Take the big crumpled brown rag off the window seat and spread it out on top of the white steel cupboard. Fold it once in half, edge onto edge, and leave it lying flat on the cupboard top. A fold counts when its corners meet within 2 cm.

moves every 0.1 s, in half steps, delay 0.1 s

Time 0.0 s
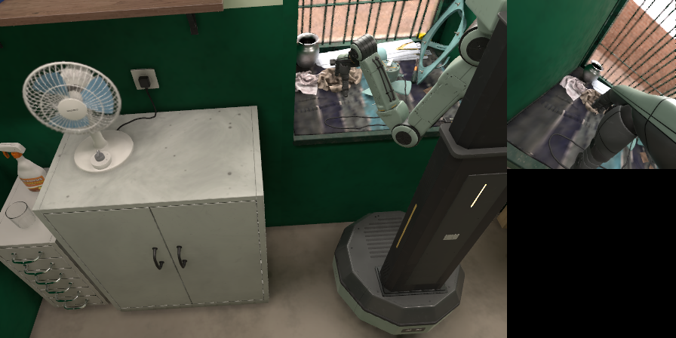C548 R577731568500600500495500600115t519487648i527625649m505626650r484626645e628737502

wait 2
Ri501500500m501500500r500488501
Ri502500500m502500500r500451492
Ri503500500m502500500r502429465
Rm502500500r503438437
Rr503470443
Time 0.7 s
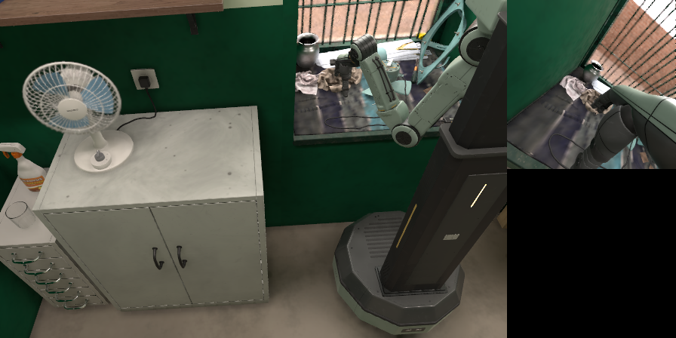C548 R577731568500600500495500600115t519487648i529625649m507626650r483578637e628737502

hold
Rr500500491
Ri500499500r500500498
R501502507500496500500t500504501i500494501m500496500
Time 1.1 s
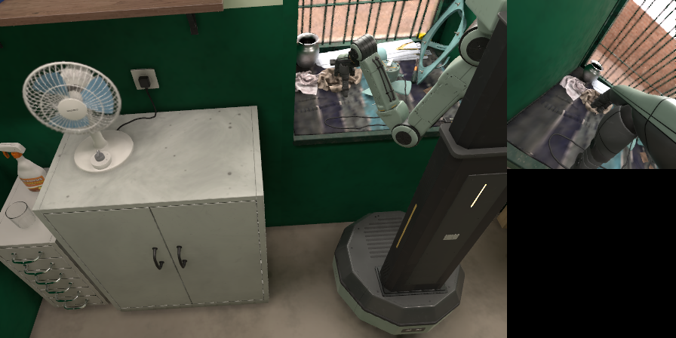C548 R577731568500600500495500600115t519487647i530625649m508626650r486548580e628737502

R503504517500488500500t500507501i500491501m500493500
R504508529500480500500t500510501i500489500m500490500
R505512540500472500500t500510500i500489500m500489500
R507512545500468500500t500511500i500489500m500489500
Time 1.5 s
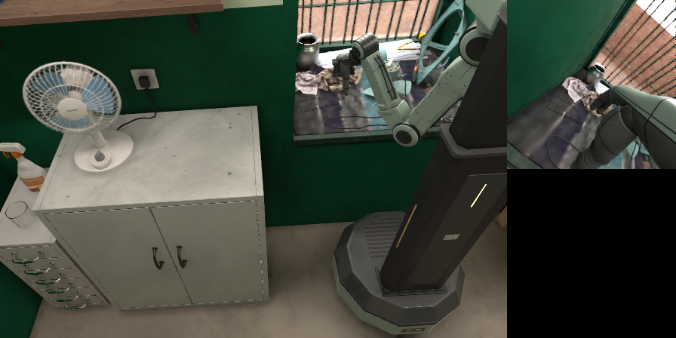C548 R577732572501600500486500599104t520494649i530615650m508619650r486548580e629737503

R508512548501466503500t500511500i500490500m500489500
R507514550501464503500t500511500i500489500m500489500
R507514550502464501500t500511500i500489500m500489500
R507514550502466501500t500511500i501489500m500489500
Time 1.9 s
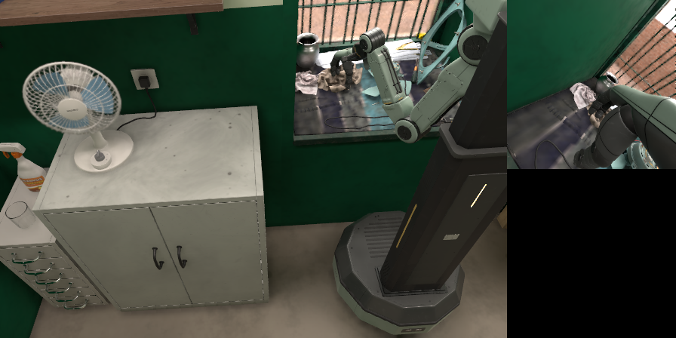C548 R579735582500600499460501592077t520507649i530602650m508605650r486548580e633737508

R507514550500466500500t500510500i500489500m500489500
R507514550500466500500t500510500i500495500m500489500
R507514550501466503500t500508500i500496500m500495500
R508514548501466503500t500502500m500496500
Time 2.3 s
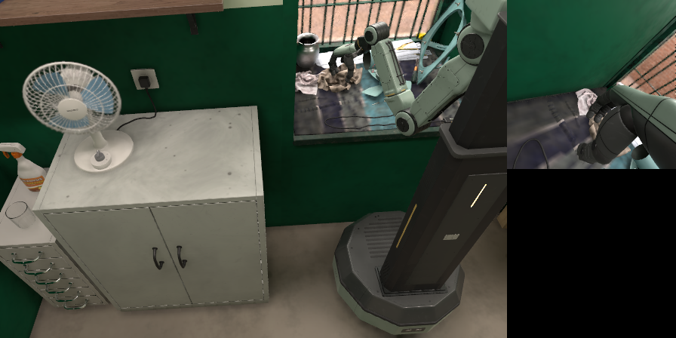C548 R580738594501600499437501578052t520520649i530589650m508591650r486548580e634735515

R507516545502466501500t500498500i500499500m500499500
R506516543502466501500t500504499i500497499m500496499r500500499
R507516541500466500500t500501500i500499500m500499500r500501500
R505518540500466500500t500504500i500498500m500498500
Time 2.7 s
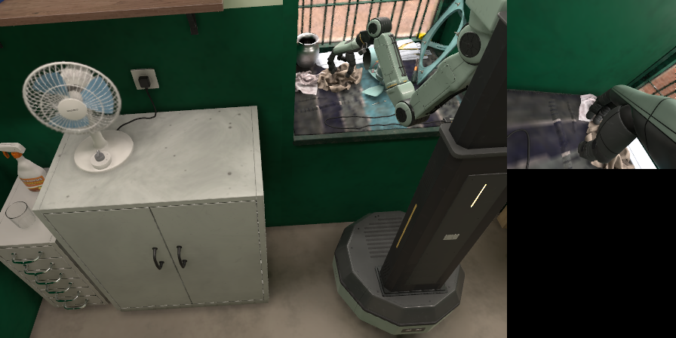C548 R582742604500600500418500558046t520522649i531587650m508588650r486548580e635732524

R505520540501466503500t500500501i500501500m500501500
R505524540502466501500i500501500m500501500
R506528543500466500500t500499500r500499500
R504532542500466500500
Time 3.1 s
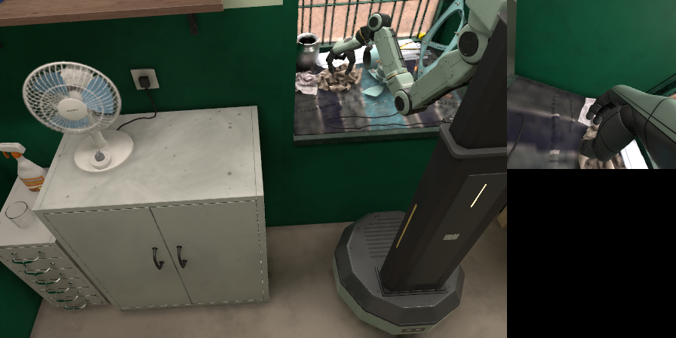C548 R583746612500600500407500537042t520525649i531586650m508587650r486549580e635727534

R505536540500466500500
R503538535500466500500
R502538532502466501500
R503538530502466501500
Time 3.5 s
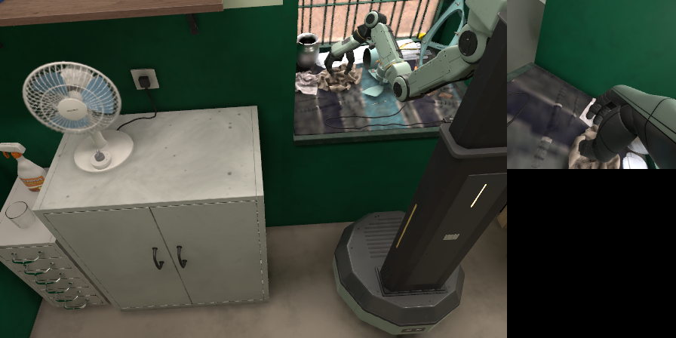C548 R584755622501600499400501507044t520524649i531587650m508587650r486548580e635720545

R502538528502468501500
R502530523502474501500
R501520516500482500500
R500510509500488500500
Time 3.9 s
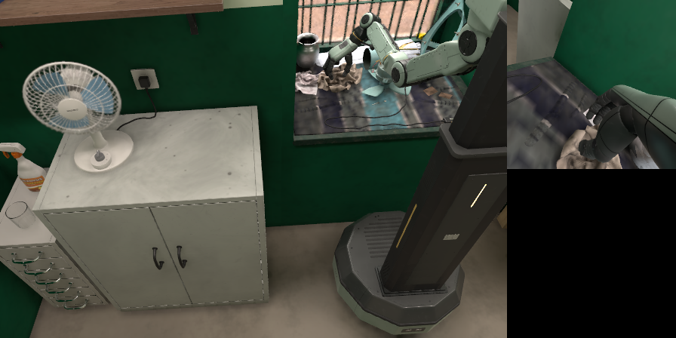C548 R584763628500600500402500483044t520524649i531587650m508587650r486548580e634711555

hold
R500500500
hold
hold
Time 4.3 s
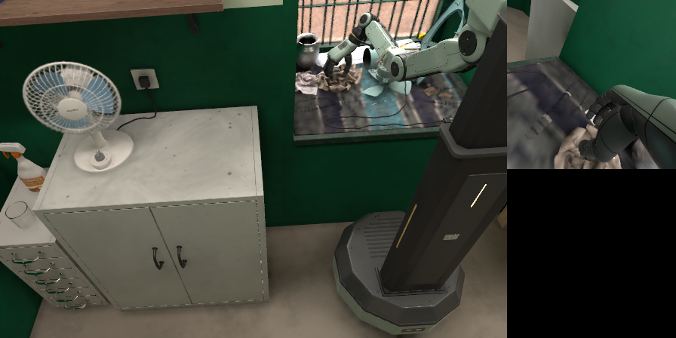C548 R584764629500600500403500477044t520524649i531587650m508587650r486548580e633708558

R502512501
R505528503
R509538504
R510544507
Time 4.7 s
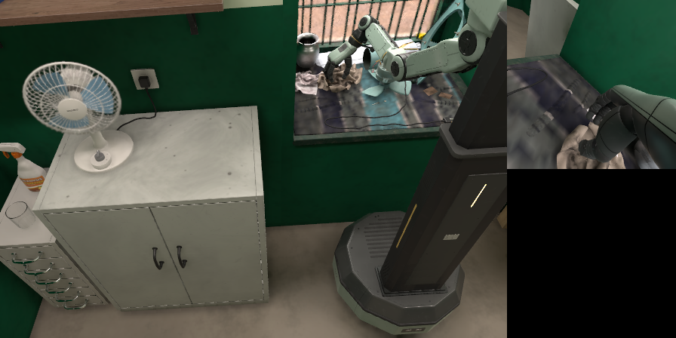C548 R585769630500600499403500477044t520524649i531587650m508587650r486548580e633708558

R510542507
R509536504
R507524503
R504510502
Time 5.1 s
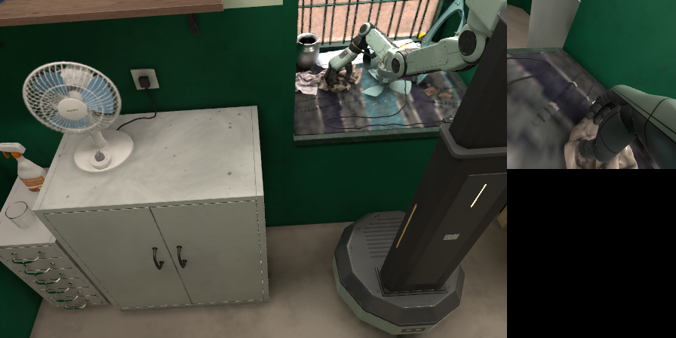C548 R587778631500600499403500477044t520524649i531587650m508587650r486548580e634706560

hold
hold
hold
R500502500
R500508500
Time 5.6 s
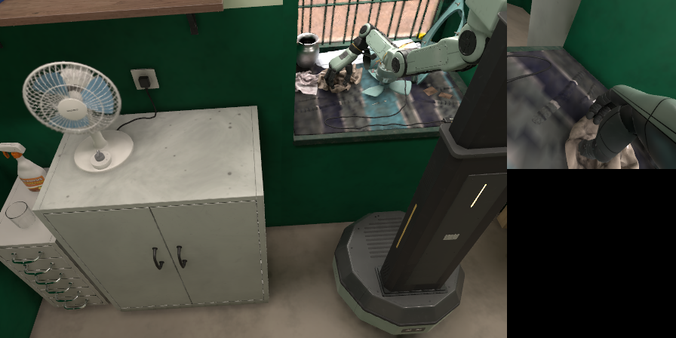C548 R587778631500600500403500478044t520524649i531587650m508587650r486548580e634706560

R500510500
R500510500
R500510500
R500510500
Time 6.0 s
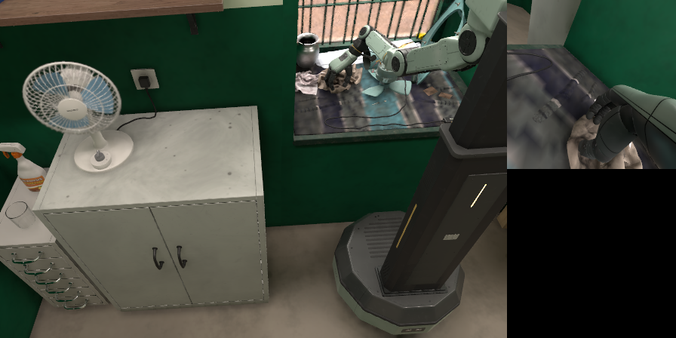C548 R587780631500600500403500477044t520524649i531587650m508587650r486548580e634705561

R500510500
R500510500
R500510500
R500510500
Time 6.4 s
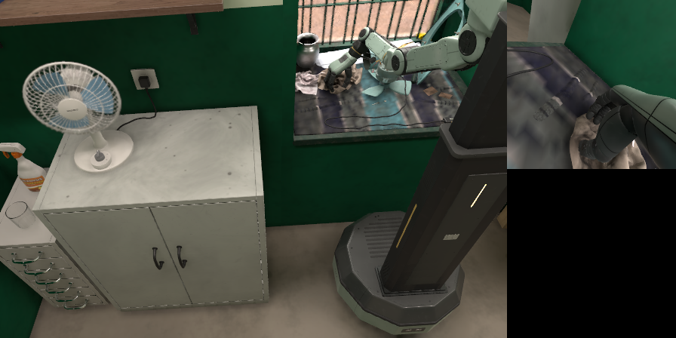C548 R587783631500600500403500478044t520524649i531587650m508587650r486548580e634704562

R500512500
R500500500
Ri500501500m500501501
hold
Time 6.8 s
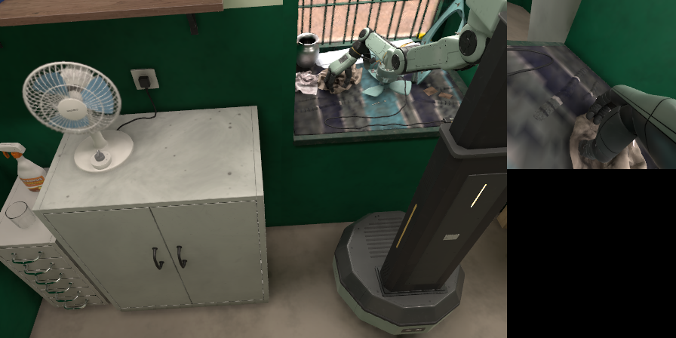C548 R587783631500600500403500477044t520524649i531587650m508587649r486548580e634703562

hold
Rm500502501
hold
hold
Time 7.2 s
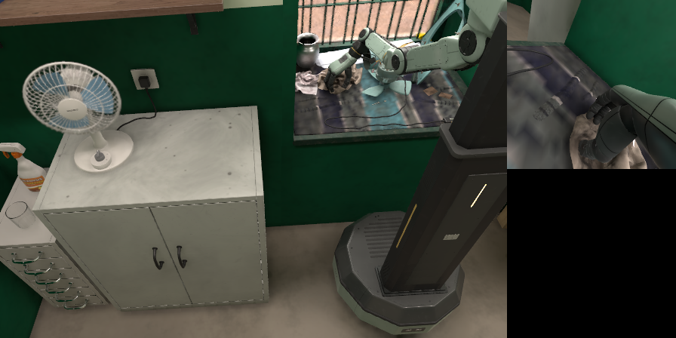C548 R587783631500600500403500478045t520524649i531588650m508587650r486548580e634704562

Rm501502501
hold
hold
hold
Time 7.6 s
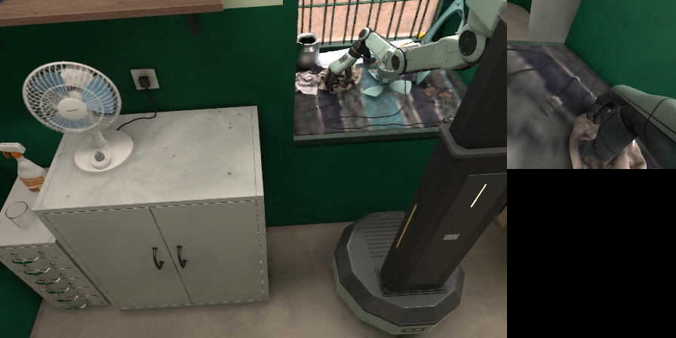C548 R587783631500600500403500478045t520524649i531588650m509587650r486548580e634704562

Rt500501500m500500501
R501502498t500505500i500496500m500496500
Rm500495500
Rt499505500i500495500m500494500
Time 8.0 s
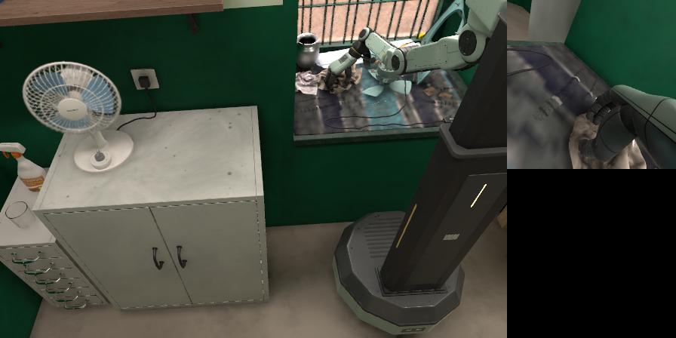C548 R587783631500600500403500478041t520526649i531586650m509586650r486548580e634704562

Rt499504500i500495500m500495500
Rt500504500m500495500
Rt500504500i500495500m500494500
R500504500t500504500i500495500
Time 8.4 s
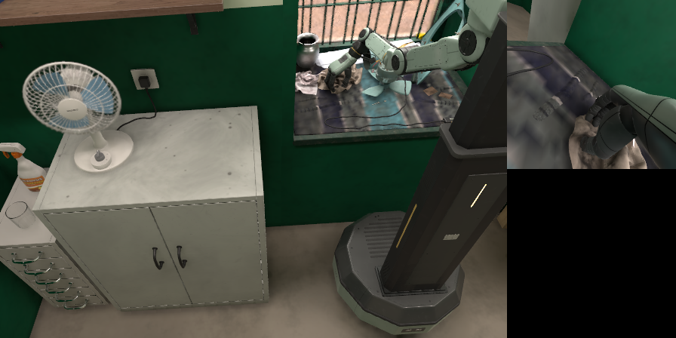C548 R587783631500600500403500477030t519532649i531581650m509580650r486548580e634704562

R500506500t500504500i500495500m499495500
Rt500504500i500495500m499494500
Rt500504500i500495500m499500500
Rt500505500i500495500m500501500
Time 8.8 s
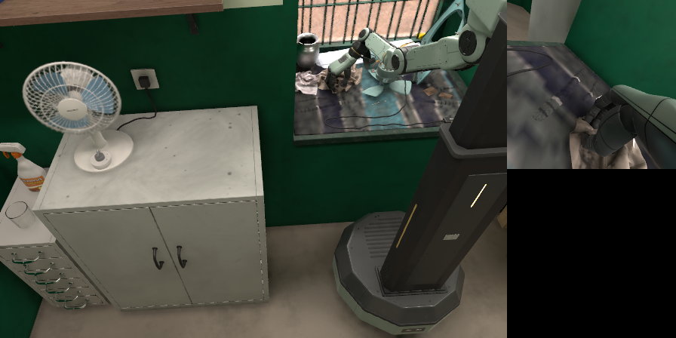C548 R587783631499600500403499477020t520536649i531574650m508575650r486548580e633703562

R503506499t500505500i500495500
Rt500505500i500495500
Rt500506500i500495500
R500508500t500506500i500494500
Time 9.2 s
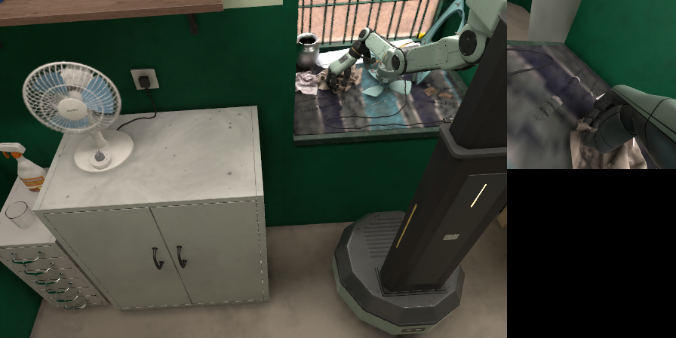C548 R587783631500600500403500478014t520540649i531569650m508577650r486548580e634704562

Rt500507499i500494499
Rt500502499i500494500
Ri500494500
Ri500495499
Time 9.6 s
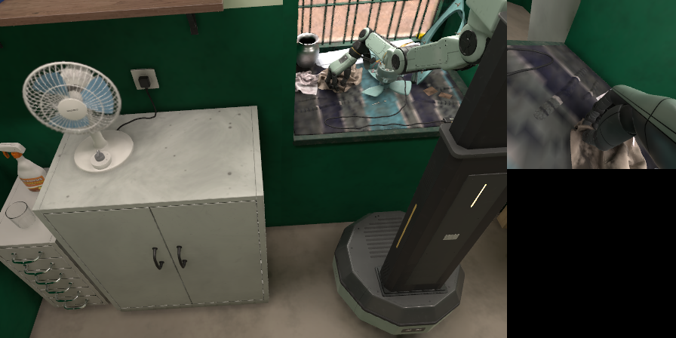C548 R588783631500600500403500478008t520543649i531563650m508577650r486548580e634703562

Rt500507498i499499498m500498499r500500499
Rt501515496i498498498m500495499r500500497
Rt502521494i498495497m500492498r500500496
Rt502518494
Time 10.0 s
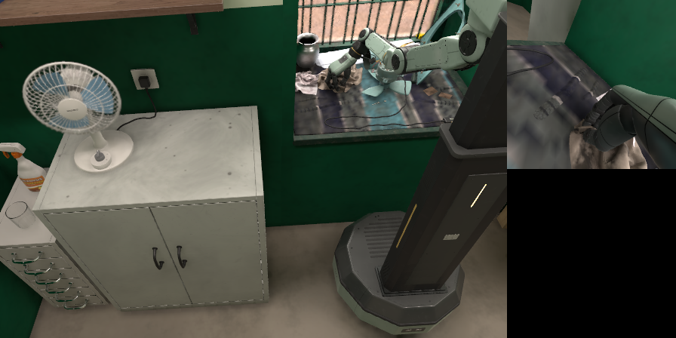C548 R587783631500600500403500477002t519546648i530561650m508574649r486548578e633703562

Rr500500496
Rt503516495i498491497
Rr500500497
Rt504515495m500498499r500501497
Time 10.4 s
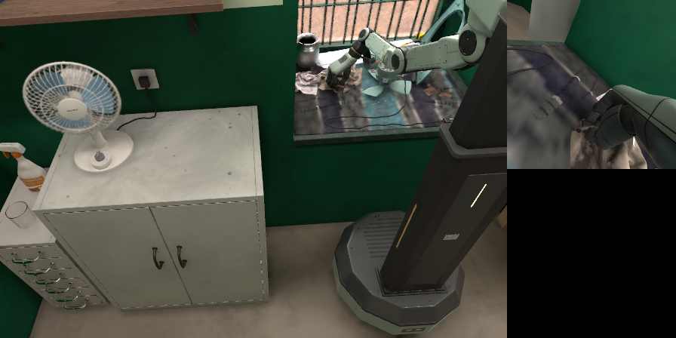C548 R587783631500600500403500478000t517549648i531560650m508570648r486548574e633703562

Rt504516495i497491497m500497499r500501497
Rr500501497
Rr500501497
Rt504517494i497491496m499496498
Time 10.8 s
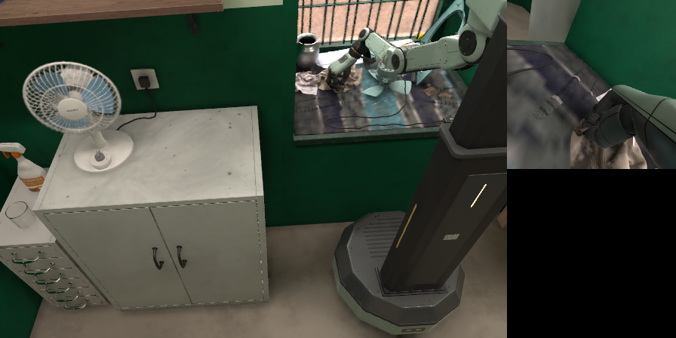C548 R587783631500600500403500478000t517550648i531560650m508570648r486549570e634703562

Ri497490496r500501498
Rr500502499
Rm500496499
hold
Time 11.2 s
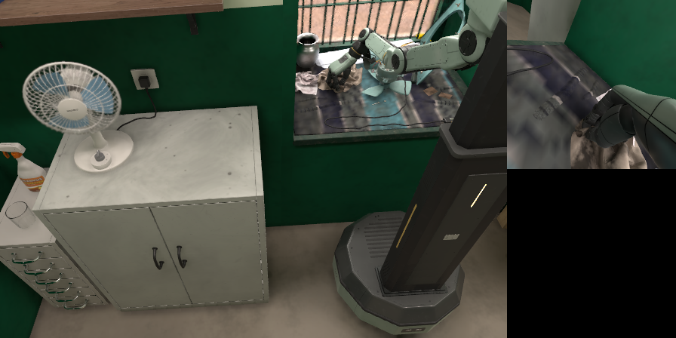C548 R587783631500600500403500478000t516550648i531559650m507570648r486551568e634703562

hold
Rt505517494
Rm500496498
hold
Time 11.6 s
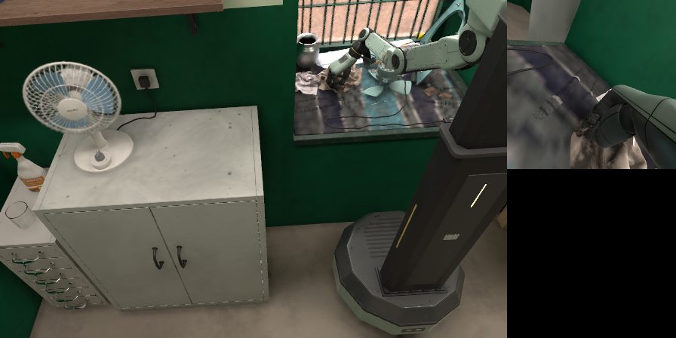C548 R587783631500600500403500478000t516550648i531559650m508569648r486552568e633703562

hold
hold
hold
hold
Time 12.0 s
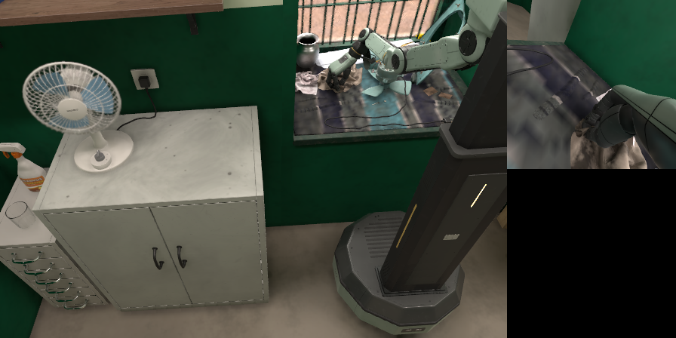C548 R587783631500600500403500478000t516550648i531559650m508569648r486552568e633703562

hold
R492486494504502497500
R485466490504504495500
R478448490507504494500
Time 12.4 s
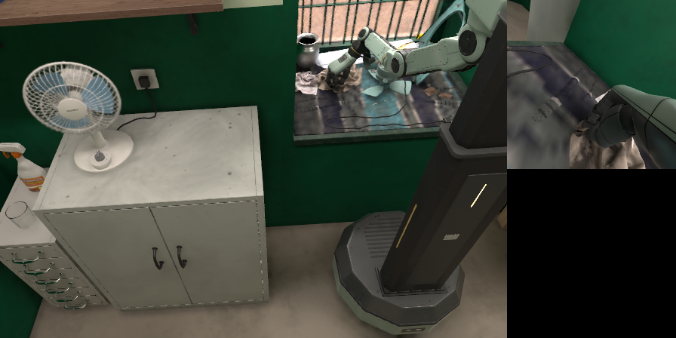C548 R586781630501600501402501479000t516550648i531560650m508570648r486552568e633706560

R476436489510504494500
R476436486508504493500
R476436486507504494500
R475432484510506494500
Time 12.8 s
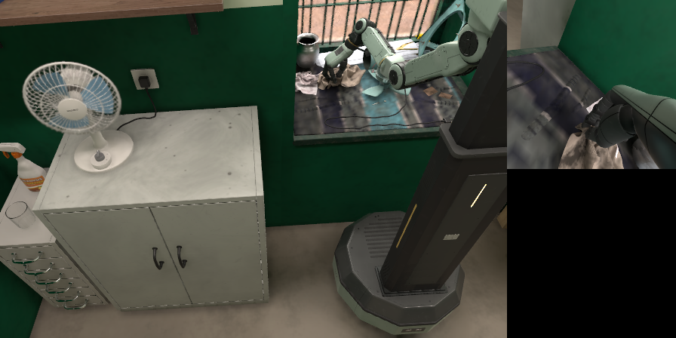C548 R582769628505600507402507482000t516550648i531560650m508570648r486552568e631713552

R477430478514508493500
R475422473516510494500
R474416470518512495500
R473414467520514494500
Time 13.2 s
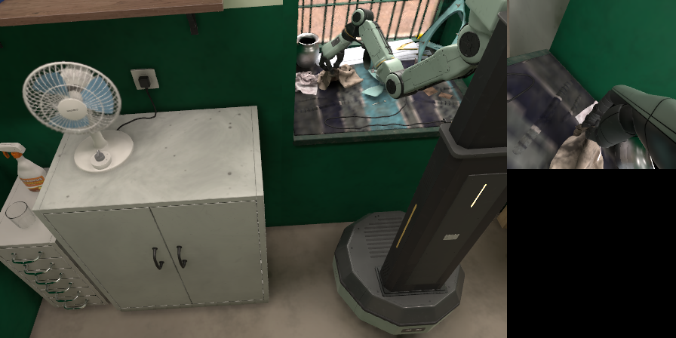C548 R576750623511598519401513490000t516550648i531560650m508570648r486552568e628718546

R475414464521514497500
R477416460521514499500
R479420461521514499500
R484436468517512497500
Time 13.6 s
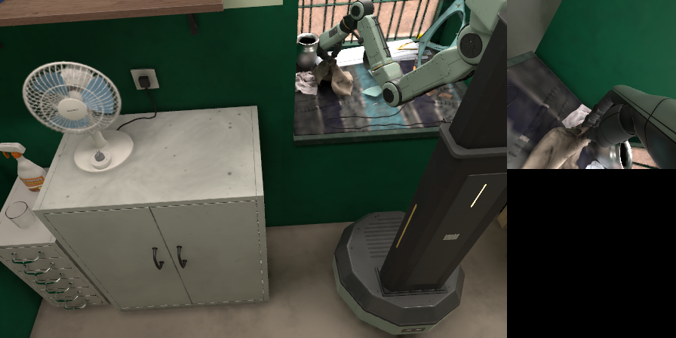C548 R571731616516593534401515504000t516550648i531560650m508570648r486552568e624721539

R487454476512508499500
R493474488505504498500
hold
R499498502500500500500
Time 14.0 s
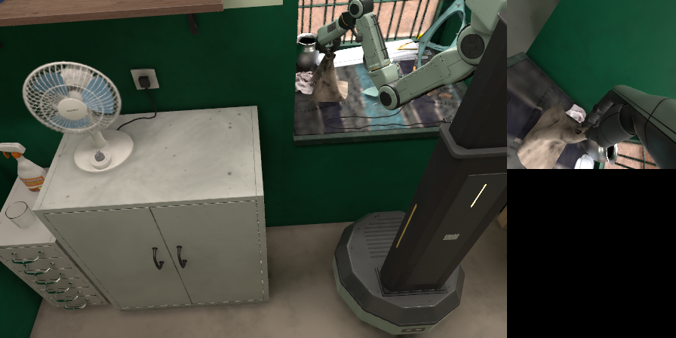C548 R569722611519590540402516510000t516550648i531560650m508570648r486552568e620722536

hold
R500500500
hold
hold
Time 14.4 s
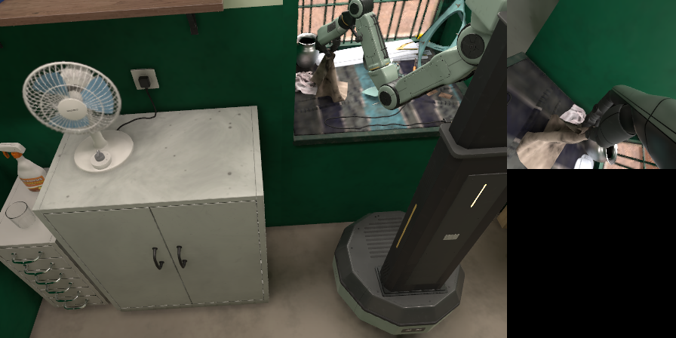C548 R569722612518590540402516510000t516550648i531560650m508570648r486552568e620722536

hold
hold
hold
hold
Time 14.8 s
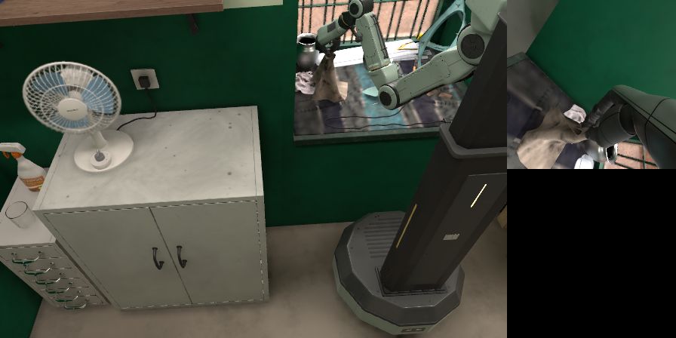C548 R569722612518590540402516510000t516550648i531560650m508570648r486552568e620722536

hold
hold
hold
hold
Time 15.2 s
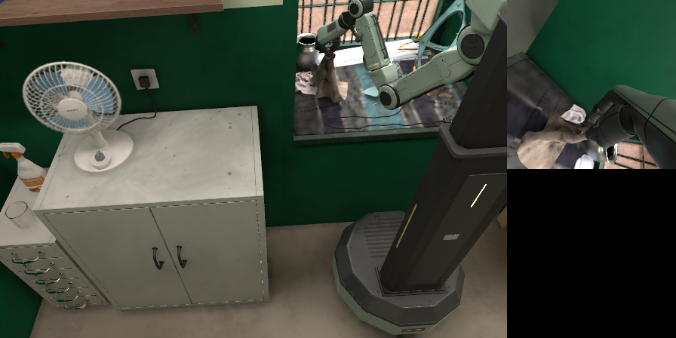C548 R569722612518590540402516510000t516550648i531560650m508570648r486552568e620722536

hold
hold
hold
hold
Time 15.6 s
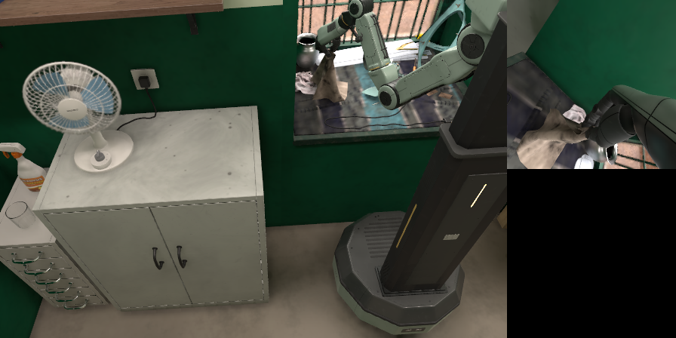C548 R569722612518590540402516510000t516550648i531560650m508570648r486552568e620722536

hold
hold
hold
hold
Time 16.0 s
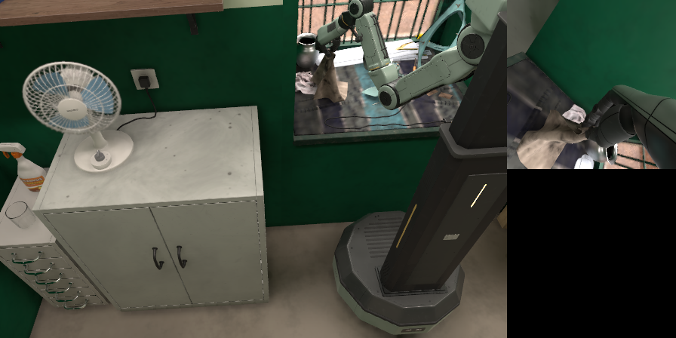C548 R569722612518590540402516510000t516550648i531560650m508570648r486552568e620722536

hold
hold
R495482487499498506500
R490460471498496514500
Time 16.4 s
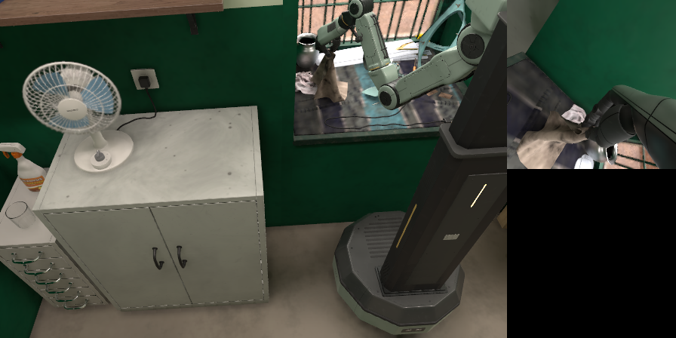C548 R569722612518590540402516510000t516550648i531560650m508570648r486552568e620722536

R483440457494496522500
R479426446493494528500
R478424439493492530500
R478426434491492529500
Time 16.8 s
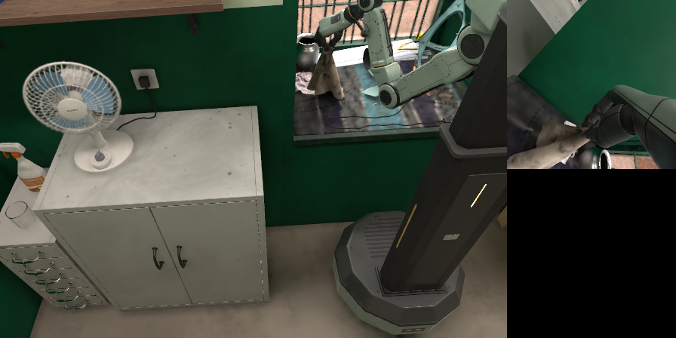C548 R564708601499593537400497505000t516550648i531560650m508570648r486552568e621722537

R478428430489490528500
R478432425490490526500
R478440421489488524500
R477448414488486521500
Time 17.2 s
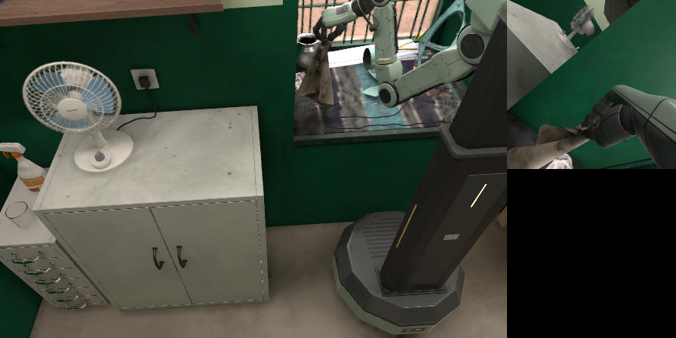C548 R558692584478593530403477499000t516550648i531560650m508570648r486552568e620721538

R478458410487486518500
R478466406485486517500
R477472403486484516500
R477478403485484513500
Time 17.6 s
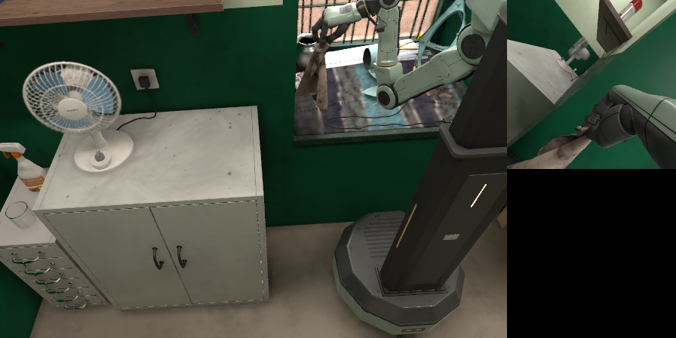C548 R553683564463591519407464492000t516550648i531560650m508570648r486552568e618721536

R476484402485484508500
R474488401484484506500
R472494400484484506500
R471500402483484503500
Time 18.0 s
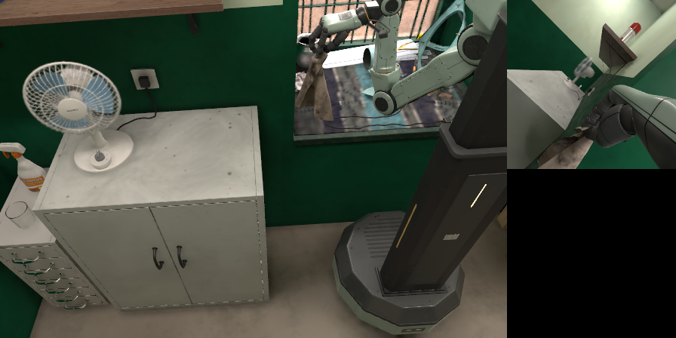C548 R547680541456590505411457486000t516551648i531560650m508570648r486552568e614723530

R468506405483486499500
R462512407485490495500
R460518406486492493500
R460522406486494491500
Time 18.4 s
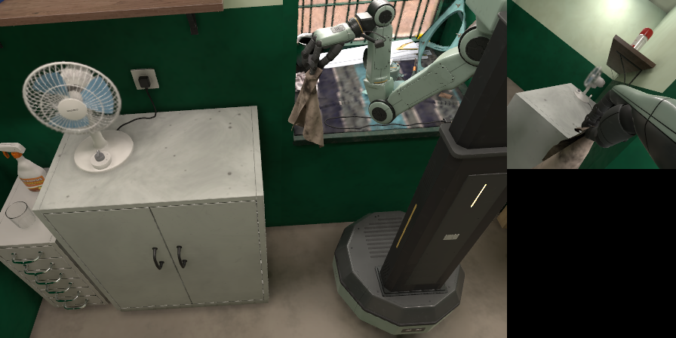C548 R540681522457590492412456483000t516551648i531560650m508570648r486552568e609725521

R465528406489498490500
R467530407492500489500
R471532407494504488500
R474536406496506489500
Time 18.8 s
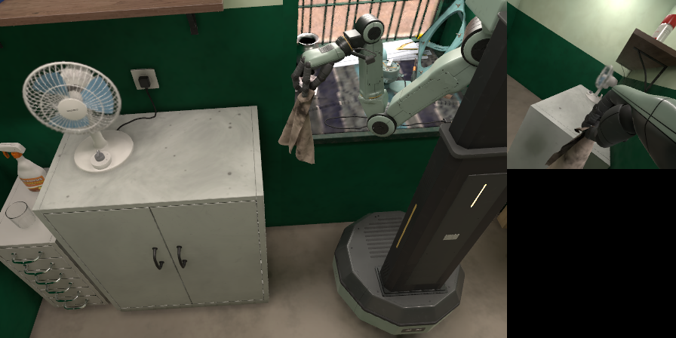C548 R531688498466593483408464485000t516551648i531560650m508570648r486552568e604727507

R478536406498508490500
R485536406501510489500
R488534408502510490500
R489534411502510490500
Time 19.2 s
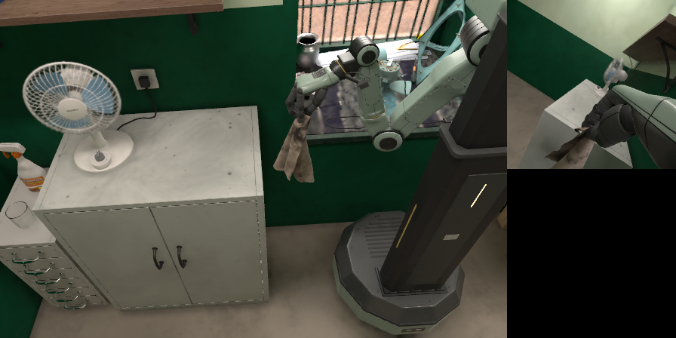C548 R527697477474595485404472491000t516551648i531560650m508570648r486552568e604730491

R491534412502512490500
R489534411504512491500
R487536410505512494500
R485538406505510494500
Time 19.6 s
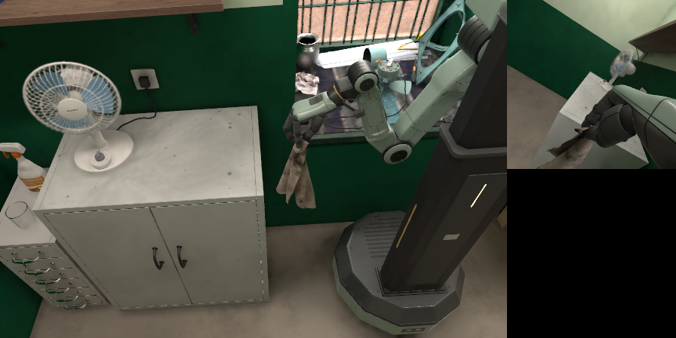C548 R525705457480597490402480500000t516551648i531560650m508570648r486552568e606731477

R478538406503508493500
R470538408500508496500
R461538413502510496500
R454536419504514497500
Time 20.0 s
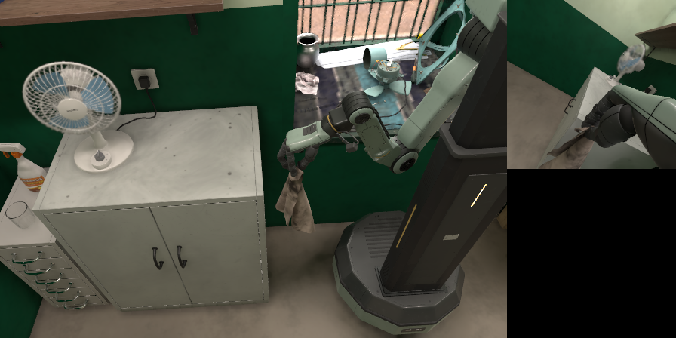C548 R520714436485599493401485507000t516551648i531560650m508570648r486552568e607730466

R456530430505514498500
R465522448504510500500
R478512472502506501500
R491504491
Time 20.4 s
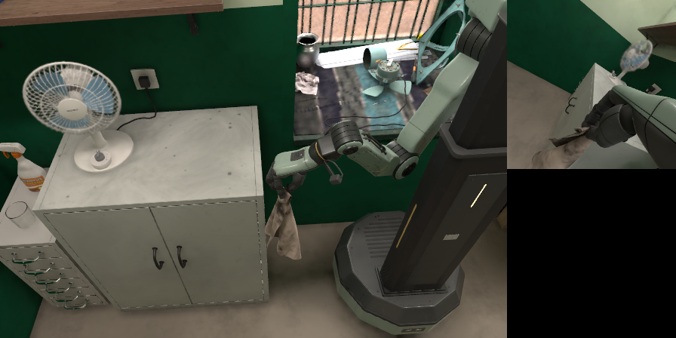C548 R511720422486599499402486515000t516551648i531560650m508570648r486552568e604725457

hold
hold
hold
hold
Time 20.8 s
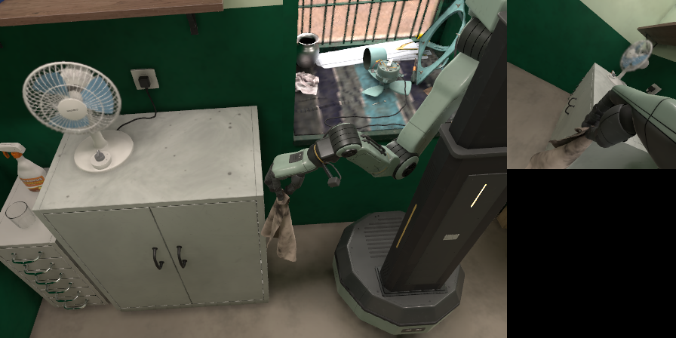C548 R510720422486599499402486516000t516551648i531560650m508570648r486552568e603725456

hold
hold
hold
hold
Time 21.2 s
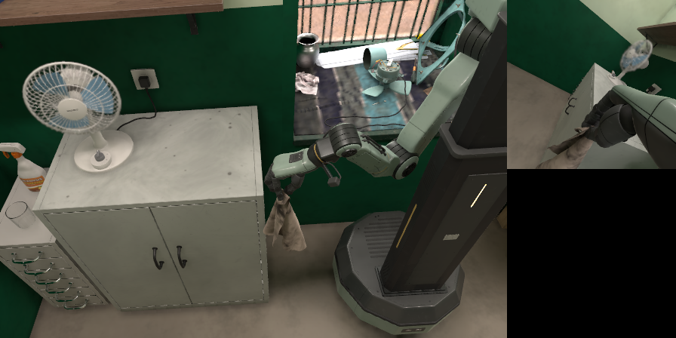C548 R510720422486599499402486515000t516551648i531560650m508570648r486552568e604725456

hold
hold
hold
hold
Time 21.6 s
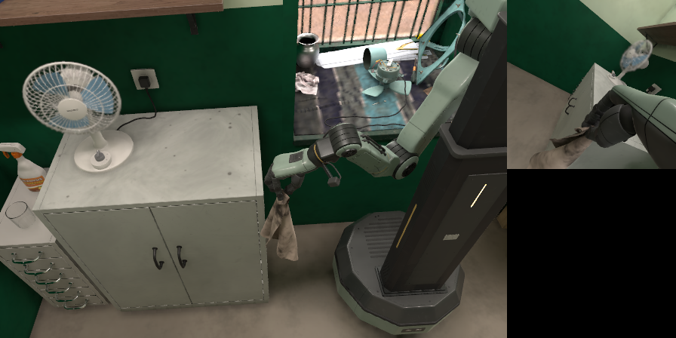C548 R510720422486599499402486515000t516551648i531560650m508570648r486552568e604725456

hold
hold
hold
hold
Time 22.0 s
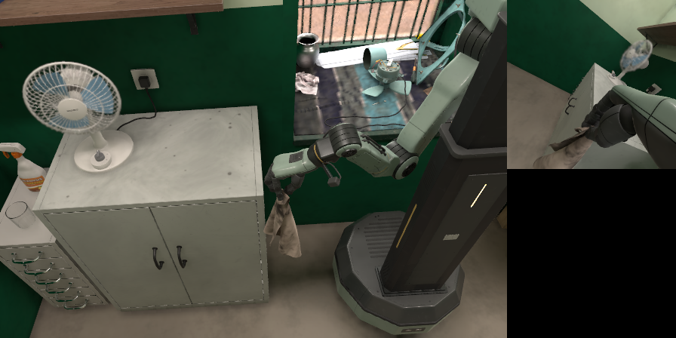C548 R510720422486599499402486515000t516551648i531560650m508570648r486552568e604725456

hold
hold
hold
hold
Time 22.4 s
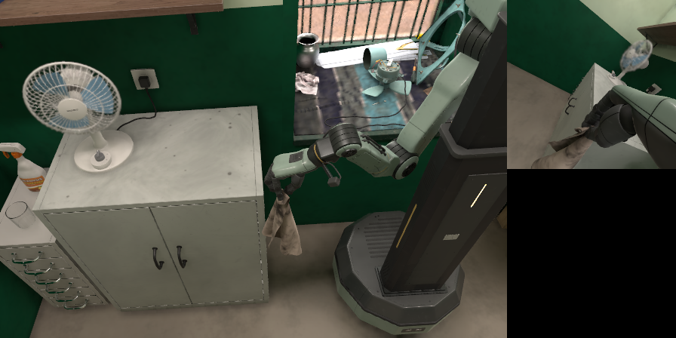C548 R510720422486599499402486515000t516551648i531560650m508570648r486552568e604725456

hold
hold
hold
hold
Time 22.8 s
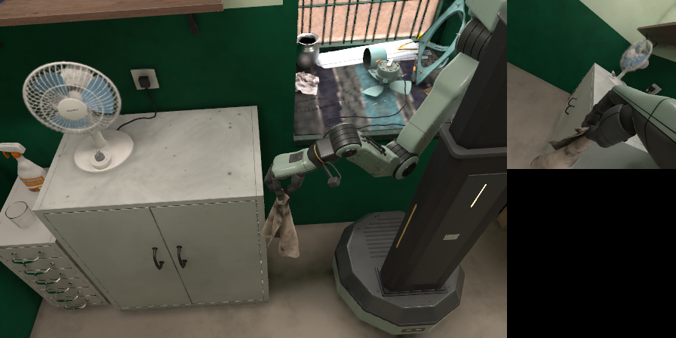C548 R510720422486599499402486515000t516551648i531560650m508570648r486552568e604725456

hold
hold
hold
hold
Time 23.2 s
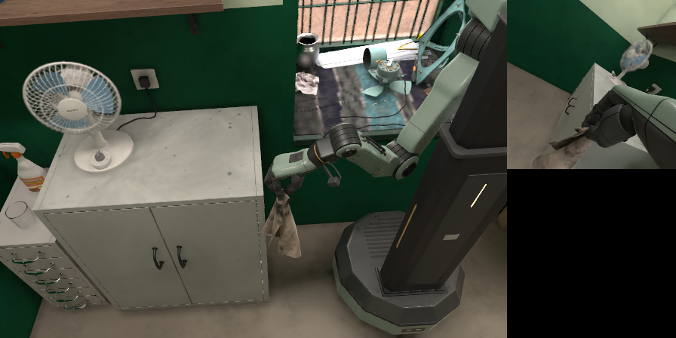C548 R510720422486599499402486515000t516551648i531560650m508570648r486552568e604725456

hold
hold
hold
hold
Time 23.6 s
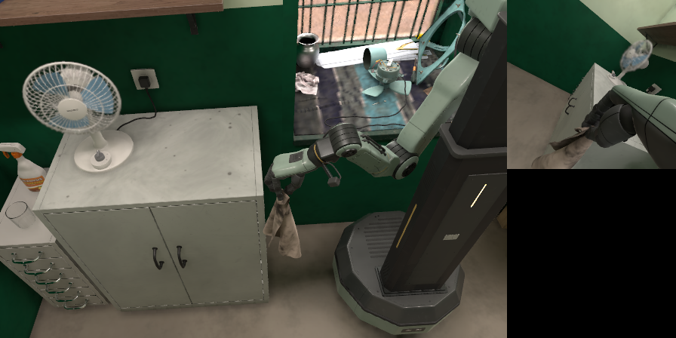C548 R510720422486599499402486515000t516551648i531560650m508570648r486552568e604725456

hold
hold
hold
hold
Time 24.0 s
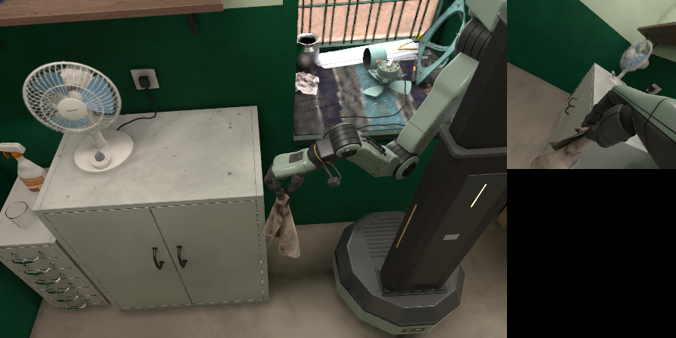C548 R510720422486599499402486515000t516551648i531560650m508570648r486552568e604725456

hold
hold
hold
hold
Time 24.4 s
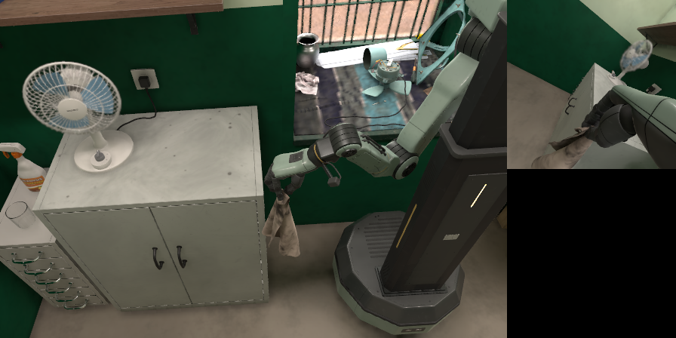C548 R510720422486599499402486515000t516551648i531560650m508570648r486552568e604725456

hold
hold
hold
hold
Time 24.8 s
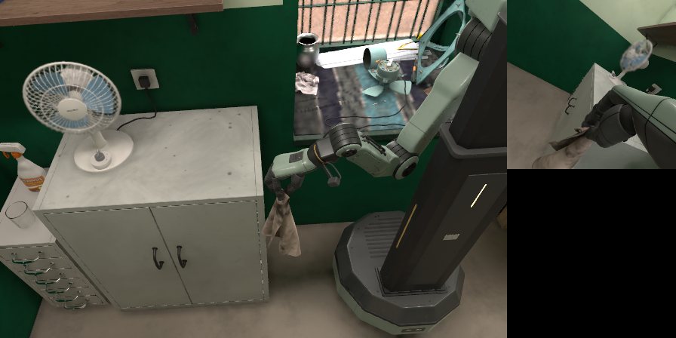C548 R510720422486599499402486515000t516551648i531560650m508570648r486552568e604725456

hold
hold
hold
hold
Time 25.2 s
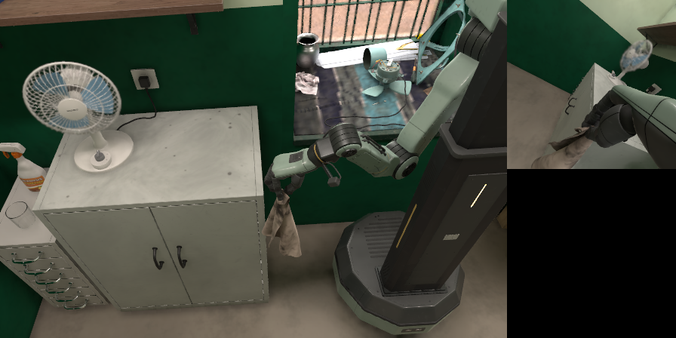C548 R510720422486599499402486515000t516551648i531560650m508570648r486552568e604725456

hold
hold
hold
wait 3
R477502493501498498500
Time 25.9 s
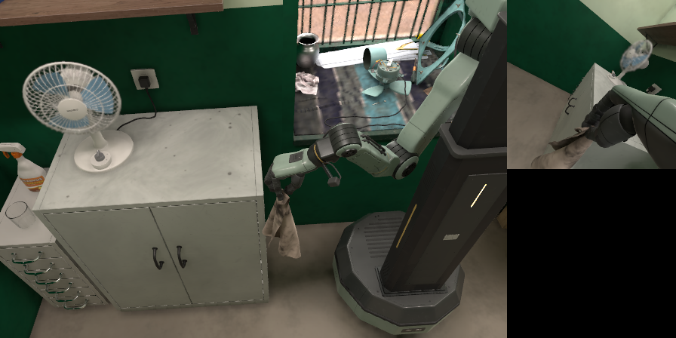C548 R510720422486599499402486515000t516551648i531560650m508570648r486552568e604725456

R450504485503494499500
R424506477504490500500
R407510476504486502500
R398512483502486501500
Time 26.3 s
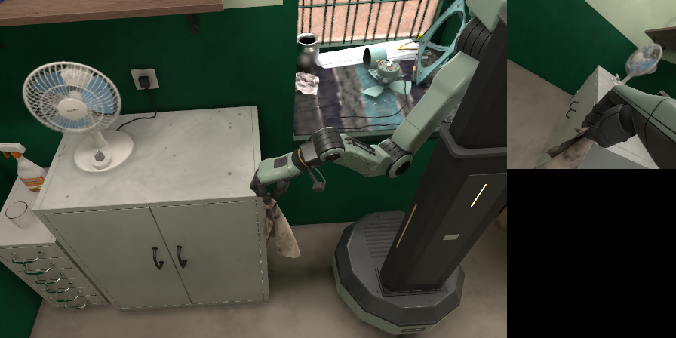C548 R498721418487599501401487509000t516551648i531560650m508570648r486552568e597721454

R396516491500488500500
R398520505499490502500
R406524522500492504500
R430524544505496504500
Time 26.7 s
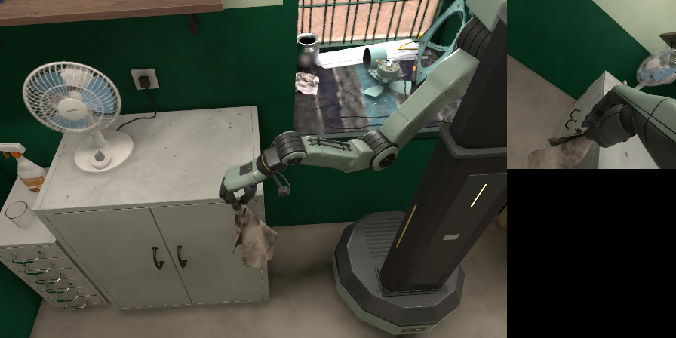C548 R475726418488599501401488501000t516551648i531560650m508570648r486552568e584710454

R458520566510500507500
R479516581514500509500
R493516585514502507500
R498512588514502504500
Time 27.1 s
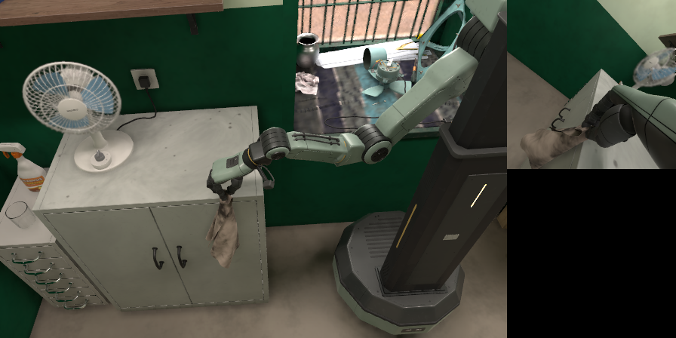C548 R466730433484598509401484498000t516551648i531560650m508570648r486552568e580709459

R502506589513502502500
R504504590513502502500
R503502592511502501500
R505500593511502501500
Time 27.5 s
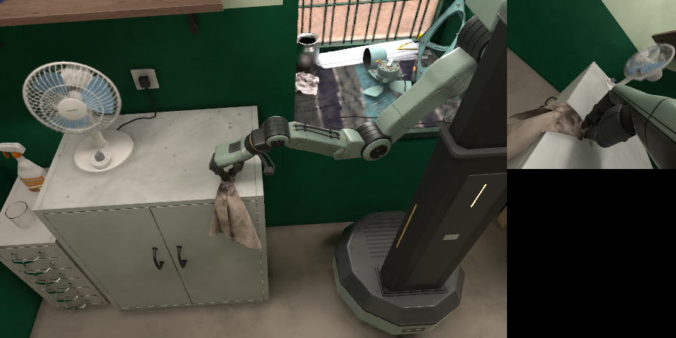C548 R466732453483597518402483498000t516551648i531560650m508570648r486552568e583713467

R505500593511502501500
R504502590510502498500
R504500590510502498500
R504500590511502501500
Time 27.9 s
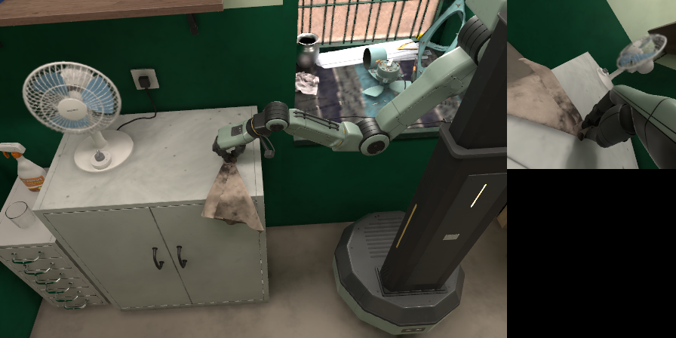C548 R467732474483595525401483498000t516551648i531560650m508570648r486552568e584716475

R505500593511502501500
R505500593511502501500
R504502590511502501500
R504502590511502501500
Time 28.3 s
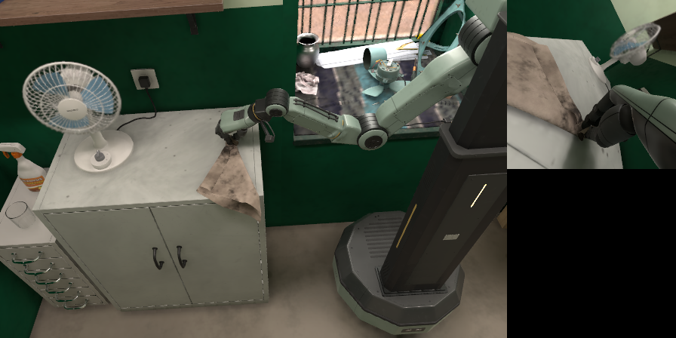C548 R468732495483593533402483498000t516551648i531560650m508570648r486552568e586718482

R504500590511502501500
R504500590509502500500
R504500590509502500500
R504500590511502501500
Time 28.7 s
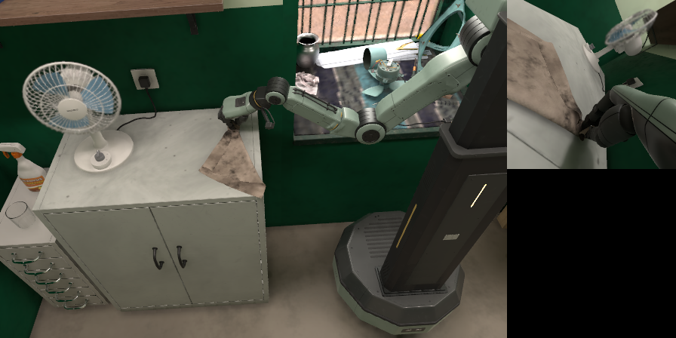C548 R469732516484590540401483498000t516551648i531560650m508570648r486552568e587719490

R505500584511502501500
R504500566509502500500
R503500546
R500500522
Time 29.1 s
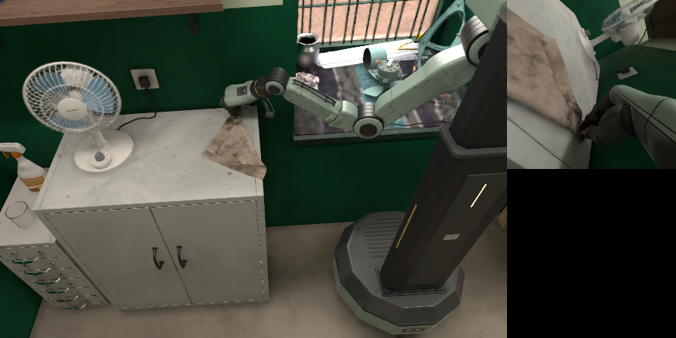C548 R470732533484587546401483498000t516551648i531560650m508570648r486552568e587718496

R501500507502502501500
hold
hold
R518500500498502499500
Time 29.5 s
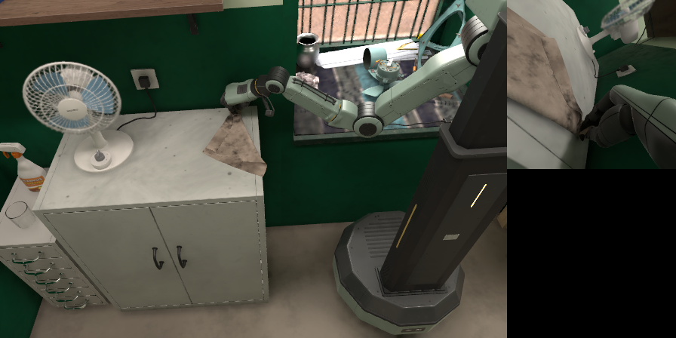C548 R470732535484587547402483499000t516551648i531560650m508570648r486552568e587718497

R537500502496506500500
R546500502496508500500
R550502502496510500500
R550502502496510500500
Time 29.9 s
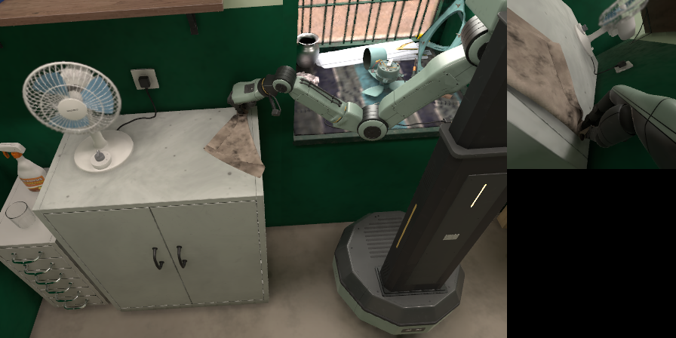C548 R478732535486588545402482504000t516551648i531560650m508570648r486552568e591721497

R547502503496508498500
R543502503496508498500t505508496i498496498m500498499r500499502
R537502502496508498500t504494500i500509501m500504501r500499506
R521502501t503485501i501516500m500507502r500497511
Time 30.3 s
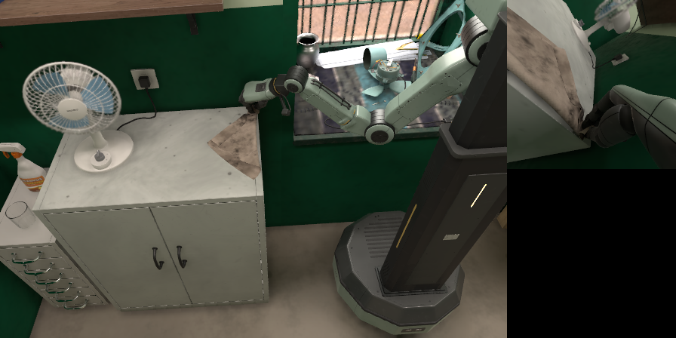C548 R488732535488590543402482511000t516551647i531560650m508570648r486551569e598726496

R505498498498502499500t504493502i500508501m500497502
R499480497494506499500t501494501i500506499m500498501r500499506
R496460494487510498500t500497500i499504499m500501500r500500502
R493446486480514500500t500492500i500507499m500507499
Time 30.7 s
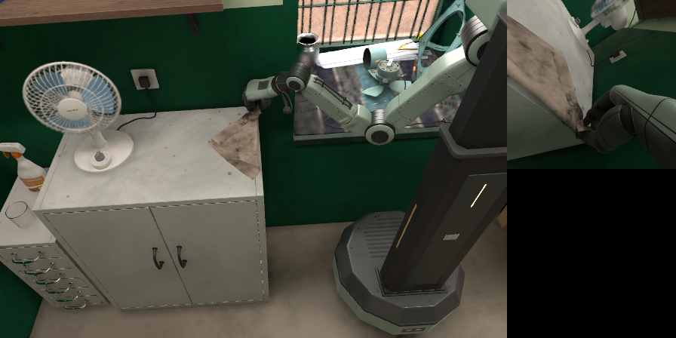C548 R490729535491591540403483516010t520541649i531571650m508571650r486549579e598726496

R491444478476516500500t500490500i500510500m500510500
R484456468474518503500t500489500i500510500m500511500
R480472457472518507500t500489500i500511500m500511500
R477484449470518508500t500488500i500511500m500511500
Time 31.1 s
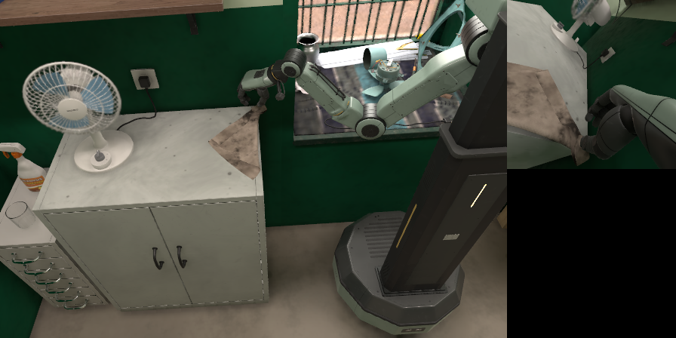C548 R488720529493596525405486529030t519532649i531581650m508581650r486549579e589720497

R476490444470520508500t500488500i500511500m500511500
R475492442472518509500t500488500i500511500m500512500
R475496442472518509500t500488500i500511500m500512500
R476498442472518509500t500488500i500511500m500511500
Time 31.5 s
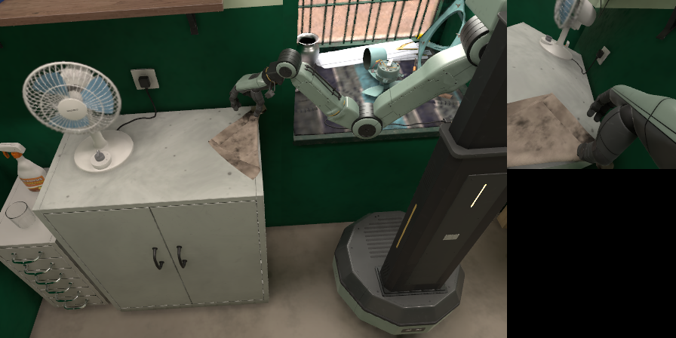C548 R482717515488599502412489547062t519516649i531596650m508597650r486549579e585717494

R476500442472518509500t500489500i500511500m500511500
R479504446473516510500t500489500i500511500m500511500
R481506451480514510500t500489500i500511500m500511500
R484510455484514510500t500488500i500511500m500511500
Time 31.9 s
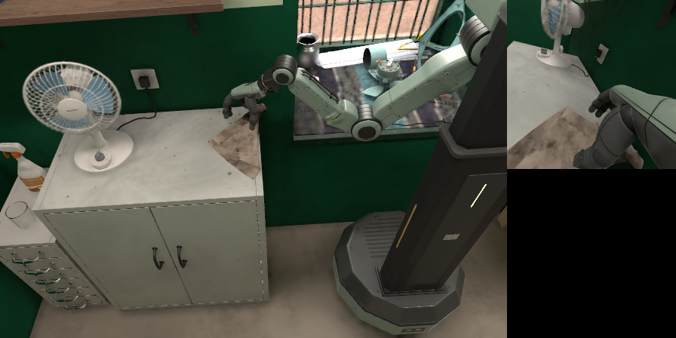C548 R477718503482597485419494559086t519504649i531609650m508609650r486549579e583716491

R484512455484514510500t500489499i500511500m500511500
R484514455486514511500t500491499i499506500m500510500
R486516454487514509500i500503500
R486520454487514509500i500502499
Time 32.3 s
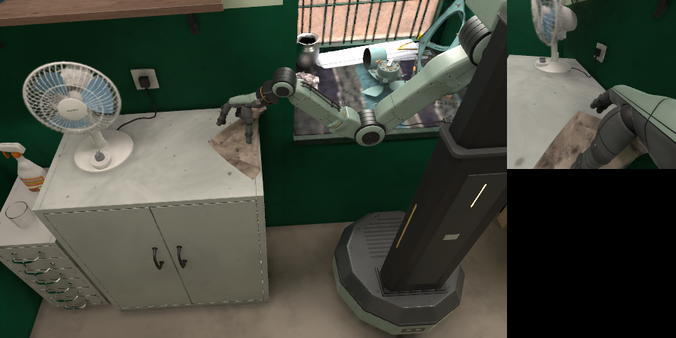C548 R472720491471592475428496569115t519489648i531623650m508624650r486549579e585717486

R486518456489512510500
R488516461489510510500
R490514469489510508500i500504499
R493508481
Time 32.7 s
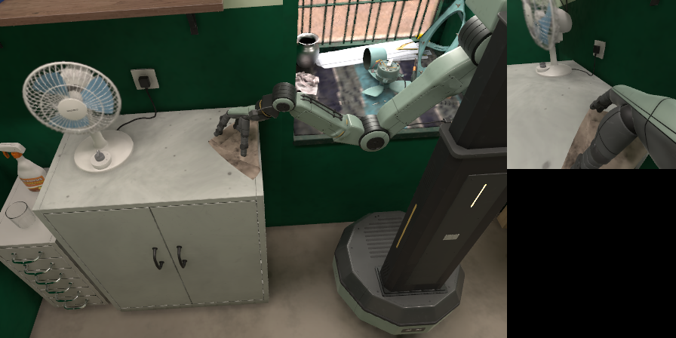C548 R469724481462588470435498576115t519487647i531620651m508626650r486549579e587719482

hold
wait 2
R502500501
hold
hold
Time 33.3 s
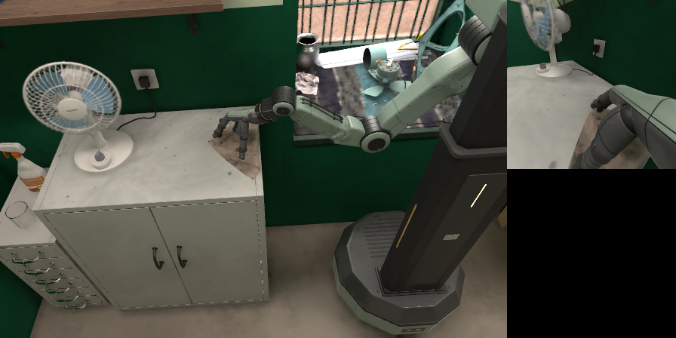C548 R468725480461587469436498577115t519487647i531624650m508626650r486549579e588720481

R503508493502496501500
R504516486501490503500
R506520483501488503500
R505520480503488504500
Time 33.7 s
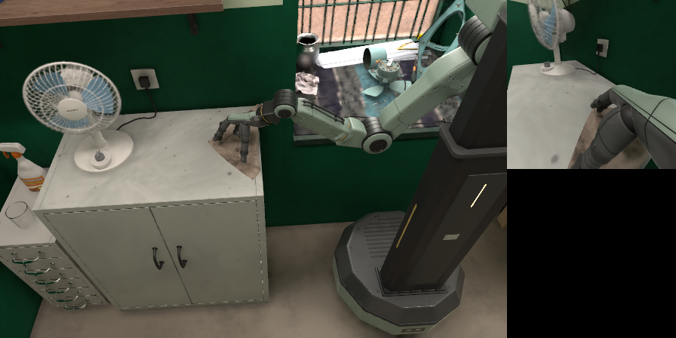C548 R469727478461587468432497574115t519487647i531624650m508626650r486549579e589721481

R507520481504488502500
R505514485502490501500
R503508493
R501504498499498502500
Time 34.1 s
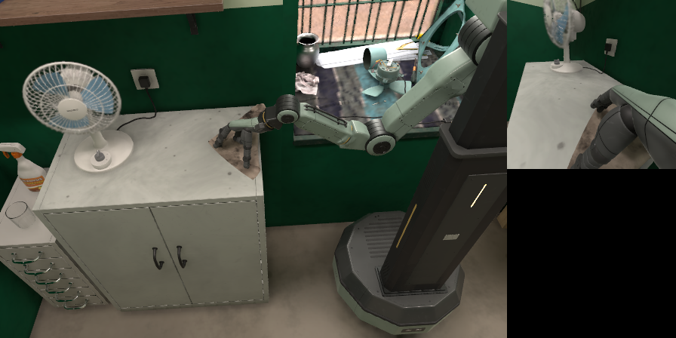C548 R470731474463587467427495568115t519487647i531624650m508626650r486549579e593723481

R500500500
hold
hold
R500502500
R500506500
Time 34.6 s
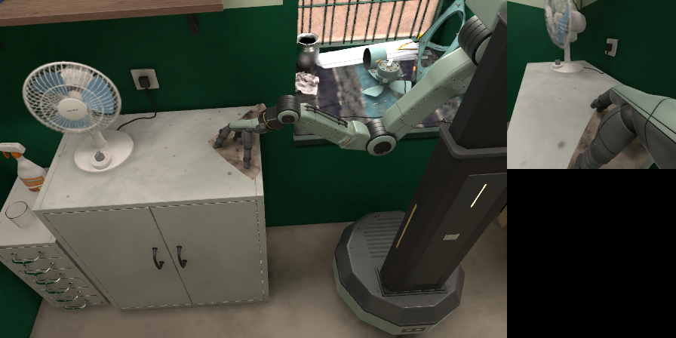C548 R470731474463586466427494568115t519487647i531624650m508626650r486549579e593723481

R500508500
R500508500
R500508500
R502508501
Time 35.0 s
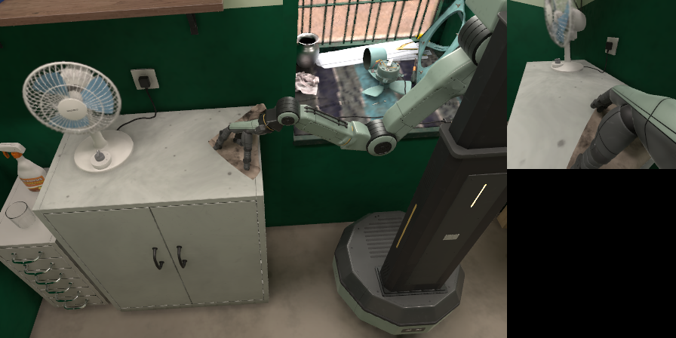C548 R470733474463586466427495568115t519487647i531624650m508626650r486549579e594724481

R502506501
R500506500
R500510500
R500512500
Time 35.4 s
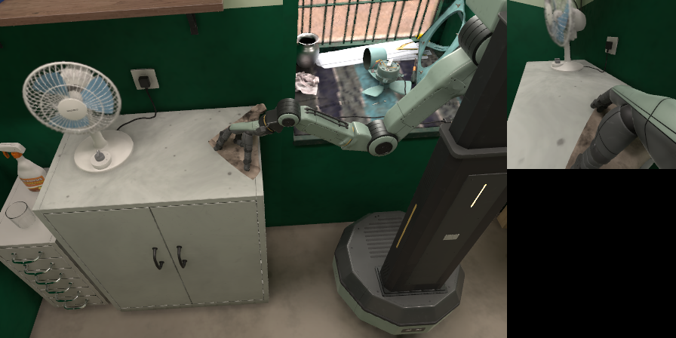C548 R470734474462586467427494568115t519487647i531624650m509626650r486549579e594724481

R498500499m499500500
R498500499
hold
hold
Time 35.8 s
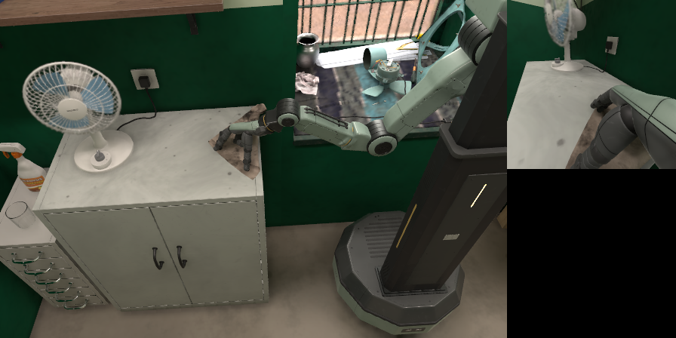C548 R470734474462586467427494568115t520487647i531624650m508626650r486549579e594724481

Rm499500500
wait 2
R500504500
R502506501
R502508501
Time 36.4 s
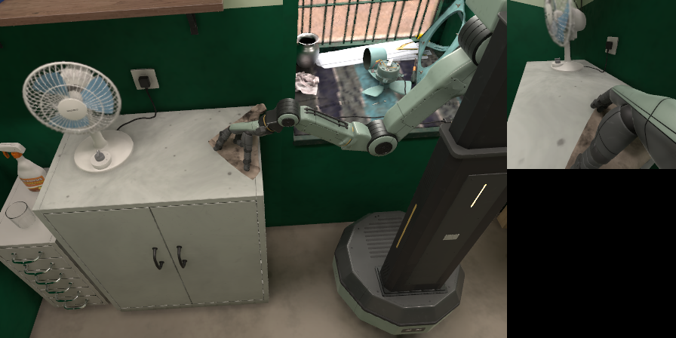C548 R470734474462586467427494568115t520487647i531624650m508626649r486549579e594724481

R500510500
Rm498499501
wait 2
R502510501499504497500
R508510502499508497500
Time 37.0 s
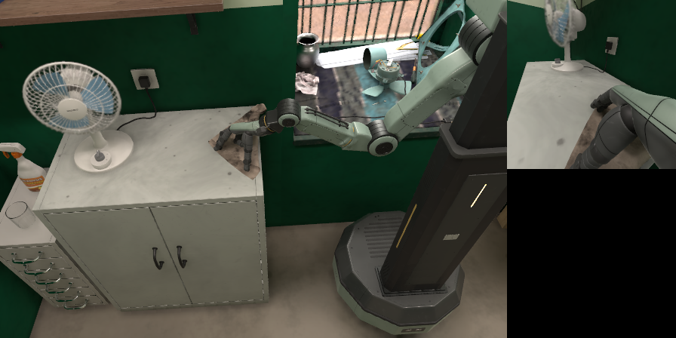C548 R470734474462586467427494568115t520487647i531624650m509626650r486549579e595724481

R514510504499514497500
R520510505499520497500m497498500
R525510508501522498500t498500499m497497500
R525510508499524497500
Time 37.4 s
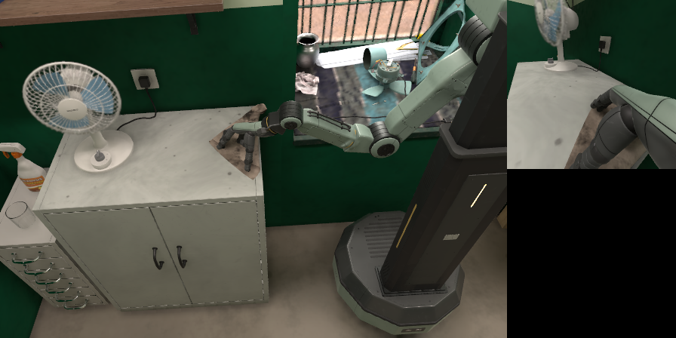C548 R472734475459586470433494574115t521487648i531624650m509627650r486549579e596725479

R526510506499524497500t496500499m497497501
R526510506501524498500m497497501
R526510506499524497500t496501500m497497501
R527510504500524496500t495502500
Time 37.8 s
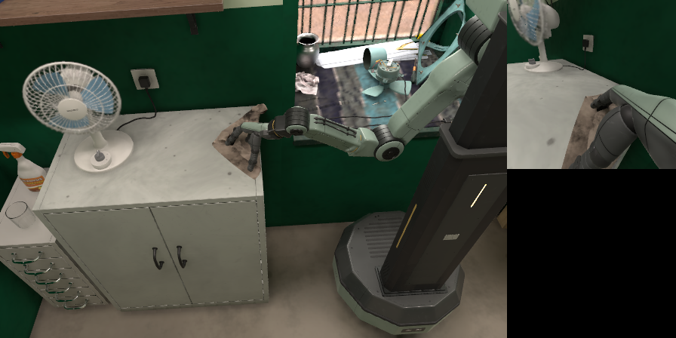C548 R477734477454586478448493585115t522488647i531624650m508626650r486549579e599727477

R527510504500524496500t496504501m497496501
R527510504499524497500t496504501
R527510504501524498500
R528510502499524497500t495502500
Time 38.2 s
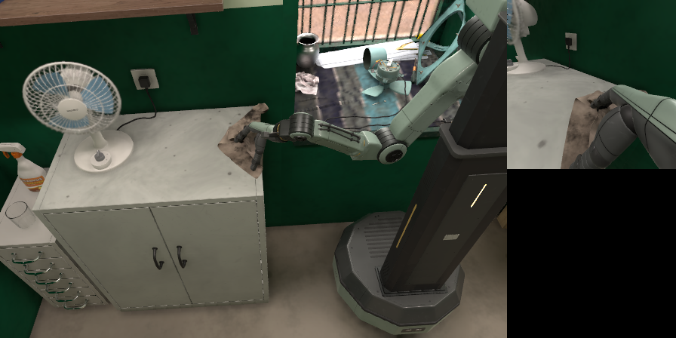C548 R483734478451586487464494593115t521490648i531624650m508626650r486549579e601728474

R528510502499524497500
R526510501500522496500t494501499
R521510501500520496500m497498500
R515508501499514497500
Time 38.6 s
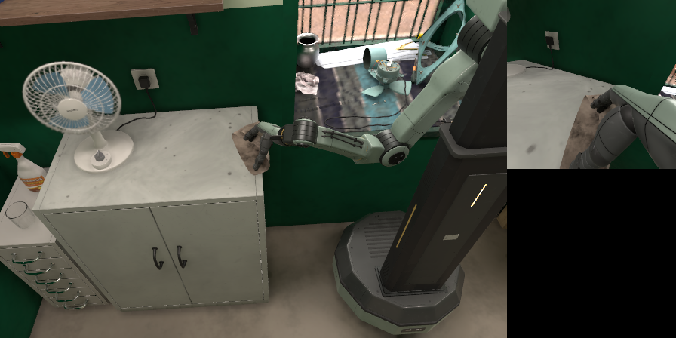C548 R488734479449586496481494598114t521491648i531624650m508625650r486549579e601727472

R511508501499508497500t495502500
Rt495501500m497499500
hold
hold
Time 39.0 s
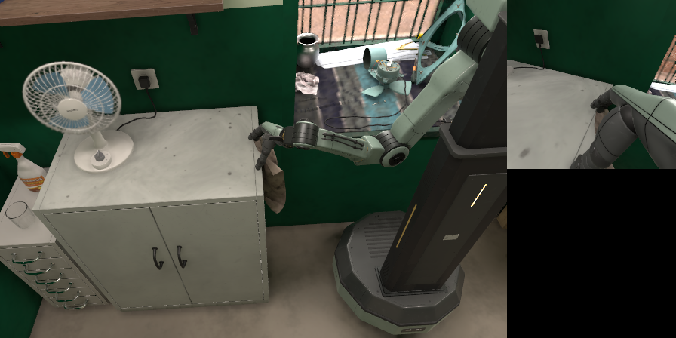C548 R490734479449586499488494599114t520492648i531624650m507624650r486549579e601727471

Rm498500501
Rm499500501
Rt496501500
R502510501
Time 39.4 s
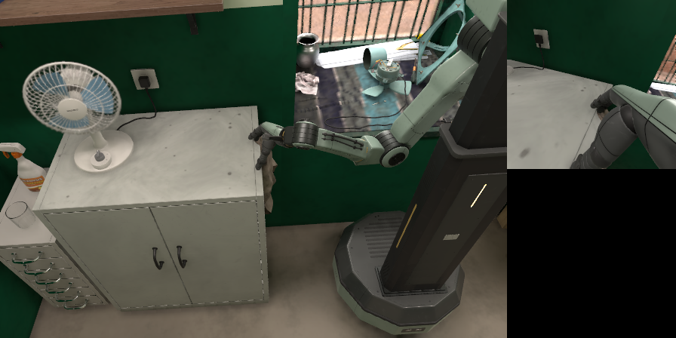C548 R491734479450586499488494599114t519492648i531624650m507625650r486549579e601727471

Rm499501500
Rt497500500
hold
hold
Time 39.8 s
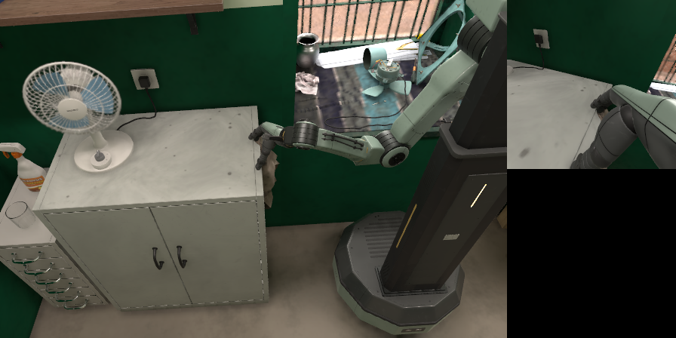C548 R491734479450586499488494599113t519492648i531624650m508625650r486549579e601727471

Rm499501500
hold
Rm499502500
hold
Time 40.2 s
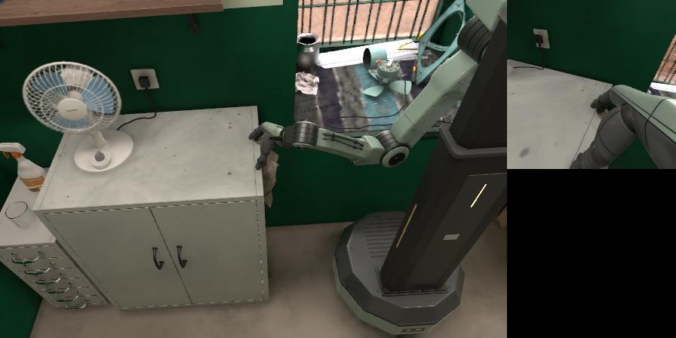C548 R491734479450586499488494599113t520492648i531624650m508625650r486549579e601727471

Rt497500499
hold
hold
Rt498501500
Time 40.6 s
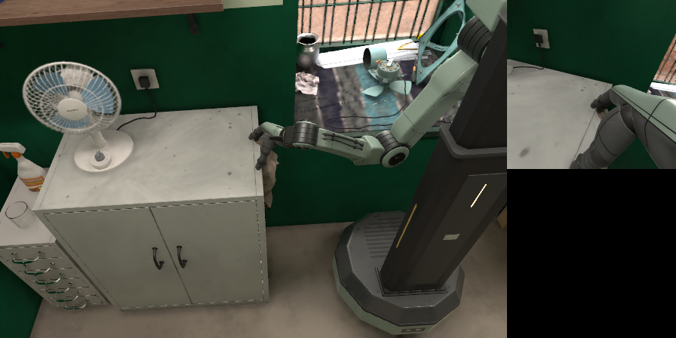C548 R491734479450586499488494599114t520492648i531624650m508625650r486549579e601727471

hold
hold
Rm499502499
hold
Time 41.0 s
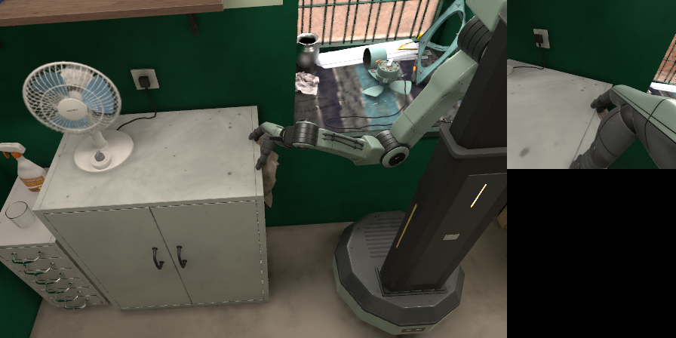C548 R491734479450586499488494599114t520492648i531624650m508625650r486549579e601727471

hold
Rm499501500
hold
hold
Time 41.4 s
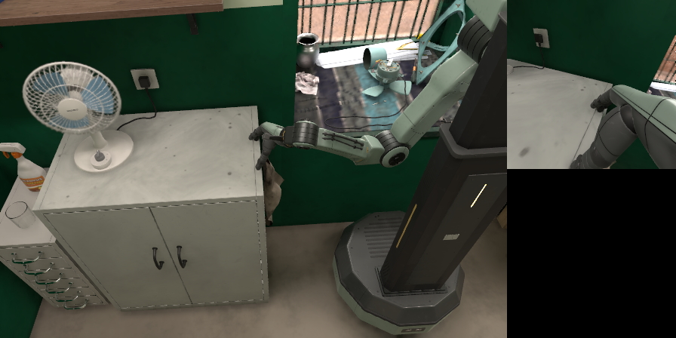C548 R491734479450587498488495599114t520492648i531624650m508627649r486549579e601727471

hold
Rm499500501
hold
hold
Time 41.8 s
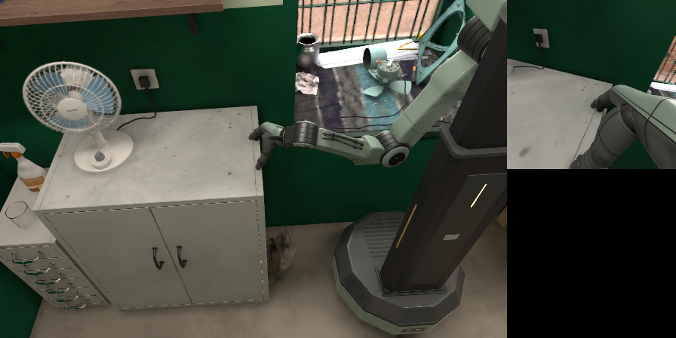C548 R491734479450587498488495599114t520492648i531624650m508627649r486549579e601727471

hold
hold
hold
hold
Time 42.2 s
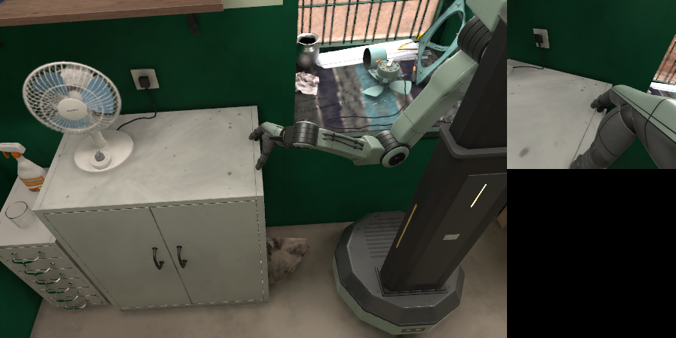C548 R491734479450586499488494599114t520492648i531624650m508626650r486549579e601727471

hold
Rm499500500
hold
hold
Rm499499501
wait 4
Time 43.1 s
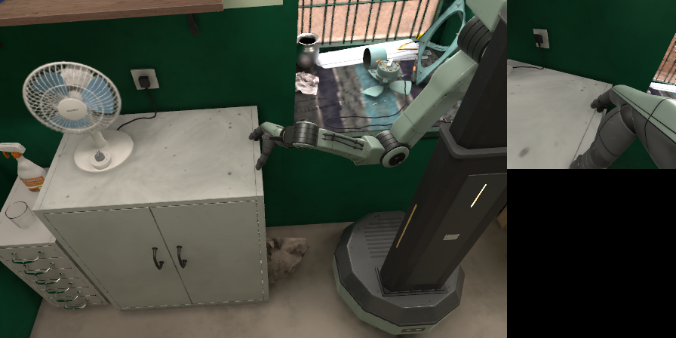C548 R491734479450587499488494599114t520492648i531624650m508626650r486549579e601727471

Rm499499500
hold
hold
hold
hold
hold
hold
hold
hold
hold
hold
Rm499498500
hold
hold
hold
hold
Rm499498501
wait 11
Rt497502500
hold
hold
hold
hold
hold
hold
hold
hold
hold
Rm499497501
hold
hold
hold
hold
hold
hold
Rm499498500
hold
hold
hold
hold
hold
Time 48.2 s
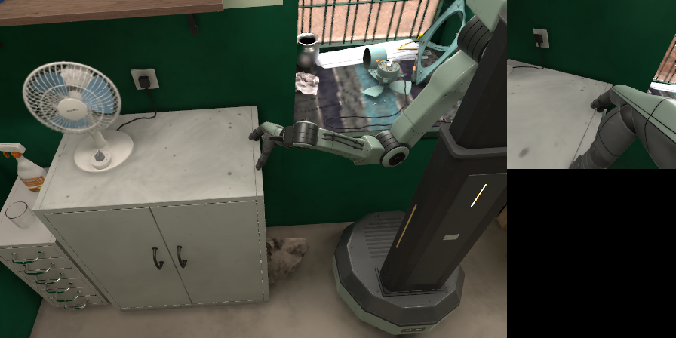C548 R491734479450586499488494599115t520491647i531624650m508626650r486549579e601727471

hold
R505486503t498508503i500499500m500497500
R512466503t499511502i500496500m500494500
R521454508503496499500t501512501i500493500m501493500
R531460508504492497500t501509499i500493499m500491500
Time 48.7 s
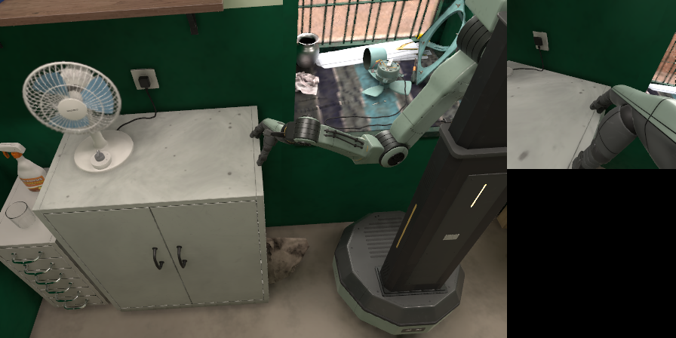C548 R493729480450587499487494599101t519500650i530618651m508622650r486549579e600727471

R540474510503482493500t501507499i500494498m500490500
R545488512507472490500t500508500i500493499m500489500
R549496514507468490500t500509500i500492500m500489500
R553500514507468490500t500511500i501490500m500489500
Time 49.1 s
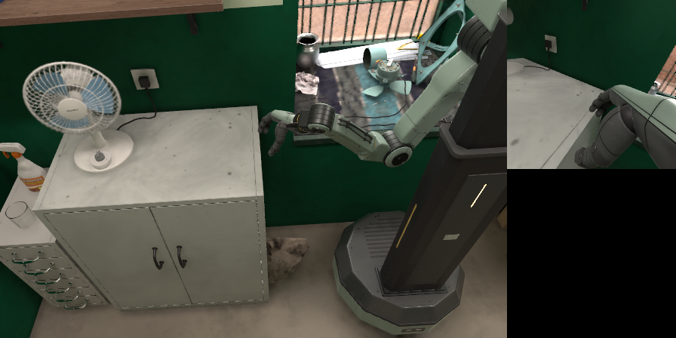C548 R502724482456590495471491595080t520510649i530610650m508609650r486549579e605730473

R556500513508468488500t500510500i500489500m500489500
R554502512508468488500t500509500i500489500m500489500
R551502513508468488500t500506500i500489500m500488500
R552502511508468488500t500501500i500489500m500495500
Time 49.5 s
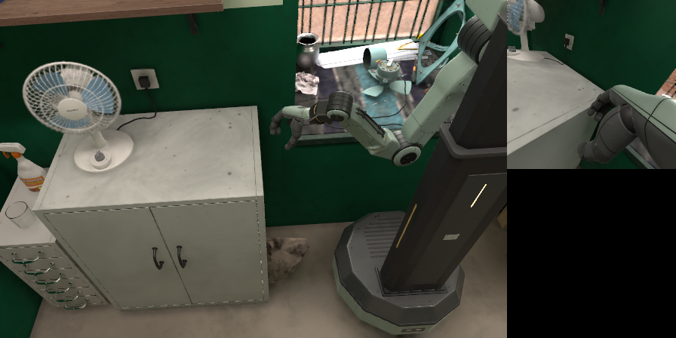C548 R515725485466593490447489584055t519522649i530597650m508595650r486549579e615734478

R552506511508468488500t500501500i500495500m500495500
R548512511508468488500t500498500i500501500m500499500
R541518511506468487500t500507499i500498500m500495499r500500499
R538526509506468487500t500501500i500498500m500499500r500500501
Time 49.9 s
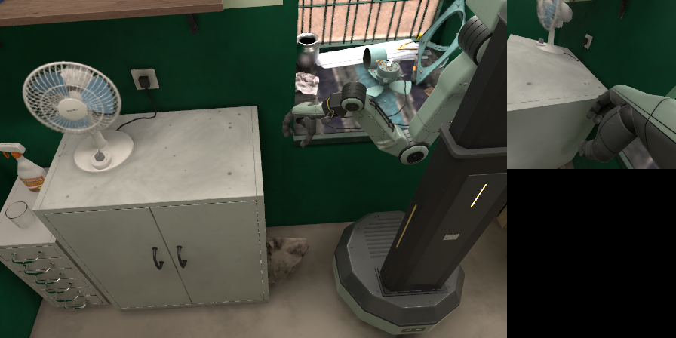C548 R526727487477597489427490567048t520522649i531591650m508589650r486549579e623737482

R534534507506468492500t500503500i500498500m500499500r500500501
R531544508507466494500t500498500i500499500
R528554507507466494500t500499500
R522560504507468494500
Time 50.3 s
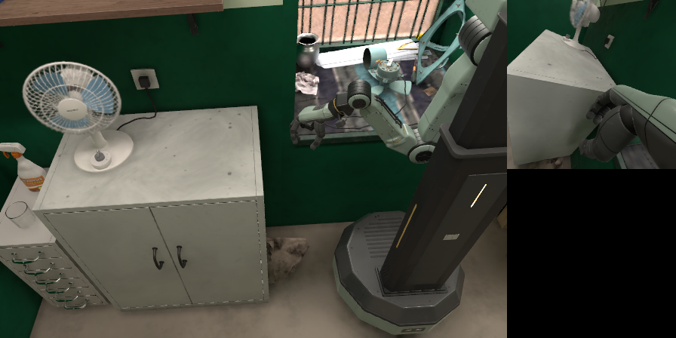C548 R534735489486598490411492545044t519525649i531588650m508588650r486549580e633739485

R518566504507468494500
R515568505507466494500
R517568506506466496500
R518568504506466496500
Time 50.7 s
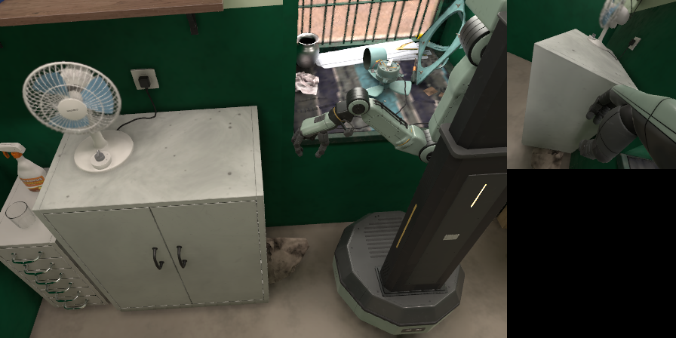C548 R538750490493599492402495520044t519525649i531587650m508588650r486549580e644741485

R516568503507466494500
R516568503507468494500
R516566503506468496500
R514560502506470496500
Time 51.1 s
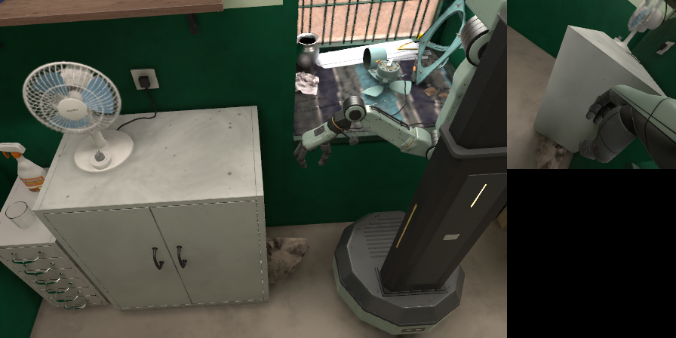C548 R542765491498600497400498494044t519525649i531587650m508588650r486549580e651741485

R512546503506478496500
R508530502504484497500
R504516500
hold
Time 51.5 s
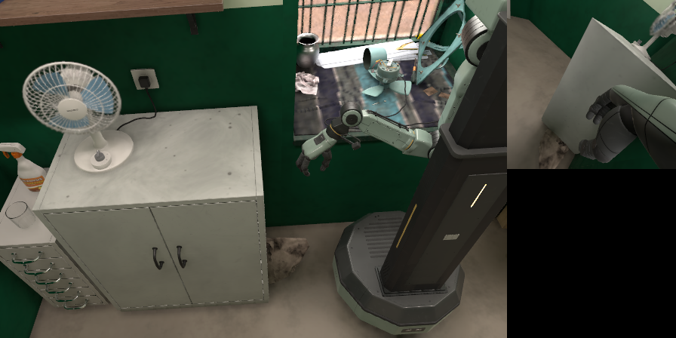C548 R545775491501600500403501478044t519525649i531587650m508588650r486549580e653741484

hold
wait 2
R500506500
R500512500e500514500
R500518500e500524500
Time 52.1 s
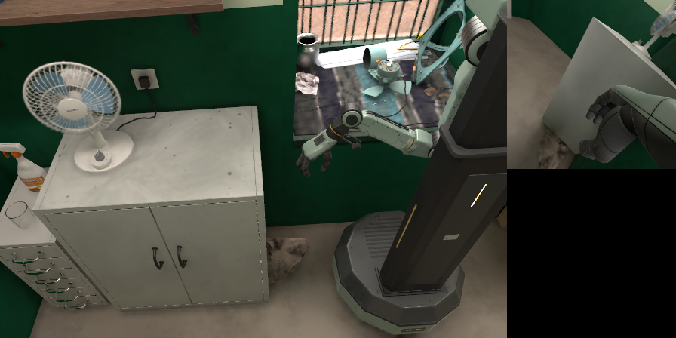C548 R545775491501600500402501478044t519525649i531587650m508588650r486549580e653741484

R500524500e500528500
R500530500e500532500
R500538500e500538500
R500542500e500540500
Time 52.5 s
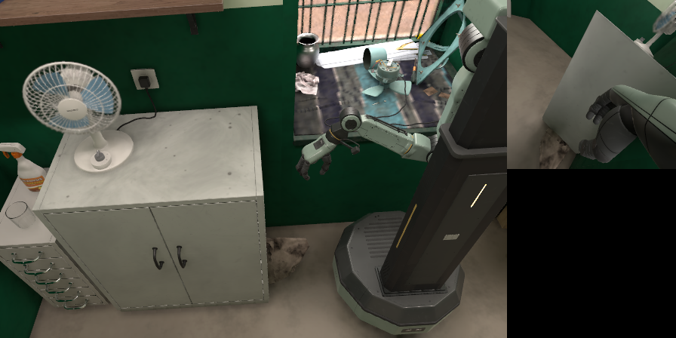C548 R545781491501600500402501478044t519525649i531587650m508588650r486549580e653747484

R500546500e503540499
R500550500e503540499
R500546500e503540499
R500540500e502540501
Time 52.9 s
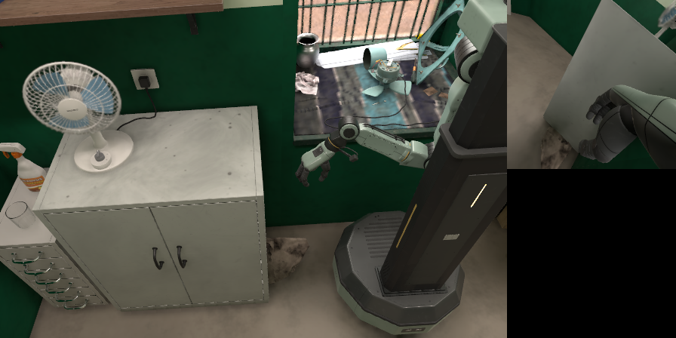C548 R545792491501600500402501478044t519525649i531587650m508588650r486549580e654756484

R500536500e500540500
R500536500e500540500
R500538500e500540500
R500542500e502540501
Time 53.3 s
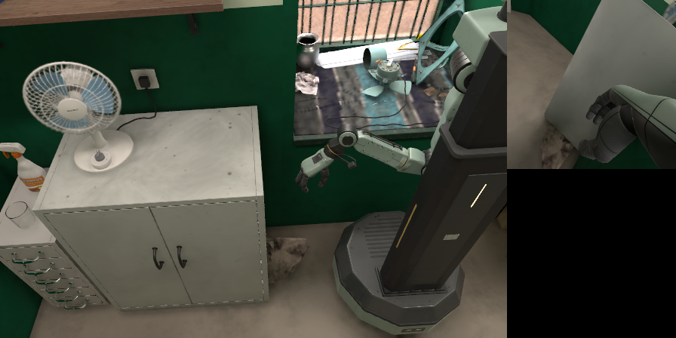C548 R545800491501600500402501478044t519525649i531587650m508588650r486549580e654765484

R500540500e500540500
R500540500e500540500
R500538500e500540500
R500540500e503540499
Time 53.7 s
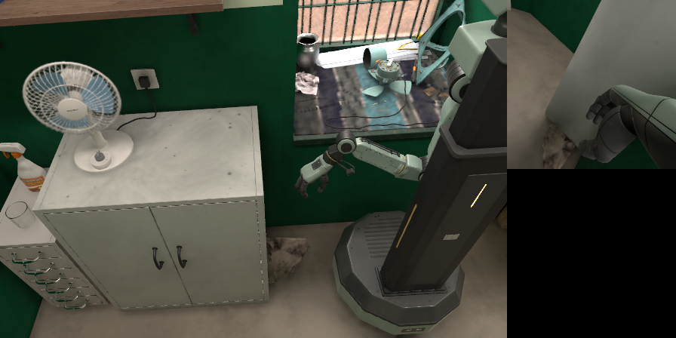C548 R545810491501600500402501478044t519525649i531587650m508588650r486549580e654774484

R500540500e502540501
R502538501e500540500
R500538500e500540500
R500542500e500540500
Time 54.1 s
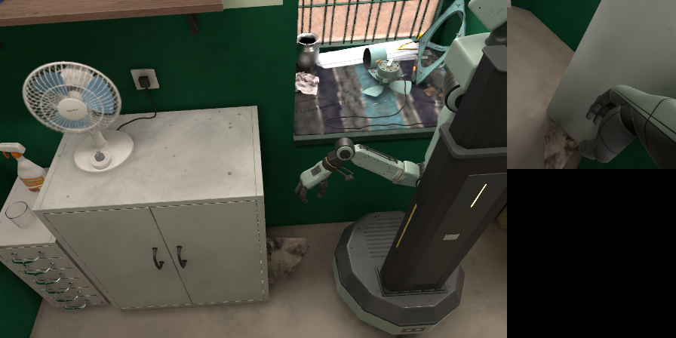C548 R545818491501600500402501478044t519525649i531587650m508588650r486549580e654783484

R500540500e500540500
R500538500e500540500
R500538500e500540500
R500538500e500540500
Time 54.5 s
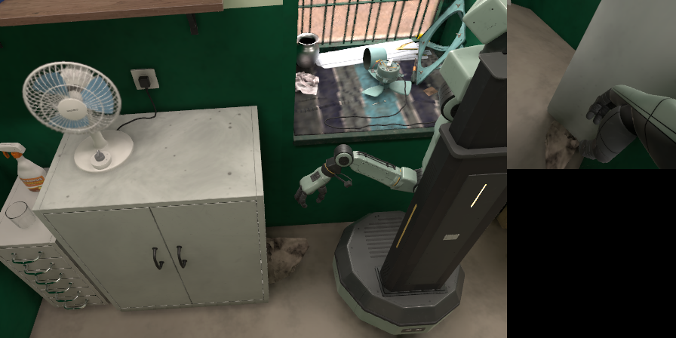C548 R545828491501600500402501478044t519525649i531587650m508588650r486549580e654792484

R500540500e500540500
R500540500e500540500
R500538500e500540500
R500540500e500540500
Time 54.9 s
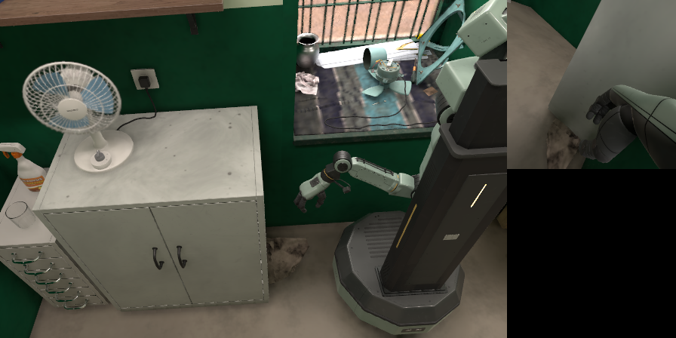C548 R545836491501600500402501478044t519525649i531587650m508588650r486549580e654801484

R500542500e503540499
R500540500e502540501
R500538500e500540500
R500540500e500540500
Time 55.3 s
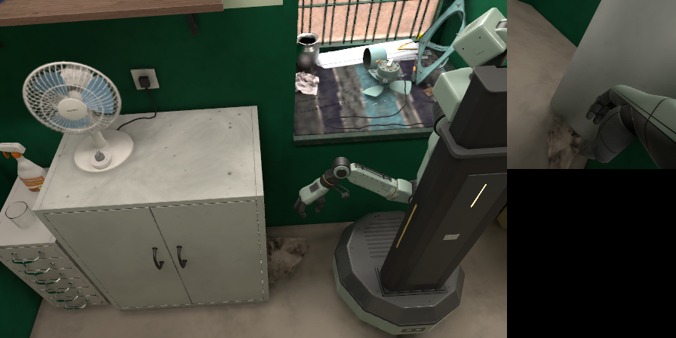C548 R545846491501600500402501478044t519525649i531587650m508588650r486549580e654810484

R500540500e500540500
R500538500e500540500
R500538500e500540500
R500540500e502540501
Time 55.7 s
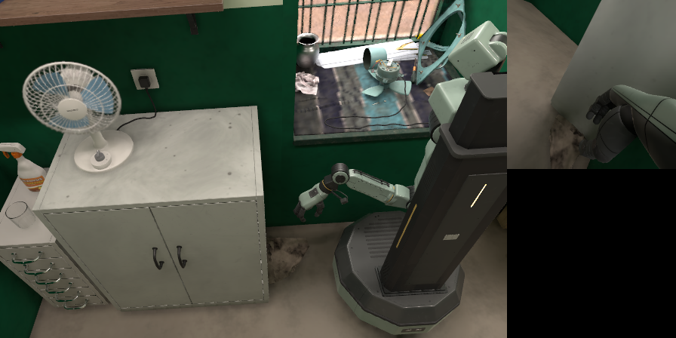C548 R545854491501600500402501478044t519525649i531587650m508588650r486549580e654819484

R500540500e500540500
R500540500e500540500
R500540500e500540500
R500540500e502540501
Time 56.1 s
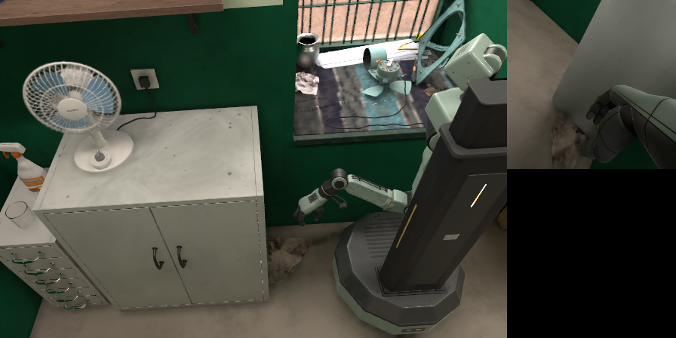C548 R545863491501600500402501478044t519525649i531587650m508588650r486549580e654828484

R500538500e500540500
R500532500e500540500
R500524500e497538501
R500518500e498528499
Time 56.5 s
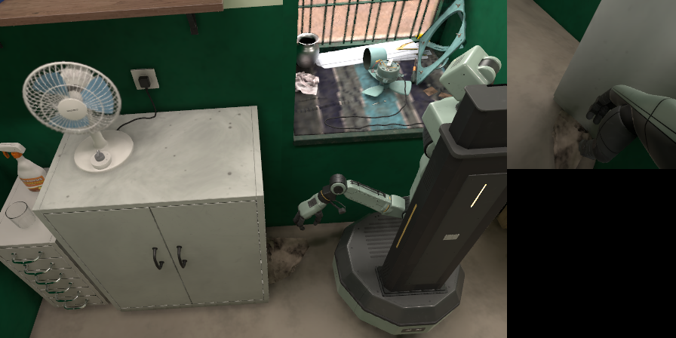C548 R545871491501600500402501478044t519525649i531587650m508588650r486549580e653837484

R500514500e500516500
R500508500
hold
hold
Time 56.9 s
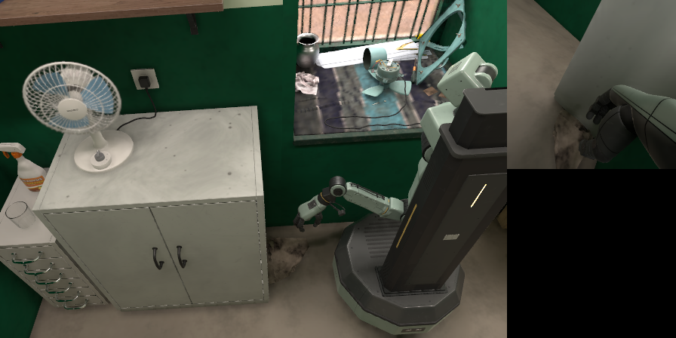C548 R545875491501600500402501478044t519525649i531587650m508588650r486549580e653841484

hold
R500502500
R500510500e502510501
R500524500e502524501
R500538500e503536499
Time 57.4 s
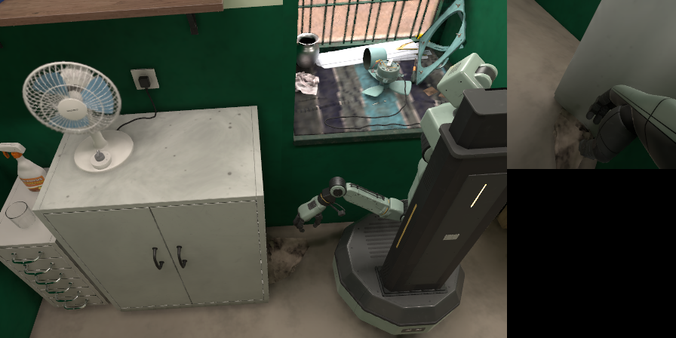C548 R545876491501600500402501478044t519525649i531587650m508588650r486549580e653841484

R500548500e503540499
R500550500e504540500
R500542500e503540499
R500540500e503540499
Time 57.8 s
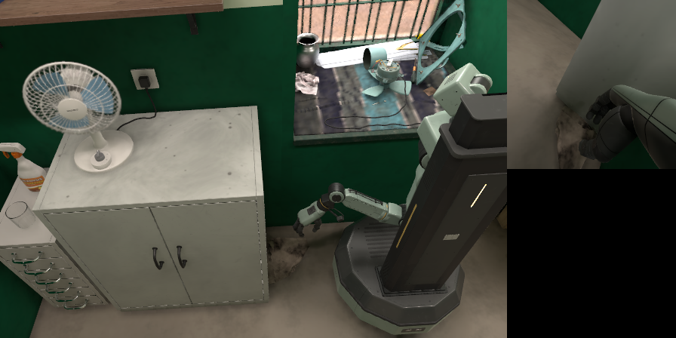C548 R545887491501600500402501478044t519525649i531587650m508588650r486549580e654850484

R500538500e500540500
R500538500e500540500
R500538500e500540500
R500538500e500540500
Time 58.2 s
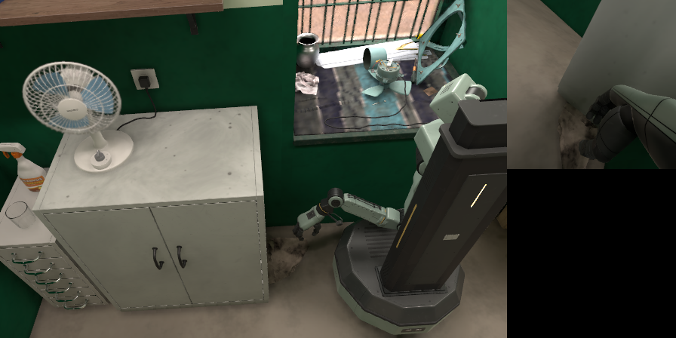C548 R545896491501600500402501478044t519525649i531587650m508588650r486549580e654859484

R500536500e500540500
R500526500e497538501
R500512500e497522501
hold
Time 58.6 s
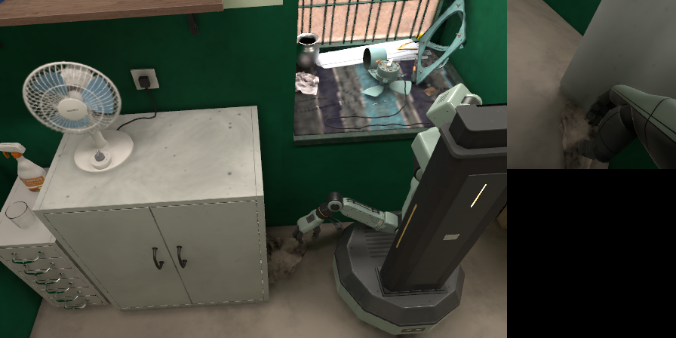C548 R545902491501600500402501478044t519525649i531587650m508588650r486549580e653868484

hold
hold
hold
R488518492500498500500t500501500i500499500m500499500
R474540481i501500500m500501500
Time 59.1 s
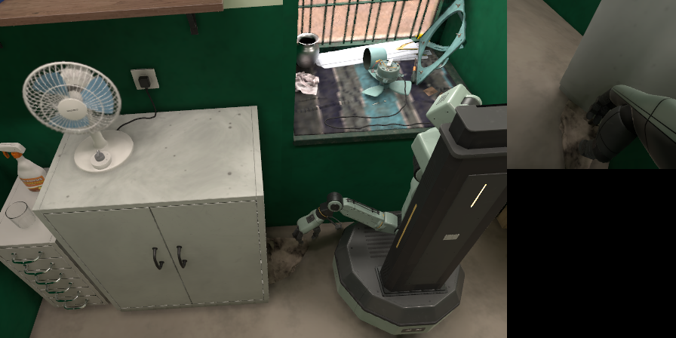C548 R545902491501600500402501478044t519525649i531587650m508588650r486549580e653868484

R460558472502496501500t500505500i500498500m500498500r500500499
R450572465501494503500t500501500i500499500m500499500
R444580460499494502500t500502500m500499500
R444580460499494502500t501508498i500495499m500496499r500500498
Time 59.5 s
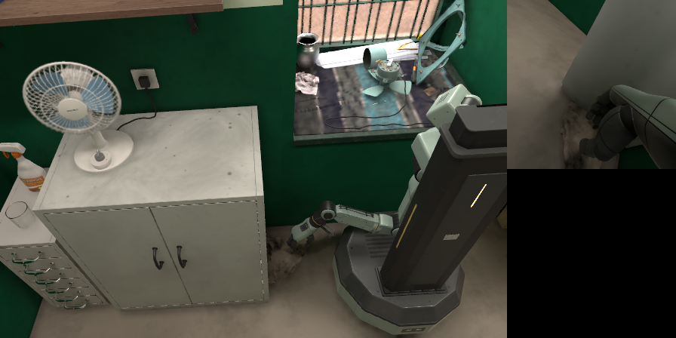C548 R536915486501600501403501475040t520528649i531586650m508587649r486549579e648868485

R444580460500494504500t500499500i500499500m500501500r500500501
R445578461500494504500t500505500i500497500m500498500r500500499
R454572467499496502500t499496501i500502501m500500501r500500501
R465564477499496502500i500501500
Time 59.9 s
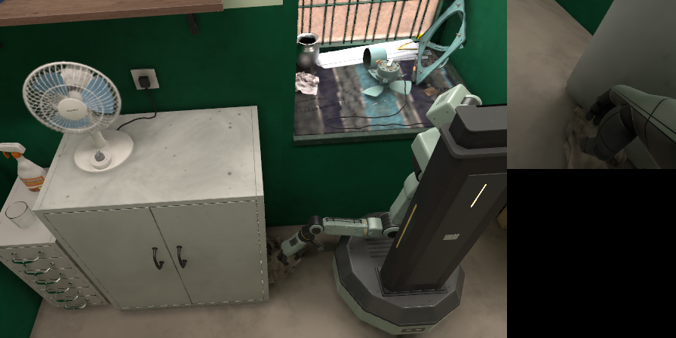C548 R525931478501600501404501471035t520530648i531584650m508585649r486549579e636867486

R475556484
R479552488
R485548490
R490540493
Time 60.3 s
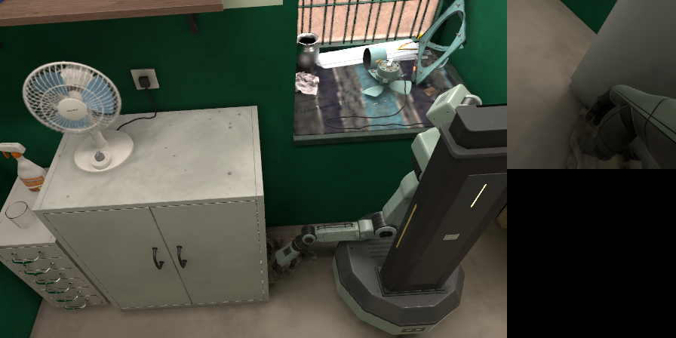C548 R518946473501600501405501468038t519528649i531585650m508585650r486549579e627866485

R494522495
hold
R500500500
hold
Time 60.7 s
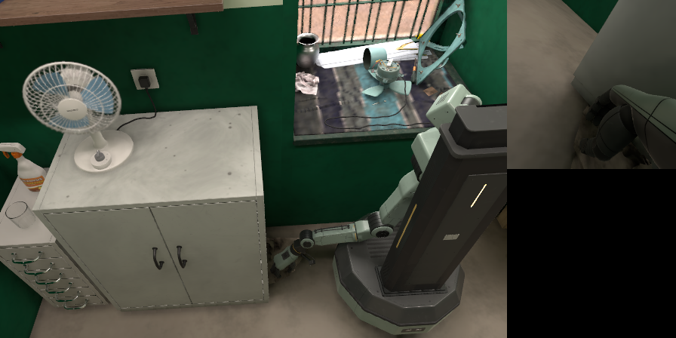C548 R516952471500600501405501468038t519528649i531585650m508585650r486549579e624865485

hold
R500502500
Re494484499
Re488470501
Re485462499
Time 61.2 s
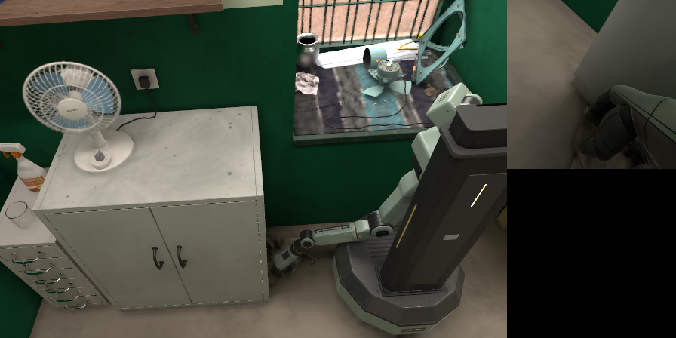C548 R516952471500600500405500469038t519528649i531585650m508585650r486549579e624864485

Re484462501
Re484462501
Re485468499
R500498500e489476499
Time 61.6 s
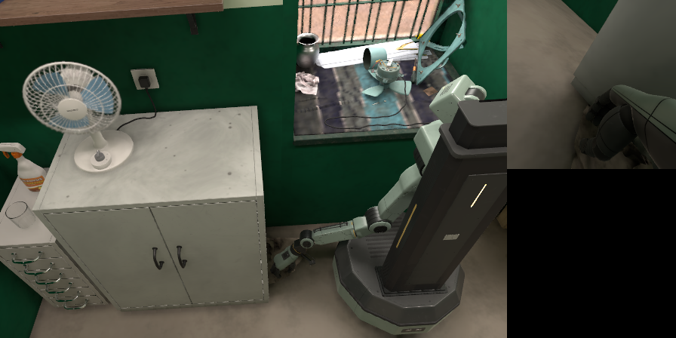C548 R516952472500600500405500469038t519528649i531585650m508585650r486549579e620855485

R500498500e496488500
hold
hold
R500500500
R500504500
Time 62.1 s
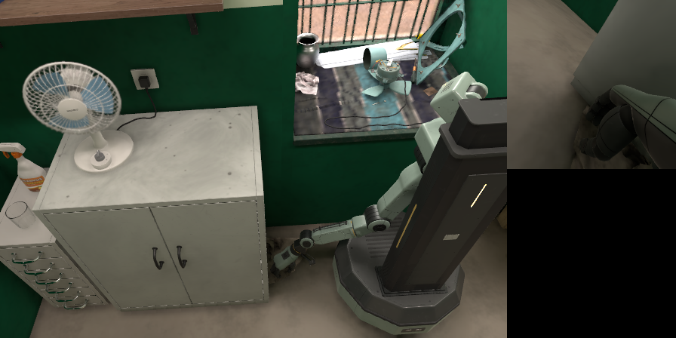C548 R516952472500600500405500469038t519528649i531585650m508585650r486549579e618852485

R500508500
R500510500
R499510502
R499510502
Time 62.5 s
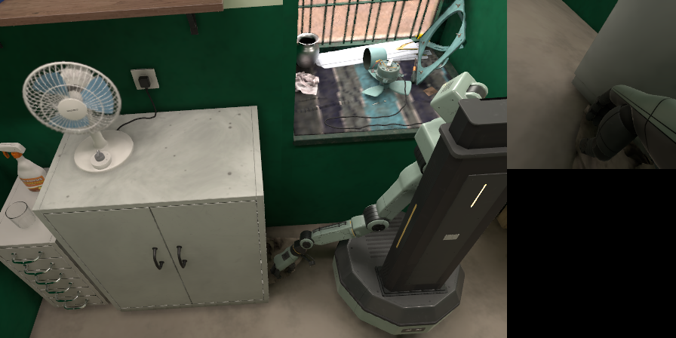C548 R516954472500600500405500469038t519528649i531585650m508585650r486549579e617852485

R500510500
R500508500
R502510501
R500510500
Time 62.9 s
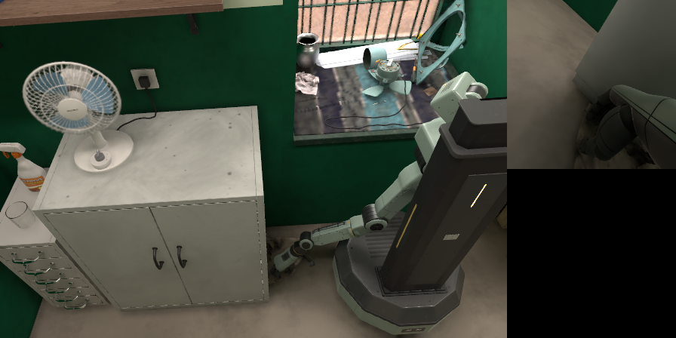C548 R516956472500600500405500469038t519528649i531585650m508585650r486549579e615851485

R500510500
R500508500
R500510500
R500510500499500502500
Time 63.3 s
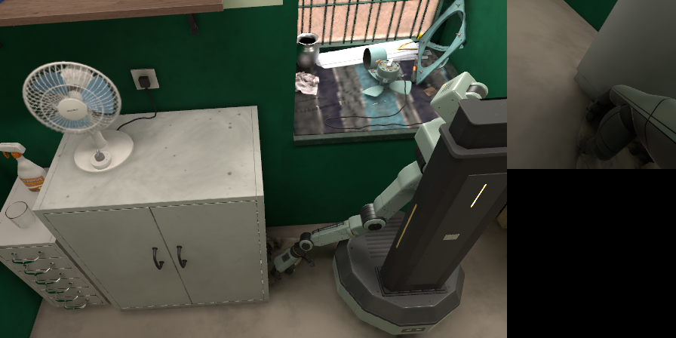C548 R516958472500600500405500469038t519528649i531585650m508585650r486549579e613850485

R500510500
R500500500
hold
hold
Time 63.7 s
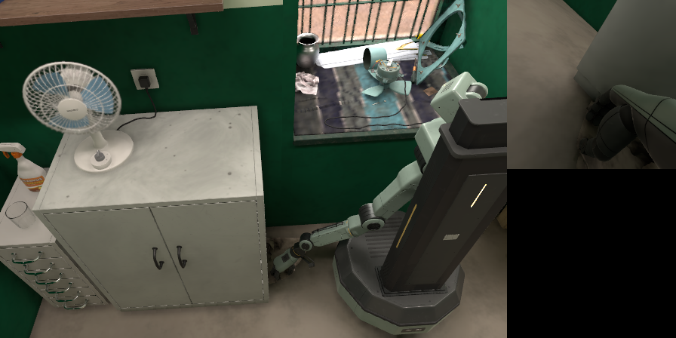C548 R516959472500600500405500469038t519527649i531585650m508585650r486549579e612850485

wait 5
R502504501
hold
hold
hold
hold
Rt500504500i500497500m500496500
R503506499t500505500i500496500m500495500
Rm500495500
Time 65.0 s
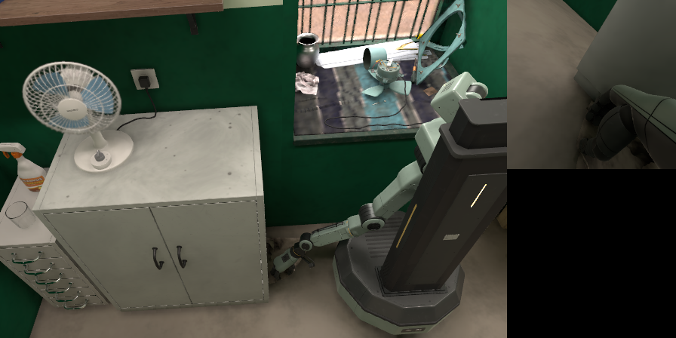C548 R516959472500600500405500469037t519528649i531583650m508583650r486549579e612850485

R502504501t500506500i500496500m500495500
Ri500496500m500495500
Rt500506500i500496500m500495500
R501502498t500507499i500496500m500495500
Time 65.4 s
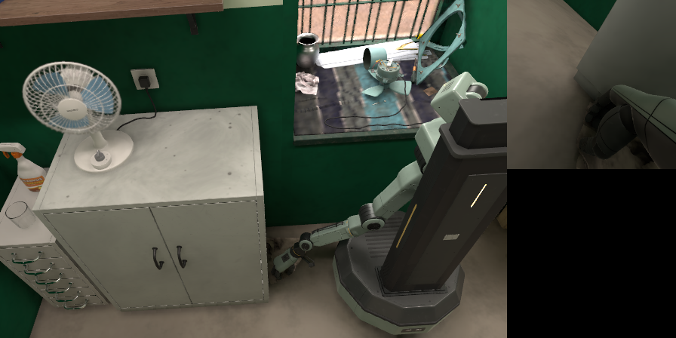C548 R516959472500600500405500469030t520529649i531578650m508577650r486549579e612850485

Rt500508499i500496500m500495500
Rt500509499i500496500m500495500
Ri500496500m500494499
Rt500506500i500496500m500494500
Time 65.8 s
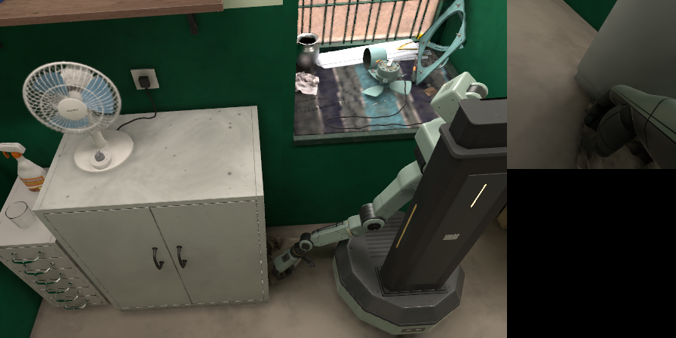C548 R516959472500600500405500469019t519534649i531574650m508571650r486549579e612850485

Rt500506500i500495500m500495500
R500504500t500507499i500495500m500495500
Rt500509499i500495500m500495500
Rt500510499i500495500m500495500
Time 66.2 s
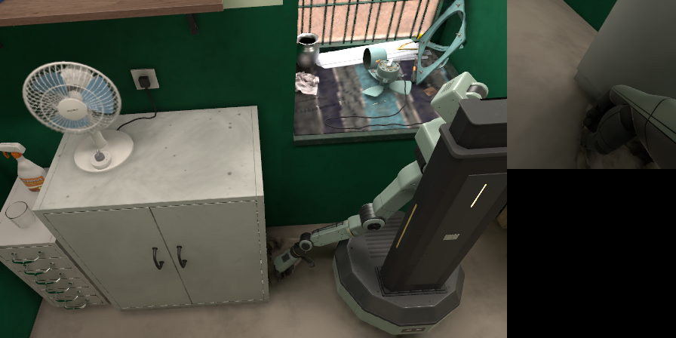C548 R516959472500600500405500469012t519536650i531568650m508565650r486549579e612850485

Ri500495500m500495500
R500502500t500511499i500495500m500496500
Rt500513499i500495500
Rt500511499i500495500
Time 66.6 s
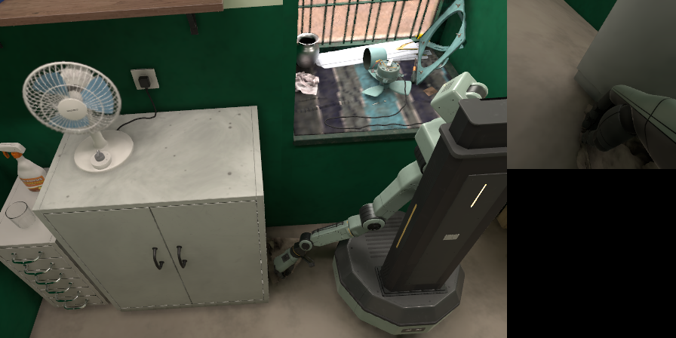C548 R516959472500600500405500469001t519541650i531562650m508559650r486549579e612850485

Rt500512498
R498502499t500510497m500499499
Rt501516495i499496498m499495497r500500499
Rt502523493i498493498m499492496r500500496
Rt502527491i497492497m499491495
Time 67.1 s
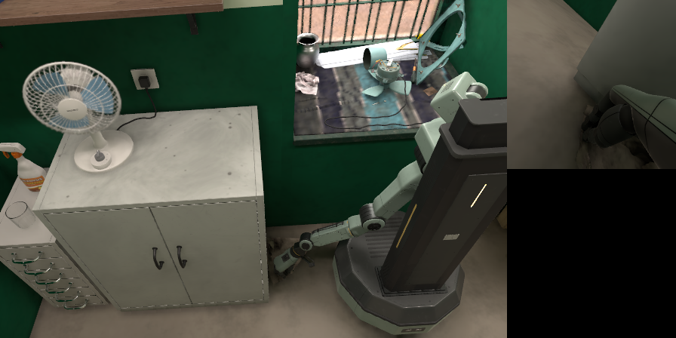C548 R516959472500600500405500469000t519543650i531558650m508559650r486549579e612850485

Rr500500496
R500504500r500500497
Rr500500497
Rr500501497
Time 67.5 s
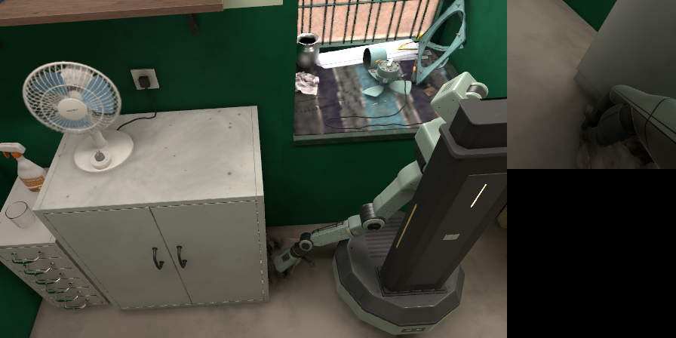C548 R516959472500600500405500469000t519545650i531559650m509559650r486549574e612850485

Rr500501497
Rr500501497
Rr500501497
R503492499r500501497
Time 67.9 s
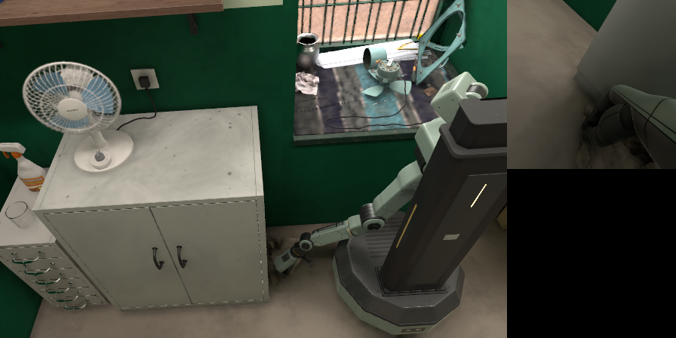C548 R516959472500600500405500469000t519545650i531559650m509559650r486550570e612850485

R506476501r500501498
R508462502r500501499
R510456502
R514454504
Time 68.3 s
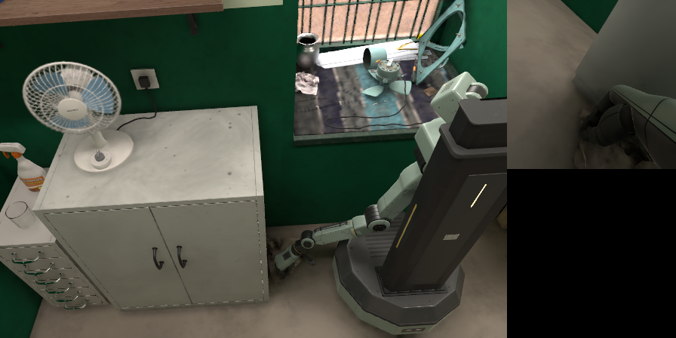C548 R517953472499600500405499469000t519545650i531559650m509559650r486551568e618852485

R518452504
R529448505
R538442505
R542440504
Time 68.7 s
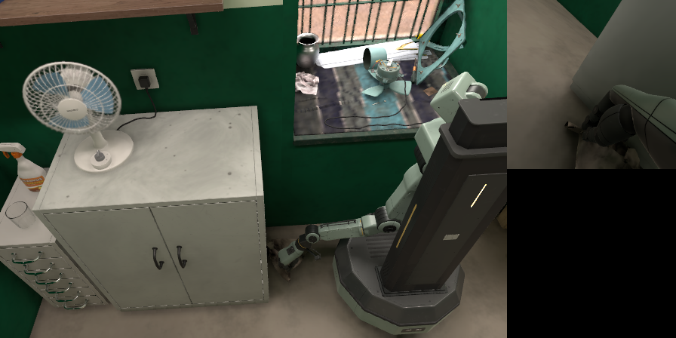C548 R523941473499600500405499469000t519545650i531559650m509559650r486551568e630855485

R544440505
R538450505
R527462504
R514476502
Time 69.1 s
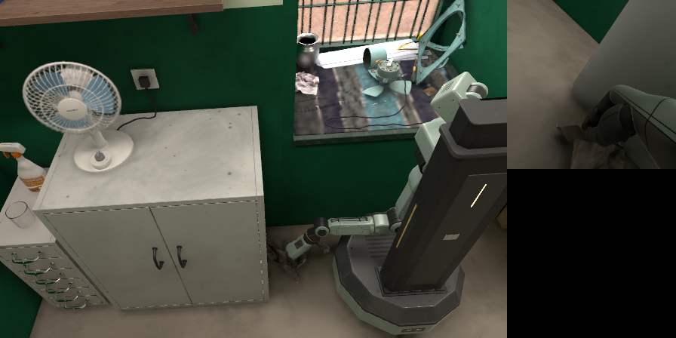C548 R531929474499600500405499469000t519545650i531559650m509559650r486551568e643857485

hold
hold
hold
hold
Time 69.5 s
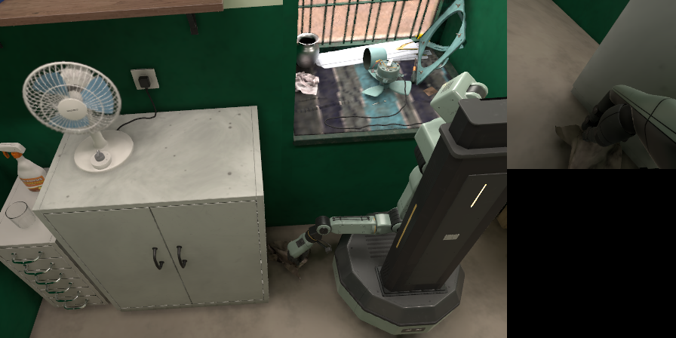C548 R533927474499600500405499469000t519545650i531559650m509559650r486551568e645857485

R502500501
hold
R500500500
hold
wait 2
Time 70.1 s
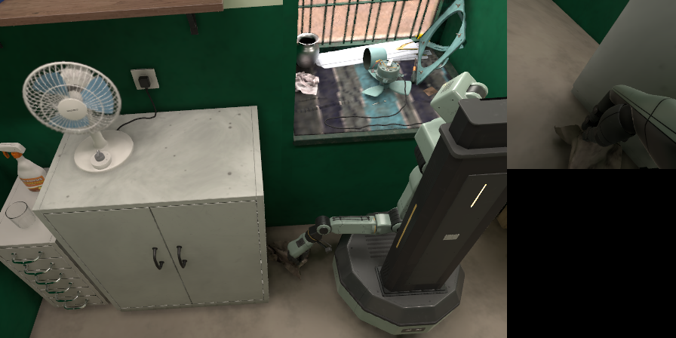C548 R533927474499600500405499469000t519545650i531559650m509559650r486551568e645857485

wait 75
R500498500
R500494500
R500488500e500488500
R500482500e498478499
R500478500e498474499
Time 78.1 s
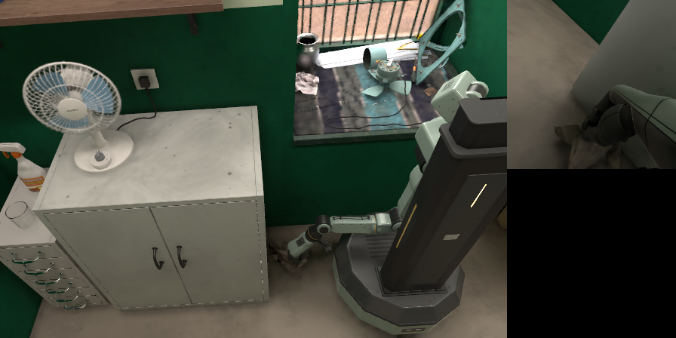C548 R533925474499600500405499469000t519545650i531559650m509559650r486551568e645856485

R500472500e500470500
R500464500e500464500
R500458500e500460500
R500454500e500460500
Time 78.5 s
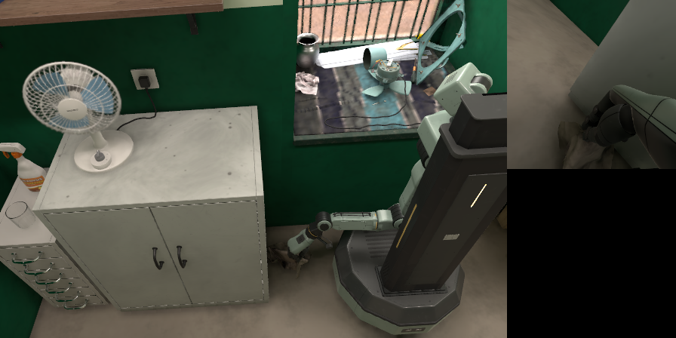C548 R533918474499600500405499469000t519545650i531559650m509559650r486551568e645849485

R500452500e500460500
R500454500e500460500
R500456500e500460500
R500460500e500460500
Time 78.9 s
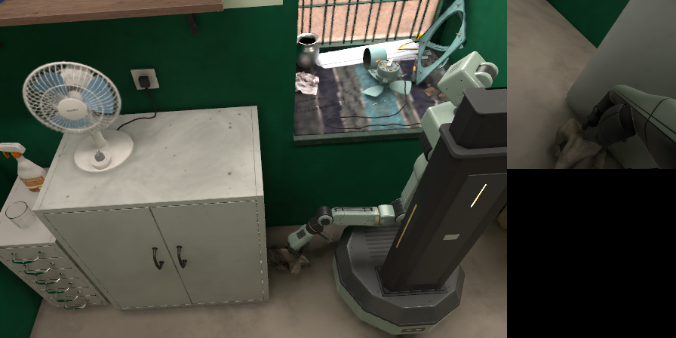C548 R533907474499600500405499469000t519545650i531559650m509559650r486551568e646840485

R500462500e500460500
R500460500e500460500
R500458500e500460500
R500462500e500460500
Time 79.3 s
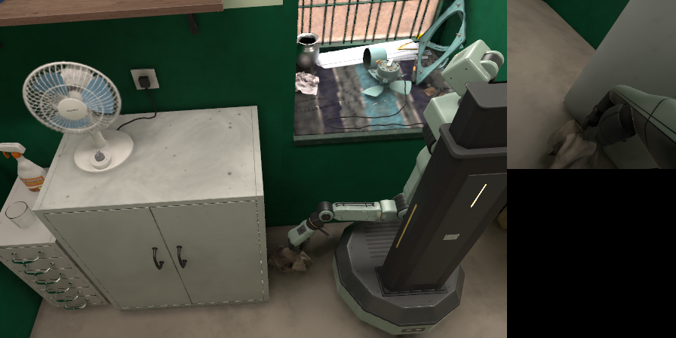C548 R533898474499600500405499469000t519545650i531559650m509559650r486551568e646831485

R500460500e500460500
R500460500e500460500
R500458500e500460500
R500460500e500460500
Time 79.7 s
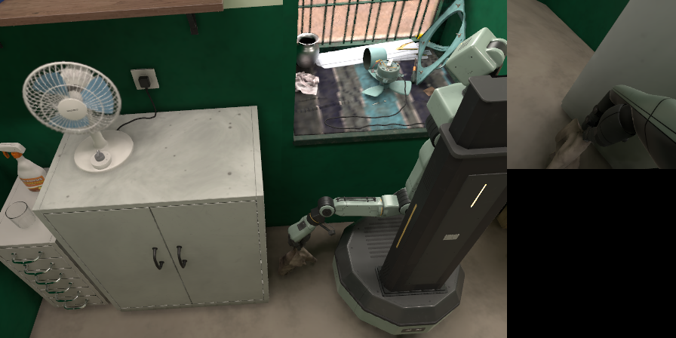C548 R533889474499600500405499469000t519545650i531559650m509559650r486551568e646822485

R500462500e498460499
R500462500e498460499
R500458500e500460500
R500458500e500460500
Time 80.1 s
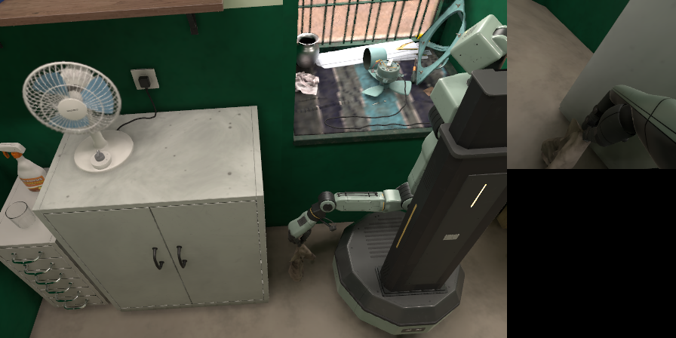C548 R533882474499600500405499468000t519545650i531559650m509559650r486551568e646813485

R500460500e500460500
R500462500e498460499
R500458500e500460500
R500458500e500460500
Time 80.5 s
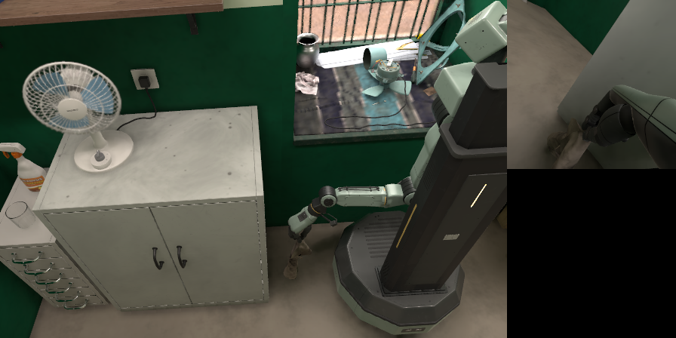C548 R533871474499600500405499468000t519545650i531559650m509559650r486551568e646804485

R500462500e500460500
R500460500e500460500
R500460500e500460500
R500460500e500460500
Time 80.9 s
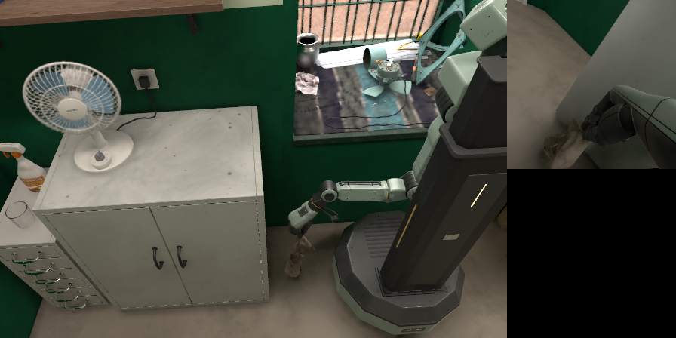C548 R533862474499600500405499469000t519545650i531559650m509559650r486551568e646795485

R500462500e500460500
R500460500e500460500
R500460500e500460500
R500460500e500460500
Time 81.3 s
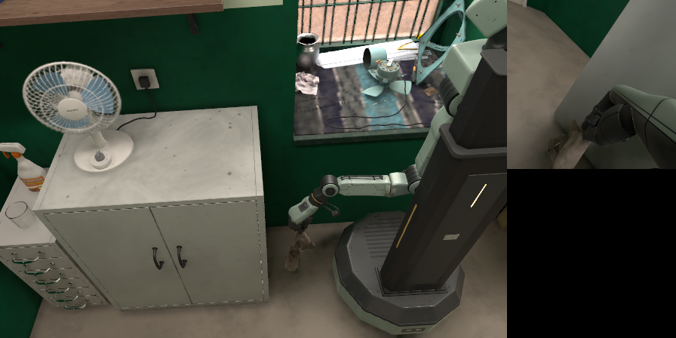C548 R533853474499600500405499469000t519545650i531559650m509559650r486551568e646786485

R500460500e500460500
R500460500e500460500
R500458500e500460500
R500460500e500460500
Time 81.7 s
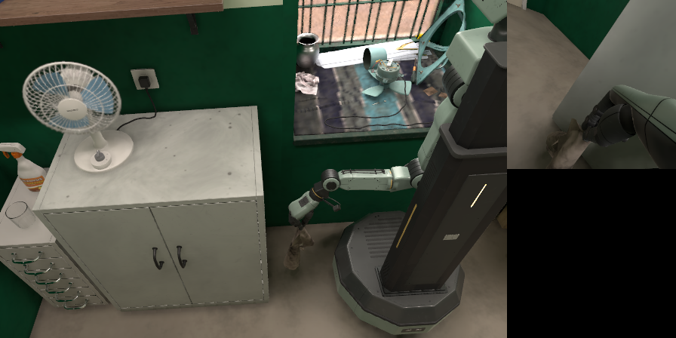C548 R533844474499600500405499469000t519545650i531559650m509559650r486551568e646777485

R500460500e500460500
R500460500e500460500
R500460500e500460500
R500462500e500460500
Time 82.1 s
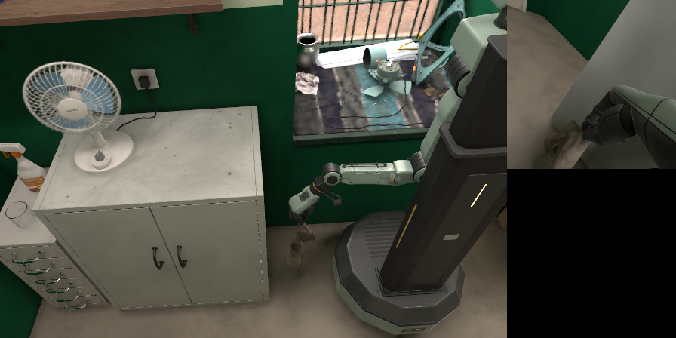C548 R533835474499600500405499469000t519545650i531559650m509559650r486551568e646768485

R500468500e498460499
R500472500e497462501
R500478500e498472499
R500486500e500484500
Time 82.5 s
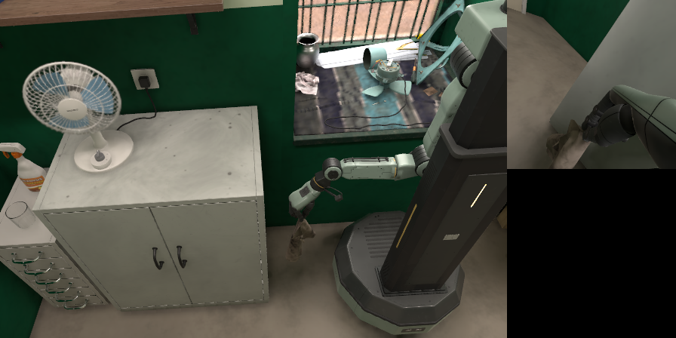C548 R533828474499600500405499469000t519545650i531559650m509559650r486551568e645759485

R500492500e500494500
hold
hold
hold
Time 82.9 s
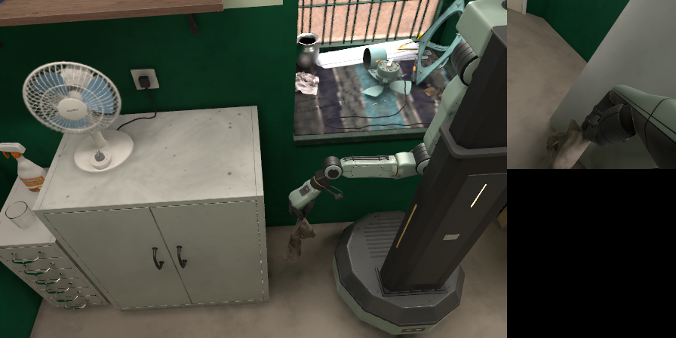C548 R533827474499600500405499469000t519545650i531559650m509559650r486551568e645757485

hold
hold
hold
hold
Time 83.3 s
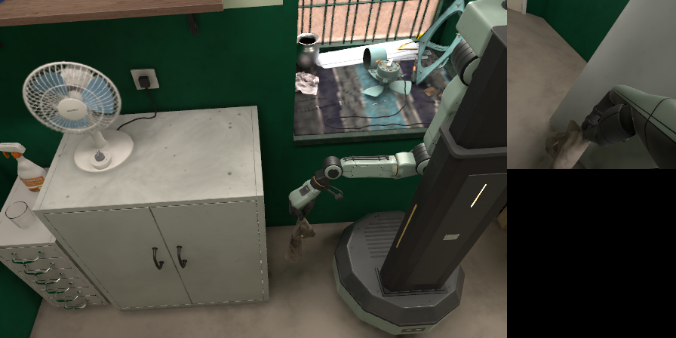C548 R533827474499600500405499469000t519545650i531559650m509559650r486551568e645757485

hold
hold
hold
hold
hold
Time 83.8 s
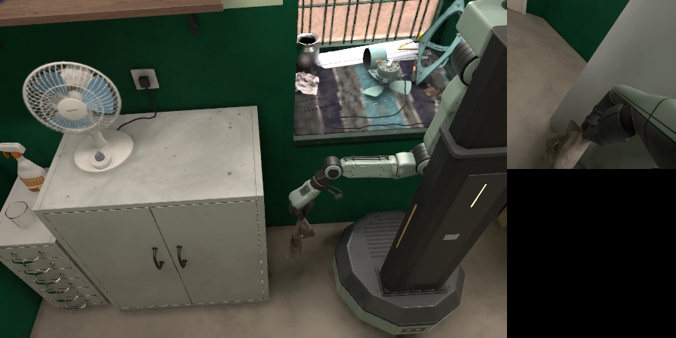C548 R533827474499600500405499469000t519545650i531559650m509559650r486551568e645757485

hold
hold
hold
hold
R500476496
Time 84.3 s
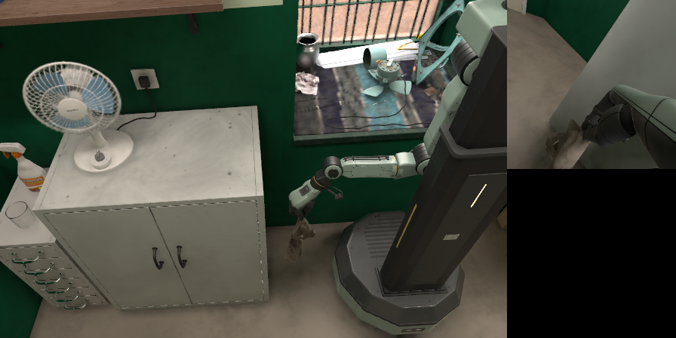C548 R533827474499600500405499469000t519545650i531559650m509559650r486551568e645757485

R501452489
R501428483
R501410479
R500402476
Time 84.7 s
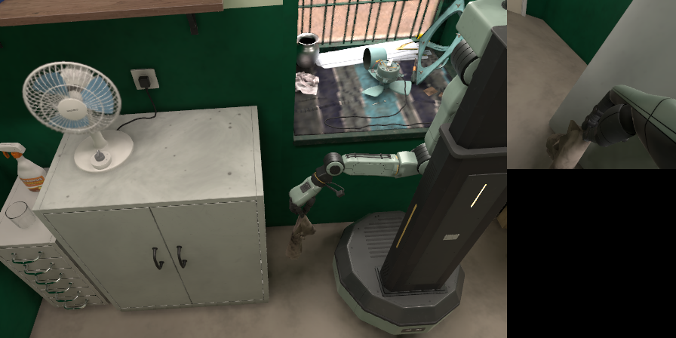C548 R533817472499600500405499469000t519545650i531559650m509559650r486551568e647757485

R501400474
R501398474
R500398476
R499398475
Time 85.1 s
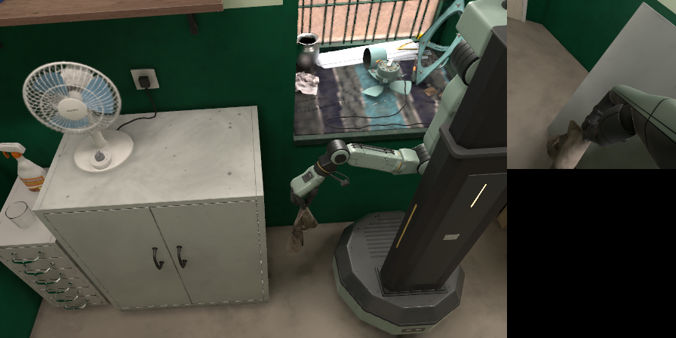C548 R533798467499600500405499469000t519545650i531559650m509559650r486551568e645757485

R498400472
R496400467
R493400463498500499500
R491404458498500504500
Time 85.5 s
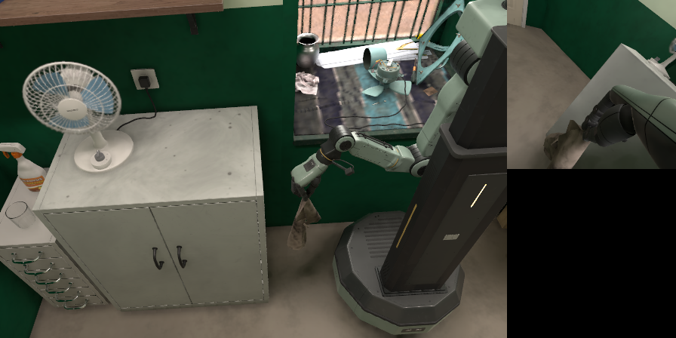C548 R533773460499600500405499469000t519545650i531559650m509559650r486551568e636756483

R490406455497500507500
R487408452496500509500
R486410449496500509500
R485412447496500509500
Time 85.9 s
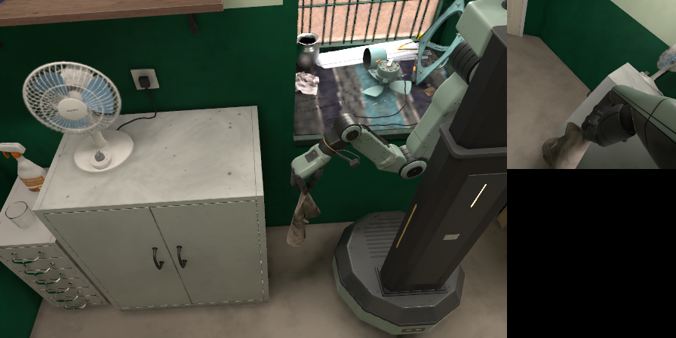C548 R530751451493600498405493469000t519545650i531559650m509559650r486551568e624754479

R484414446497500512500
R484414446497500512500
R485414448496500509500
R484416450496500509500
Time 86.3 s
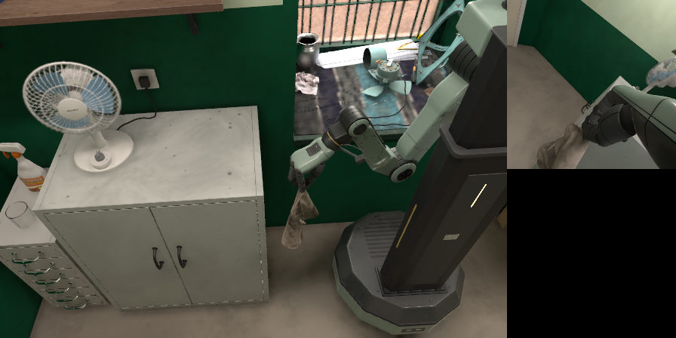C548 R527732438485599495406484470000t519545650i531559650m509559650r486551568e611749471

R485422453496500509500
R488440464497500507500
R494460475497498505500
R497480488
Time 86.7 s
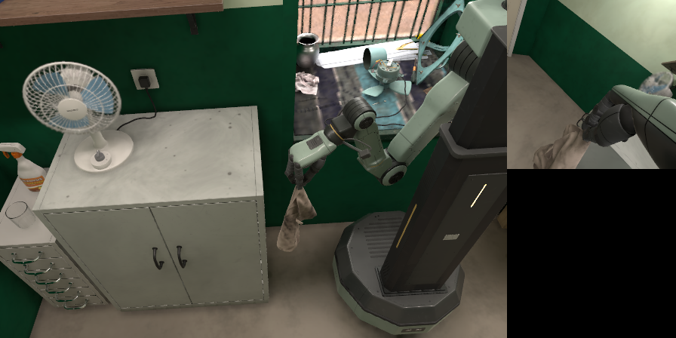C548 R523715428478597493407477470000t519545650i531559650m509559650r486551568e600741463

hold
hold
hold
hold
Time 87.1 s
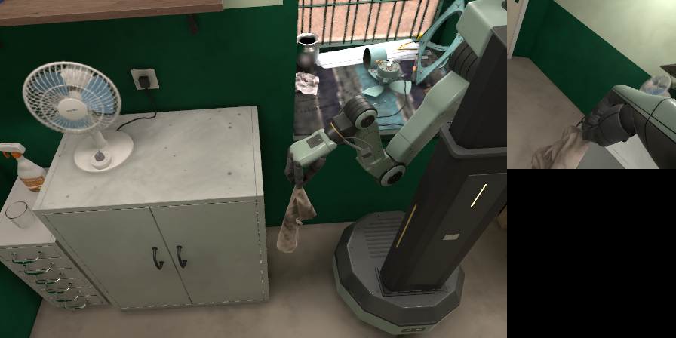C548 R523713427477597492408476470000t519545650i531559650m509559650r486551568e598740461

hold
R500498500
hold
hold
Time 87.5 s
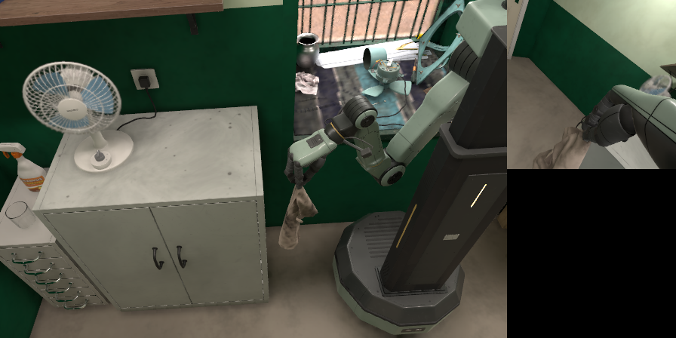C548 R523713427477597492408476470000t519545650i531559650m509559650r486551568e598740461

hold
hold
hold
hold
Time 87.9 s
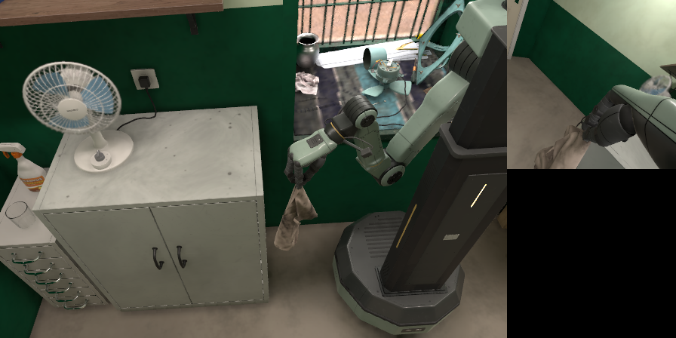C548 R523713427477597492408476470000t519545650i531559650m509559650r486551568e598740461

hold
hold
hold
hold
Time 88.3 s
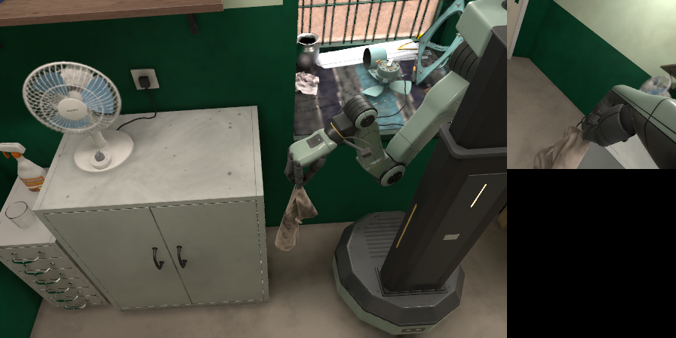C548 R523713427477597492408476470000t519545650i531559650m509559650r486551568e598740461

hold
hold
hold
hold
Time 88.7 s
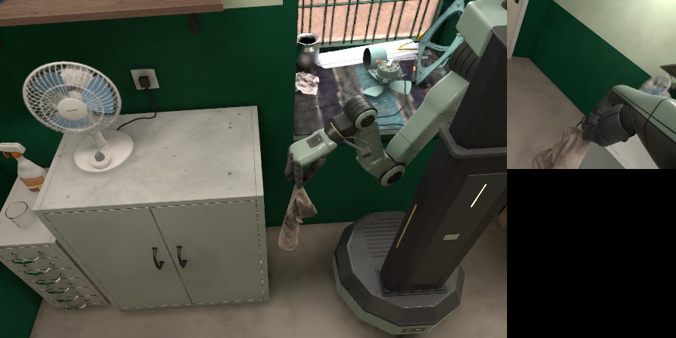C548 R523713427477597492408476470000t519545650i531559650m509559650r486551568e598740461

hold
hold
hold
hold
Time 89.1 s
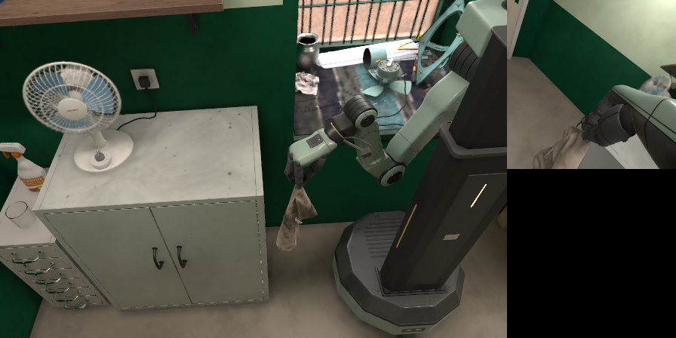C548 R523713427477597492408476470000t519545650i531559650m509559650r486551568e598740461

hold
hold
hold
hold
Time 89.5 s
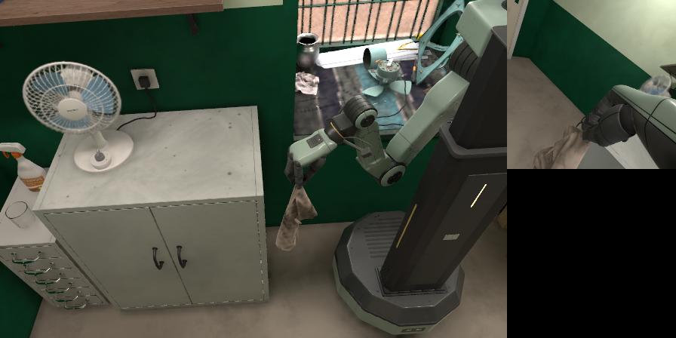C548 R523713427477597492408476470000t519545650i531559650m509559650r486551568e598740461

hold
hold
hold
hold
R485502484
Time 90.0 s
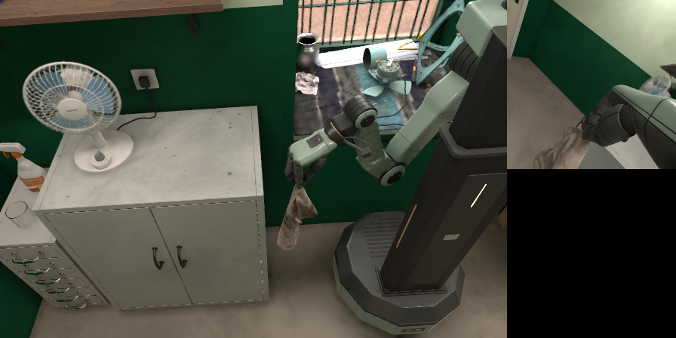C548 R523713427477597492408476470000t519545650i531559650m509559650r486551568e598740461

R466502464
R449504445
R435504436
R424506442501502503500
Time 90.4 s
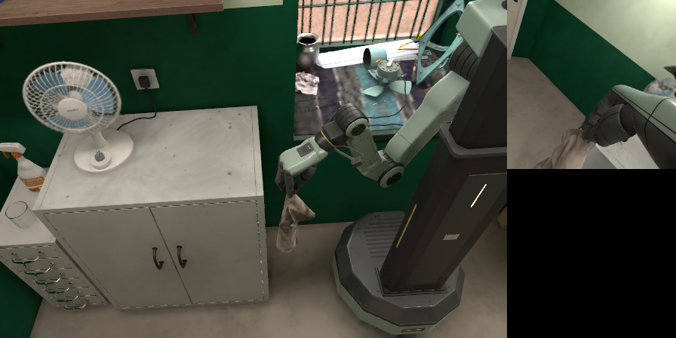C548 R514713417478597492408477470000t519545650i531559650m509559650r486551568e596737458

R412506452499502506500
R406508469497500507500
R401508484496500509500
R399510494497500512500
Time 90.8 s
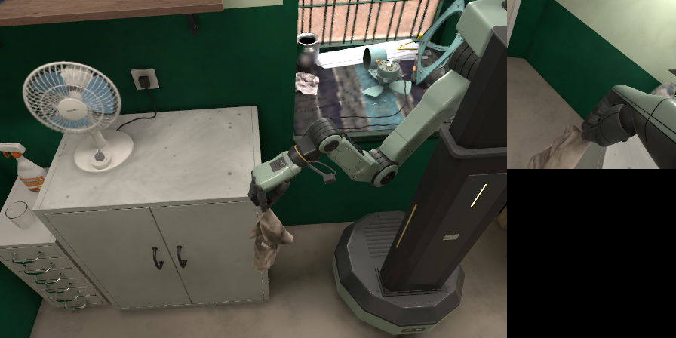C548 R497715409476597493408475470000t519545650i531559650m509559650r486551568e588730453

R399510499497500512500
R398510500495500511500
R399510503495500511500
R411514515497500512500
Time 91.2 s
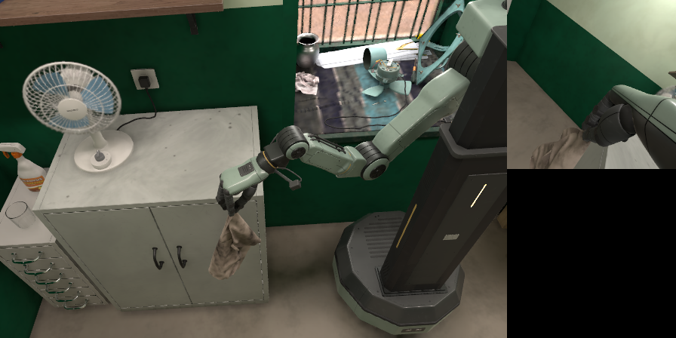C548 R471718407470595490410469471000t519545650i531559650m509559650r486551568e580723454

R425520533497500512500
R450524549
R475526563
R490528568
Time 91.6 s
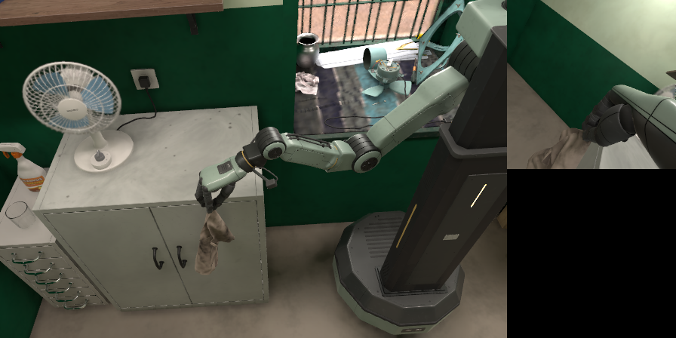C548 R456722415466593489411464471000t519545650i531559650m509559650r486551568e574718458

R498526570
R505522573502502501500
R509516575504502500500
R513508575505502498500
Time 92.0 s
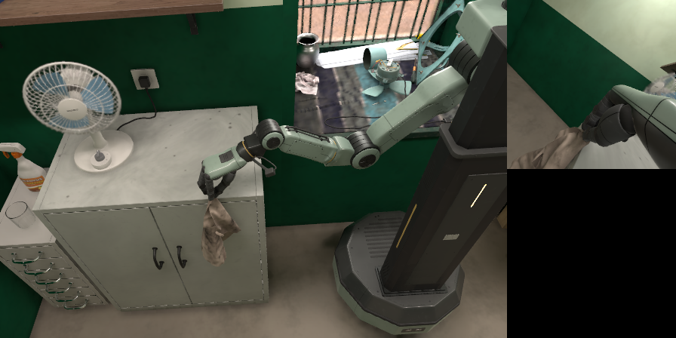C548 R456728431465593490411463472000t519545650i531559650m509559650r486551568e576724467

R517502577508502497500
R519502577509502495500
R519502577509502495500
R518502579509502495500
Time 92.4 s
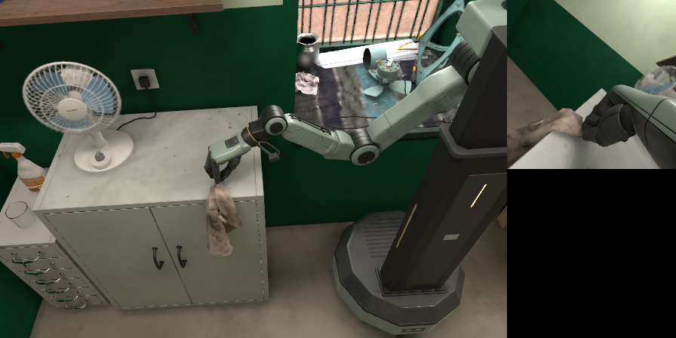C548 R460729449466594495410467471000t519545650i531559650m509559650r486551568e579727474

R518502579509502495500
R519500577509502495500
R519500577509504495500
R519502577509504495500
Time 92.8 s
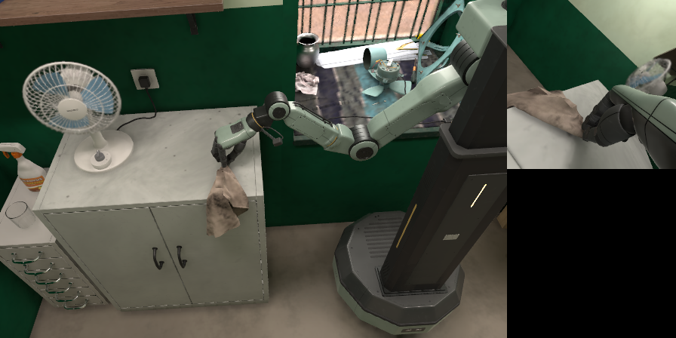C548 R464729467469595502409471470000t519545650i531559650m509559650r486551568e580730481

R519502577509502495500
R520500576511502496500
R520498574510502498500
R520500569510502498500
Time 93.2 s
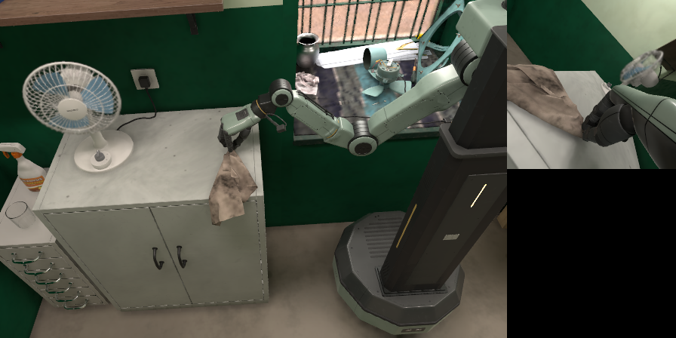C548 R468729482471595508408475470000t519545650i531559650m509559650r486551568e582731488

R521500568512502499500
R522500566512502499500
R523500568511504501500
R523500568511504501500
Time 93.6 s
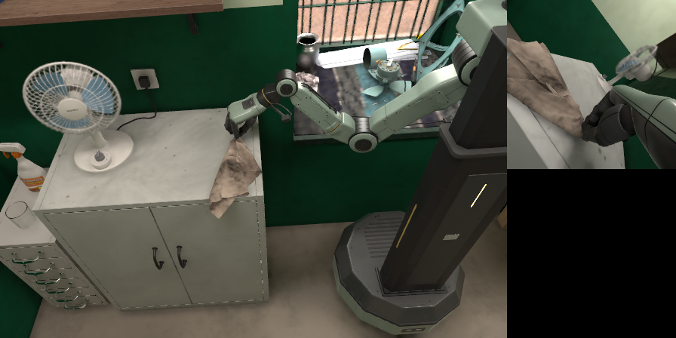C548 R474729500472594517407478470000t519545650i531559650m509559650r486551568e584733493

R522500566512502499500
R522502566512502499500
R521502568511502501500
R523500568511502501500
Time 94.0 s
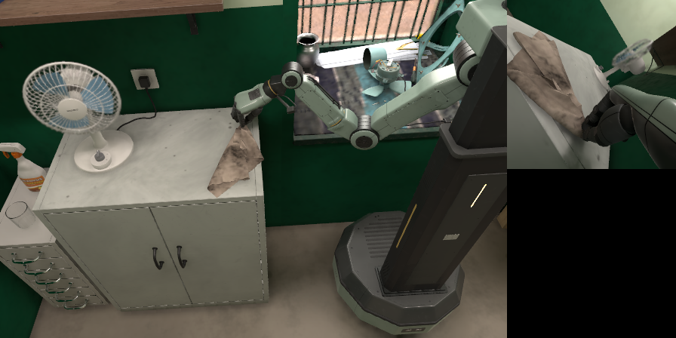C548 R479730515472592526407480470000t519545650i531559650m509559650r486551568e587734499

R522500566510502498500
R518500555510502498500
R513498542507502499500
R508498521504502500500
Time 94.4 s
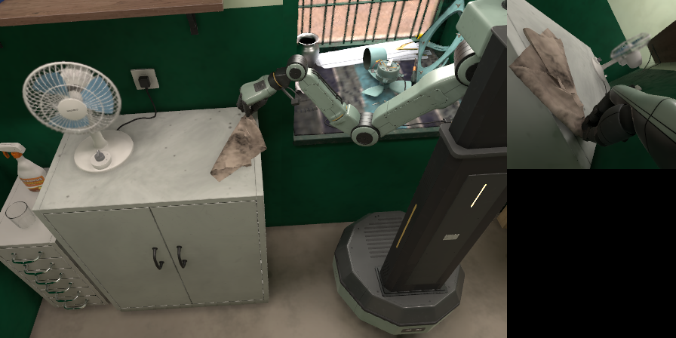C548 R483730529473590533406483469000t519545650i531559650m509559650r486551568e589735504

hold
R500500500
hold
R500496500
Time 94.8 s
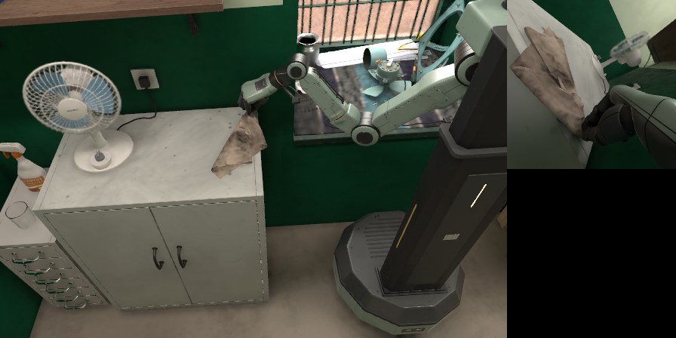C548 R484729531473590534406483470000t519545650i531559650m509559650r486551568e590735504

R499480493497500505500
R498458486495500511500
R499438479493500514500
R496426476491498518500
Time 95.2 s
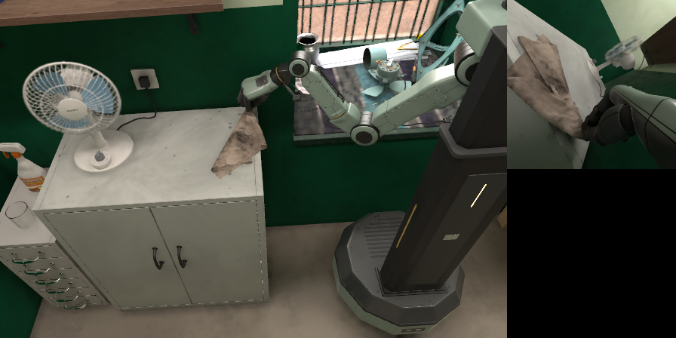C548 R483723529468589532407477470000t519545650i531559650m509559650r486551568e589735505

R494422475491498520500
R495424473491500520500
R495426469492500521500
R494426466492498521500
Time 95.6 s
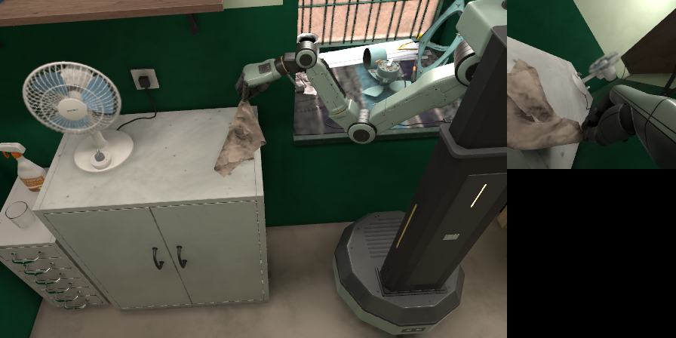C548 R481705522454585525412461472000t519545650i531559650m509559650r486551568e587733505

R491428463490498517500
R489432457488498516500
R487436452489498515500
R487440447489498515500
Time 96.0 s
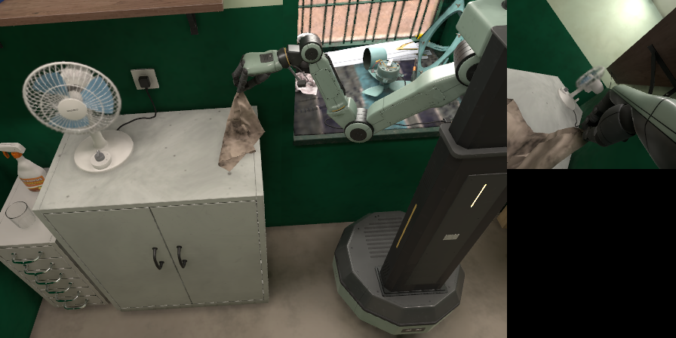C548 R479689513443580518419448474000t519545650i531559650m509559650r486551568e583730503

R485440447489498515500
R485440447489498515500
R484444444489498515500
R484448441490498513500
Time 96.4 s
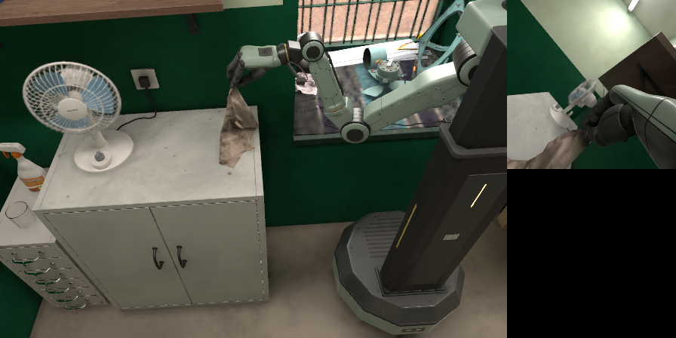C548 R475676501434575511425437478000t519545650i531559650m509559650r486551568e578726499

R485456442489496508500
R484462444488494506500
R484468446488494503500
R482472445488492501500
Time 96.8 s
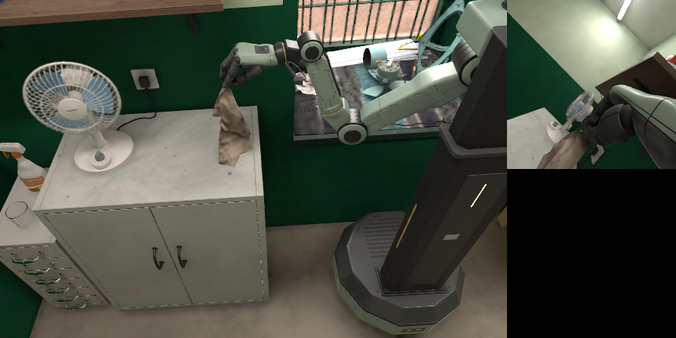C548 R471666487430572502429432482000t519545650i531559650m509559650r486551568e573722493

R482472445491492500500
R483474443491492500500
R483476443489492499500
R482476445489492499500
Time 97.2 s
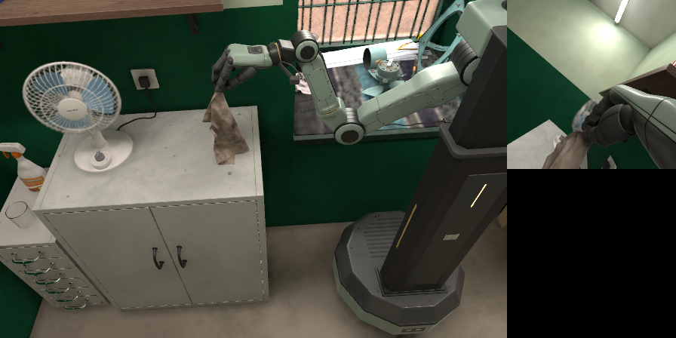C548 R467661476431572494430431483000t519545650i531559650m509559650r486551568e568716488

R485478453491494500500
R488484464493494501500
R494492480
hold
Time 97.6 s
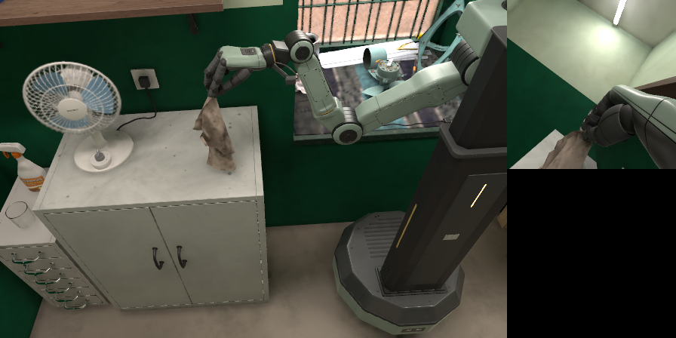C548 R464657464432571485430430484000t519545650i531559650m509559650r486551568e565712484

R502498501499500502500
hold
hold
hold
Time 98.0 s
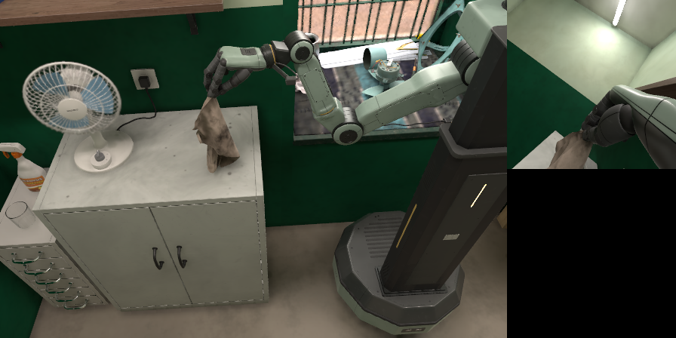C548 R464656464431571484431429484000t519545650i531559650m509559650r486551568e565712483

hold
hold
hold
hold
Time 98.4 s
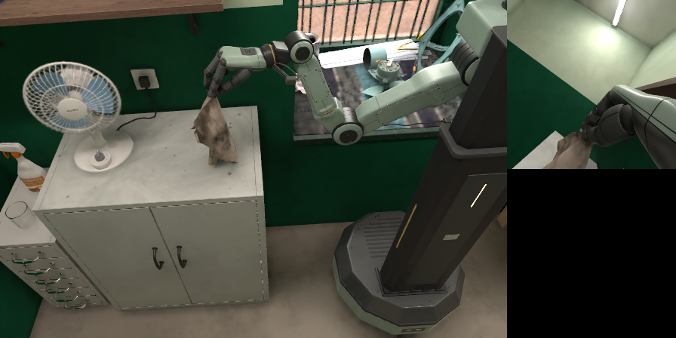C548 R464656464431571484431429484000t519545650i531559650m509559650r486551568e565712483

hold
hold
hold
hold
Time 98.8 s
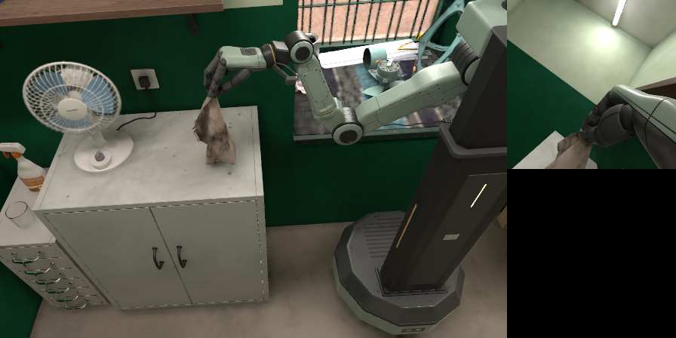C548 R464656464431571484431429484000t519545650i531559650m509559650r486551568e565712483

hold
hold
hold
hold
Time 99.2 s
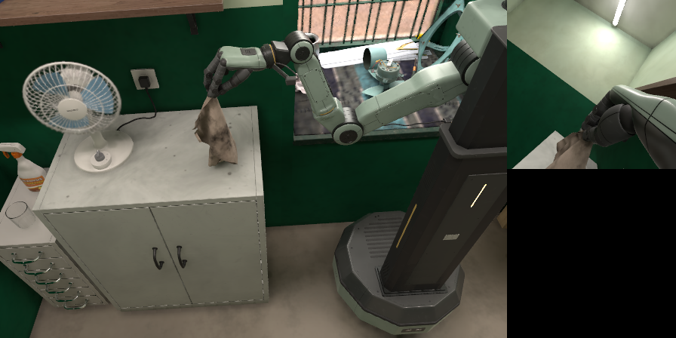C548 R464656464431571484431429484000t519545650i531559650m509559650r486551568e565712483

hold
hold
hold
hold
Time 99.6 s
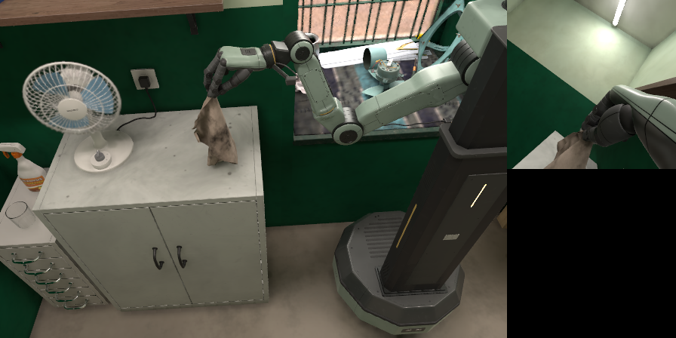C548 R464656464431571484431429484000t519545650i531559650m509559650r486551568e565712483

hold
hold
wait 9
R504490478
R507478452
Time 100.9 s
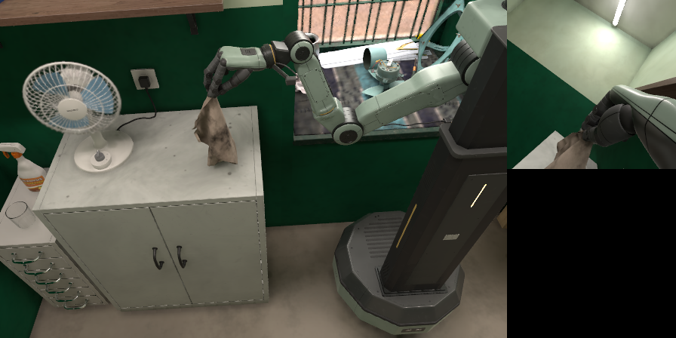C548 R464656464431571484431429484000t519545650i531559650m509559650r486551568e565712483

R509474429
R511478412501498498500
R513488402499494497500
R513496398497492496500
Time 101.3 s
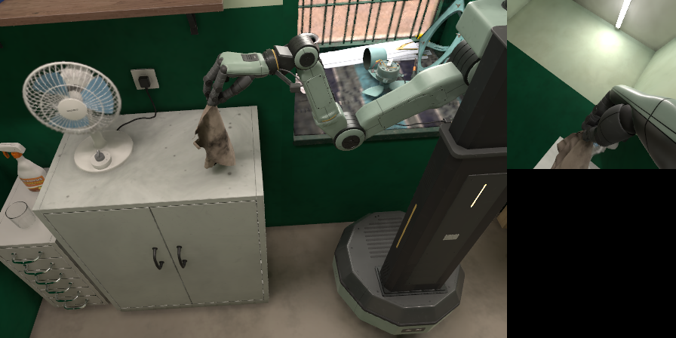C548 R466651447432571483431430483000t519545650i531559650m509559650r486551568e564708473

R511502397495492496500
R511504397495490496500
R511504397497490496500
R512508400497492496500
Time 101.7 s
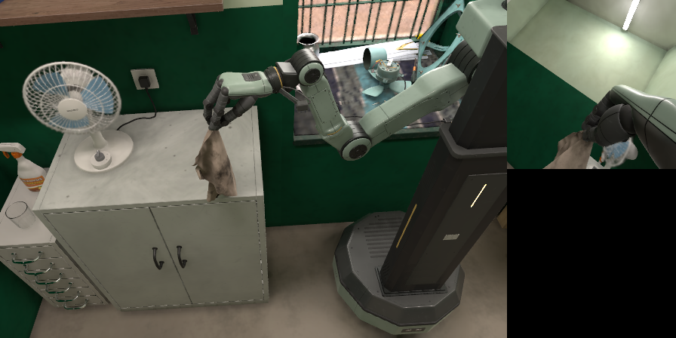C548 R468652423436573477429432480000t519545650i531558650m509559650r486551568e565706461

R511526406498492495500
R511548417498492490500
R506574445501498485500
R503592475505502480500
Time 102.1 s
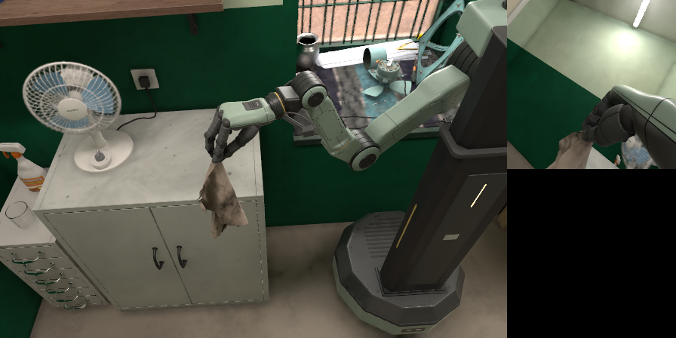C548 R471660403442577473426436477000t519545650i531558650m509559650r486551568e569706450

R501600494506504478500
R499602502505506480500
R498604504505504480500
R499602506505504480500
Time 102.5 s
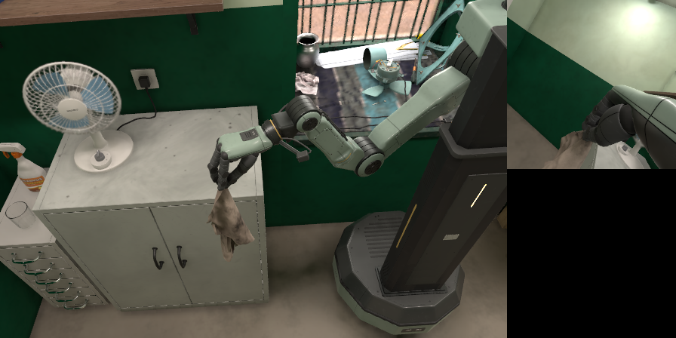C548 R471683402454586478416450478000t519545650i531559650m509559650r486551568e573713449

R498600514506506478500
R499596521508506479500
R499582530507508486500
R498568537507510490500
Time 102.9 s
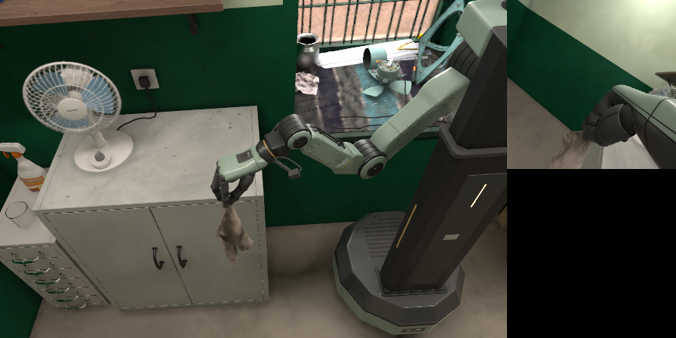C548 R471706406467593484409464480000t519545650i531559650m509559650r486551568e577718452

R499556544505512494500
R498552550506514496500
R496546556508514497500
R497544558507514494500
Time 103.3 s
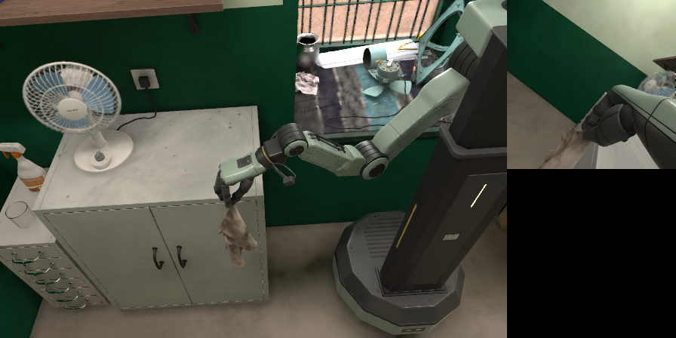C548 R471719416470595491406469487000t519545650i531559650m509559650r486551568e580724456

R496540560506514496500
R496534564506512496500
R493522570504508497500
R491514575
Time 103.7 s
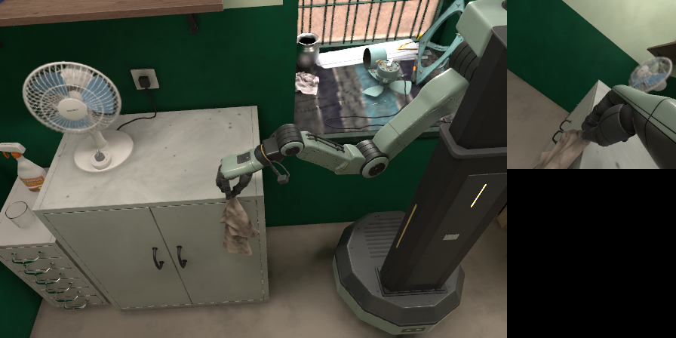C548 R470727431473596498404472495000t519545650i531559650m509559650r486551568e582728461

R487506578
R487502578
R489502579
R489502579
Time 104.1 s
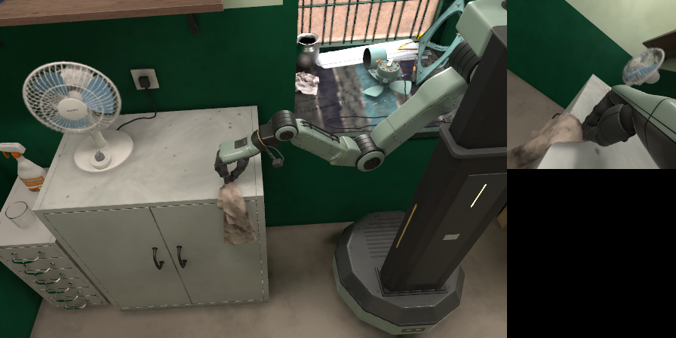C548 R467729448473596498404473495000t519545650i531559650m509559650r486551568e582730469

R487502578
R487502578
R487500578
R487500578
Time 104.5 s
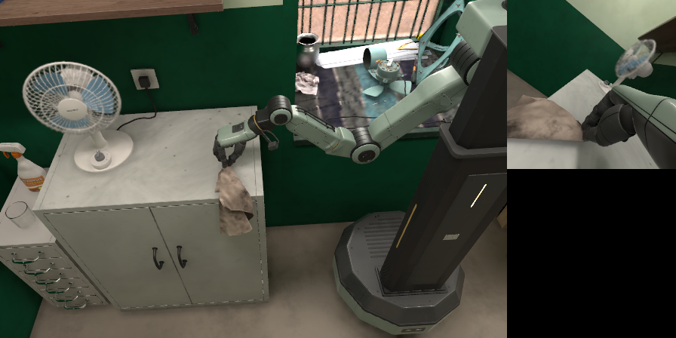C548 R465729464473596498404473495000t519545650i531559650m509559650r486551568e581730478

R489502579
R488502576
R491500562
R494500546
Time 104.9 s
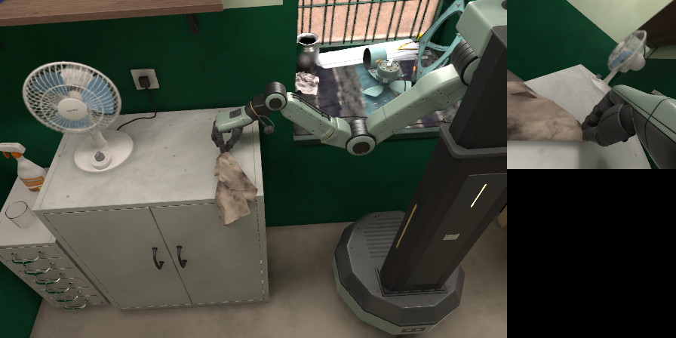C548 R462729483473596498404473495000t519545650i531559650m509559650r486551568e579729487

R497500525
hold
hold
hold
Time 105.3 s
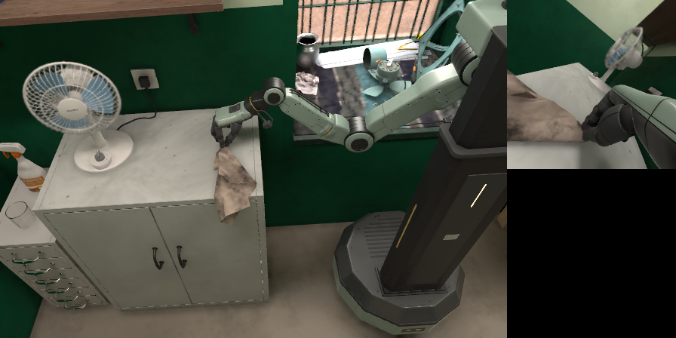C548 R461729487473596498404473495000t519545650i531559650m509559650r486551568e579728490

hold
hold
hold
hold
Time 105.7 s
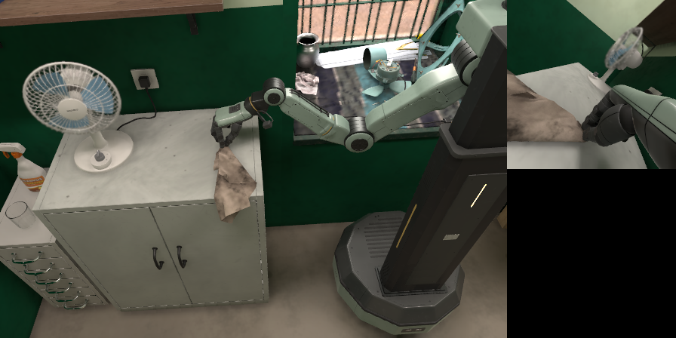C548 R461730487473596498404473495000t519545650i531559650m509559650r486551568e579728490

hold
hold
hold
hold
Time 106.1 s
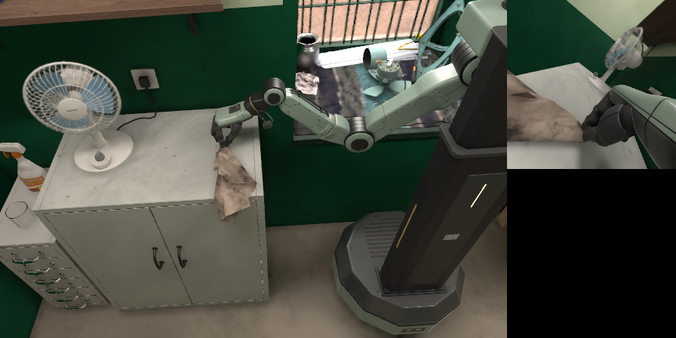C548 R461730487473596498404473495000t519545650i531559650m509559650r486551568e579728490

hold
R509500518501498498500
R520500534501498494500
R525502545499498493500
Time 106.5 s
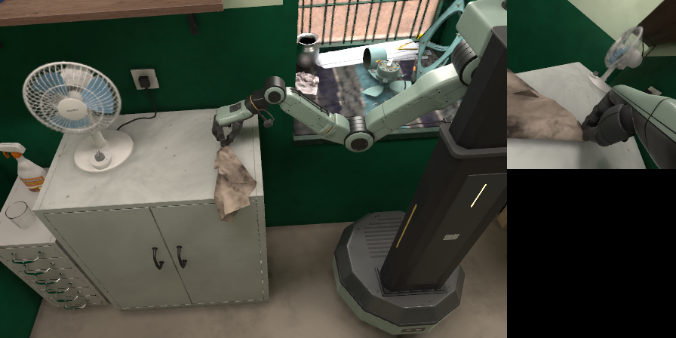C548 R463730490474597499404474495000t519545650i531559650m509559650r486551568e579728490

R526500548501498494500
R526502548502498492500
R527502546500498491500
R522500542500498491500
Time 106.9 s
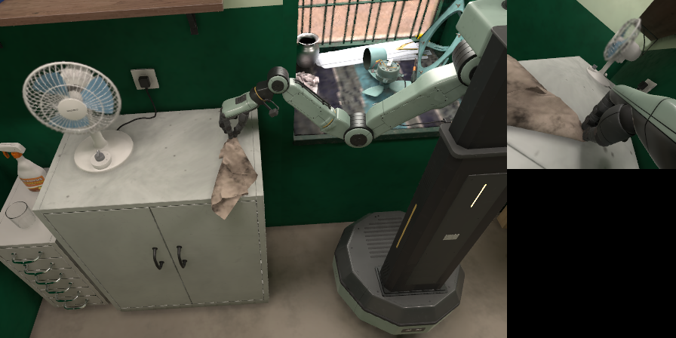C548 R469730500479598499402479493000t519545650i531559650m509559650r486551568e580729496

R520500534501498494500
R511500519
hold
R500500500
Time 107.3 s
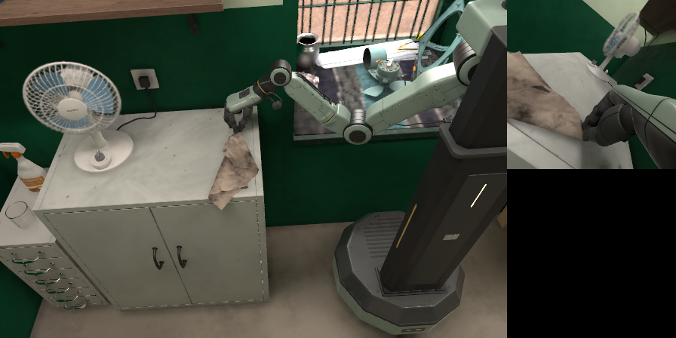C548 R472730506482598498402482492000t519545650i531559650m509559650r486551568e581729500

hold
hold
R500504500t502524491
R500508500t501513495i499500499m499500498r500499502
R500508500t500493498i501517501m500516500r500499506
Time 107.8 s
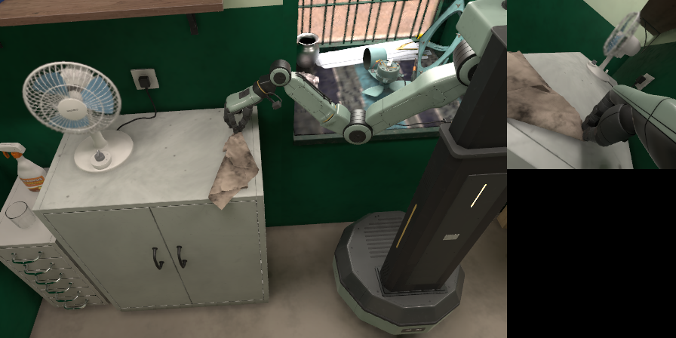C548 R472731506483598499402482492000t519545650i531559650m509559650r486551568e581729500

Rt500479499i502528500m500522500r500497511
Rt500475500i500526500m500528501
Rt500482500i499515499m500518500r500499506
Ri499507500m500509500
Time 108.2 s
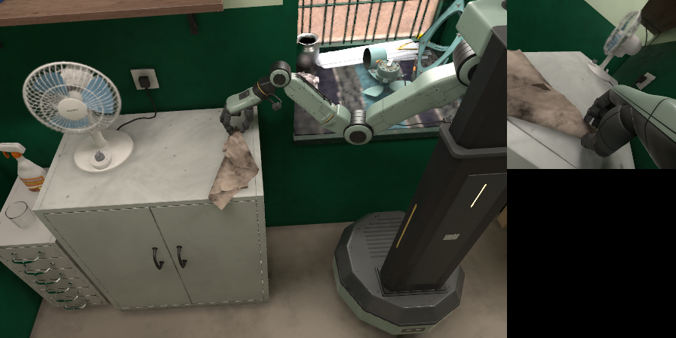C548 R472732506483598499402483492022t519535649i532577651m508576650r486549576e581729500

R502496501t500505500i500496500m500496500
R504476497t500503500i500499500m500497500
R504454491t500499500i500502500m500502500
R506442483t500493500i500508500m500508500
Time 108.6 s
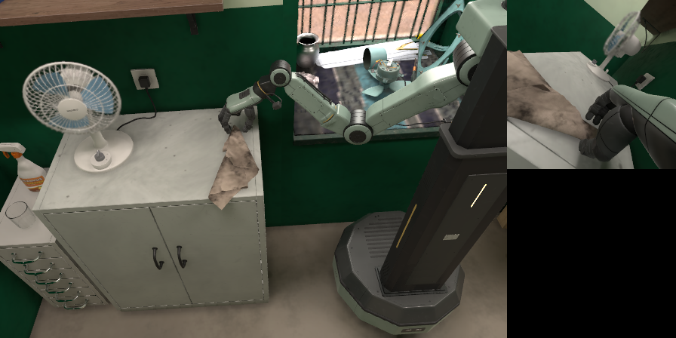C548 R473730506483598498402483492039t519527649i531585650m508585650r486549579e580728500

R506442474501496498500t500489500i500511500m500510500
R503454466506486496500t500490500i500510500m500509500
R502468459510474494500t500493500m500506500
R501476447511468492500
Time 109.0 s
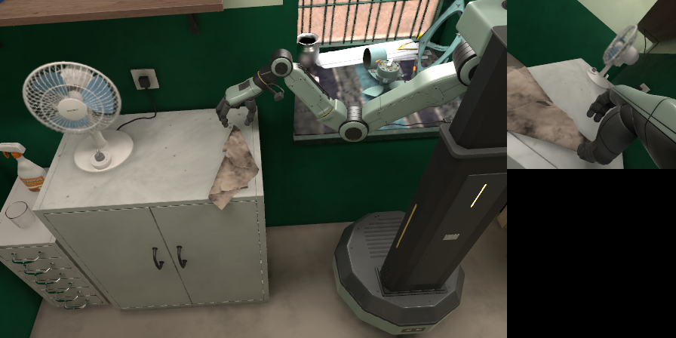C548 R474718501483599500402484487059t519517649i531595650m508595650r486549579e575723498

R500480440512468493500
R500482438512468493500
R501482436511468492500
R501482436511468492500
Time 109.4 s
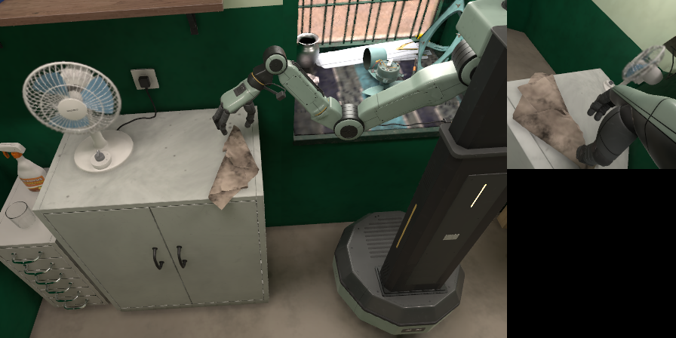C548 R474713488489599506408492462065t519514649i531598650m508598650r486549579e569717494

R499484437512466493500
R499486437512466494500
R499490437512468494500
R497494437512468493500
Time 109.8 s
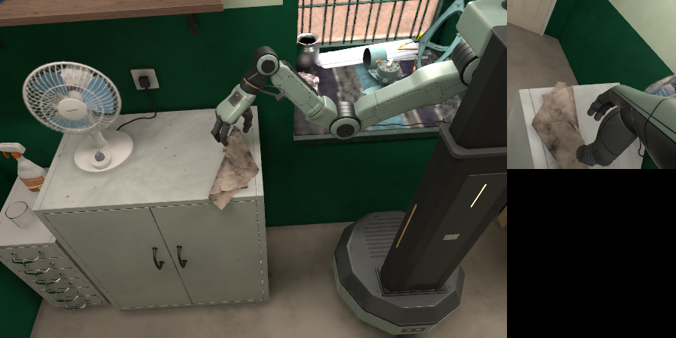C548 R474710476492599512419500442065t519514649i531598650m508598650r486549579e563709487

R494496438514470493500
R495500440520472496500
R497502441523474498500
R494506442524476500500
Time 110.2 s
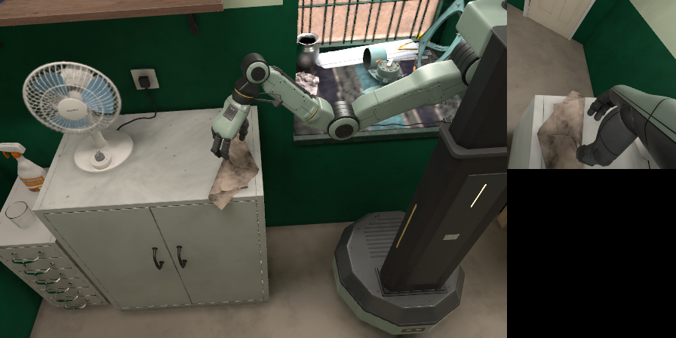C548 R473709461493597523437514423065t519514649i531598650m508598650r486549579e559702479

R493510444524476500500
R492512443525476499500
R492514443527476499500
R492516443526476501500
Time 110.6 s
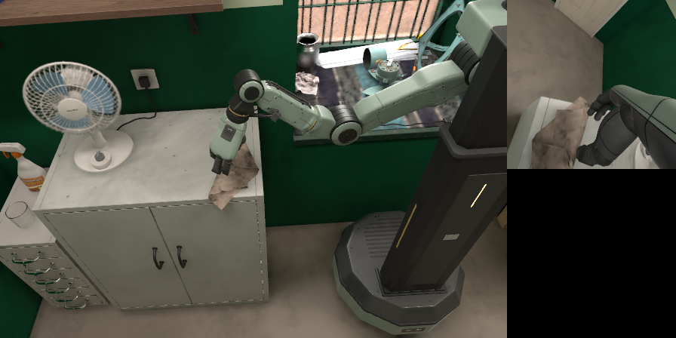C548 R471711449488591540453530417065t519514649i531598650m508598650r486549579e558696467

R492516443524474500500
R491516445524474500500
R491518445524476500500
R493518446524476500500
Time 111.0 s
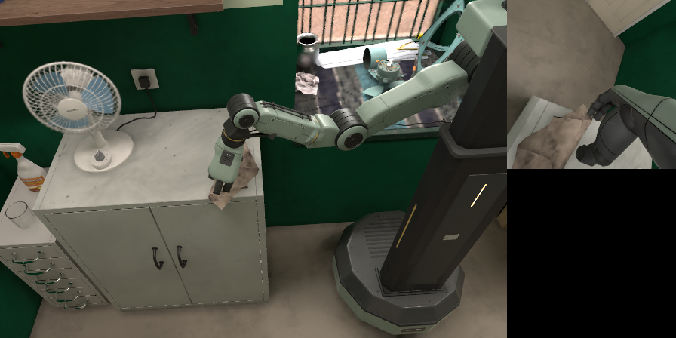C548 R468715437479581554470547417065t519514649i531598650m508598650r486549579e558690455

R493514450522478500500
R496510461518482500500
R497506474511488501500
R499504488504494502500
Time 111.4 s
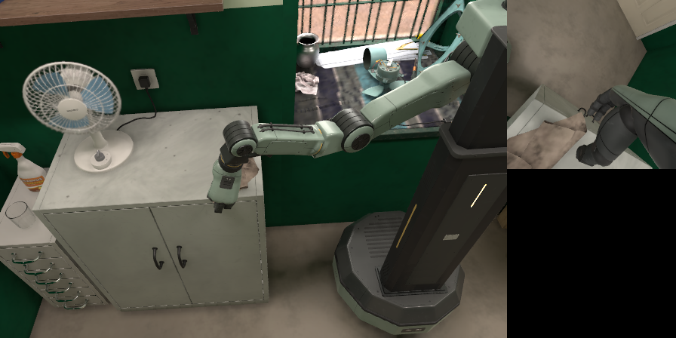C548 R466718426470571563483562423065t519514649i531598650m508598650r486549579e559681446

hold
hold
hold
R502506505t500497500i500503500m500503500
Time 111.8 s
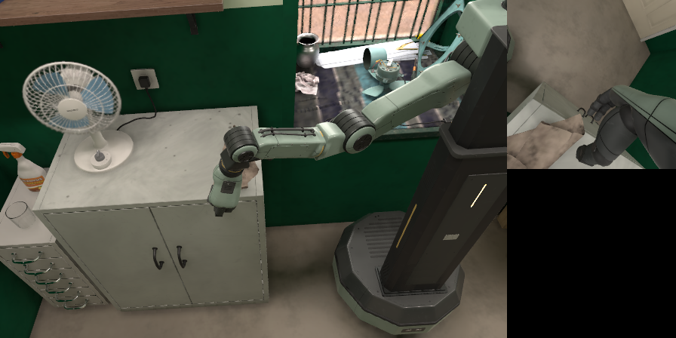C548 R466718425468570564485563424065t519514649i531598650m508598650r486549579e560681445

R504512511t500494500i500506500m500506500
R506516512t500491500i500509500m500509500
R505518509t500489500i500510500m500511500
R503526508t500490500i500510500m500510500
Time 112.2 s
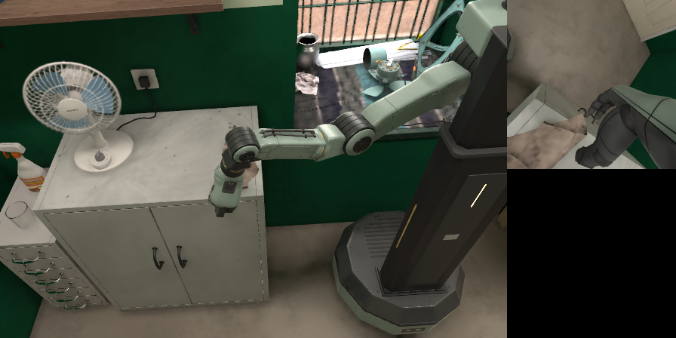C548 R467720427468570564485563423076t519509649i531604650m508604650r486549579e560685446

R502532505
R500538504
R498538504
R501538503
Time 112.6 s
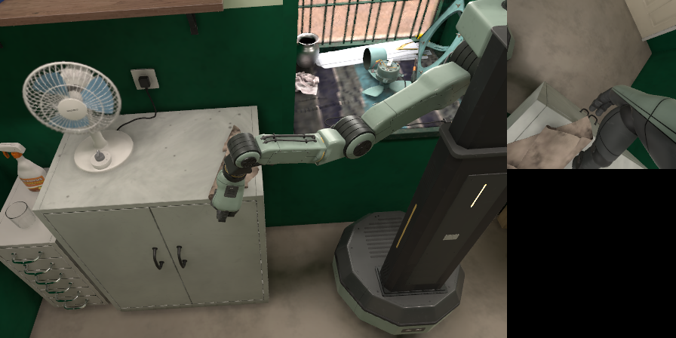C548 R467728428468570564485563424096t519499649i531614651m508613650r486549579e561689447

R502536505
R499532515
R497524525
R498514532
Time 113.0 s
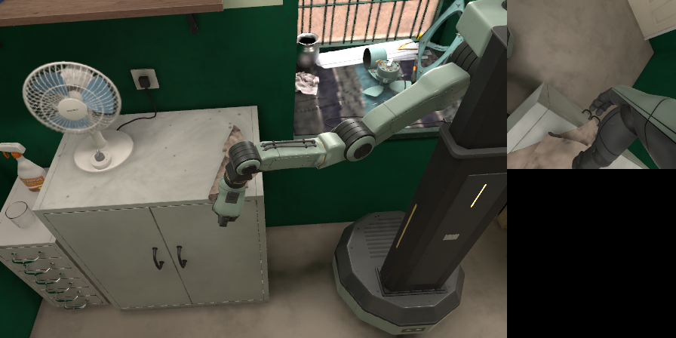C548 R467735430468570564485563424096t519499649i531614651m508614650r486549579e563693448

R497502534
R497492530
R498484523t500501500m500498500
R499480511t500503500i500497500m500497500
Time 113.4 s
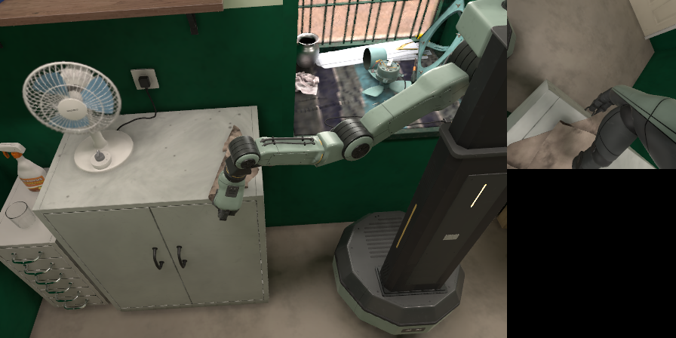C548 R466737437468570564485563423096t519499649i531614651m508614650r486549579e563697452

R500476500t500504500m500496500
R498474495t500504500m500496500
R500476496t500504500i500498500m500496500
R500476496t500504500i500497500m500496500
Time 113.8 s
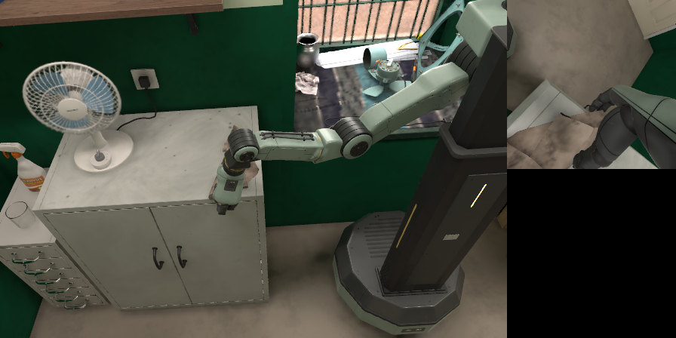C548 R466732438468570564485562423089t519502649i531611651m508610650r486549579e562695452

R498476495t500504500i500496500m500495500
R500488496t500504500m500496500
R500500496t500504500i500496500m500495500
R498504495t500504500m500496500
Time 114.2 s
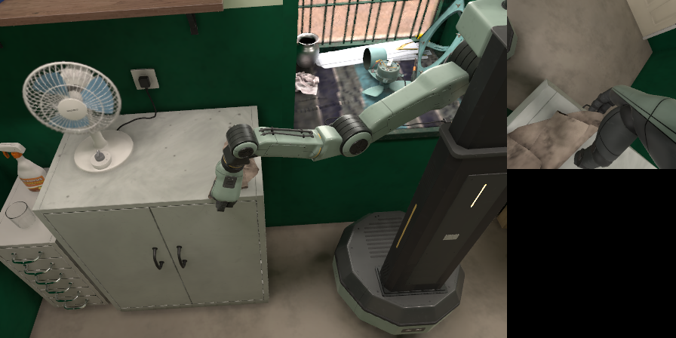C548 R466727437468570564485563424080t519507649i531607650m508604650r486549579e561692452

R498502495t500504500i500496500m500495500
R500502496t500504500m500496500
R500504496t500504500i500496500m500495500
R500504496i500494500m500496500
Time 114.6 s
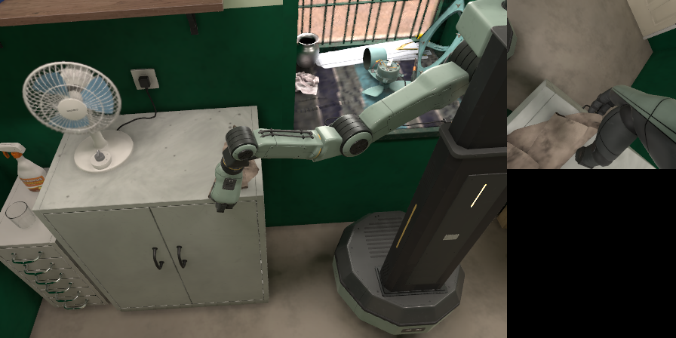C548 R465728436468570564485563424071t519511649i531603650m508599650r486549579e561691451

R500504496t500504500i500491500m500495500
R500502496t500504500i500491500m500496500
R500502496t500504500i500496500m500495500
R498504495t500504500i500496500m500496500
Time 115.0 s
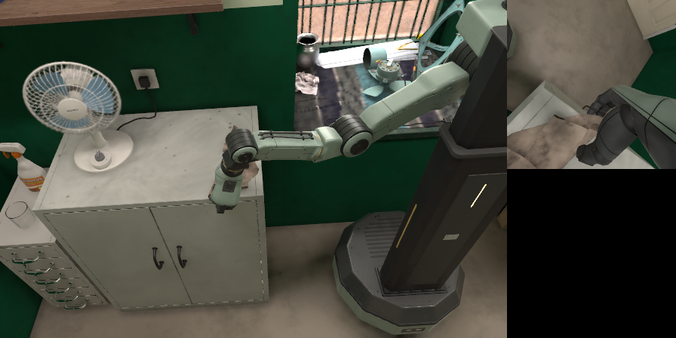C548 R465729435468570564485563424059t519516649i531594650m508594650r486549579e561691450

R498504495t500504500i500495500m500495500
R500504496t500504500i500494500m500496500
R500504496t500504500i500494500m500495500
R500504496t500505500i500495500m500496500
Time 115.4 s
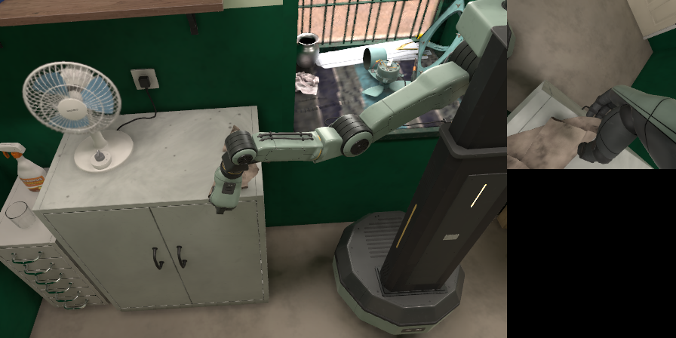C548 R465730433468570564485563424049t519520649i531589650m508588650r486549579e561690450

R500502496t500505500i500495500m500496500
R500504496t500505500i500496500m500496500
R500504496t500505500i500496500m500495500
R500504496t500505500i500496500m500496500
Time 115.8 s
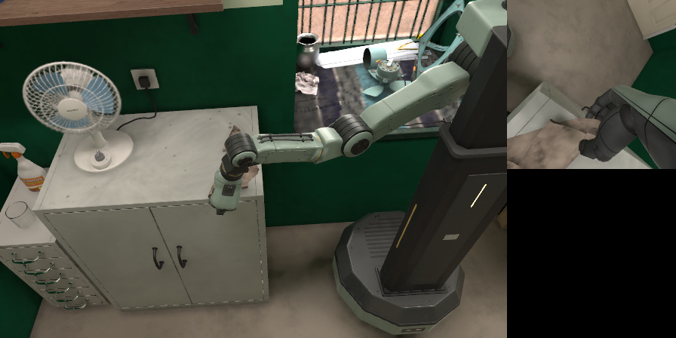C548 R465731432468570564485563424038t520526649i531583651m508583650r486549579e561690449

R500504496t500505500i500495500m500495500
R500504496t500505500m500496500
R499504493t500505500i500495500m500495500
R499504493t500505500m500496500
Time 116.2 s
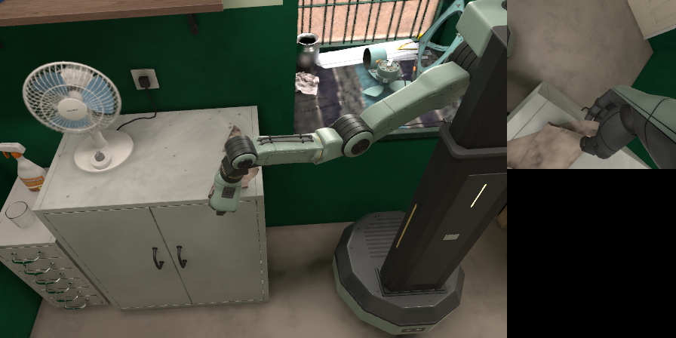C548 R465732431468570564485563424027t520531649i531577651m508577650r486549579e561689449

R500504496t500505500i500495500m500495500
R500504496t500505500i500496500m500496500
R500506496t500505500i500495500m500495500
R500506496t500506500i500496500m500496500
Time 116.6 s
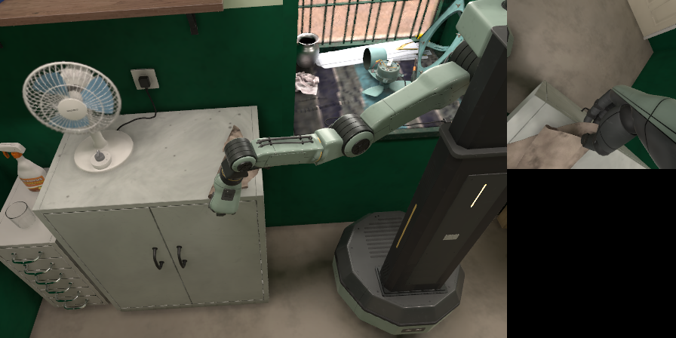C548 R465733430468570564485563424016t520537649i531572651m508572650r486549579e561689448

R498506495t500506500i500495500m500496500
R498508490t500506500i500493500m500494500
R500508491t499506500i500492500
R501506494t499506500i500492499m500494500
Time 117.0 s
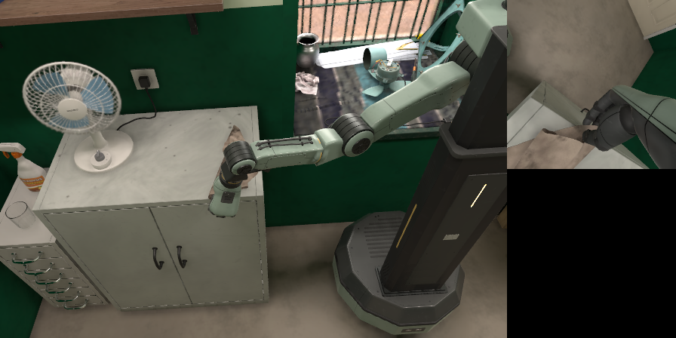C548 R464735429468570564485563424003t520544649i531567651m508567650r486549579e561687447

Rt500506500i500494499m500494500
Rt500507500
Rt500508498i499495498m500496498
Rt501516495i498493498m499493496r500500498
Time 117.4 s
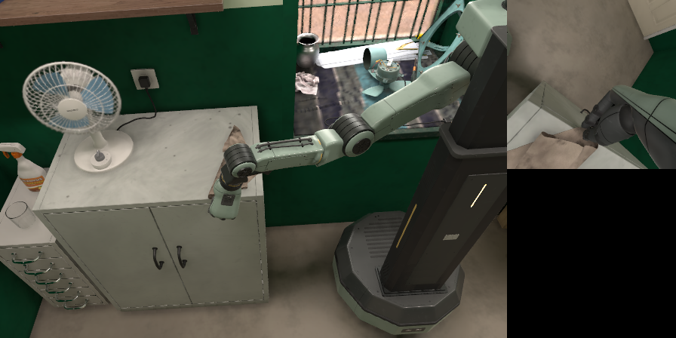C548 R464736428468570564485563424000t519546650i532560650m508562652r486549579e561687447

Rt502523492i497490497m499489494r500500496
Rt502525491i497491496m498488494
Ri496490496r500500497
Rr500500497
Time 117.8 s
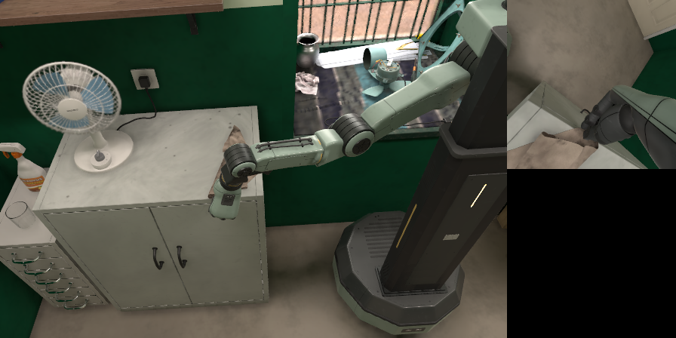C548 R464736428468570564485563424000t519547650i532558650m509562651r486549576e561687447

Rm500489494r500500497
Rr500501497
Rr500501497
Rr500501497
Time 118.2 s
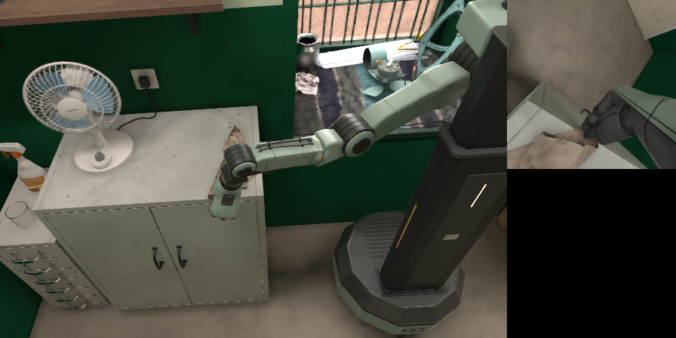C548 R464736428468570564485563424000t518547650i531558650m508561651r486549573e561687447

Rr500501497
Rr500501497
Rr500501498
Rr500501498
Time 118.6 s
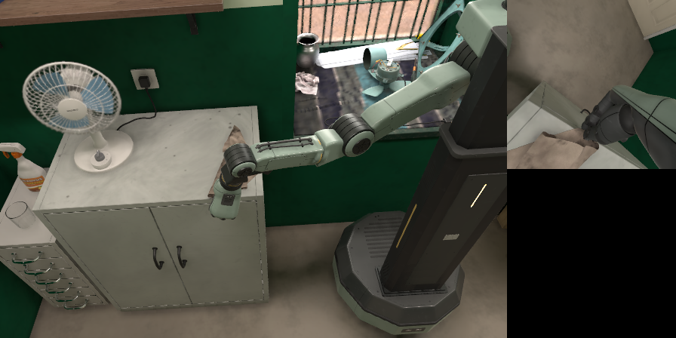C548 R464736428468570564485563424000t518547650i531558650m509561651r486551569e561687447

Rr500501499
hold
hold
hold
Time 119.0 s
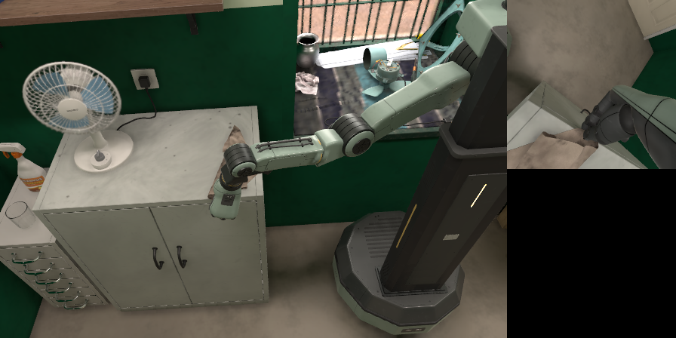C548 R464736428468570564485563424000t518547650i531558650m509561651r486552567e561687447

hold
hold
hold
hold
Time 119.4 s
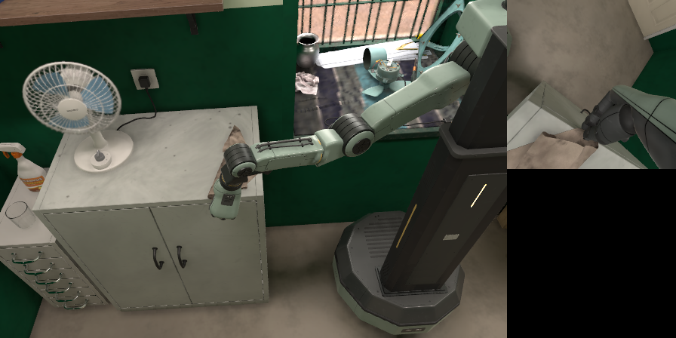C548 R464736428468570564485563424000t519547650i531558650m509561651r486552567e561687447

hold
hold
hold
hold
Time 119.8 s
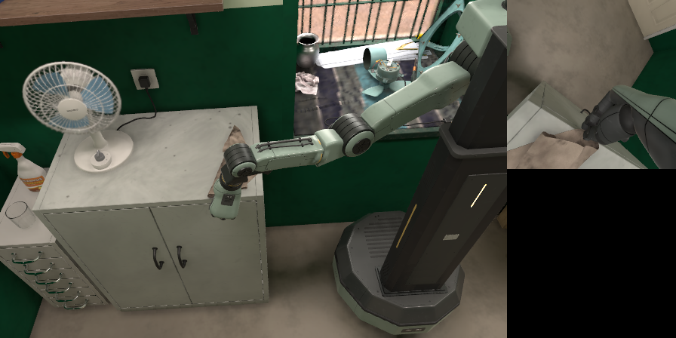C548 R464736428468570564485563424000t519547650i531558650m509561651r486552567e561687447

hold
hold
hold
hold
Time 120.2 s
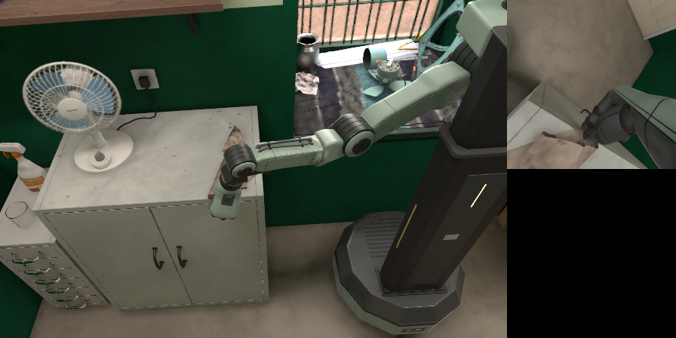C548 R464736428468570564485563424000t519547650i531558650m509561651r486552567e561687447

hold
hold
hold
hold
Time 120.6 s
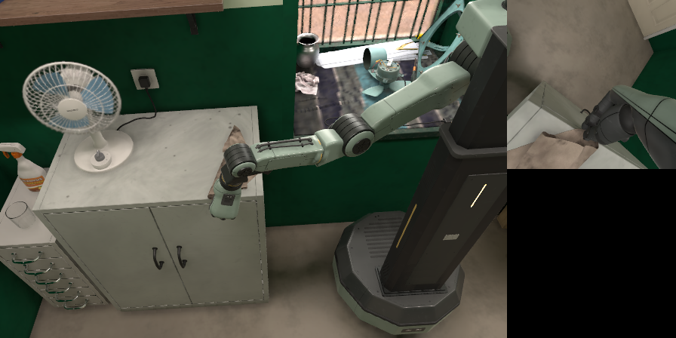C548 R464736428468570564485563424000t519547650i531558650m509561651r486552567e561687447

hold
hold
hold
hold
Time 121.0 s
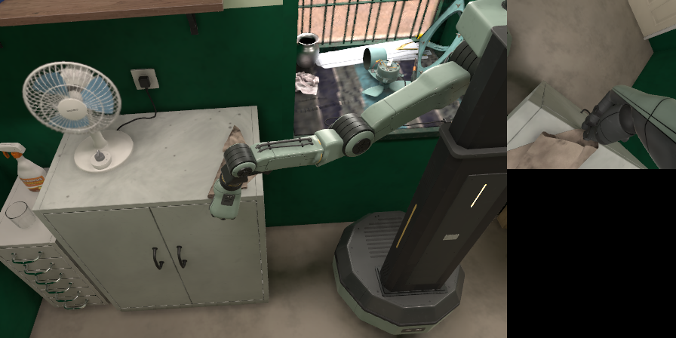C548 R464736428468570564485563424000t519547650i531558650m509561651r486552567e561687447

hold
hold
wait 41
R499480506494498499500
R499460515487494498500
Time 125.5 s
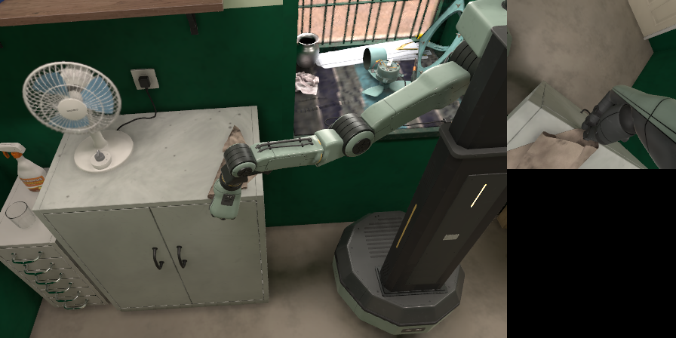C548 R464735428468571563485562423000t519547650i531558650m509561651r486552567e561687447

R501450521483494499500
R500450522483494499500
R500454524479496497500
R501456525476500495500
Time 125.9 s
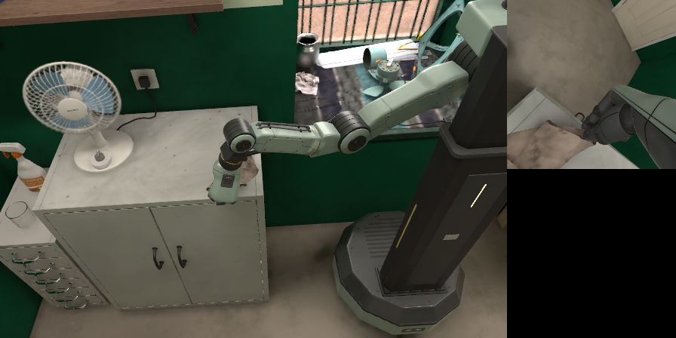C548 R464725432466578552490552415000t519547650i531558649m509561651r486552567e559690453

R502450529469502494500
R501446536465502494500
R502442538465500494500
R503442537465500494500
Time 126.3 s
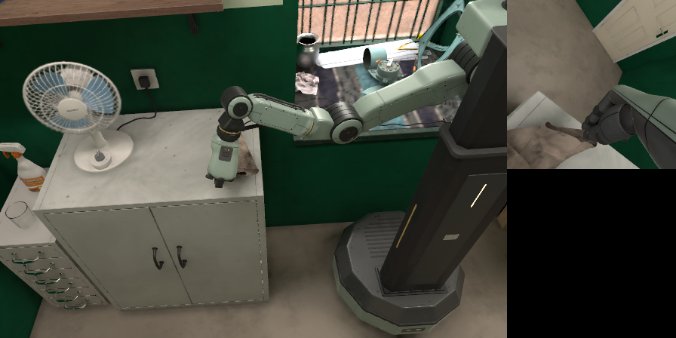C548 R465714438469589532491531405000t519547650i531558649m509561651r486552567e556690463

R503442537465502494500
R503442535465502494500
R502442532468510498500
R502444528472518502500
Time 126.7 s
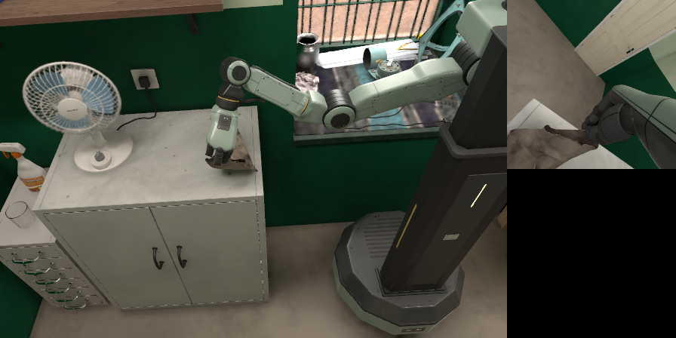C548 R465701444472596508490505401000t519547650i530558649m509561651r486552567e554687475

R504448524476524504500
R505448522477526507500
R506448520477526507500
R505446522479526508500
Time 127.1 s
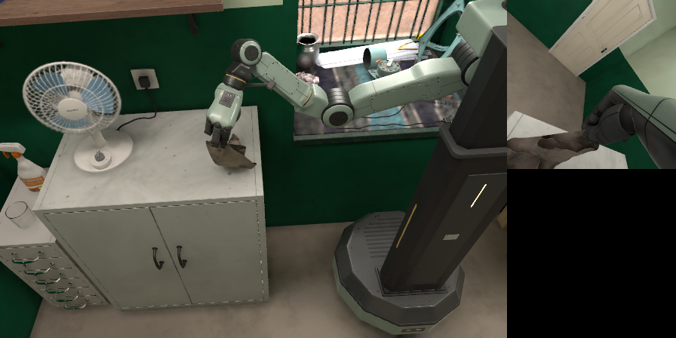C548 R466689449468595496472486405000t519547650i530558649m509561651r486552567e555692483

R504446520479526508500
R504446520477526507500
R505446518477526507500
R506446516479526508500
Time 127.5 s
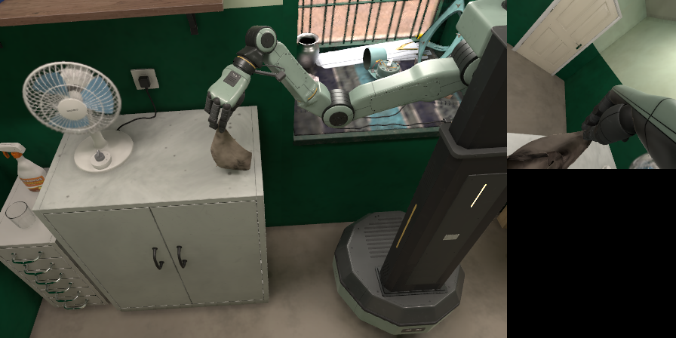C548 R467677453461591487455468417000t519547650i531558649m509561650r486552567e556696487

R505446513479526508500
R506446510481526508500
R506444507482528509500
R505440504486530511500
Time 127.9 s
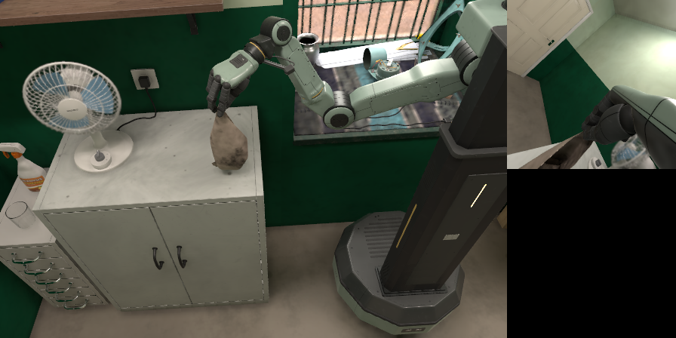C548 R468664456452586481442453434000t519547650i531558649m509560650r486552567e558699488

R506440501488530512500
R506440496488530512500
R507442494486530511500
R507442494486530511500
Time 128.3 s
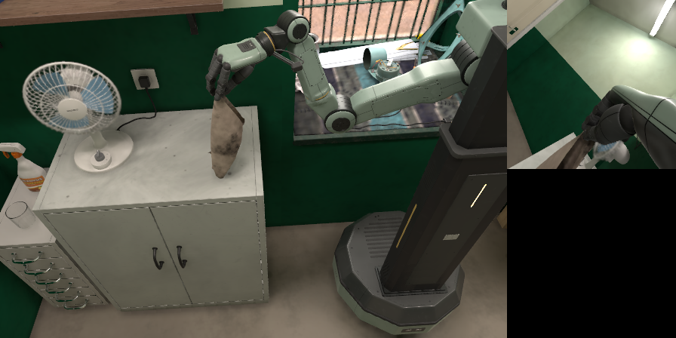C548 R468652456442580484434443451000t519547650i531558649m509560650r486552567e558699484

R507440494488528512500
R508436493487526509500
R511422492484518506500
R511412490485508504500
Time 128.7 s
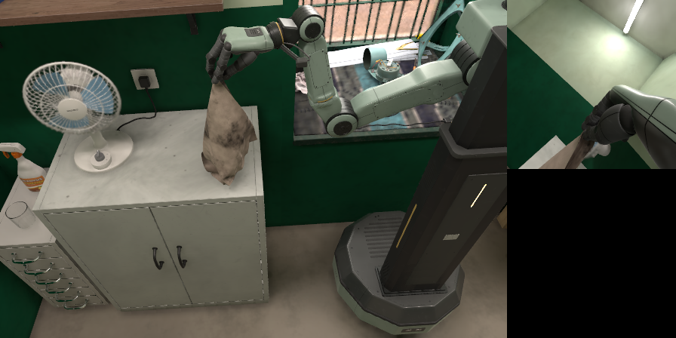C548 R470636455433573489430432476000t519547650i531558649m509560650r486552567e557696477

R510426494488504503500
R509450495490504502500
R504474495
R501492498
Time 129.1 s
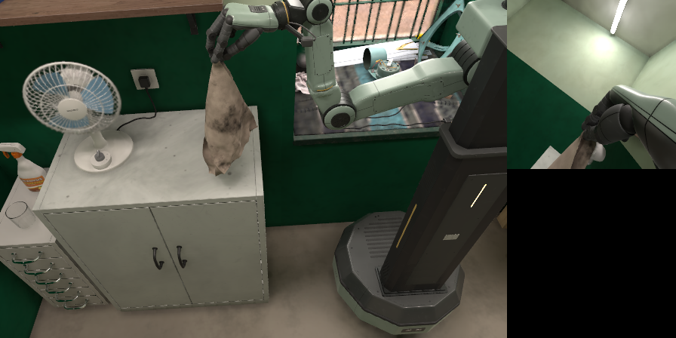C548 R471623453431571485431430484000t519547650i531558649m509560650r486552567e553686474

hold
hold
hold
hold
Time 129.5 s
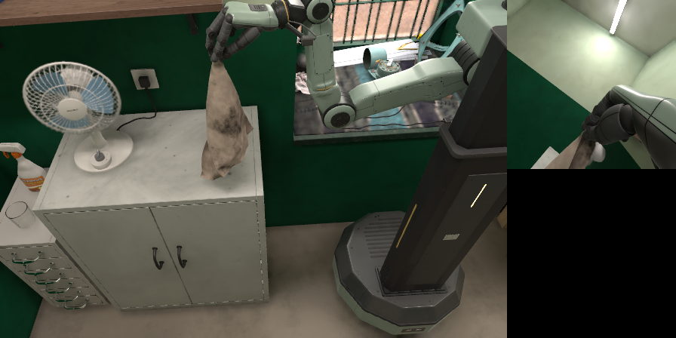C548 R471622453431571485431429484000t519547650i531558649m509560650r486552567e553685474

hold
hold
hold
hold
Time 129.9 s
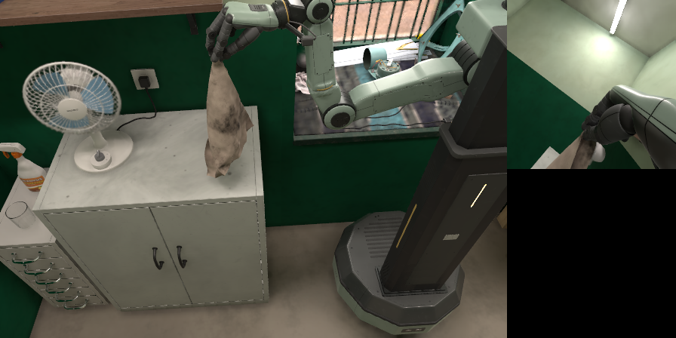C548 R471622453431571485431429484000t519547650i531558649m509560650r486552567e553685474

hold
hold
hold
hold
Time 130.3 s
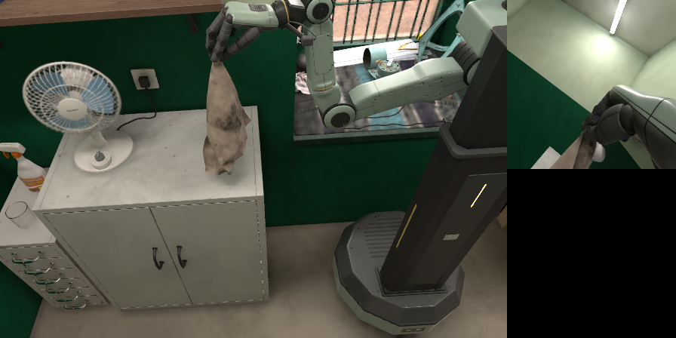C548 R471622453431571485431429484000t519547650i531558650m509560650r486552567e553685474

hold
hold
hold
hold
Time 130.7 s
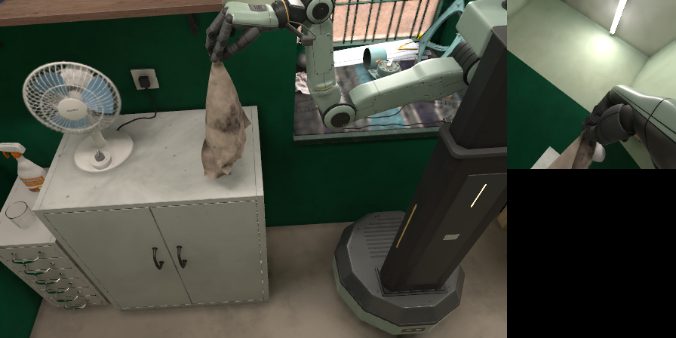C548 R471622453431571485431429484000t519547650i531558650m509560650r486552567e553685474

hold
hold
hold
hold
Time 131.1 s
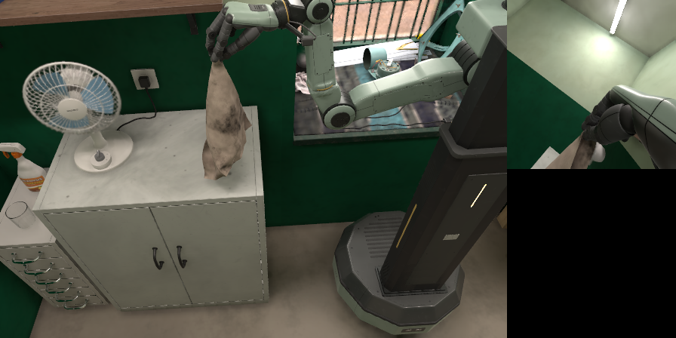C548 R471622453431571485431429484000t519547650i531558650m509560650r486552567e553685474

hold
hold
hold
hold
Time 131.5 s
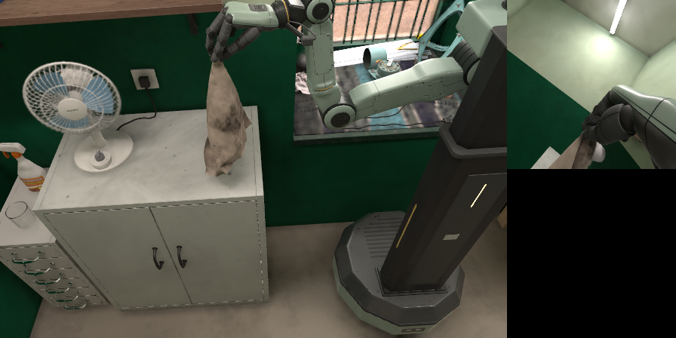C548 R471622453431571485431429484000t519547650i531558650m509560650r486552567e553685474

hold
hold
hold
hold
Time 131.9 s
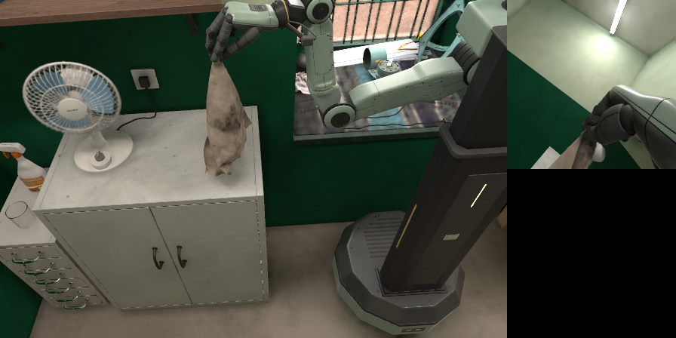C548 R471622453431571485431429484000t519547650i531558650m509560650r486552567e553685474

hold
hold
hold
hold
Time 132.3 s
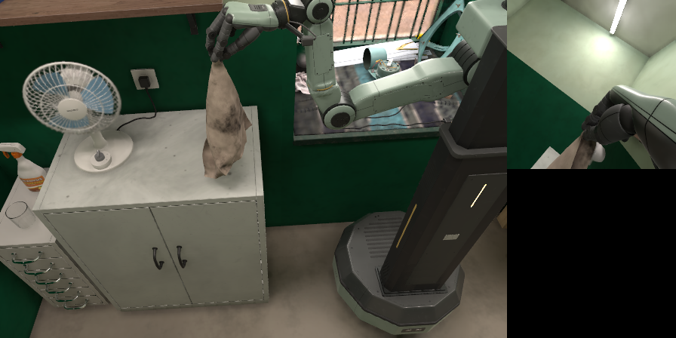C548 R471622453431571485431429484000t519547650i531558650m509560650r486552567e553685474

hold
hold
hold
hold
hold
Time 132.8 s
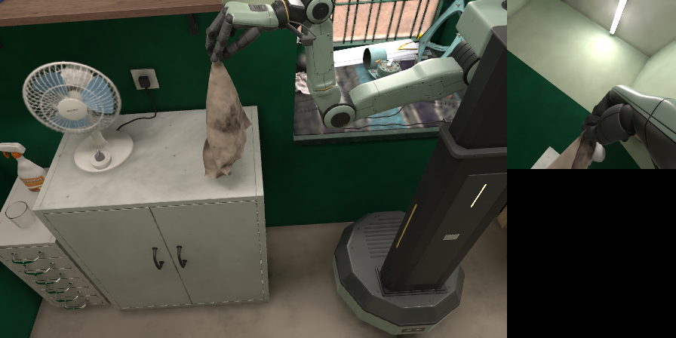C548 R471622453431571485431429484000t519547650i531558650m509560650r486552567e553685474

hold
hold
hold
hold
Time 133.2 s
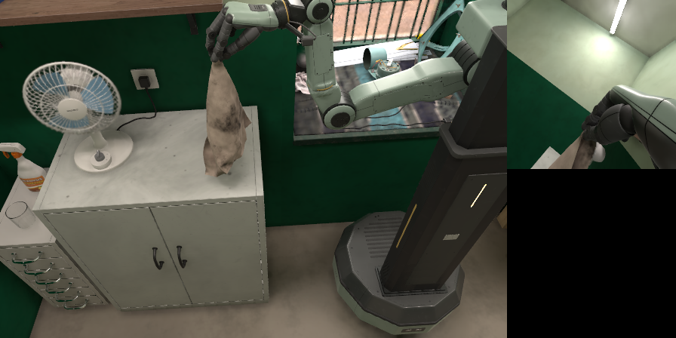C548 R471622453431571485431429484000t519547650i531558650m509560650r486552567e553685474

hold
hold
hold
hold
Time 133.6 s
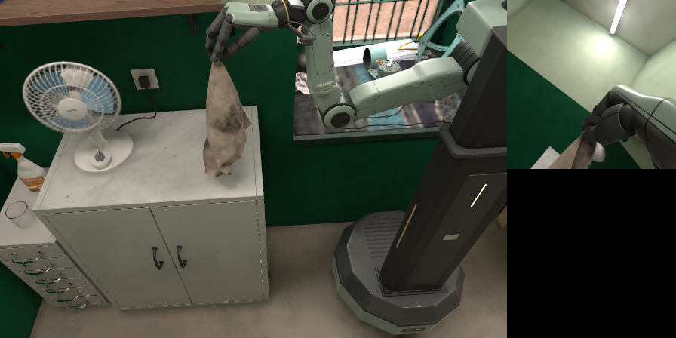C548 R471622453431571485431429484000t519547650i531558650m509560650r486552567e553685474

hold
hold
hold
hold
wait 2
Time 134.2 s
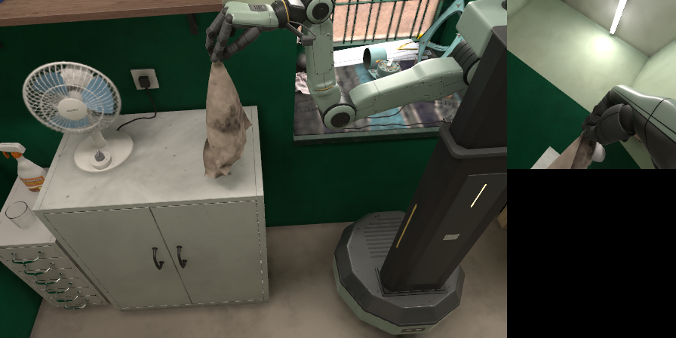C548 R471622453431571485431429484000t519547650i531558650m509560650r486552567e553685474

hold
hold
hold
hold
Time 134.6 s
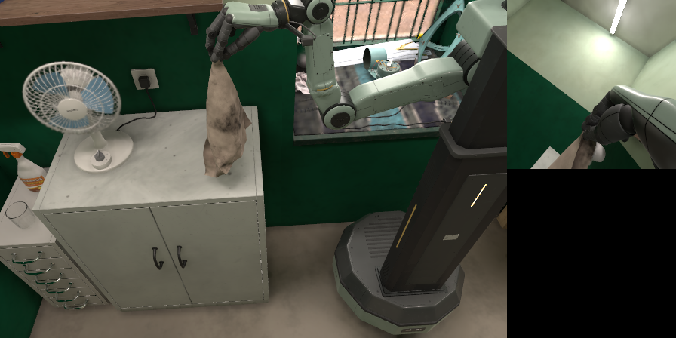C548 R471622453431571485431429484000t519547650i531558650m509560650r486552567e553685474

hold
hold
hold
hold
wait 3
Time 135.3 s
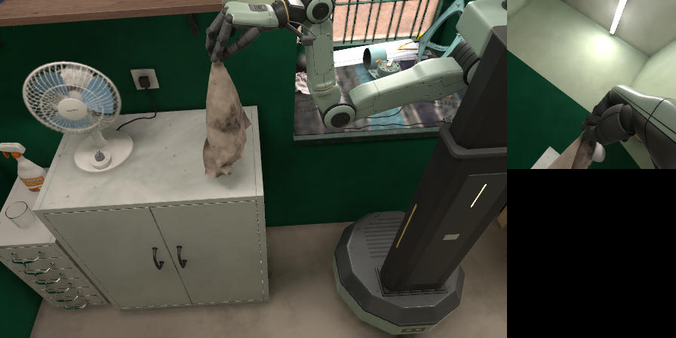C548 R471622453431571485431429484000t519547650i531558650m509560650r486552567e553685474

hold
hold
hold
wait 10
R520500485499496502500
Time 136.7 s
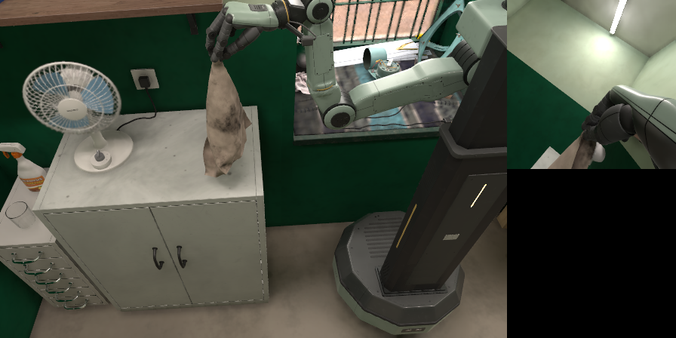C548 R471622453431571485431429484000t519547650i531558650m509560650r486552567e553685474

R541500469499494502500
R561500451498494504500
R575502440498492504500
R582506435498490504500
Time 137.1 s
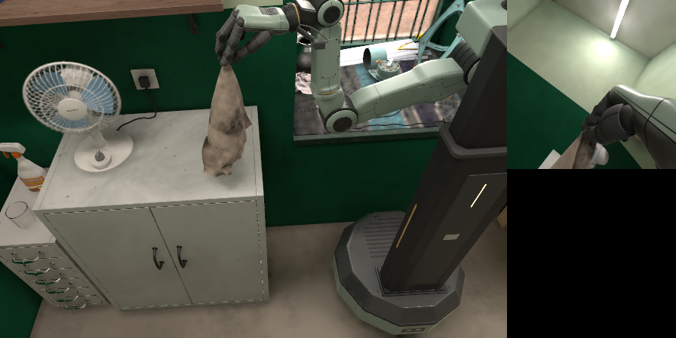C548 R479622447430569482433428482000t519547650i531558650m509560650r486552567e555688470

R582510435498490504500
R581520437498490504500
R580532438498488504500
R577546441498488504500
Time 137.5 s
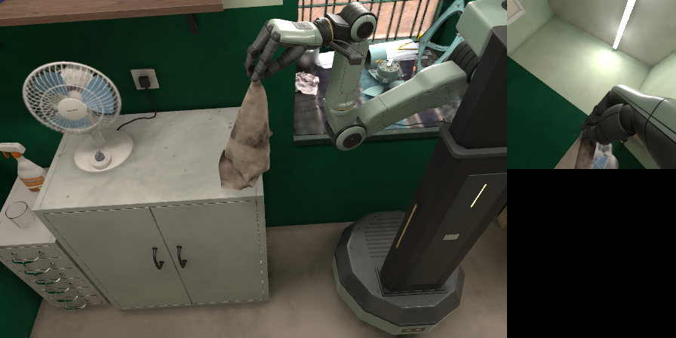C548 R498624432429566475437425479000t519547650i531558649m509560650r486552567e560695458

R570558447498488504500
R556572456500492500500
R540586468503496493500
R520596481508500484500
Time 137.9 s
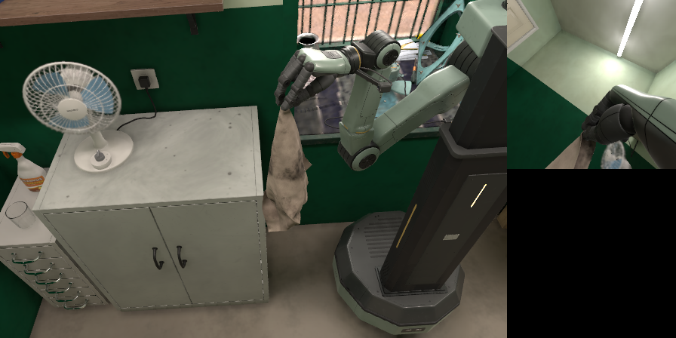C548 R513637420429564469441423475000t519547650i530558649m509560650r486552567e571709450

R503602495509504476500
R495602502510506474500
R492602503510506474500
R490602502510506474500
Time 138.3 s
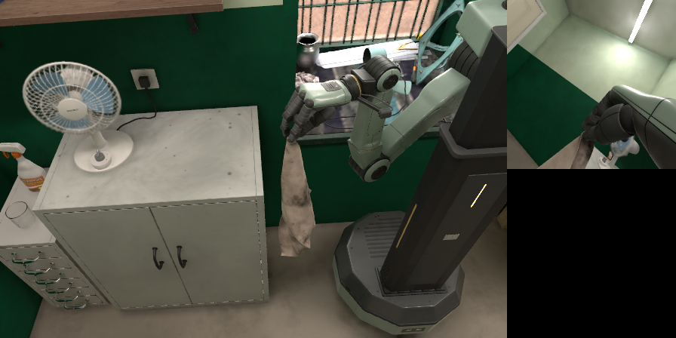C548 R515659418439575475430434472000t519547650i531558649m509560650r486552567e580721450

R489602504510508474500
R491596505509514476500
R488588506507520477500
R488584506505524476500
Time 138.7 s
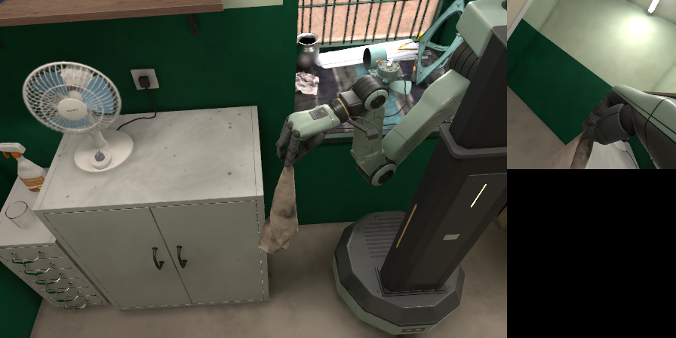C548 R514683420454587485417451474000t519547650i531558650m509560650r486552567e587729453

R488584506505524476500
R486582507505526476500
R485580508505526476500
R488568507503528479500
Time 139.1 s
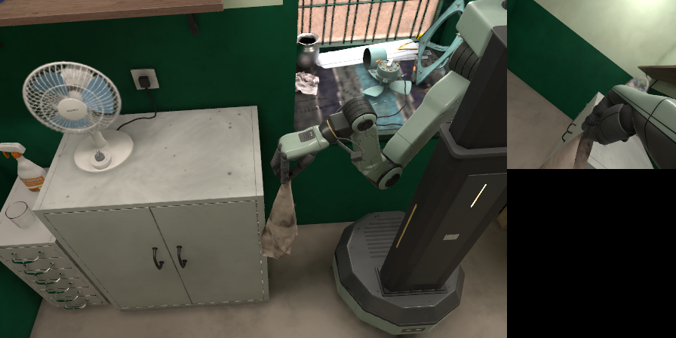C548 R511702422469595495405469490000t519547650i531558650m509560650r486552567e592733452

R488554506501530483500
R490542506499530484500
R490536506498532486500
R491534505500532487500
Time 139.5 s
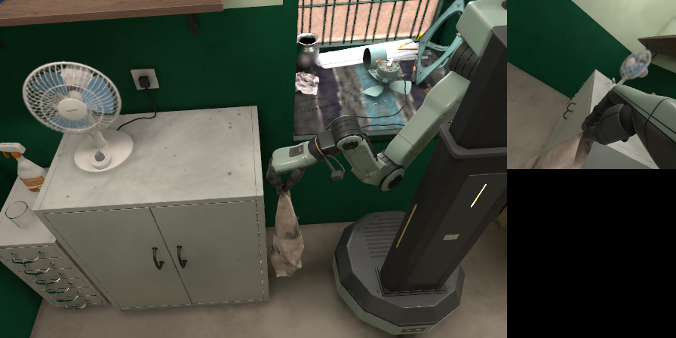C548 R509716423484599501402484511000t519547650i531558650m509560650r486552567e593733451

R491532505500528487500
R494526504498522490500
R496516505498516495500
R497506501499508497500
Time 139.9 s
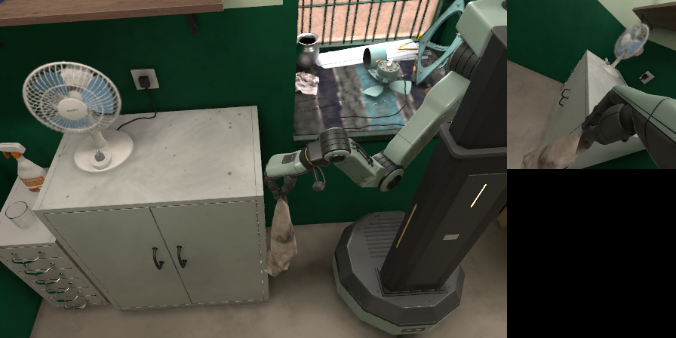C548 R508723425494600502406494533000t519547650i531558650m509560650r486552567e591730449

R500500500
R500500500
hold
hold
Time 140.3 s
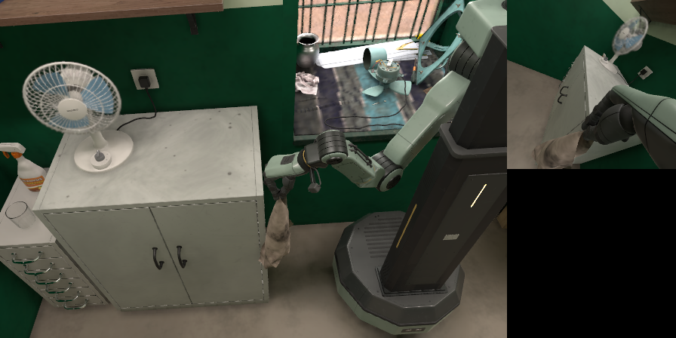C548 R507724425495600502407495536000t519547650i531558650m509560650r486552567e591730448

hold
hold
hold
hold
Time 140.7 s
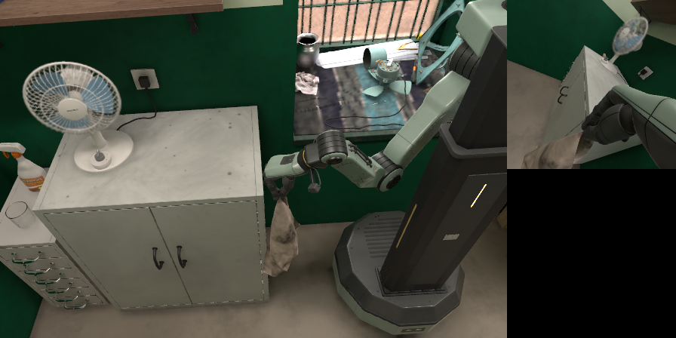C548 R507724425495600502407495536000t519547650i531558650m509560650r486552567e591730448

hold
hold
hold
hold
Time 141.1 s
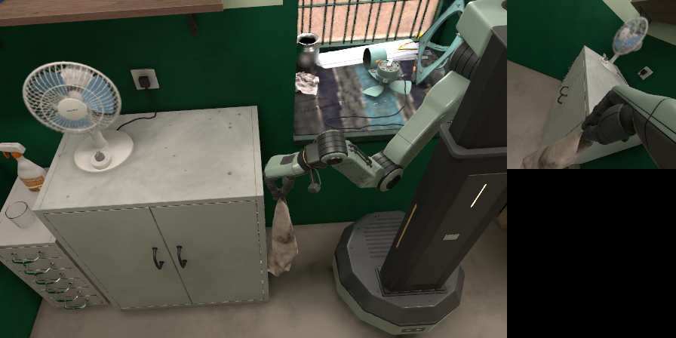C548 R507724425495600502407495536000t519547650i531558650m509560650r486552567e591730448

hold
hold
hold
hold
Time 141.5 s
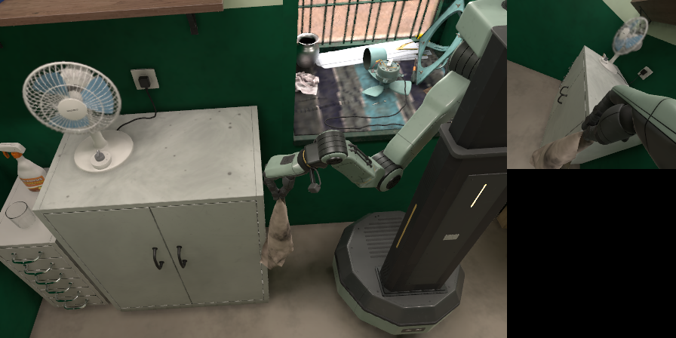C548 R507724425495600502407495536000t519547650i531558650m509560650r486552567e591730448

hold
hold
hold
hold
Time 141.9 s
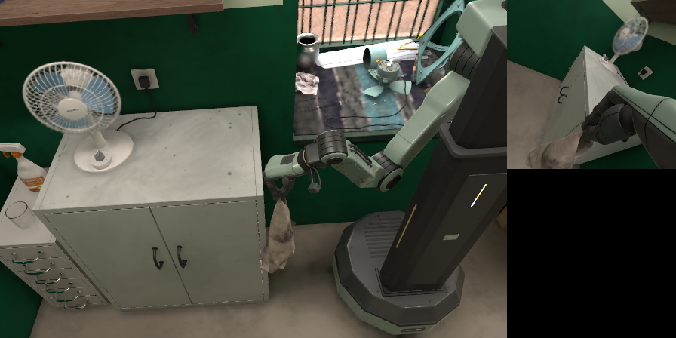C548 R507724425495600502407495536000t519547650i531558650m509560650r486552567e591730448

hold
hold
hold
hold
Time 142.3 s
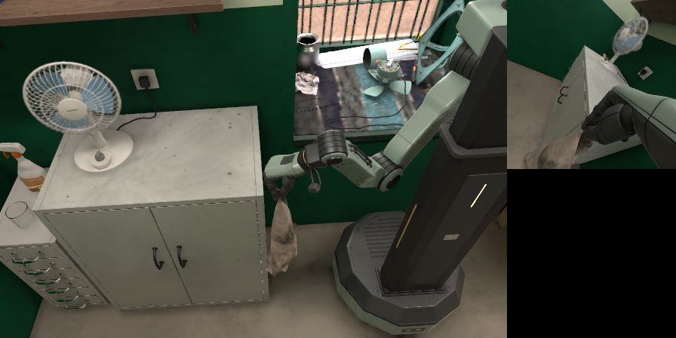C548 R507724425495600502407495536000t519547650i531558650m509560650r486552567e591730448

hold
hold
hold
hold
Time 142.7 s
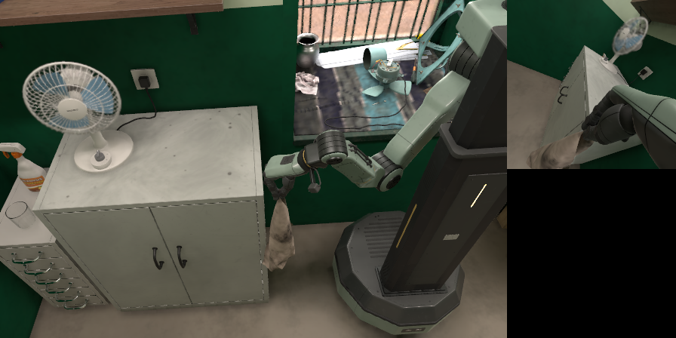C548 R507724425495600502407495536000t519547650i531558650m509560650r486552567e591730448

hold
hold
hold
hold
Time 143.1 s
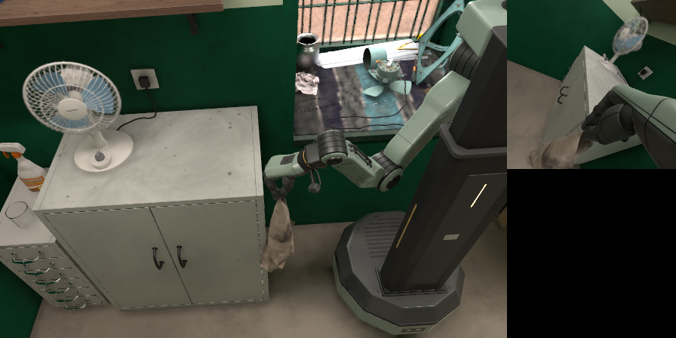C548 R507724425495600502407495536000t519547650i531558650m509560650r486552567e591730448

hold
hold
hold
hold
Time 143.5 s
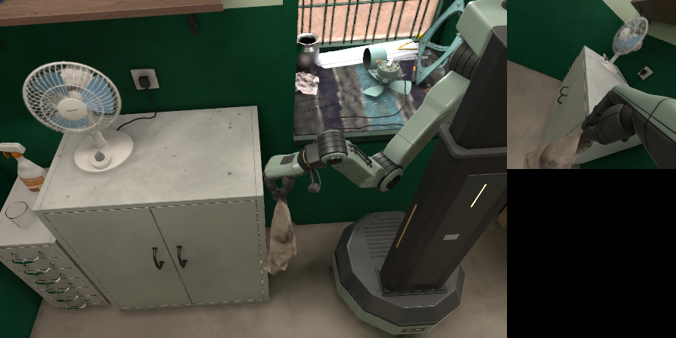C548 R507724425495600502407495536000t519547650i531558650m509560650r486552567e591730448

hold
hold
hold
hold
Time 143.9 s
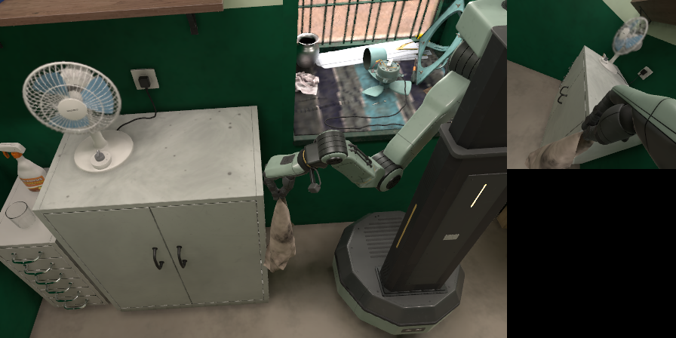C548 R507724425495600502407495536000t519547650i531558650m509560650r486552567e591730448

hold
hold
hold
hold
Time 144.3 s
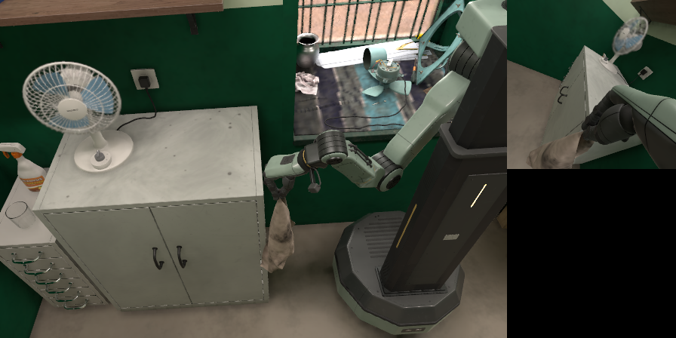C548 R507724425495600502407495536000t519547650i531558650m509560650r486552567e591730448

hold
hold
hold
hold
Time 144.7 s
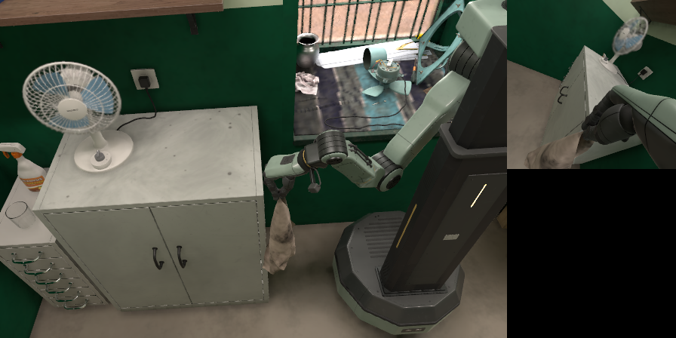C548 R507724425495600502407495536000t519547650i531558650m509560650r486552567e591730448

hold
R495506506503506504500
R487512514506514507500
R480516519506520512500
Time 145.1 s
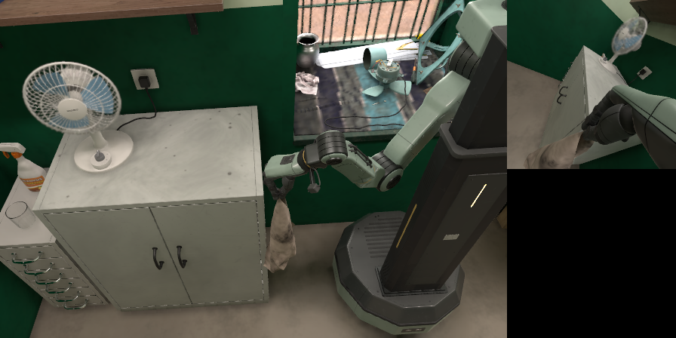C548 R507724425494600503408493538000t519547650i531558650m509560650r486552567e591730448

R473518525507522514500
R472520527510522516500
R472518527511520519500
R470514526514516522500
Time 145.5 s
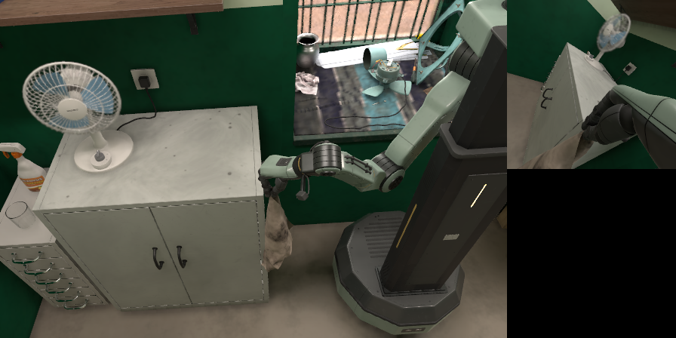C548 R502728430487599508415484550000t519547650i531558650m509560650r486552567e593732449

R469510528518512526500
R471508528520508527500
R471508528520506527500
R470506526516506523500
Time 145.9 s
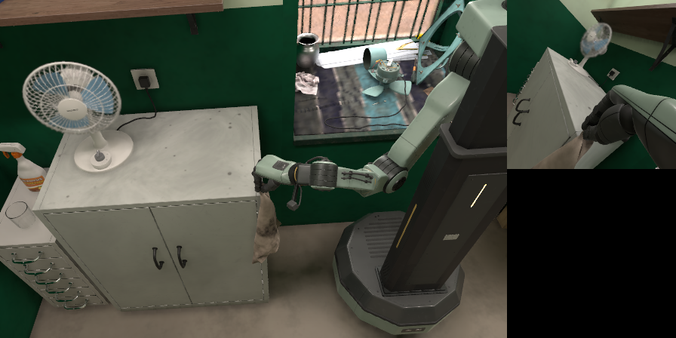C548 R493731438470592524426461555000t519547650i531558650m509560650r486552567e597735450

R470506526512506517500
R466504530506508510500
R461502535503508504500
R461500537501506503500
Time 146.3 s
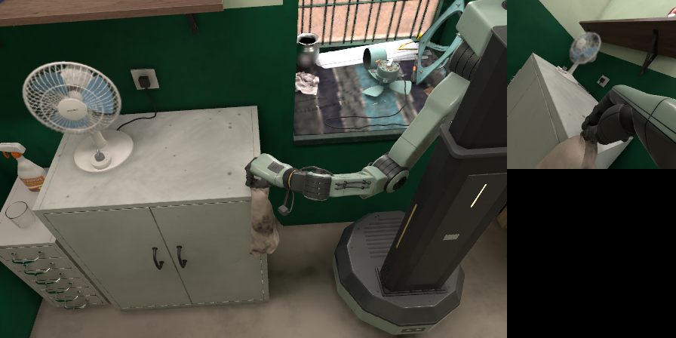C548 R487732443460585534434448554000t519547650i531558650m509560650r486552567e597736452

R461500537501506503500
R465498532501506503500
R470500526502506501500
R482500516
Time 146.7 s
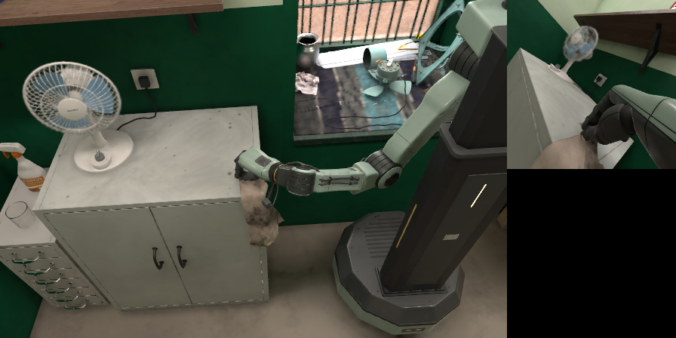C548 R477732452461584537439446558000t519547650i531558650m509560650r486552567e591733454

hold
hold
hold
hold
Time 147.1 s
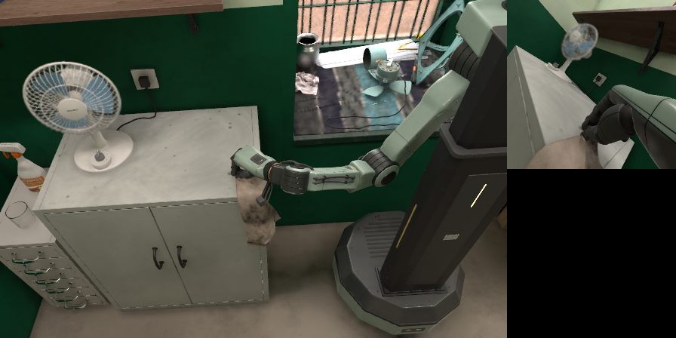C548 R475732454461584538440446558000t519547650i531558650m509560650r486552567e590732454

hold
hold
hold
hold
hold
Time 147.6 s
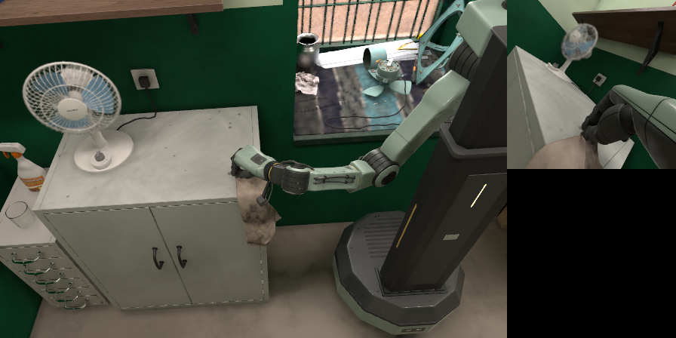C548 R475732454461584538440446558000t519547650i531558650m509560650r486552567e590732454

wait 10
R490498489
R478498476500498500500
R471498468500496500500
R469500468500496500500
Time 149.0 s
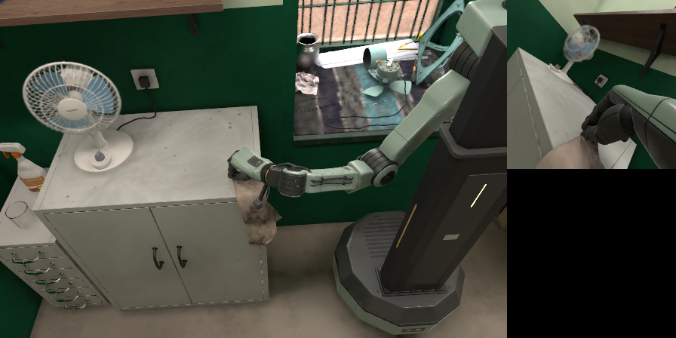C548 R471731451461584538439446558000t519547650i531558650m509560650r486552567e588729453

R472498471499496502500
R480498477
R490498489
R497498496500498500500
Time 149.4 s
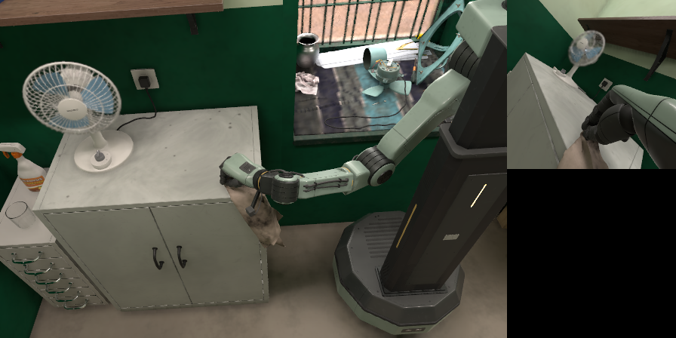C548 R466731445460584537438445557000t519547650i531558650m509560650r486552567e584724449

hold
hold
hold
hold
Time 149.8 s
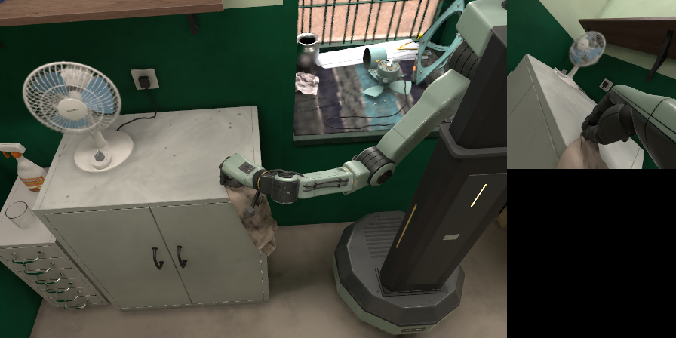C548 R466731445460584537438445556000t519547650i531558650m509560650r486552567e584724449

hold
hold
hold
hold
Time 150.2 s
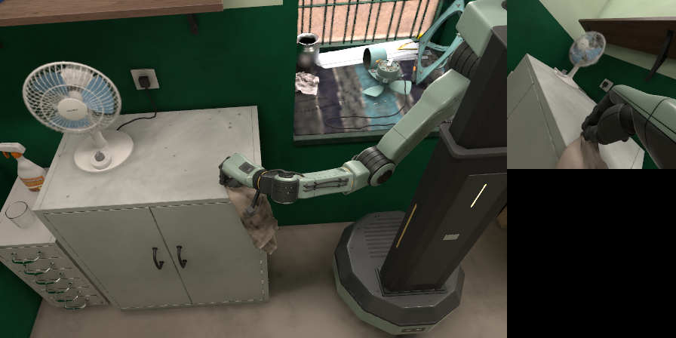C548 R466731445460584537438445556000t519547650i531558650m509560650r486552567e584724449

hold
hold
hold
hold
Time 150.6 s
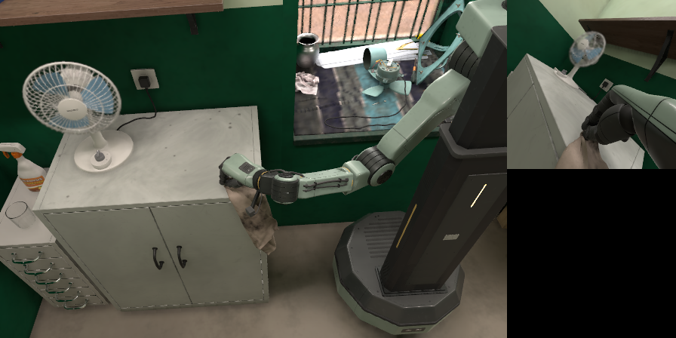C548 R466731445460584537438445556000t519547650i531558650m509560650r486552567e584724449

hold
hold
R499500502
R494500517
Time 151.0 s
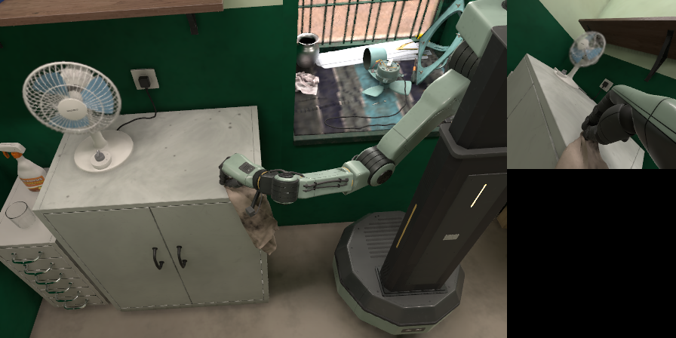C548 R466731445460584537438445556000t519547650i531558650m509560650r486552567e584724449

R488500534
R484500543
R484500548
R484500548
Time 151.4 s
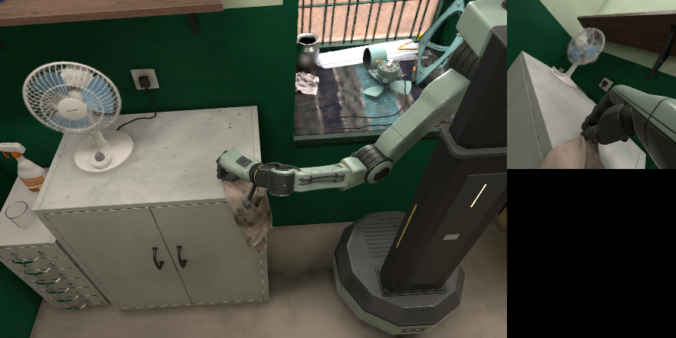C548 R463731453460584537438446556000t519547650i531558650m509560650r486552567e583725452

R483500550
R481500549
R484500548
R485500541
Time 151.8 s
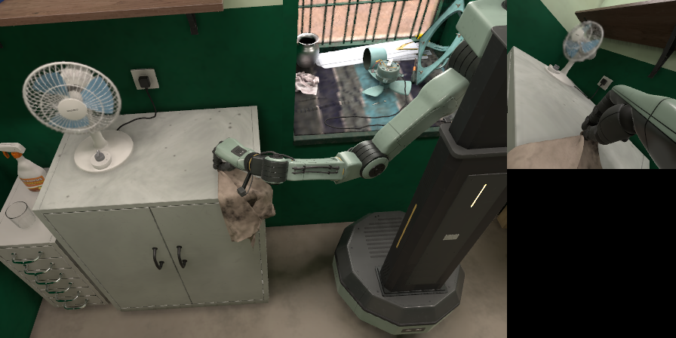C548 R459731462460584537438446556000t519547650i531558650m509560650r486552567e581725457

R489500532
R494500517
hold
R500498500
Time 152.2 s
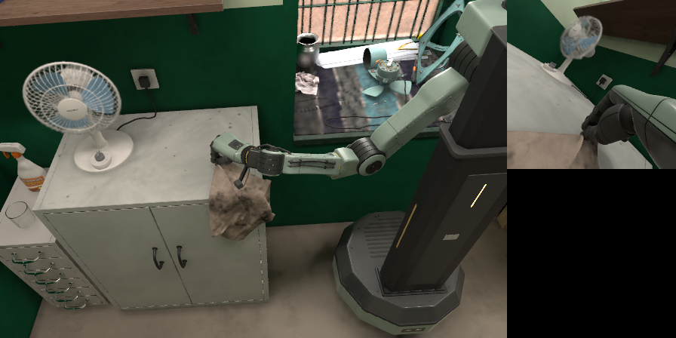C548 R457731469460584537438446556000t519547650i531558650m509560650r486552567e580725461

hold
hold
hold
hold
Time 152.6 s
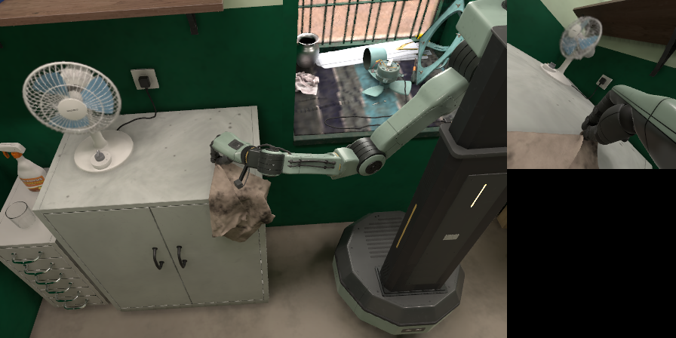C548 R457731469460584537438446556000t519547650i531558650m509560650r486552567e580725461

hold
hold
hold
hold
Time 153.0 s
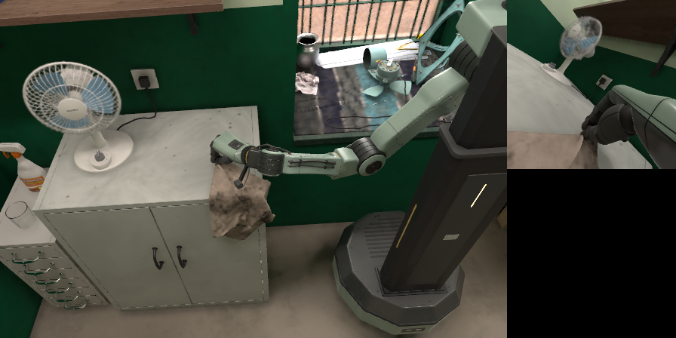C548 R457731469460584537438445556000t519547650i531558650m509560650r486552567e580725461

hold
hold
hold
hold
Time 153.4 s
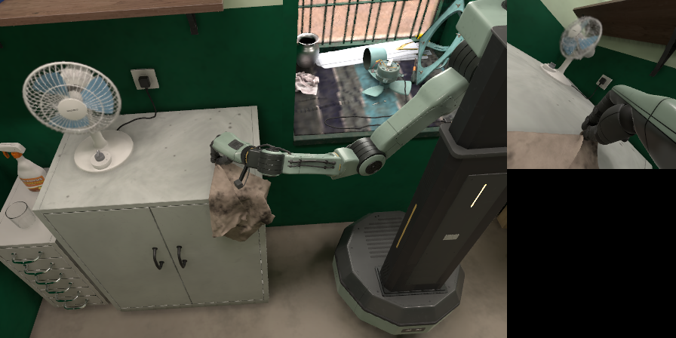C548 R457731469460584537438445556000t519547650i531558650m509560650r486552567e580725461

hold
hold
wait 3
R504500524500498500500
R510500549500496500500
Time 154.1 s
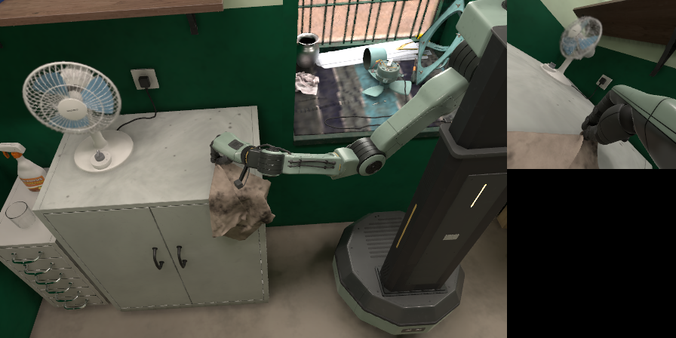C548 R457731469460584537438445556000t519547650i531558650m509560650r486552567e580725461

R513502566500494500500
R513500570500492500500
R514500573499492502500
R514500573499494502500
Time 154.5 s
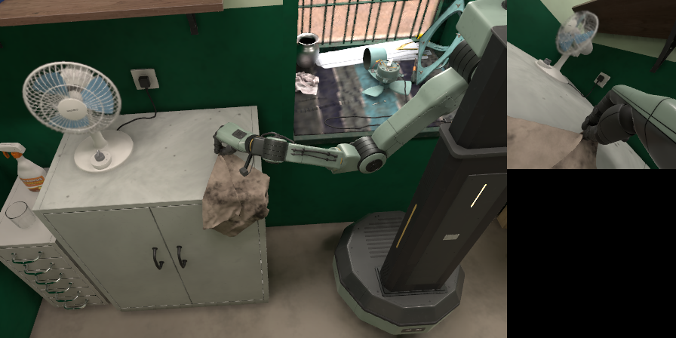C548 R459731482458584535435446553000t519547650i531558650m509560650r486552567e583731469

R516500574500494500500
R515500571500494500500
R511500561500494500500
R509500546
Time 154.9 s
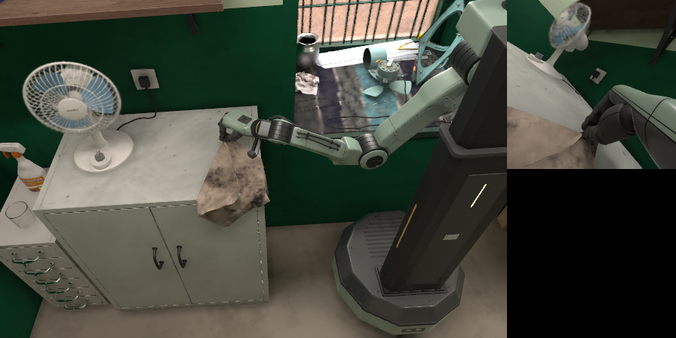C548 R462732498456584532432446550000t519547650i531558649m509560650r486552567e588736477

R505500527500498500500
hold
hold
hold
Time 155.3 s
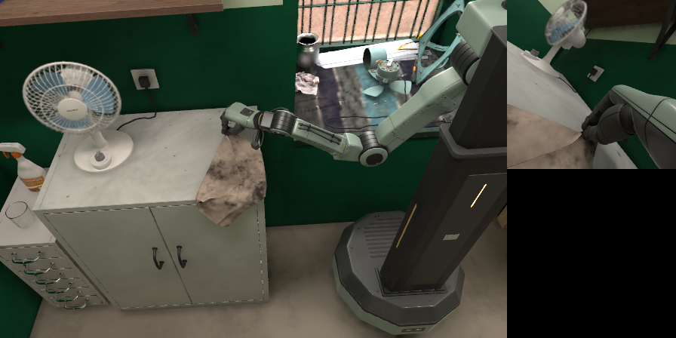C548 R463732505456584531431446548000t519547650i531558649m509560650r486552567e589737481

hold
hold
hold
hold
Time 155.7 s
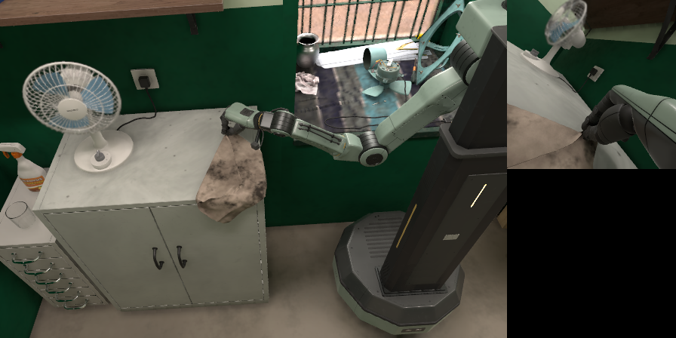C548 R463732505456584531431446548000t519547650i531558649m509560650r486552567e589737481

hold
hold
hold
hold
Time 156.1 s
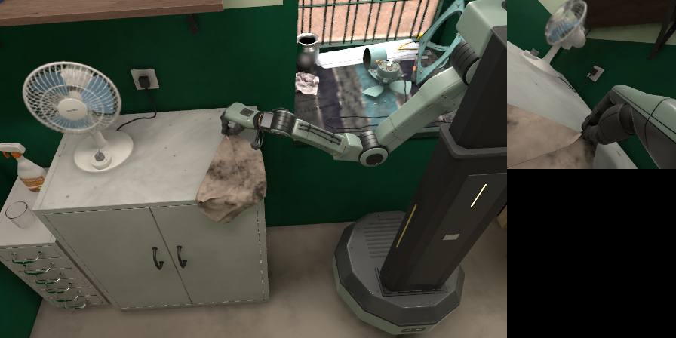C548 R463732505456584531431446548000t519547650i531558649m509560650r486552567e589737481

hold
hold
hold
hold
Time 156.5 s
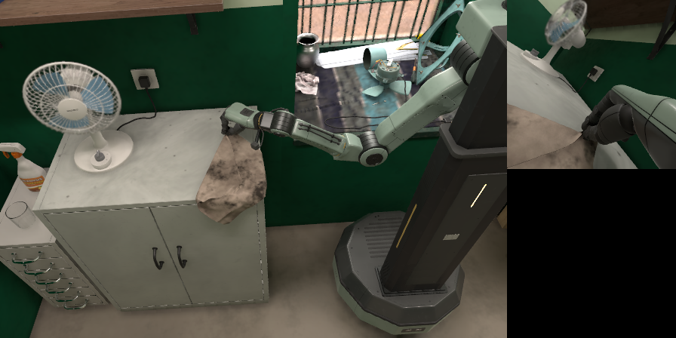C548 R463732505456584531431446548000t519547650i531558649m509560650r486552567e589737481

hold
hold
hold
R500498500e496508500
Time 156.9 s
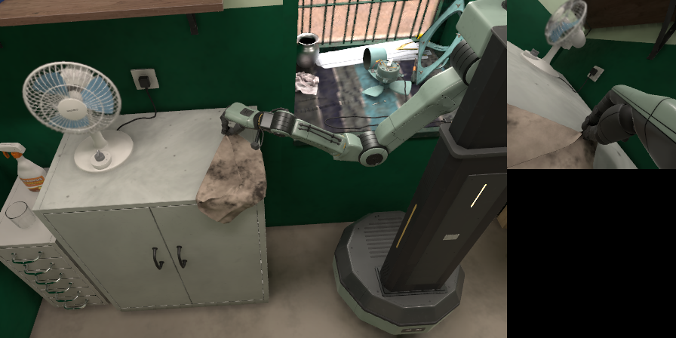C548 R463732505456584531431446548000t519547650i531558649m509560650r486552567e589737481

Re492514498
Re489518499
Re487520498
Re487524498
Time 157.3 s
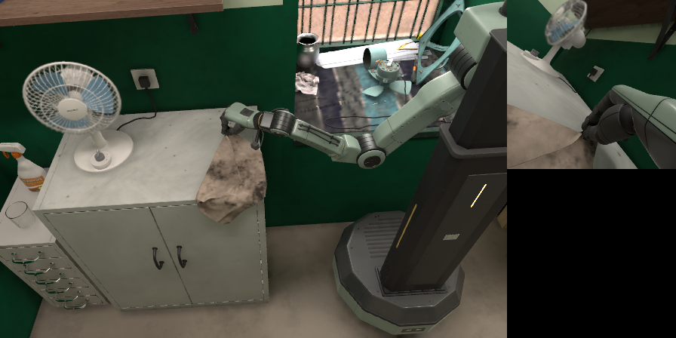C548 R463731505456584531431446548000t519547650i531558649m509560650r486552567e588740481

Re485526499
Re483526499
Re483526499
Re483524499
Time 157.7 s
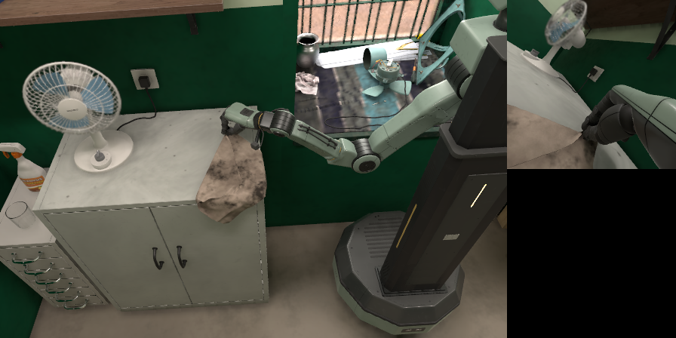C548 R463731505456584531431446548000t519547650i531558649m509560650r486552567e585746481

Re483524499
Re485522499
R500500500e487518498
R500500500e489514499
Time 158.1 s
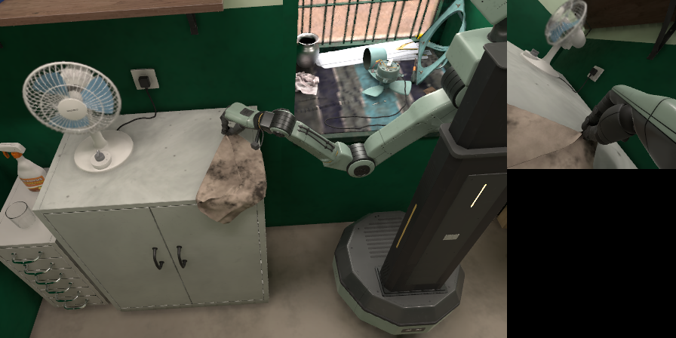C548 R463731505456584531431446548000t519547650i531558649m509560650r486552567e581751480

Re494512499
hold
hold
hold
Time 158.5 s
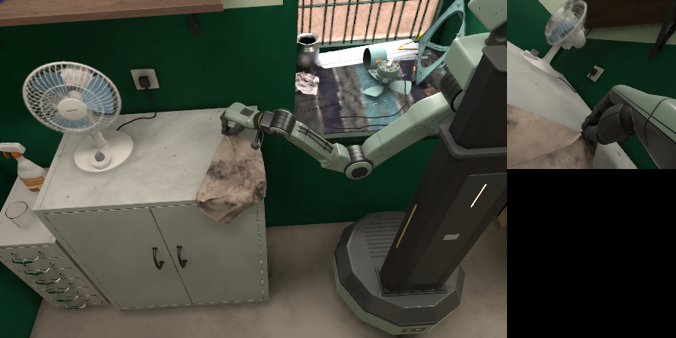C548 R463732505456584531431446548000t519547650i531558649m509560650r486552567e579753480

hold
R501502521502498501500
R504502544501494503500
R507500561501492503500
R506500567501492503500
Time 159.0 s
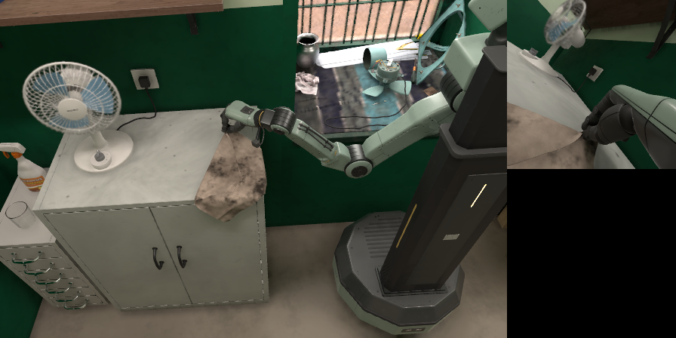C548 R463732509454583531431445547000t519547650i531558649m509560650r486552567e580754483

R498502565501492503500
R486502558503490504500
R463500536
R444500511501496503500
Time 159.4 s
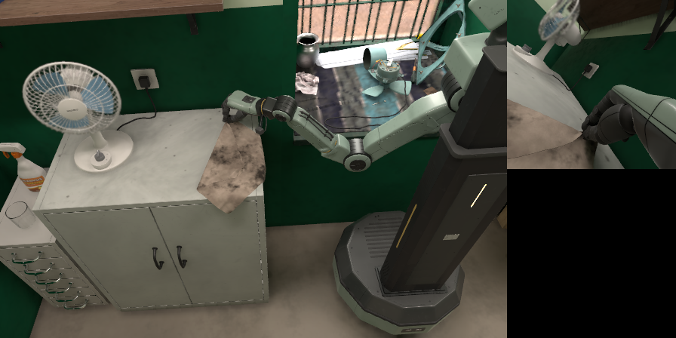C548 R462732523451582529429443541000t519547650i531558649m509560650r486552567e582755492

R434500495
R434500491501498503500
R434498489
R434498489499498502500
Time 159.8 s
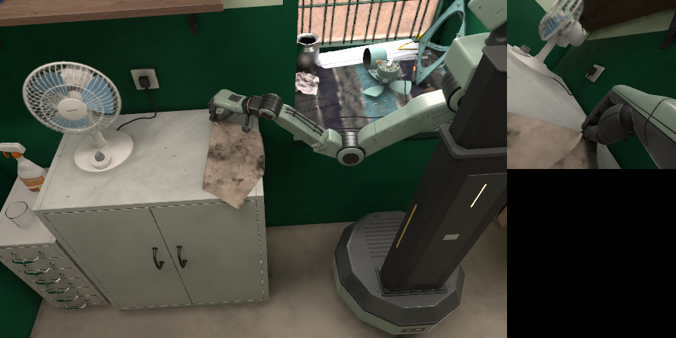C548 R450732524450582528428442539000t519547650i531558649m509560650r486552567e574748493

R433498488499496502500
R433500488
R434500489501498503500
R436498490
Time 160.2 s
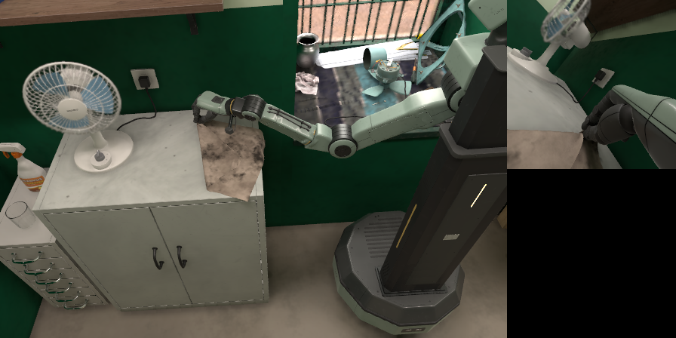C548 R434732522449582527428442538000t519547650i531558649m509560650r486552567e566737492

R445498490501496503500
R459498489
R478500494
hold
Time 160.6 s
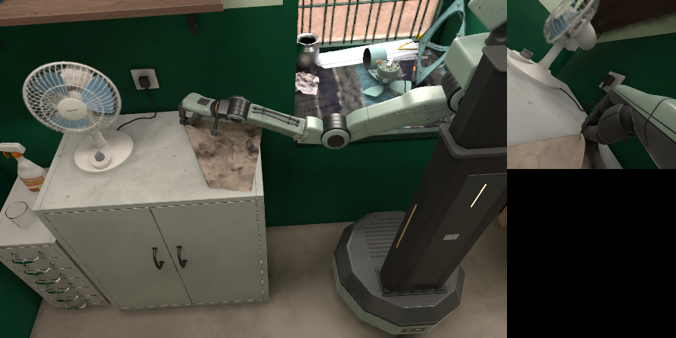C548 R421732521448581526428442537000t519547650i531558649m509560650r486552567e558724492

hold
hold
R487500494500498500500
R474500490499498497500
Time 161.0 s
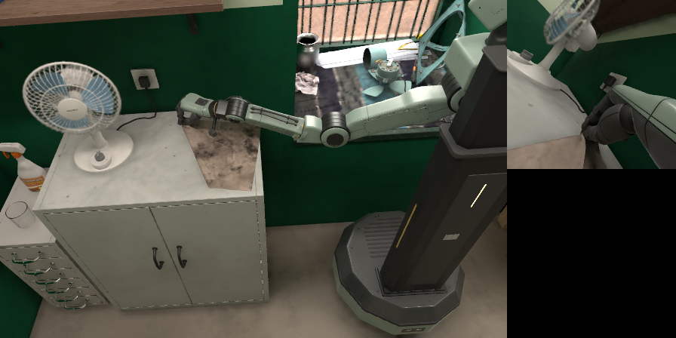C548 R421732520447581526428441536000t519547650i531558649m509560650r486552567e558724492

R466498488499498497500
R466498488499496497500
R471498491499496497500
R477498492499498497500
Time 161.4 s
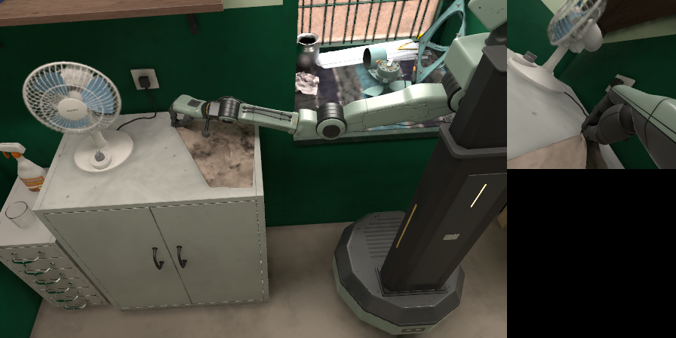C548 R414732518449582525426443535000t519547650i531558649m509560650r486552567e553711491

R487500494498498499500
hold
hold
hold
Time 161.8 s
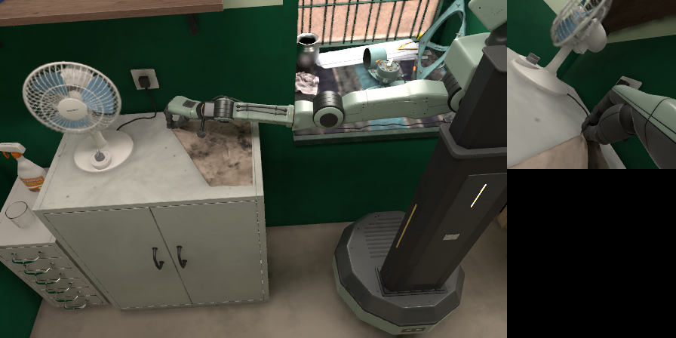C548 R411732516449583523425444535000t519547650i531558649m509560650r486552567e550701491

R502496501t502524491
Rt502515494i499499499m499498497r500499503
R500496500t501498498i501512502m500511500r500497507
R500496500t500486499i502521501m500516500r500499509
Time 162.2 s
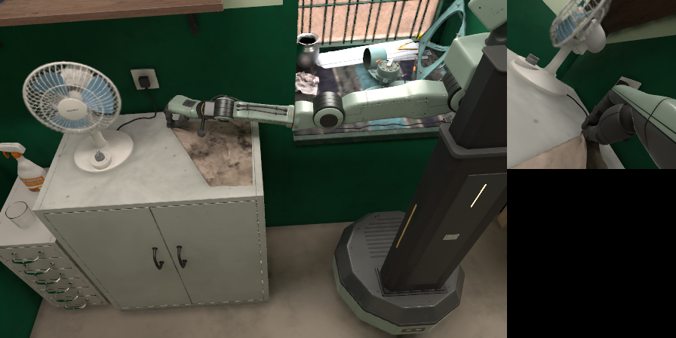C548 R411732517449583523425444535000t519547650i530558649m508560650r486552568e551702491

R503494499t501484499i501521501m500518500r500499507
R503494499t500485500i500517499m500513500r500499506
Rt500494499i499508498
R500494500t500499500i499502499
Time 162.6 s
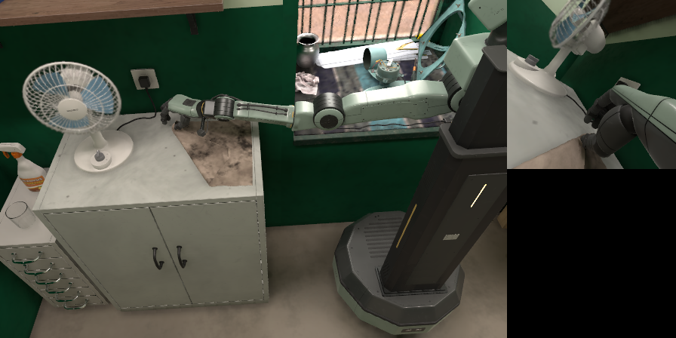C548 R411731516449583523425444535027t520533649i531578651m508578649r486549577e551702491

R503494499r500500501
R503494499
R505492498
R508484497
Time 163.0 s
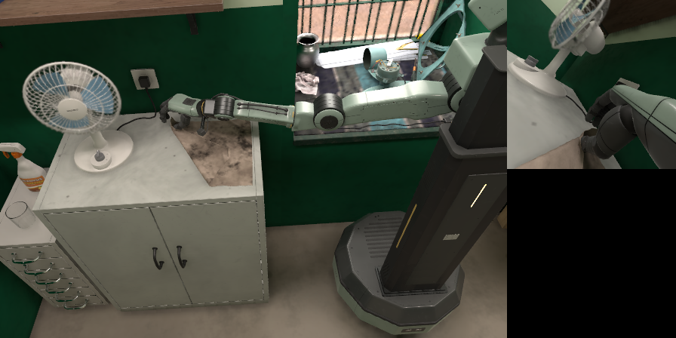C548 R411730516449583523425444535030t520531649i530580650m508581650r486548579e551703491

R514480493
R519474492
R524468491
R523464493
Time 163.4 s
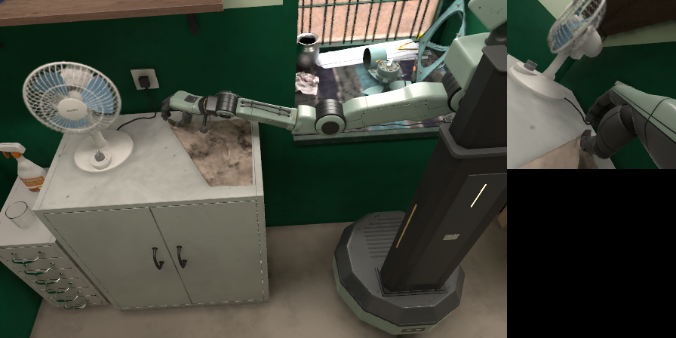C548 R413726515449583523425444535030t520532649i530580650m508581650r486549580e553710491

R520464494
R519464493
R512480497
hold
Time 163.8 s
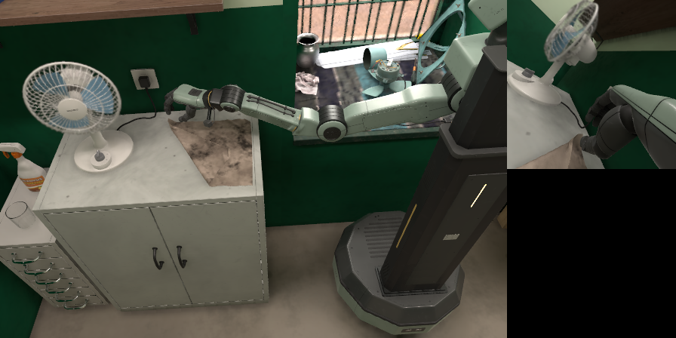C548 R418718514449583523425444535030t520532649i530580650m508581650r486549580e554715490

hold
hold
R519498487499494497500t500498500i500502500m500502500
R541498475500486496500t500494500i500506500m500505500
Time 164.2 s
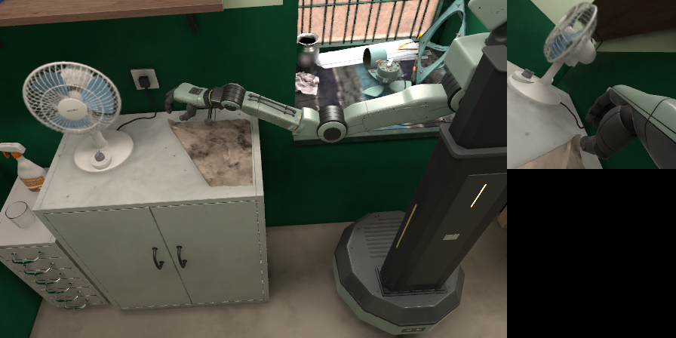C548 R419717514449583523425444535030t520532649i530580650m508581650r486549580e554715490

R556500467501482494500t500492500i500508500m500507500
R564500464499480493500
R570500460498476490500
R576502456498474490500
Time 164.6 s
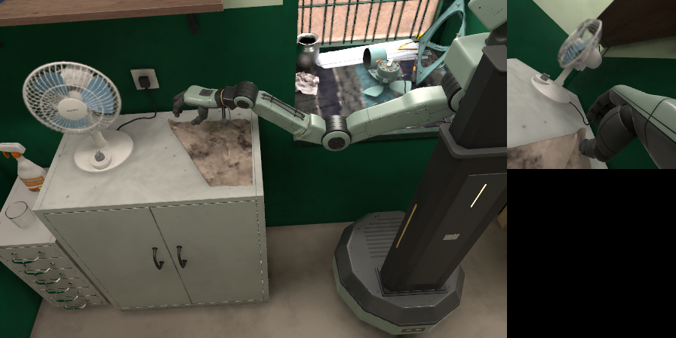C548 R431717507450585517419447525044t519525649i530588650m508588650r486549580e560727490

R580500454498472490500
R580500452499472488500
R580500454497472488500
R580502454497472488500
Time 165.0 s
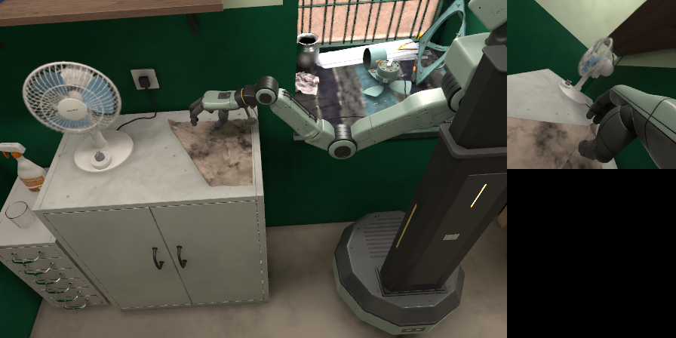C548 R446717497452588508413452510046t520524649i530589650m508588650r486549580e566738490

R577500454499474488500
R577500454499474488500
R566500458496476489500
R549500470497482492500
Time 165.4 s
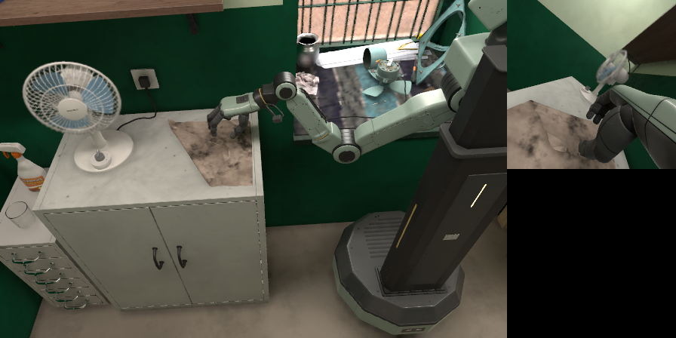C548 R466717485459591497409459490046t520524649i530589650m508588650r486549580e571744490

R529502485499488493500
R512502494
hold
hold
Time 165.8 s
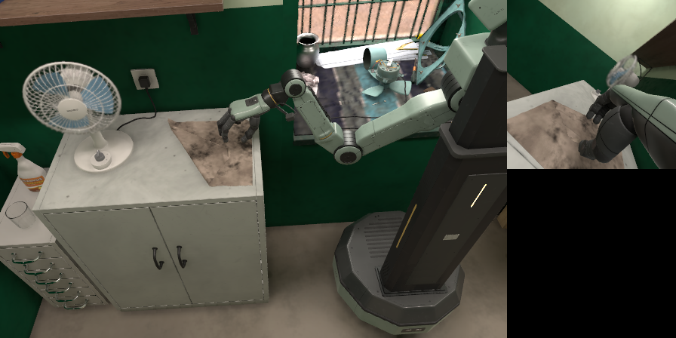C548 R473717480463593493409462482046t520524649i530589650m508588650r486549580e572745491

Rt500501500
R495504502501498494500t500505500i500497500m500497500
R488510503502496486500t500506500i500496500m500495500
R482516505506496478500i500496500
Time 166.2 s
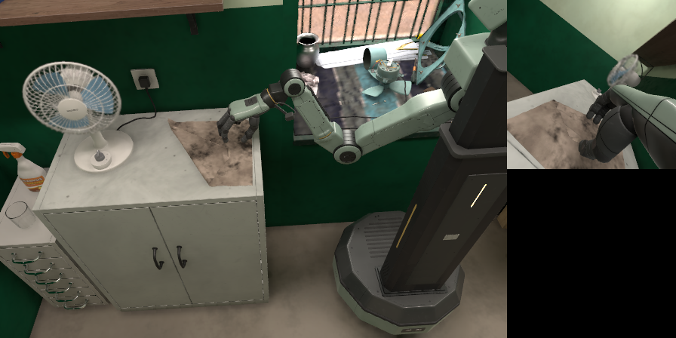C548 R473718480465593493408465481044t520525649i530588650m508588650r486549580e571744491

R480518506507494472500t500501500i501500500m499500500
R482518505507494472500t500505499i500498500m500498500r500500499
R485518504507494477500t499500500i500499500m500499500r500500501
R488522503504496486500t500502500m500499500r501500500
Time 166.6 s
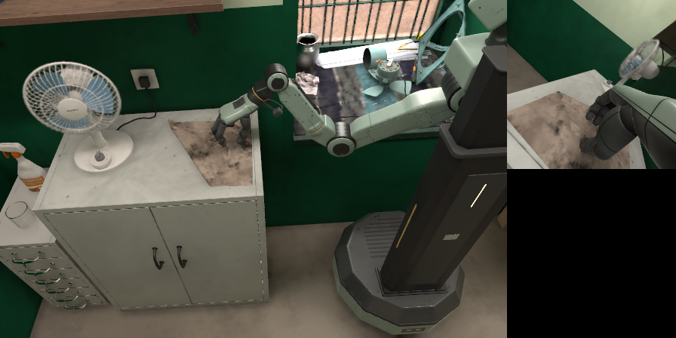C548 R470722482485599496404484476036t520530649i531585650m508585650r486549579e564734492

R492526503503498495500t501507499i500496500m500496499r500500498
R495532502501500498500t501500500i500501500m500500501r500500499
R495530502t500498500i500499500m500500501r500500501
R497518501m500501501
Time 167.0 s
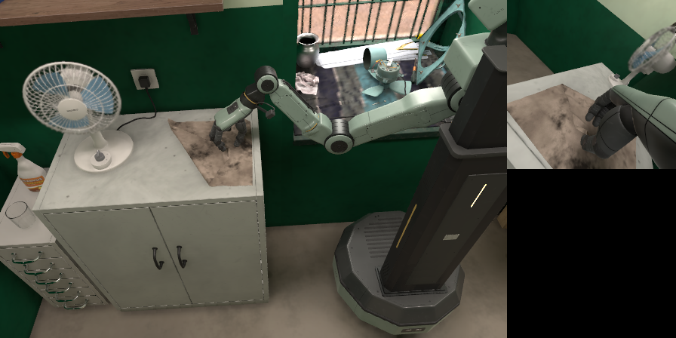C548 R468728482492600498404492474028t520535648i531582650m508581649r487549578e563732492

Rr500500501
hold
hold
R500502500
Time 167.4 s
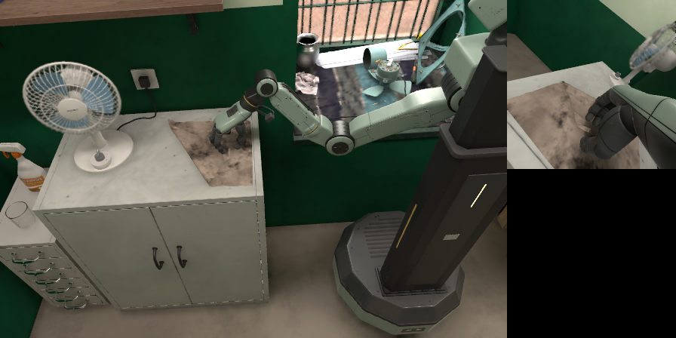C548 R467731483492600498404492474033t520530648i530582650m508583650r487548580e563733492

R500504500
R500504500
R502504501
R502506501
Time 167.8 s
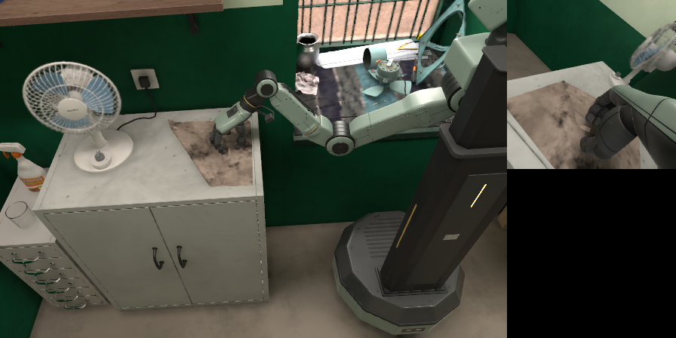C548 R467731483492600498404492474033t520530648i530582650m508582650r487548580e564734492

R500506500
R501506498
R501506498
R500506500
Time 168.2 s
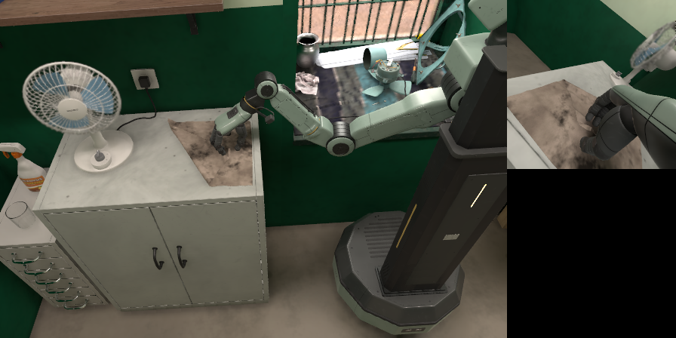C548 R467733483492600498404492474033t520530648i530582650m508582650r487548580e564735491

R500504500
R500504500
R500508500t500499500
R500510500
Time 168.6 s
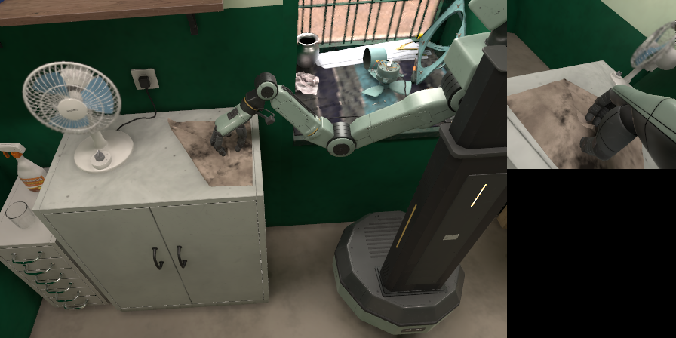C548 R467733482492600498404491474033t520530648i530582650m508582650r487548580e565735491

R500500500
Rt500498501
hold
hold
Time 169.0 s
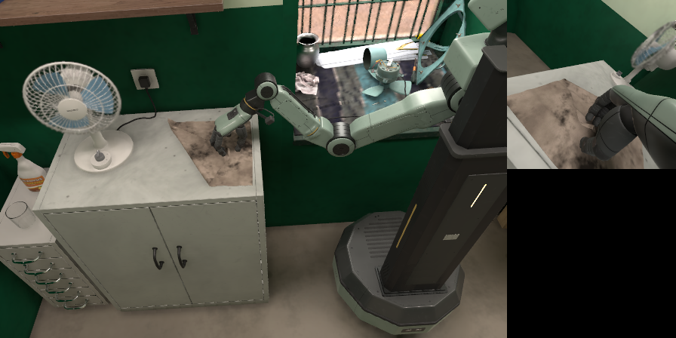C548 R467733482492600498404492474034t520530648i530582650m508582650r487548580e564735491

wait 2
R499500502t500502500i500499500m500497499
R499496502t500505500i500496500m500494499
hold
Rt500505500i500496500m500495500
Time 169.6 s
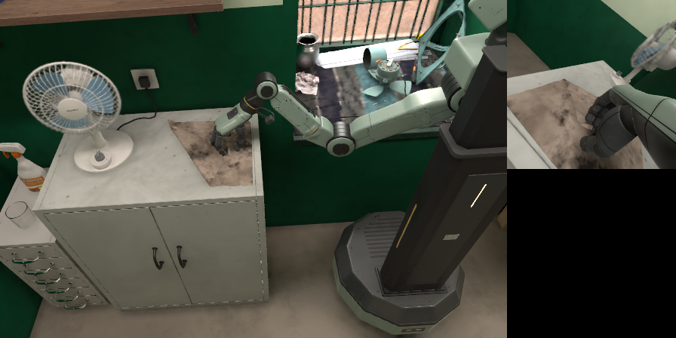C548 R467733483492600498404492474028t520532649i530580650m508579649r487548580e564735492

Rt500504500i500496500m500496500
Rt500504500i500496500m500496500
Rt500504500i500496500m500496500
Rt500505500i500496500m500496500
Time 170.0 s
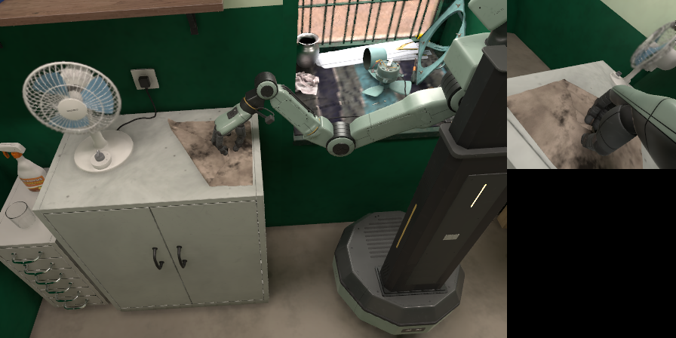C548 R467733483492600498404492474018t520537649i530575650m508573649r487548580e564735492

Rt500505500i500496500m500496500
Rt499505500i500495500m500496500
Rt499505500i500495500m500496500
Rt500505500i500495500m500496500
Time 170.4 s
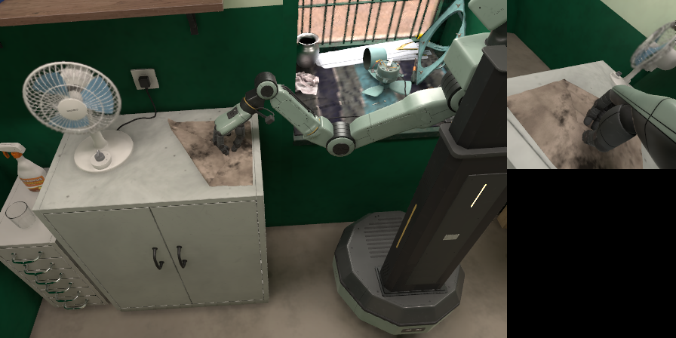C548 R467733483492600498404492474007t520543649i531570650m508569650r487548580e564735492

Rt500505500i500495500m500495500
Rt500505500i500495500m500495500
Rt500505500i500495500m500495500
Rt500506500i500494500m500495500
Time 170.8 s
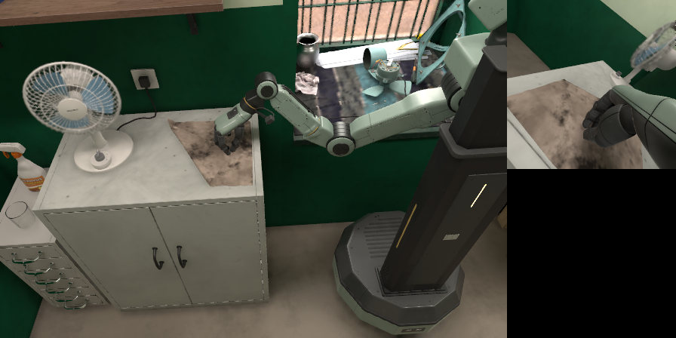C548 R467733483492600498404492474000t519548649i531565650m508564650r487548580e564735492

Rt500507499i500494499m500494499
Rt501509497i499497499m500496498r500500499
Rt501517494i498493497m499491495r500500497
Rt502524491i498493497m498488494r500500496
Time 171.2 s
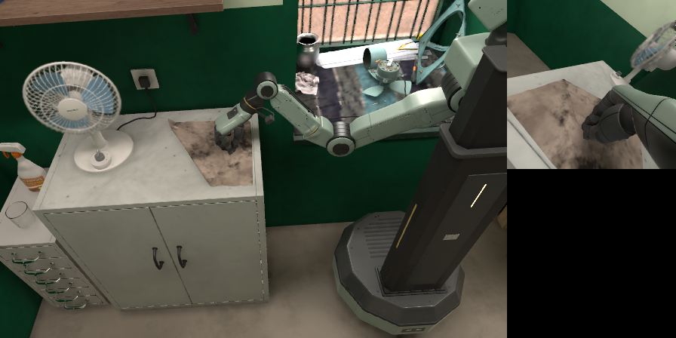C548 R467733483492600498404491474000t519548650i530558649m509563651r487548579e564735492

hold
Rr500500496
hold
Rr500500497
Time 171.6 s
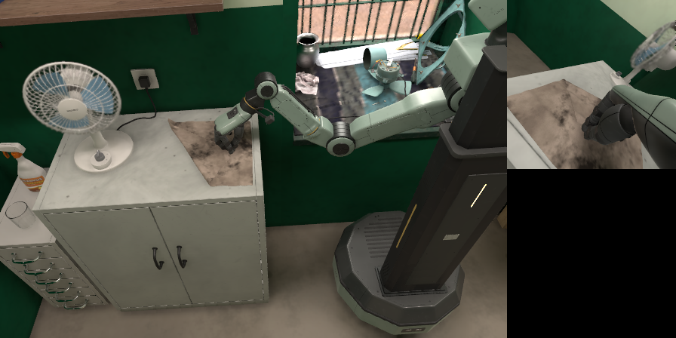C548 R467733483492600498404492474000t518549650i530555648m507562651r487549575e564735492

Rr500501497
R498496499499500502500r500501497
R495488497498498504500r500501497
R493480497499498506500r500501497
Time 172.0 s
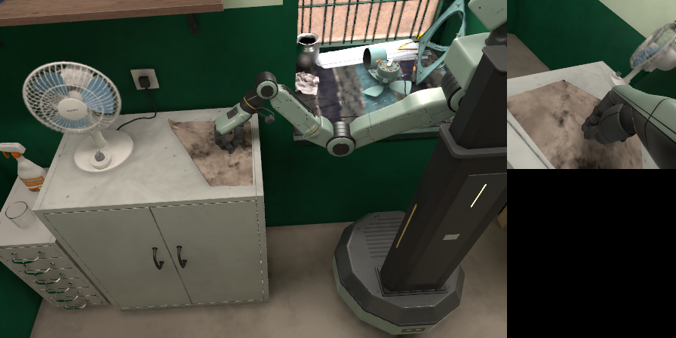C548 R467732482491600497404491474000t518549650i530555648m507562651r487549571e564735492

R491476496498498508500
R489476495497498507500r500501498
R489474495496498509500r500502499
R489476495498498510500
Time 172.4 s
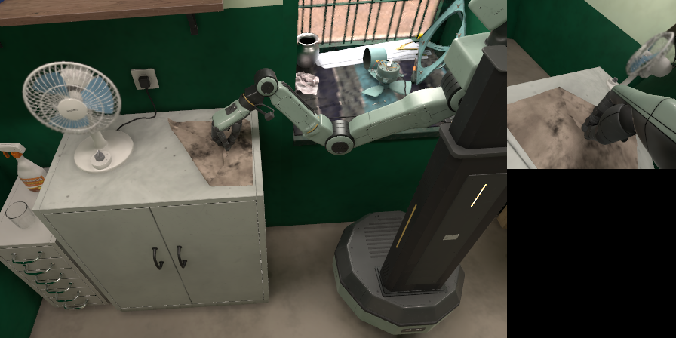C548 R464727481486599495405485472000t518549650i530555648m507561650r487551568e563733492

R491478496498498508500m500490495
R493480497499498506500
R496488498498498504500
hold
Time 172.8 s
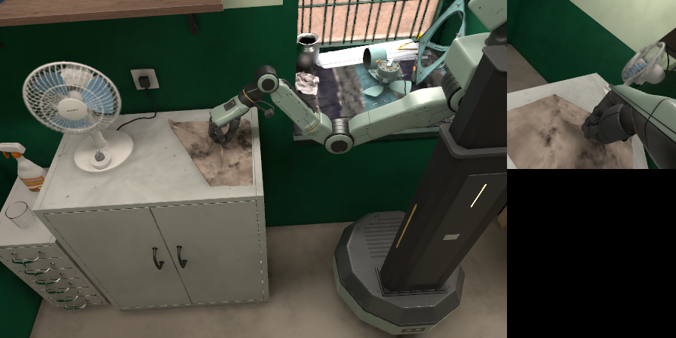C548 R462722480480598494407479471000t518550649i530555648m508561651r487552568e563732492

hold
hold
R500500500
hold
hold
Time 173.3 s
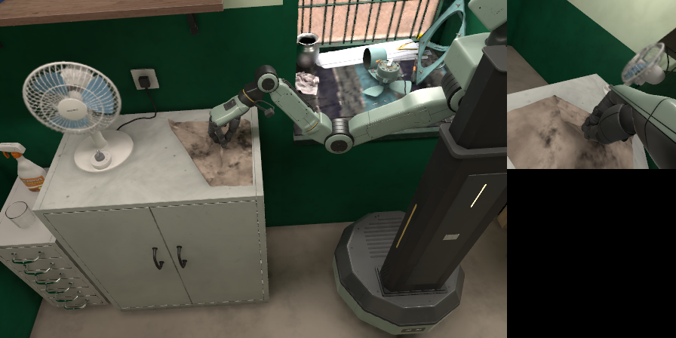C548 R462722480480598493407479471000t518550650i530555648m508561651r487552568e563732492

hold
hold
hold
hold
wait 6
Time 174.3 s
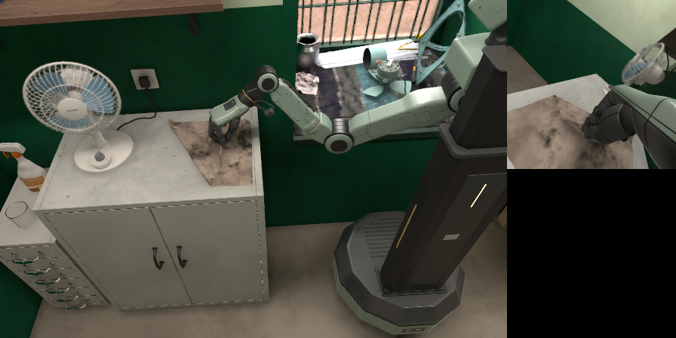C548 R462722480480598493407479471000t518550649i530555648m508561651r487552568e562732492

hold
hold
hold
hold
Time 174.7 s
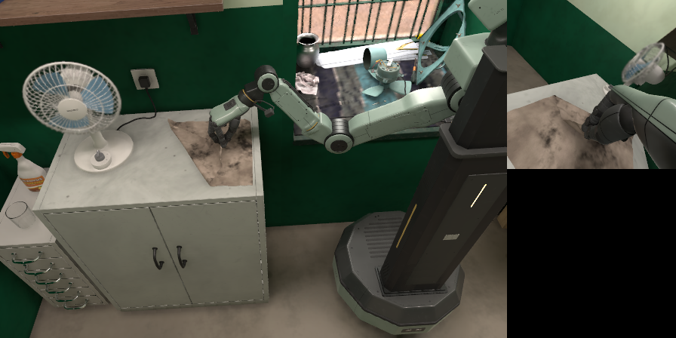C548 R462722480480598493407479471000t518550649i530555648m508561651r487552568e562732492

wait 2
R486486491500500504500
R470470484498498508500
R462460478498496510500
R457456475497496512500
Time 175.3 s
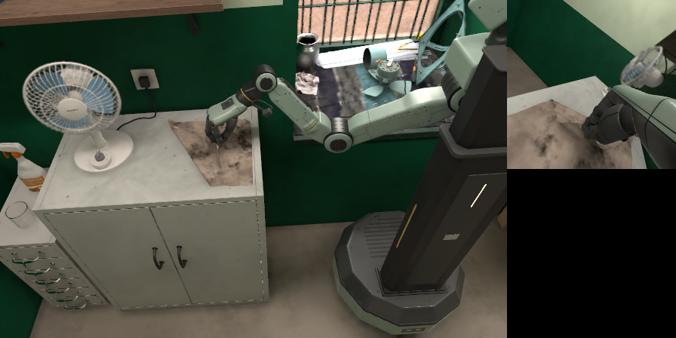C548 R459719479477597493408476470000t518550650i530555648m508561651r487552568e561729492

R453462473496496514500
R450470470495496515500
R446480465493496514500
R445488463492496516500
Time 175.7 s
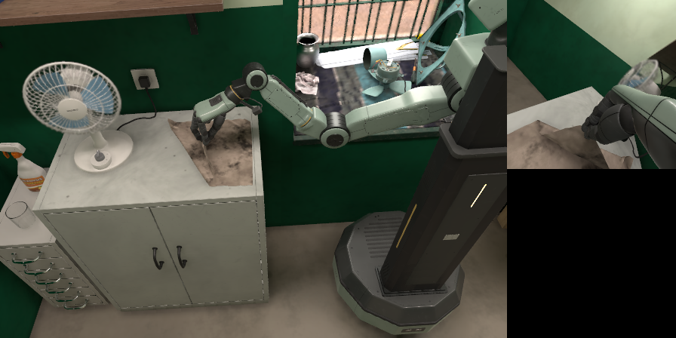C548 R448711472469594489411467468000t518550650i530555648m508561651r487552568e557721489

R445496463494498517500
R446504464494498517500
R451518463495498515500
R455530465495498515500
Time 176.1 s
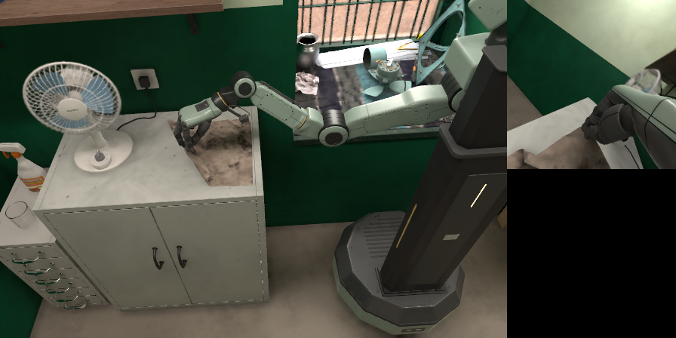C548 R435710464460590484416456468000t518550650i530555648m508561651r487552568e555716486

R455536468495498515500
R458538471496500514500
R464534474495500511500
R469534477496500509500
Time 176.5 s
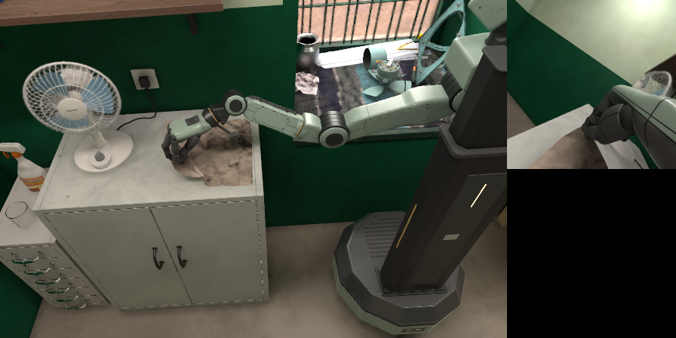C548 R424717456452585480421448468000t518550650i530555648m508561651r487552568e554715483

R474534481
R475534482499500506500
R475532482499502506500
R475536482499502506500
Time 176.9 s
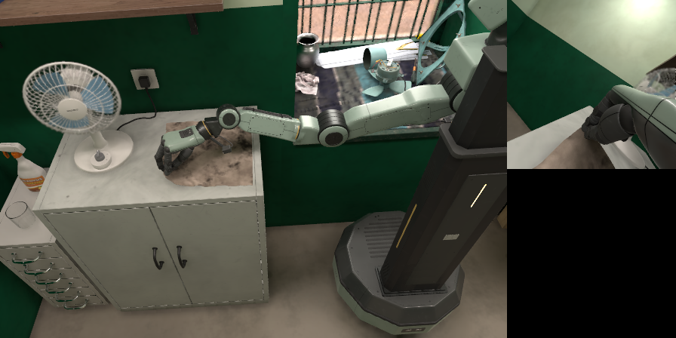C548 R418723452449583479423444469000t518550650i530555648m508561651r487552568e553711481

R477532483498502508500
R482528487
R490516493
R496504498499502502500
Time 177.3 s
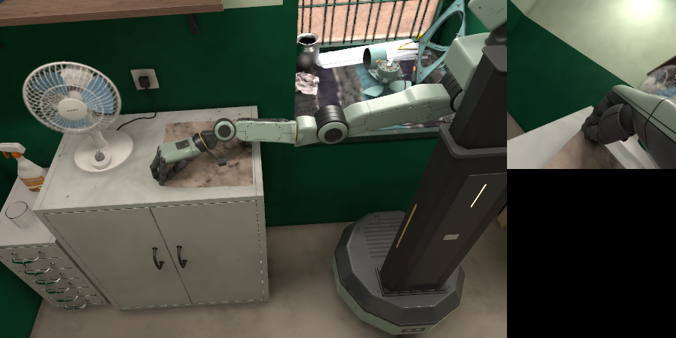C548 R413732448445580478425441470000t518550650i530555648m508561651r487552568e551704479

hold
hold
hold
R502498501i499499499
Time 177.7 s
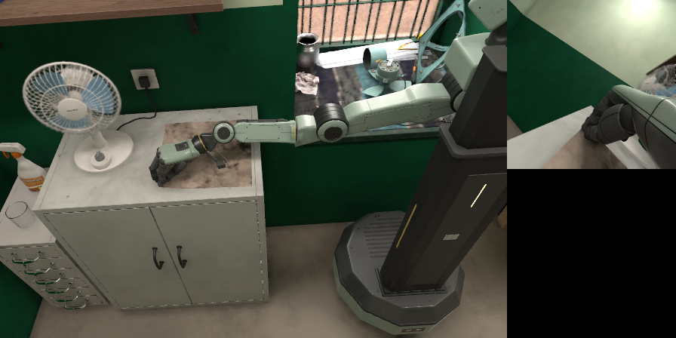C548 R412732447444580479426440471000t518550650i530555648m508561651r487552568e551703479

R502494501t503513495i501504501m500497496r500498502
R502494501t502495499i501513503m501510499r500497508
R502494501t502487499i502521502m501518499r500498507
R502496501t502485500i501522501m500518500r500497508
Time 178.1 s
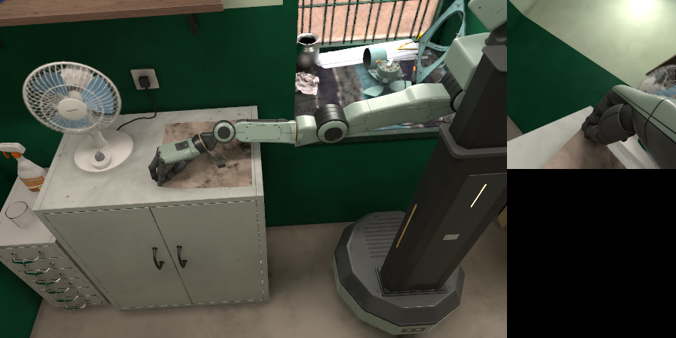C548 R412731448444580479426440471000t518550649i530557649m508562650r487551569e551704479

R500496500t501484500r500499506
R500496500t500491500i500509499
R502494501m500501500
R502494501
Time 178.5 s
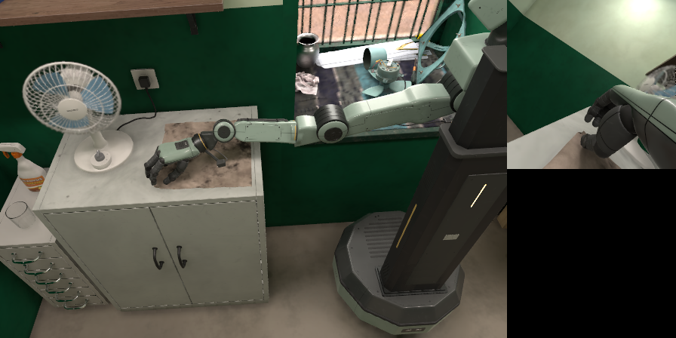C548 R412730448444580479426440471029t520533649i531579650m508581650r487548579e551704479

R502494501
R506490501
R510486502
R515478505
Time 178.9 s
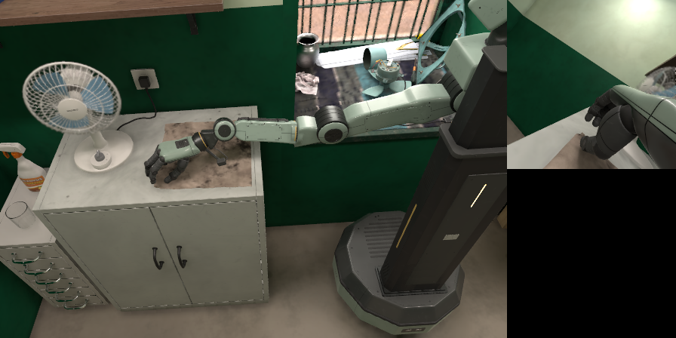C548 R413729448444580479426440471031t520531648i531581650m508581650r487548580e552707479

R521474508
R527468508
R531462508
R534464507
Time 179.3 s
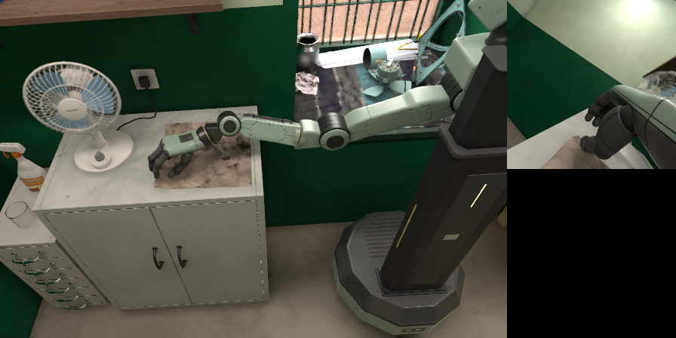C548 R417723449444580479426440471031t520531648i531581650m508581650r487548580e554715479

R530468507
R516482503
hold
hold
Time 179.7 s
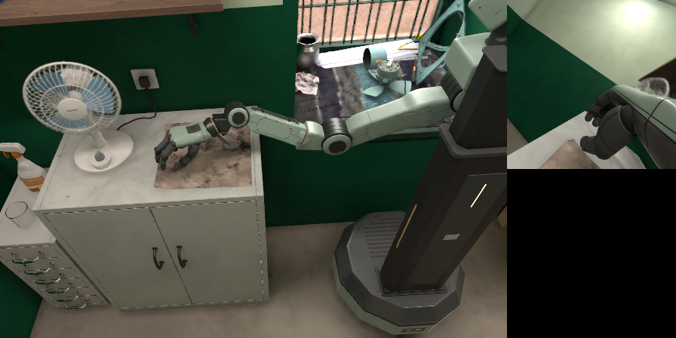C548 R423716451443580479426440471031t520531648i531581650m508581650r487548580e556720480

hold
R514498502501504494500t500499500i500501500
R529500505501510489500
R543502507501516483500
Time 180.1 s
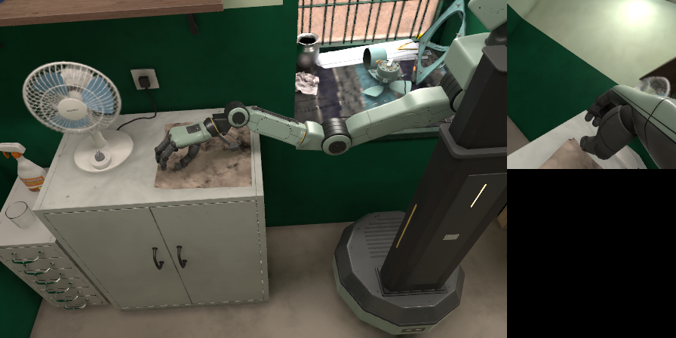C548 R425717451445581479424441472031t520531648i531581650m508581650r487548580e557721480

R553502510501520479500
R557502511500522476500
R558504512501524474500
R558504512504524473500
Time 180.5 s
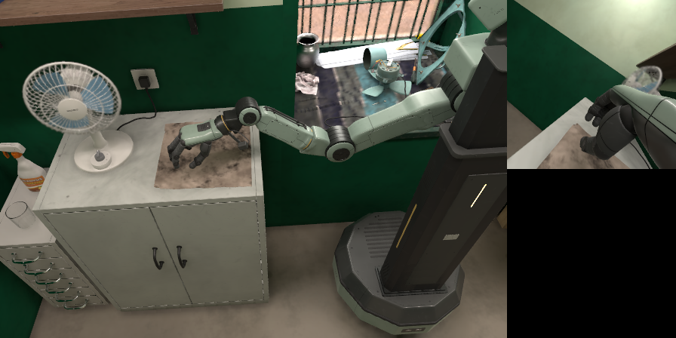C548 R436718453455588487413453483032t520531648i531582650m508581650r487548580e560727477

R559504510504524473500
R559504510502522472500
R558504512502522472500
R558504512502524472500
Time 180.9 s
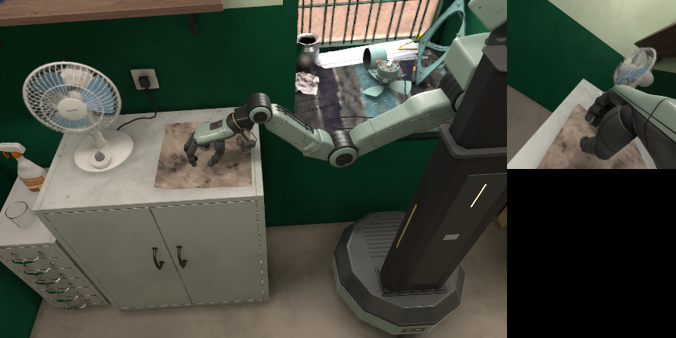C548 R450719456471596494404471500032t520531648i531582650m508581650r487548580e561728473

R558504512502524472500
R555504510501522474500
R552502511502520477500
R542502509503516479500
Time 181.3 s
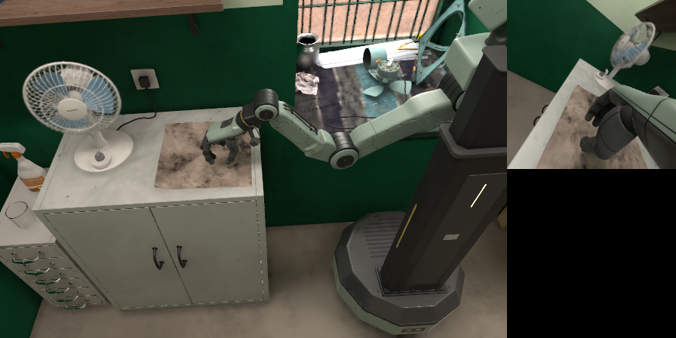C548 R463721459489599498402489517032t520531648i531582650m508581650r487548580e561727470

R529502505502510486500
R514500502502506492500
R504500502
hold
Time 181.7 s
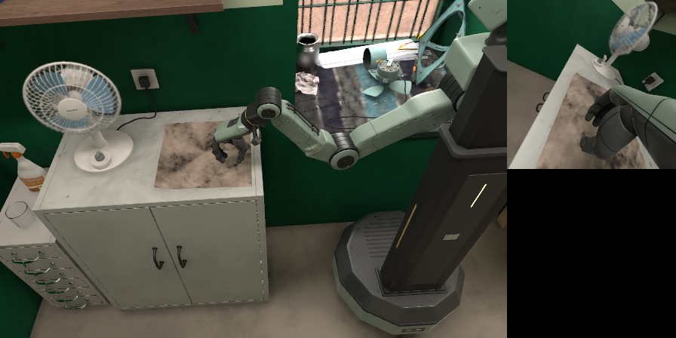C548 R470721461499600500403499526032t520531648i531582650m508581650r487548580e560726468

hold
R500514500
R500530500
R500540500
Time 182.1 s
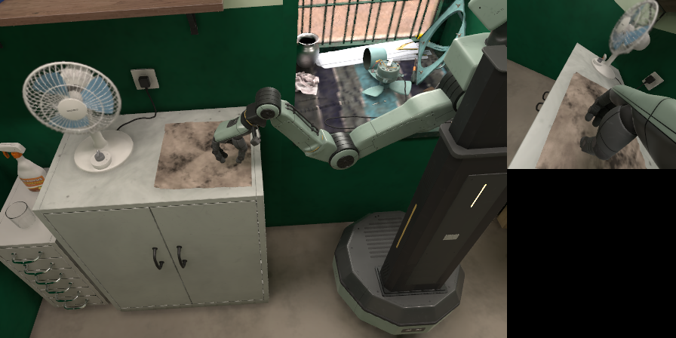C548 R470722461500600500403500526032t520531648i531582650m508581650r487548580e561726468

R500538500
R502536501
R500530500
R500518500
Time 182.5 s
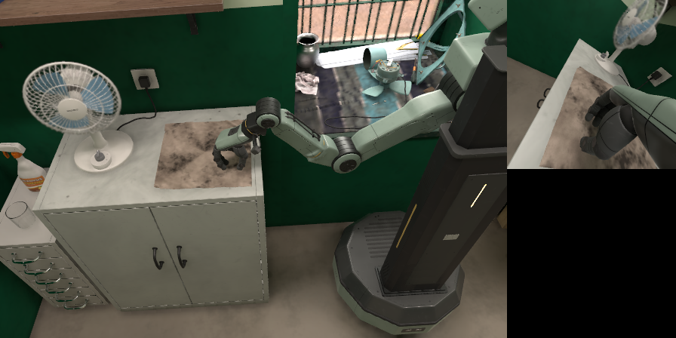C548 R470731461500600500403500526032t520531648i531582650m508581650r487548580e563731469

hold
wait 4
R500500500
R500502500
hold
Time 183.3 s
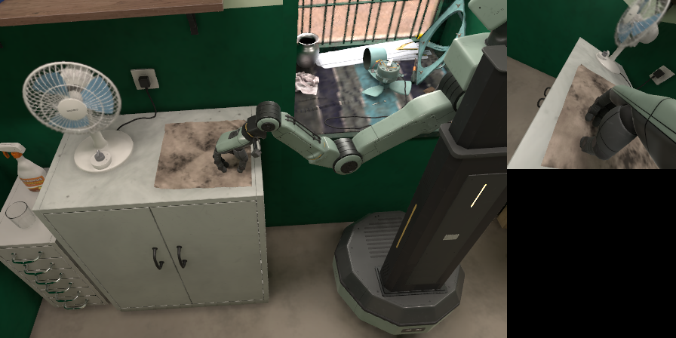C548 R470733461500600500403500526032t520531648i531582650m508581650r487548580e564733469

R500502500
R500502500
R504502502500498500500
R511502505500494500500
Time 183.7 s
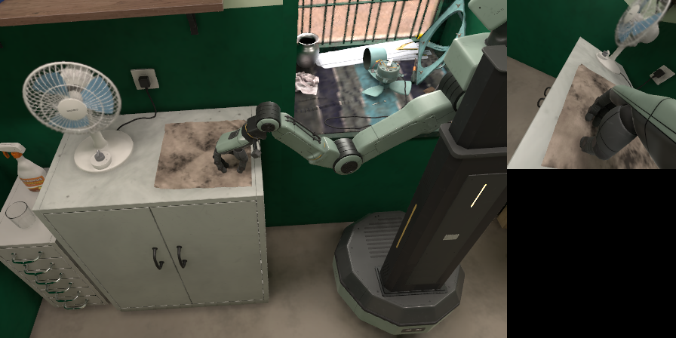C548 R470734461500600500403500526032t520531648i531582650m508581650r487548580e564733469

R517504510500492500500i499500500
R523504513498490499500
R524504514499490497500
R523504513501490498500i500499499
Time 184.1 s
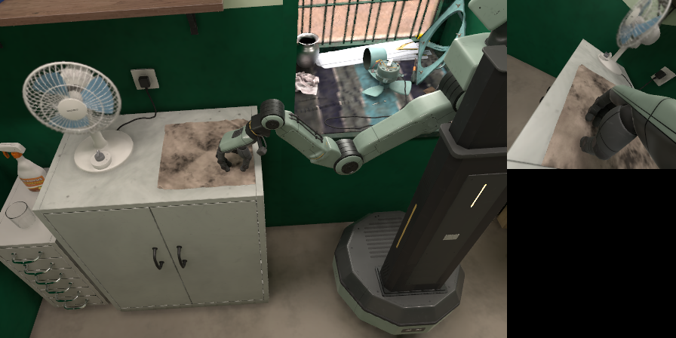C548 R473734463499600500402499520032t520531648i531582650m508581650r487548580e566736471

R523504513501490498500
R524504514501490498500
R522504515500490500500t499499501
R522504515500490500500i500501501m500501500
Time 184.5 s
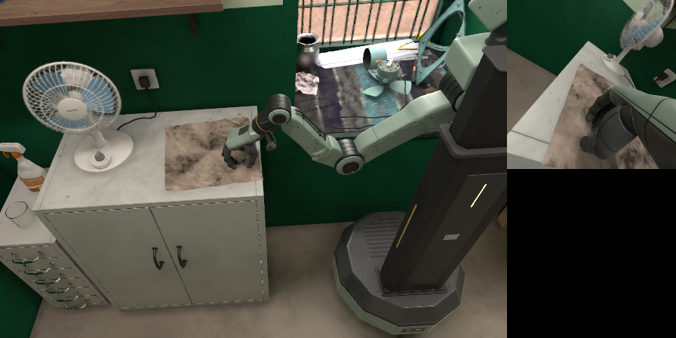C548 R479734466499600500401499513031t520531648i530581649m508581650r487548580e568739474

R521506512499492497500t499498501
R513506506499494497500
R504506502t499496501
Rt499496500
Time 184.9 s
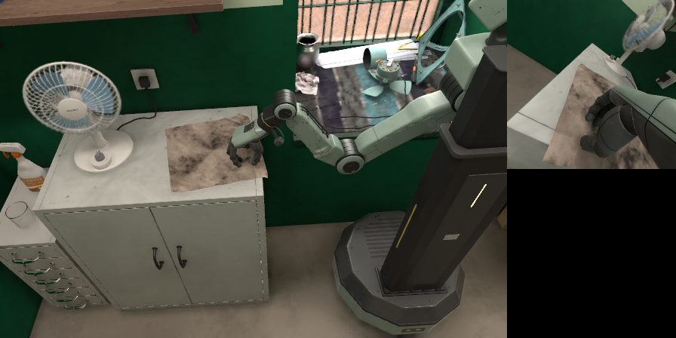C548 R482734468499600500400500507031t520533649i531582650m508582650r487548580e569741477

Rt499496500
R500504500t499496500i500499499
R502486501
R504468500502500501500t499495500i500501499m500502500
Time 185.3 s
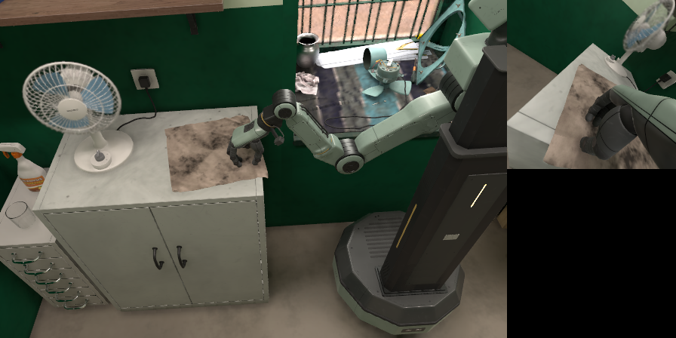C548 R482734468500600500400500507033t519530649i530581650m508582650r487548580e569741477

R508462497502502505500t500496500i500504500m500504500
R514468493503504508500t500498500i500504501m500503500
R522480491506508516500t501500500
R528492487508512526500
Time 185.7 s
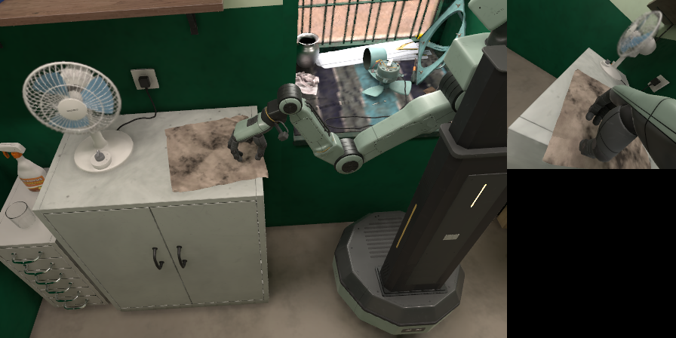C548 R484726467494600501401494509041t519526649i530585650m508585650r487548580e568739475

R531500486509514528500
R534500485509516528500
R534502485509516528500
R534502485510514529500
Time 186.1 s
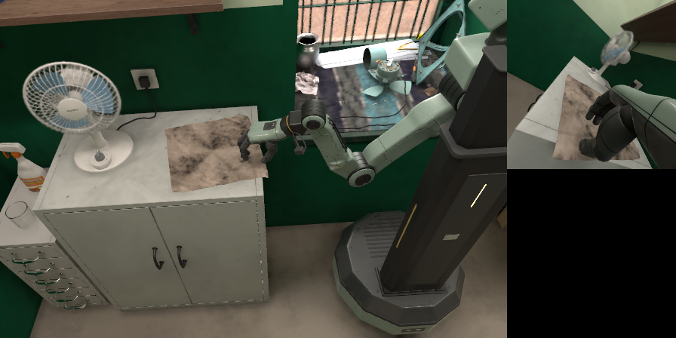C548 R491726464473596509406472519040t519526649i530585650m508585650r487548580e578750469

R534502485510514529500
R532504484509514528500
R532504484509514528500
R532504484510516529500
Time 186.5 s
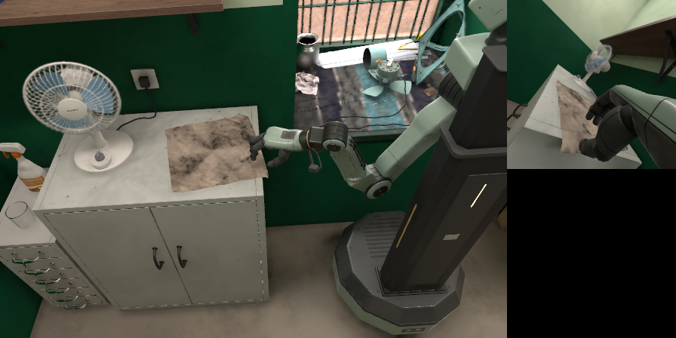C548 R497726462454587519417450526040t520526649i530585650m508586650r487548580e592761464

R532504484510516529500
R529506485510514529500
R524510487509514528500
R519518489508514526500
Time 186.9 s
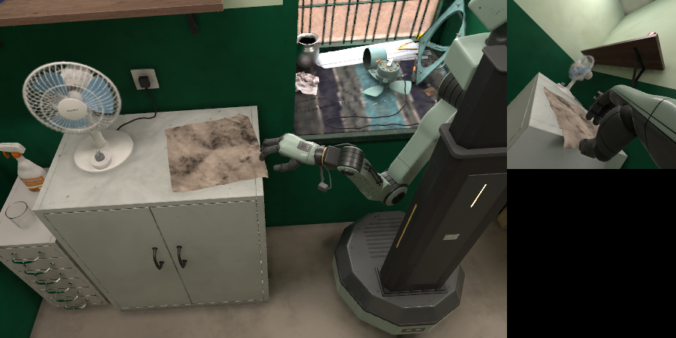C548 R503726459439572531434431530040t520526649i530585650m508586650r487548580e608770462

R513534491508508517500
R508548493504502506500
R497550496
R485542499
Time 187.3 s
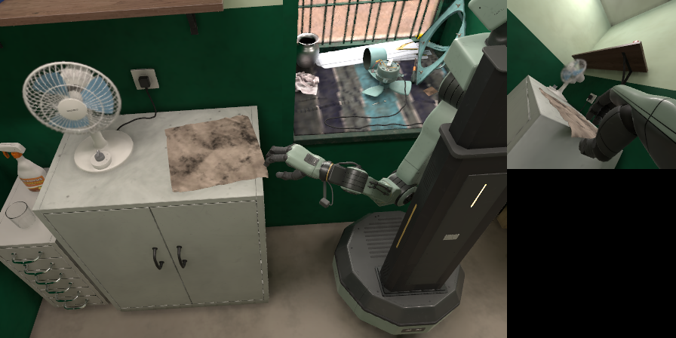C548 R506732457433564537443423531040t520526649i530585650m508586650r487548580e619775465

R474524499
R470510499500500500500
R468502498
R470500497
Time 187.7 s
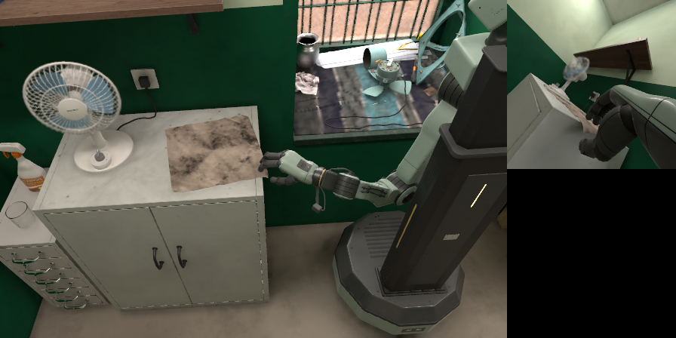C548 R500738457433564537443423531040t520526649i530585650m508586650r487548580e618775466

R483500499
hold
hold
hold
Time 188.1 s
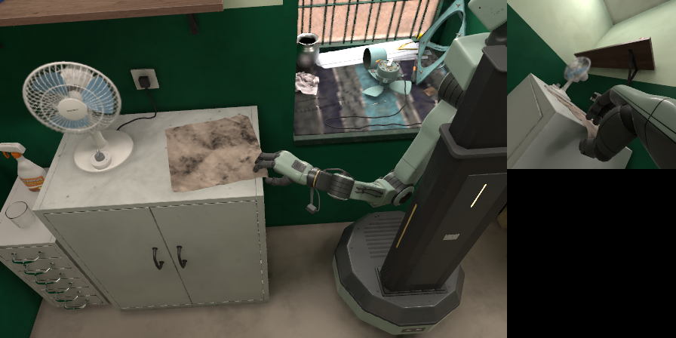C548 R497738457433564537443424531040t520526649i530585650m508586650r487548580e616774465

hold
R499490502
R499480502
R500476500
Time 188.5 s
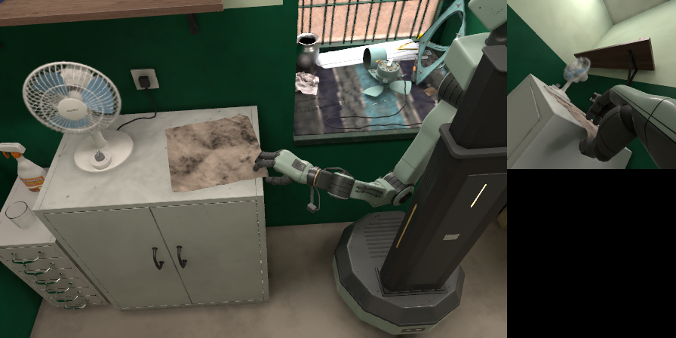C548 R497736457433564537443423531040t520526649i530585650m508586650r487548580e615774465

R503480499t500503500i500497500m500498500
R503488499t500504500i500498500m500499500
Rt500508499i500496499m500497499r500500497
R503498499t500502500i500497500m500498500r499500500
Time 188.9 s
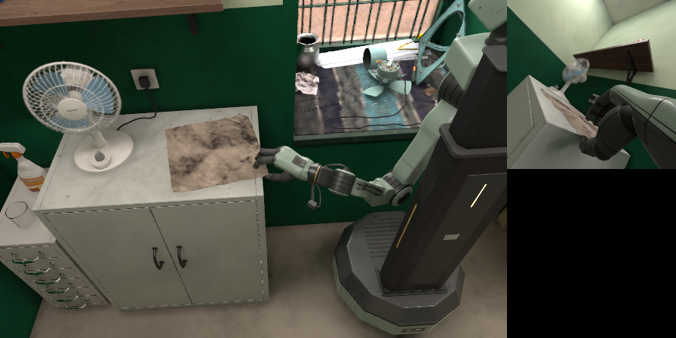C548 R497733457433564537443424531036t520529649i530583650m508584650r487548580e613773464

R504500497t500504500i500495500m500495500r500500501
R504500497r500500502
R504500497t500504500i500495500m500496500
Rt500504500i500496500m500495500
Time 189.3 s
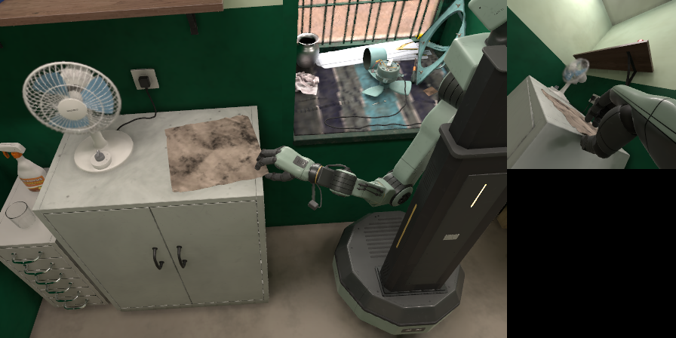C548 R498733456433564537443423531027t520533649i530578650m508580650r486548580e614773464

R503502499t500504500i500495500
R503502499t500504500i500496500m500495500
R503500499t500504500i500495500m500495500
R504500497t500504500i500494500m500495500
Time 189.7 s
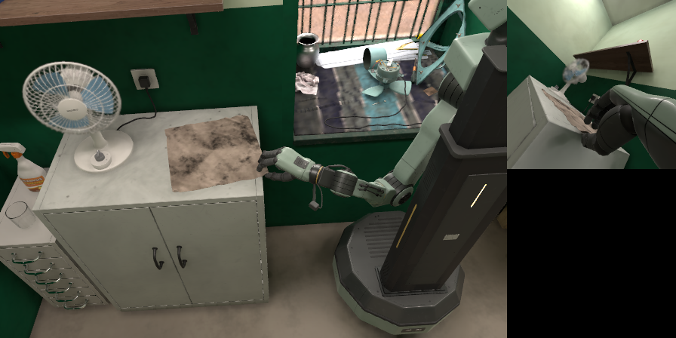C548 R498733456433564537443423531016t520538649i530573650m508574650r486548580e614773464

R504502497t500504500i500494500m500495500
R503504499t499504500i500494500m500495500
R503504499t499504500i500494500m500495500
R503504499t500504500i500494500m500495500
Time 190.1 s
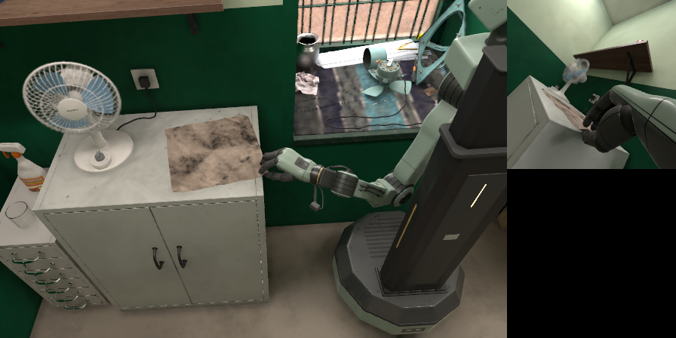C548 R499734456433564537443423531005t520543649i531566650m508568650r486548580e615773464

Rt500505500i500494499m500495500
Rt500505500i500494499m500495500
Rt500505500m500495500
Rt500506500m500495500
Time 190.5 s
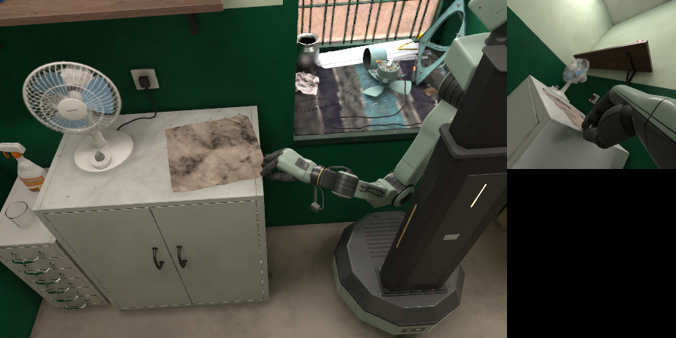C548 R499734456433564537443423531000t519547649i531561650m508562650r486548580e615773464

Rt500507499
Rt501508498i499496499m500496498r500500499
Rt502515495i498493498m499493496r500500497
Rt502522492i497490496m498490494r500500496
Rt502522492i496489496m498489494
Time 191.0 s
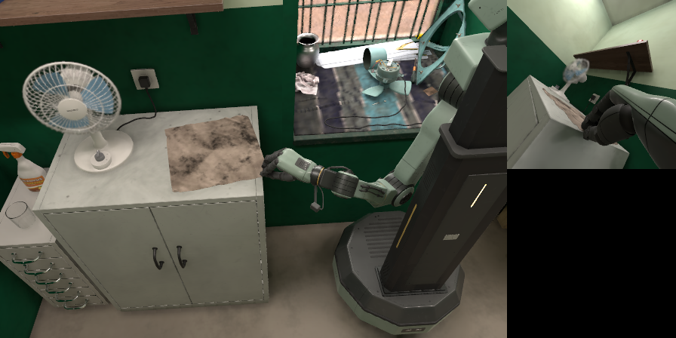C548 R499734456433564537443423531000t519548650i532559650m509561651r486548578e615773464

Rr500500496
hold
R500498500r500500497
R491480500498498499500r500501497
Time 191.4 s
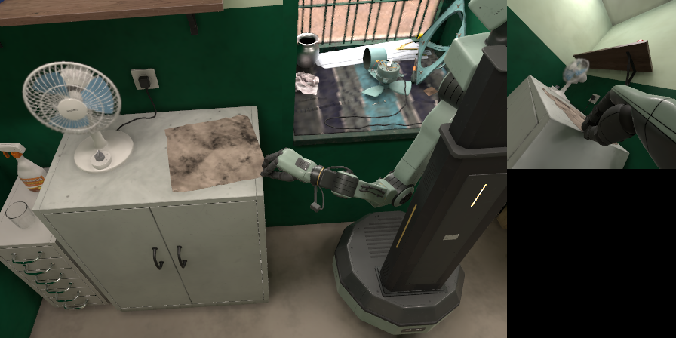C548 R499734456433564537443423531000t518549649i531558650m507560650r487548574e615773464

R479460501497494496500r500501497
R472450502497490492500r500501497
R468446502497490492500r500501497
R463446504497486492500r500501497
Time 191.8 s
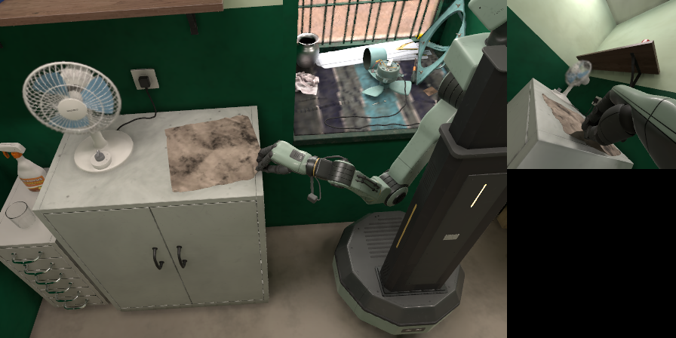C548 R494726456434568533439426529000t518549649i531558650m507560650r486550570e608770462

R457452506495482491500r500501498
R449458509495478491500r500502499
R443462508496474489500
R440464509495472487500
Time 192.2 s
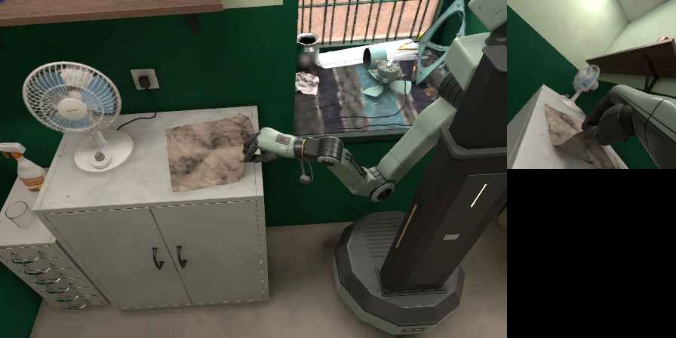C548 R484716457435573521430432521000t518549649i531558650m507560650r486551568e595762462

R438466508495472487500
R438474506496472489500
R435484502498470490500
R432492499500468491500
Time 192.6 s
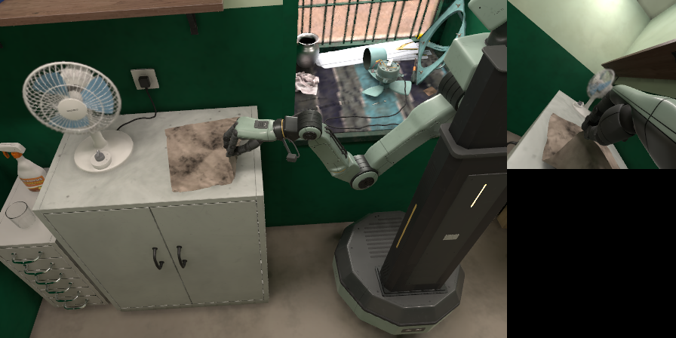C548 R470710457440580507420440507000t518549649i531558650m507561651r486552568e580752467

R431500496500468491500
R431504496498468490500
R431504496498470490500
R436506494500472491500
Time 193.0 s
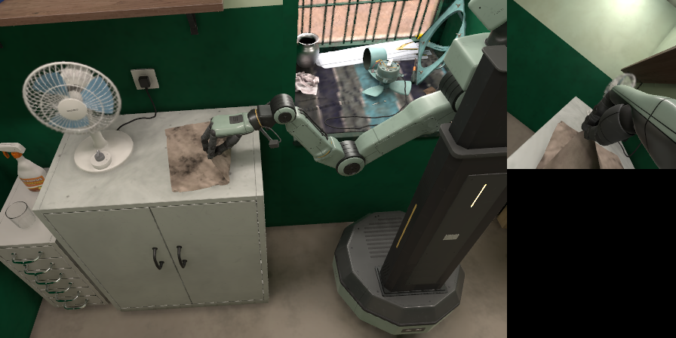C548 R454710456447585493416447487000t518549649i531558650m507561651r486552568e569741474

R444510491499474493500
R450518489500476496500
R450526485499476497500
R450530483499478497500
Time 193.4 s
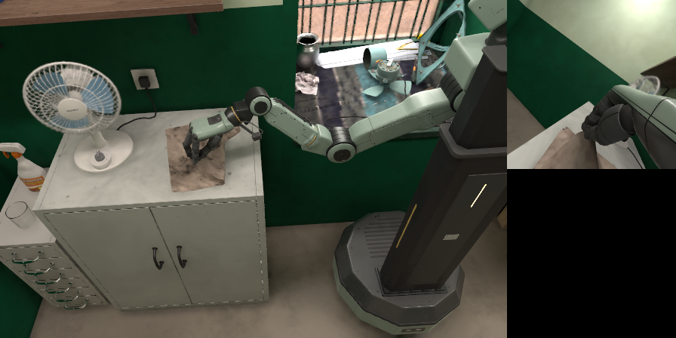C548 R442713453455588485418452470000t518549649i531558649m507561651r486552568e561729479

R452532484502480496500
R459530485502482496500
R467522486499484497500
R482514491
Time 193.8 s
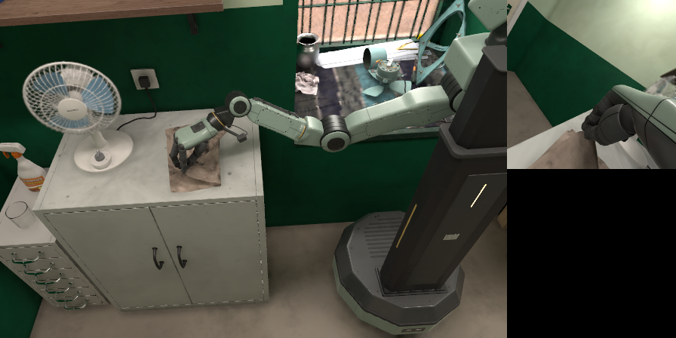C548 R433719449461589479422455457000t518549649i531558649m507561651r486552568e555718481

R495506497499498502500
hold
hold
hold
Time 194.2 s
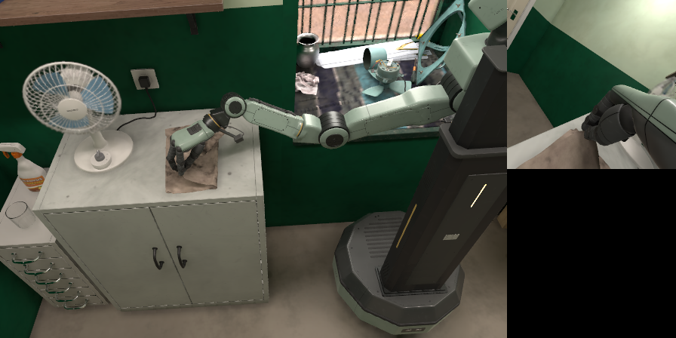C548 R431720449461589477423455455000t518549649i531558649m507561651r486552568e554714482

hold
hold
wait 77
R490512498500498500500
R479524492500494500500
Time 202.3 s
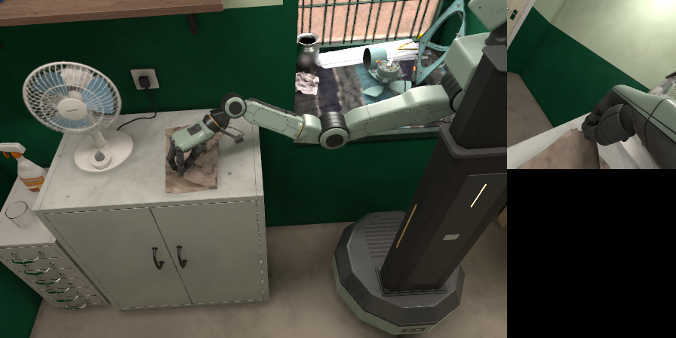C548 R431720449461589477423455455000t518549649i531558649m507561651r486552568e554715482

R476528491500494500500
R477526493500494500500
R481526493
R486522496499496502500
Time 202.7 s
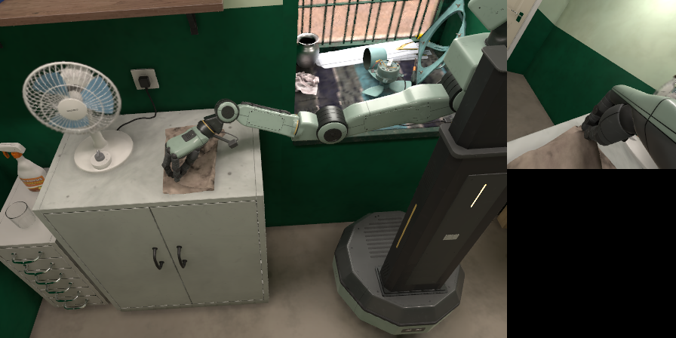C548 R427725447462589476424455452000t518549649i531558649m507561651r486552568e552707482

R489522495
R492522498500498500500
R496512498
hold
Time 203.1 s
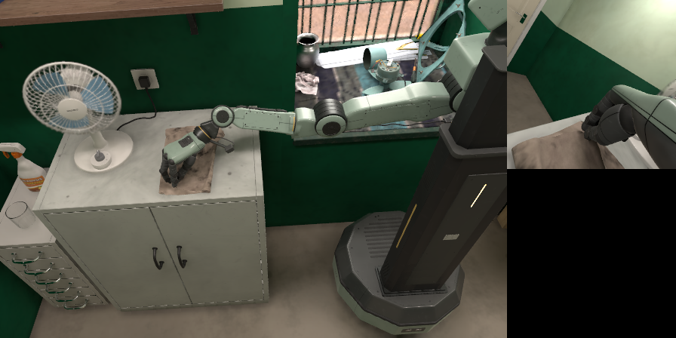C548 R423731446462589475426455450000t518549649i531558649m507561651r486552568e550701482

R500498500
hold
hold
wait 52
R497482507499502502500
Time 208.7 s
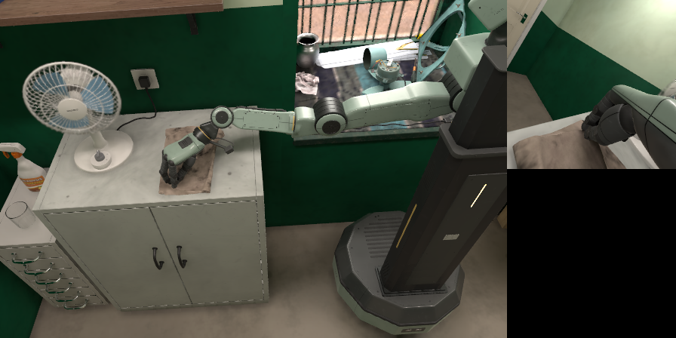C548 R423732446463589475426455450000t518549649i531558649m507561651r486552568e550700482

R495462515499504502500
R493452519499504502500
R493452519498504504500
R488460516497506505500
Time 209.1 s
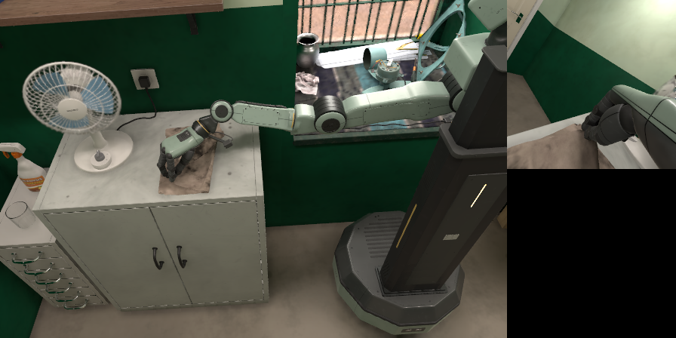C548 R422725449461589475426454452000t518549649i531558649m507561651r486552568e550698483

R484476510497508505500
R483506499497508507500
R486536487497506507500
R493546481
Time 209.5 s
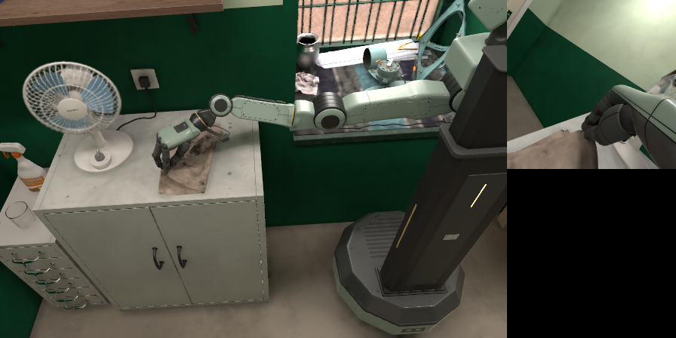C548 R419720451456586475425449457000t518549649i531558649m507561651r486552568e549697483

R498540481500498500500
R503534484
R507528486
R504520491
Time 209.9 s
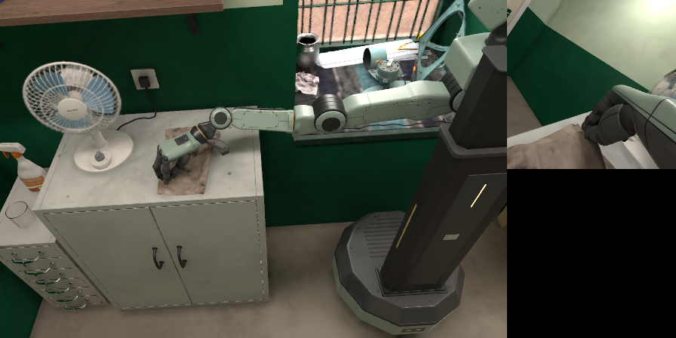C548 R418729447455586475426448457000t518549649i531558649m507561651r486552568e550697481

hold
hold
hold
hold
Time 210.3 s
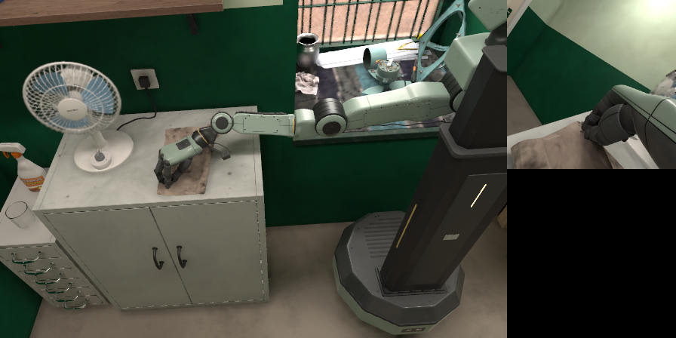C548 R418732446455586475426448457000t518549649i531558649m507561651r486552568e550700481

hold
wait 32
R500498500t504520493i498492497m500490495
R500496500t503510496i499500500m501498497r500498503
R502494501t502494499i501513502m501511499r500499506
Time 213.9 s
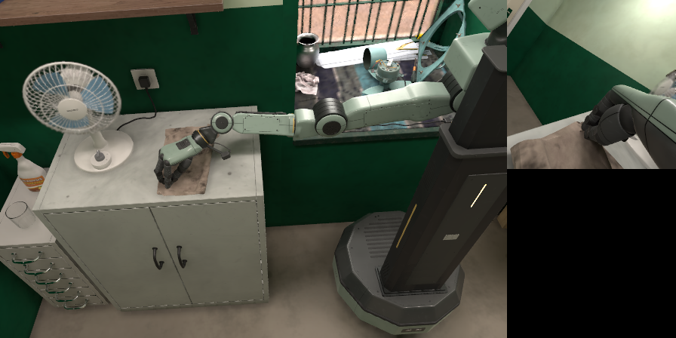C548 R418732446455586475426448457000t518549649i531558649m507561651r486552568e550700481

Rt501483499i501522502m500520500r500496509
R502496501t501480500i500521501m500518500r500497508
Rt500485500i499515499r500499506
R502496501501498498500t500495500i499508498m500503499r500500503
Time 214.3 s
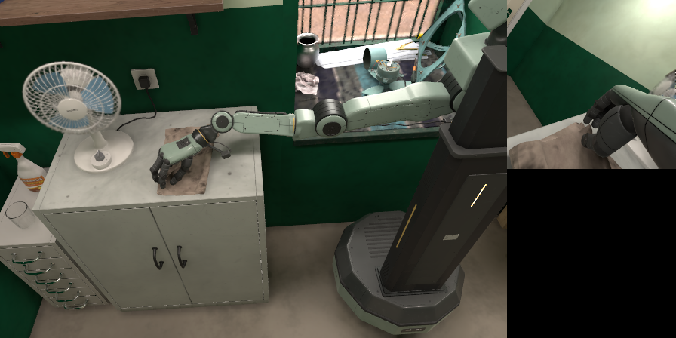C548 R418731446455586475426448457026t519533648i531578652m508580650r487548577e550701481

R502496501i500501498
R502494501m500499500
R503496499i500499500
R504492502
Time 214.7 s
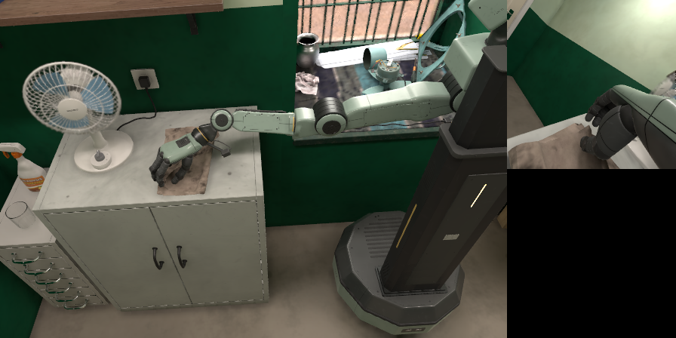C548 R419730446456586475426449456031t519531648i531581650m508581650r487548579e550699481

R507488503
R513480506
R516474508
R524468511
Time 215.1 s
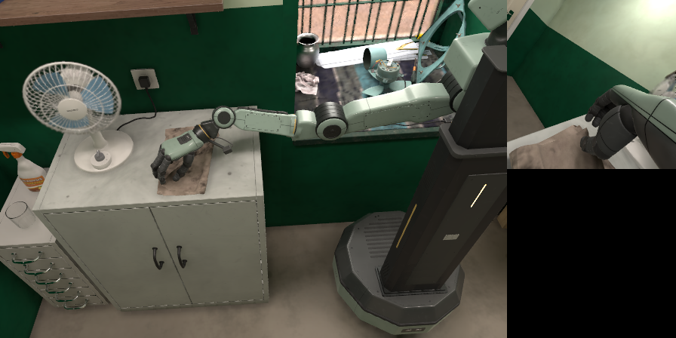C548 R421726447456586475426449457030t519531648i531581650m508581650r487548579e551704481

R530464512
R531464510
R527468508
R515482505
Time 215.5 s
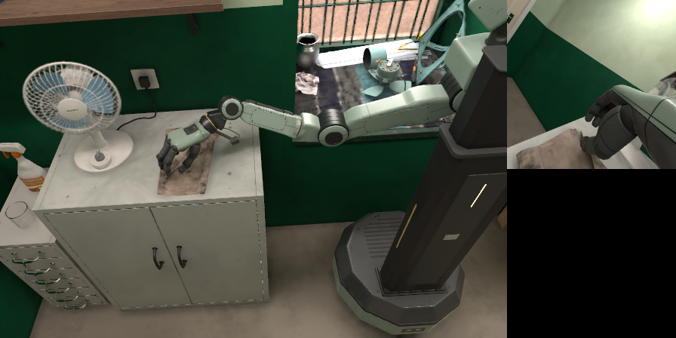C548 R426719449455586475426449457030t519531648i531581650m508581650r487548579e553713483

R504494502498500499500
hold
hold
R508500519505500494500t500498500i500502500m500502500
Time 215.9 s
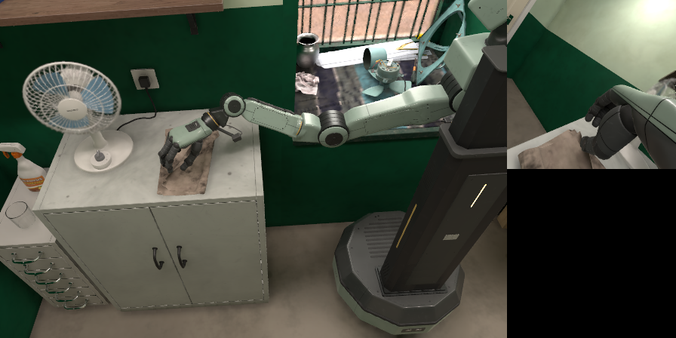C548 R428717450456586474426449457030t519531648i531581650m508581650r487548579e554714483

R517502543509500486500t500495500i500506500m500506500
R525502565511498481500t500491500i500509500m500509500
R529502578514498476500t500489500i500511500m500511500
R532502582515500474500
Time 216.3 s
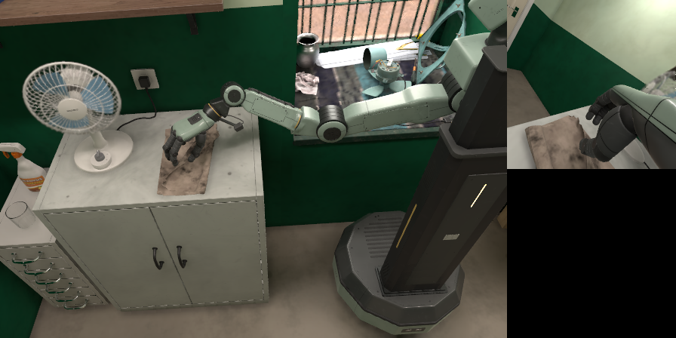C548 R433718461466592480421461453043t519525649i531588650m508587650r487548579e553712487

R533504584515500472500
R532504582515498472500
R529504578516498475500
R526504563512498479500
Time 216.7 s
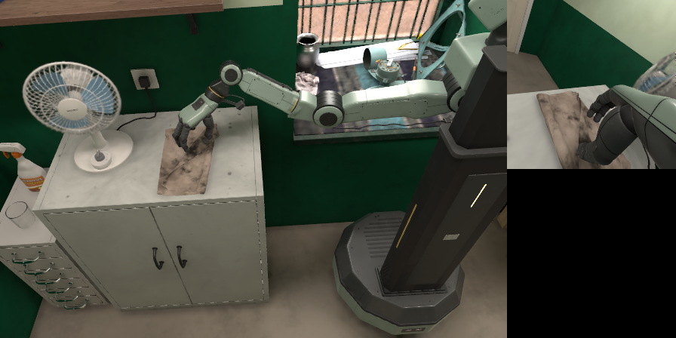C548 R441720480485599491415483450056t519519648i531594650m509593650r487548579e551703495

R518502542509500486500
R509500522505500494500
hold
hold
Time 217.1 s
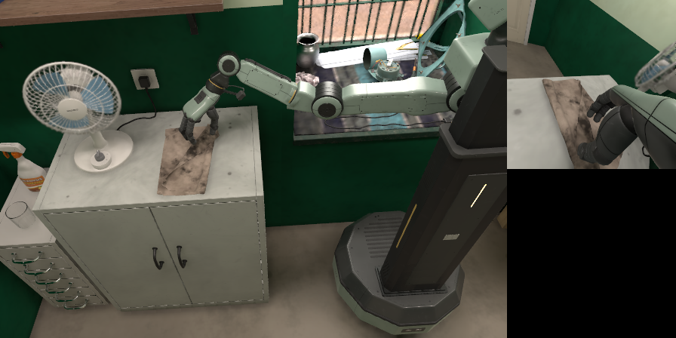C548 R444720488494600496415493448056t519519648i531594650m509594650r487548579e550697499

hold
R496502489501506498500t500505500i500496500m500496500
R495506478501514498500t500508500i500493500m500493500
R492508465501520498500t500511500i500490500m500490500
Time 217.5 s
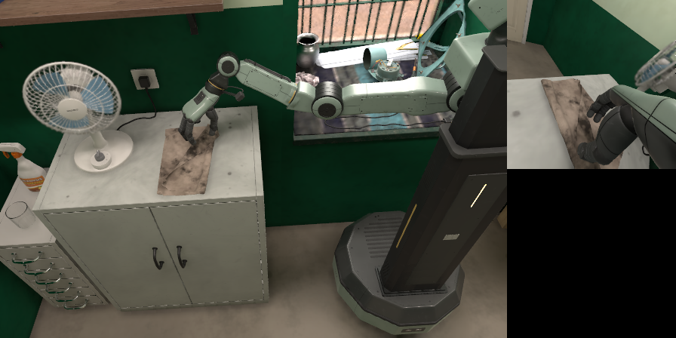C548 R444721486495600497413494451052t519521648i531592650m508592650r487548579e550696498

R490512460502526496500t500511500i500489500m500489500
R488512455502528496500t500510500m500493500
R488514455502528496500t500502499i500497499m500498499
R491514463504524497500t500498500i500498500m500499500
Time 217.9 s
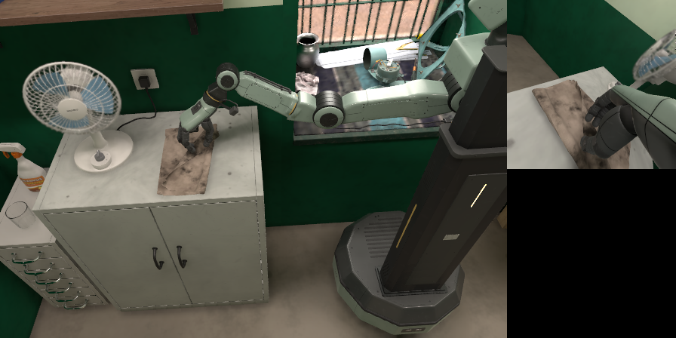C548 R441723477497600498405496469028t519534649i531580650m508580650r487548579e550700490

R493516472504518497500t500500501i500497500m500496500
R495522478501510498500
R496526480t500504500
R497530483t501507498i500496499m500496499r500500499
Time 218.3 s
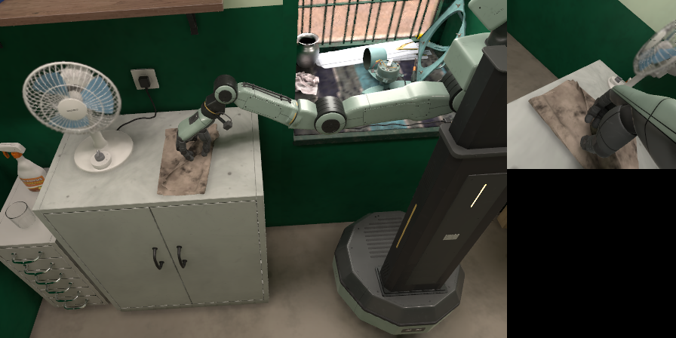C548 R440728471499600500402499481025t519533649i531577650m508577650r487548579e550700484

R497526488t500502499i500499500m499500500r500500501
R498516495m500501500
R500506500r500500501
Ri500501500
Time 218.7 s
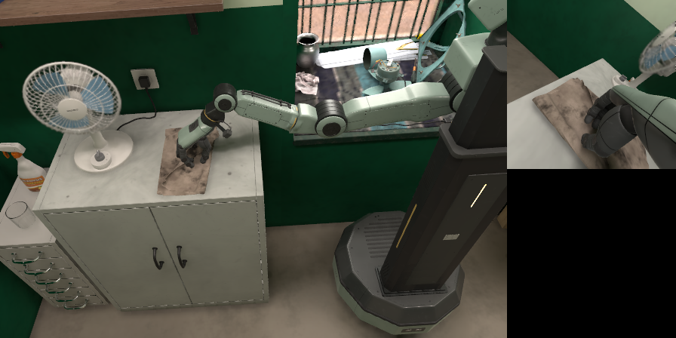C548 R439733469499600500402499480021t520536648i531576650m508576650r487548580e550702482

hold
hold
hold
hold
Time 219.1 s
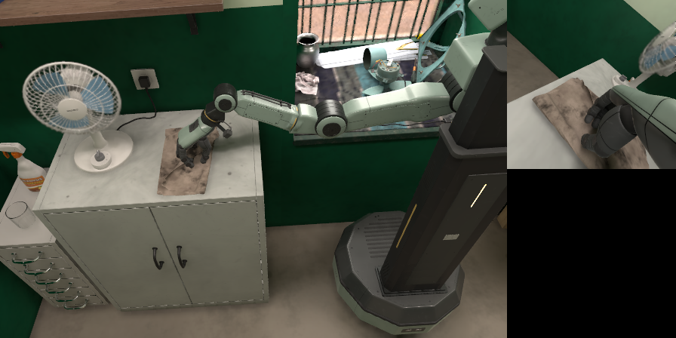C548 R439733469499600500402499480022t520536648i531577650m508577650r487548580e551702482

hold
R500500500
R500502500
R500504500
R500506500
R500504500
R504504500
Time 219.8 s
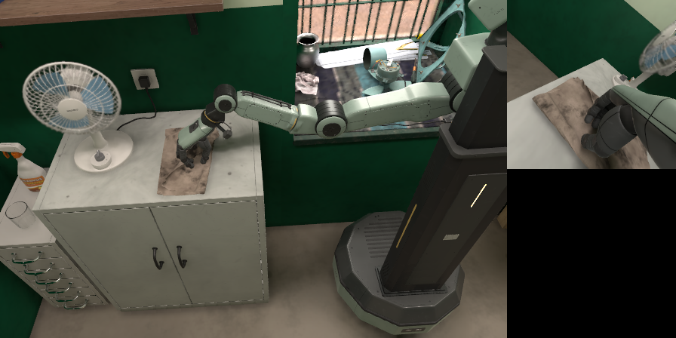C548 R439734469499600500402499480022t520536648i531577650m508577650r487548580e551703482

R519504502
R534506507t500499501
R543506512
R546506511
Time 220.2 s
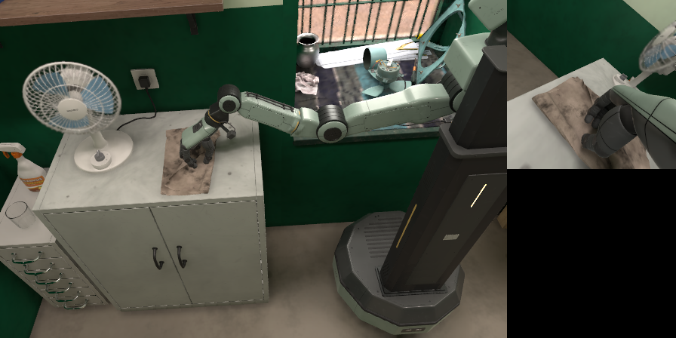C548 R443734470498600500402498480021t520537648i531577650m508577650r487548580e552710482

R547508509
R549506510t500497501
R549506510t500496501
R546508511t500496501
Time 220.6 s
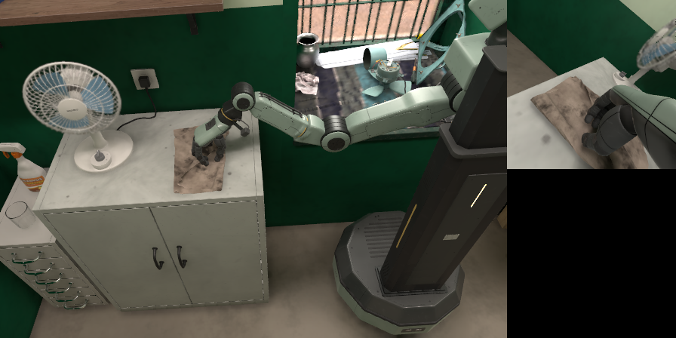C548 R453734472498600500402498481020t520538648i531577650m508577650r487548580e557721484

R546508511t500496501
R549506510t500495501
R549506510
R546506511t500495501
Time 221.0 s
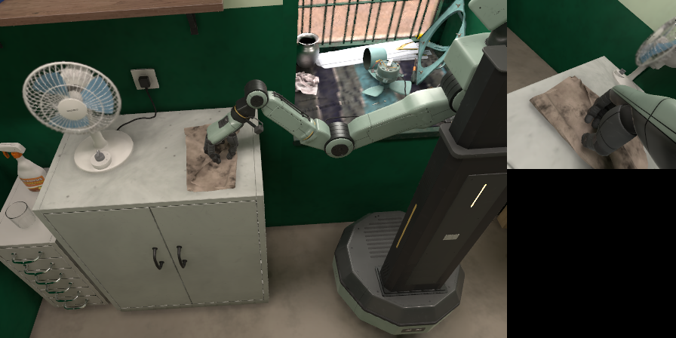C548 R462734474498600500402498480020t519537649i531577650m508577650r487548580e561730485

R546506511
R546506511
R542506509t500496500
R537506506
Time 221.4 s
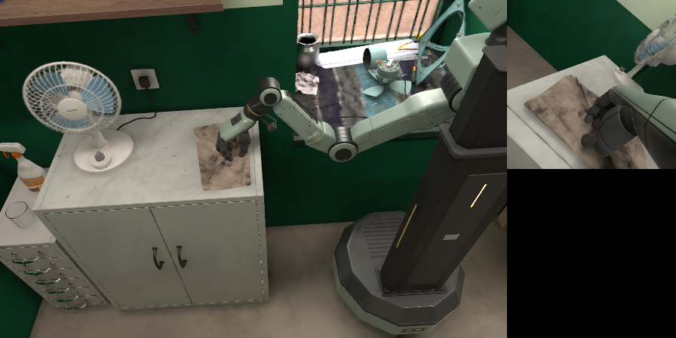C548 R472734476498600500402498481022t519536649i531577650m508577650r487548580e565736486

R522506504t500496500
hold
hold
Rt501501500i500499500m500499500r500500499
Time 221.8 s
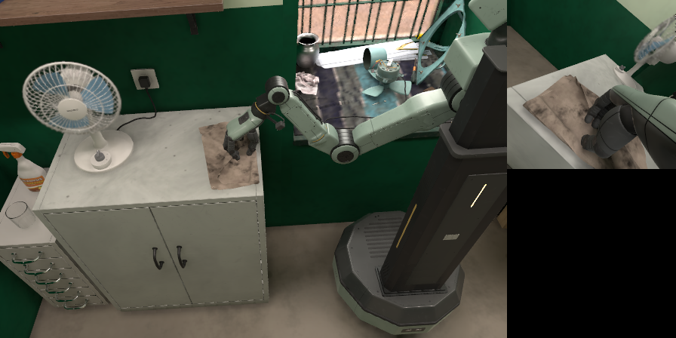C548 R478734477498600500402498480023t519534648i531577650m508577650r487548580e567739487

Rt501506499i500497499m500497499r500501497
R503504499500502500500t501510498i499495499m499495499r500500496
R504504500500508500500
R509504500500514500500t501505499i500498500r500500497
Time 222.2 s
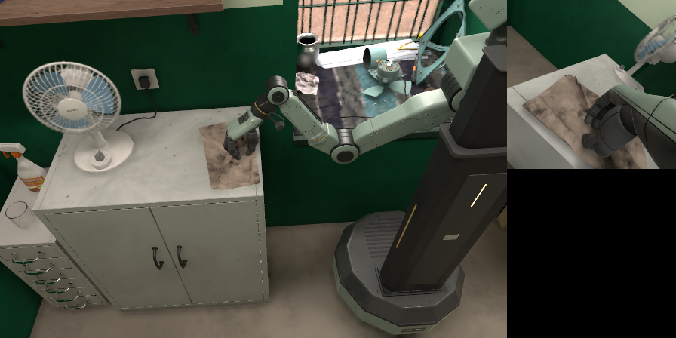C548 R479734478499600500402499481016t520539648i530574649m508574649r487549578e567739487

R513504500500518500500t500500501r500500497
R516504499500520500500t500497501m501501500r500500497
R513506500500518500500r500501497
R511506501500514500500t500497501m500500501
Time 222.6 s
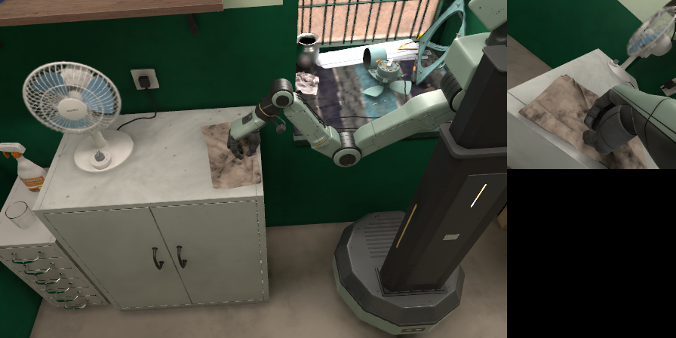C548 R481734477498600500400498494010t520543647i530572649m508572649r487548574e569742484

Rt500496501m500500501r500501501
Ri500501501
R503506499r500499503
Rr500499503
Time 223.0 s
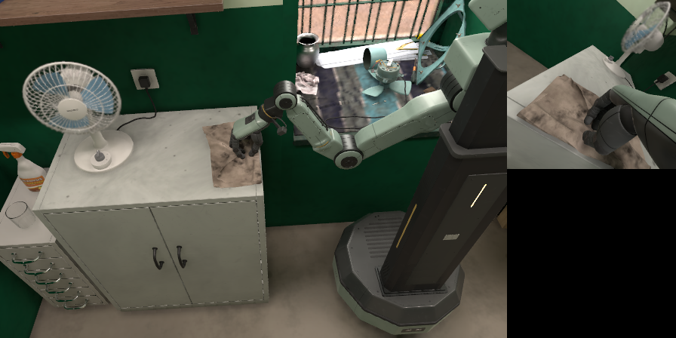C548 R482734478497600500400497500011t520542647i531572649m508573649r487550573e570743483

R500506500t500497501
Rr500500502
R500504500
R499486502t500496501i500502500m500503500r500500502
R496466505t500493501i500506500m500506500r500500502
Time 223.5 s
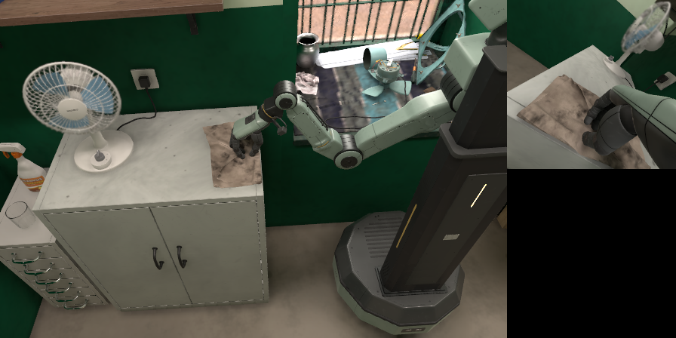C548 R483734478498600500400498500013t520540648i530573650m508573650r487549577e570743483

R491452509t500492500i500508500m500508500r500500503
R487452518t500493500
R476468537501502498500t500496500m500504500
R465486556499506497500
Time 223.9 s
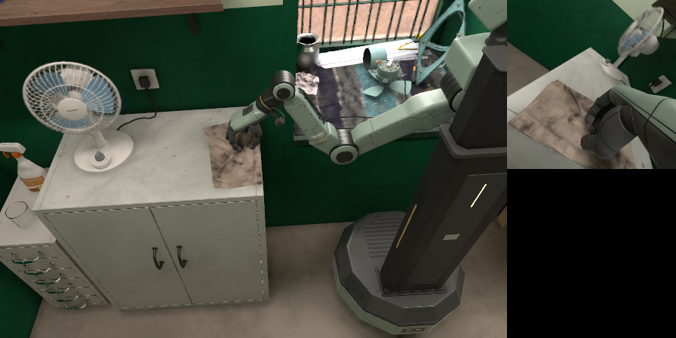C548 R481726479498600500400498500027t519533649i530579650m508579650r487549579e565736485

R459496567498506499500
R459500569500506500500
R459504569500506500500
R459504567500506500500
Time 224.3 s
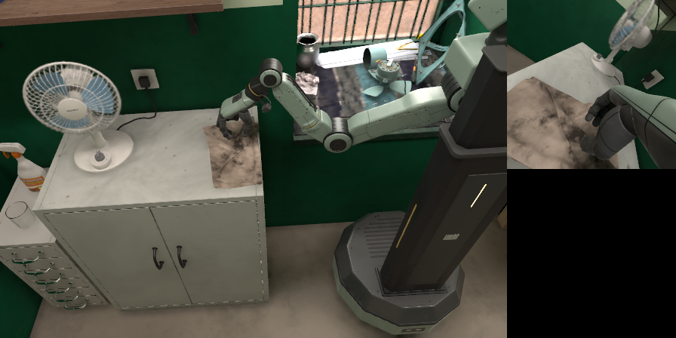C548 R472724494500600500400500504032t519530649i530581650m508582650r487549580e561729492

R464508563502506501500
R470514554502504501500
R480522537
R492532523
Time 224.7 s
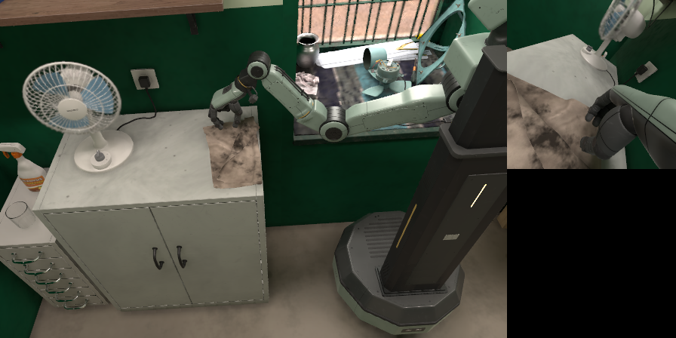C548 R464726507502600500400502508032t519530649i530581650m508582650r487549580e559723499

R498536513
R498532508
R500518504
hold
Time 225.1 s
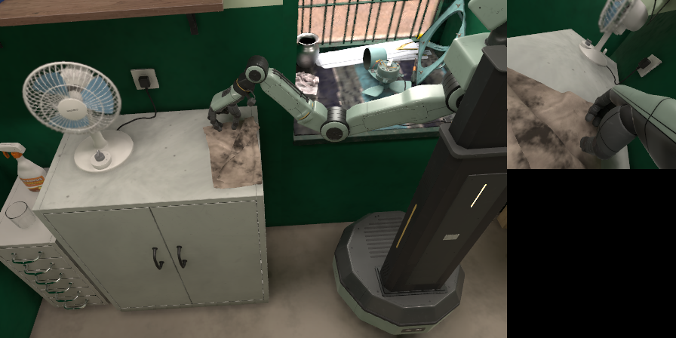C548 R463733511501600500400501508032t519530649i530581650m508582650r487549580e561726501

hold
hold
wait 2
R500502500
hold
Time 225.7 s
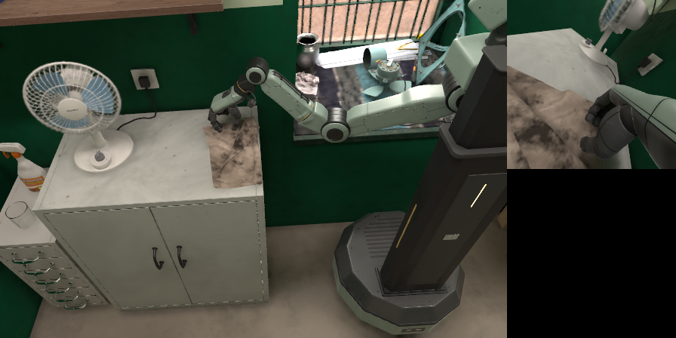C548 R463733511501600500400501508032t519530649i530581650m508582650r487549580e561727501

hold
R501500498
R504502502500502500500
R507502503500506500500
R510502507500508500500
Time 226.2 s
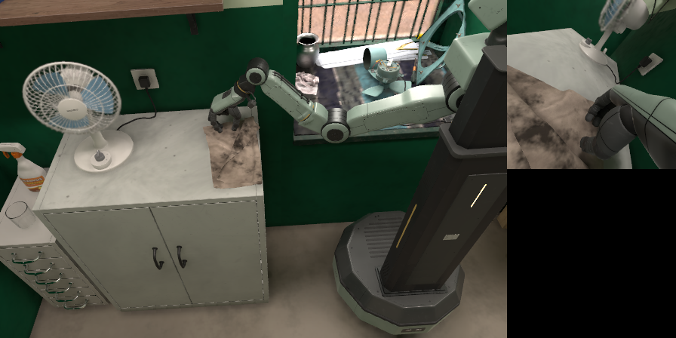C548 R463734511501600500400501509032t519530649i530581650m508582650r487549580e561727501

R510502507500508500500
R510502507500508500500
R511502505501508498500
R511504505501508498500
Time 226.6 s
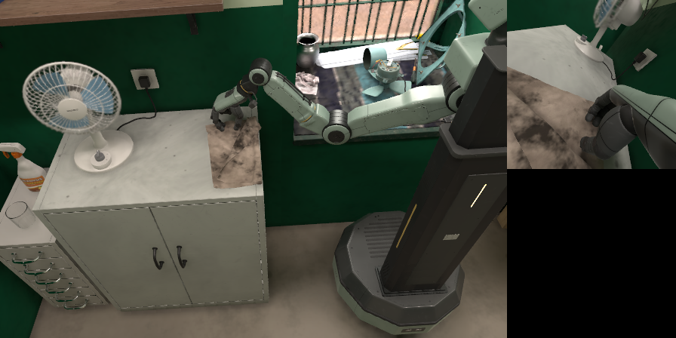C548 R465734513500600500401500514032t519530649i530581650m508582650r487549580e562729501

R511504505500508500500i501501500
R509504504
R505504504501502498500
hold
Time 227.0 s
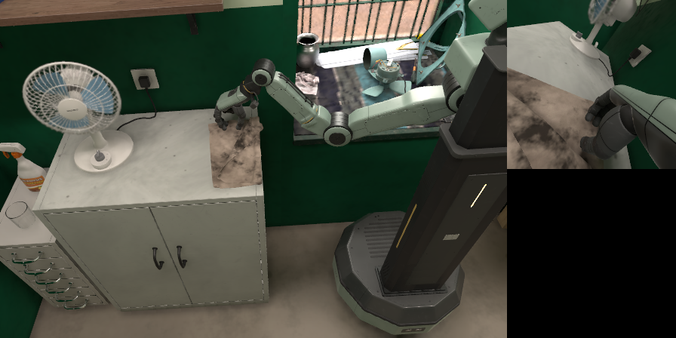C548 R467734514500600500402500520032t519531649i531582650m508582650r487549580e563731501

R500504500
Ri499500500
hold
R500494500t500495500i499504500m500504500
R502476501t500494500
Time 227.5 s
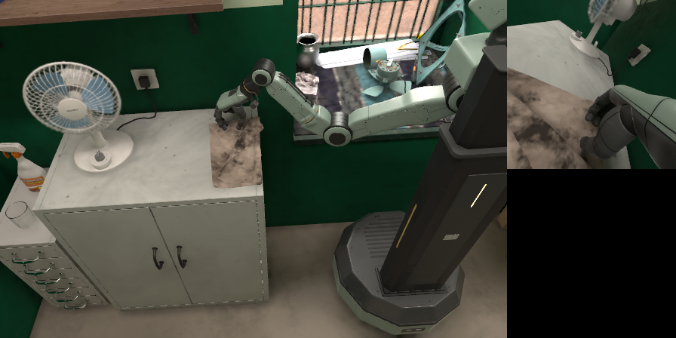C548 R467734514500600500402500521032t519531649i531582650m508582650r487549580e563731501

R507460499t500496500
R516456499501500503500t500499500
R525466499499496511500
R534482498500492520500
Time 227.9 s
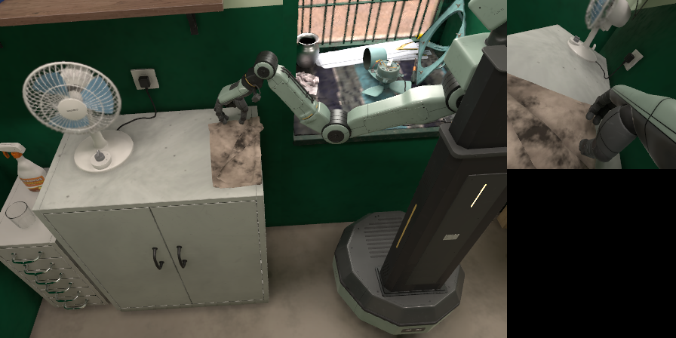C548 R470726514498600501402498520041t519526649i530586650m508586650r487549580e562728501

R543496498501490527500
R550500497502490529500
R555502495502488529500
R555504495500488529500
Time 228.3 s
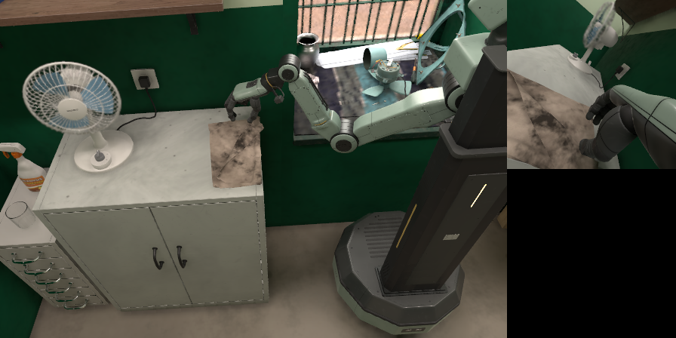C548 R479724513477597501403477513041t519526649i530586650m508586650r487549580e571742502

R555504497500488529500
R553504496500488529500
R553504496501490531500
R553504496501488531500
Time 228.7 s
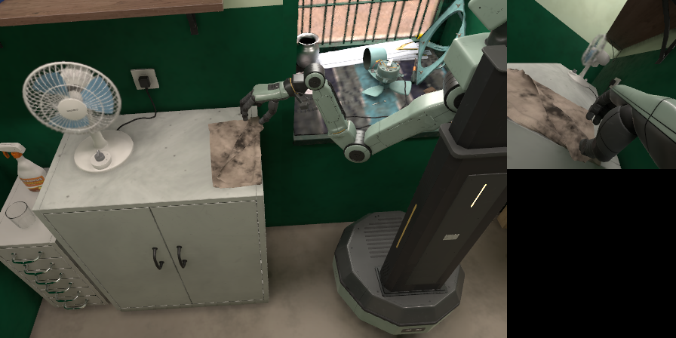C548 R489724512458591499409458505041t519526649i530586650m508586650r487549580e586757503

R555504497500488529500
R552506498500488529500
R550506497501488531500
R548504496500490529500
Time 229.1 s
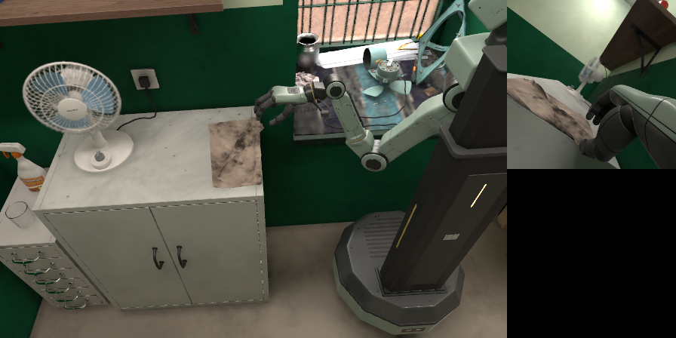C548 R501725511436577495423436496041t519526649i530586650m508586650r487549580e604769502

R541504497500492524500
R529504500500494518500
R515504501500496509500
hold
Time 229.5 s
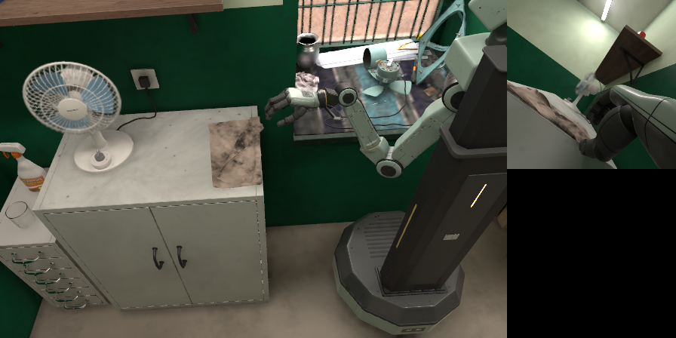C548 R508725511425565491435424492041t519526649i530586650m508586650r487549580e620776499

R500500500
hold
hold
R489518504
R479536508
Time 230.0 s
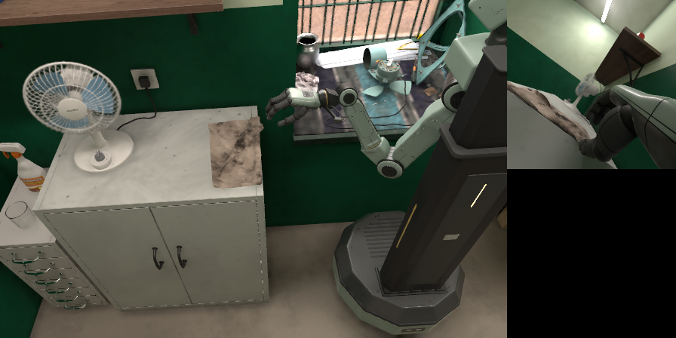C548 R509725511425565491435424492041t519526649i530586650m508586650r487549580e621776499

R472544509
R469544510
R469532505499500502500
R468518502
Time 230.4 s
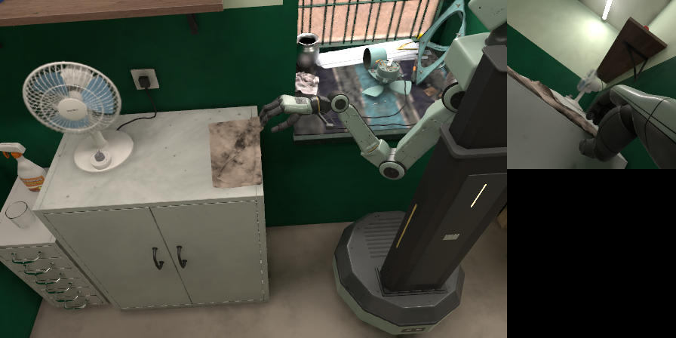C548 R502735513425565491435424492041t519526649i530586650m508586650r487549580e622777498

R469506501
R470500499
R477492498
R487484498
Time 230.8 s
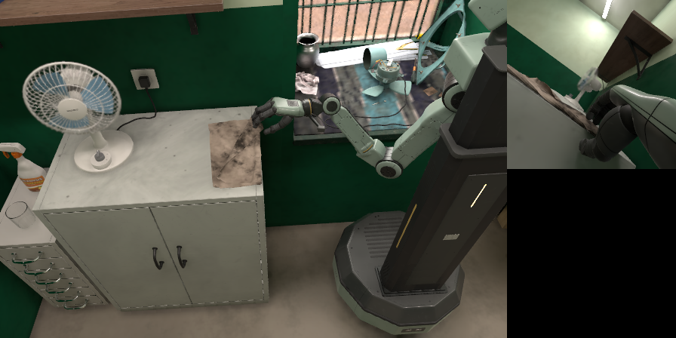C548 R495736513424565490436424492041t519526649i530586650m508586650r487549580e619776498

R496478500
R499476502t500502500i500499500m500499500
R502486501
R503496499t501507499i500497499m500497499r500500498
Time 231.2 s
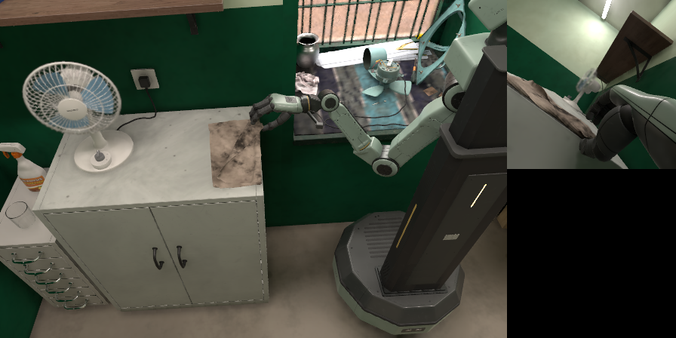C548 R494731513424565491436424492040t519527649i530586650m508586650r487549580e615774500

R503498499t500502500i500498500m500498500r500499500
Rt500504500i500496500m500496500
R504500502m500496501r500500501
Rt500503500i500496500m500496500
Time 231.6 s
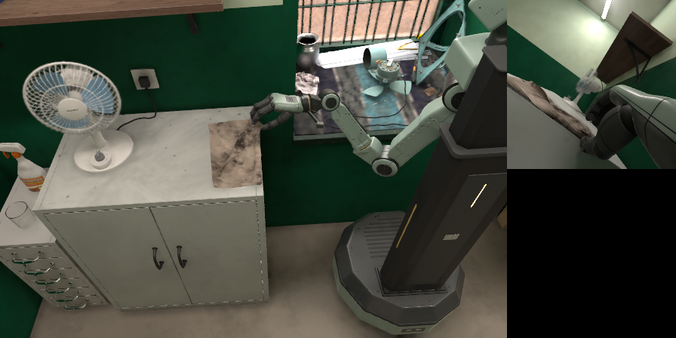C548 R494731512424565491436424492032t520531648i530582650m508582650r487548580e615774500

R502498501t500503500i500496500m500495500
Rt500504500i500496500m500495500
Ri500496500
Rt499500500i501500500m500499500
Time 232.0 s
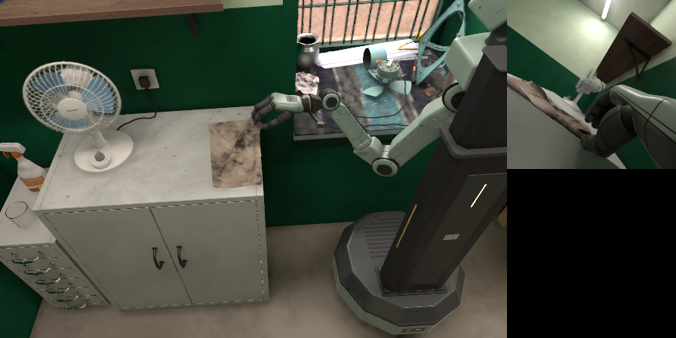C548 R494731513424565491436424492023t520535649i530578650m508576650r487548580e615774500

Rt500505499i500498500m500498499r500500498
Rt499500500i500499500m500499500r500500499
Rt500501500i500499500m500499500
Rt501506498i500497499m500496499r500500499
Rt500499500i500501500m500499500r500500501
Rt500504499i500498499m500498499r500500499
Rt499496502i500501501m500500501r500500501
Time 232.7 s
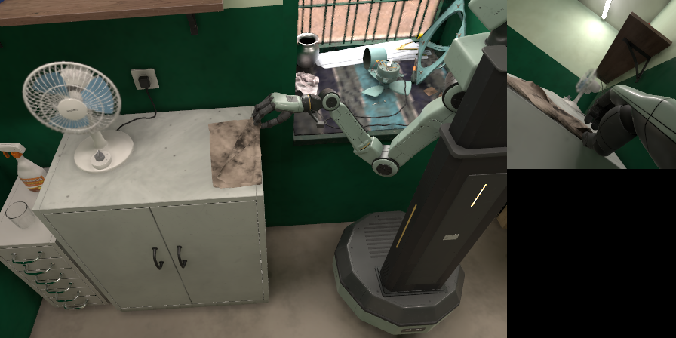C548 R494731513424565491436424492016t520539648i531575649m508573649r487548579e615774500

R500498500t500501501i500497501r500500501
Rt500502500i500499500m500498500r500500501
Rt500501500i500499500m500499500
Rt500502500i500498500
R502500501t500500501i500499500m500499500
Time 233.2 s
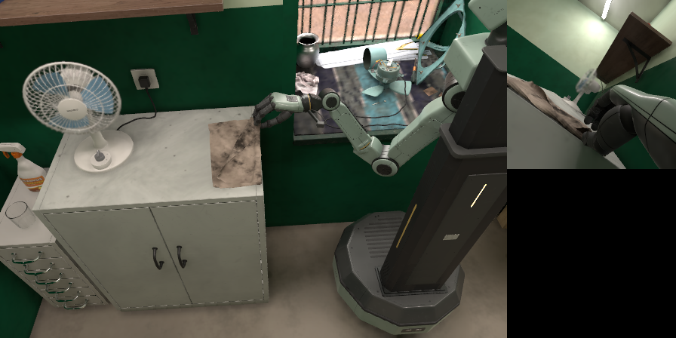C548 R494731513424565491436424492013t520540648i531574650m508571649r487548580e615774500

R502502501t500504500i500495500m500496500
R504504500t500505500i500495500m500495500
R504504500t500506500
R504504500i500495500m500495500
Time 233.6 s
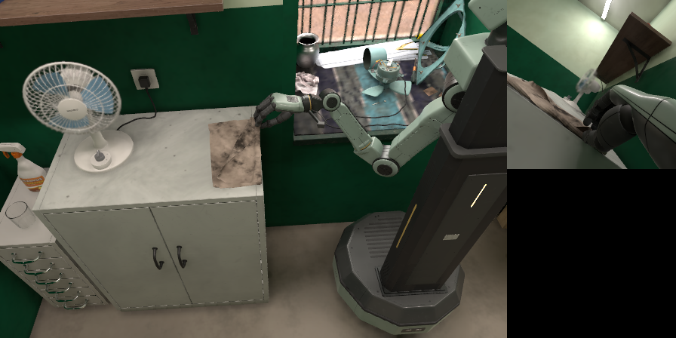C548 R495731513424565491436424492005t520544649i531569650m508567650r487548580e616775500

Rt500505500i500495500m500495500
R502502501t500505500i500494500m500495500
Rt500505500i500494500m500495500
Rt500506500i500494499m500494500
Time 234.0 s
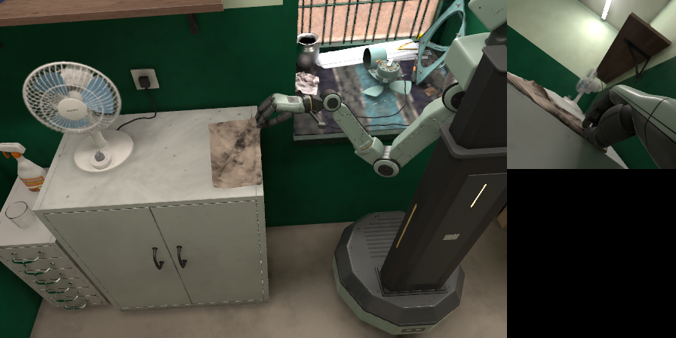C548 R496732513424565491436424492000t520547649i531564651m508563650r487548580e617775499

Rt500507498i499496499m500496499
Rt501516495i498493497m499493496r500500497
Rt502523492i497490496m498489494r500500496
Rt502524491i497489496m498489494
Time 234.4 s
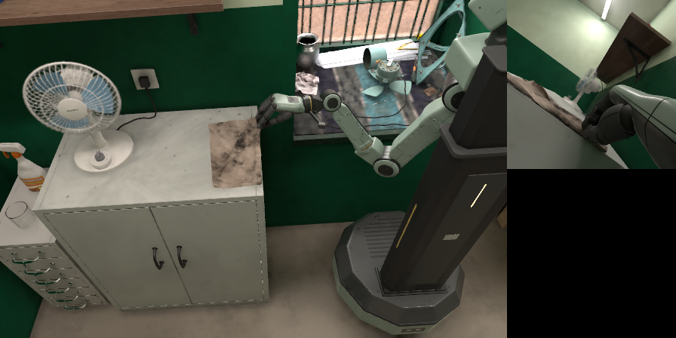C548 R496732513424565491436424492000t520548650i531561650m509562651r487549578e617775499

Rr500500497
Rr500500497
Rr500500497
Rr500501497
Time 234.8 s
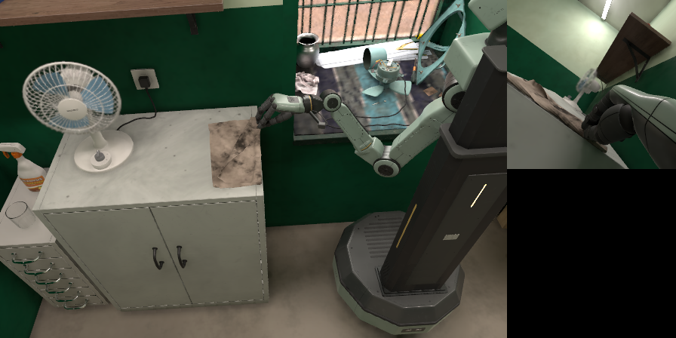C548 R495732513424565491436424492000t519549650i531560650m507562651r487549574e617775499

R498498499r500501497
R486484493500504496500r500501497
R472466489500508491500r500501497
R465458486502512487500r500501497
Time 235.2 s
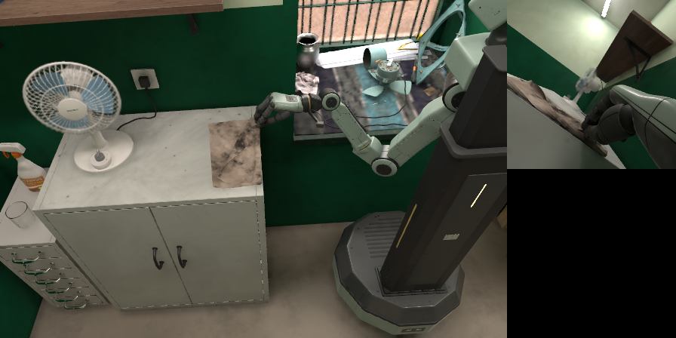C548 R493730512426566492434425494000t519549650i531560650m507562651r487550570e615774500

R461456484502514487500r500501498
R457456484502514487500r500502499
R453462487501516485500
R446466488498520481500
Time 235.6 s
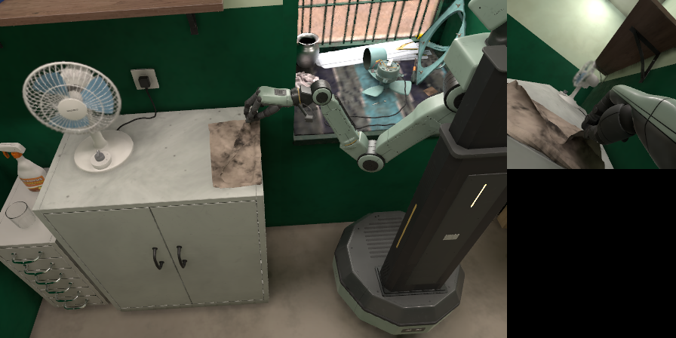C548 R484720509432574500426432500000t519549650i531560650m507562651r486552568e599767500

R441468490499524479500
R437474492499526479500
R436482494499526479500
R442494501497526479500
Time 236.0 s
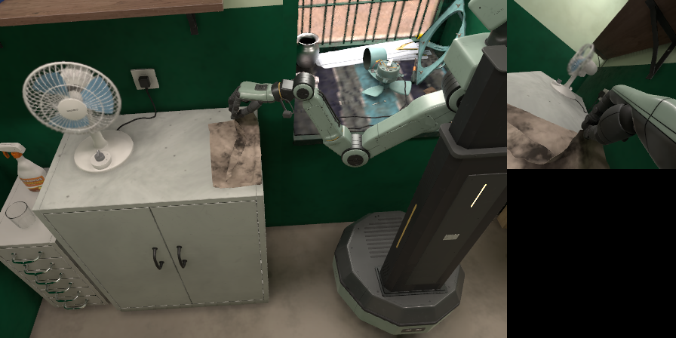C548 R471715508446584509418445516000t519549650i531560650m507562651r486552568e581754496

R450506507494526480500
R452516513494526480500
R451520514496524480500
R462520511496518485500
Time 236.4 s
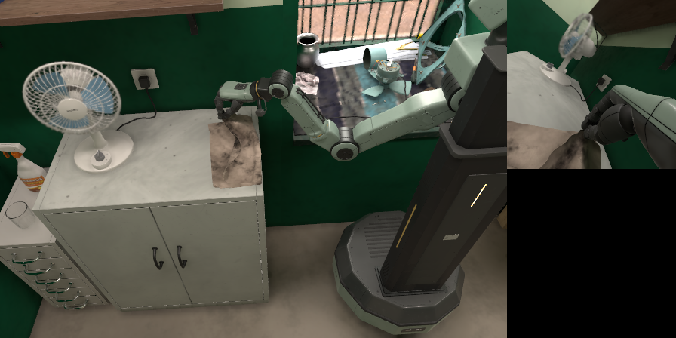C548 R460717510463592514415460535000t519549650i531560650m507562651r486552568e569741491

R474514508498514490500
R488508506
R496502503500502500500
hold
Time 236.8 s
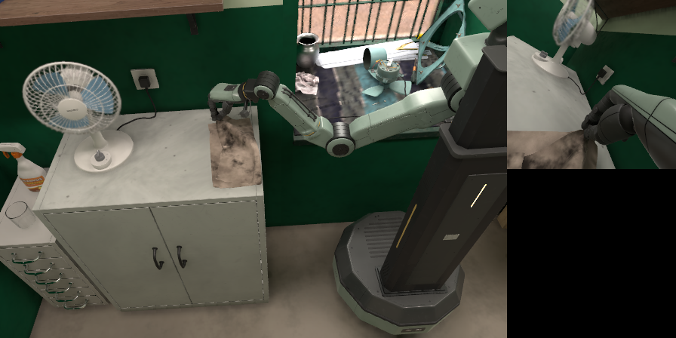C548 R456720511470594516416467543000t519549649i531560650m507562651r486552568e564734490

hold
hold
hold
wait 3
R495508506499504497500
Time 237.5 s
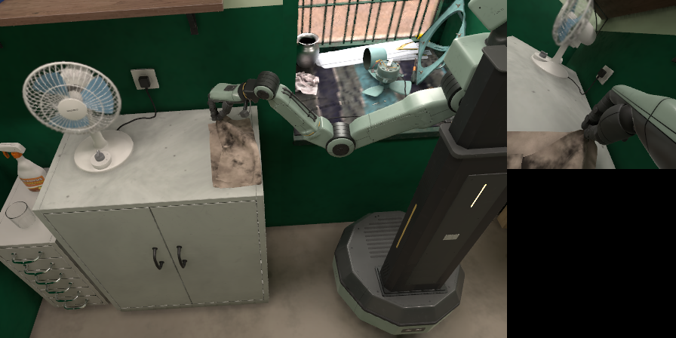C548 R456720511470594515416466543000t519549649i531560650m507562651r486552568e564734490

R487518514498508495500
R483522518496510494500
R483522518496512494500
R486522516496512494500
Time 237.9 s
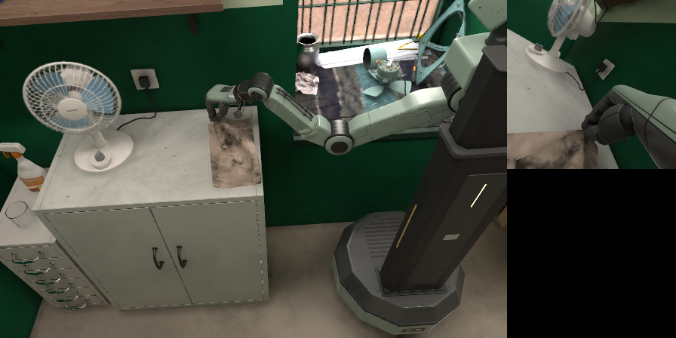C548 R453724514475596515418471549000t519549649i531560650m507562651r486552568e562731490

R490522513496510494500
R495520511498508495500
R498520508495508496500
R499520506495508496500
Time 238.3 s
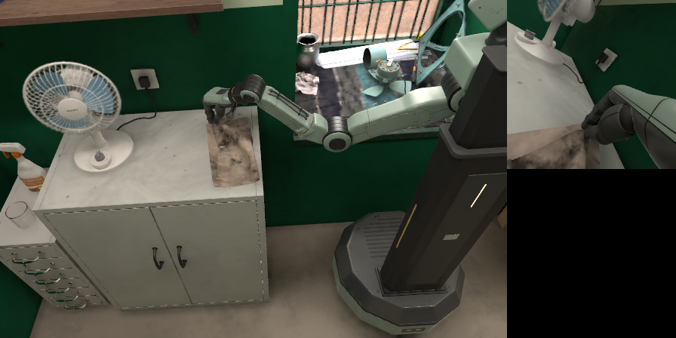C548 R451728517480597514420476555000t519550649i531560650m507562651r486552568e560728491

R500516504498506495500
R501510503
hold
hold
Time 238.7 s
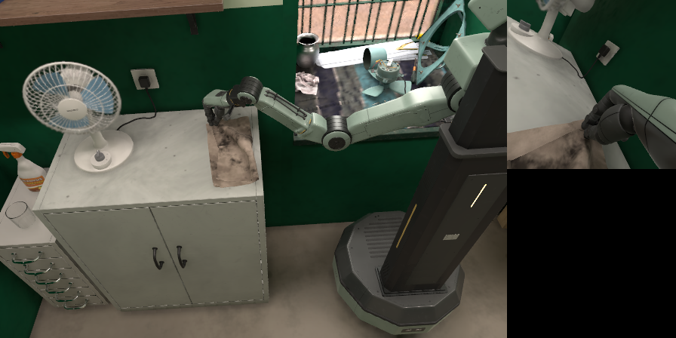C548 R451732518484598513422480559000t519550649i531560650m507562651r486552568e560727491

hold
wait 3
R499482493500498500500
R498464486499496502500
R498454481499494502500
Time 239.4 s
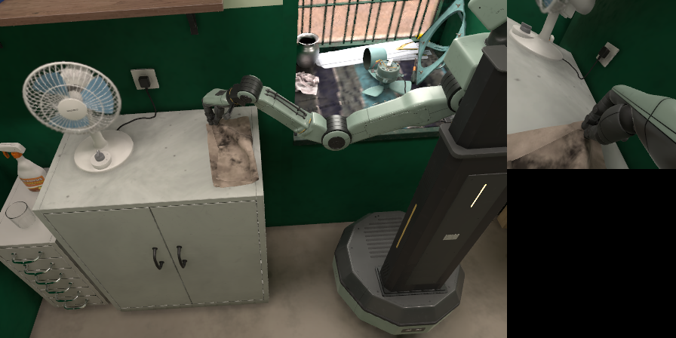C548 R451729517483598513421479558000t519550649i531560650m507562651r486552568e559726491

R499452479500492500500
R498450477502492501500
R495454473501492503500
R492456470501492503500
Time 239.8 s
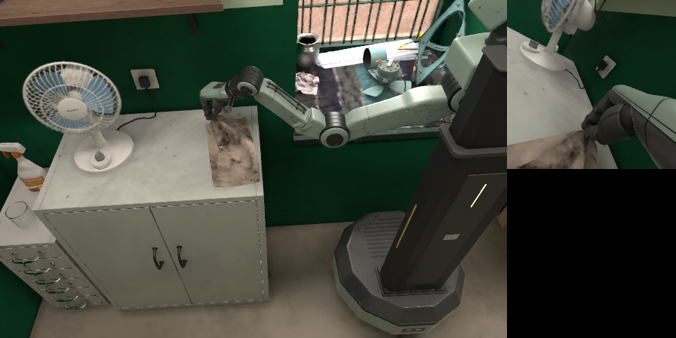C548 R450720513482598512418478554000t519550649i531560650m507562651r486552568e557721490

R492458470503492504500
R490464473503492504500
R492472479501494503500
R495486487
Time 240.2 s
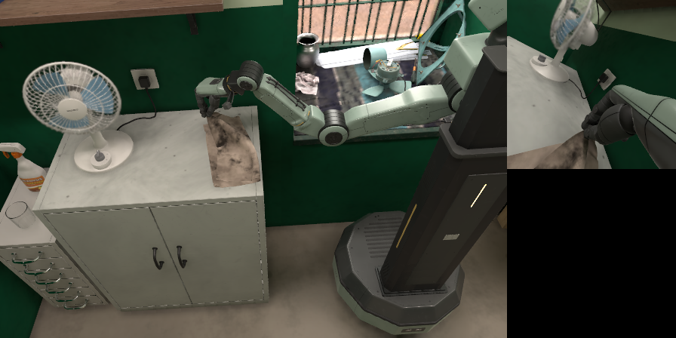C548 R448711506479597513416475548000t519550649i531560650m507562651r486552568e555717487

R498494495
hold
R502500501
hold
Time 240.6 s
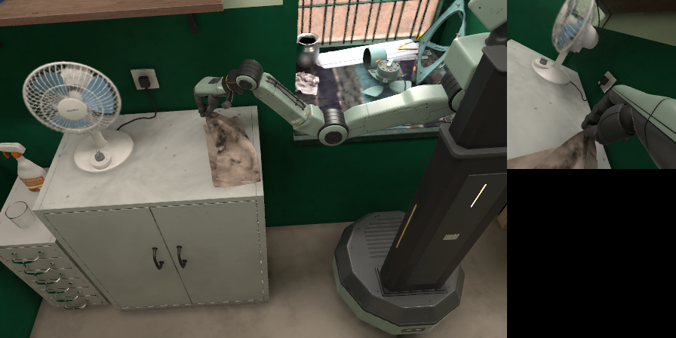C548 R447709505478597512415475547000t519550649i531560650m507562651r486552568e554715486

hold
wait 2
R493512510498504499500
R486524520499508497500
R483534521499506497500
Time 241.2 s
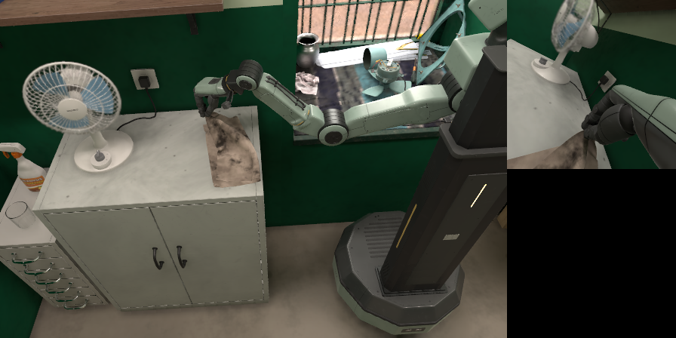C548 R447710505479597512416475548000t519550649i531560650m507562651r486552568e554715487

R482538514500504500500
R484538515500506500500
R485536517498506499500
R487536523497506496500
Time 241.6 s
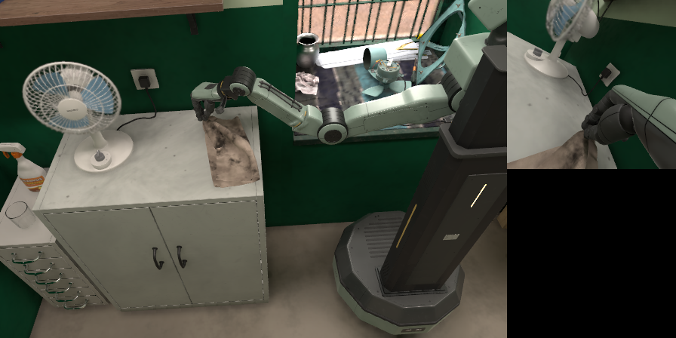C548 R443718509481597513418477552000t519550649i531560650m507562651r486552568e554715488

R488538525497506496500
R492536527498506499500
R494534526500506500500
R497530525502506501500
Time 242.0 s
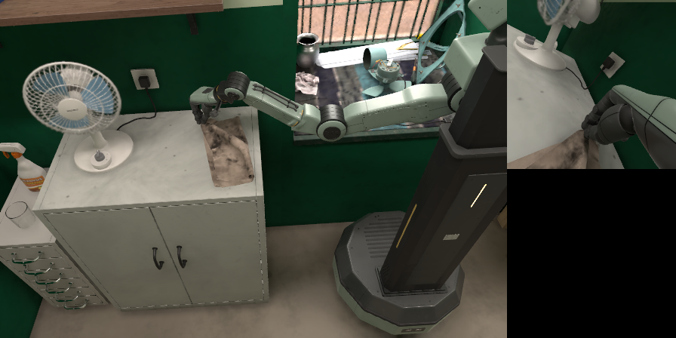C548 R441727515484598511420480556000t519550649i531560650m507562651r486552568e554714490

R500524524
R501514516500502500500
R500504504
hold
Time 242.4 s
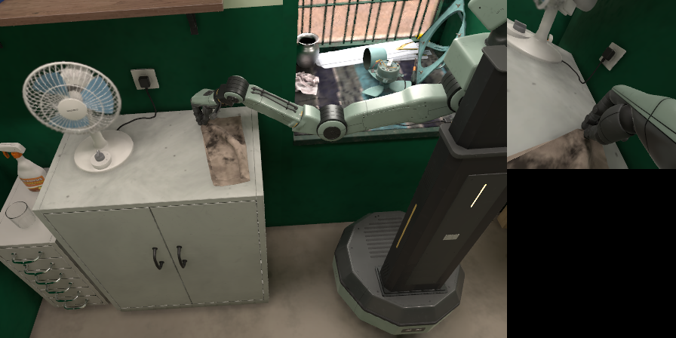C548 R440732520484598512422480559000t519550649i531560650m507562651r486552568e555716492

hold
hold
hold
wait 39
R497496496
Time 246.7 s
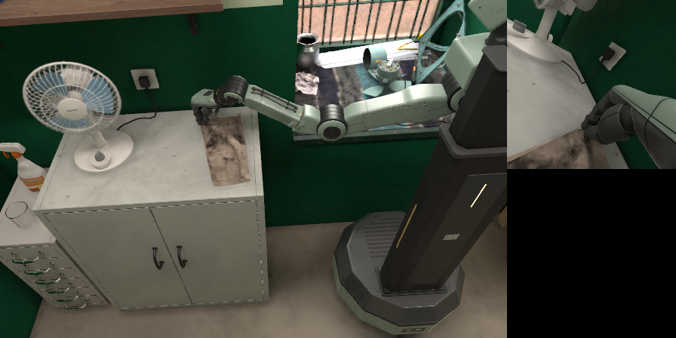C548 R440732519484598512422480559000t519550649i531560650m507562651r486552568e555715492

R494494493
R495498491
R497504492
hold
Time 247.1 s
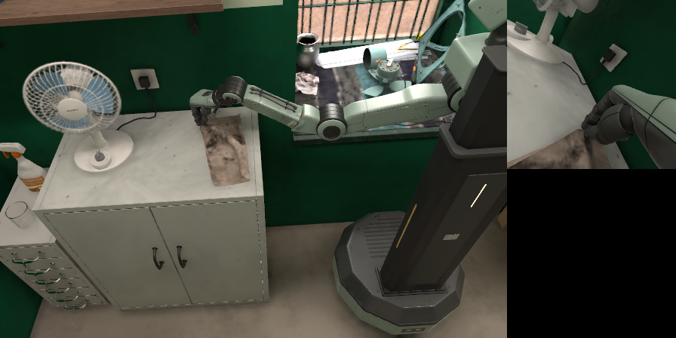C548 R439732518484598512422480559000t519550649i531560650m507562651r486552568e554714491

hold
hold
R499498502t502518493i497493497m500491495r500499501
R496498503501500503500t501505497i499502499m501501497r500498505
R496496503t501491499i500512501m501511499r500499507
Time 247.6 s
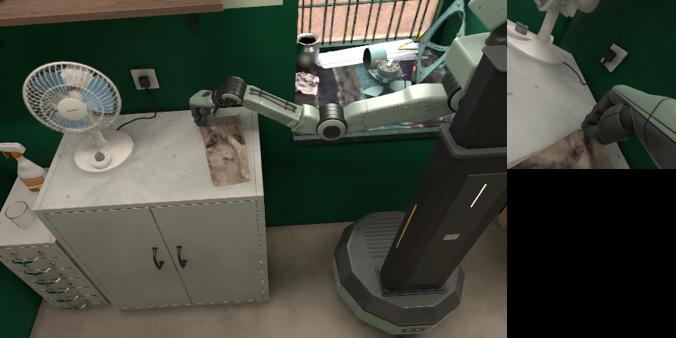C548 R439732518484598513422480559000t519550649i531560650m507562651r486552568e554714491

R496496503502500501500t500485500i500515501m500514500r500497509
R496494505502500501500t500483500i500517500m500514500r500498508
R496496505501500503500t500490500i499508499m500507500
R496494505t500497500i500503499
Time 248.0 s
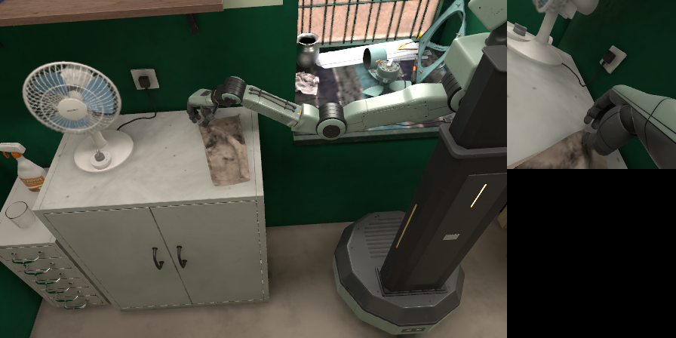C548 R438731519483598514422478558022t519536649i531577651m508577650r487548579e554713491

R496494503501500503500
R497488501i500499500m500499500
R500480500t500501500
R503474499
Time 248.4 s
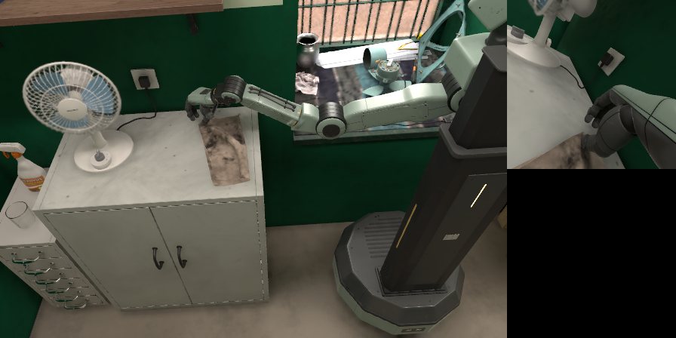C548 R437729519481597514422477558024t519534649i531578650m508577650r487548580e554713492

R506472496t500498500i500502500m500502500
R519472489500496500500t500497500i500503500m500504500
R534472480502492501500i500503500
R549472472502492501500t500498500
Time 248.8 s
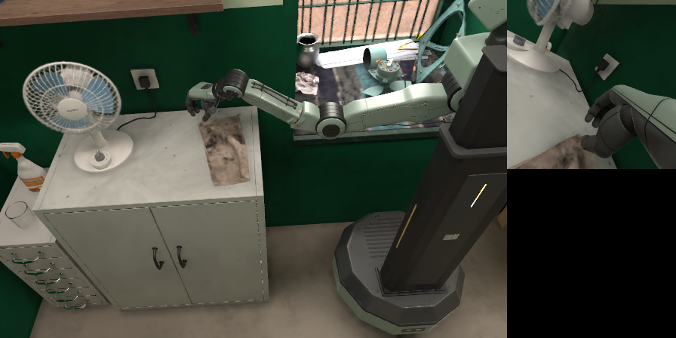C548 R440723518480597514421476557028t519533649i531579650m508580650r487548580e553712491

R557472467500490500500
R558472466500490500500
R556472467501490498500
R547476471501490498500
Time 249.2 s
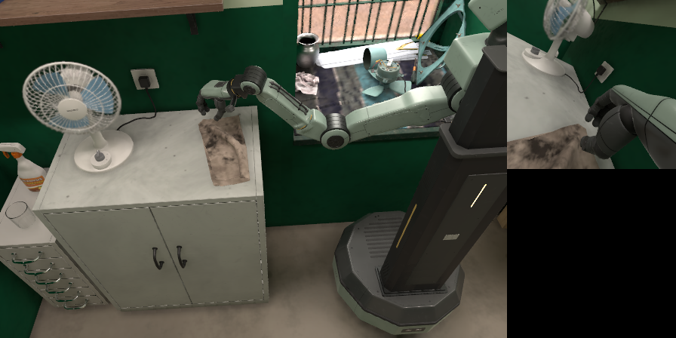C548 R450717511478597514418474551030t519532649i531580650m508581650r487548580e558723489

R536482480
R520490490499496497500
R506498496
hold
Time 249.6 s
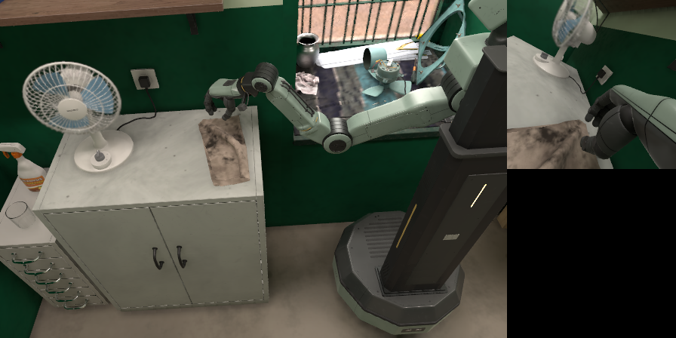C548 R458713507478597513415474546030t519532649i531580650m508581650r487548580e559726487

hold
R504500486500494500500t500498500i500502500m500501500
R509502471498486499500t500495500i500505500m500505500
R516502457499478497500
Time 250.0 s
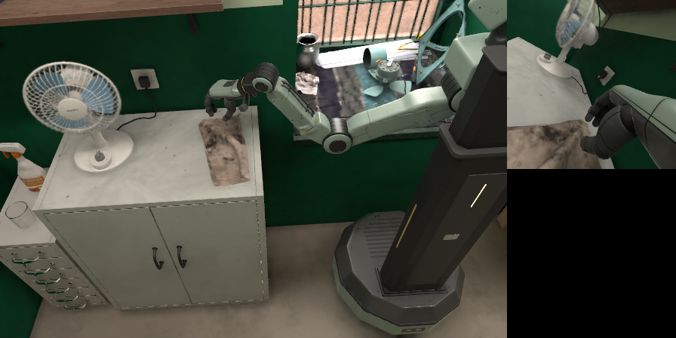C548 R459713505478597512414475544032t519531649i531581650m508582650r487548580e559727487

R519502445500472496500
R521504437500468496500
R520504434498466495500
R521504437498466495500
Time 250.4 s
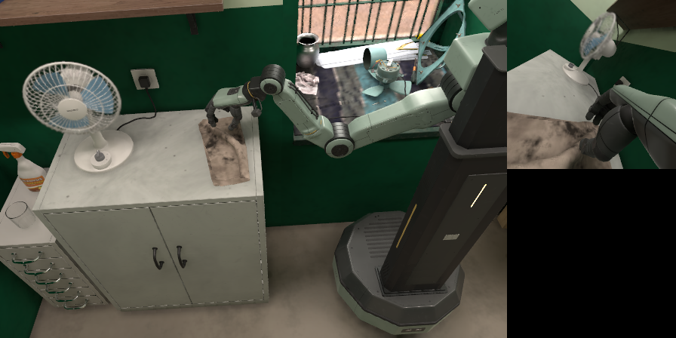C548 R463714494478597508406477526040t519527649i531585650m508586650r487548580e561730485

R520504439498468495500
R521504437497468496500
R522504435497466496500
R520504439498468495500
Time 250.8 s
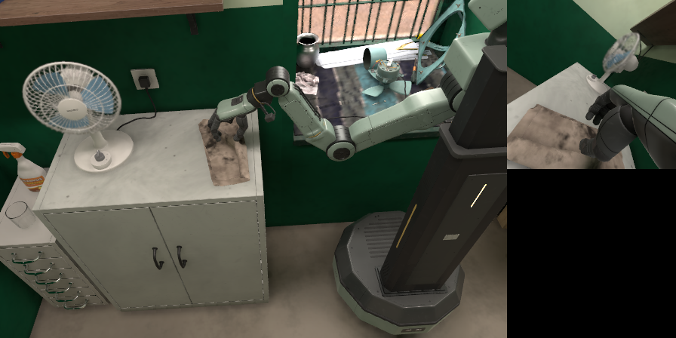C548 R468715477480598501402480499040t519527649i531585650m508586650r487548580e562732483

R518504444498472495500
R513504458497478496500
R509502471499484497500
R504500486
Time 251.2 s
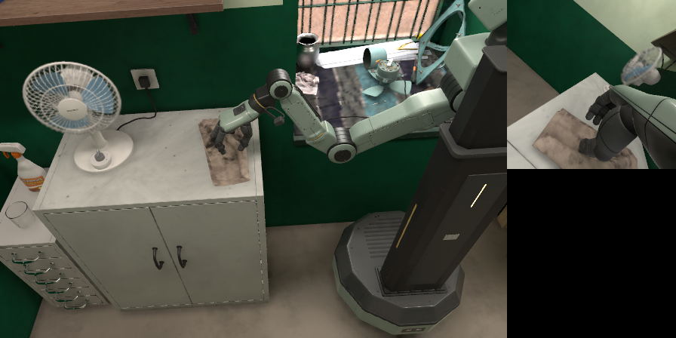C548 R471716466483599497404483480040t519527649i531585650m508586650r487548580e562732481

R502500496498498499500
hold
hold
Rt501500500i500501500
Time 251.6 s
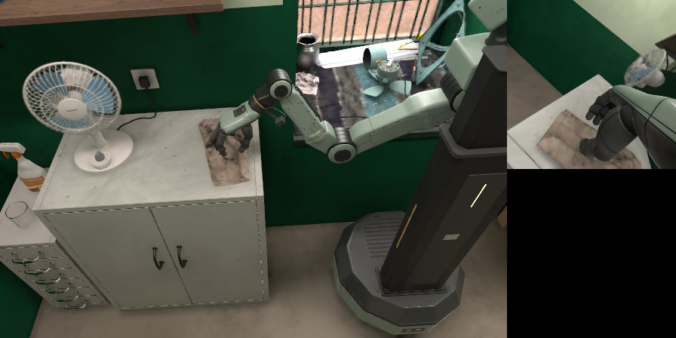C548 R472716465484599496404483478040t519527649i531585650m508586650r487548580e562732481

Rt518506501i501512501m500506502r500500501
Rt549530491i503542496m500527504r500499519
Rt562555473i504571478m499567495r496531556
Rt545573453i502566471m498584475r492592556
Rt503574446i501542473m497566470r492617521
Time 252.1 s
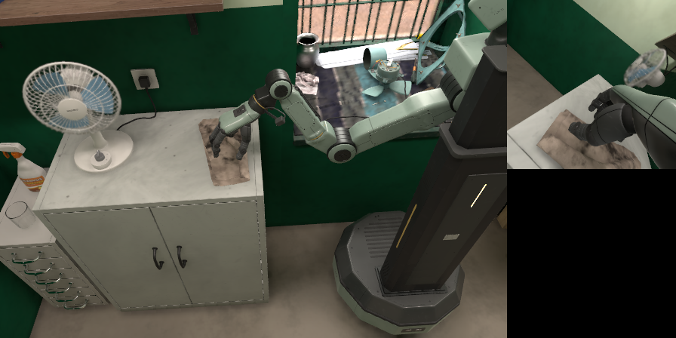C548 R472716465484599496404483478050t566551642i534626647m508615654r486548603e562732481

Rt485549462i500518484m498533477r495591486
Rt484521485i500509491m499512489r499540479
Rt491505499i500505495r500513489
R503502499t496501500r500507494
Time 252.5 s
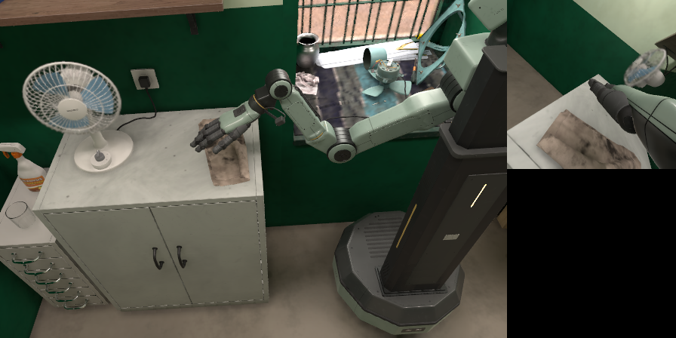C548 R472716465484599496404483478034t574622589i534668620m506681625r478663626e562732481

R515514496500500504500t497501500r499506494
R531530490501502512500
R547544485500504518500
R555554482501504521500
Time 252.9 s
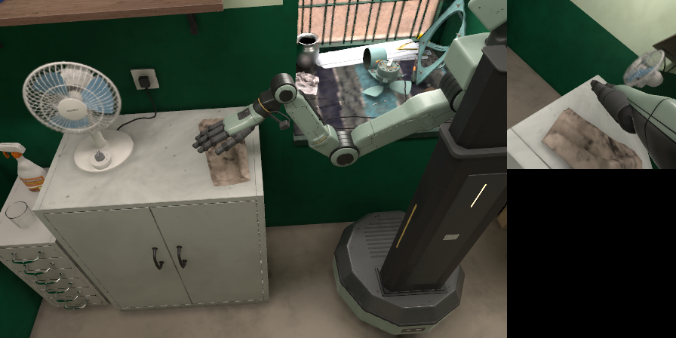C548 R475719464479598496405479479035t568624589i534672616m506684622r477673617e566738480

R559558484503506521500
R560558482501506521500
R552554483502504519500
R546550486504504515500
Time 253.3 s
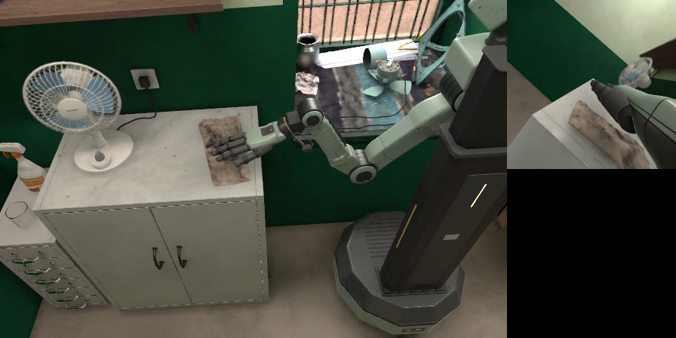C548 R487731460463593498409463482035t568624589i534672616m506684622r477674616e585758477

R538542489504504511500
R531536490503504508500
R520524494502502505500
hold
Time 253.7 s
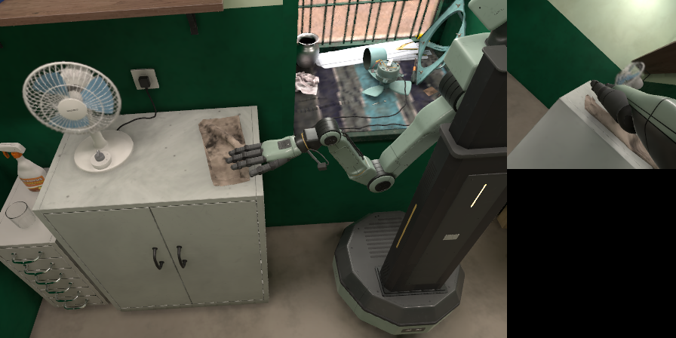C548 R496740458454589502412454484035t568624589i534672616m506684622r477674616e602769476

hold
hold
R498500504498500499500
R495502524494496499500
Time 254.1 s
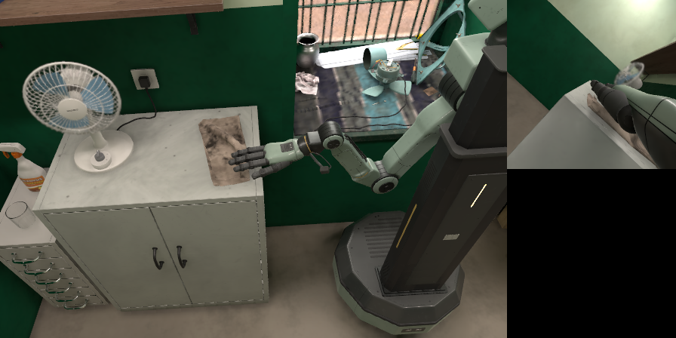C548 R496742457453588502413454484035t568624589i534672616m506684622r477674616e604770476

R489504546492492498500
R486506558488490497500
R487508556488490497500
R487514538492494498500
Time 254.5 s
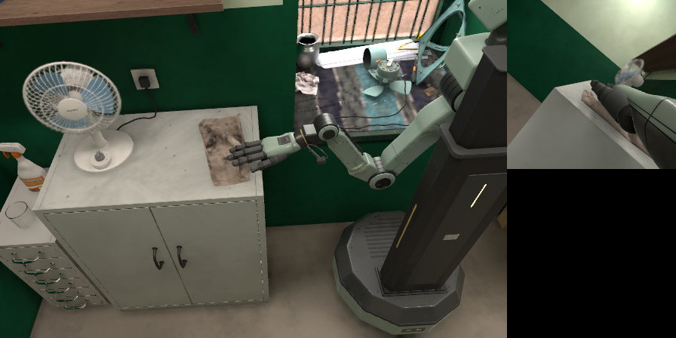C548 R495742464454589496413454483035t568624589i534672616m506684622r477674616e603770482

R486520516
R488528503
R489528499
R490528498
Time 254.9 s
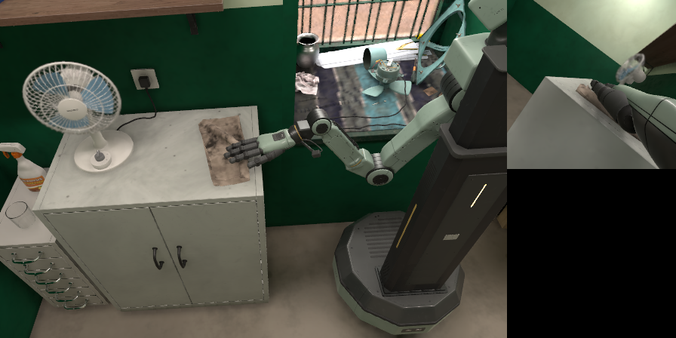C548 R491747470455589490413454482035t568624589i534672616m506684622r477674616e603770486

R490524498
R494514499
R498504499
hold
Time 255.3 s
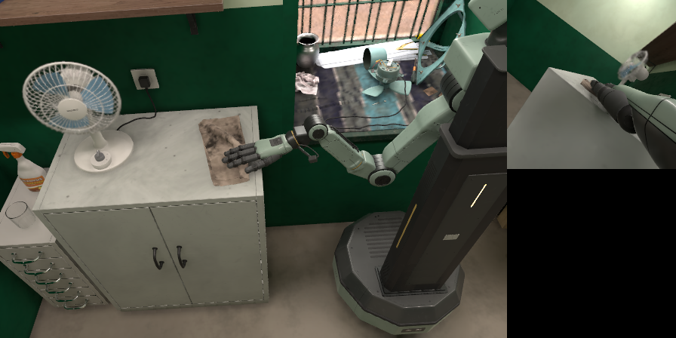C548 R489752470455589490413454482035t568624589i534672616m506684622r477674616e605771485

hold
R500500500
R500504500
R500506500
R500508500
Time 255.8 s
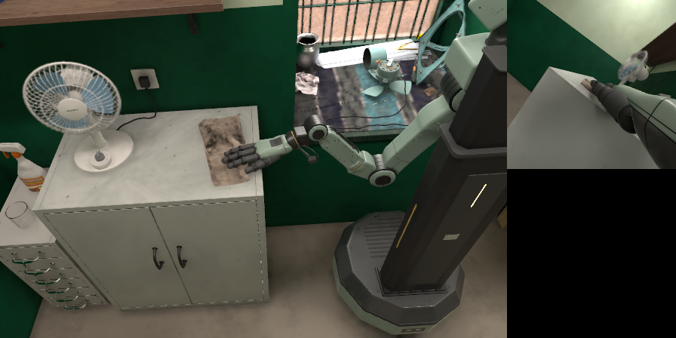C548 R489752470455589490413454482035t568624589i534672616m506684622r477674616e606771485

R500510500
R500510500
R500510500
R498510499
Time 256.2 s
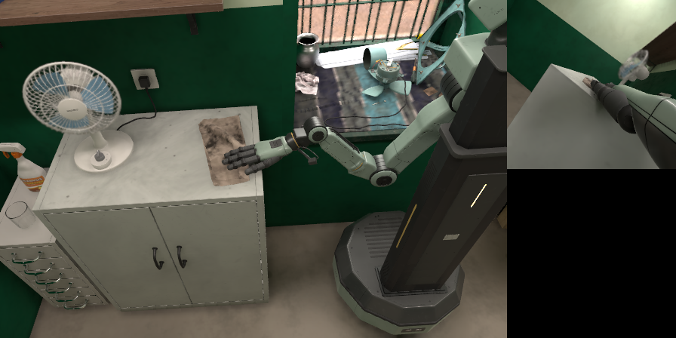C548 R489754470455589490413454482035t568624589i534672616m506684622r477674616e607772485

R498510499
R500510500t501500500
R500512500
hold
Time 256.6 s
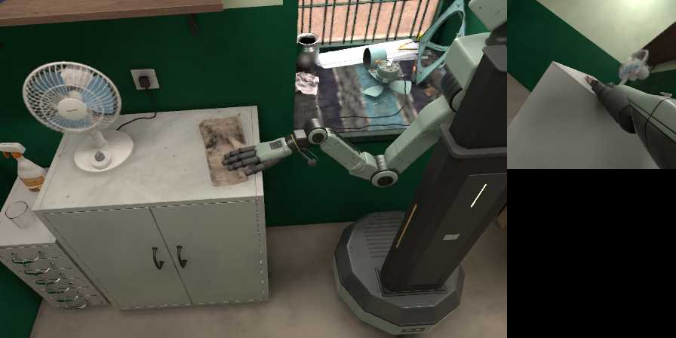C548 R489756470454588490413453482035t568625589i534672615m506685621r477674616e608773485

R500500500500500500500i500499501m500498502r501499501
R500500500501500498500r501498502
Ri500499501
Rr500499501
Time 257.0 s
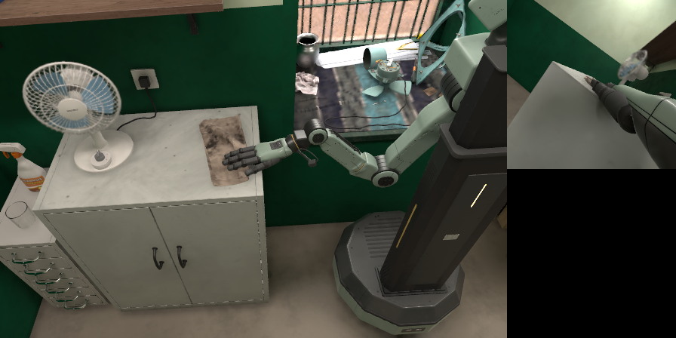C548 R489756470454588490414453482035t569625589i534672615m506684621r478674616e608773485

R500502500
hold
R500498500502500496500
R500482500m501498501
R499464502t500499501
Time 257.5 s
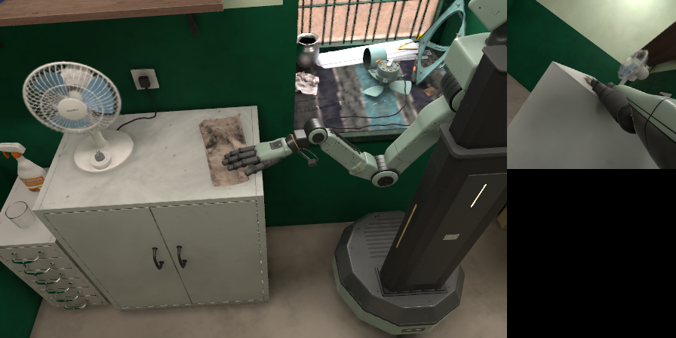C548 R489755470455588490413453482034t569624589i534672616m506684622r478673616e607772485

R499452506m500501500
R499452515500498500500t499500500
R503464535500492500500m499501500
R505476555501486498500m500500499r500501500
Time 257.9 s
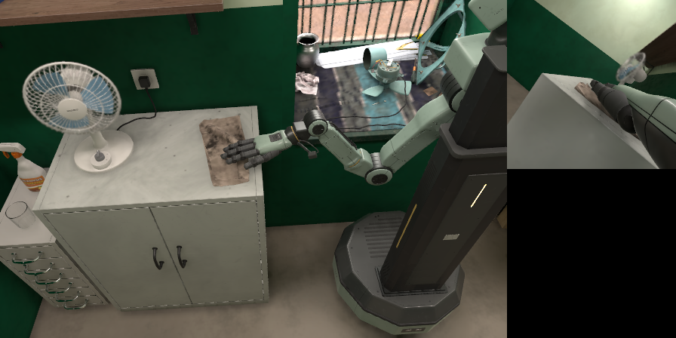C548 R489746472455589490413454481035t569624590i534672616m506684622r478673617e601769486

R506486567501484498500m500499500
R505492569501484498500m500500499
R505496560499488497500m500499500
R503496546498492499500m500499500
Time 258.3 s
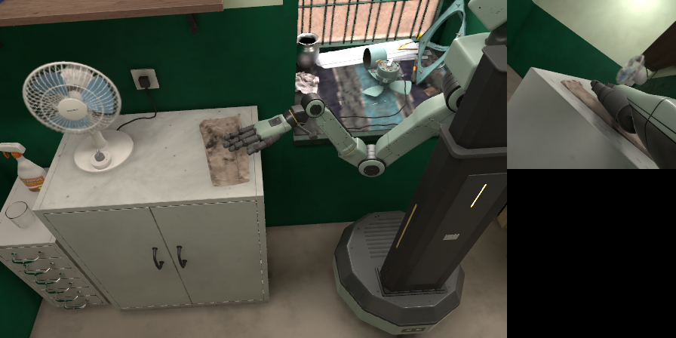C548 R490743485457589486416455471033t568624589i534672616m506680627r478674617e598767495

R501498525500494500500m500505494
hold
hold
Rm500504495
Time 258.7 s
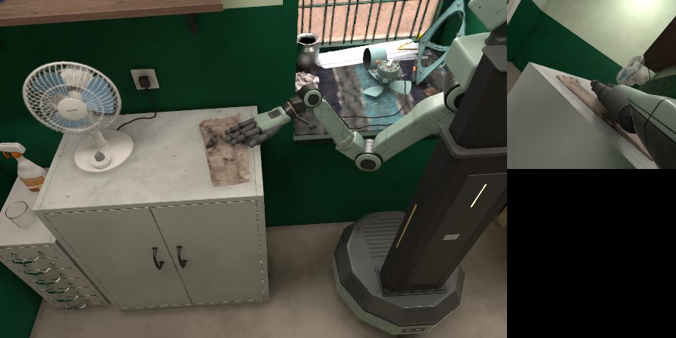C548 R491742491458589484417455467033t568624589i534672616m506680627r478674617e597765499

Rm500499500
R497510496500502500500
R494520495m500499500
R493526492500502500500m500506492
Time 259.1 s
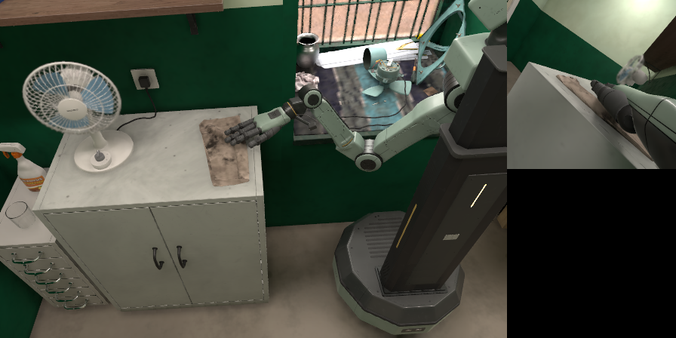C548 R490743491458589484417455468032t568624589i534672616m506678629r478674617e597766499

R492526494500504500500
R492524494
R493522492500502500500
R493522492500502500500m500499500
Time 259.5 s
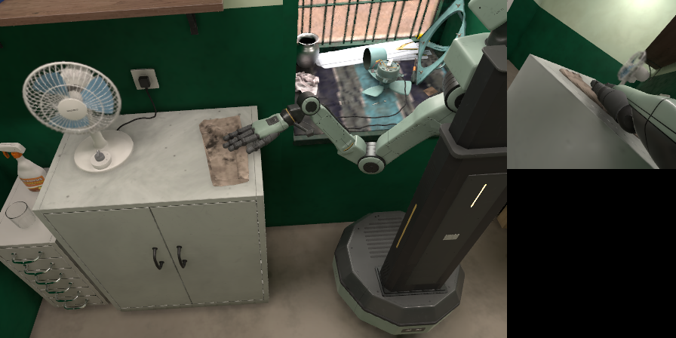C548 R488749490458590485416456469033t568624589i534672616m506680627r478674617e599767497

R494520495m500504495
R496518498
R498514499
R498512499m500500499
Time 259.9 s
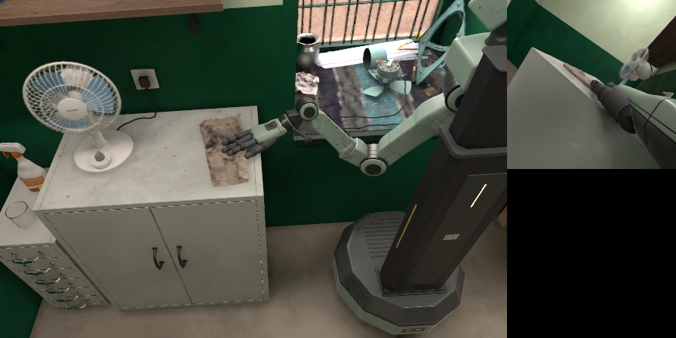C548 R487753488458590485416456470032t568624589i534672616m506679628r478674617e601768496

R498512499m500501498
Rm500501497
R500504500m500501497
R500488500m500501496
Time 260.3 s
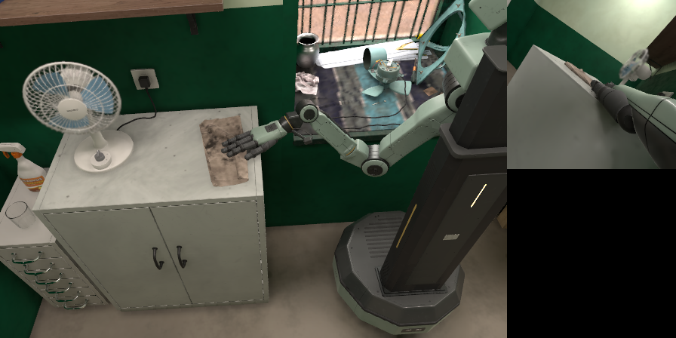C548 R487755488457589485416454470034t568624589i534672616m506682624r478674617e602769496

R500470500m500501495
R496456503m500503494
R496452509500502500500m500502498
R492464525500504500500m500501501
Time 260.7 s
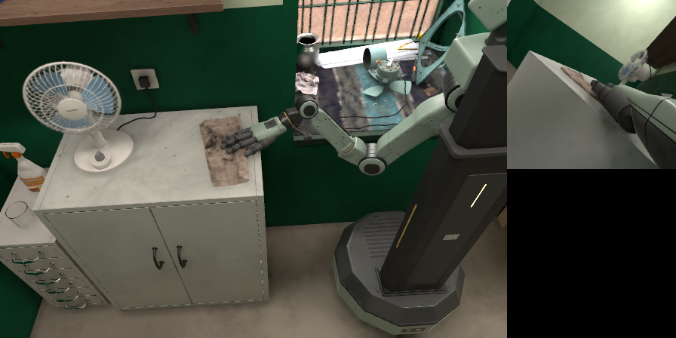C548 R486749488458589485416455470034t568624589i534672616m506683620r478674617e598767496

R488480543500506500500m500499503
R484494552500508500500
R483502550500508500500
R487514532500506500500
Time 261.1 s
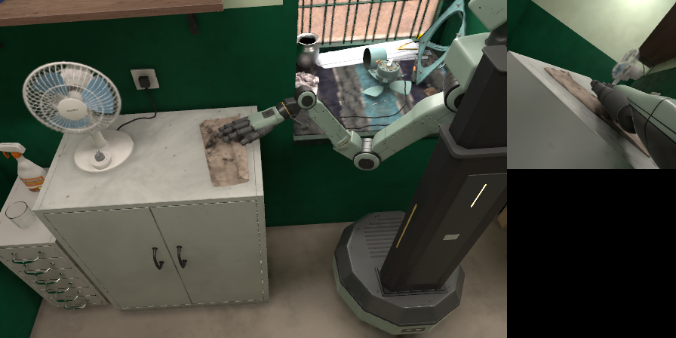C548 R484744495457589487415455473035t568624589i534672616m506684621r478674617e594764500

R490522513
R491524500
R494526495
R494526495
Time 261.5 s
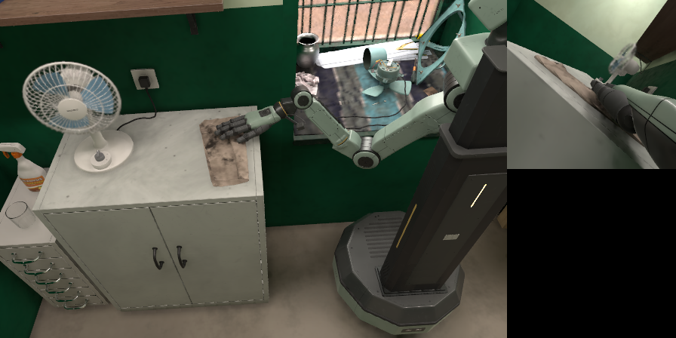C548 R481748501457589488414455476035t568624589i534672616m506684622r478674617e595764501

R494524495
R495518496
R499514497
R501512498
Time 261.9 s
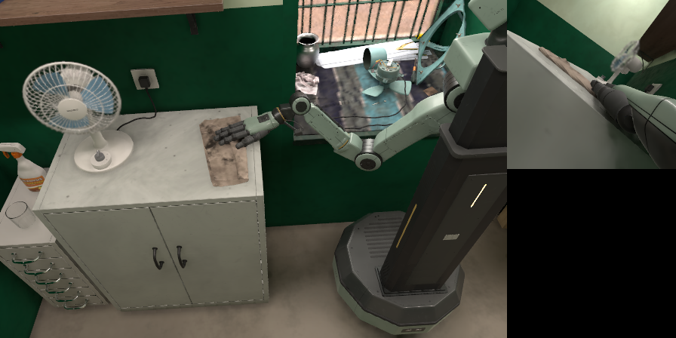C548 R480753500457589488414455476035t568624589i534672616m506684622r478674617e597765500

R501510498
R500506500
R500500500
R500486500
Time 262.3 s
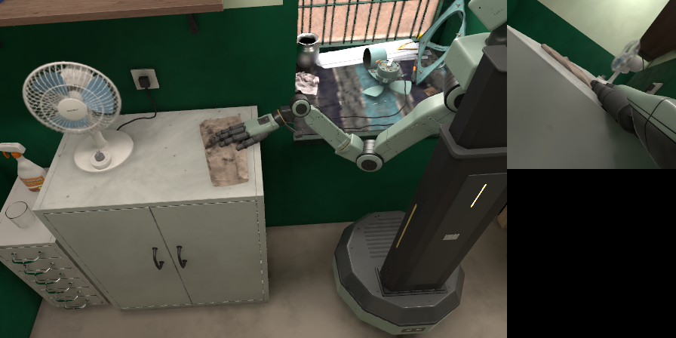C548 R480755500456589488414455476035t568624589i534672616m506684622r478674617e598766500

R498468499
R496456503
R494456508501502498500
R485466522500508500500
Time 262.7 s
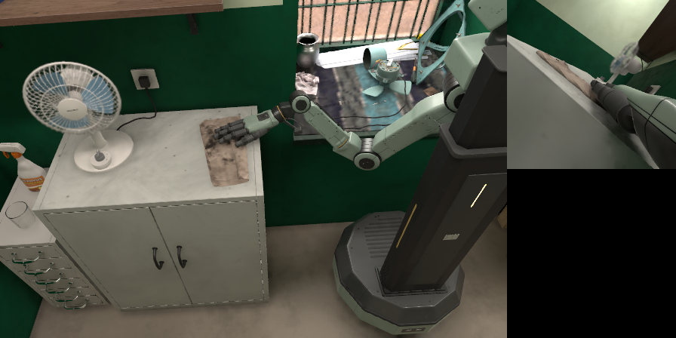C548 R479749500457589488414455476035t568624589i534672616m506684622r478674617e595764500

R477480535500516500500
R476492537500516500500
R479494530502512501500
R490498517502508501500
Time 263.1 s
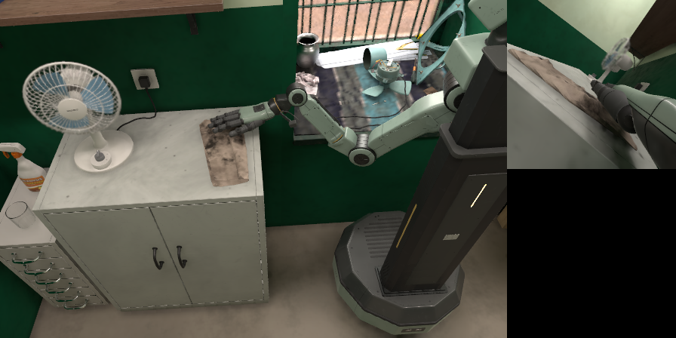C548 R475744506456590492412455484035t568624589i534672616m506684622r478674617e590760502

hold
R500500500
hold
R500496500
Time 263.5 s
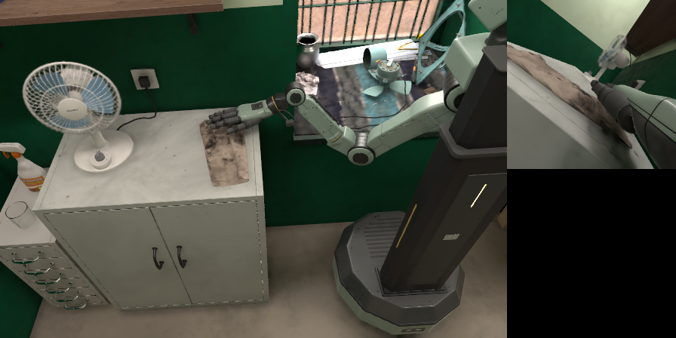C548 R474744509456589494411455487035t568624589i534672616m506684622r478674617e589760502

R496478498
R490456498
R481444493499504497500
R476442491498510495500
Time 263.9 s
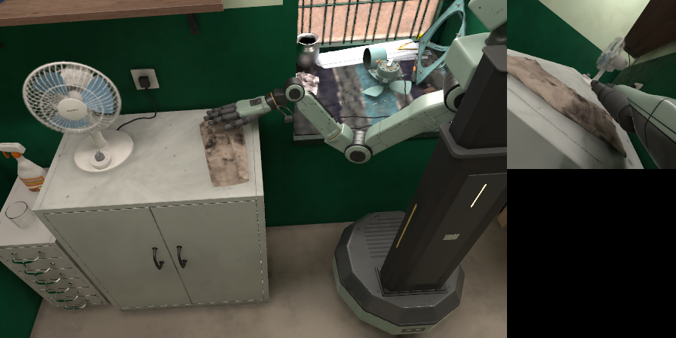C548 R472737508456590494411456487035t568624589i534672616m506684622r478674617e586757503

R474450490495520491500
R474458490494528488500
R472462489494530488500
R471464491494530488500
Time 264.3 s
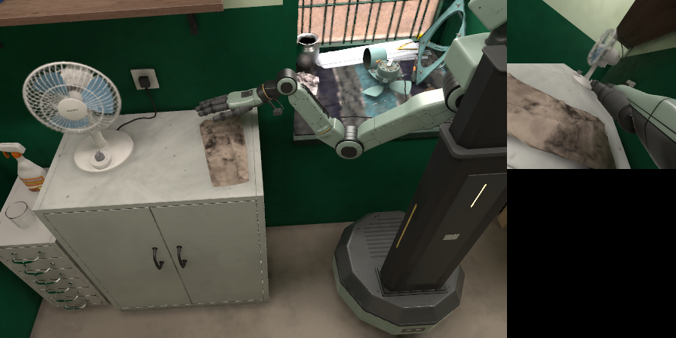C548 R466727506462593497407462504035t568624589i534672616m506684622r478674617e576748500

R471466491495530487500
R474468490496528489500
R481474493497522492500
R486482496498514495500
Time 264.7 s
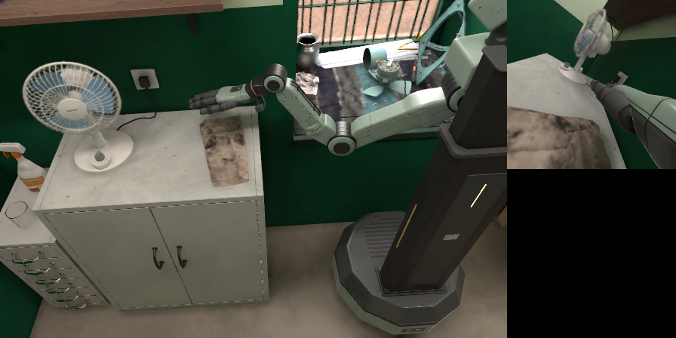C548 R460720504471596500408472526035t568624589i534672616m506684622r478674617e566737495

R493490497499506497500
hold
hold
hold
Rt504498501i499498502m500498502
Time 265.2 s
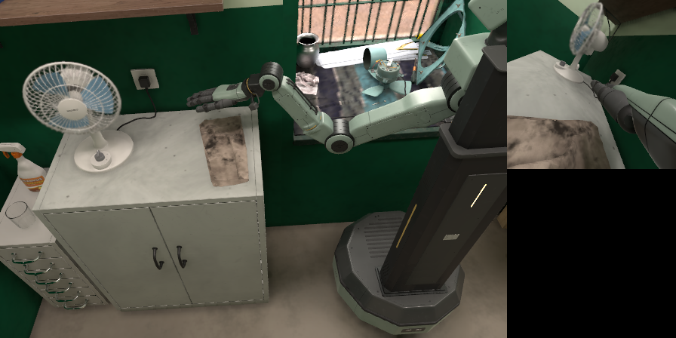C548 R459718504473596501408474531035t568624589i534672616m506684622r478674617e563733493

Rt522478513i495489512m499473520r500490509
Rt526445535i489472524m499418527r502441528
Rt501411552i488461527m501380489r506391505
Rt450393549i490470518m503401453r508391459
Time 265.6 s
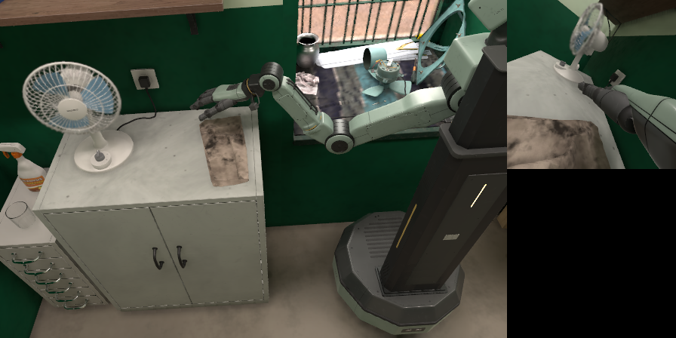C548 R459718504473596501408474530031t593592610i527654633m505630650r479639640e563733493

Rt432413528i495478510m502449442r507434437
Rt447453508m501488468r503481454
Rt477477497
Rt488491497m500500497
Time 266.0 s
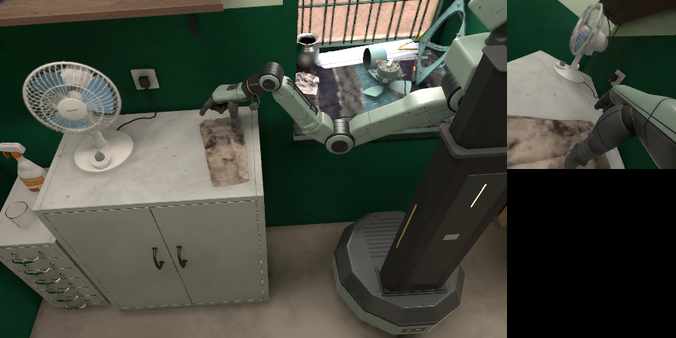C548 R459718504473596501408474530076t528494650i519626648m508552591r486549582e563733493

Rr500500499
hold
hold
hold
hold
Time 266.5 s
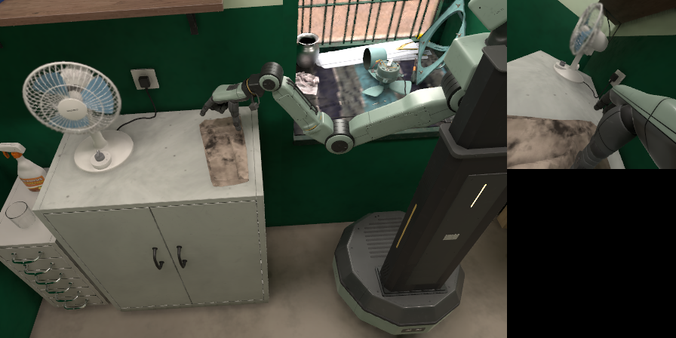C548 R459718504473596501408474530083t520487647i519625648m508553590r486549580e563733493

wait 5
R499502502498508499500t500504502i500492502
R495502502496514498500t500507502
R490504502495520497500t500506501
R489506504493528497500t500504500
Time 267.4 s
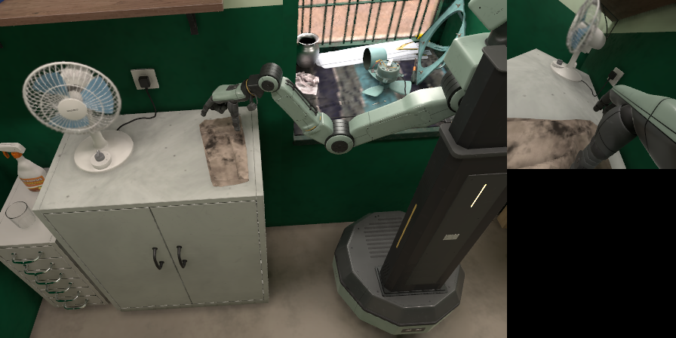C548 R459719504473596501410475536076t520491649i519619650m508553590r486549580e563732492

R489508504493530497500t500501500i500497500r500500499
R488508506494532495500t499506501i500491501m500500497r500500497
R487506505494532495500t500501500i500499500m501500500r500500499
R488506503493530497500i500504500m500500501r500500501
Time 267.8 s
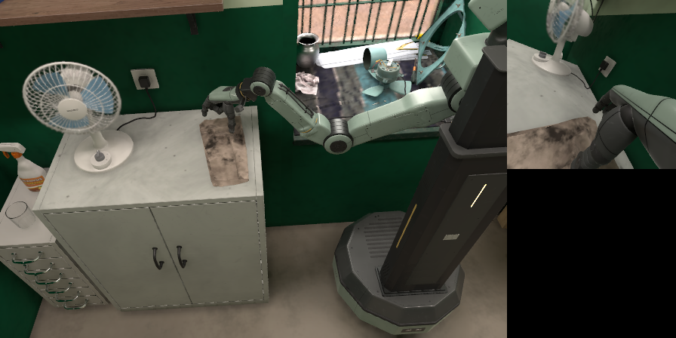C548 R456720505476597501418480554070t520495649i520615650m508553590r486549580e560728489

R488506506493532497500t500497499i500506499
R488508506491532496500
R487506505493530497500
R488506506493532497500
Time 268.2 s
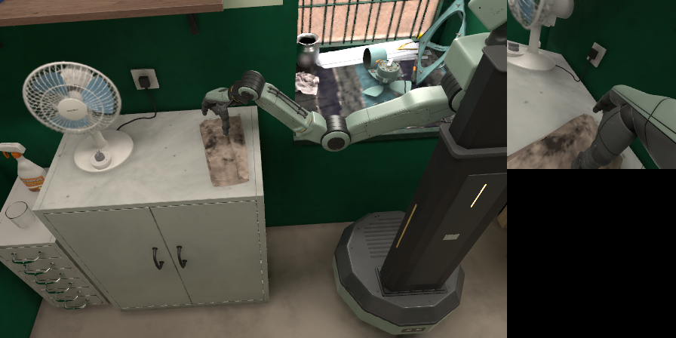C548 R454722506480598500434487574070t520496649i519617650m508553590r486549580e557721486

R488506506491532496500
R487506505493530497500
R488506506494530495500
R489506504494526495500
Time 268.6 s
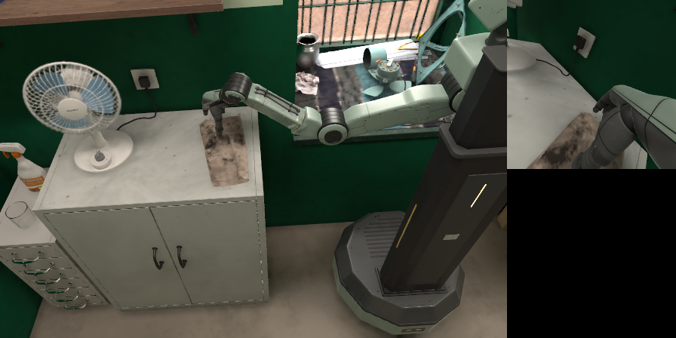C548 R450724508483598497456495590071t519495649i519617650m508553590r486549580e553711484

R492504503495520497500
R496502503498514499500
R499500502
hold
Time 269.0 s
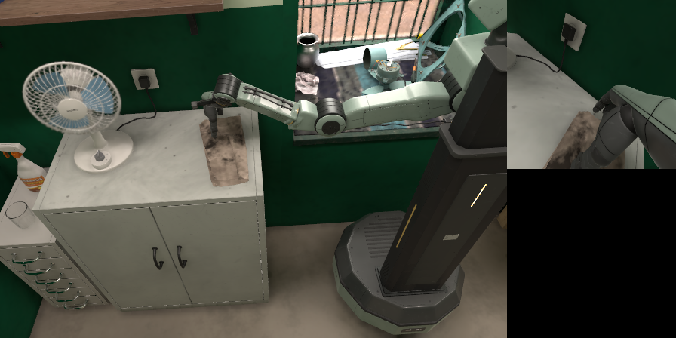C548 R449725509485599496471499596071t519495649i519617650m508553590r486549580e550701484

R500500500
hold
R500502500498500499500
R499512502
R500522504
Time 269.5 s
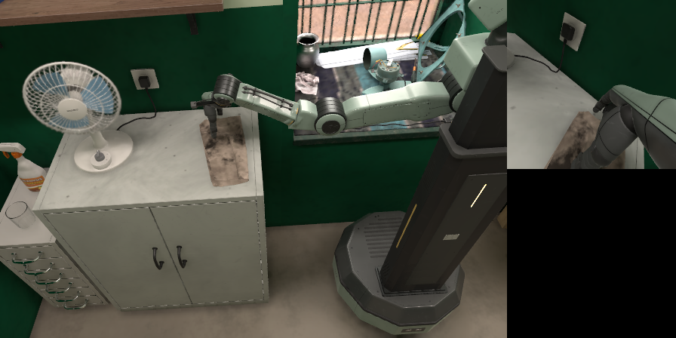C548 R449725508485599496471500596071t519495649i519617650m508553590r486549580e550701484

R502526505
R501524503497500501500
R501514503
hold
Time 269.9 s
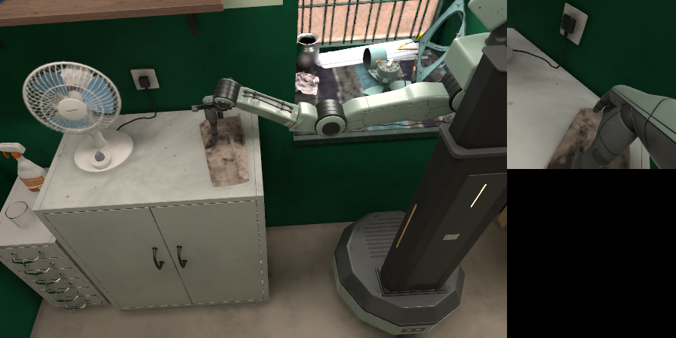C548 R449731509485599495471501596071t519495649i519617650m508553590r486549580e551704484

hold
hold
R501502498
R501504498
R500506500
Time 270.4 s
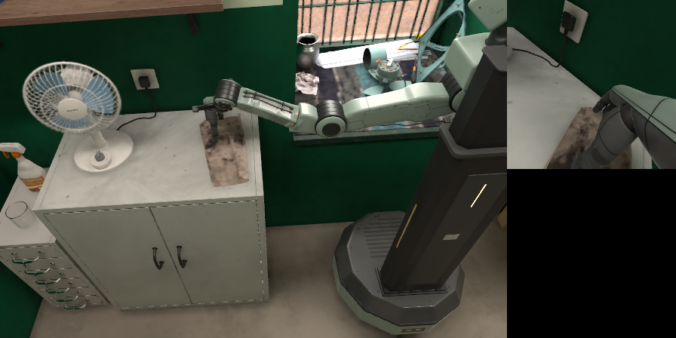C548 R449732509485599494471501596071t519495649i519617650m508553590r486549580e551705485

R500508500
R500508500
R500508500
R502508501
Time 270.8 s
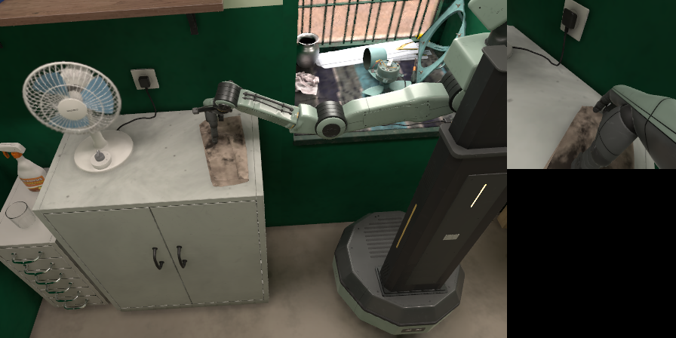C548 R449733509485599494471501596071t519495649i519617650m508553590r486549580e551706485

R502508501
R500506500
R500508500
R500512500
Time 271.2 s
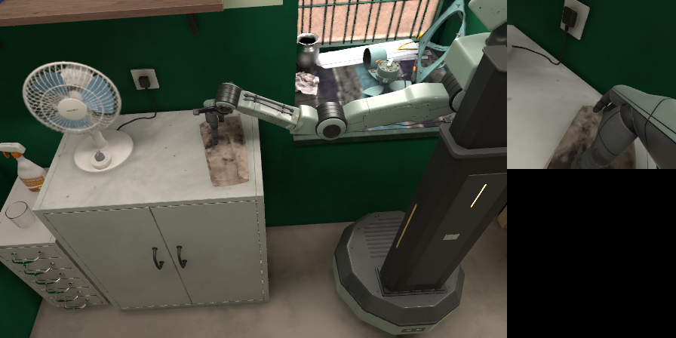C548 R449734509485599495471501596071t519495649i519617650m508553590r486549580e552707485

R500500500t500501500
hold
hold
hold
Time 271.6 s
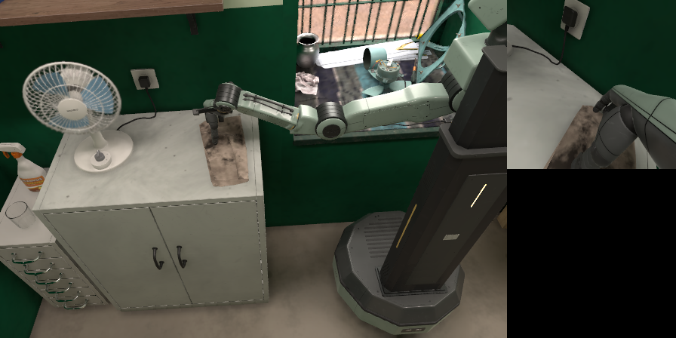C548 R449734509485599495471501596071t519495648i519617650m508553590r486549580e552707485

hold
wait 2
R500504500502500501500
R500506500504500500500
Ri500500501
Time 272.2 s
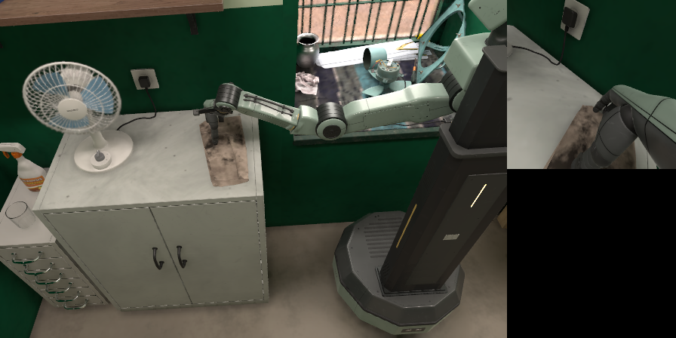C548 R449734509485599496471500596071t520495648i520617650m508553590r486549580e552707484

hold
Ri500499500
hold
hold
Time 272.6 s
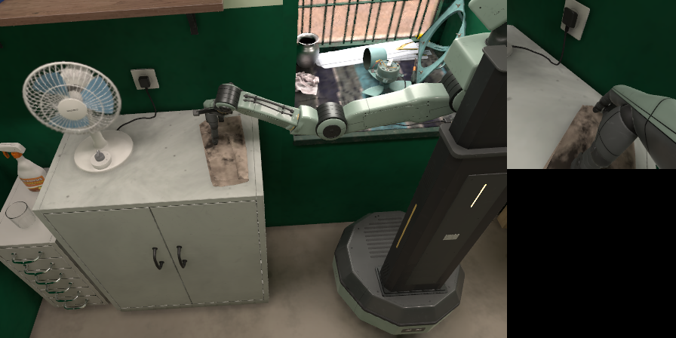C548 R449734509485599496471500596071t520495648i519617650m508553590r486549580e552707484

R500506500502498501500t499501501
R498506499502496501500
R496506498500494500500
R496508498503494499500
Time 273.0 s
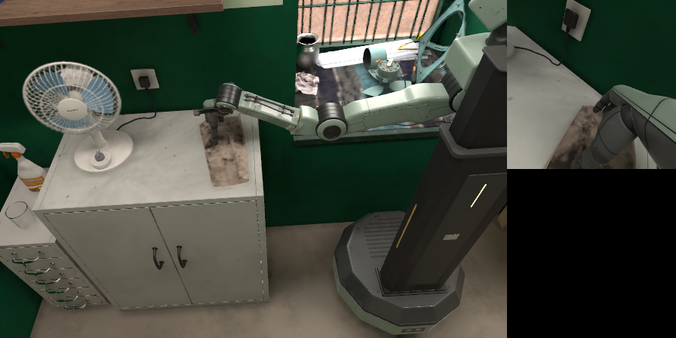C548 R449734509485599495470500595071t520495649i520617650m508553590r486549580e552707484

R496508498503494499500
R496508498502494501500
R496508498502494501500
R498508499503494499500t499500499
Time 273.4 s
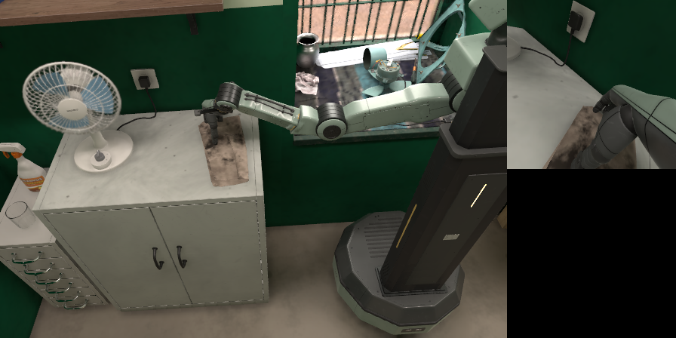C548 R448734509485599494465500594070t519495649i520617650m508553590r486549580e552708485

R498508499503494499500
R498508499502494501500
R498506499502496501500
hold
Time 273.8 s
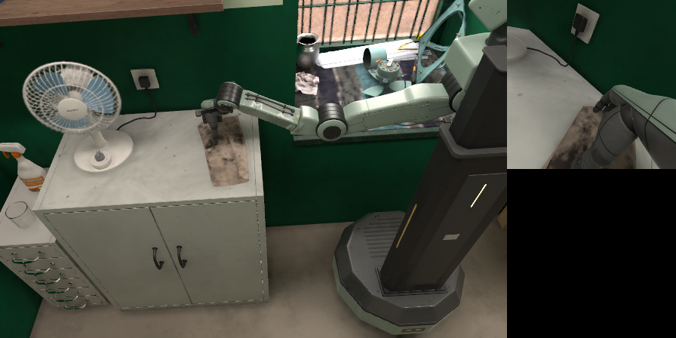C548 R447734509485599494461500592071t520495648i519617650m508553590r486549580e552709485

Ri500501500
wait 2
R499488502t498501500
R499470502503498499500t499504500i500498500
R498466504504490497500t500507500i500494500
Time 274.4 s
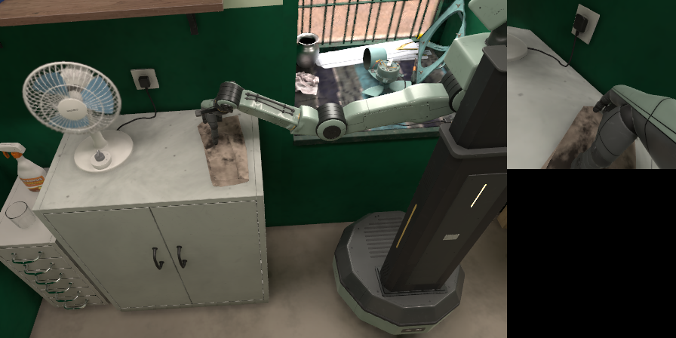C548 R447734509485599494461500592071t519495648i519618650m508553590r486549580e552708485

R496474505503480495500t501509500i500491500
R492480512503474493500t501510500i500490500
R490484515506470492500t500511500i500490500
R493490510509468495500t500511500i500489500
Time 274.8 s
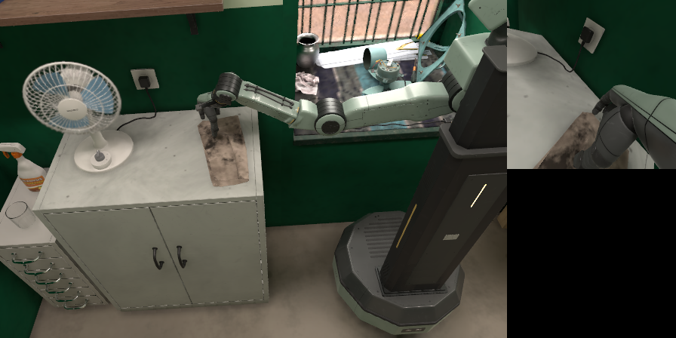C548 R446728510490599495449499586057t519504648i519609650m508553590r486549580e551704487

R496496505510468498500t500512500i500489500
R498500504512470499500t500511500i500489500
R498500504513470500500t500510500i500489500
R496500503513470500500t500509500i500489500
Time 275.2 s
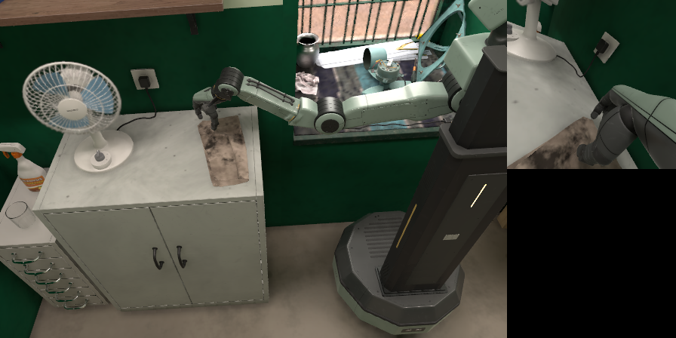C548 R445726512494600501430495571037t519518648i520595650m508553590r486549580e552706489

R496500503513470500500t500509500i500489500
R498500504513468500500t500509500i500495500
R499500506513468500500t500502500i500495500
R497502505512470499500t500502500i500497500
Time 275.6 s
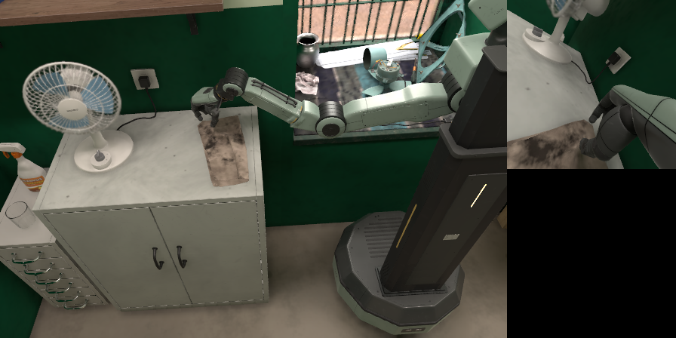C548 R445726513493599511415489551020t519529648i520583650m508553590r486549580e553712491

R497502505512470499500i500496499m500500499
R497500505513470500500t501509498i501490497m500500497r500500497
R497502505513470500500t500501500i500499500m500499500r501500500
R497502505512470499500t500502500i500498500r500500499
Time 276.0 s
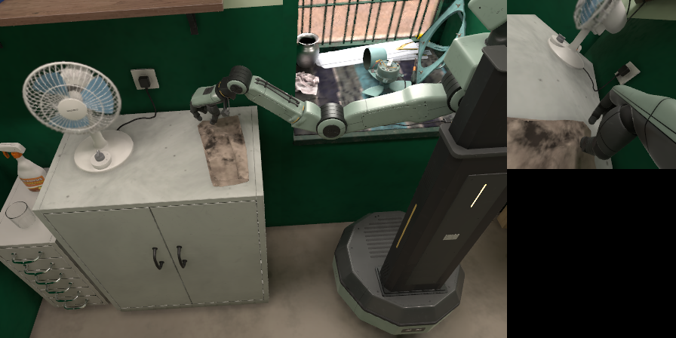C548 R444726515491598518406486531017t519531649i520580650m508553589r486549580e555715493

R499502506512470499500t501506499i501494499m500500498r500500498
R499502506512468499500t500499500i500501500m500501501r500500501
R497502505512468499500t500498501i500504501
R497502505513470500500
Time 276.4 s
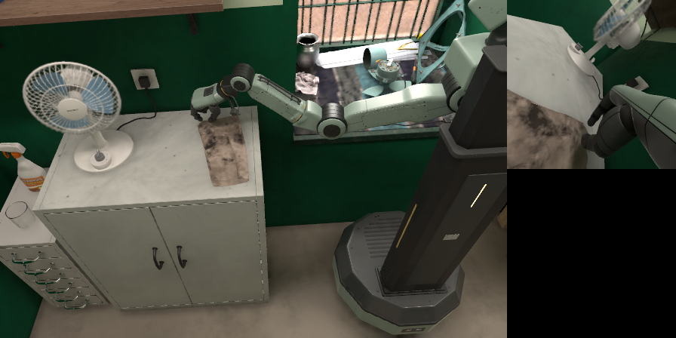C548 R443727516486596526401485502007t520537647i521574648m508552587r487549578e556717496

R498502508513470500500i499503501
R498502508511470501500
R499500506512468499500
R499502506512468499500
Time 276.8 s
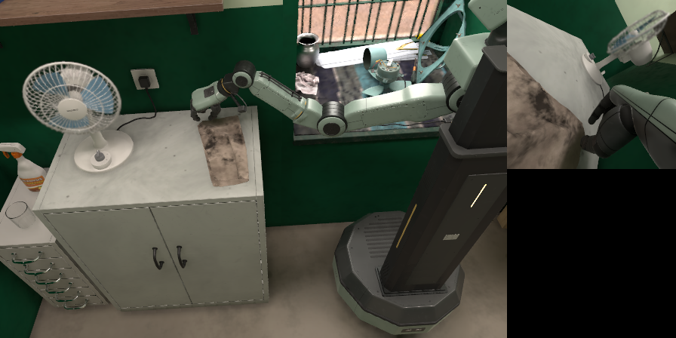C548 R442727518479593532404486478015t520533649i520580650m508553590r487549580e557718500

R499502506512470499500
R499502506513470500500
R498502508513470500500
R498502508512472499500
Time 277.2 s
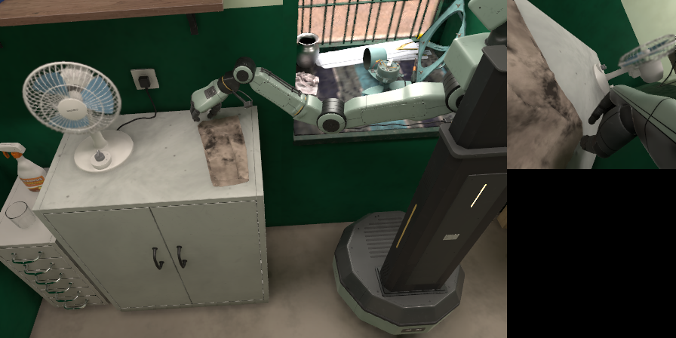C548 R441727520472589535412490454015t520533649i520580650m508553590r487549580e557717503

R499500506510474498500
R498500504507480499500
R498500504504488500500
hold
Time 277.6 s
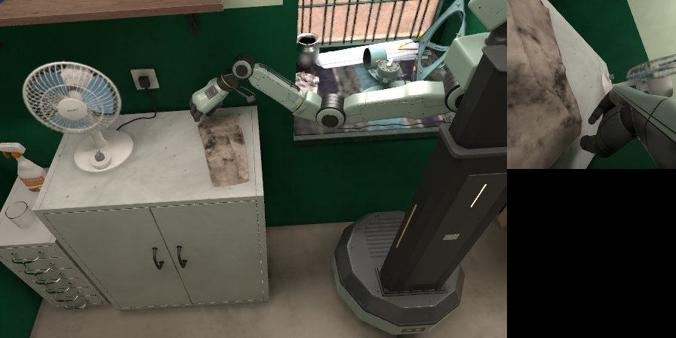C548 R441728521465586536423496437015t520533649i520580650m508553590r487549580e556715506

R502500501
hold
hold
R503514499499500502500
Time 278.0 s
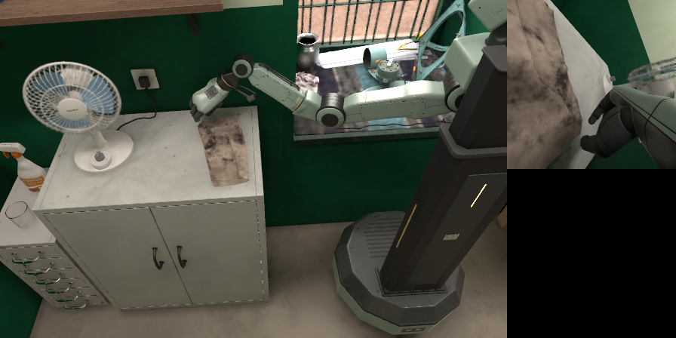C548 R441728521465586536424496435015t520533649i520580650m508553590r487549580e556715506

R504526500496500505500
R504518502
hold
hold
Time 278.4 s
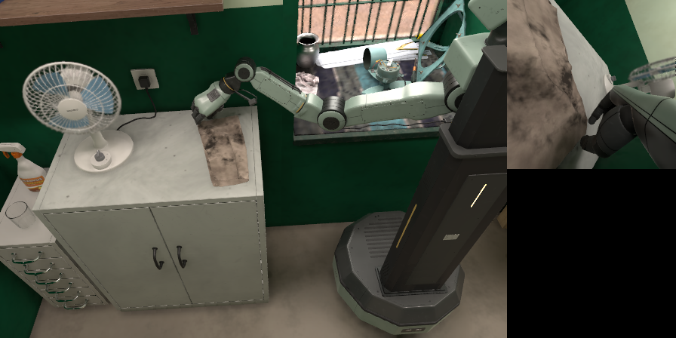C548 R441731521463586535424493435015t520533649i520580650m508553590r487549580e558718507

R501500498
hold
R500504500
R500506500
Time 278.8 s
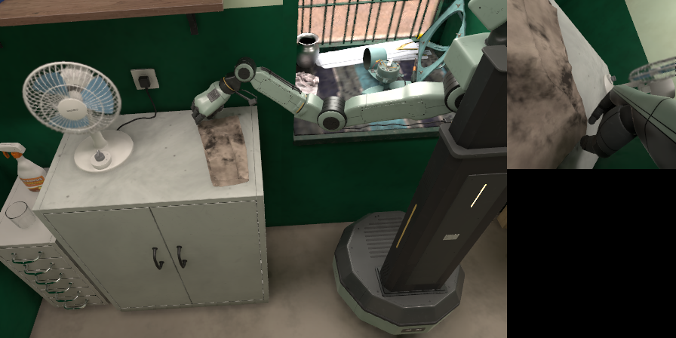C548 R441732521463586535424493435015t520533649i520580650m508553590r487549580e558719507

R500508500
R500508500
R500508500
R500508500
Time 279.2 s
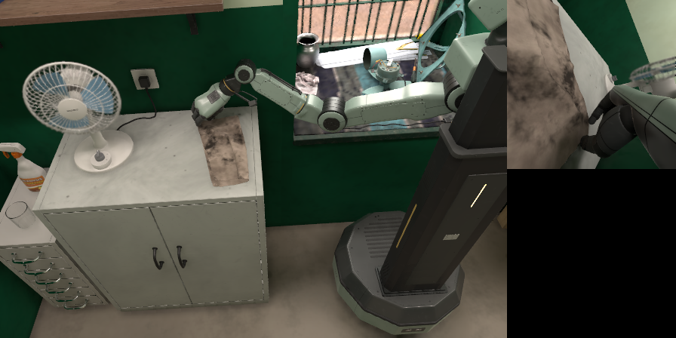C548 R441733521463586535424493435015t520533649i520580650m508553590r487549580e558719507

R500508500
R500512500
R500514500
R499500502
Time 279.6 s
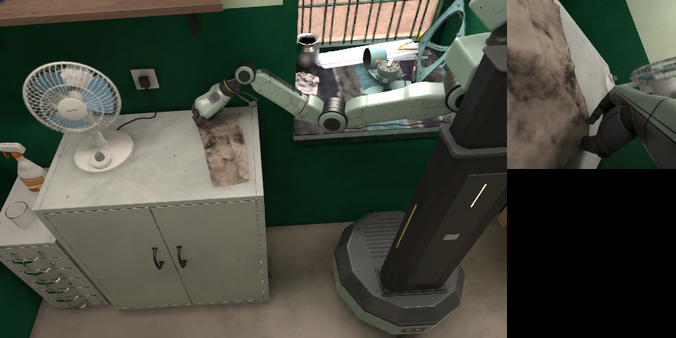C548 R441734521463586535424493435015t518533649i520580650m508553590r487549580e559720506

hold
Rt502499500
hold
hold
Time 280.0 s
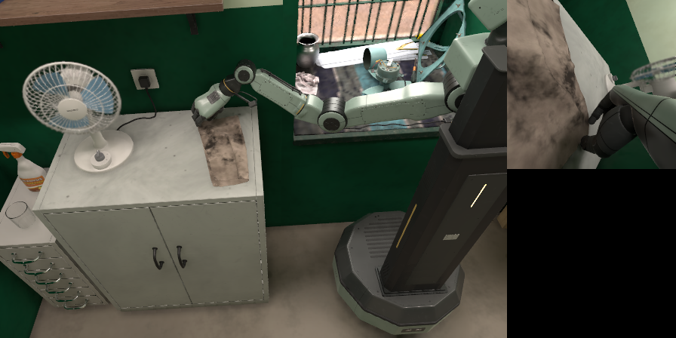C548 R441734521463586535424494435015t519533649i520580650m508553590r487549580e559719506

hold
R500502500502500496500
R498504499505500494500
R498506499507500494500
R500504500504500495500t502499500
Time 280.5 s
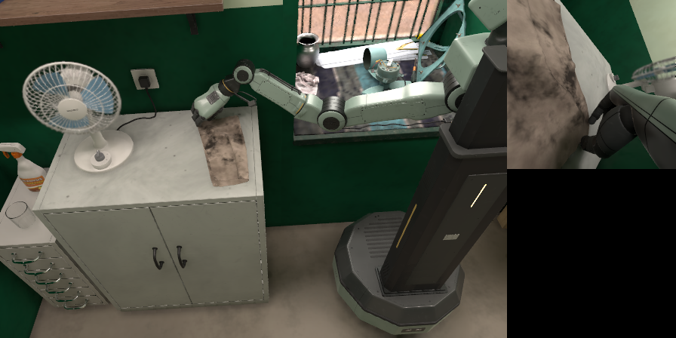C548 R441734521465586536424497435015t519533649i520580650m508553590r487549580e558718506

hold
R500504500
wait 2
R500506500i500499499
R500506500502500496500
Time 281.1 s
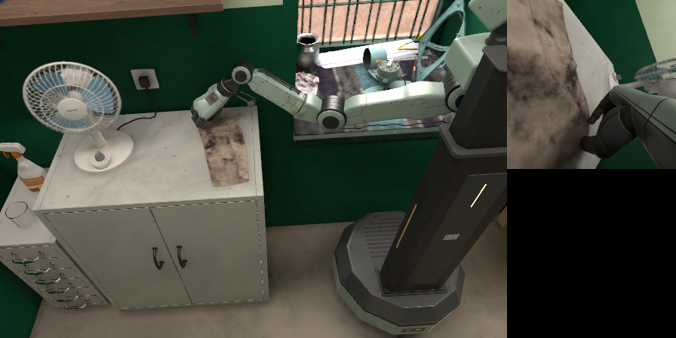C548 R441734521467586538424499435015t520532648i520580650m508553590r487549580e557717505

R500506500503500495500
Ri500499500
R500506500501498498500
R498504499501494498500
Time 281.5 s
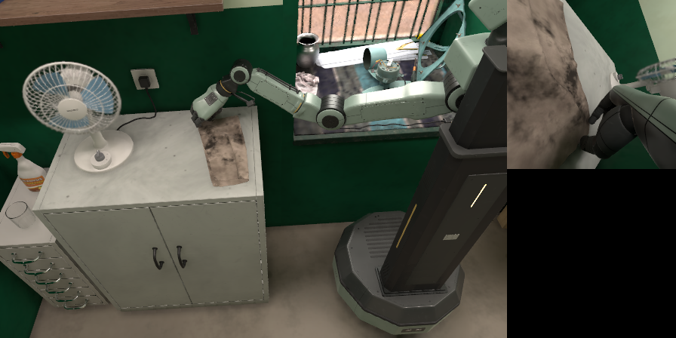C548 R441734521468586539424501435016t520532648i520580650m508553590r487549580e557715505

R496504498501492498500t499500500
R496504498501492498500
R496504498501492498500
R496504498502490496500i500501501
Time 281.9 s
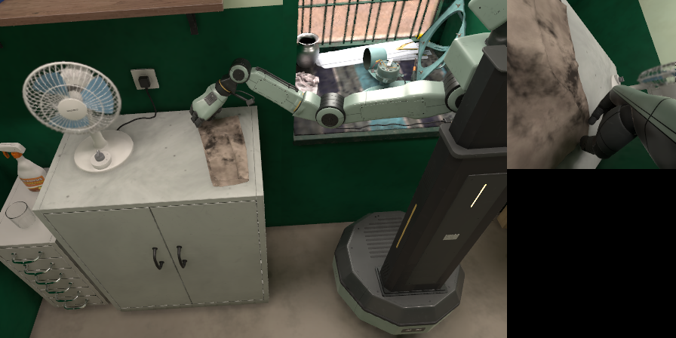C548 R440734521467586538427502432015t520532648i520578649m508553590r487549580e556714506

R496504498
R498504499499496497500
Ri500504501
Ri499504501
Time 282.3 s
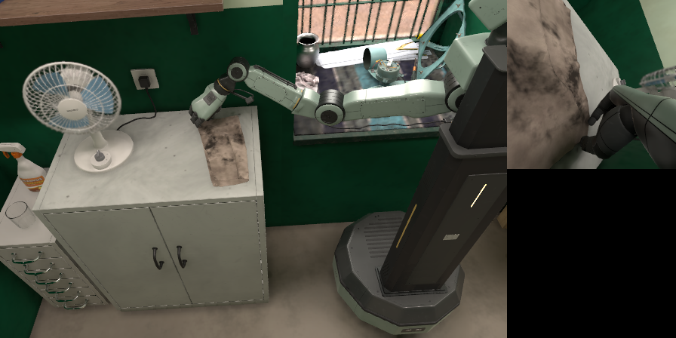C548 R440734521466587537431504428014t520532648i521577650m508553590r487549580e555711507

R498504499500500500500i499505501
hold
Ri499505500
hold
R500504500i499505500
hold
hold
Ri500503501
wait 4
Ri499502501
hold
hold
hold
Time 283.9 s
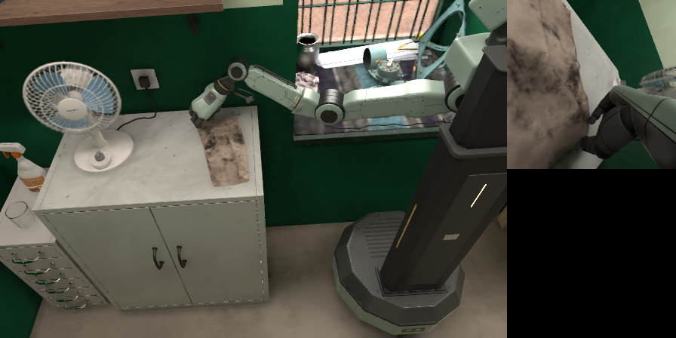C548 R440734521466587537431504428016t520532648i520581650m508553590r487549580e555711507

hold
Ri500502500
hold
hold
hold
hold
hold
hold
Ri500501500
hold
hold
Ri500501500
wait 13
Ri500501500
Ri500500501
Ri500500501
Ri500500501
Ri500500499
hold
hold
hold
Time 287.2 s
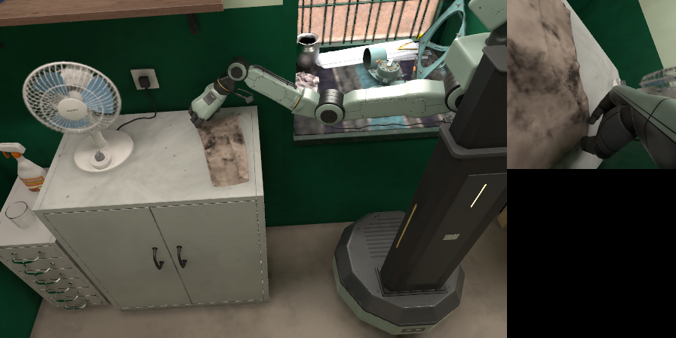C548 R440734521466587537431504428015t520532648i520580650m508553590r487549580e555711507

hold
hold
hold
hold
hold
hold
Ri500500501
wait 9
R498500499504502495500i500500499
R498496499508504493500
R499496497508508493500
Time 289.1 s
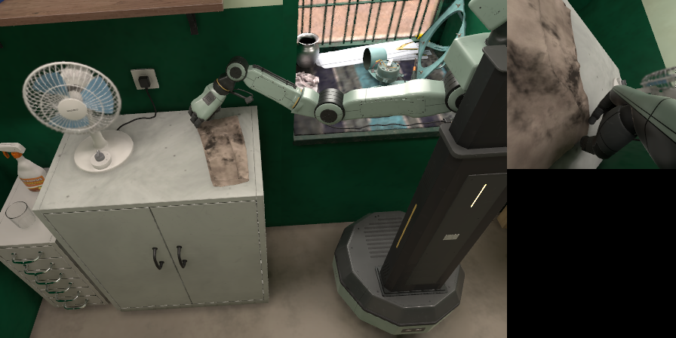C548 R440734520468587539430506429015t520532648i520580650m508553590r487549580e555710506

R500496496506512496500
R502498496497510505500
R504502502490506513500
R504506506486504516500
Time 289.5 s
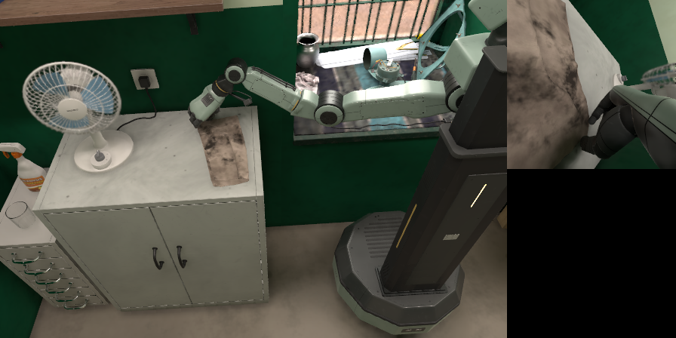C548 R440733520471586541425506434015t520532648i520579649m508553590r487549580e554710504

R503506504487500514500
R502502501494500508500
R502502501498500504500t500503500i500499500m500500499r500500499
Rt501508499i501494499m500500496r500500497
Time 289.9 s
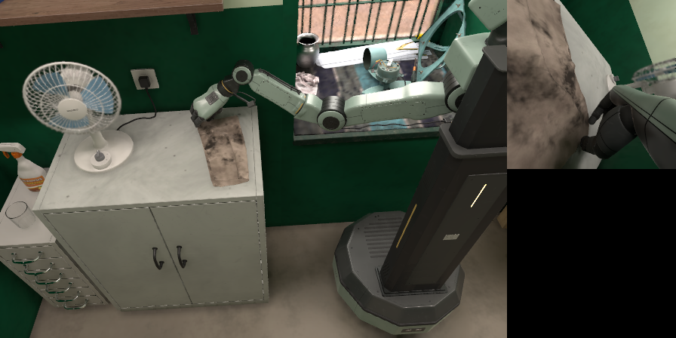C548 R440734520464586536425495435015t519532648i520579649m508553590r487549580e558718506

Rt502512497i502490498r500500496
Rt502509498i501492498m500500496
Rt501503500i500498500m500500496r500500496
Rt500498501i499503501m500500496
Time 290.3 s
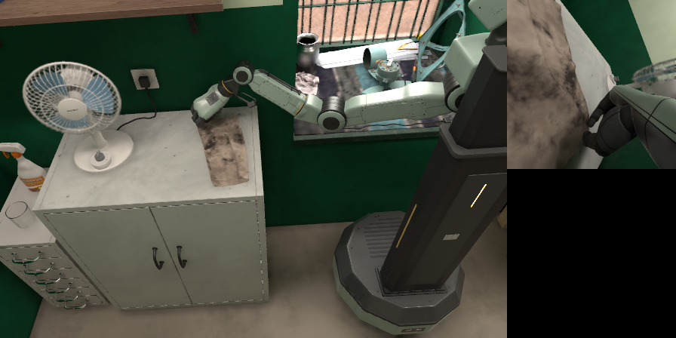C548 R440734520464586535425495434001t520542646i522570648m508553585r487549576e558718506

R500500500t500497501m500500496r500500497
Rt500497501r500501498
Ri499502501m500499500r500501500
Rt500499501i500500501m500499502r500500502
Rt501506499i501494499r500500501
Rt502513496i503485495m500501499r500500499
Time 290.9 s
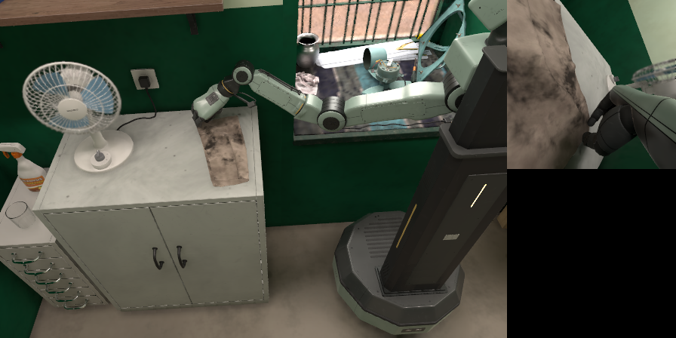C548 R440734520464586535425495434004t519540648i521575650m508552582r487549573e558718506

R500502500t502517495i503482494m500500497r500501497
Rt501510497i501490497m500500496r500501497
Rt500500501i499501501m500500496r500501497
Rt500498501i499503501r499501497
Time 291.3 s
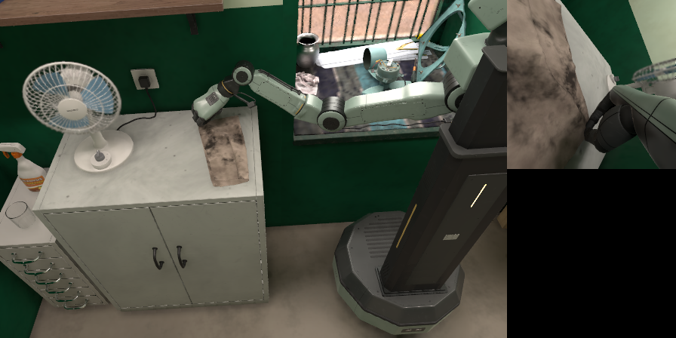C548 R440734520464586535425495434000t520549646i523563647m508552580r487550571e558718506

Rt500498501i499503501m500501498
Rt500497501i499503501m500501500r500500499
Rt500496501i500503501m500500502r500500502
Rm500500503r500499503
Ri500502501m500499503r500499503
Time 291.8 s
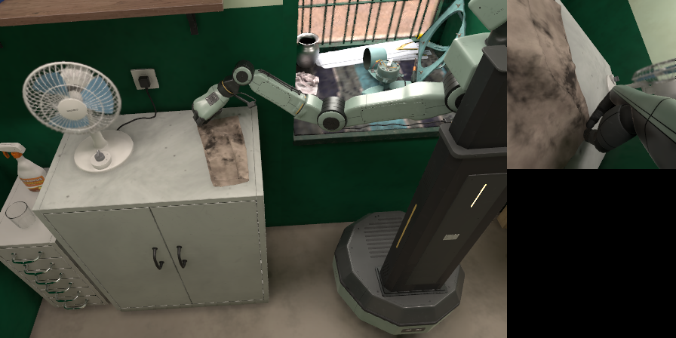C548 R440734520464586535425495434000t520547647i522567648m508553578r486551569e558718506

Rt500498501m500500503r500499502
R500498500t500498501i499502501r500500502
R500484500t500496501i499504501m500500503r500499503
R500468500498502499500t500492501i498508501r500499505
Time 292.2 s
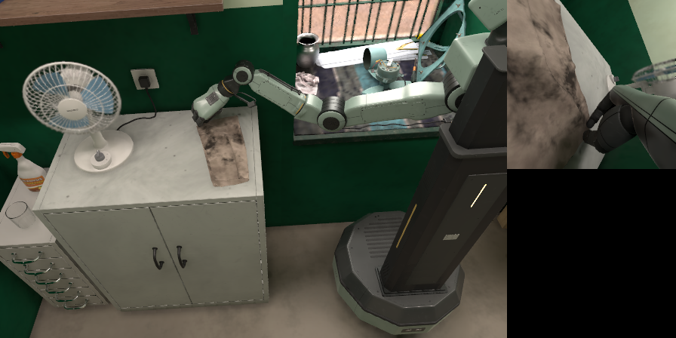C548 R440734520464586535425495434000t519544648i522569649m508553582r486550572e558718506

R501468498497508496500t500489501i499510501m500500503r500499506
R499478497498516495500i499508500m500500503r500499505
R498484495497524492500r500500503
R499490493494530488500t500498500m500500503
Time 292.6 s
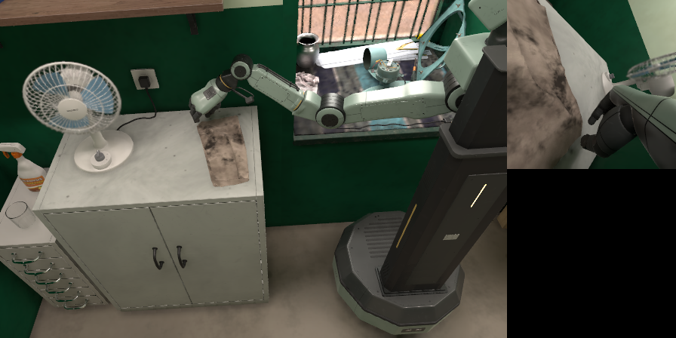C548 R440728520469588537419496441014t519533649i521580650m508553586r486548579e556714505

R498492495493532492500m500500503
R499494497490532498500
R501496498490532502500m500500502
R500498500489532504500
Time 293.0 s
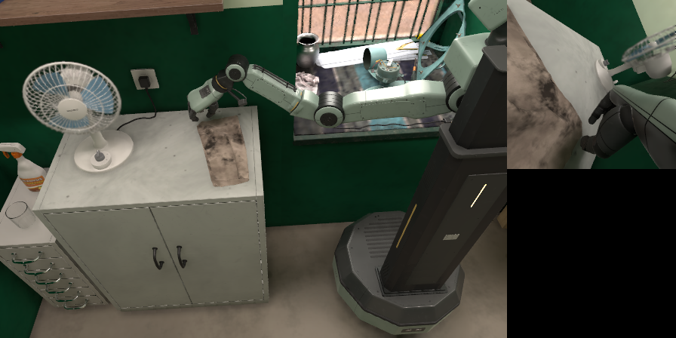C548 R440727519483592536407497463016t519532649i520581650m508553589r486549580e554709501

R500500500487532505500
R500498500487532505500
R502498501489532504500
R502498501489532504500
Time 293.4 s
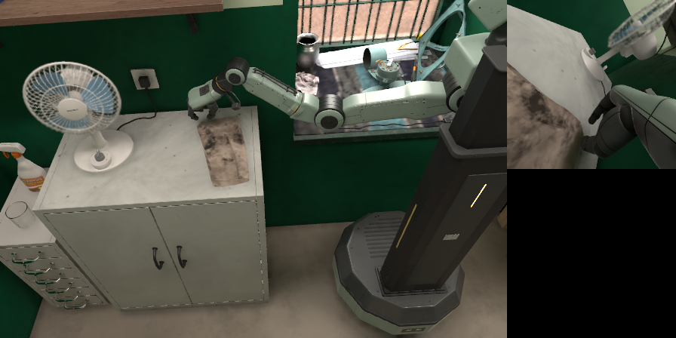C548 R441726519488595530401492488016t519532649i520581650m508553589r486549580e554710499

R501500498488532503500
R500500500488532503500
R501498503489532504500
R502498501489532504500
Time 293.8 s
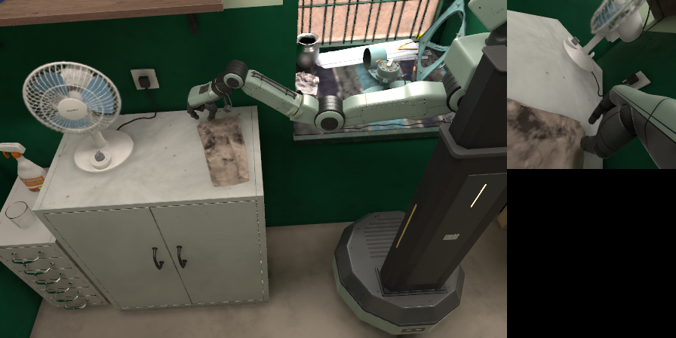C548 R441727519493597523402489514016t519532649i520581650m508553589r486549580e553710497

R501498498487532505500
R501500498487532505500
R502500501488530503500
R502500501488530503500
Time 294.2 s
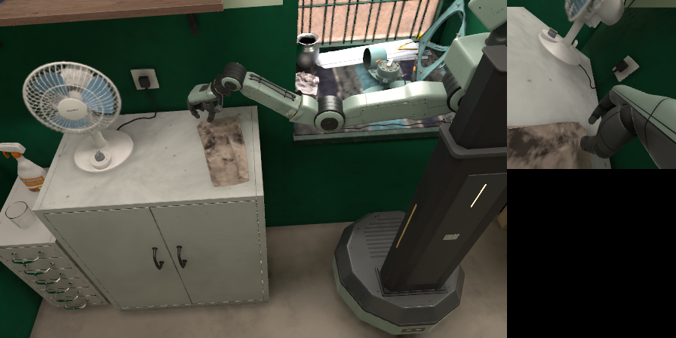C548 R441727518494599516408489537016t519532649i520581650m508553589r486549580e552708495

R504500502488532503500
R502500501489532504500
R502498501489532504500
R503500499488532503500
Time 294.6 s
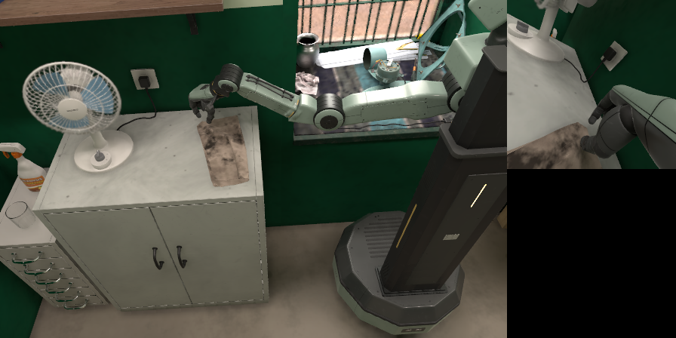C548 R442727518494600506422491561016t519532649i520581650m508553589r486549580e551705493

R503500499488532503500
R503500499488532503500
R504500502488532503500
R502498501488532503500
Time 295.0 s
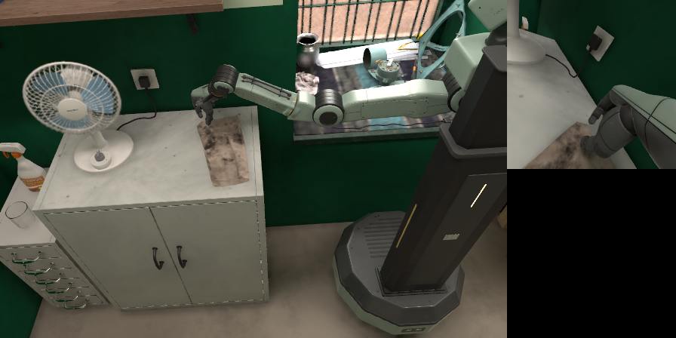C548 R442727518492600498440497580016t519532649i520581650m508553589r486549580e550700492

R504500502489530504500
R504500500489526504500
R503500499492520503500
R500498500496512500500
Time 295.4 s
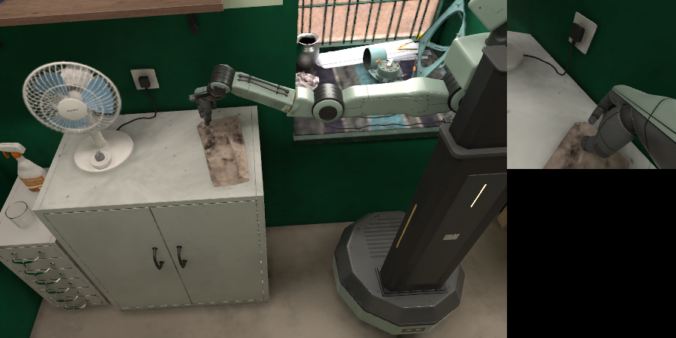C548 R442727518488599491459503591016t519532649i520581650m508553589r486549580e549694491

R502500501498506499500
hold
hold
hold
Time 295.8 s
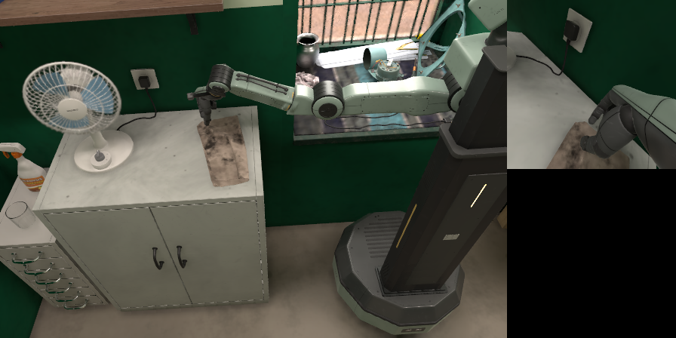C548 R443727518487599490463504593016t519532649i520581650m508553589r486549580e549691491

R500508500502500501500
R500516500
R500518500504500502500
R501516503
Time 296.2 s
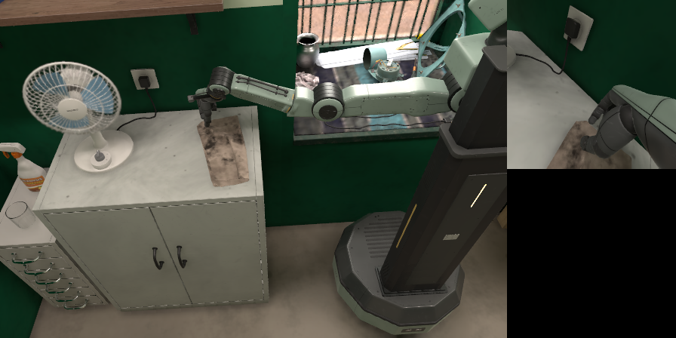C548 R442729518487599491463503593016t519532649i520581650m508553589r486549580e549692491

R502510501502500501500
hold
hold
hold
R500502500
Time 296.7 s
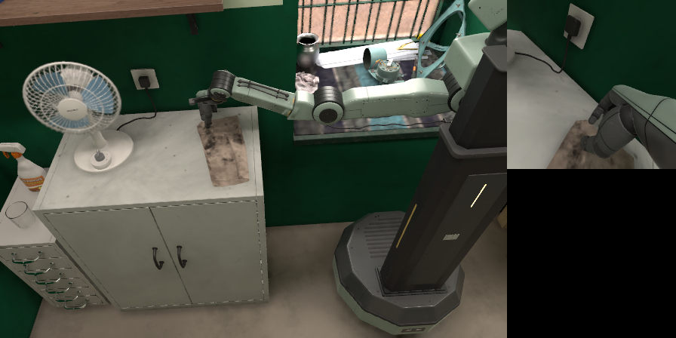C548 R443731518486599493463502593016t519532649i520581650m508553589r486549580e549696491

R500506500
R500508500
R500508500
R500508500
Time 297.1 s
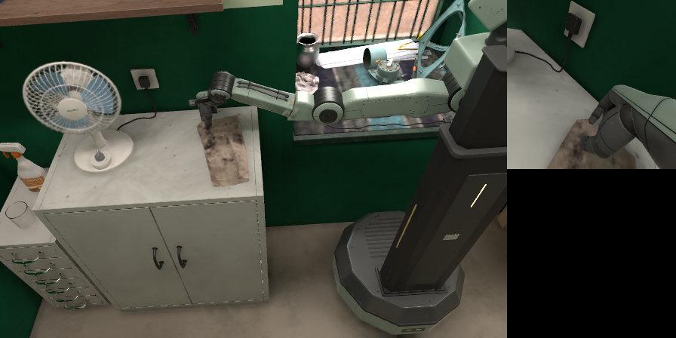C548 R443732518486599493463502593016t519532649i520581650m508553589r486549580e549696491

R500508500
R500506500
R502506501
R502508501
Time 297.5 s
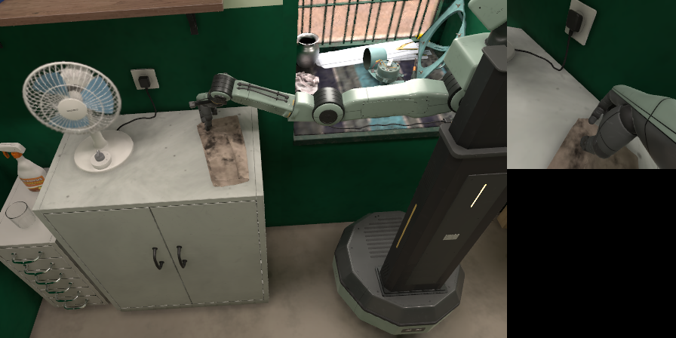C548 R442734518486599493463502593016t519532649i520581650m508553589r486549580e549697491

R500512500
R500500500t500499500
hold
hold
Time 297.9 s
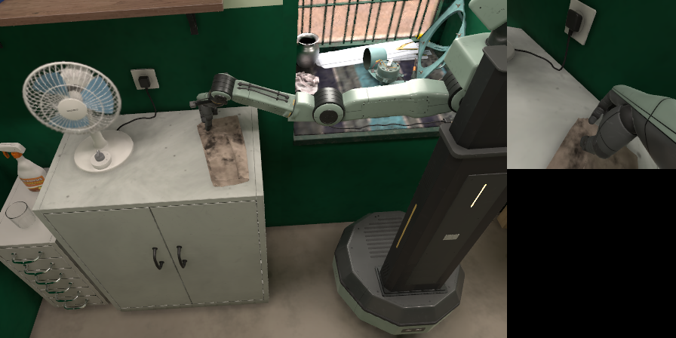C548 R443734518486599493463502593016t520532649i520581650m508553589r486549580e550697491

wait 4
R500502500
R500504500
R500506500
hold
R500508500
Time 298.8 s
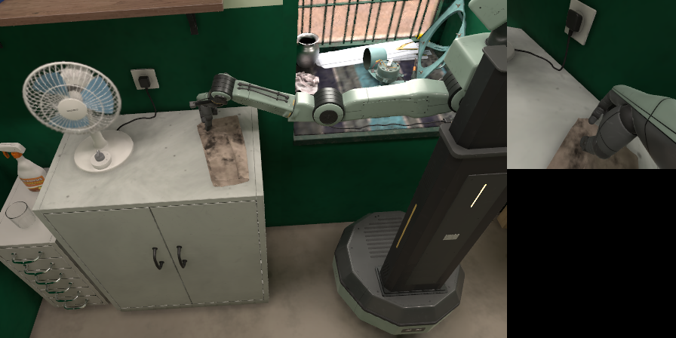C548 R443734518486599493463502593016t520532649i520581650m508553589r486549580e550697491

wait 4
R500508500498498499500
R498508499498496499500
R498508499498492499500
R498510499501488498500i499501501
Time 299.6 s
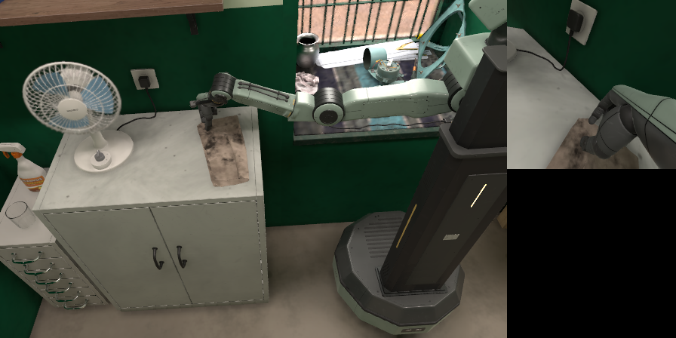C548 R442734518486599491461502592016t520532649i520580650m508553589r486549580e550697491

R497510501501488498500
R498510499498486499500
R496510498498486499500t499500500
R496512498498486499500
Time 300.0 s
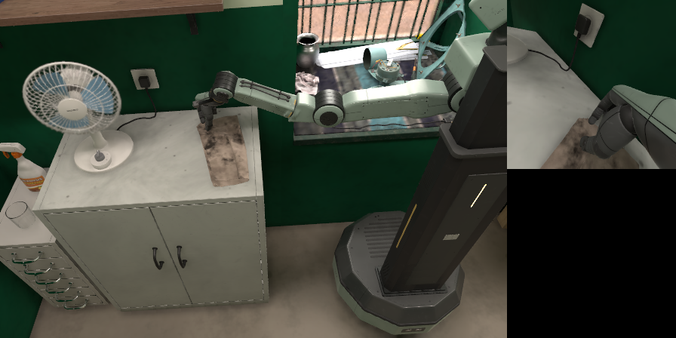C548 R442734518487599491452502588016t520531649i520580650m508553589r486549580e550700492

R496512498498486499500
R496510498498490499500
R498510499498494499500i499502500
hold
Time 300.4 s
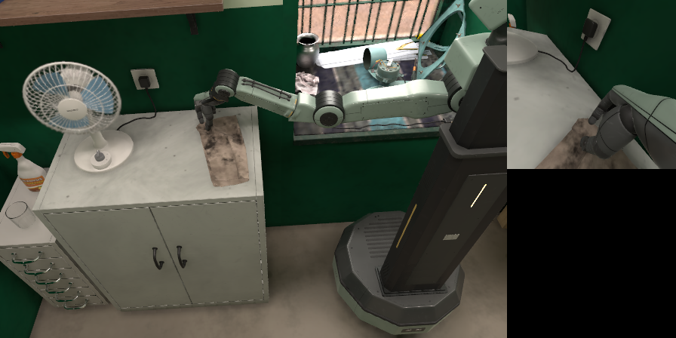C548 R442734518488599489445502584016t519532649i520580650m508553589r486549580e551702494

hold
hold
R498510499501498498500i499502500
R498510499501496498500
R499508497500492500500i499503500
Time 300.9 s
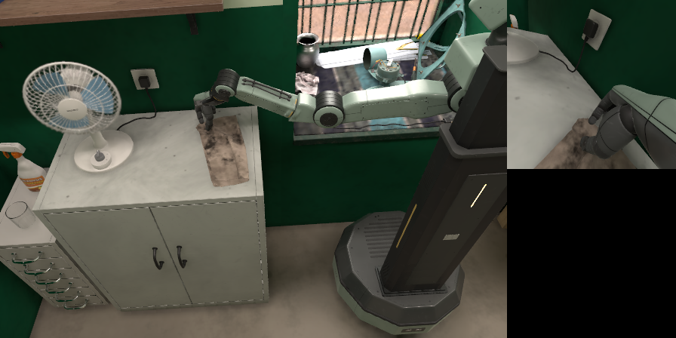C548 R441734518488599490444502583016t519531649i520580650m508553590r486549580e551702494

R498508499500490500500
R498510499498488499500
R498508499498490499500
R498508499500492500500t500499500
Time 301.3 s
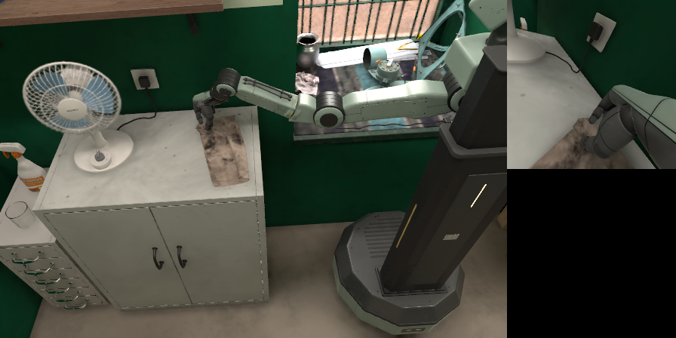C548 R441734517489599489438502579016t519532649i520582650m508553590r486549580e551704495

R498510499500494500500i499501500
hold
R499510502499498497500i499500500
Rt500503500i500497500
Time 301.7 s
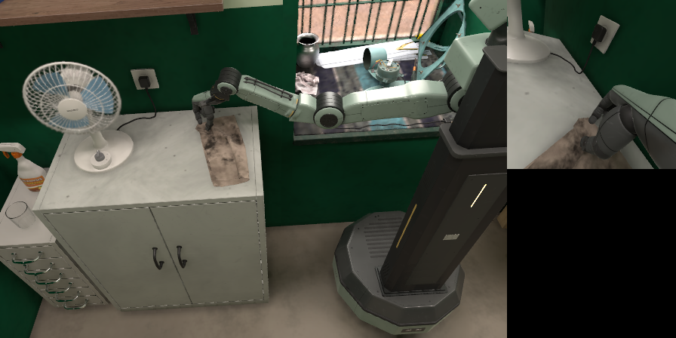C548 R441734517489599488435502576017t519532648i520582650m508553590r486549580e552705495

Rt501507499i501494499m500500497r500500497
R501508498500500500500t501511498i502490498m500499496r500500496
Rt500508498i501492498
Rt500503500i500498500m500500496r500500497
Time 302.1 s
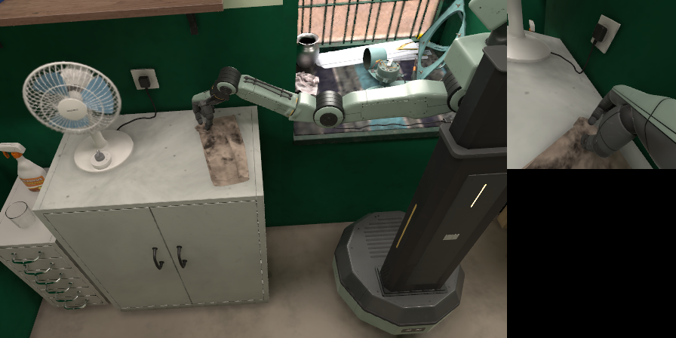C548 R441734517489599488435502576009t520537648i521576649m508553587r486549577e551704495

Rt499498501i499503501m500500496r500500497
R499506502t499497501i499504501m500500496r500500497
Rm500500498r500501498
Rm500501500r500501500
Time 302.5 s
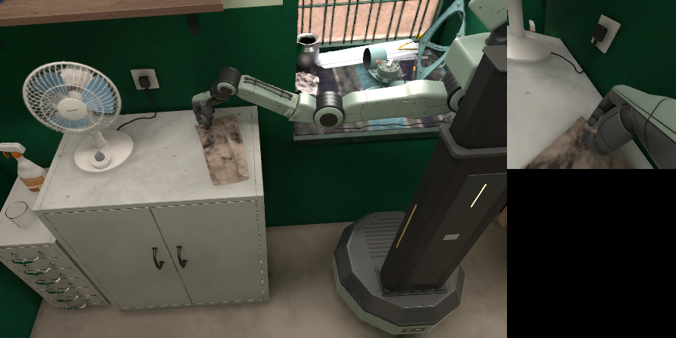C548 R441734517489599488435502576004t520540647i521574649m508552583r486549574e551704495

Rm500500502
Rt499496501i499503501r500500503
Rt499493501i499505501m499500503r500499505
Rt499491501i499506501r500499506
Ri499506501m500500503
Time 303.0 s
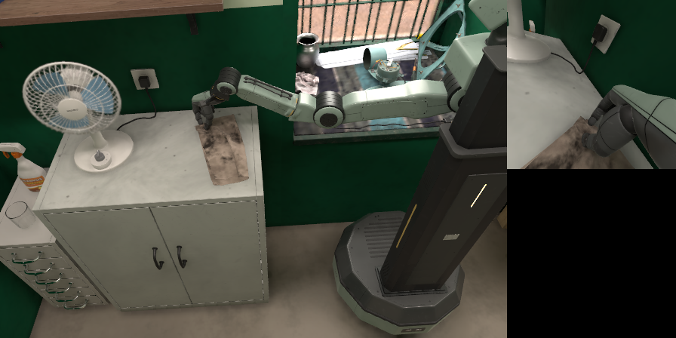C548 R441734517489599488435502576009t520536648i521577649m508552584r486549577e551704495

Rt500493501i499505501m500500503
Ri499505501
Rt500496501i499505501m500500503
R500508500
hold
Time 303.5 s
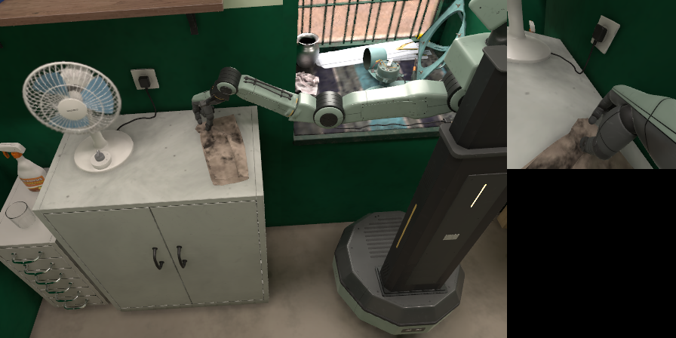C548 R441734517489599488435502576018t520529649i520581650m508552588r486548580e551704495

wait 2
Rt500499500
R502506501498500499500
R501504503491500496500
R498504504486500493500t499500500
R499504506484500492500t500501500i500502500
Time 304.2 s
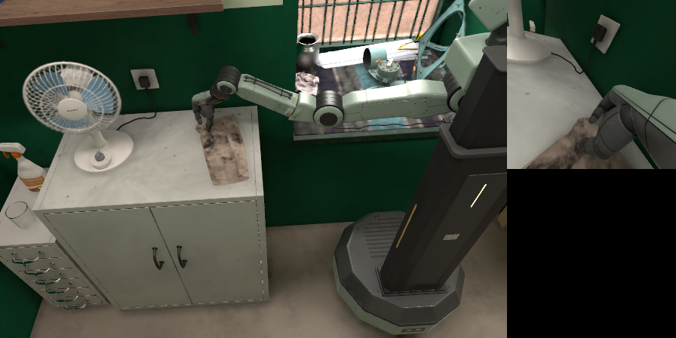C548 R441734517490598485435504576019t519529649i520582650m508552589r486548580e551703496

R499504506485504495500t500499500i499504500
R500506504489510499500i499505500
R502506501495512502500i499506500
R501508503497510501500i499506500
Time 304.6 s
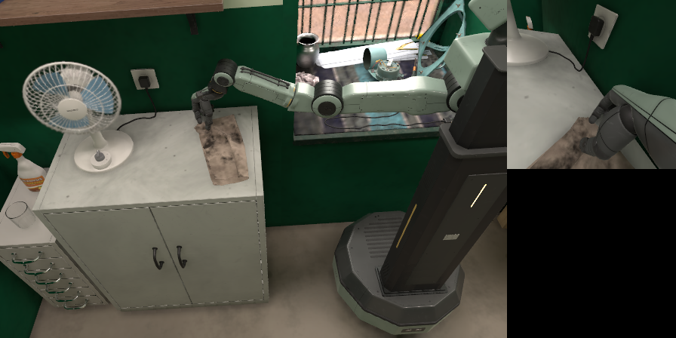C548 R440733518492597476437514577020t519528649i520583650m508552589r486548580e550696499

R500508504497508501500
R500506504498506499500
R501506503i499505501
hold
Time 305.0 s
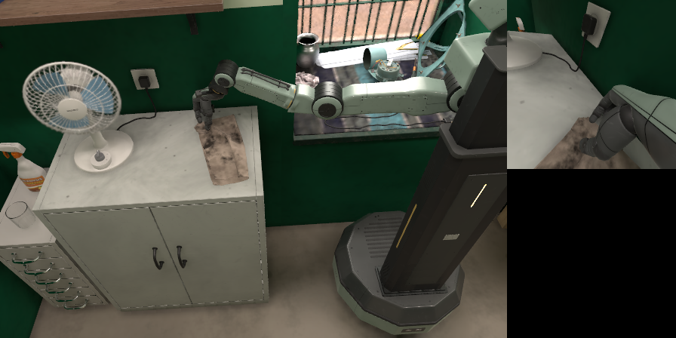C548 R440733518489596475442514580021t519528649i520584649m508552589r486548580e550697499

Ri499505501
R502504501
R501492503
R500476500t500497500i498506501
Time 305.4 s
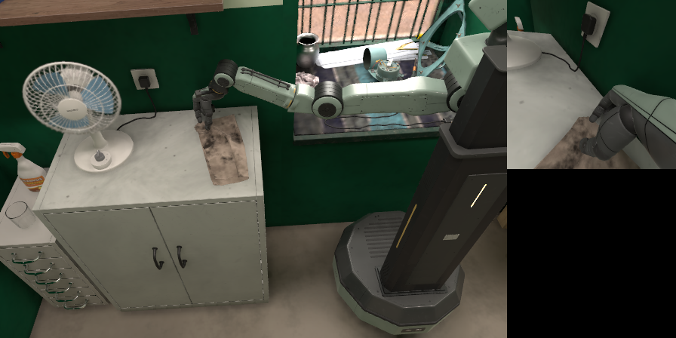C548 R441733518489596475442514580022t519528649i520586650m508552589r486548580e550697499

R503462493505498498500t500494500i499506500
R511458485512498499500t500491500i500505500
R513460482514498498500t501489500i501506499
R510470483513498495500t500489500i501508500
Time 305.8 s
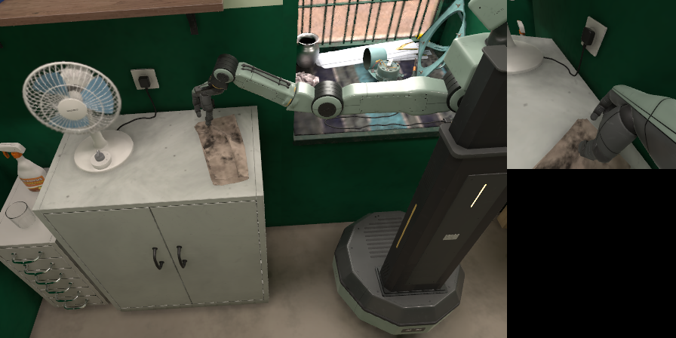C548 R442725516490598480442510581033t519521649i519594650m508552589r486549580e550695497

R505484489
R504496497503500499500
hold
hold
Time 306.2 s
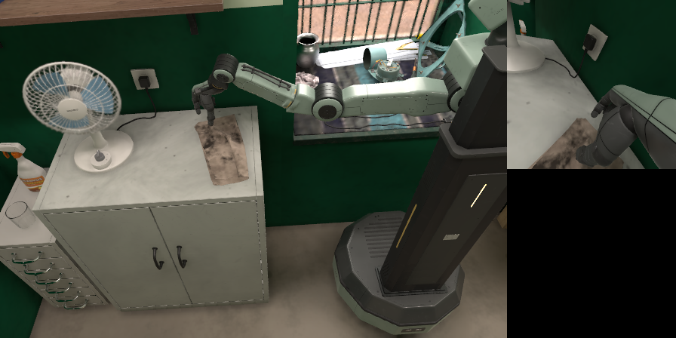C548 R443722515492599485441507581045t519512649i520601650m508552589r486549580e549695494

R510492494504492502500t501498500i500501500
R521482483505486503500t501495500i500505500
R531478477507482503500t500491500i500508500
R537474473511476505500t500489500i500510500
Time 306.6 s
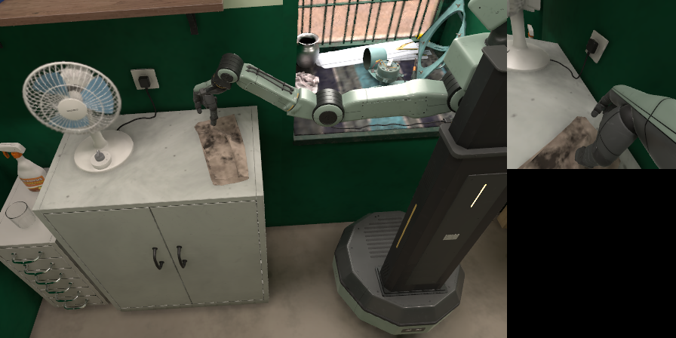C548 R446720513491599488436504576050t520509649i520604650m508552589r486549580e550700493

R541474469514472504500t500488500i500511500
R546474464514470504500t500489500i500511500
R551478462510470507500t500489499i500510499
R554484461508470511500t500491498i500509498
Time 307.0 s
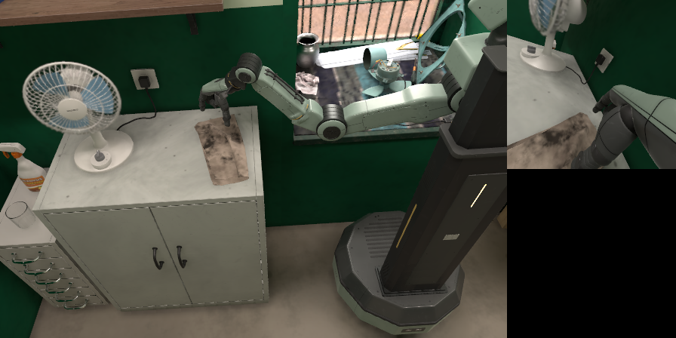C548 R456714506488599496421493561072t520494649i519618650m508552589r486549580e554714490

R554490461507470512500
R555496459506470512500t500497499
R557498459506470512500
R556498460506470512500
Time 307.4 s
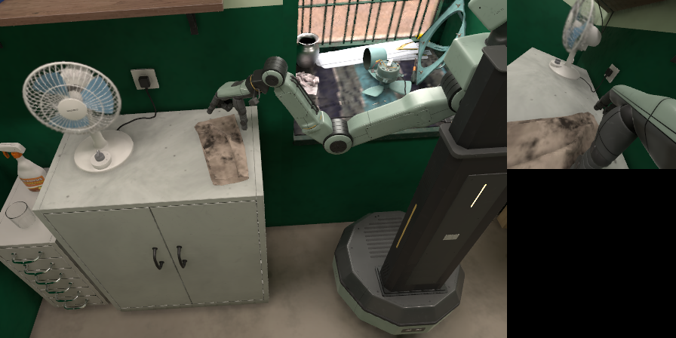C548 R467712497478598498411481541082t520487647i519625648m508552589r486549580e560728488

R556498460506470512500
R556498460506468512500
R557498459506468512500
R556498460505470513500
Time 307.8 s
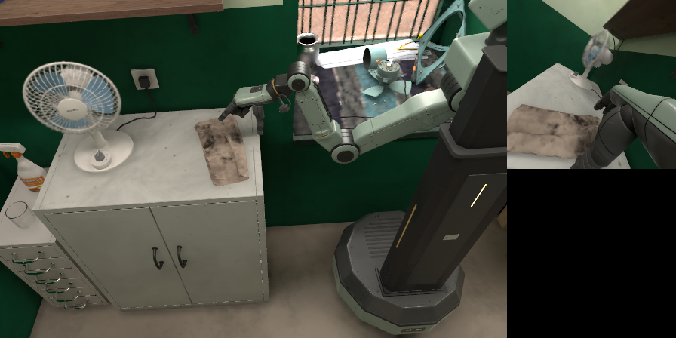C548 R478711489470595497407471521083t520487647i519625648m508552589r486549580e568740488

R555498459505470513500
R555498459506470512500
R554498461506470512500
R550500464506472512500
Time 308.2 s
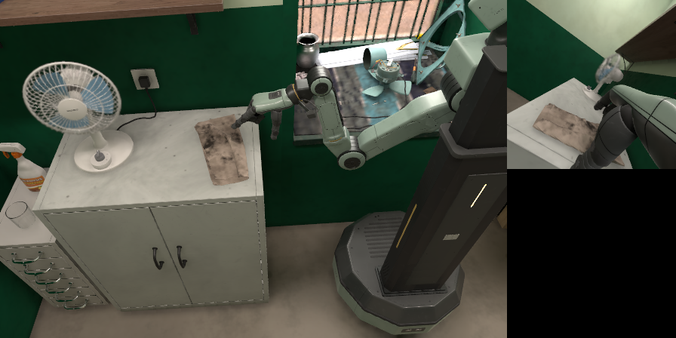C548 R491710479459591494409459495083t520487647i519625648m508552589r486549580e575749488

R541500473502476510500
R529498481502482505500
R516500490501490503500
R504500495
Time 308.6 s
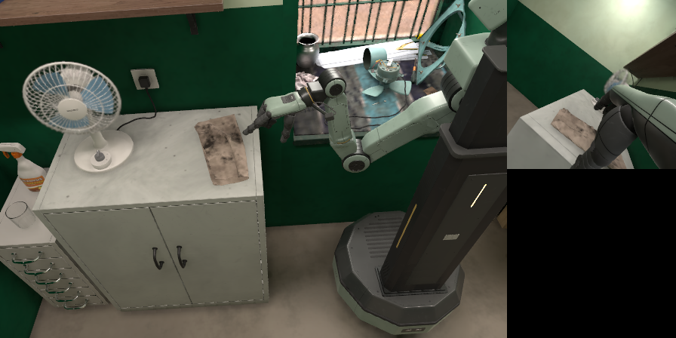C548 R499710473454588490414453480083t520487647i519625648m508552589r486549580e580754488

R501500498
hold
hold
hold
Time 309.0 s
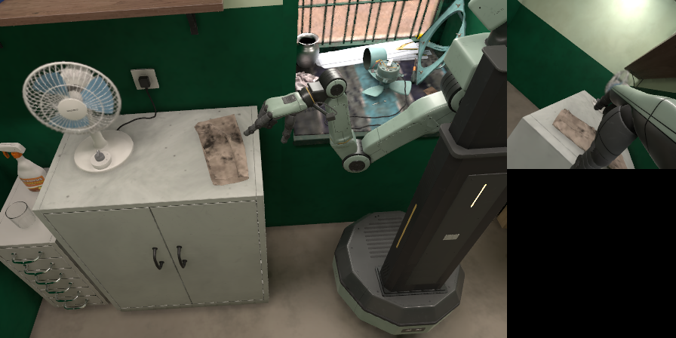C548 R500710473454588489414453480083t520487647i519625648m508552589r486549580e580754489

hold
hold
hold
hold
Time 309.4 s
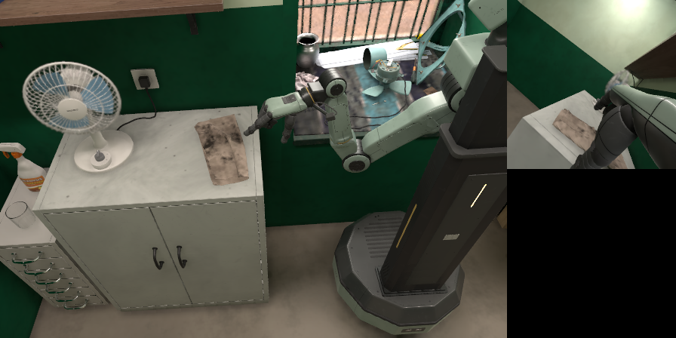C548 R500710473455588489414453480083t520487647i519625648m508552589r486549580e580754489

done
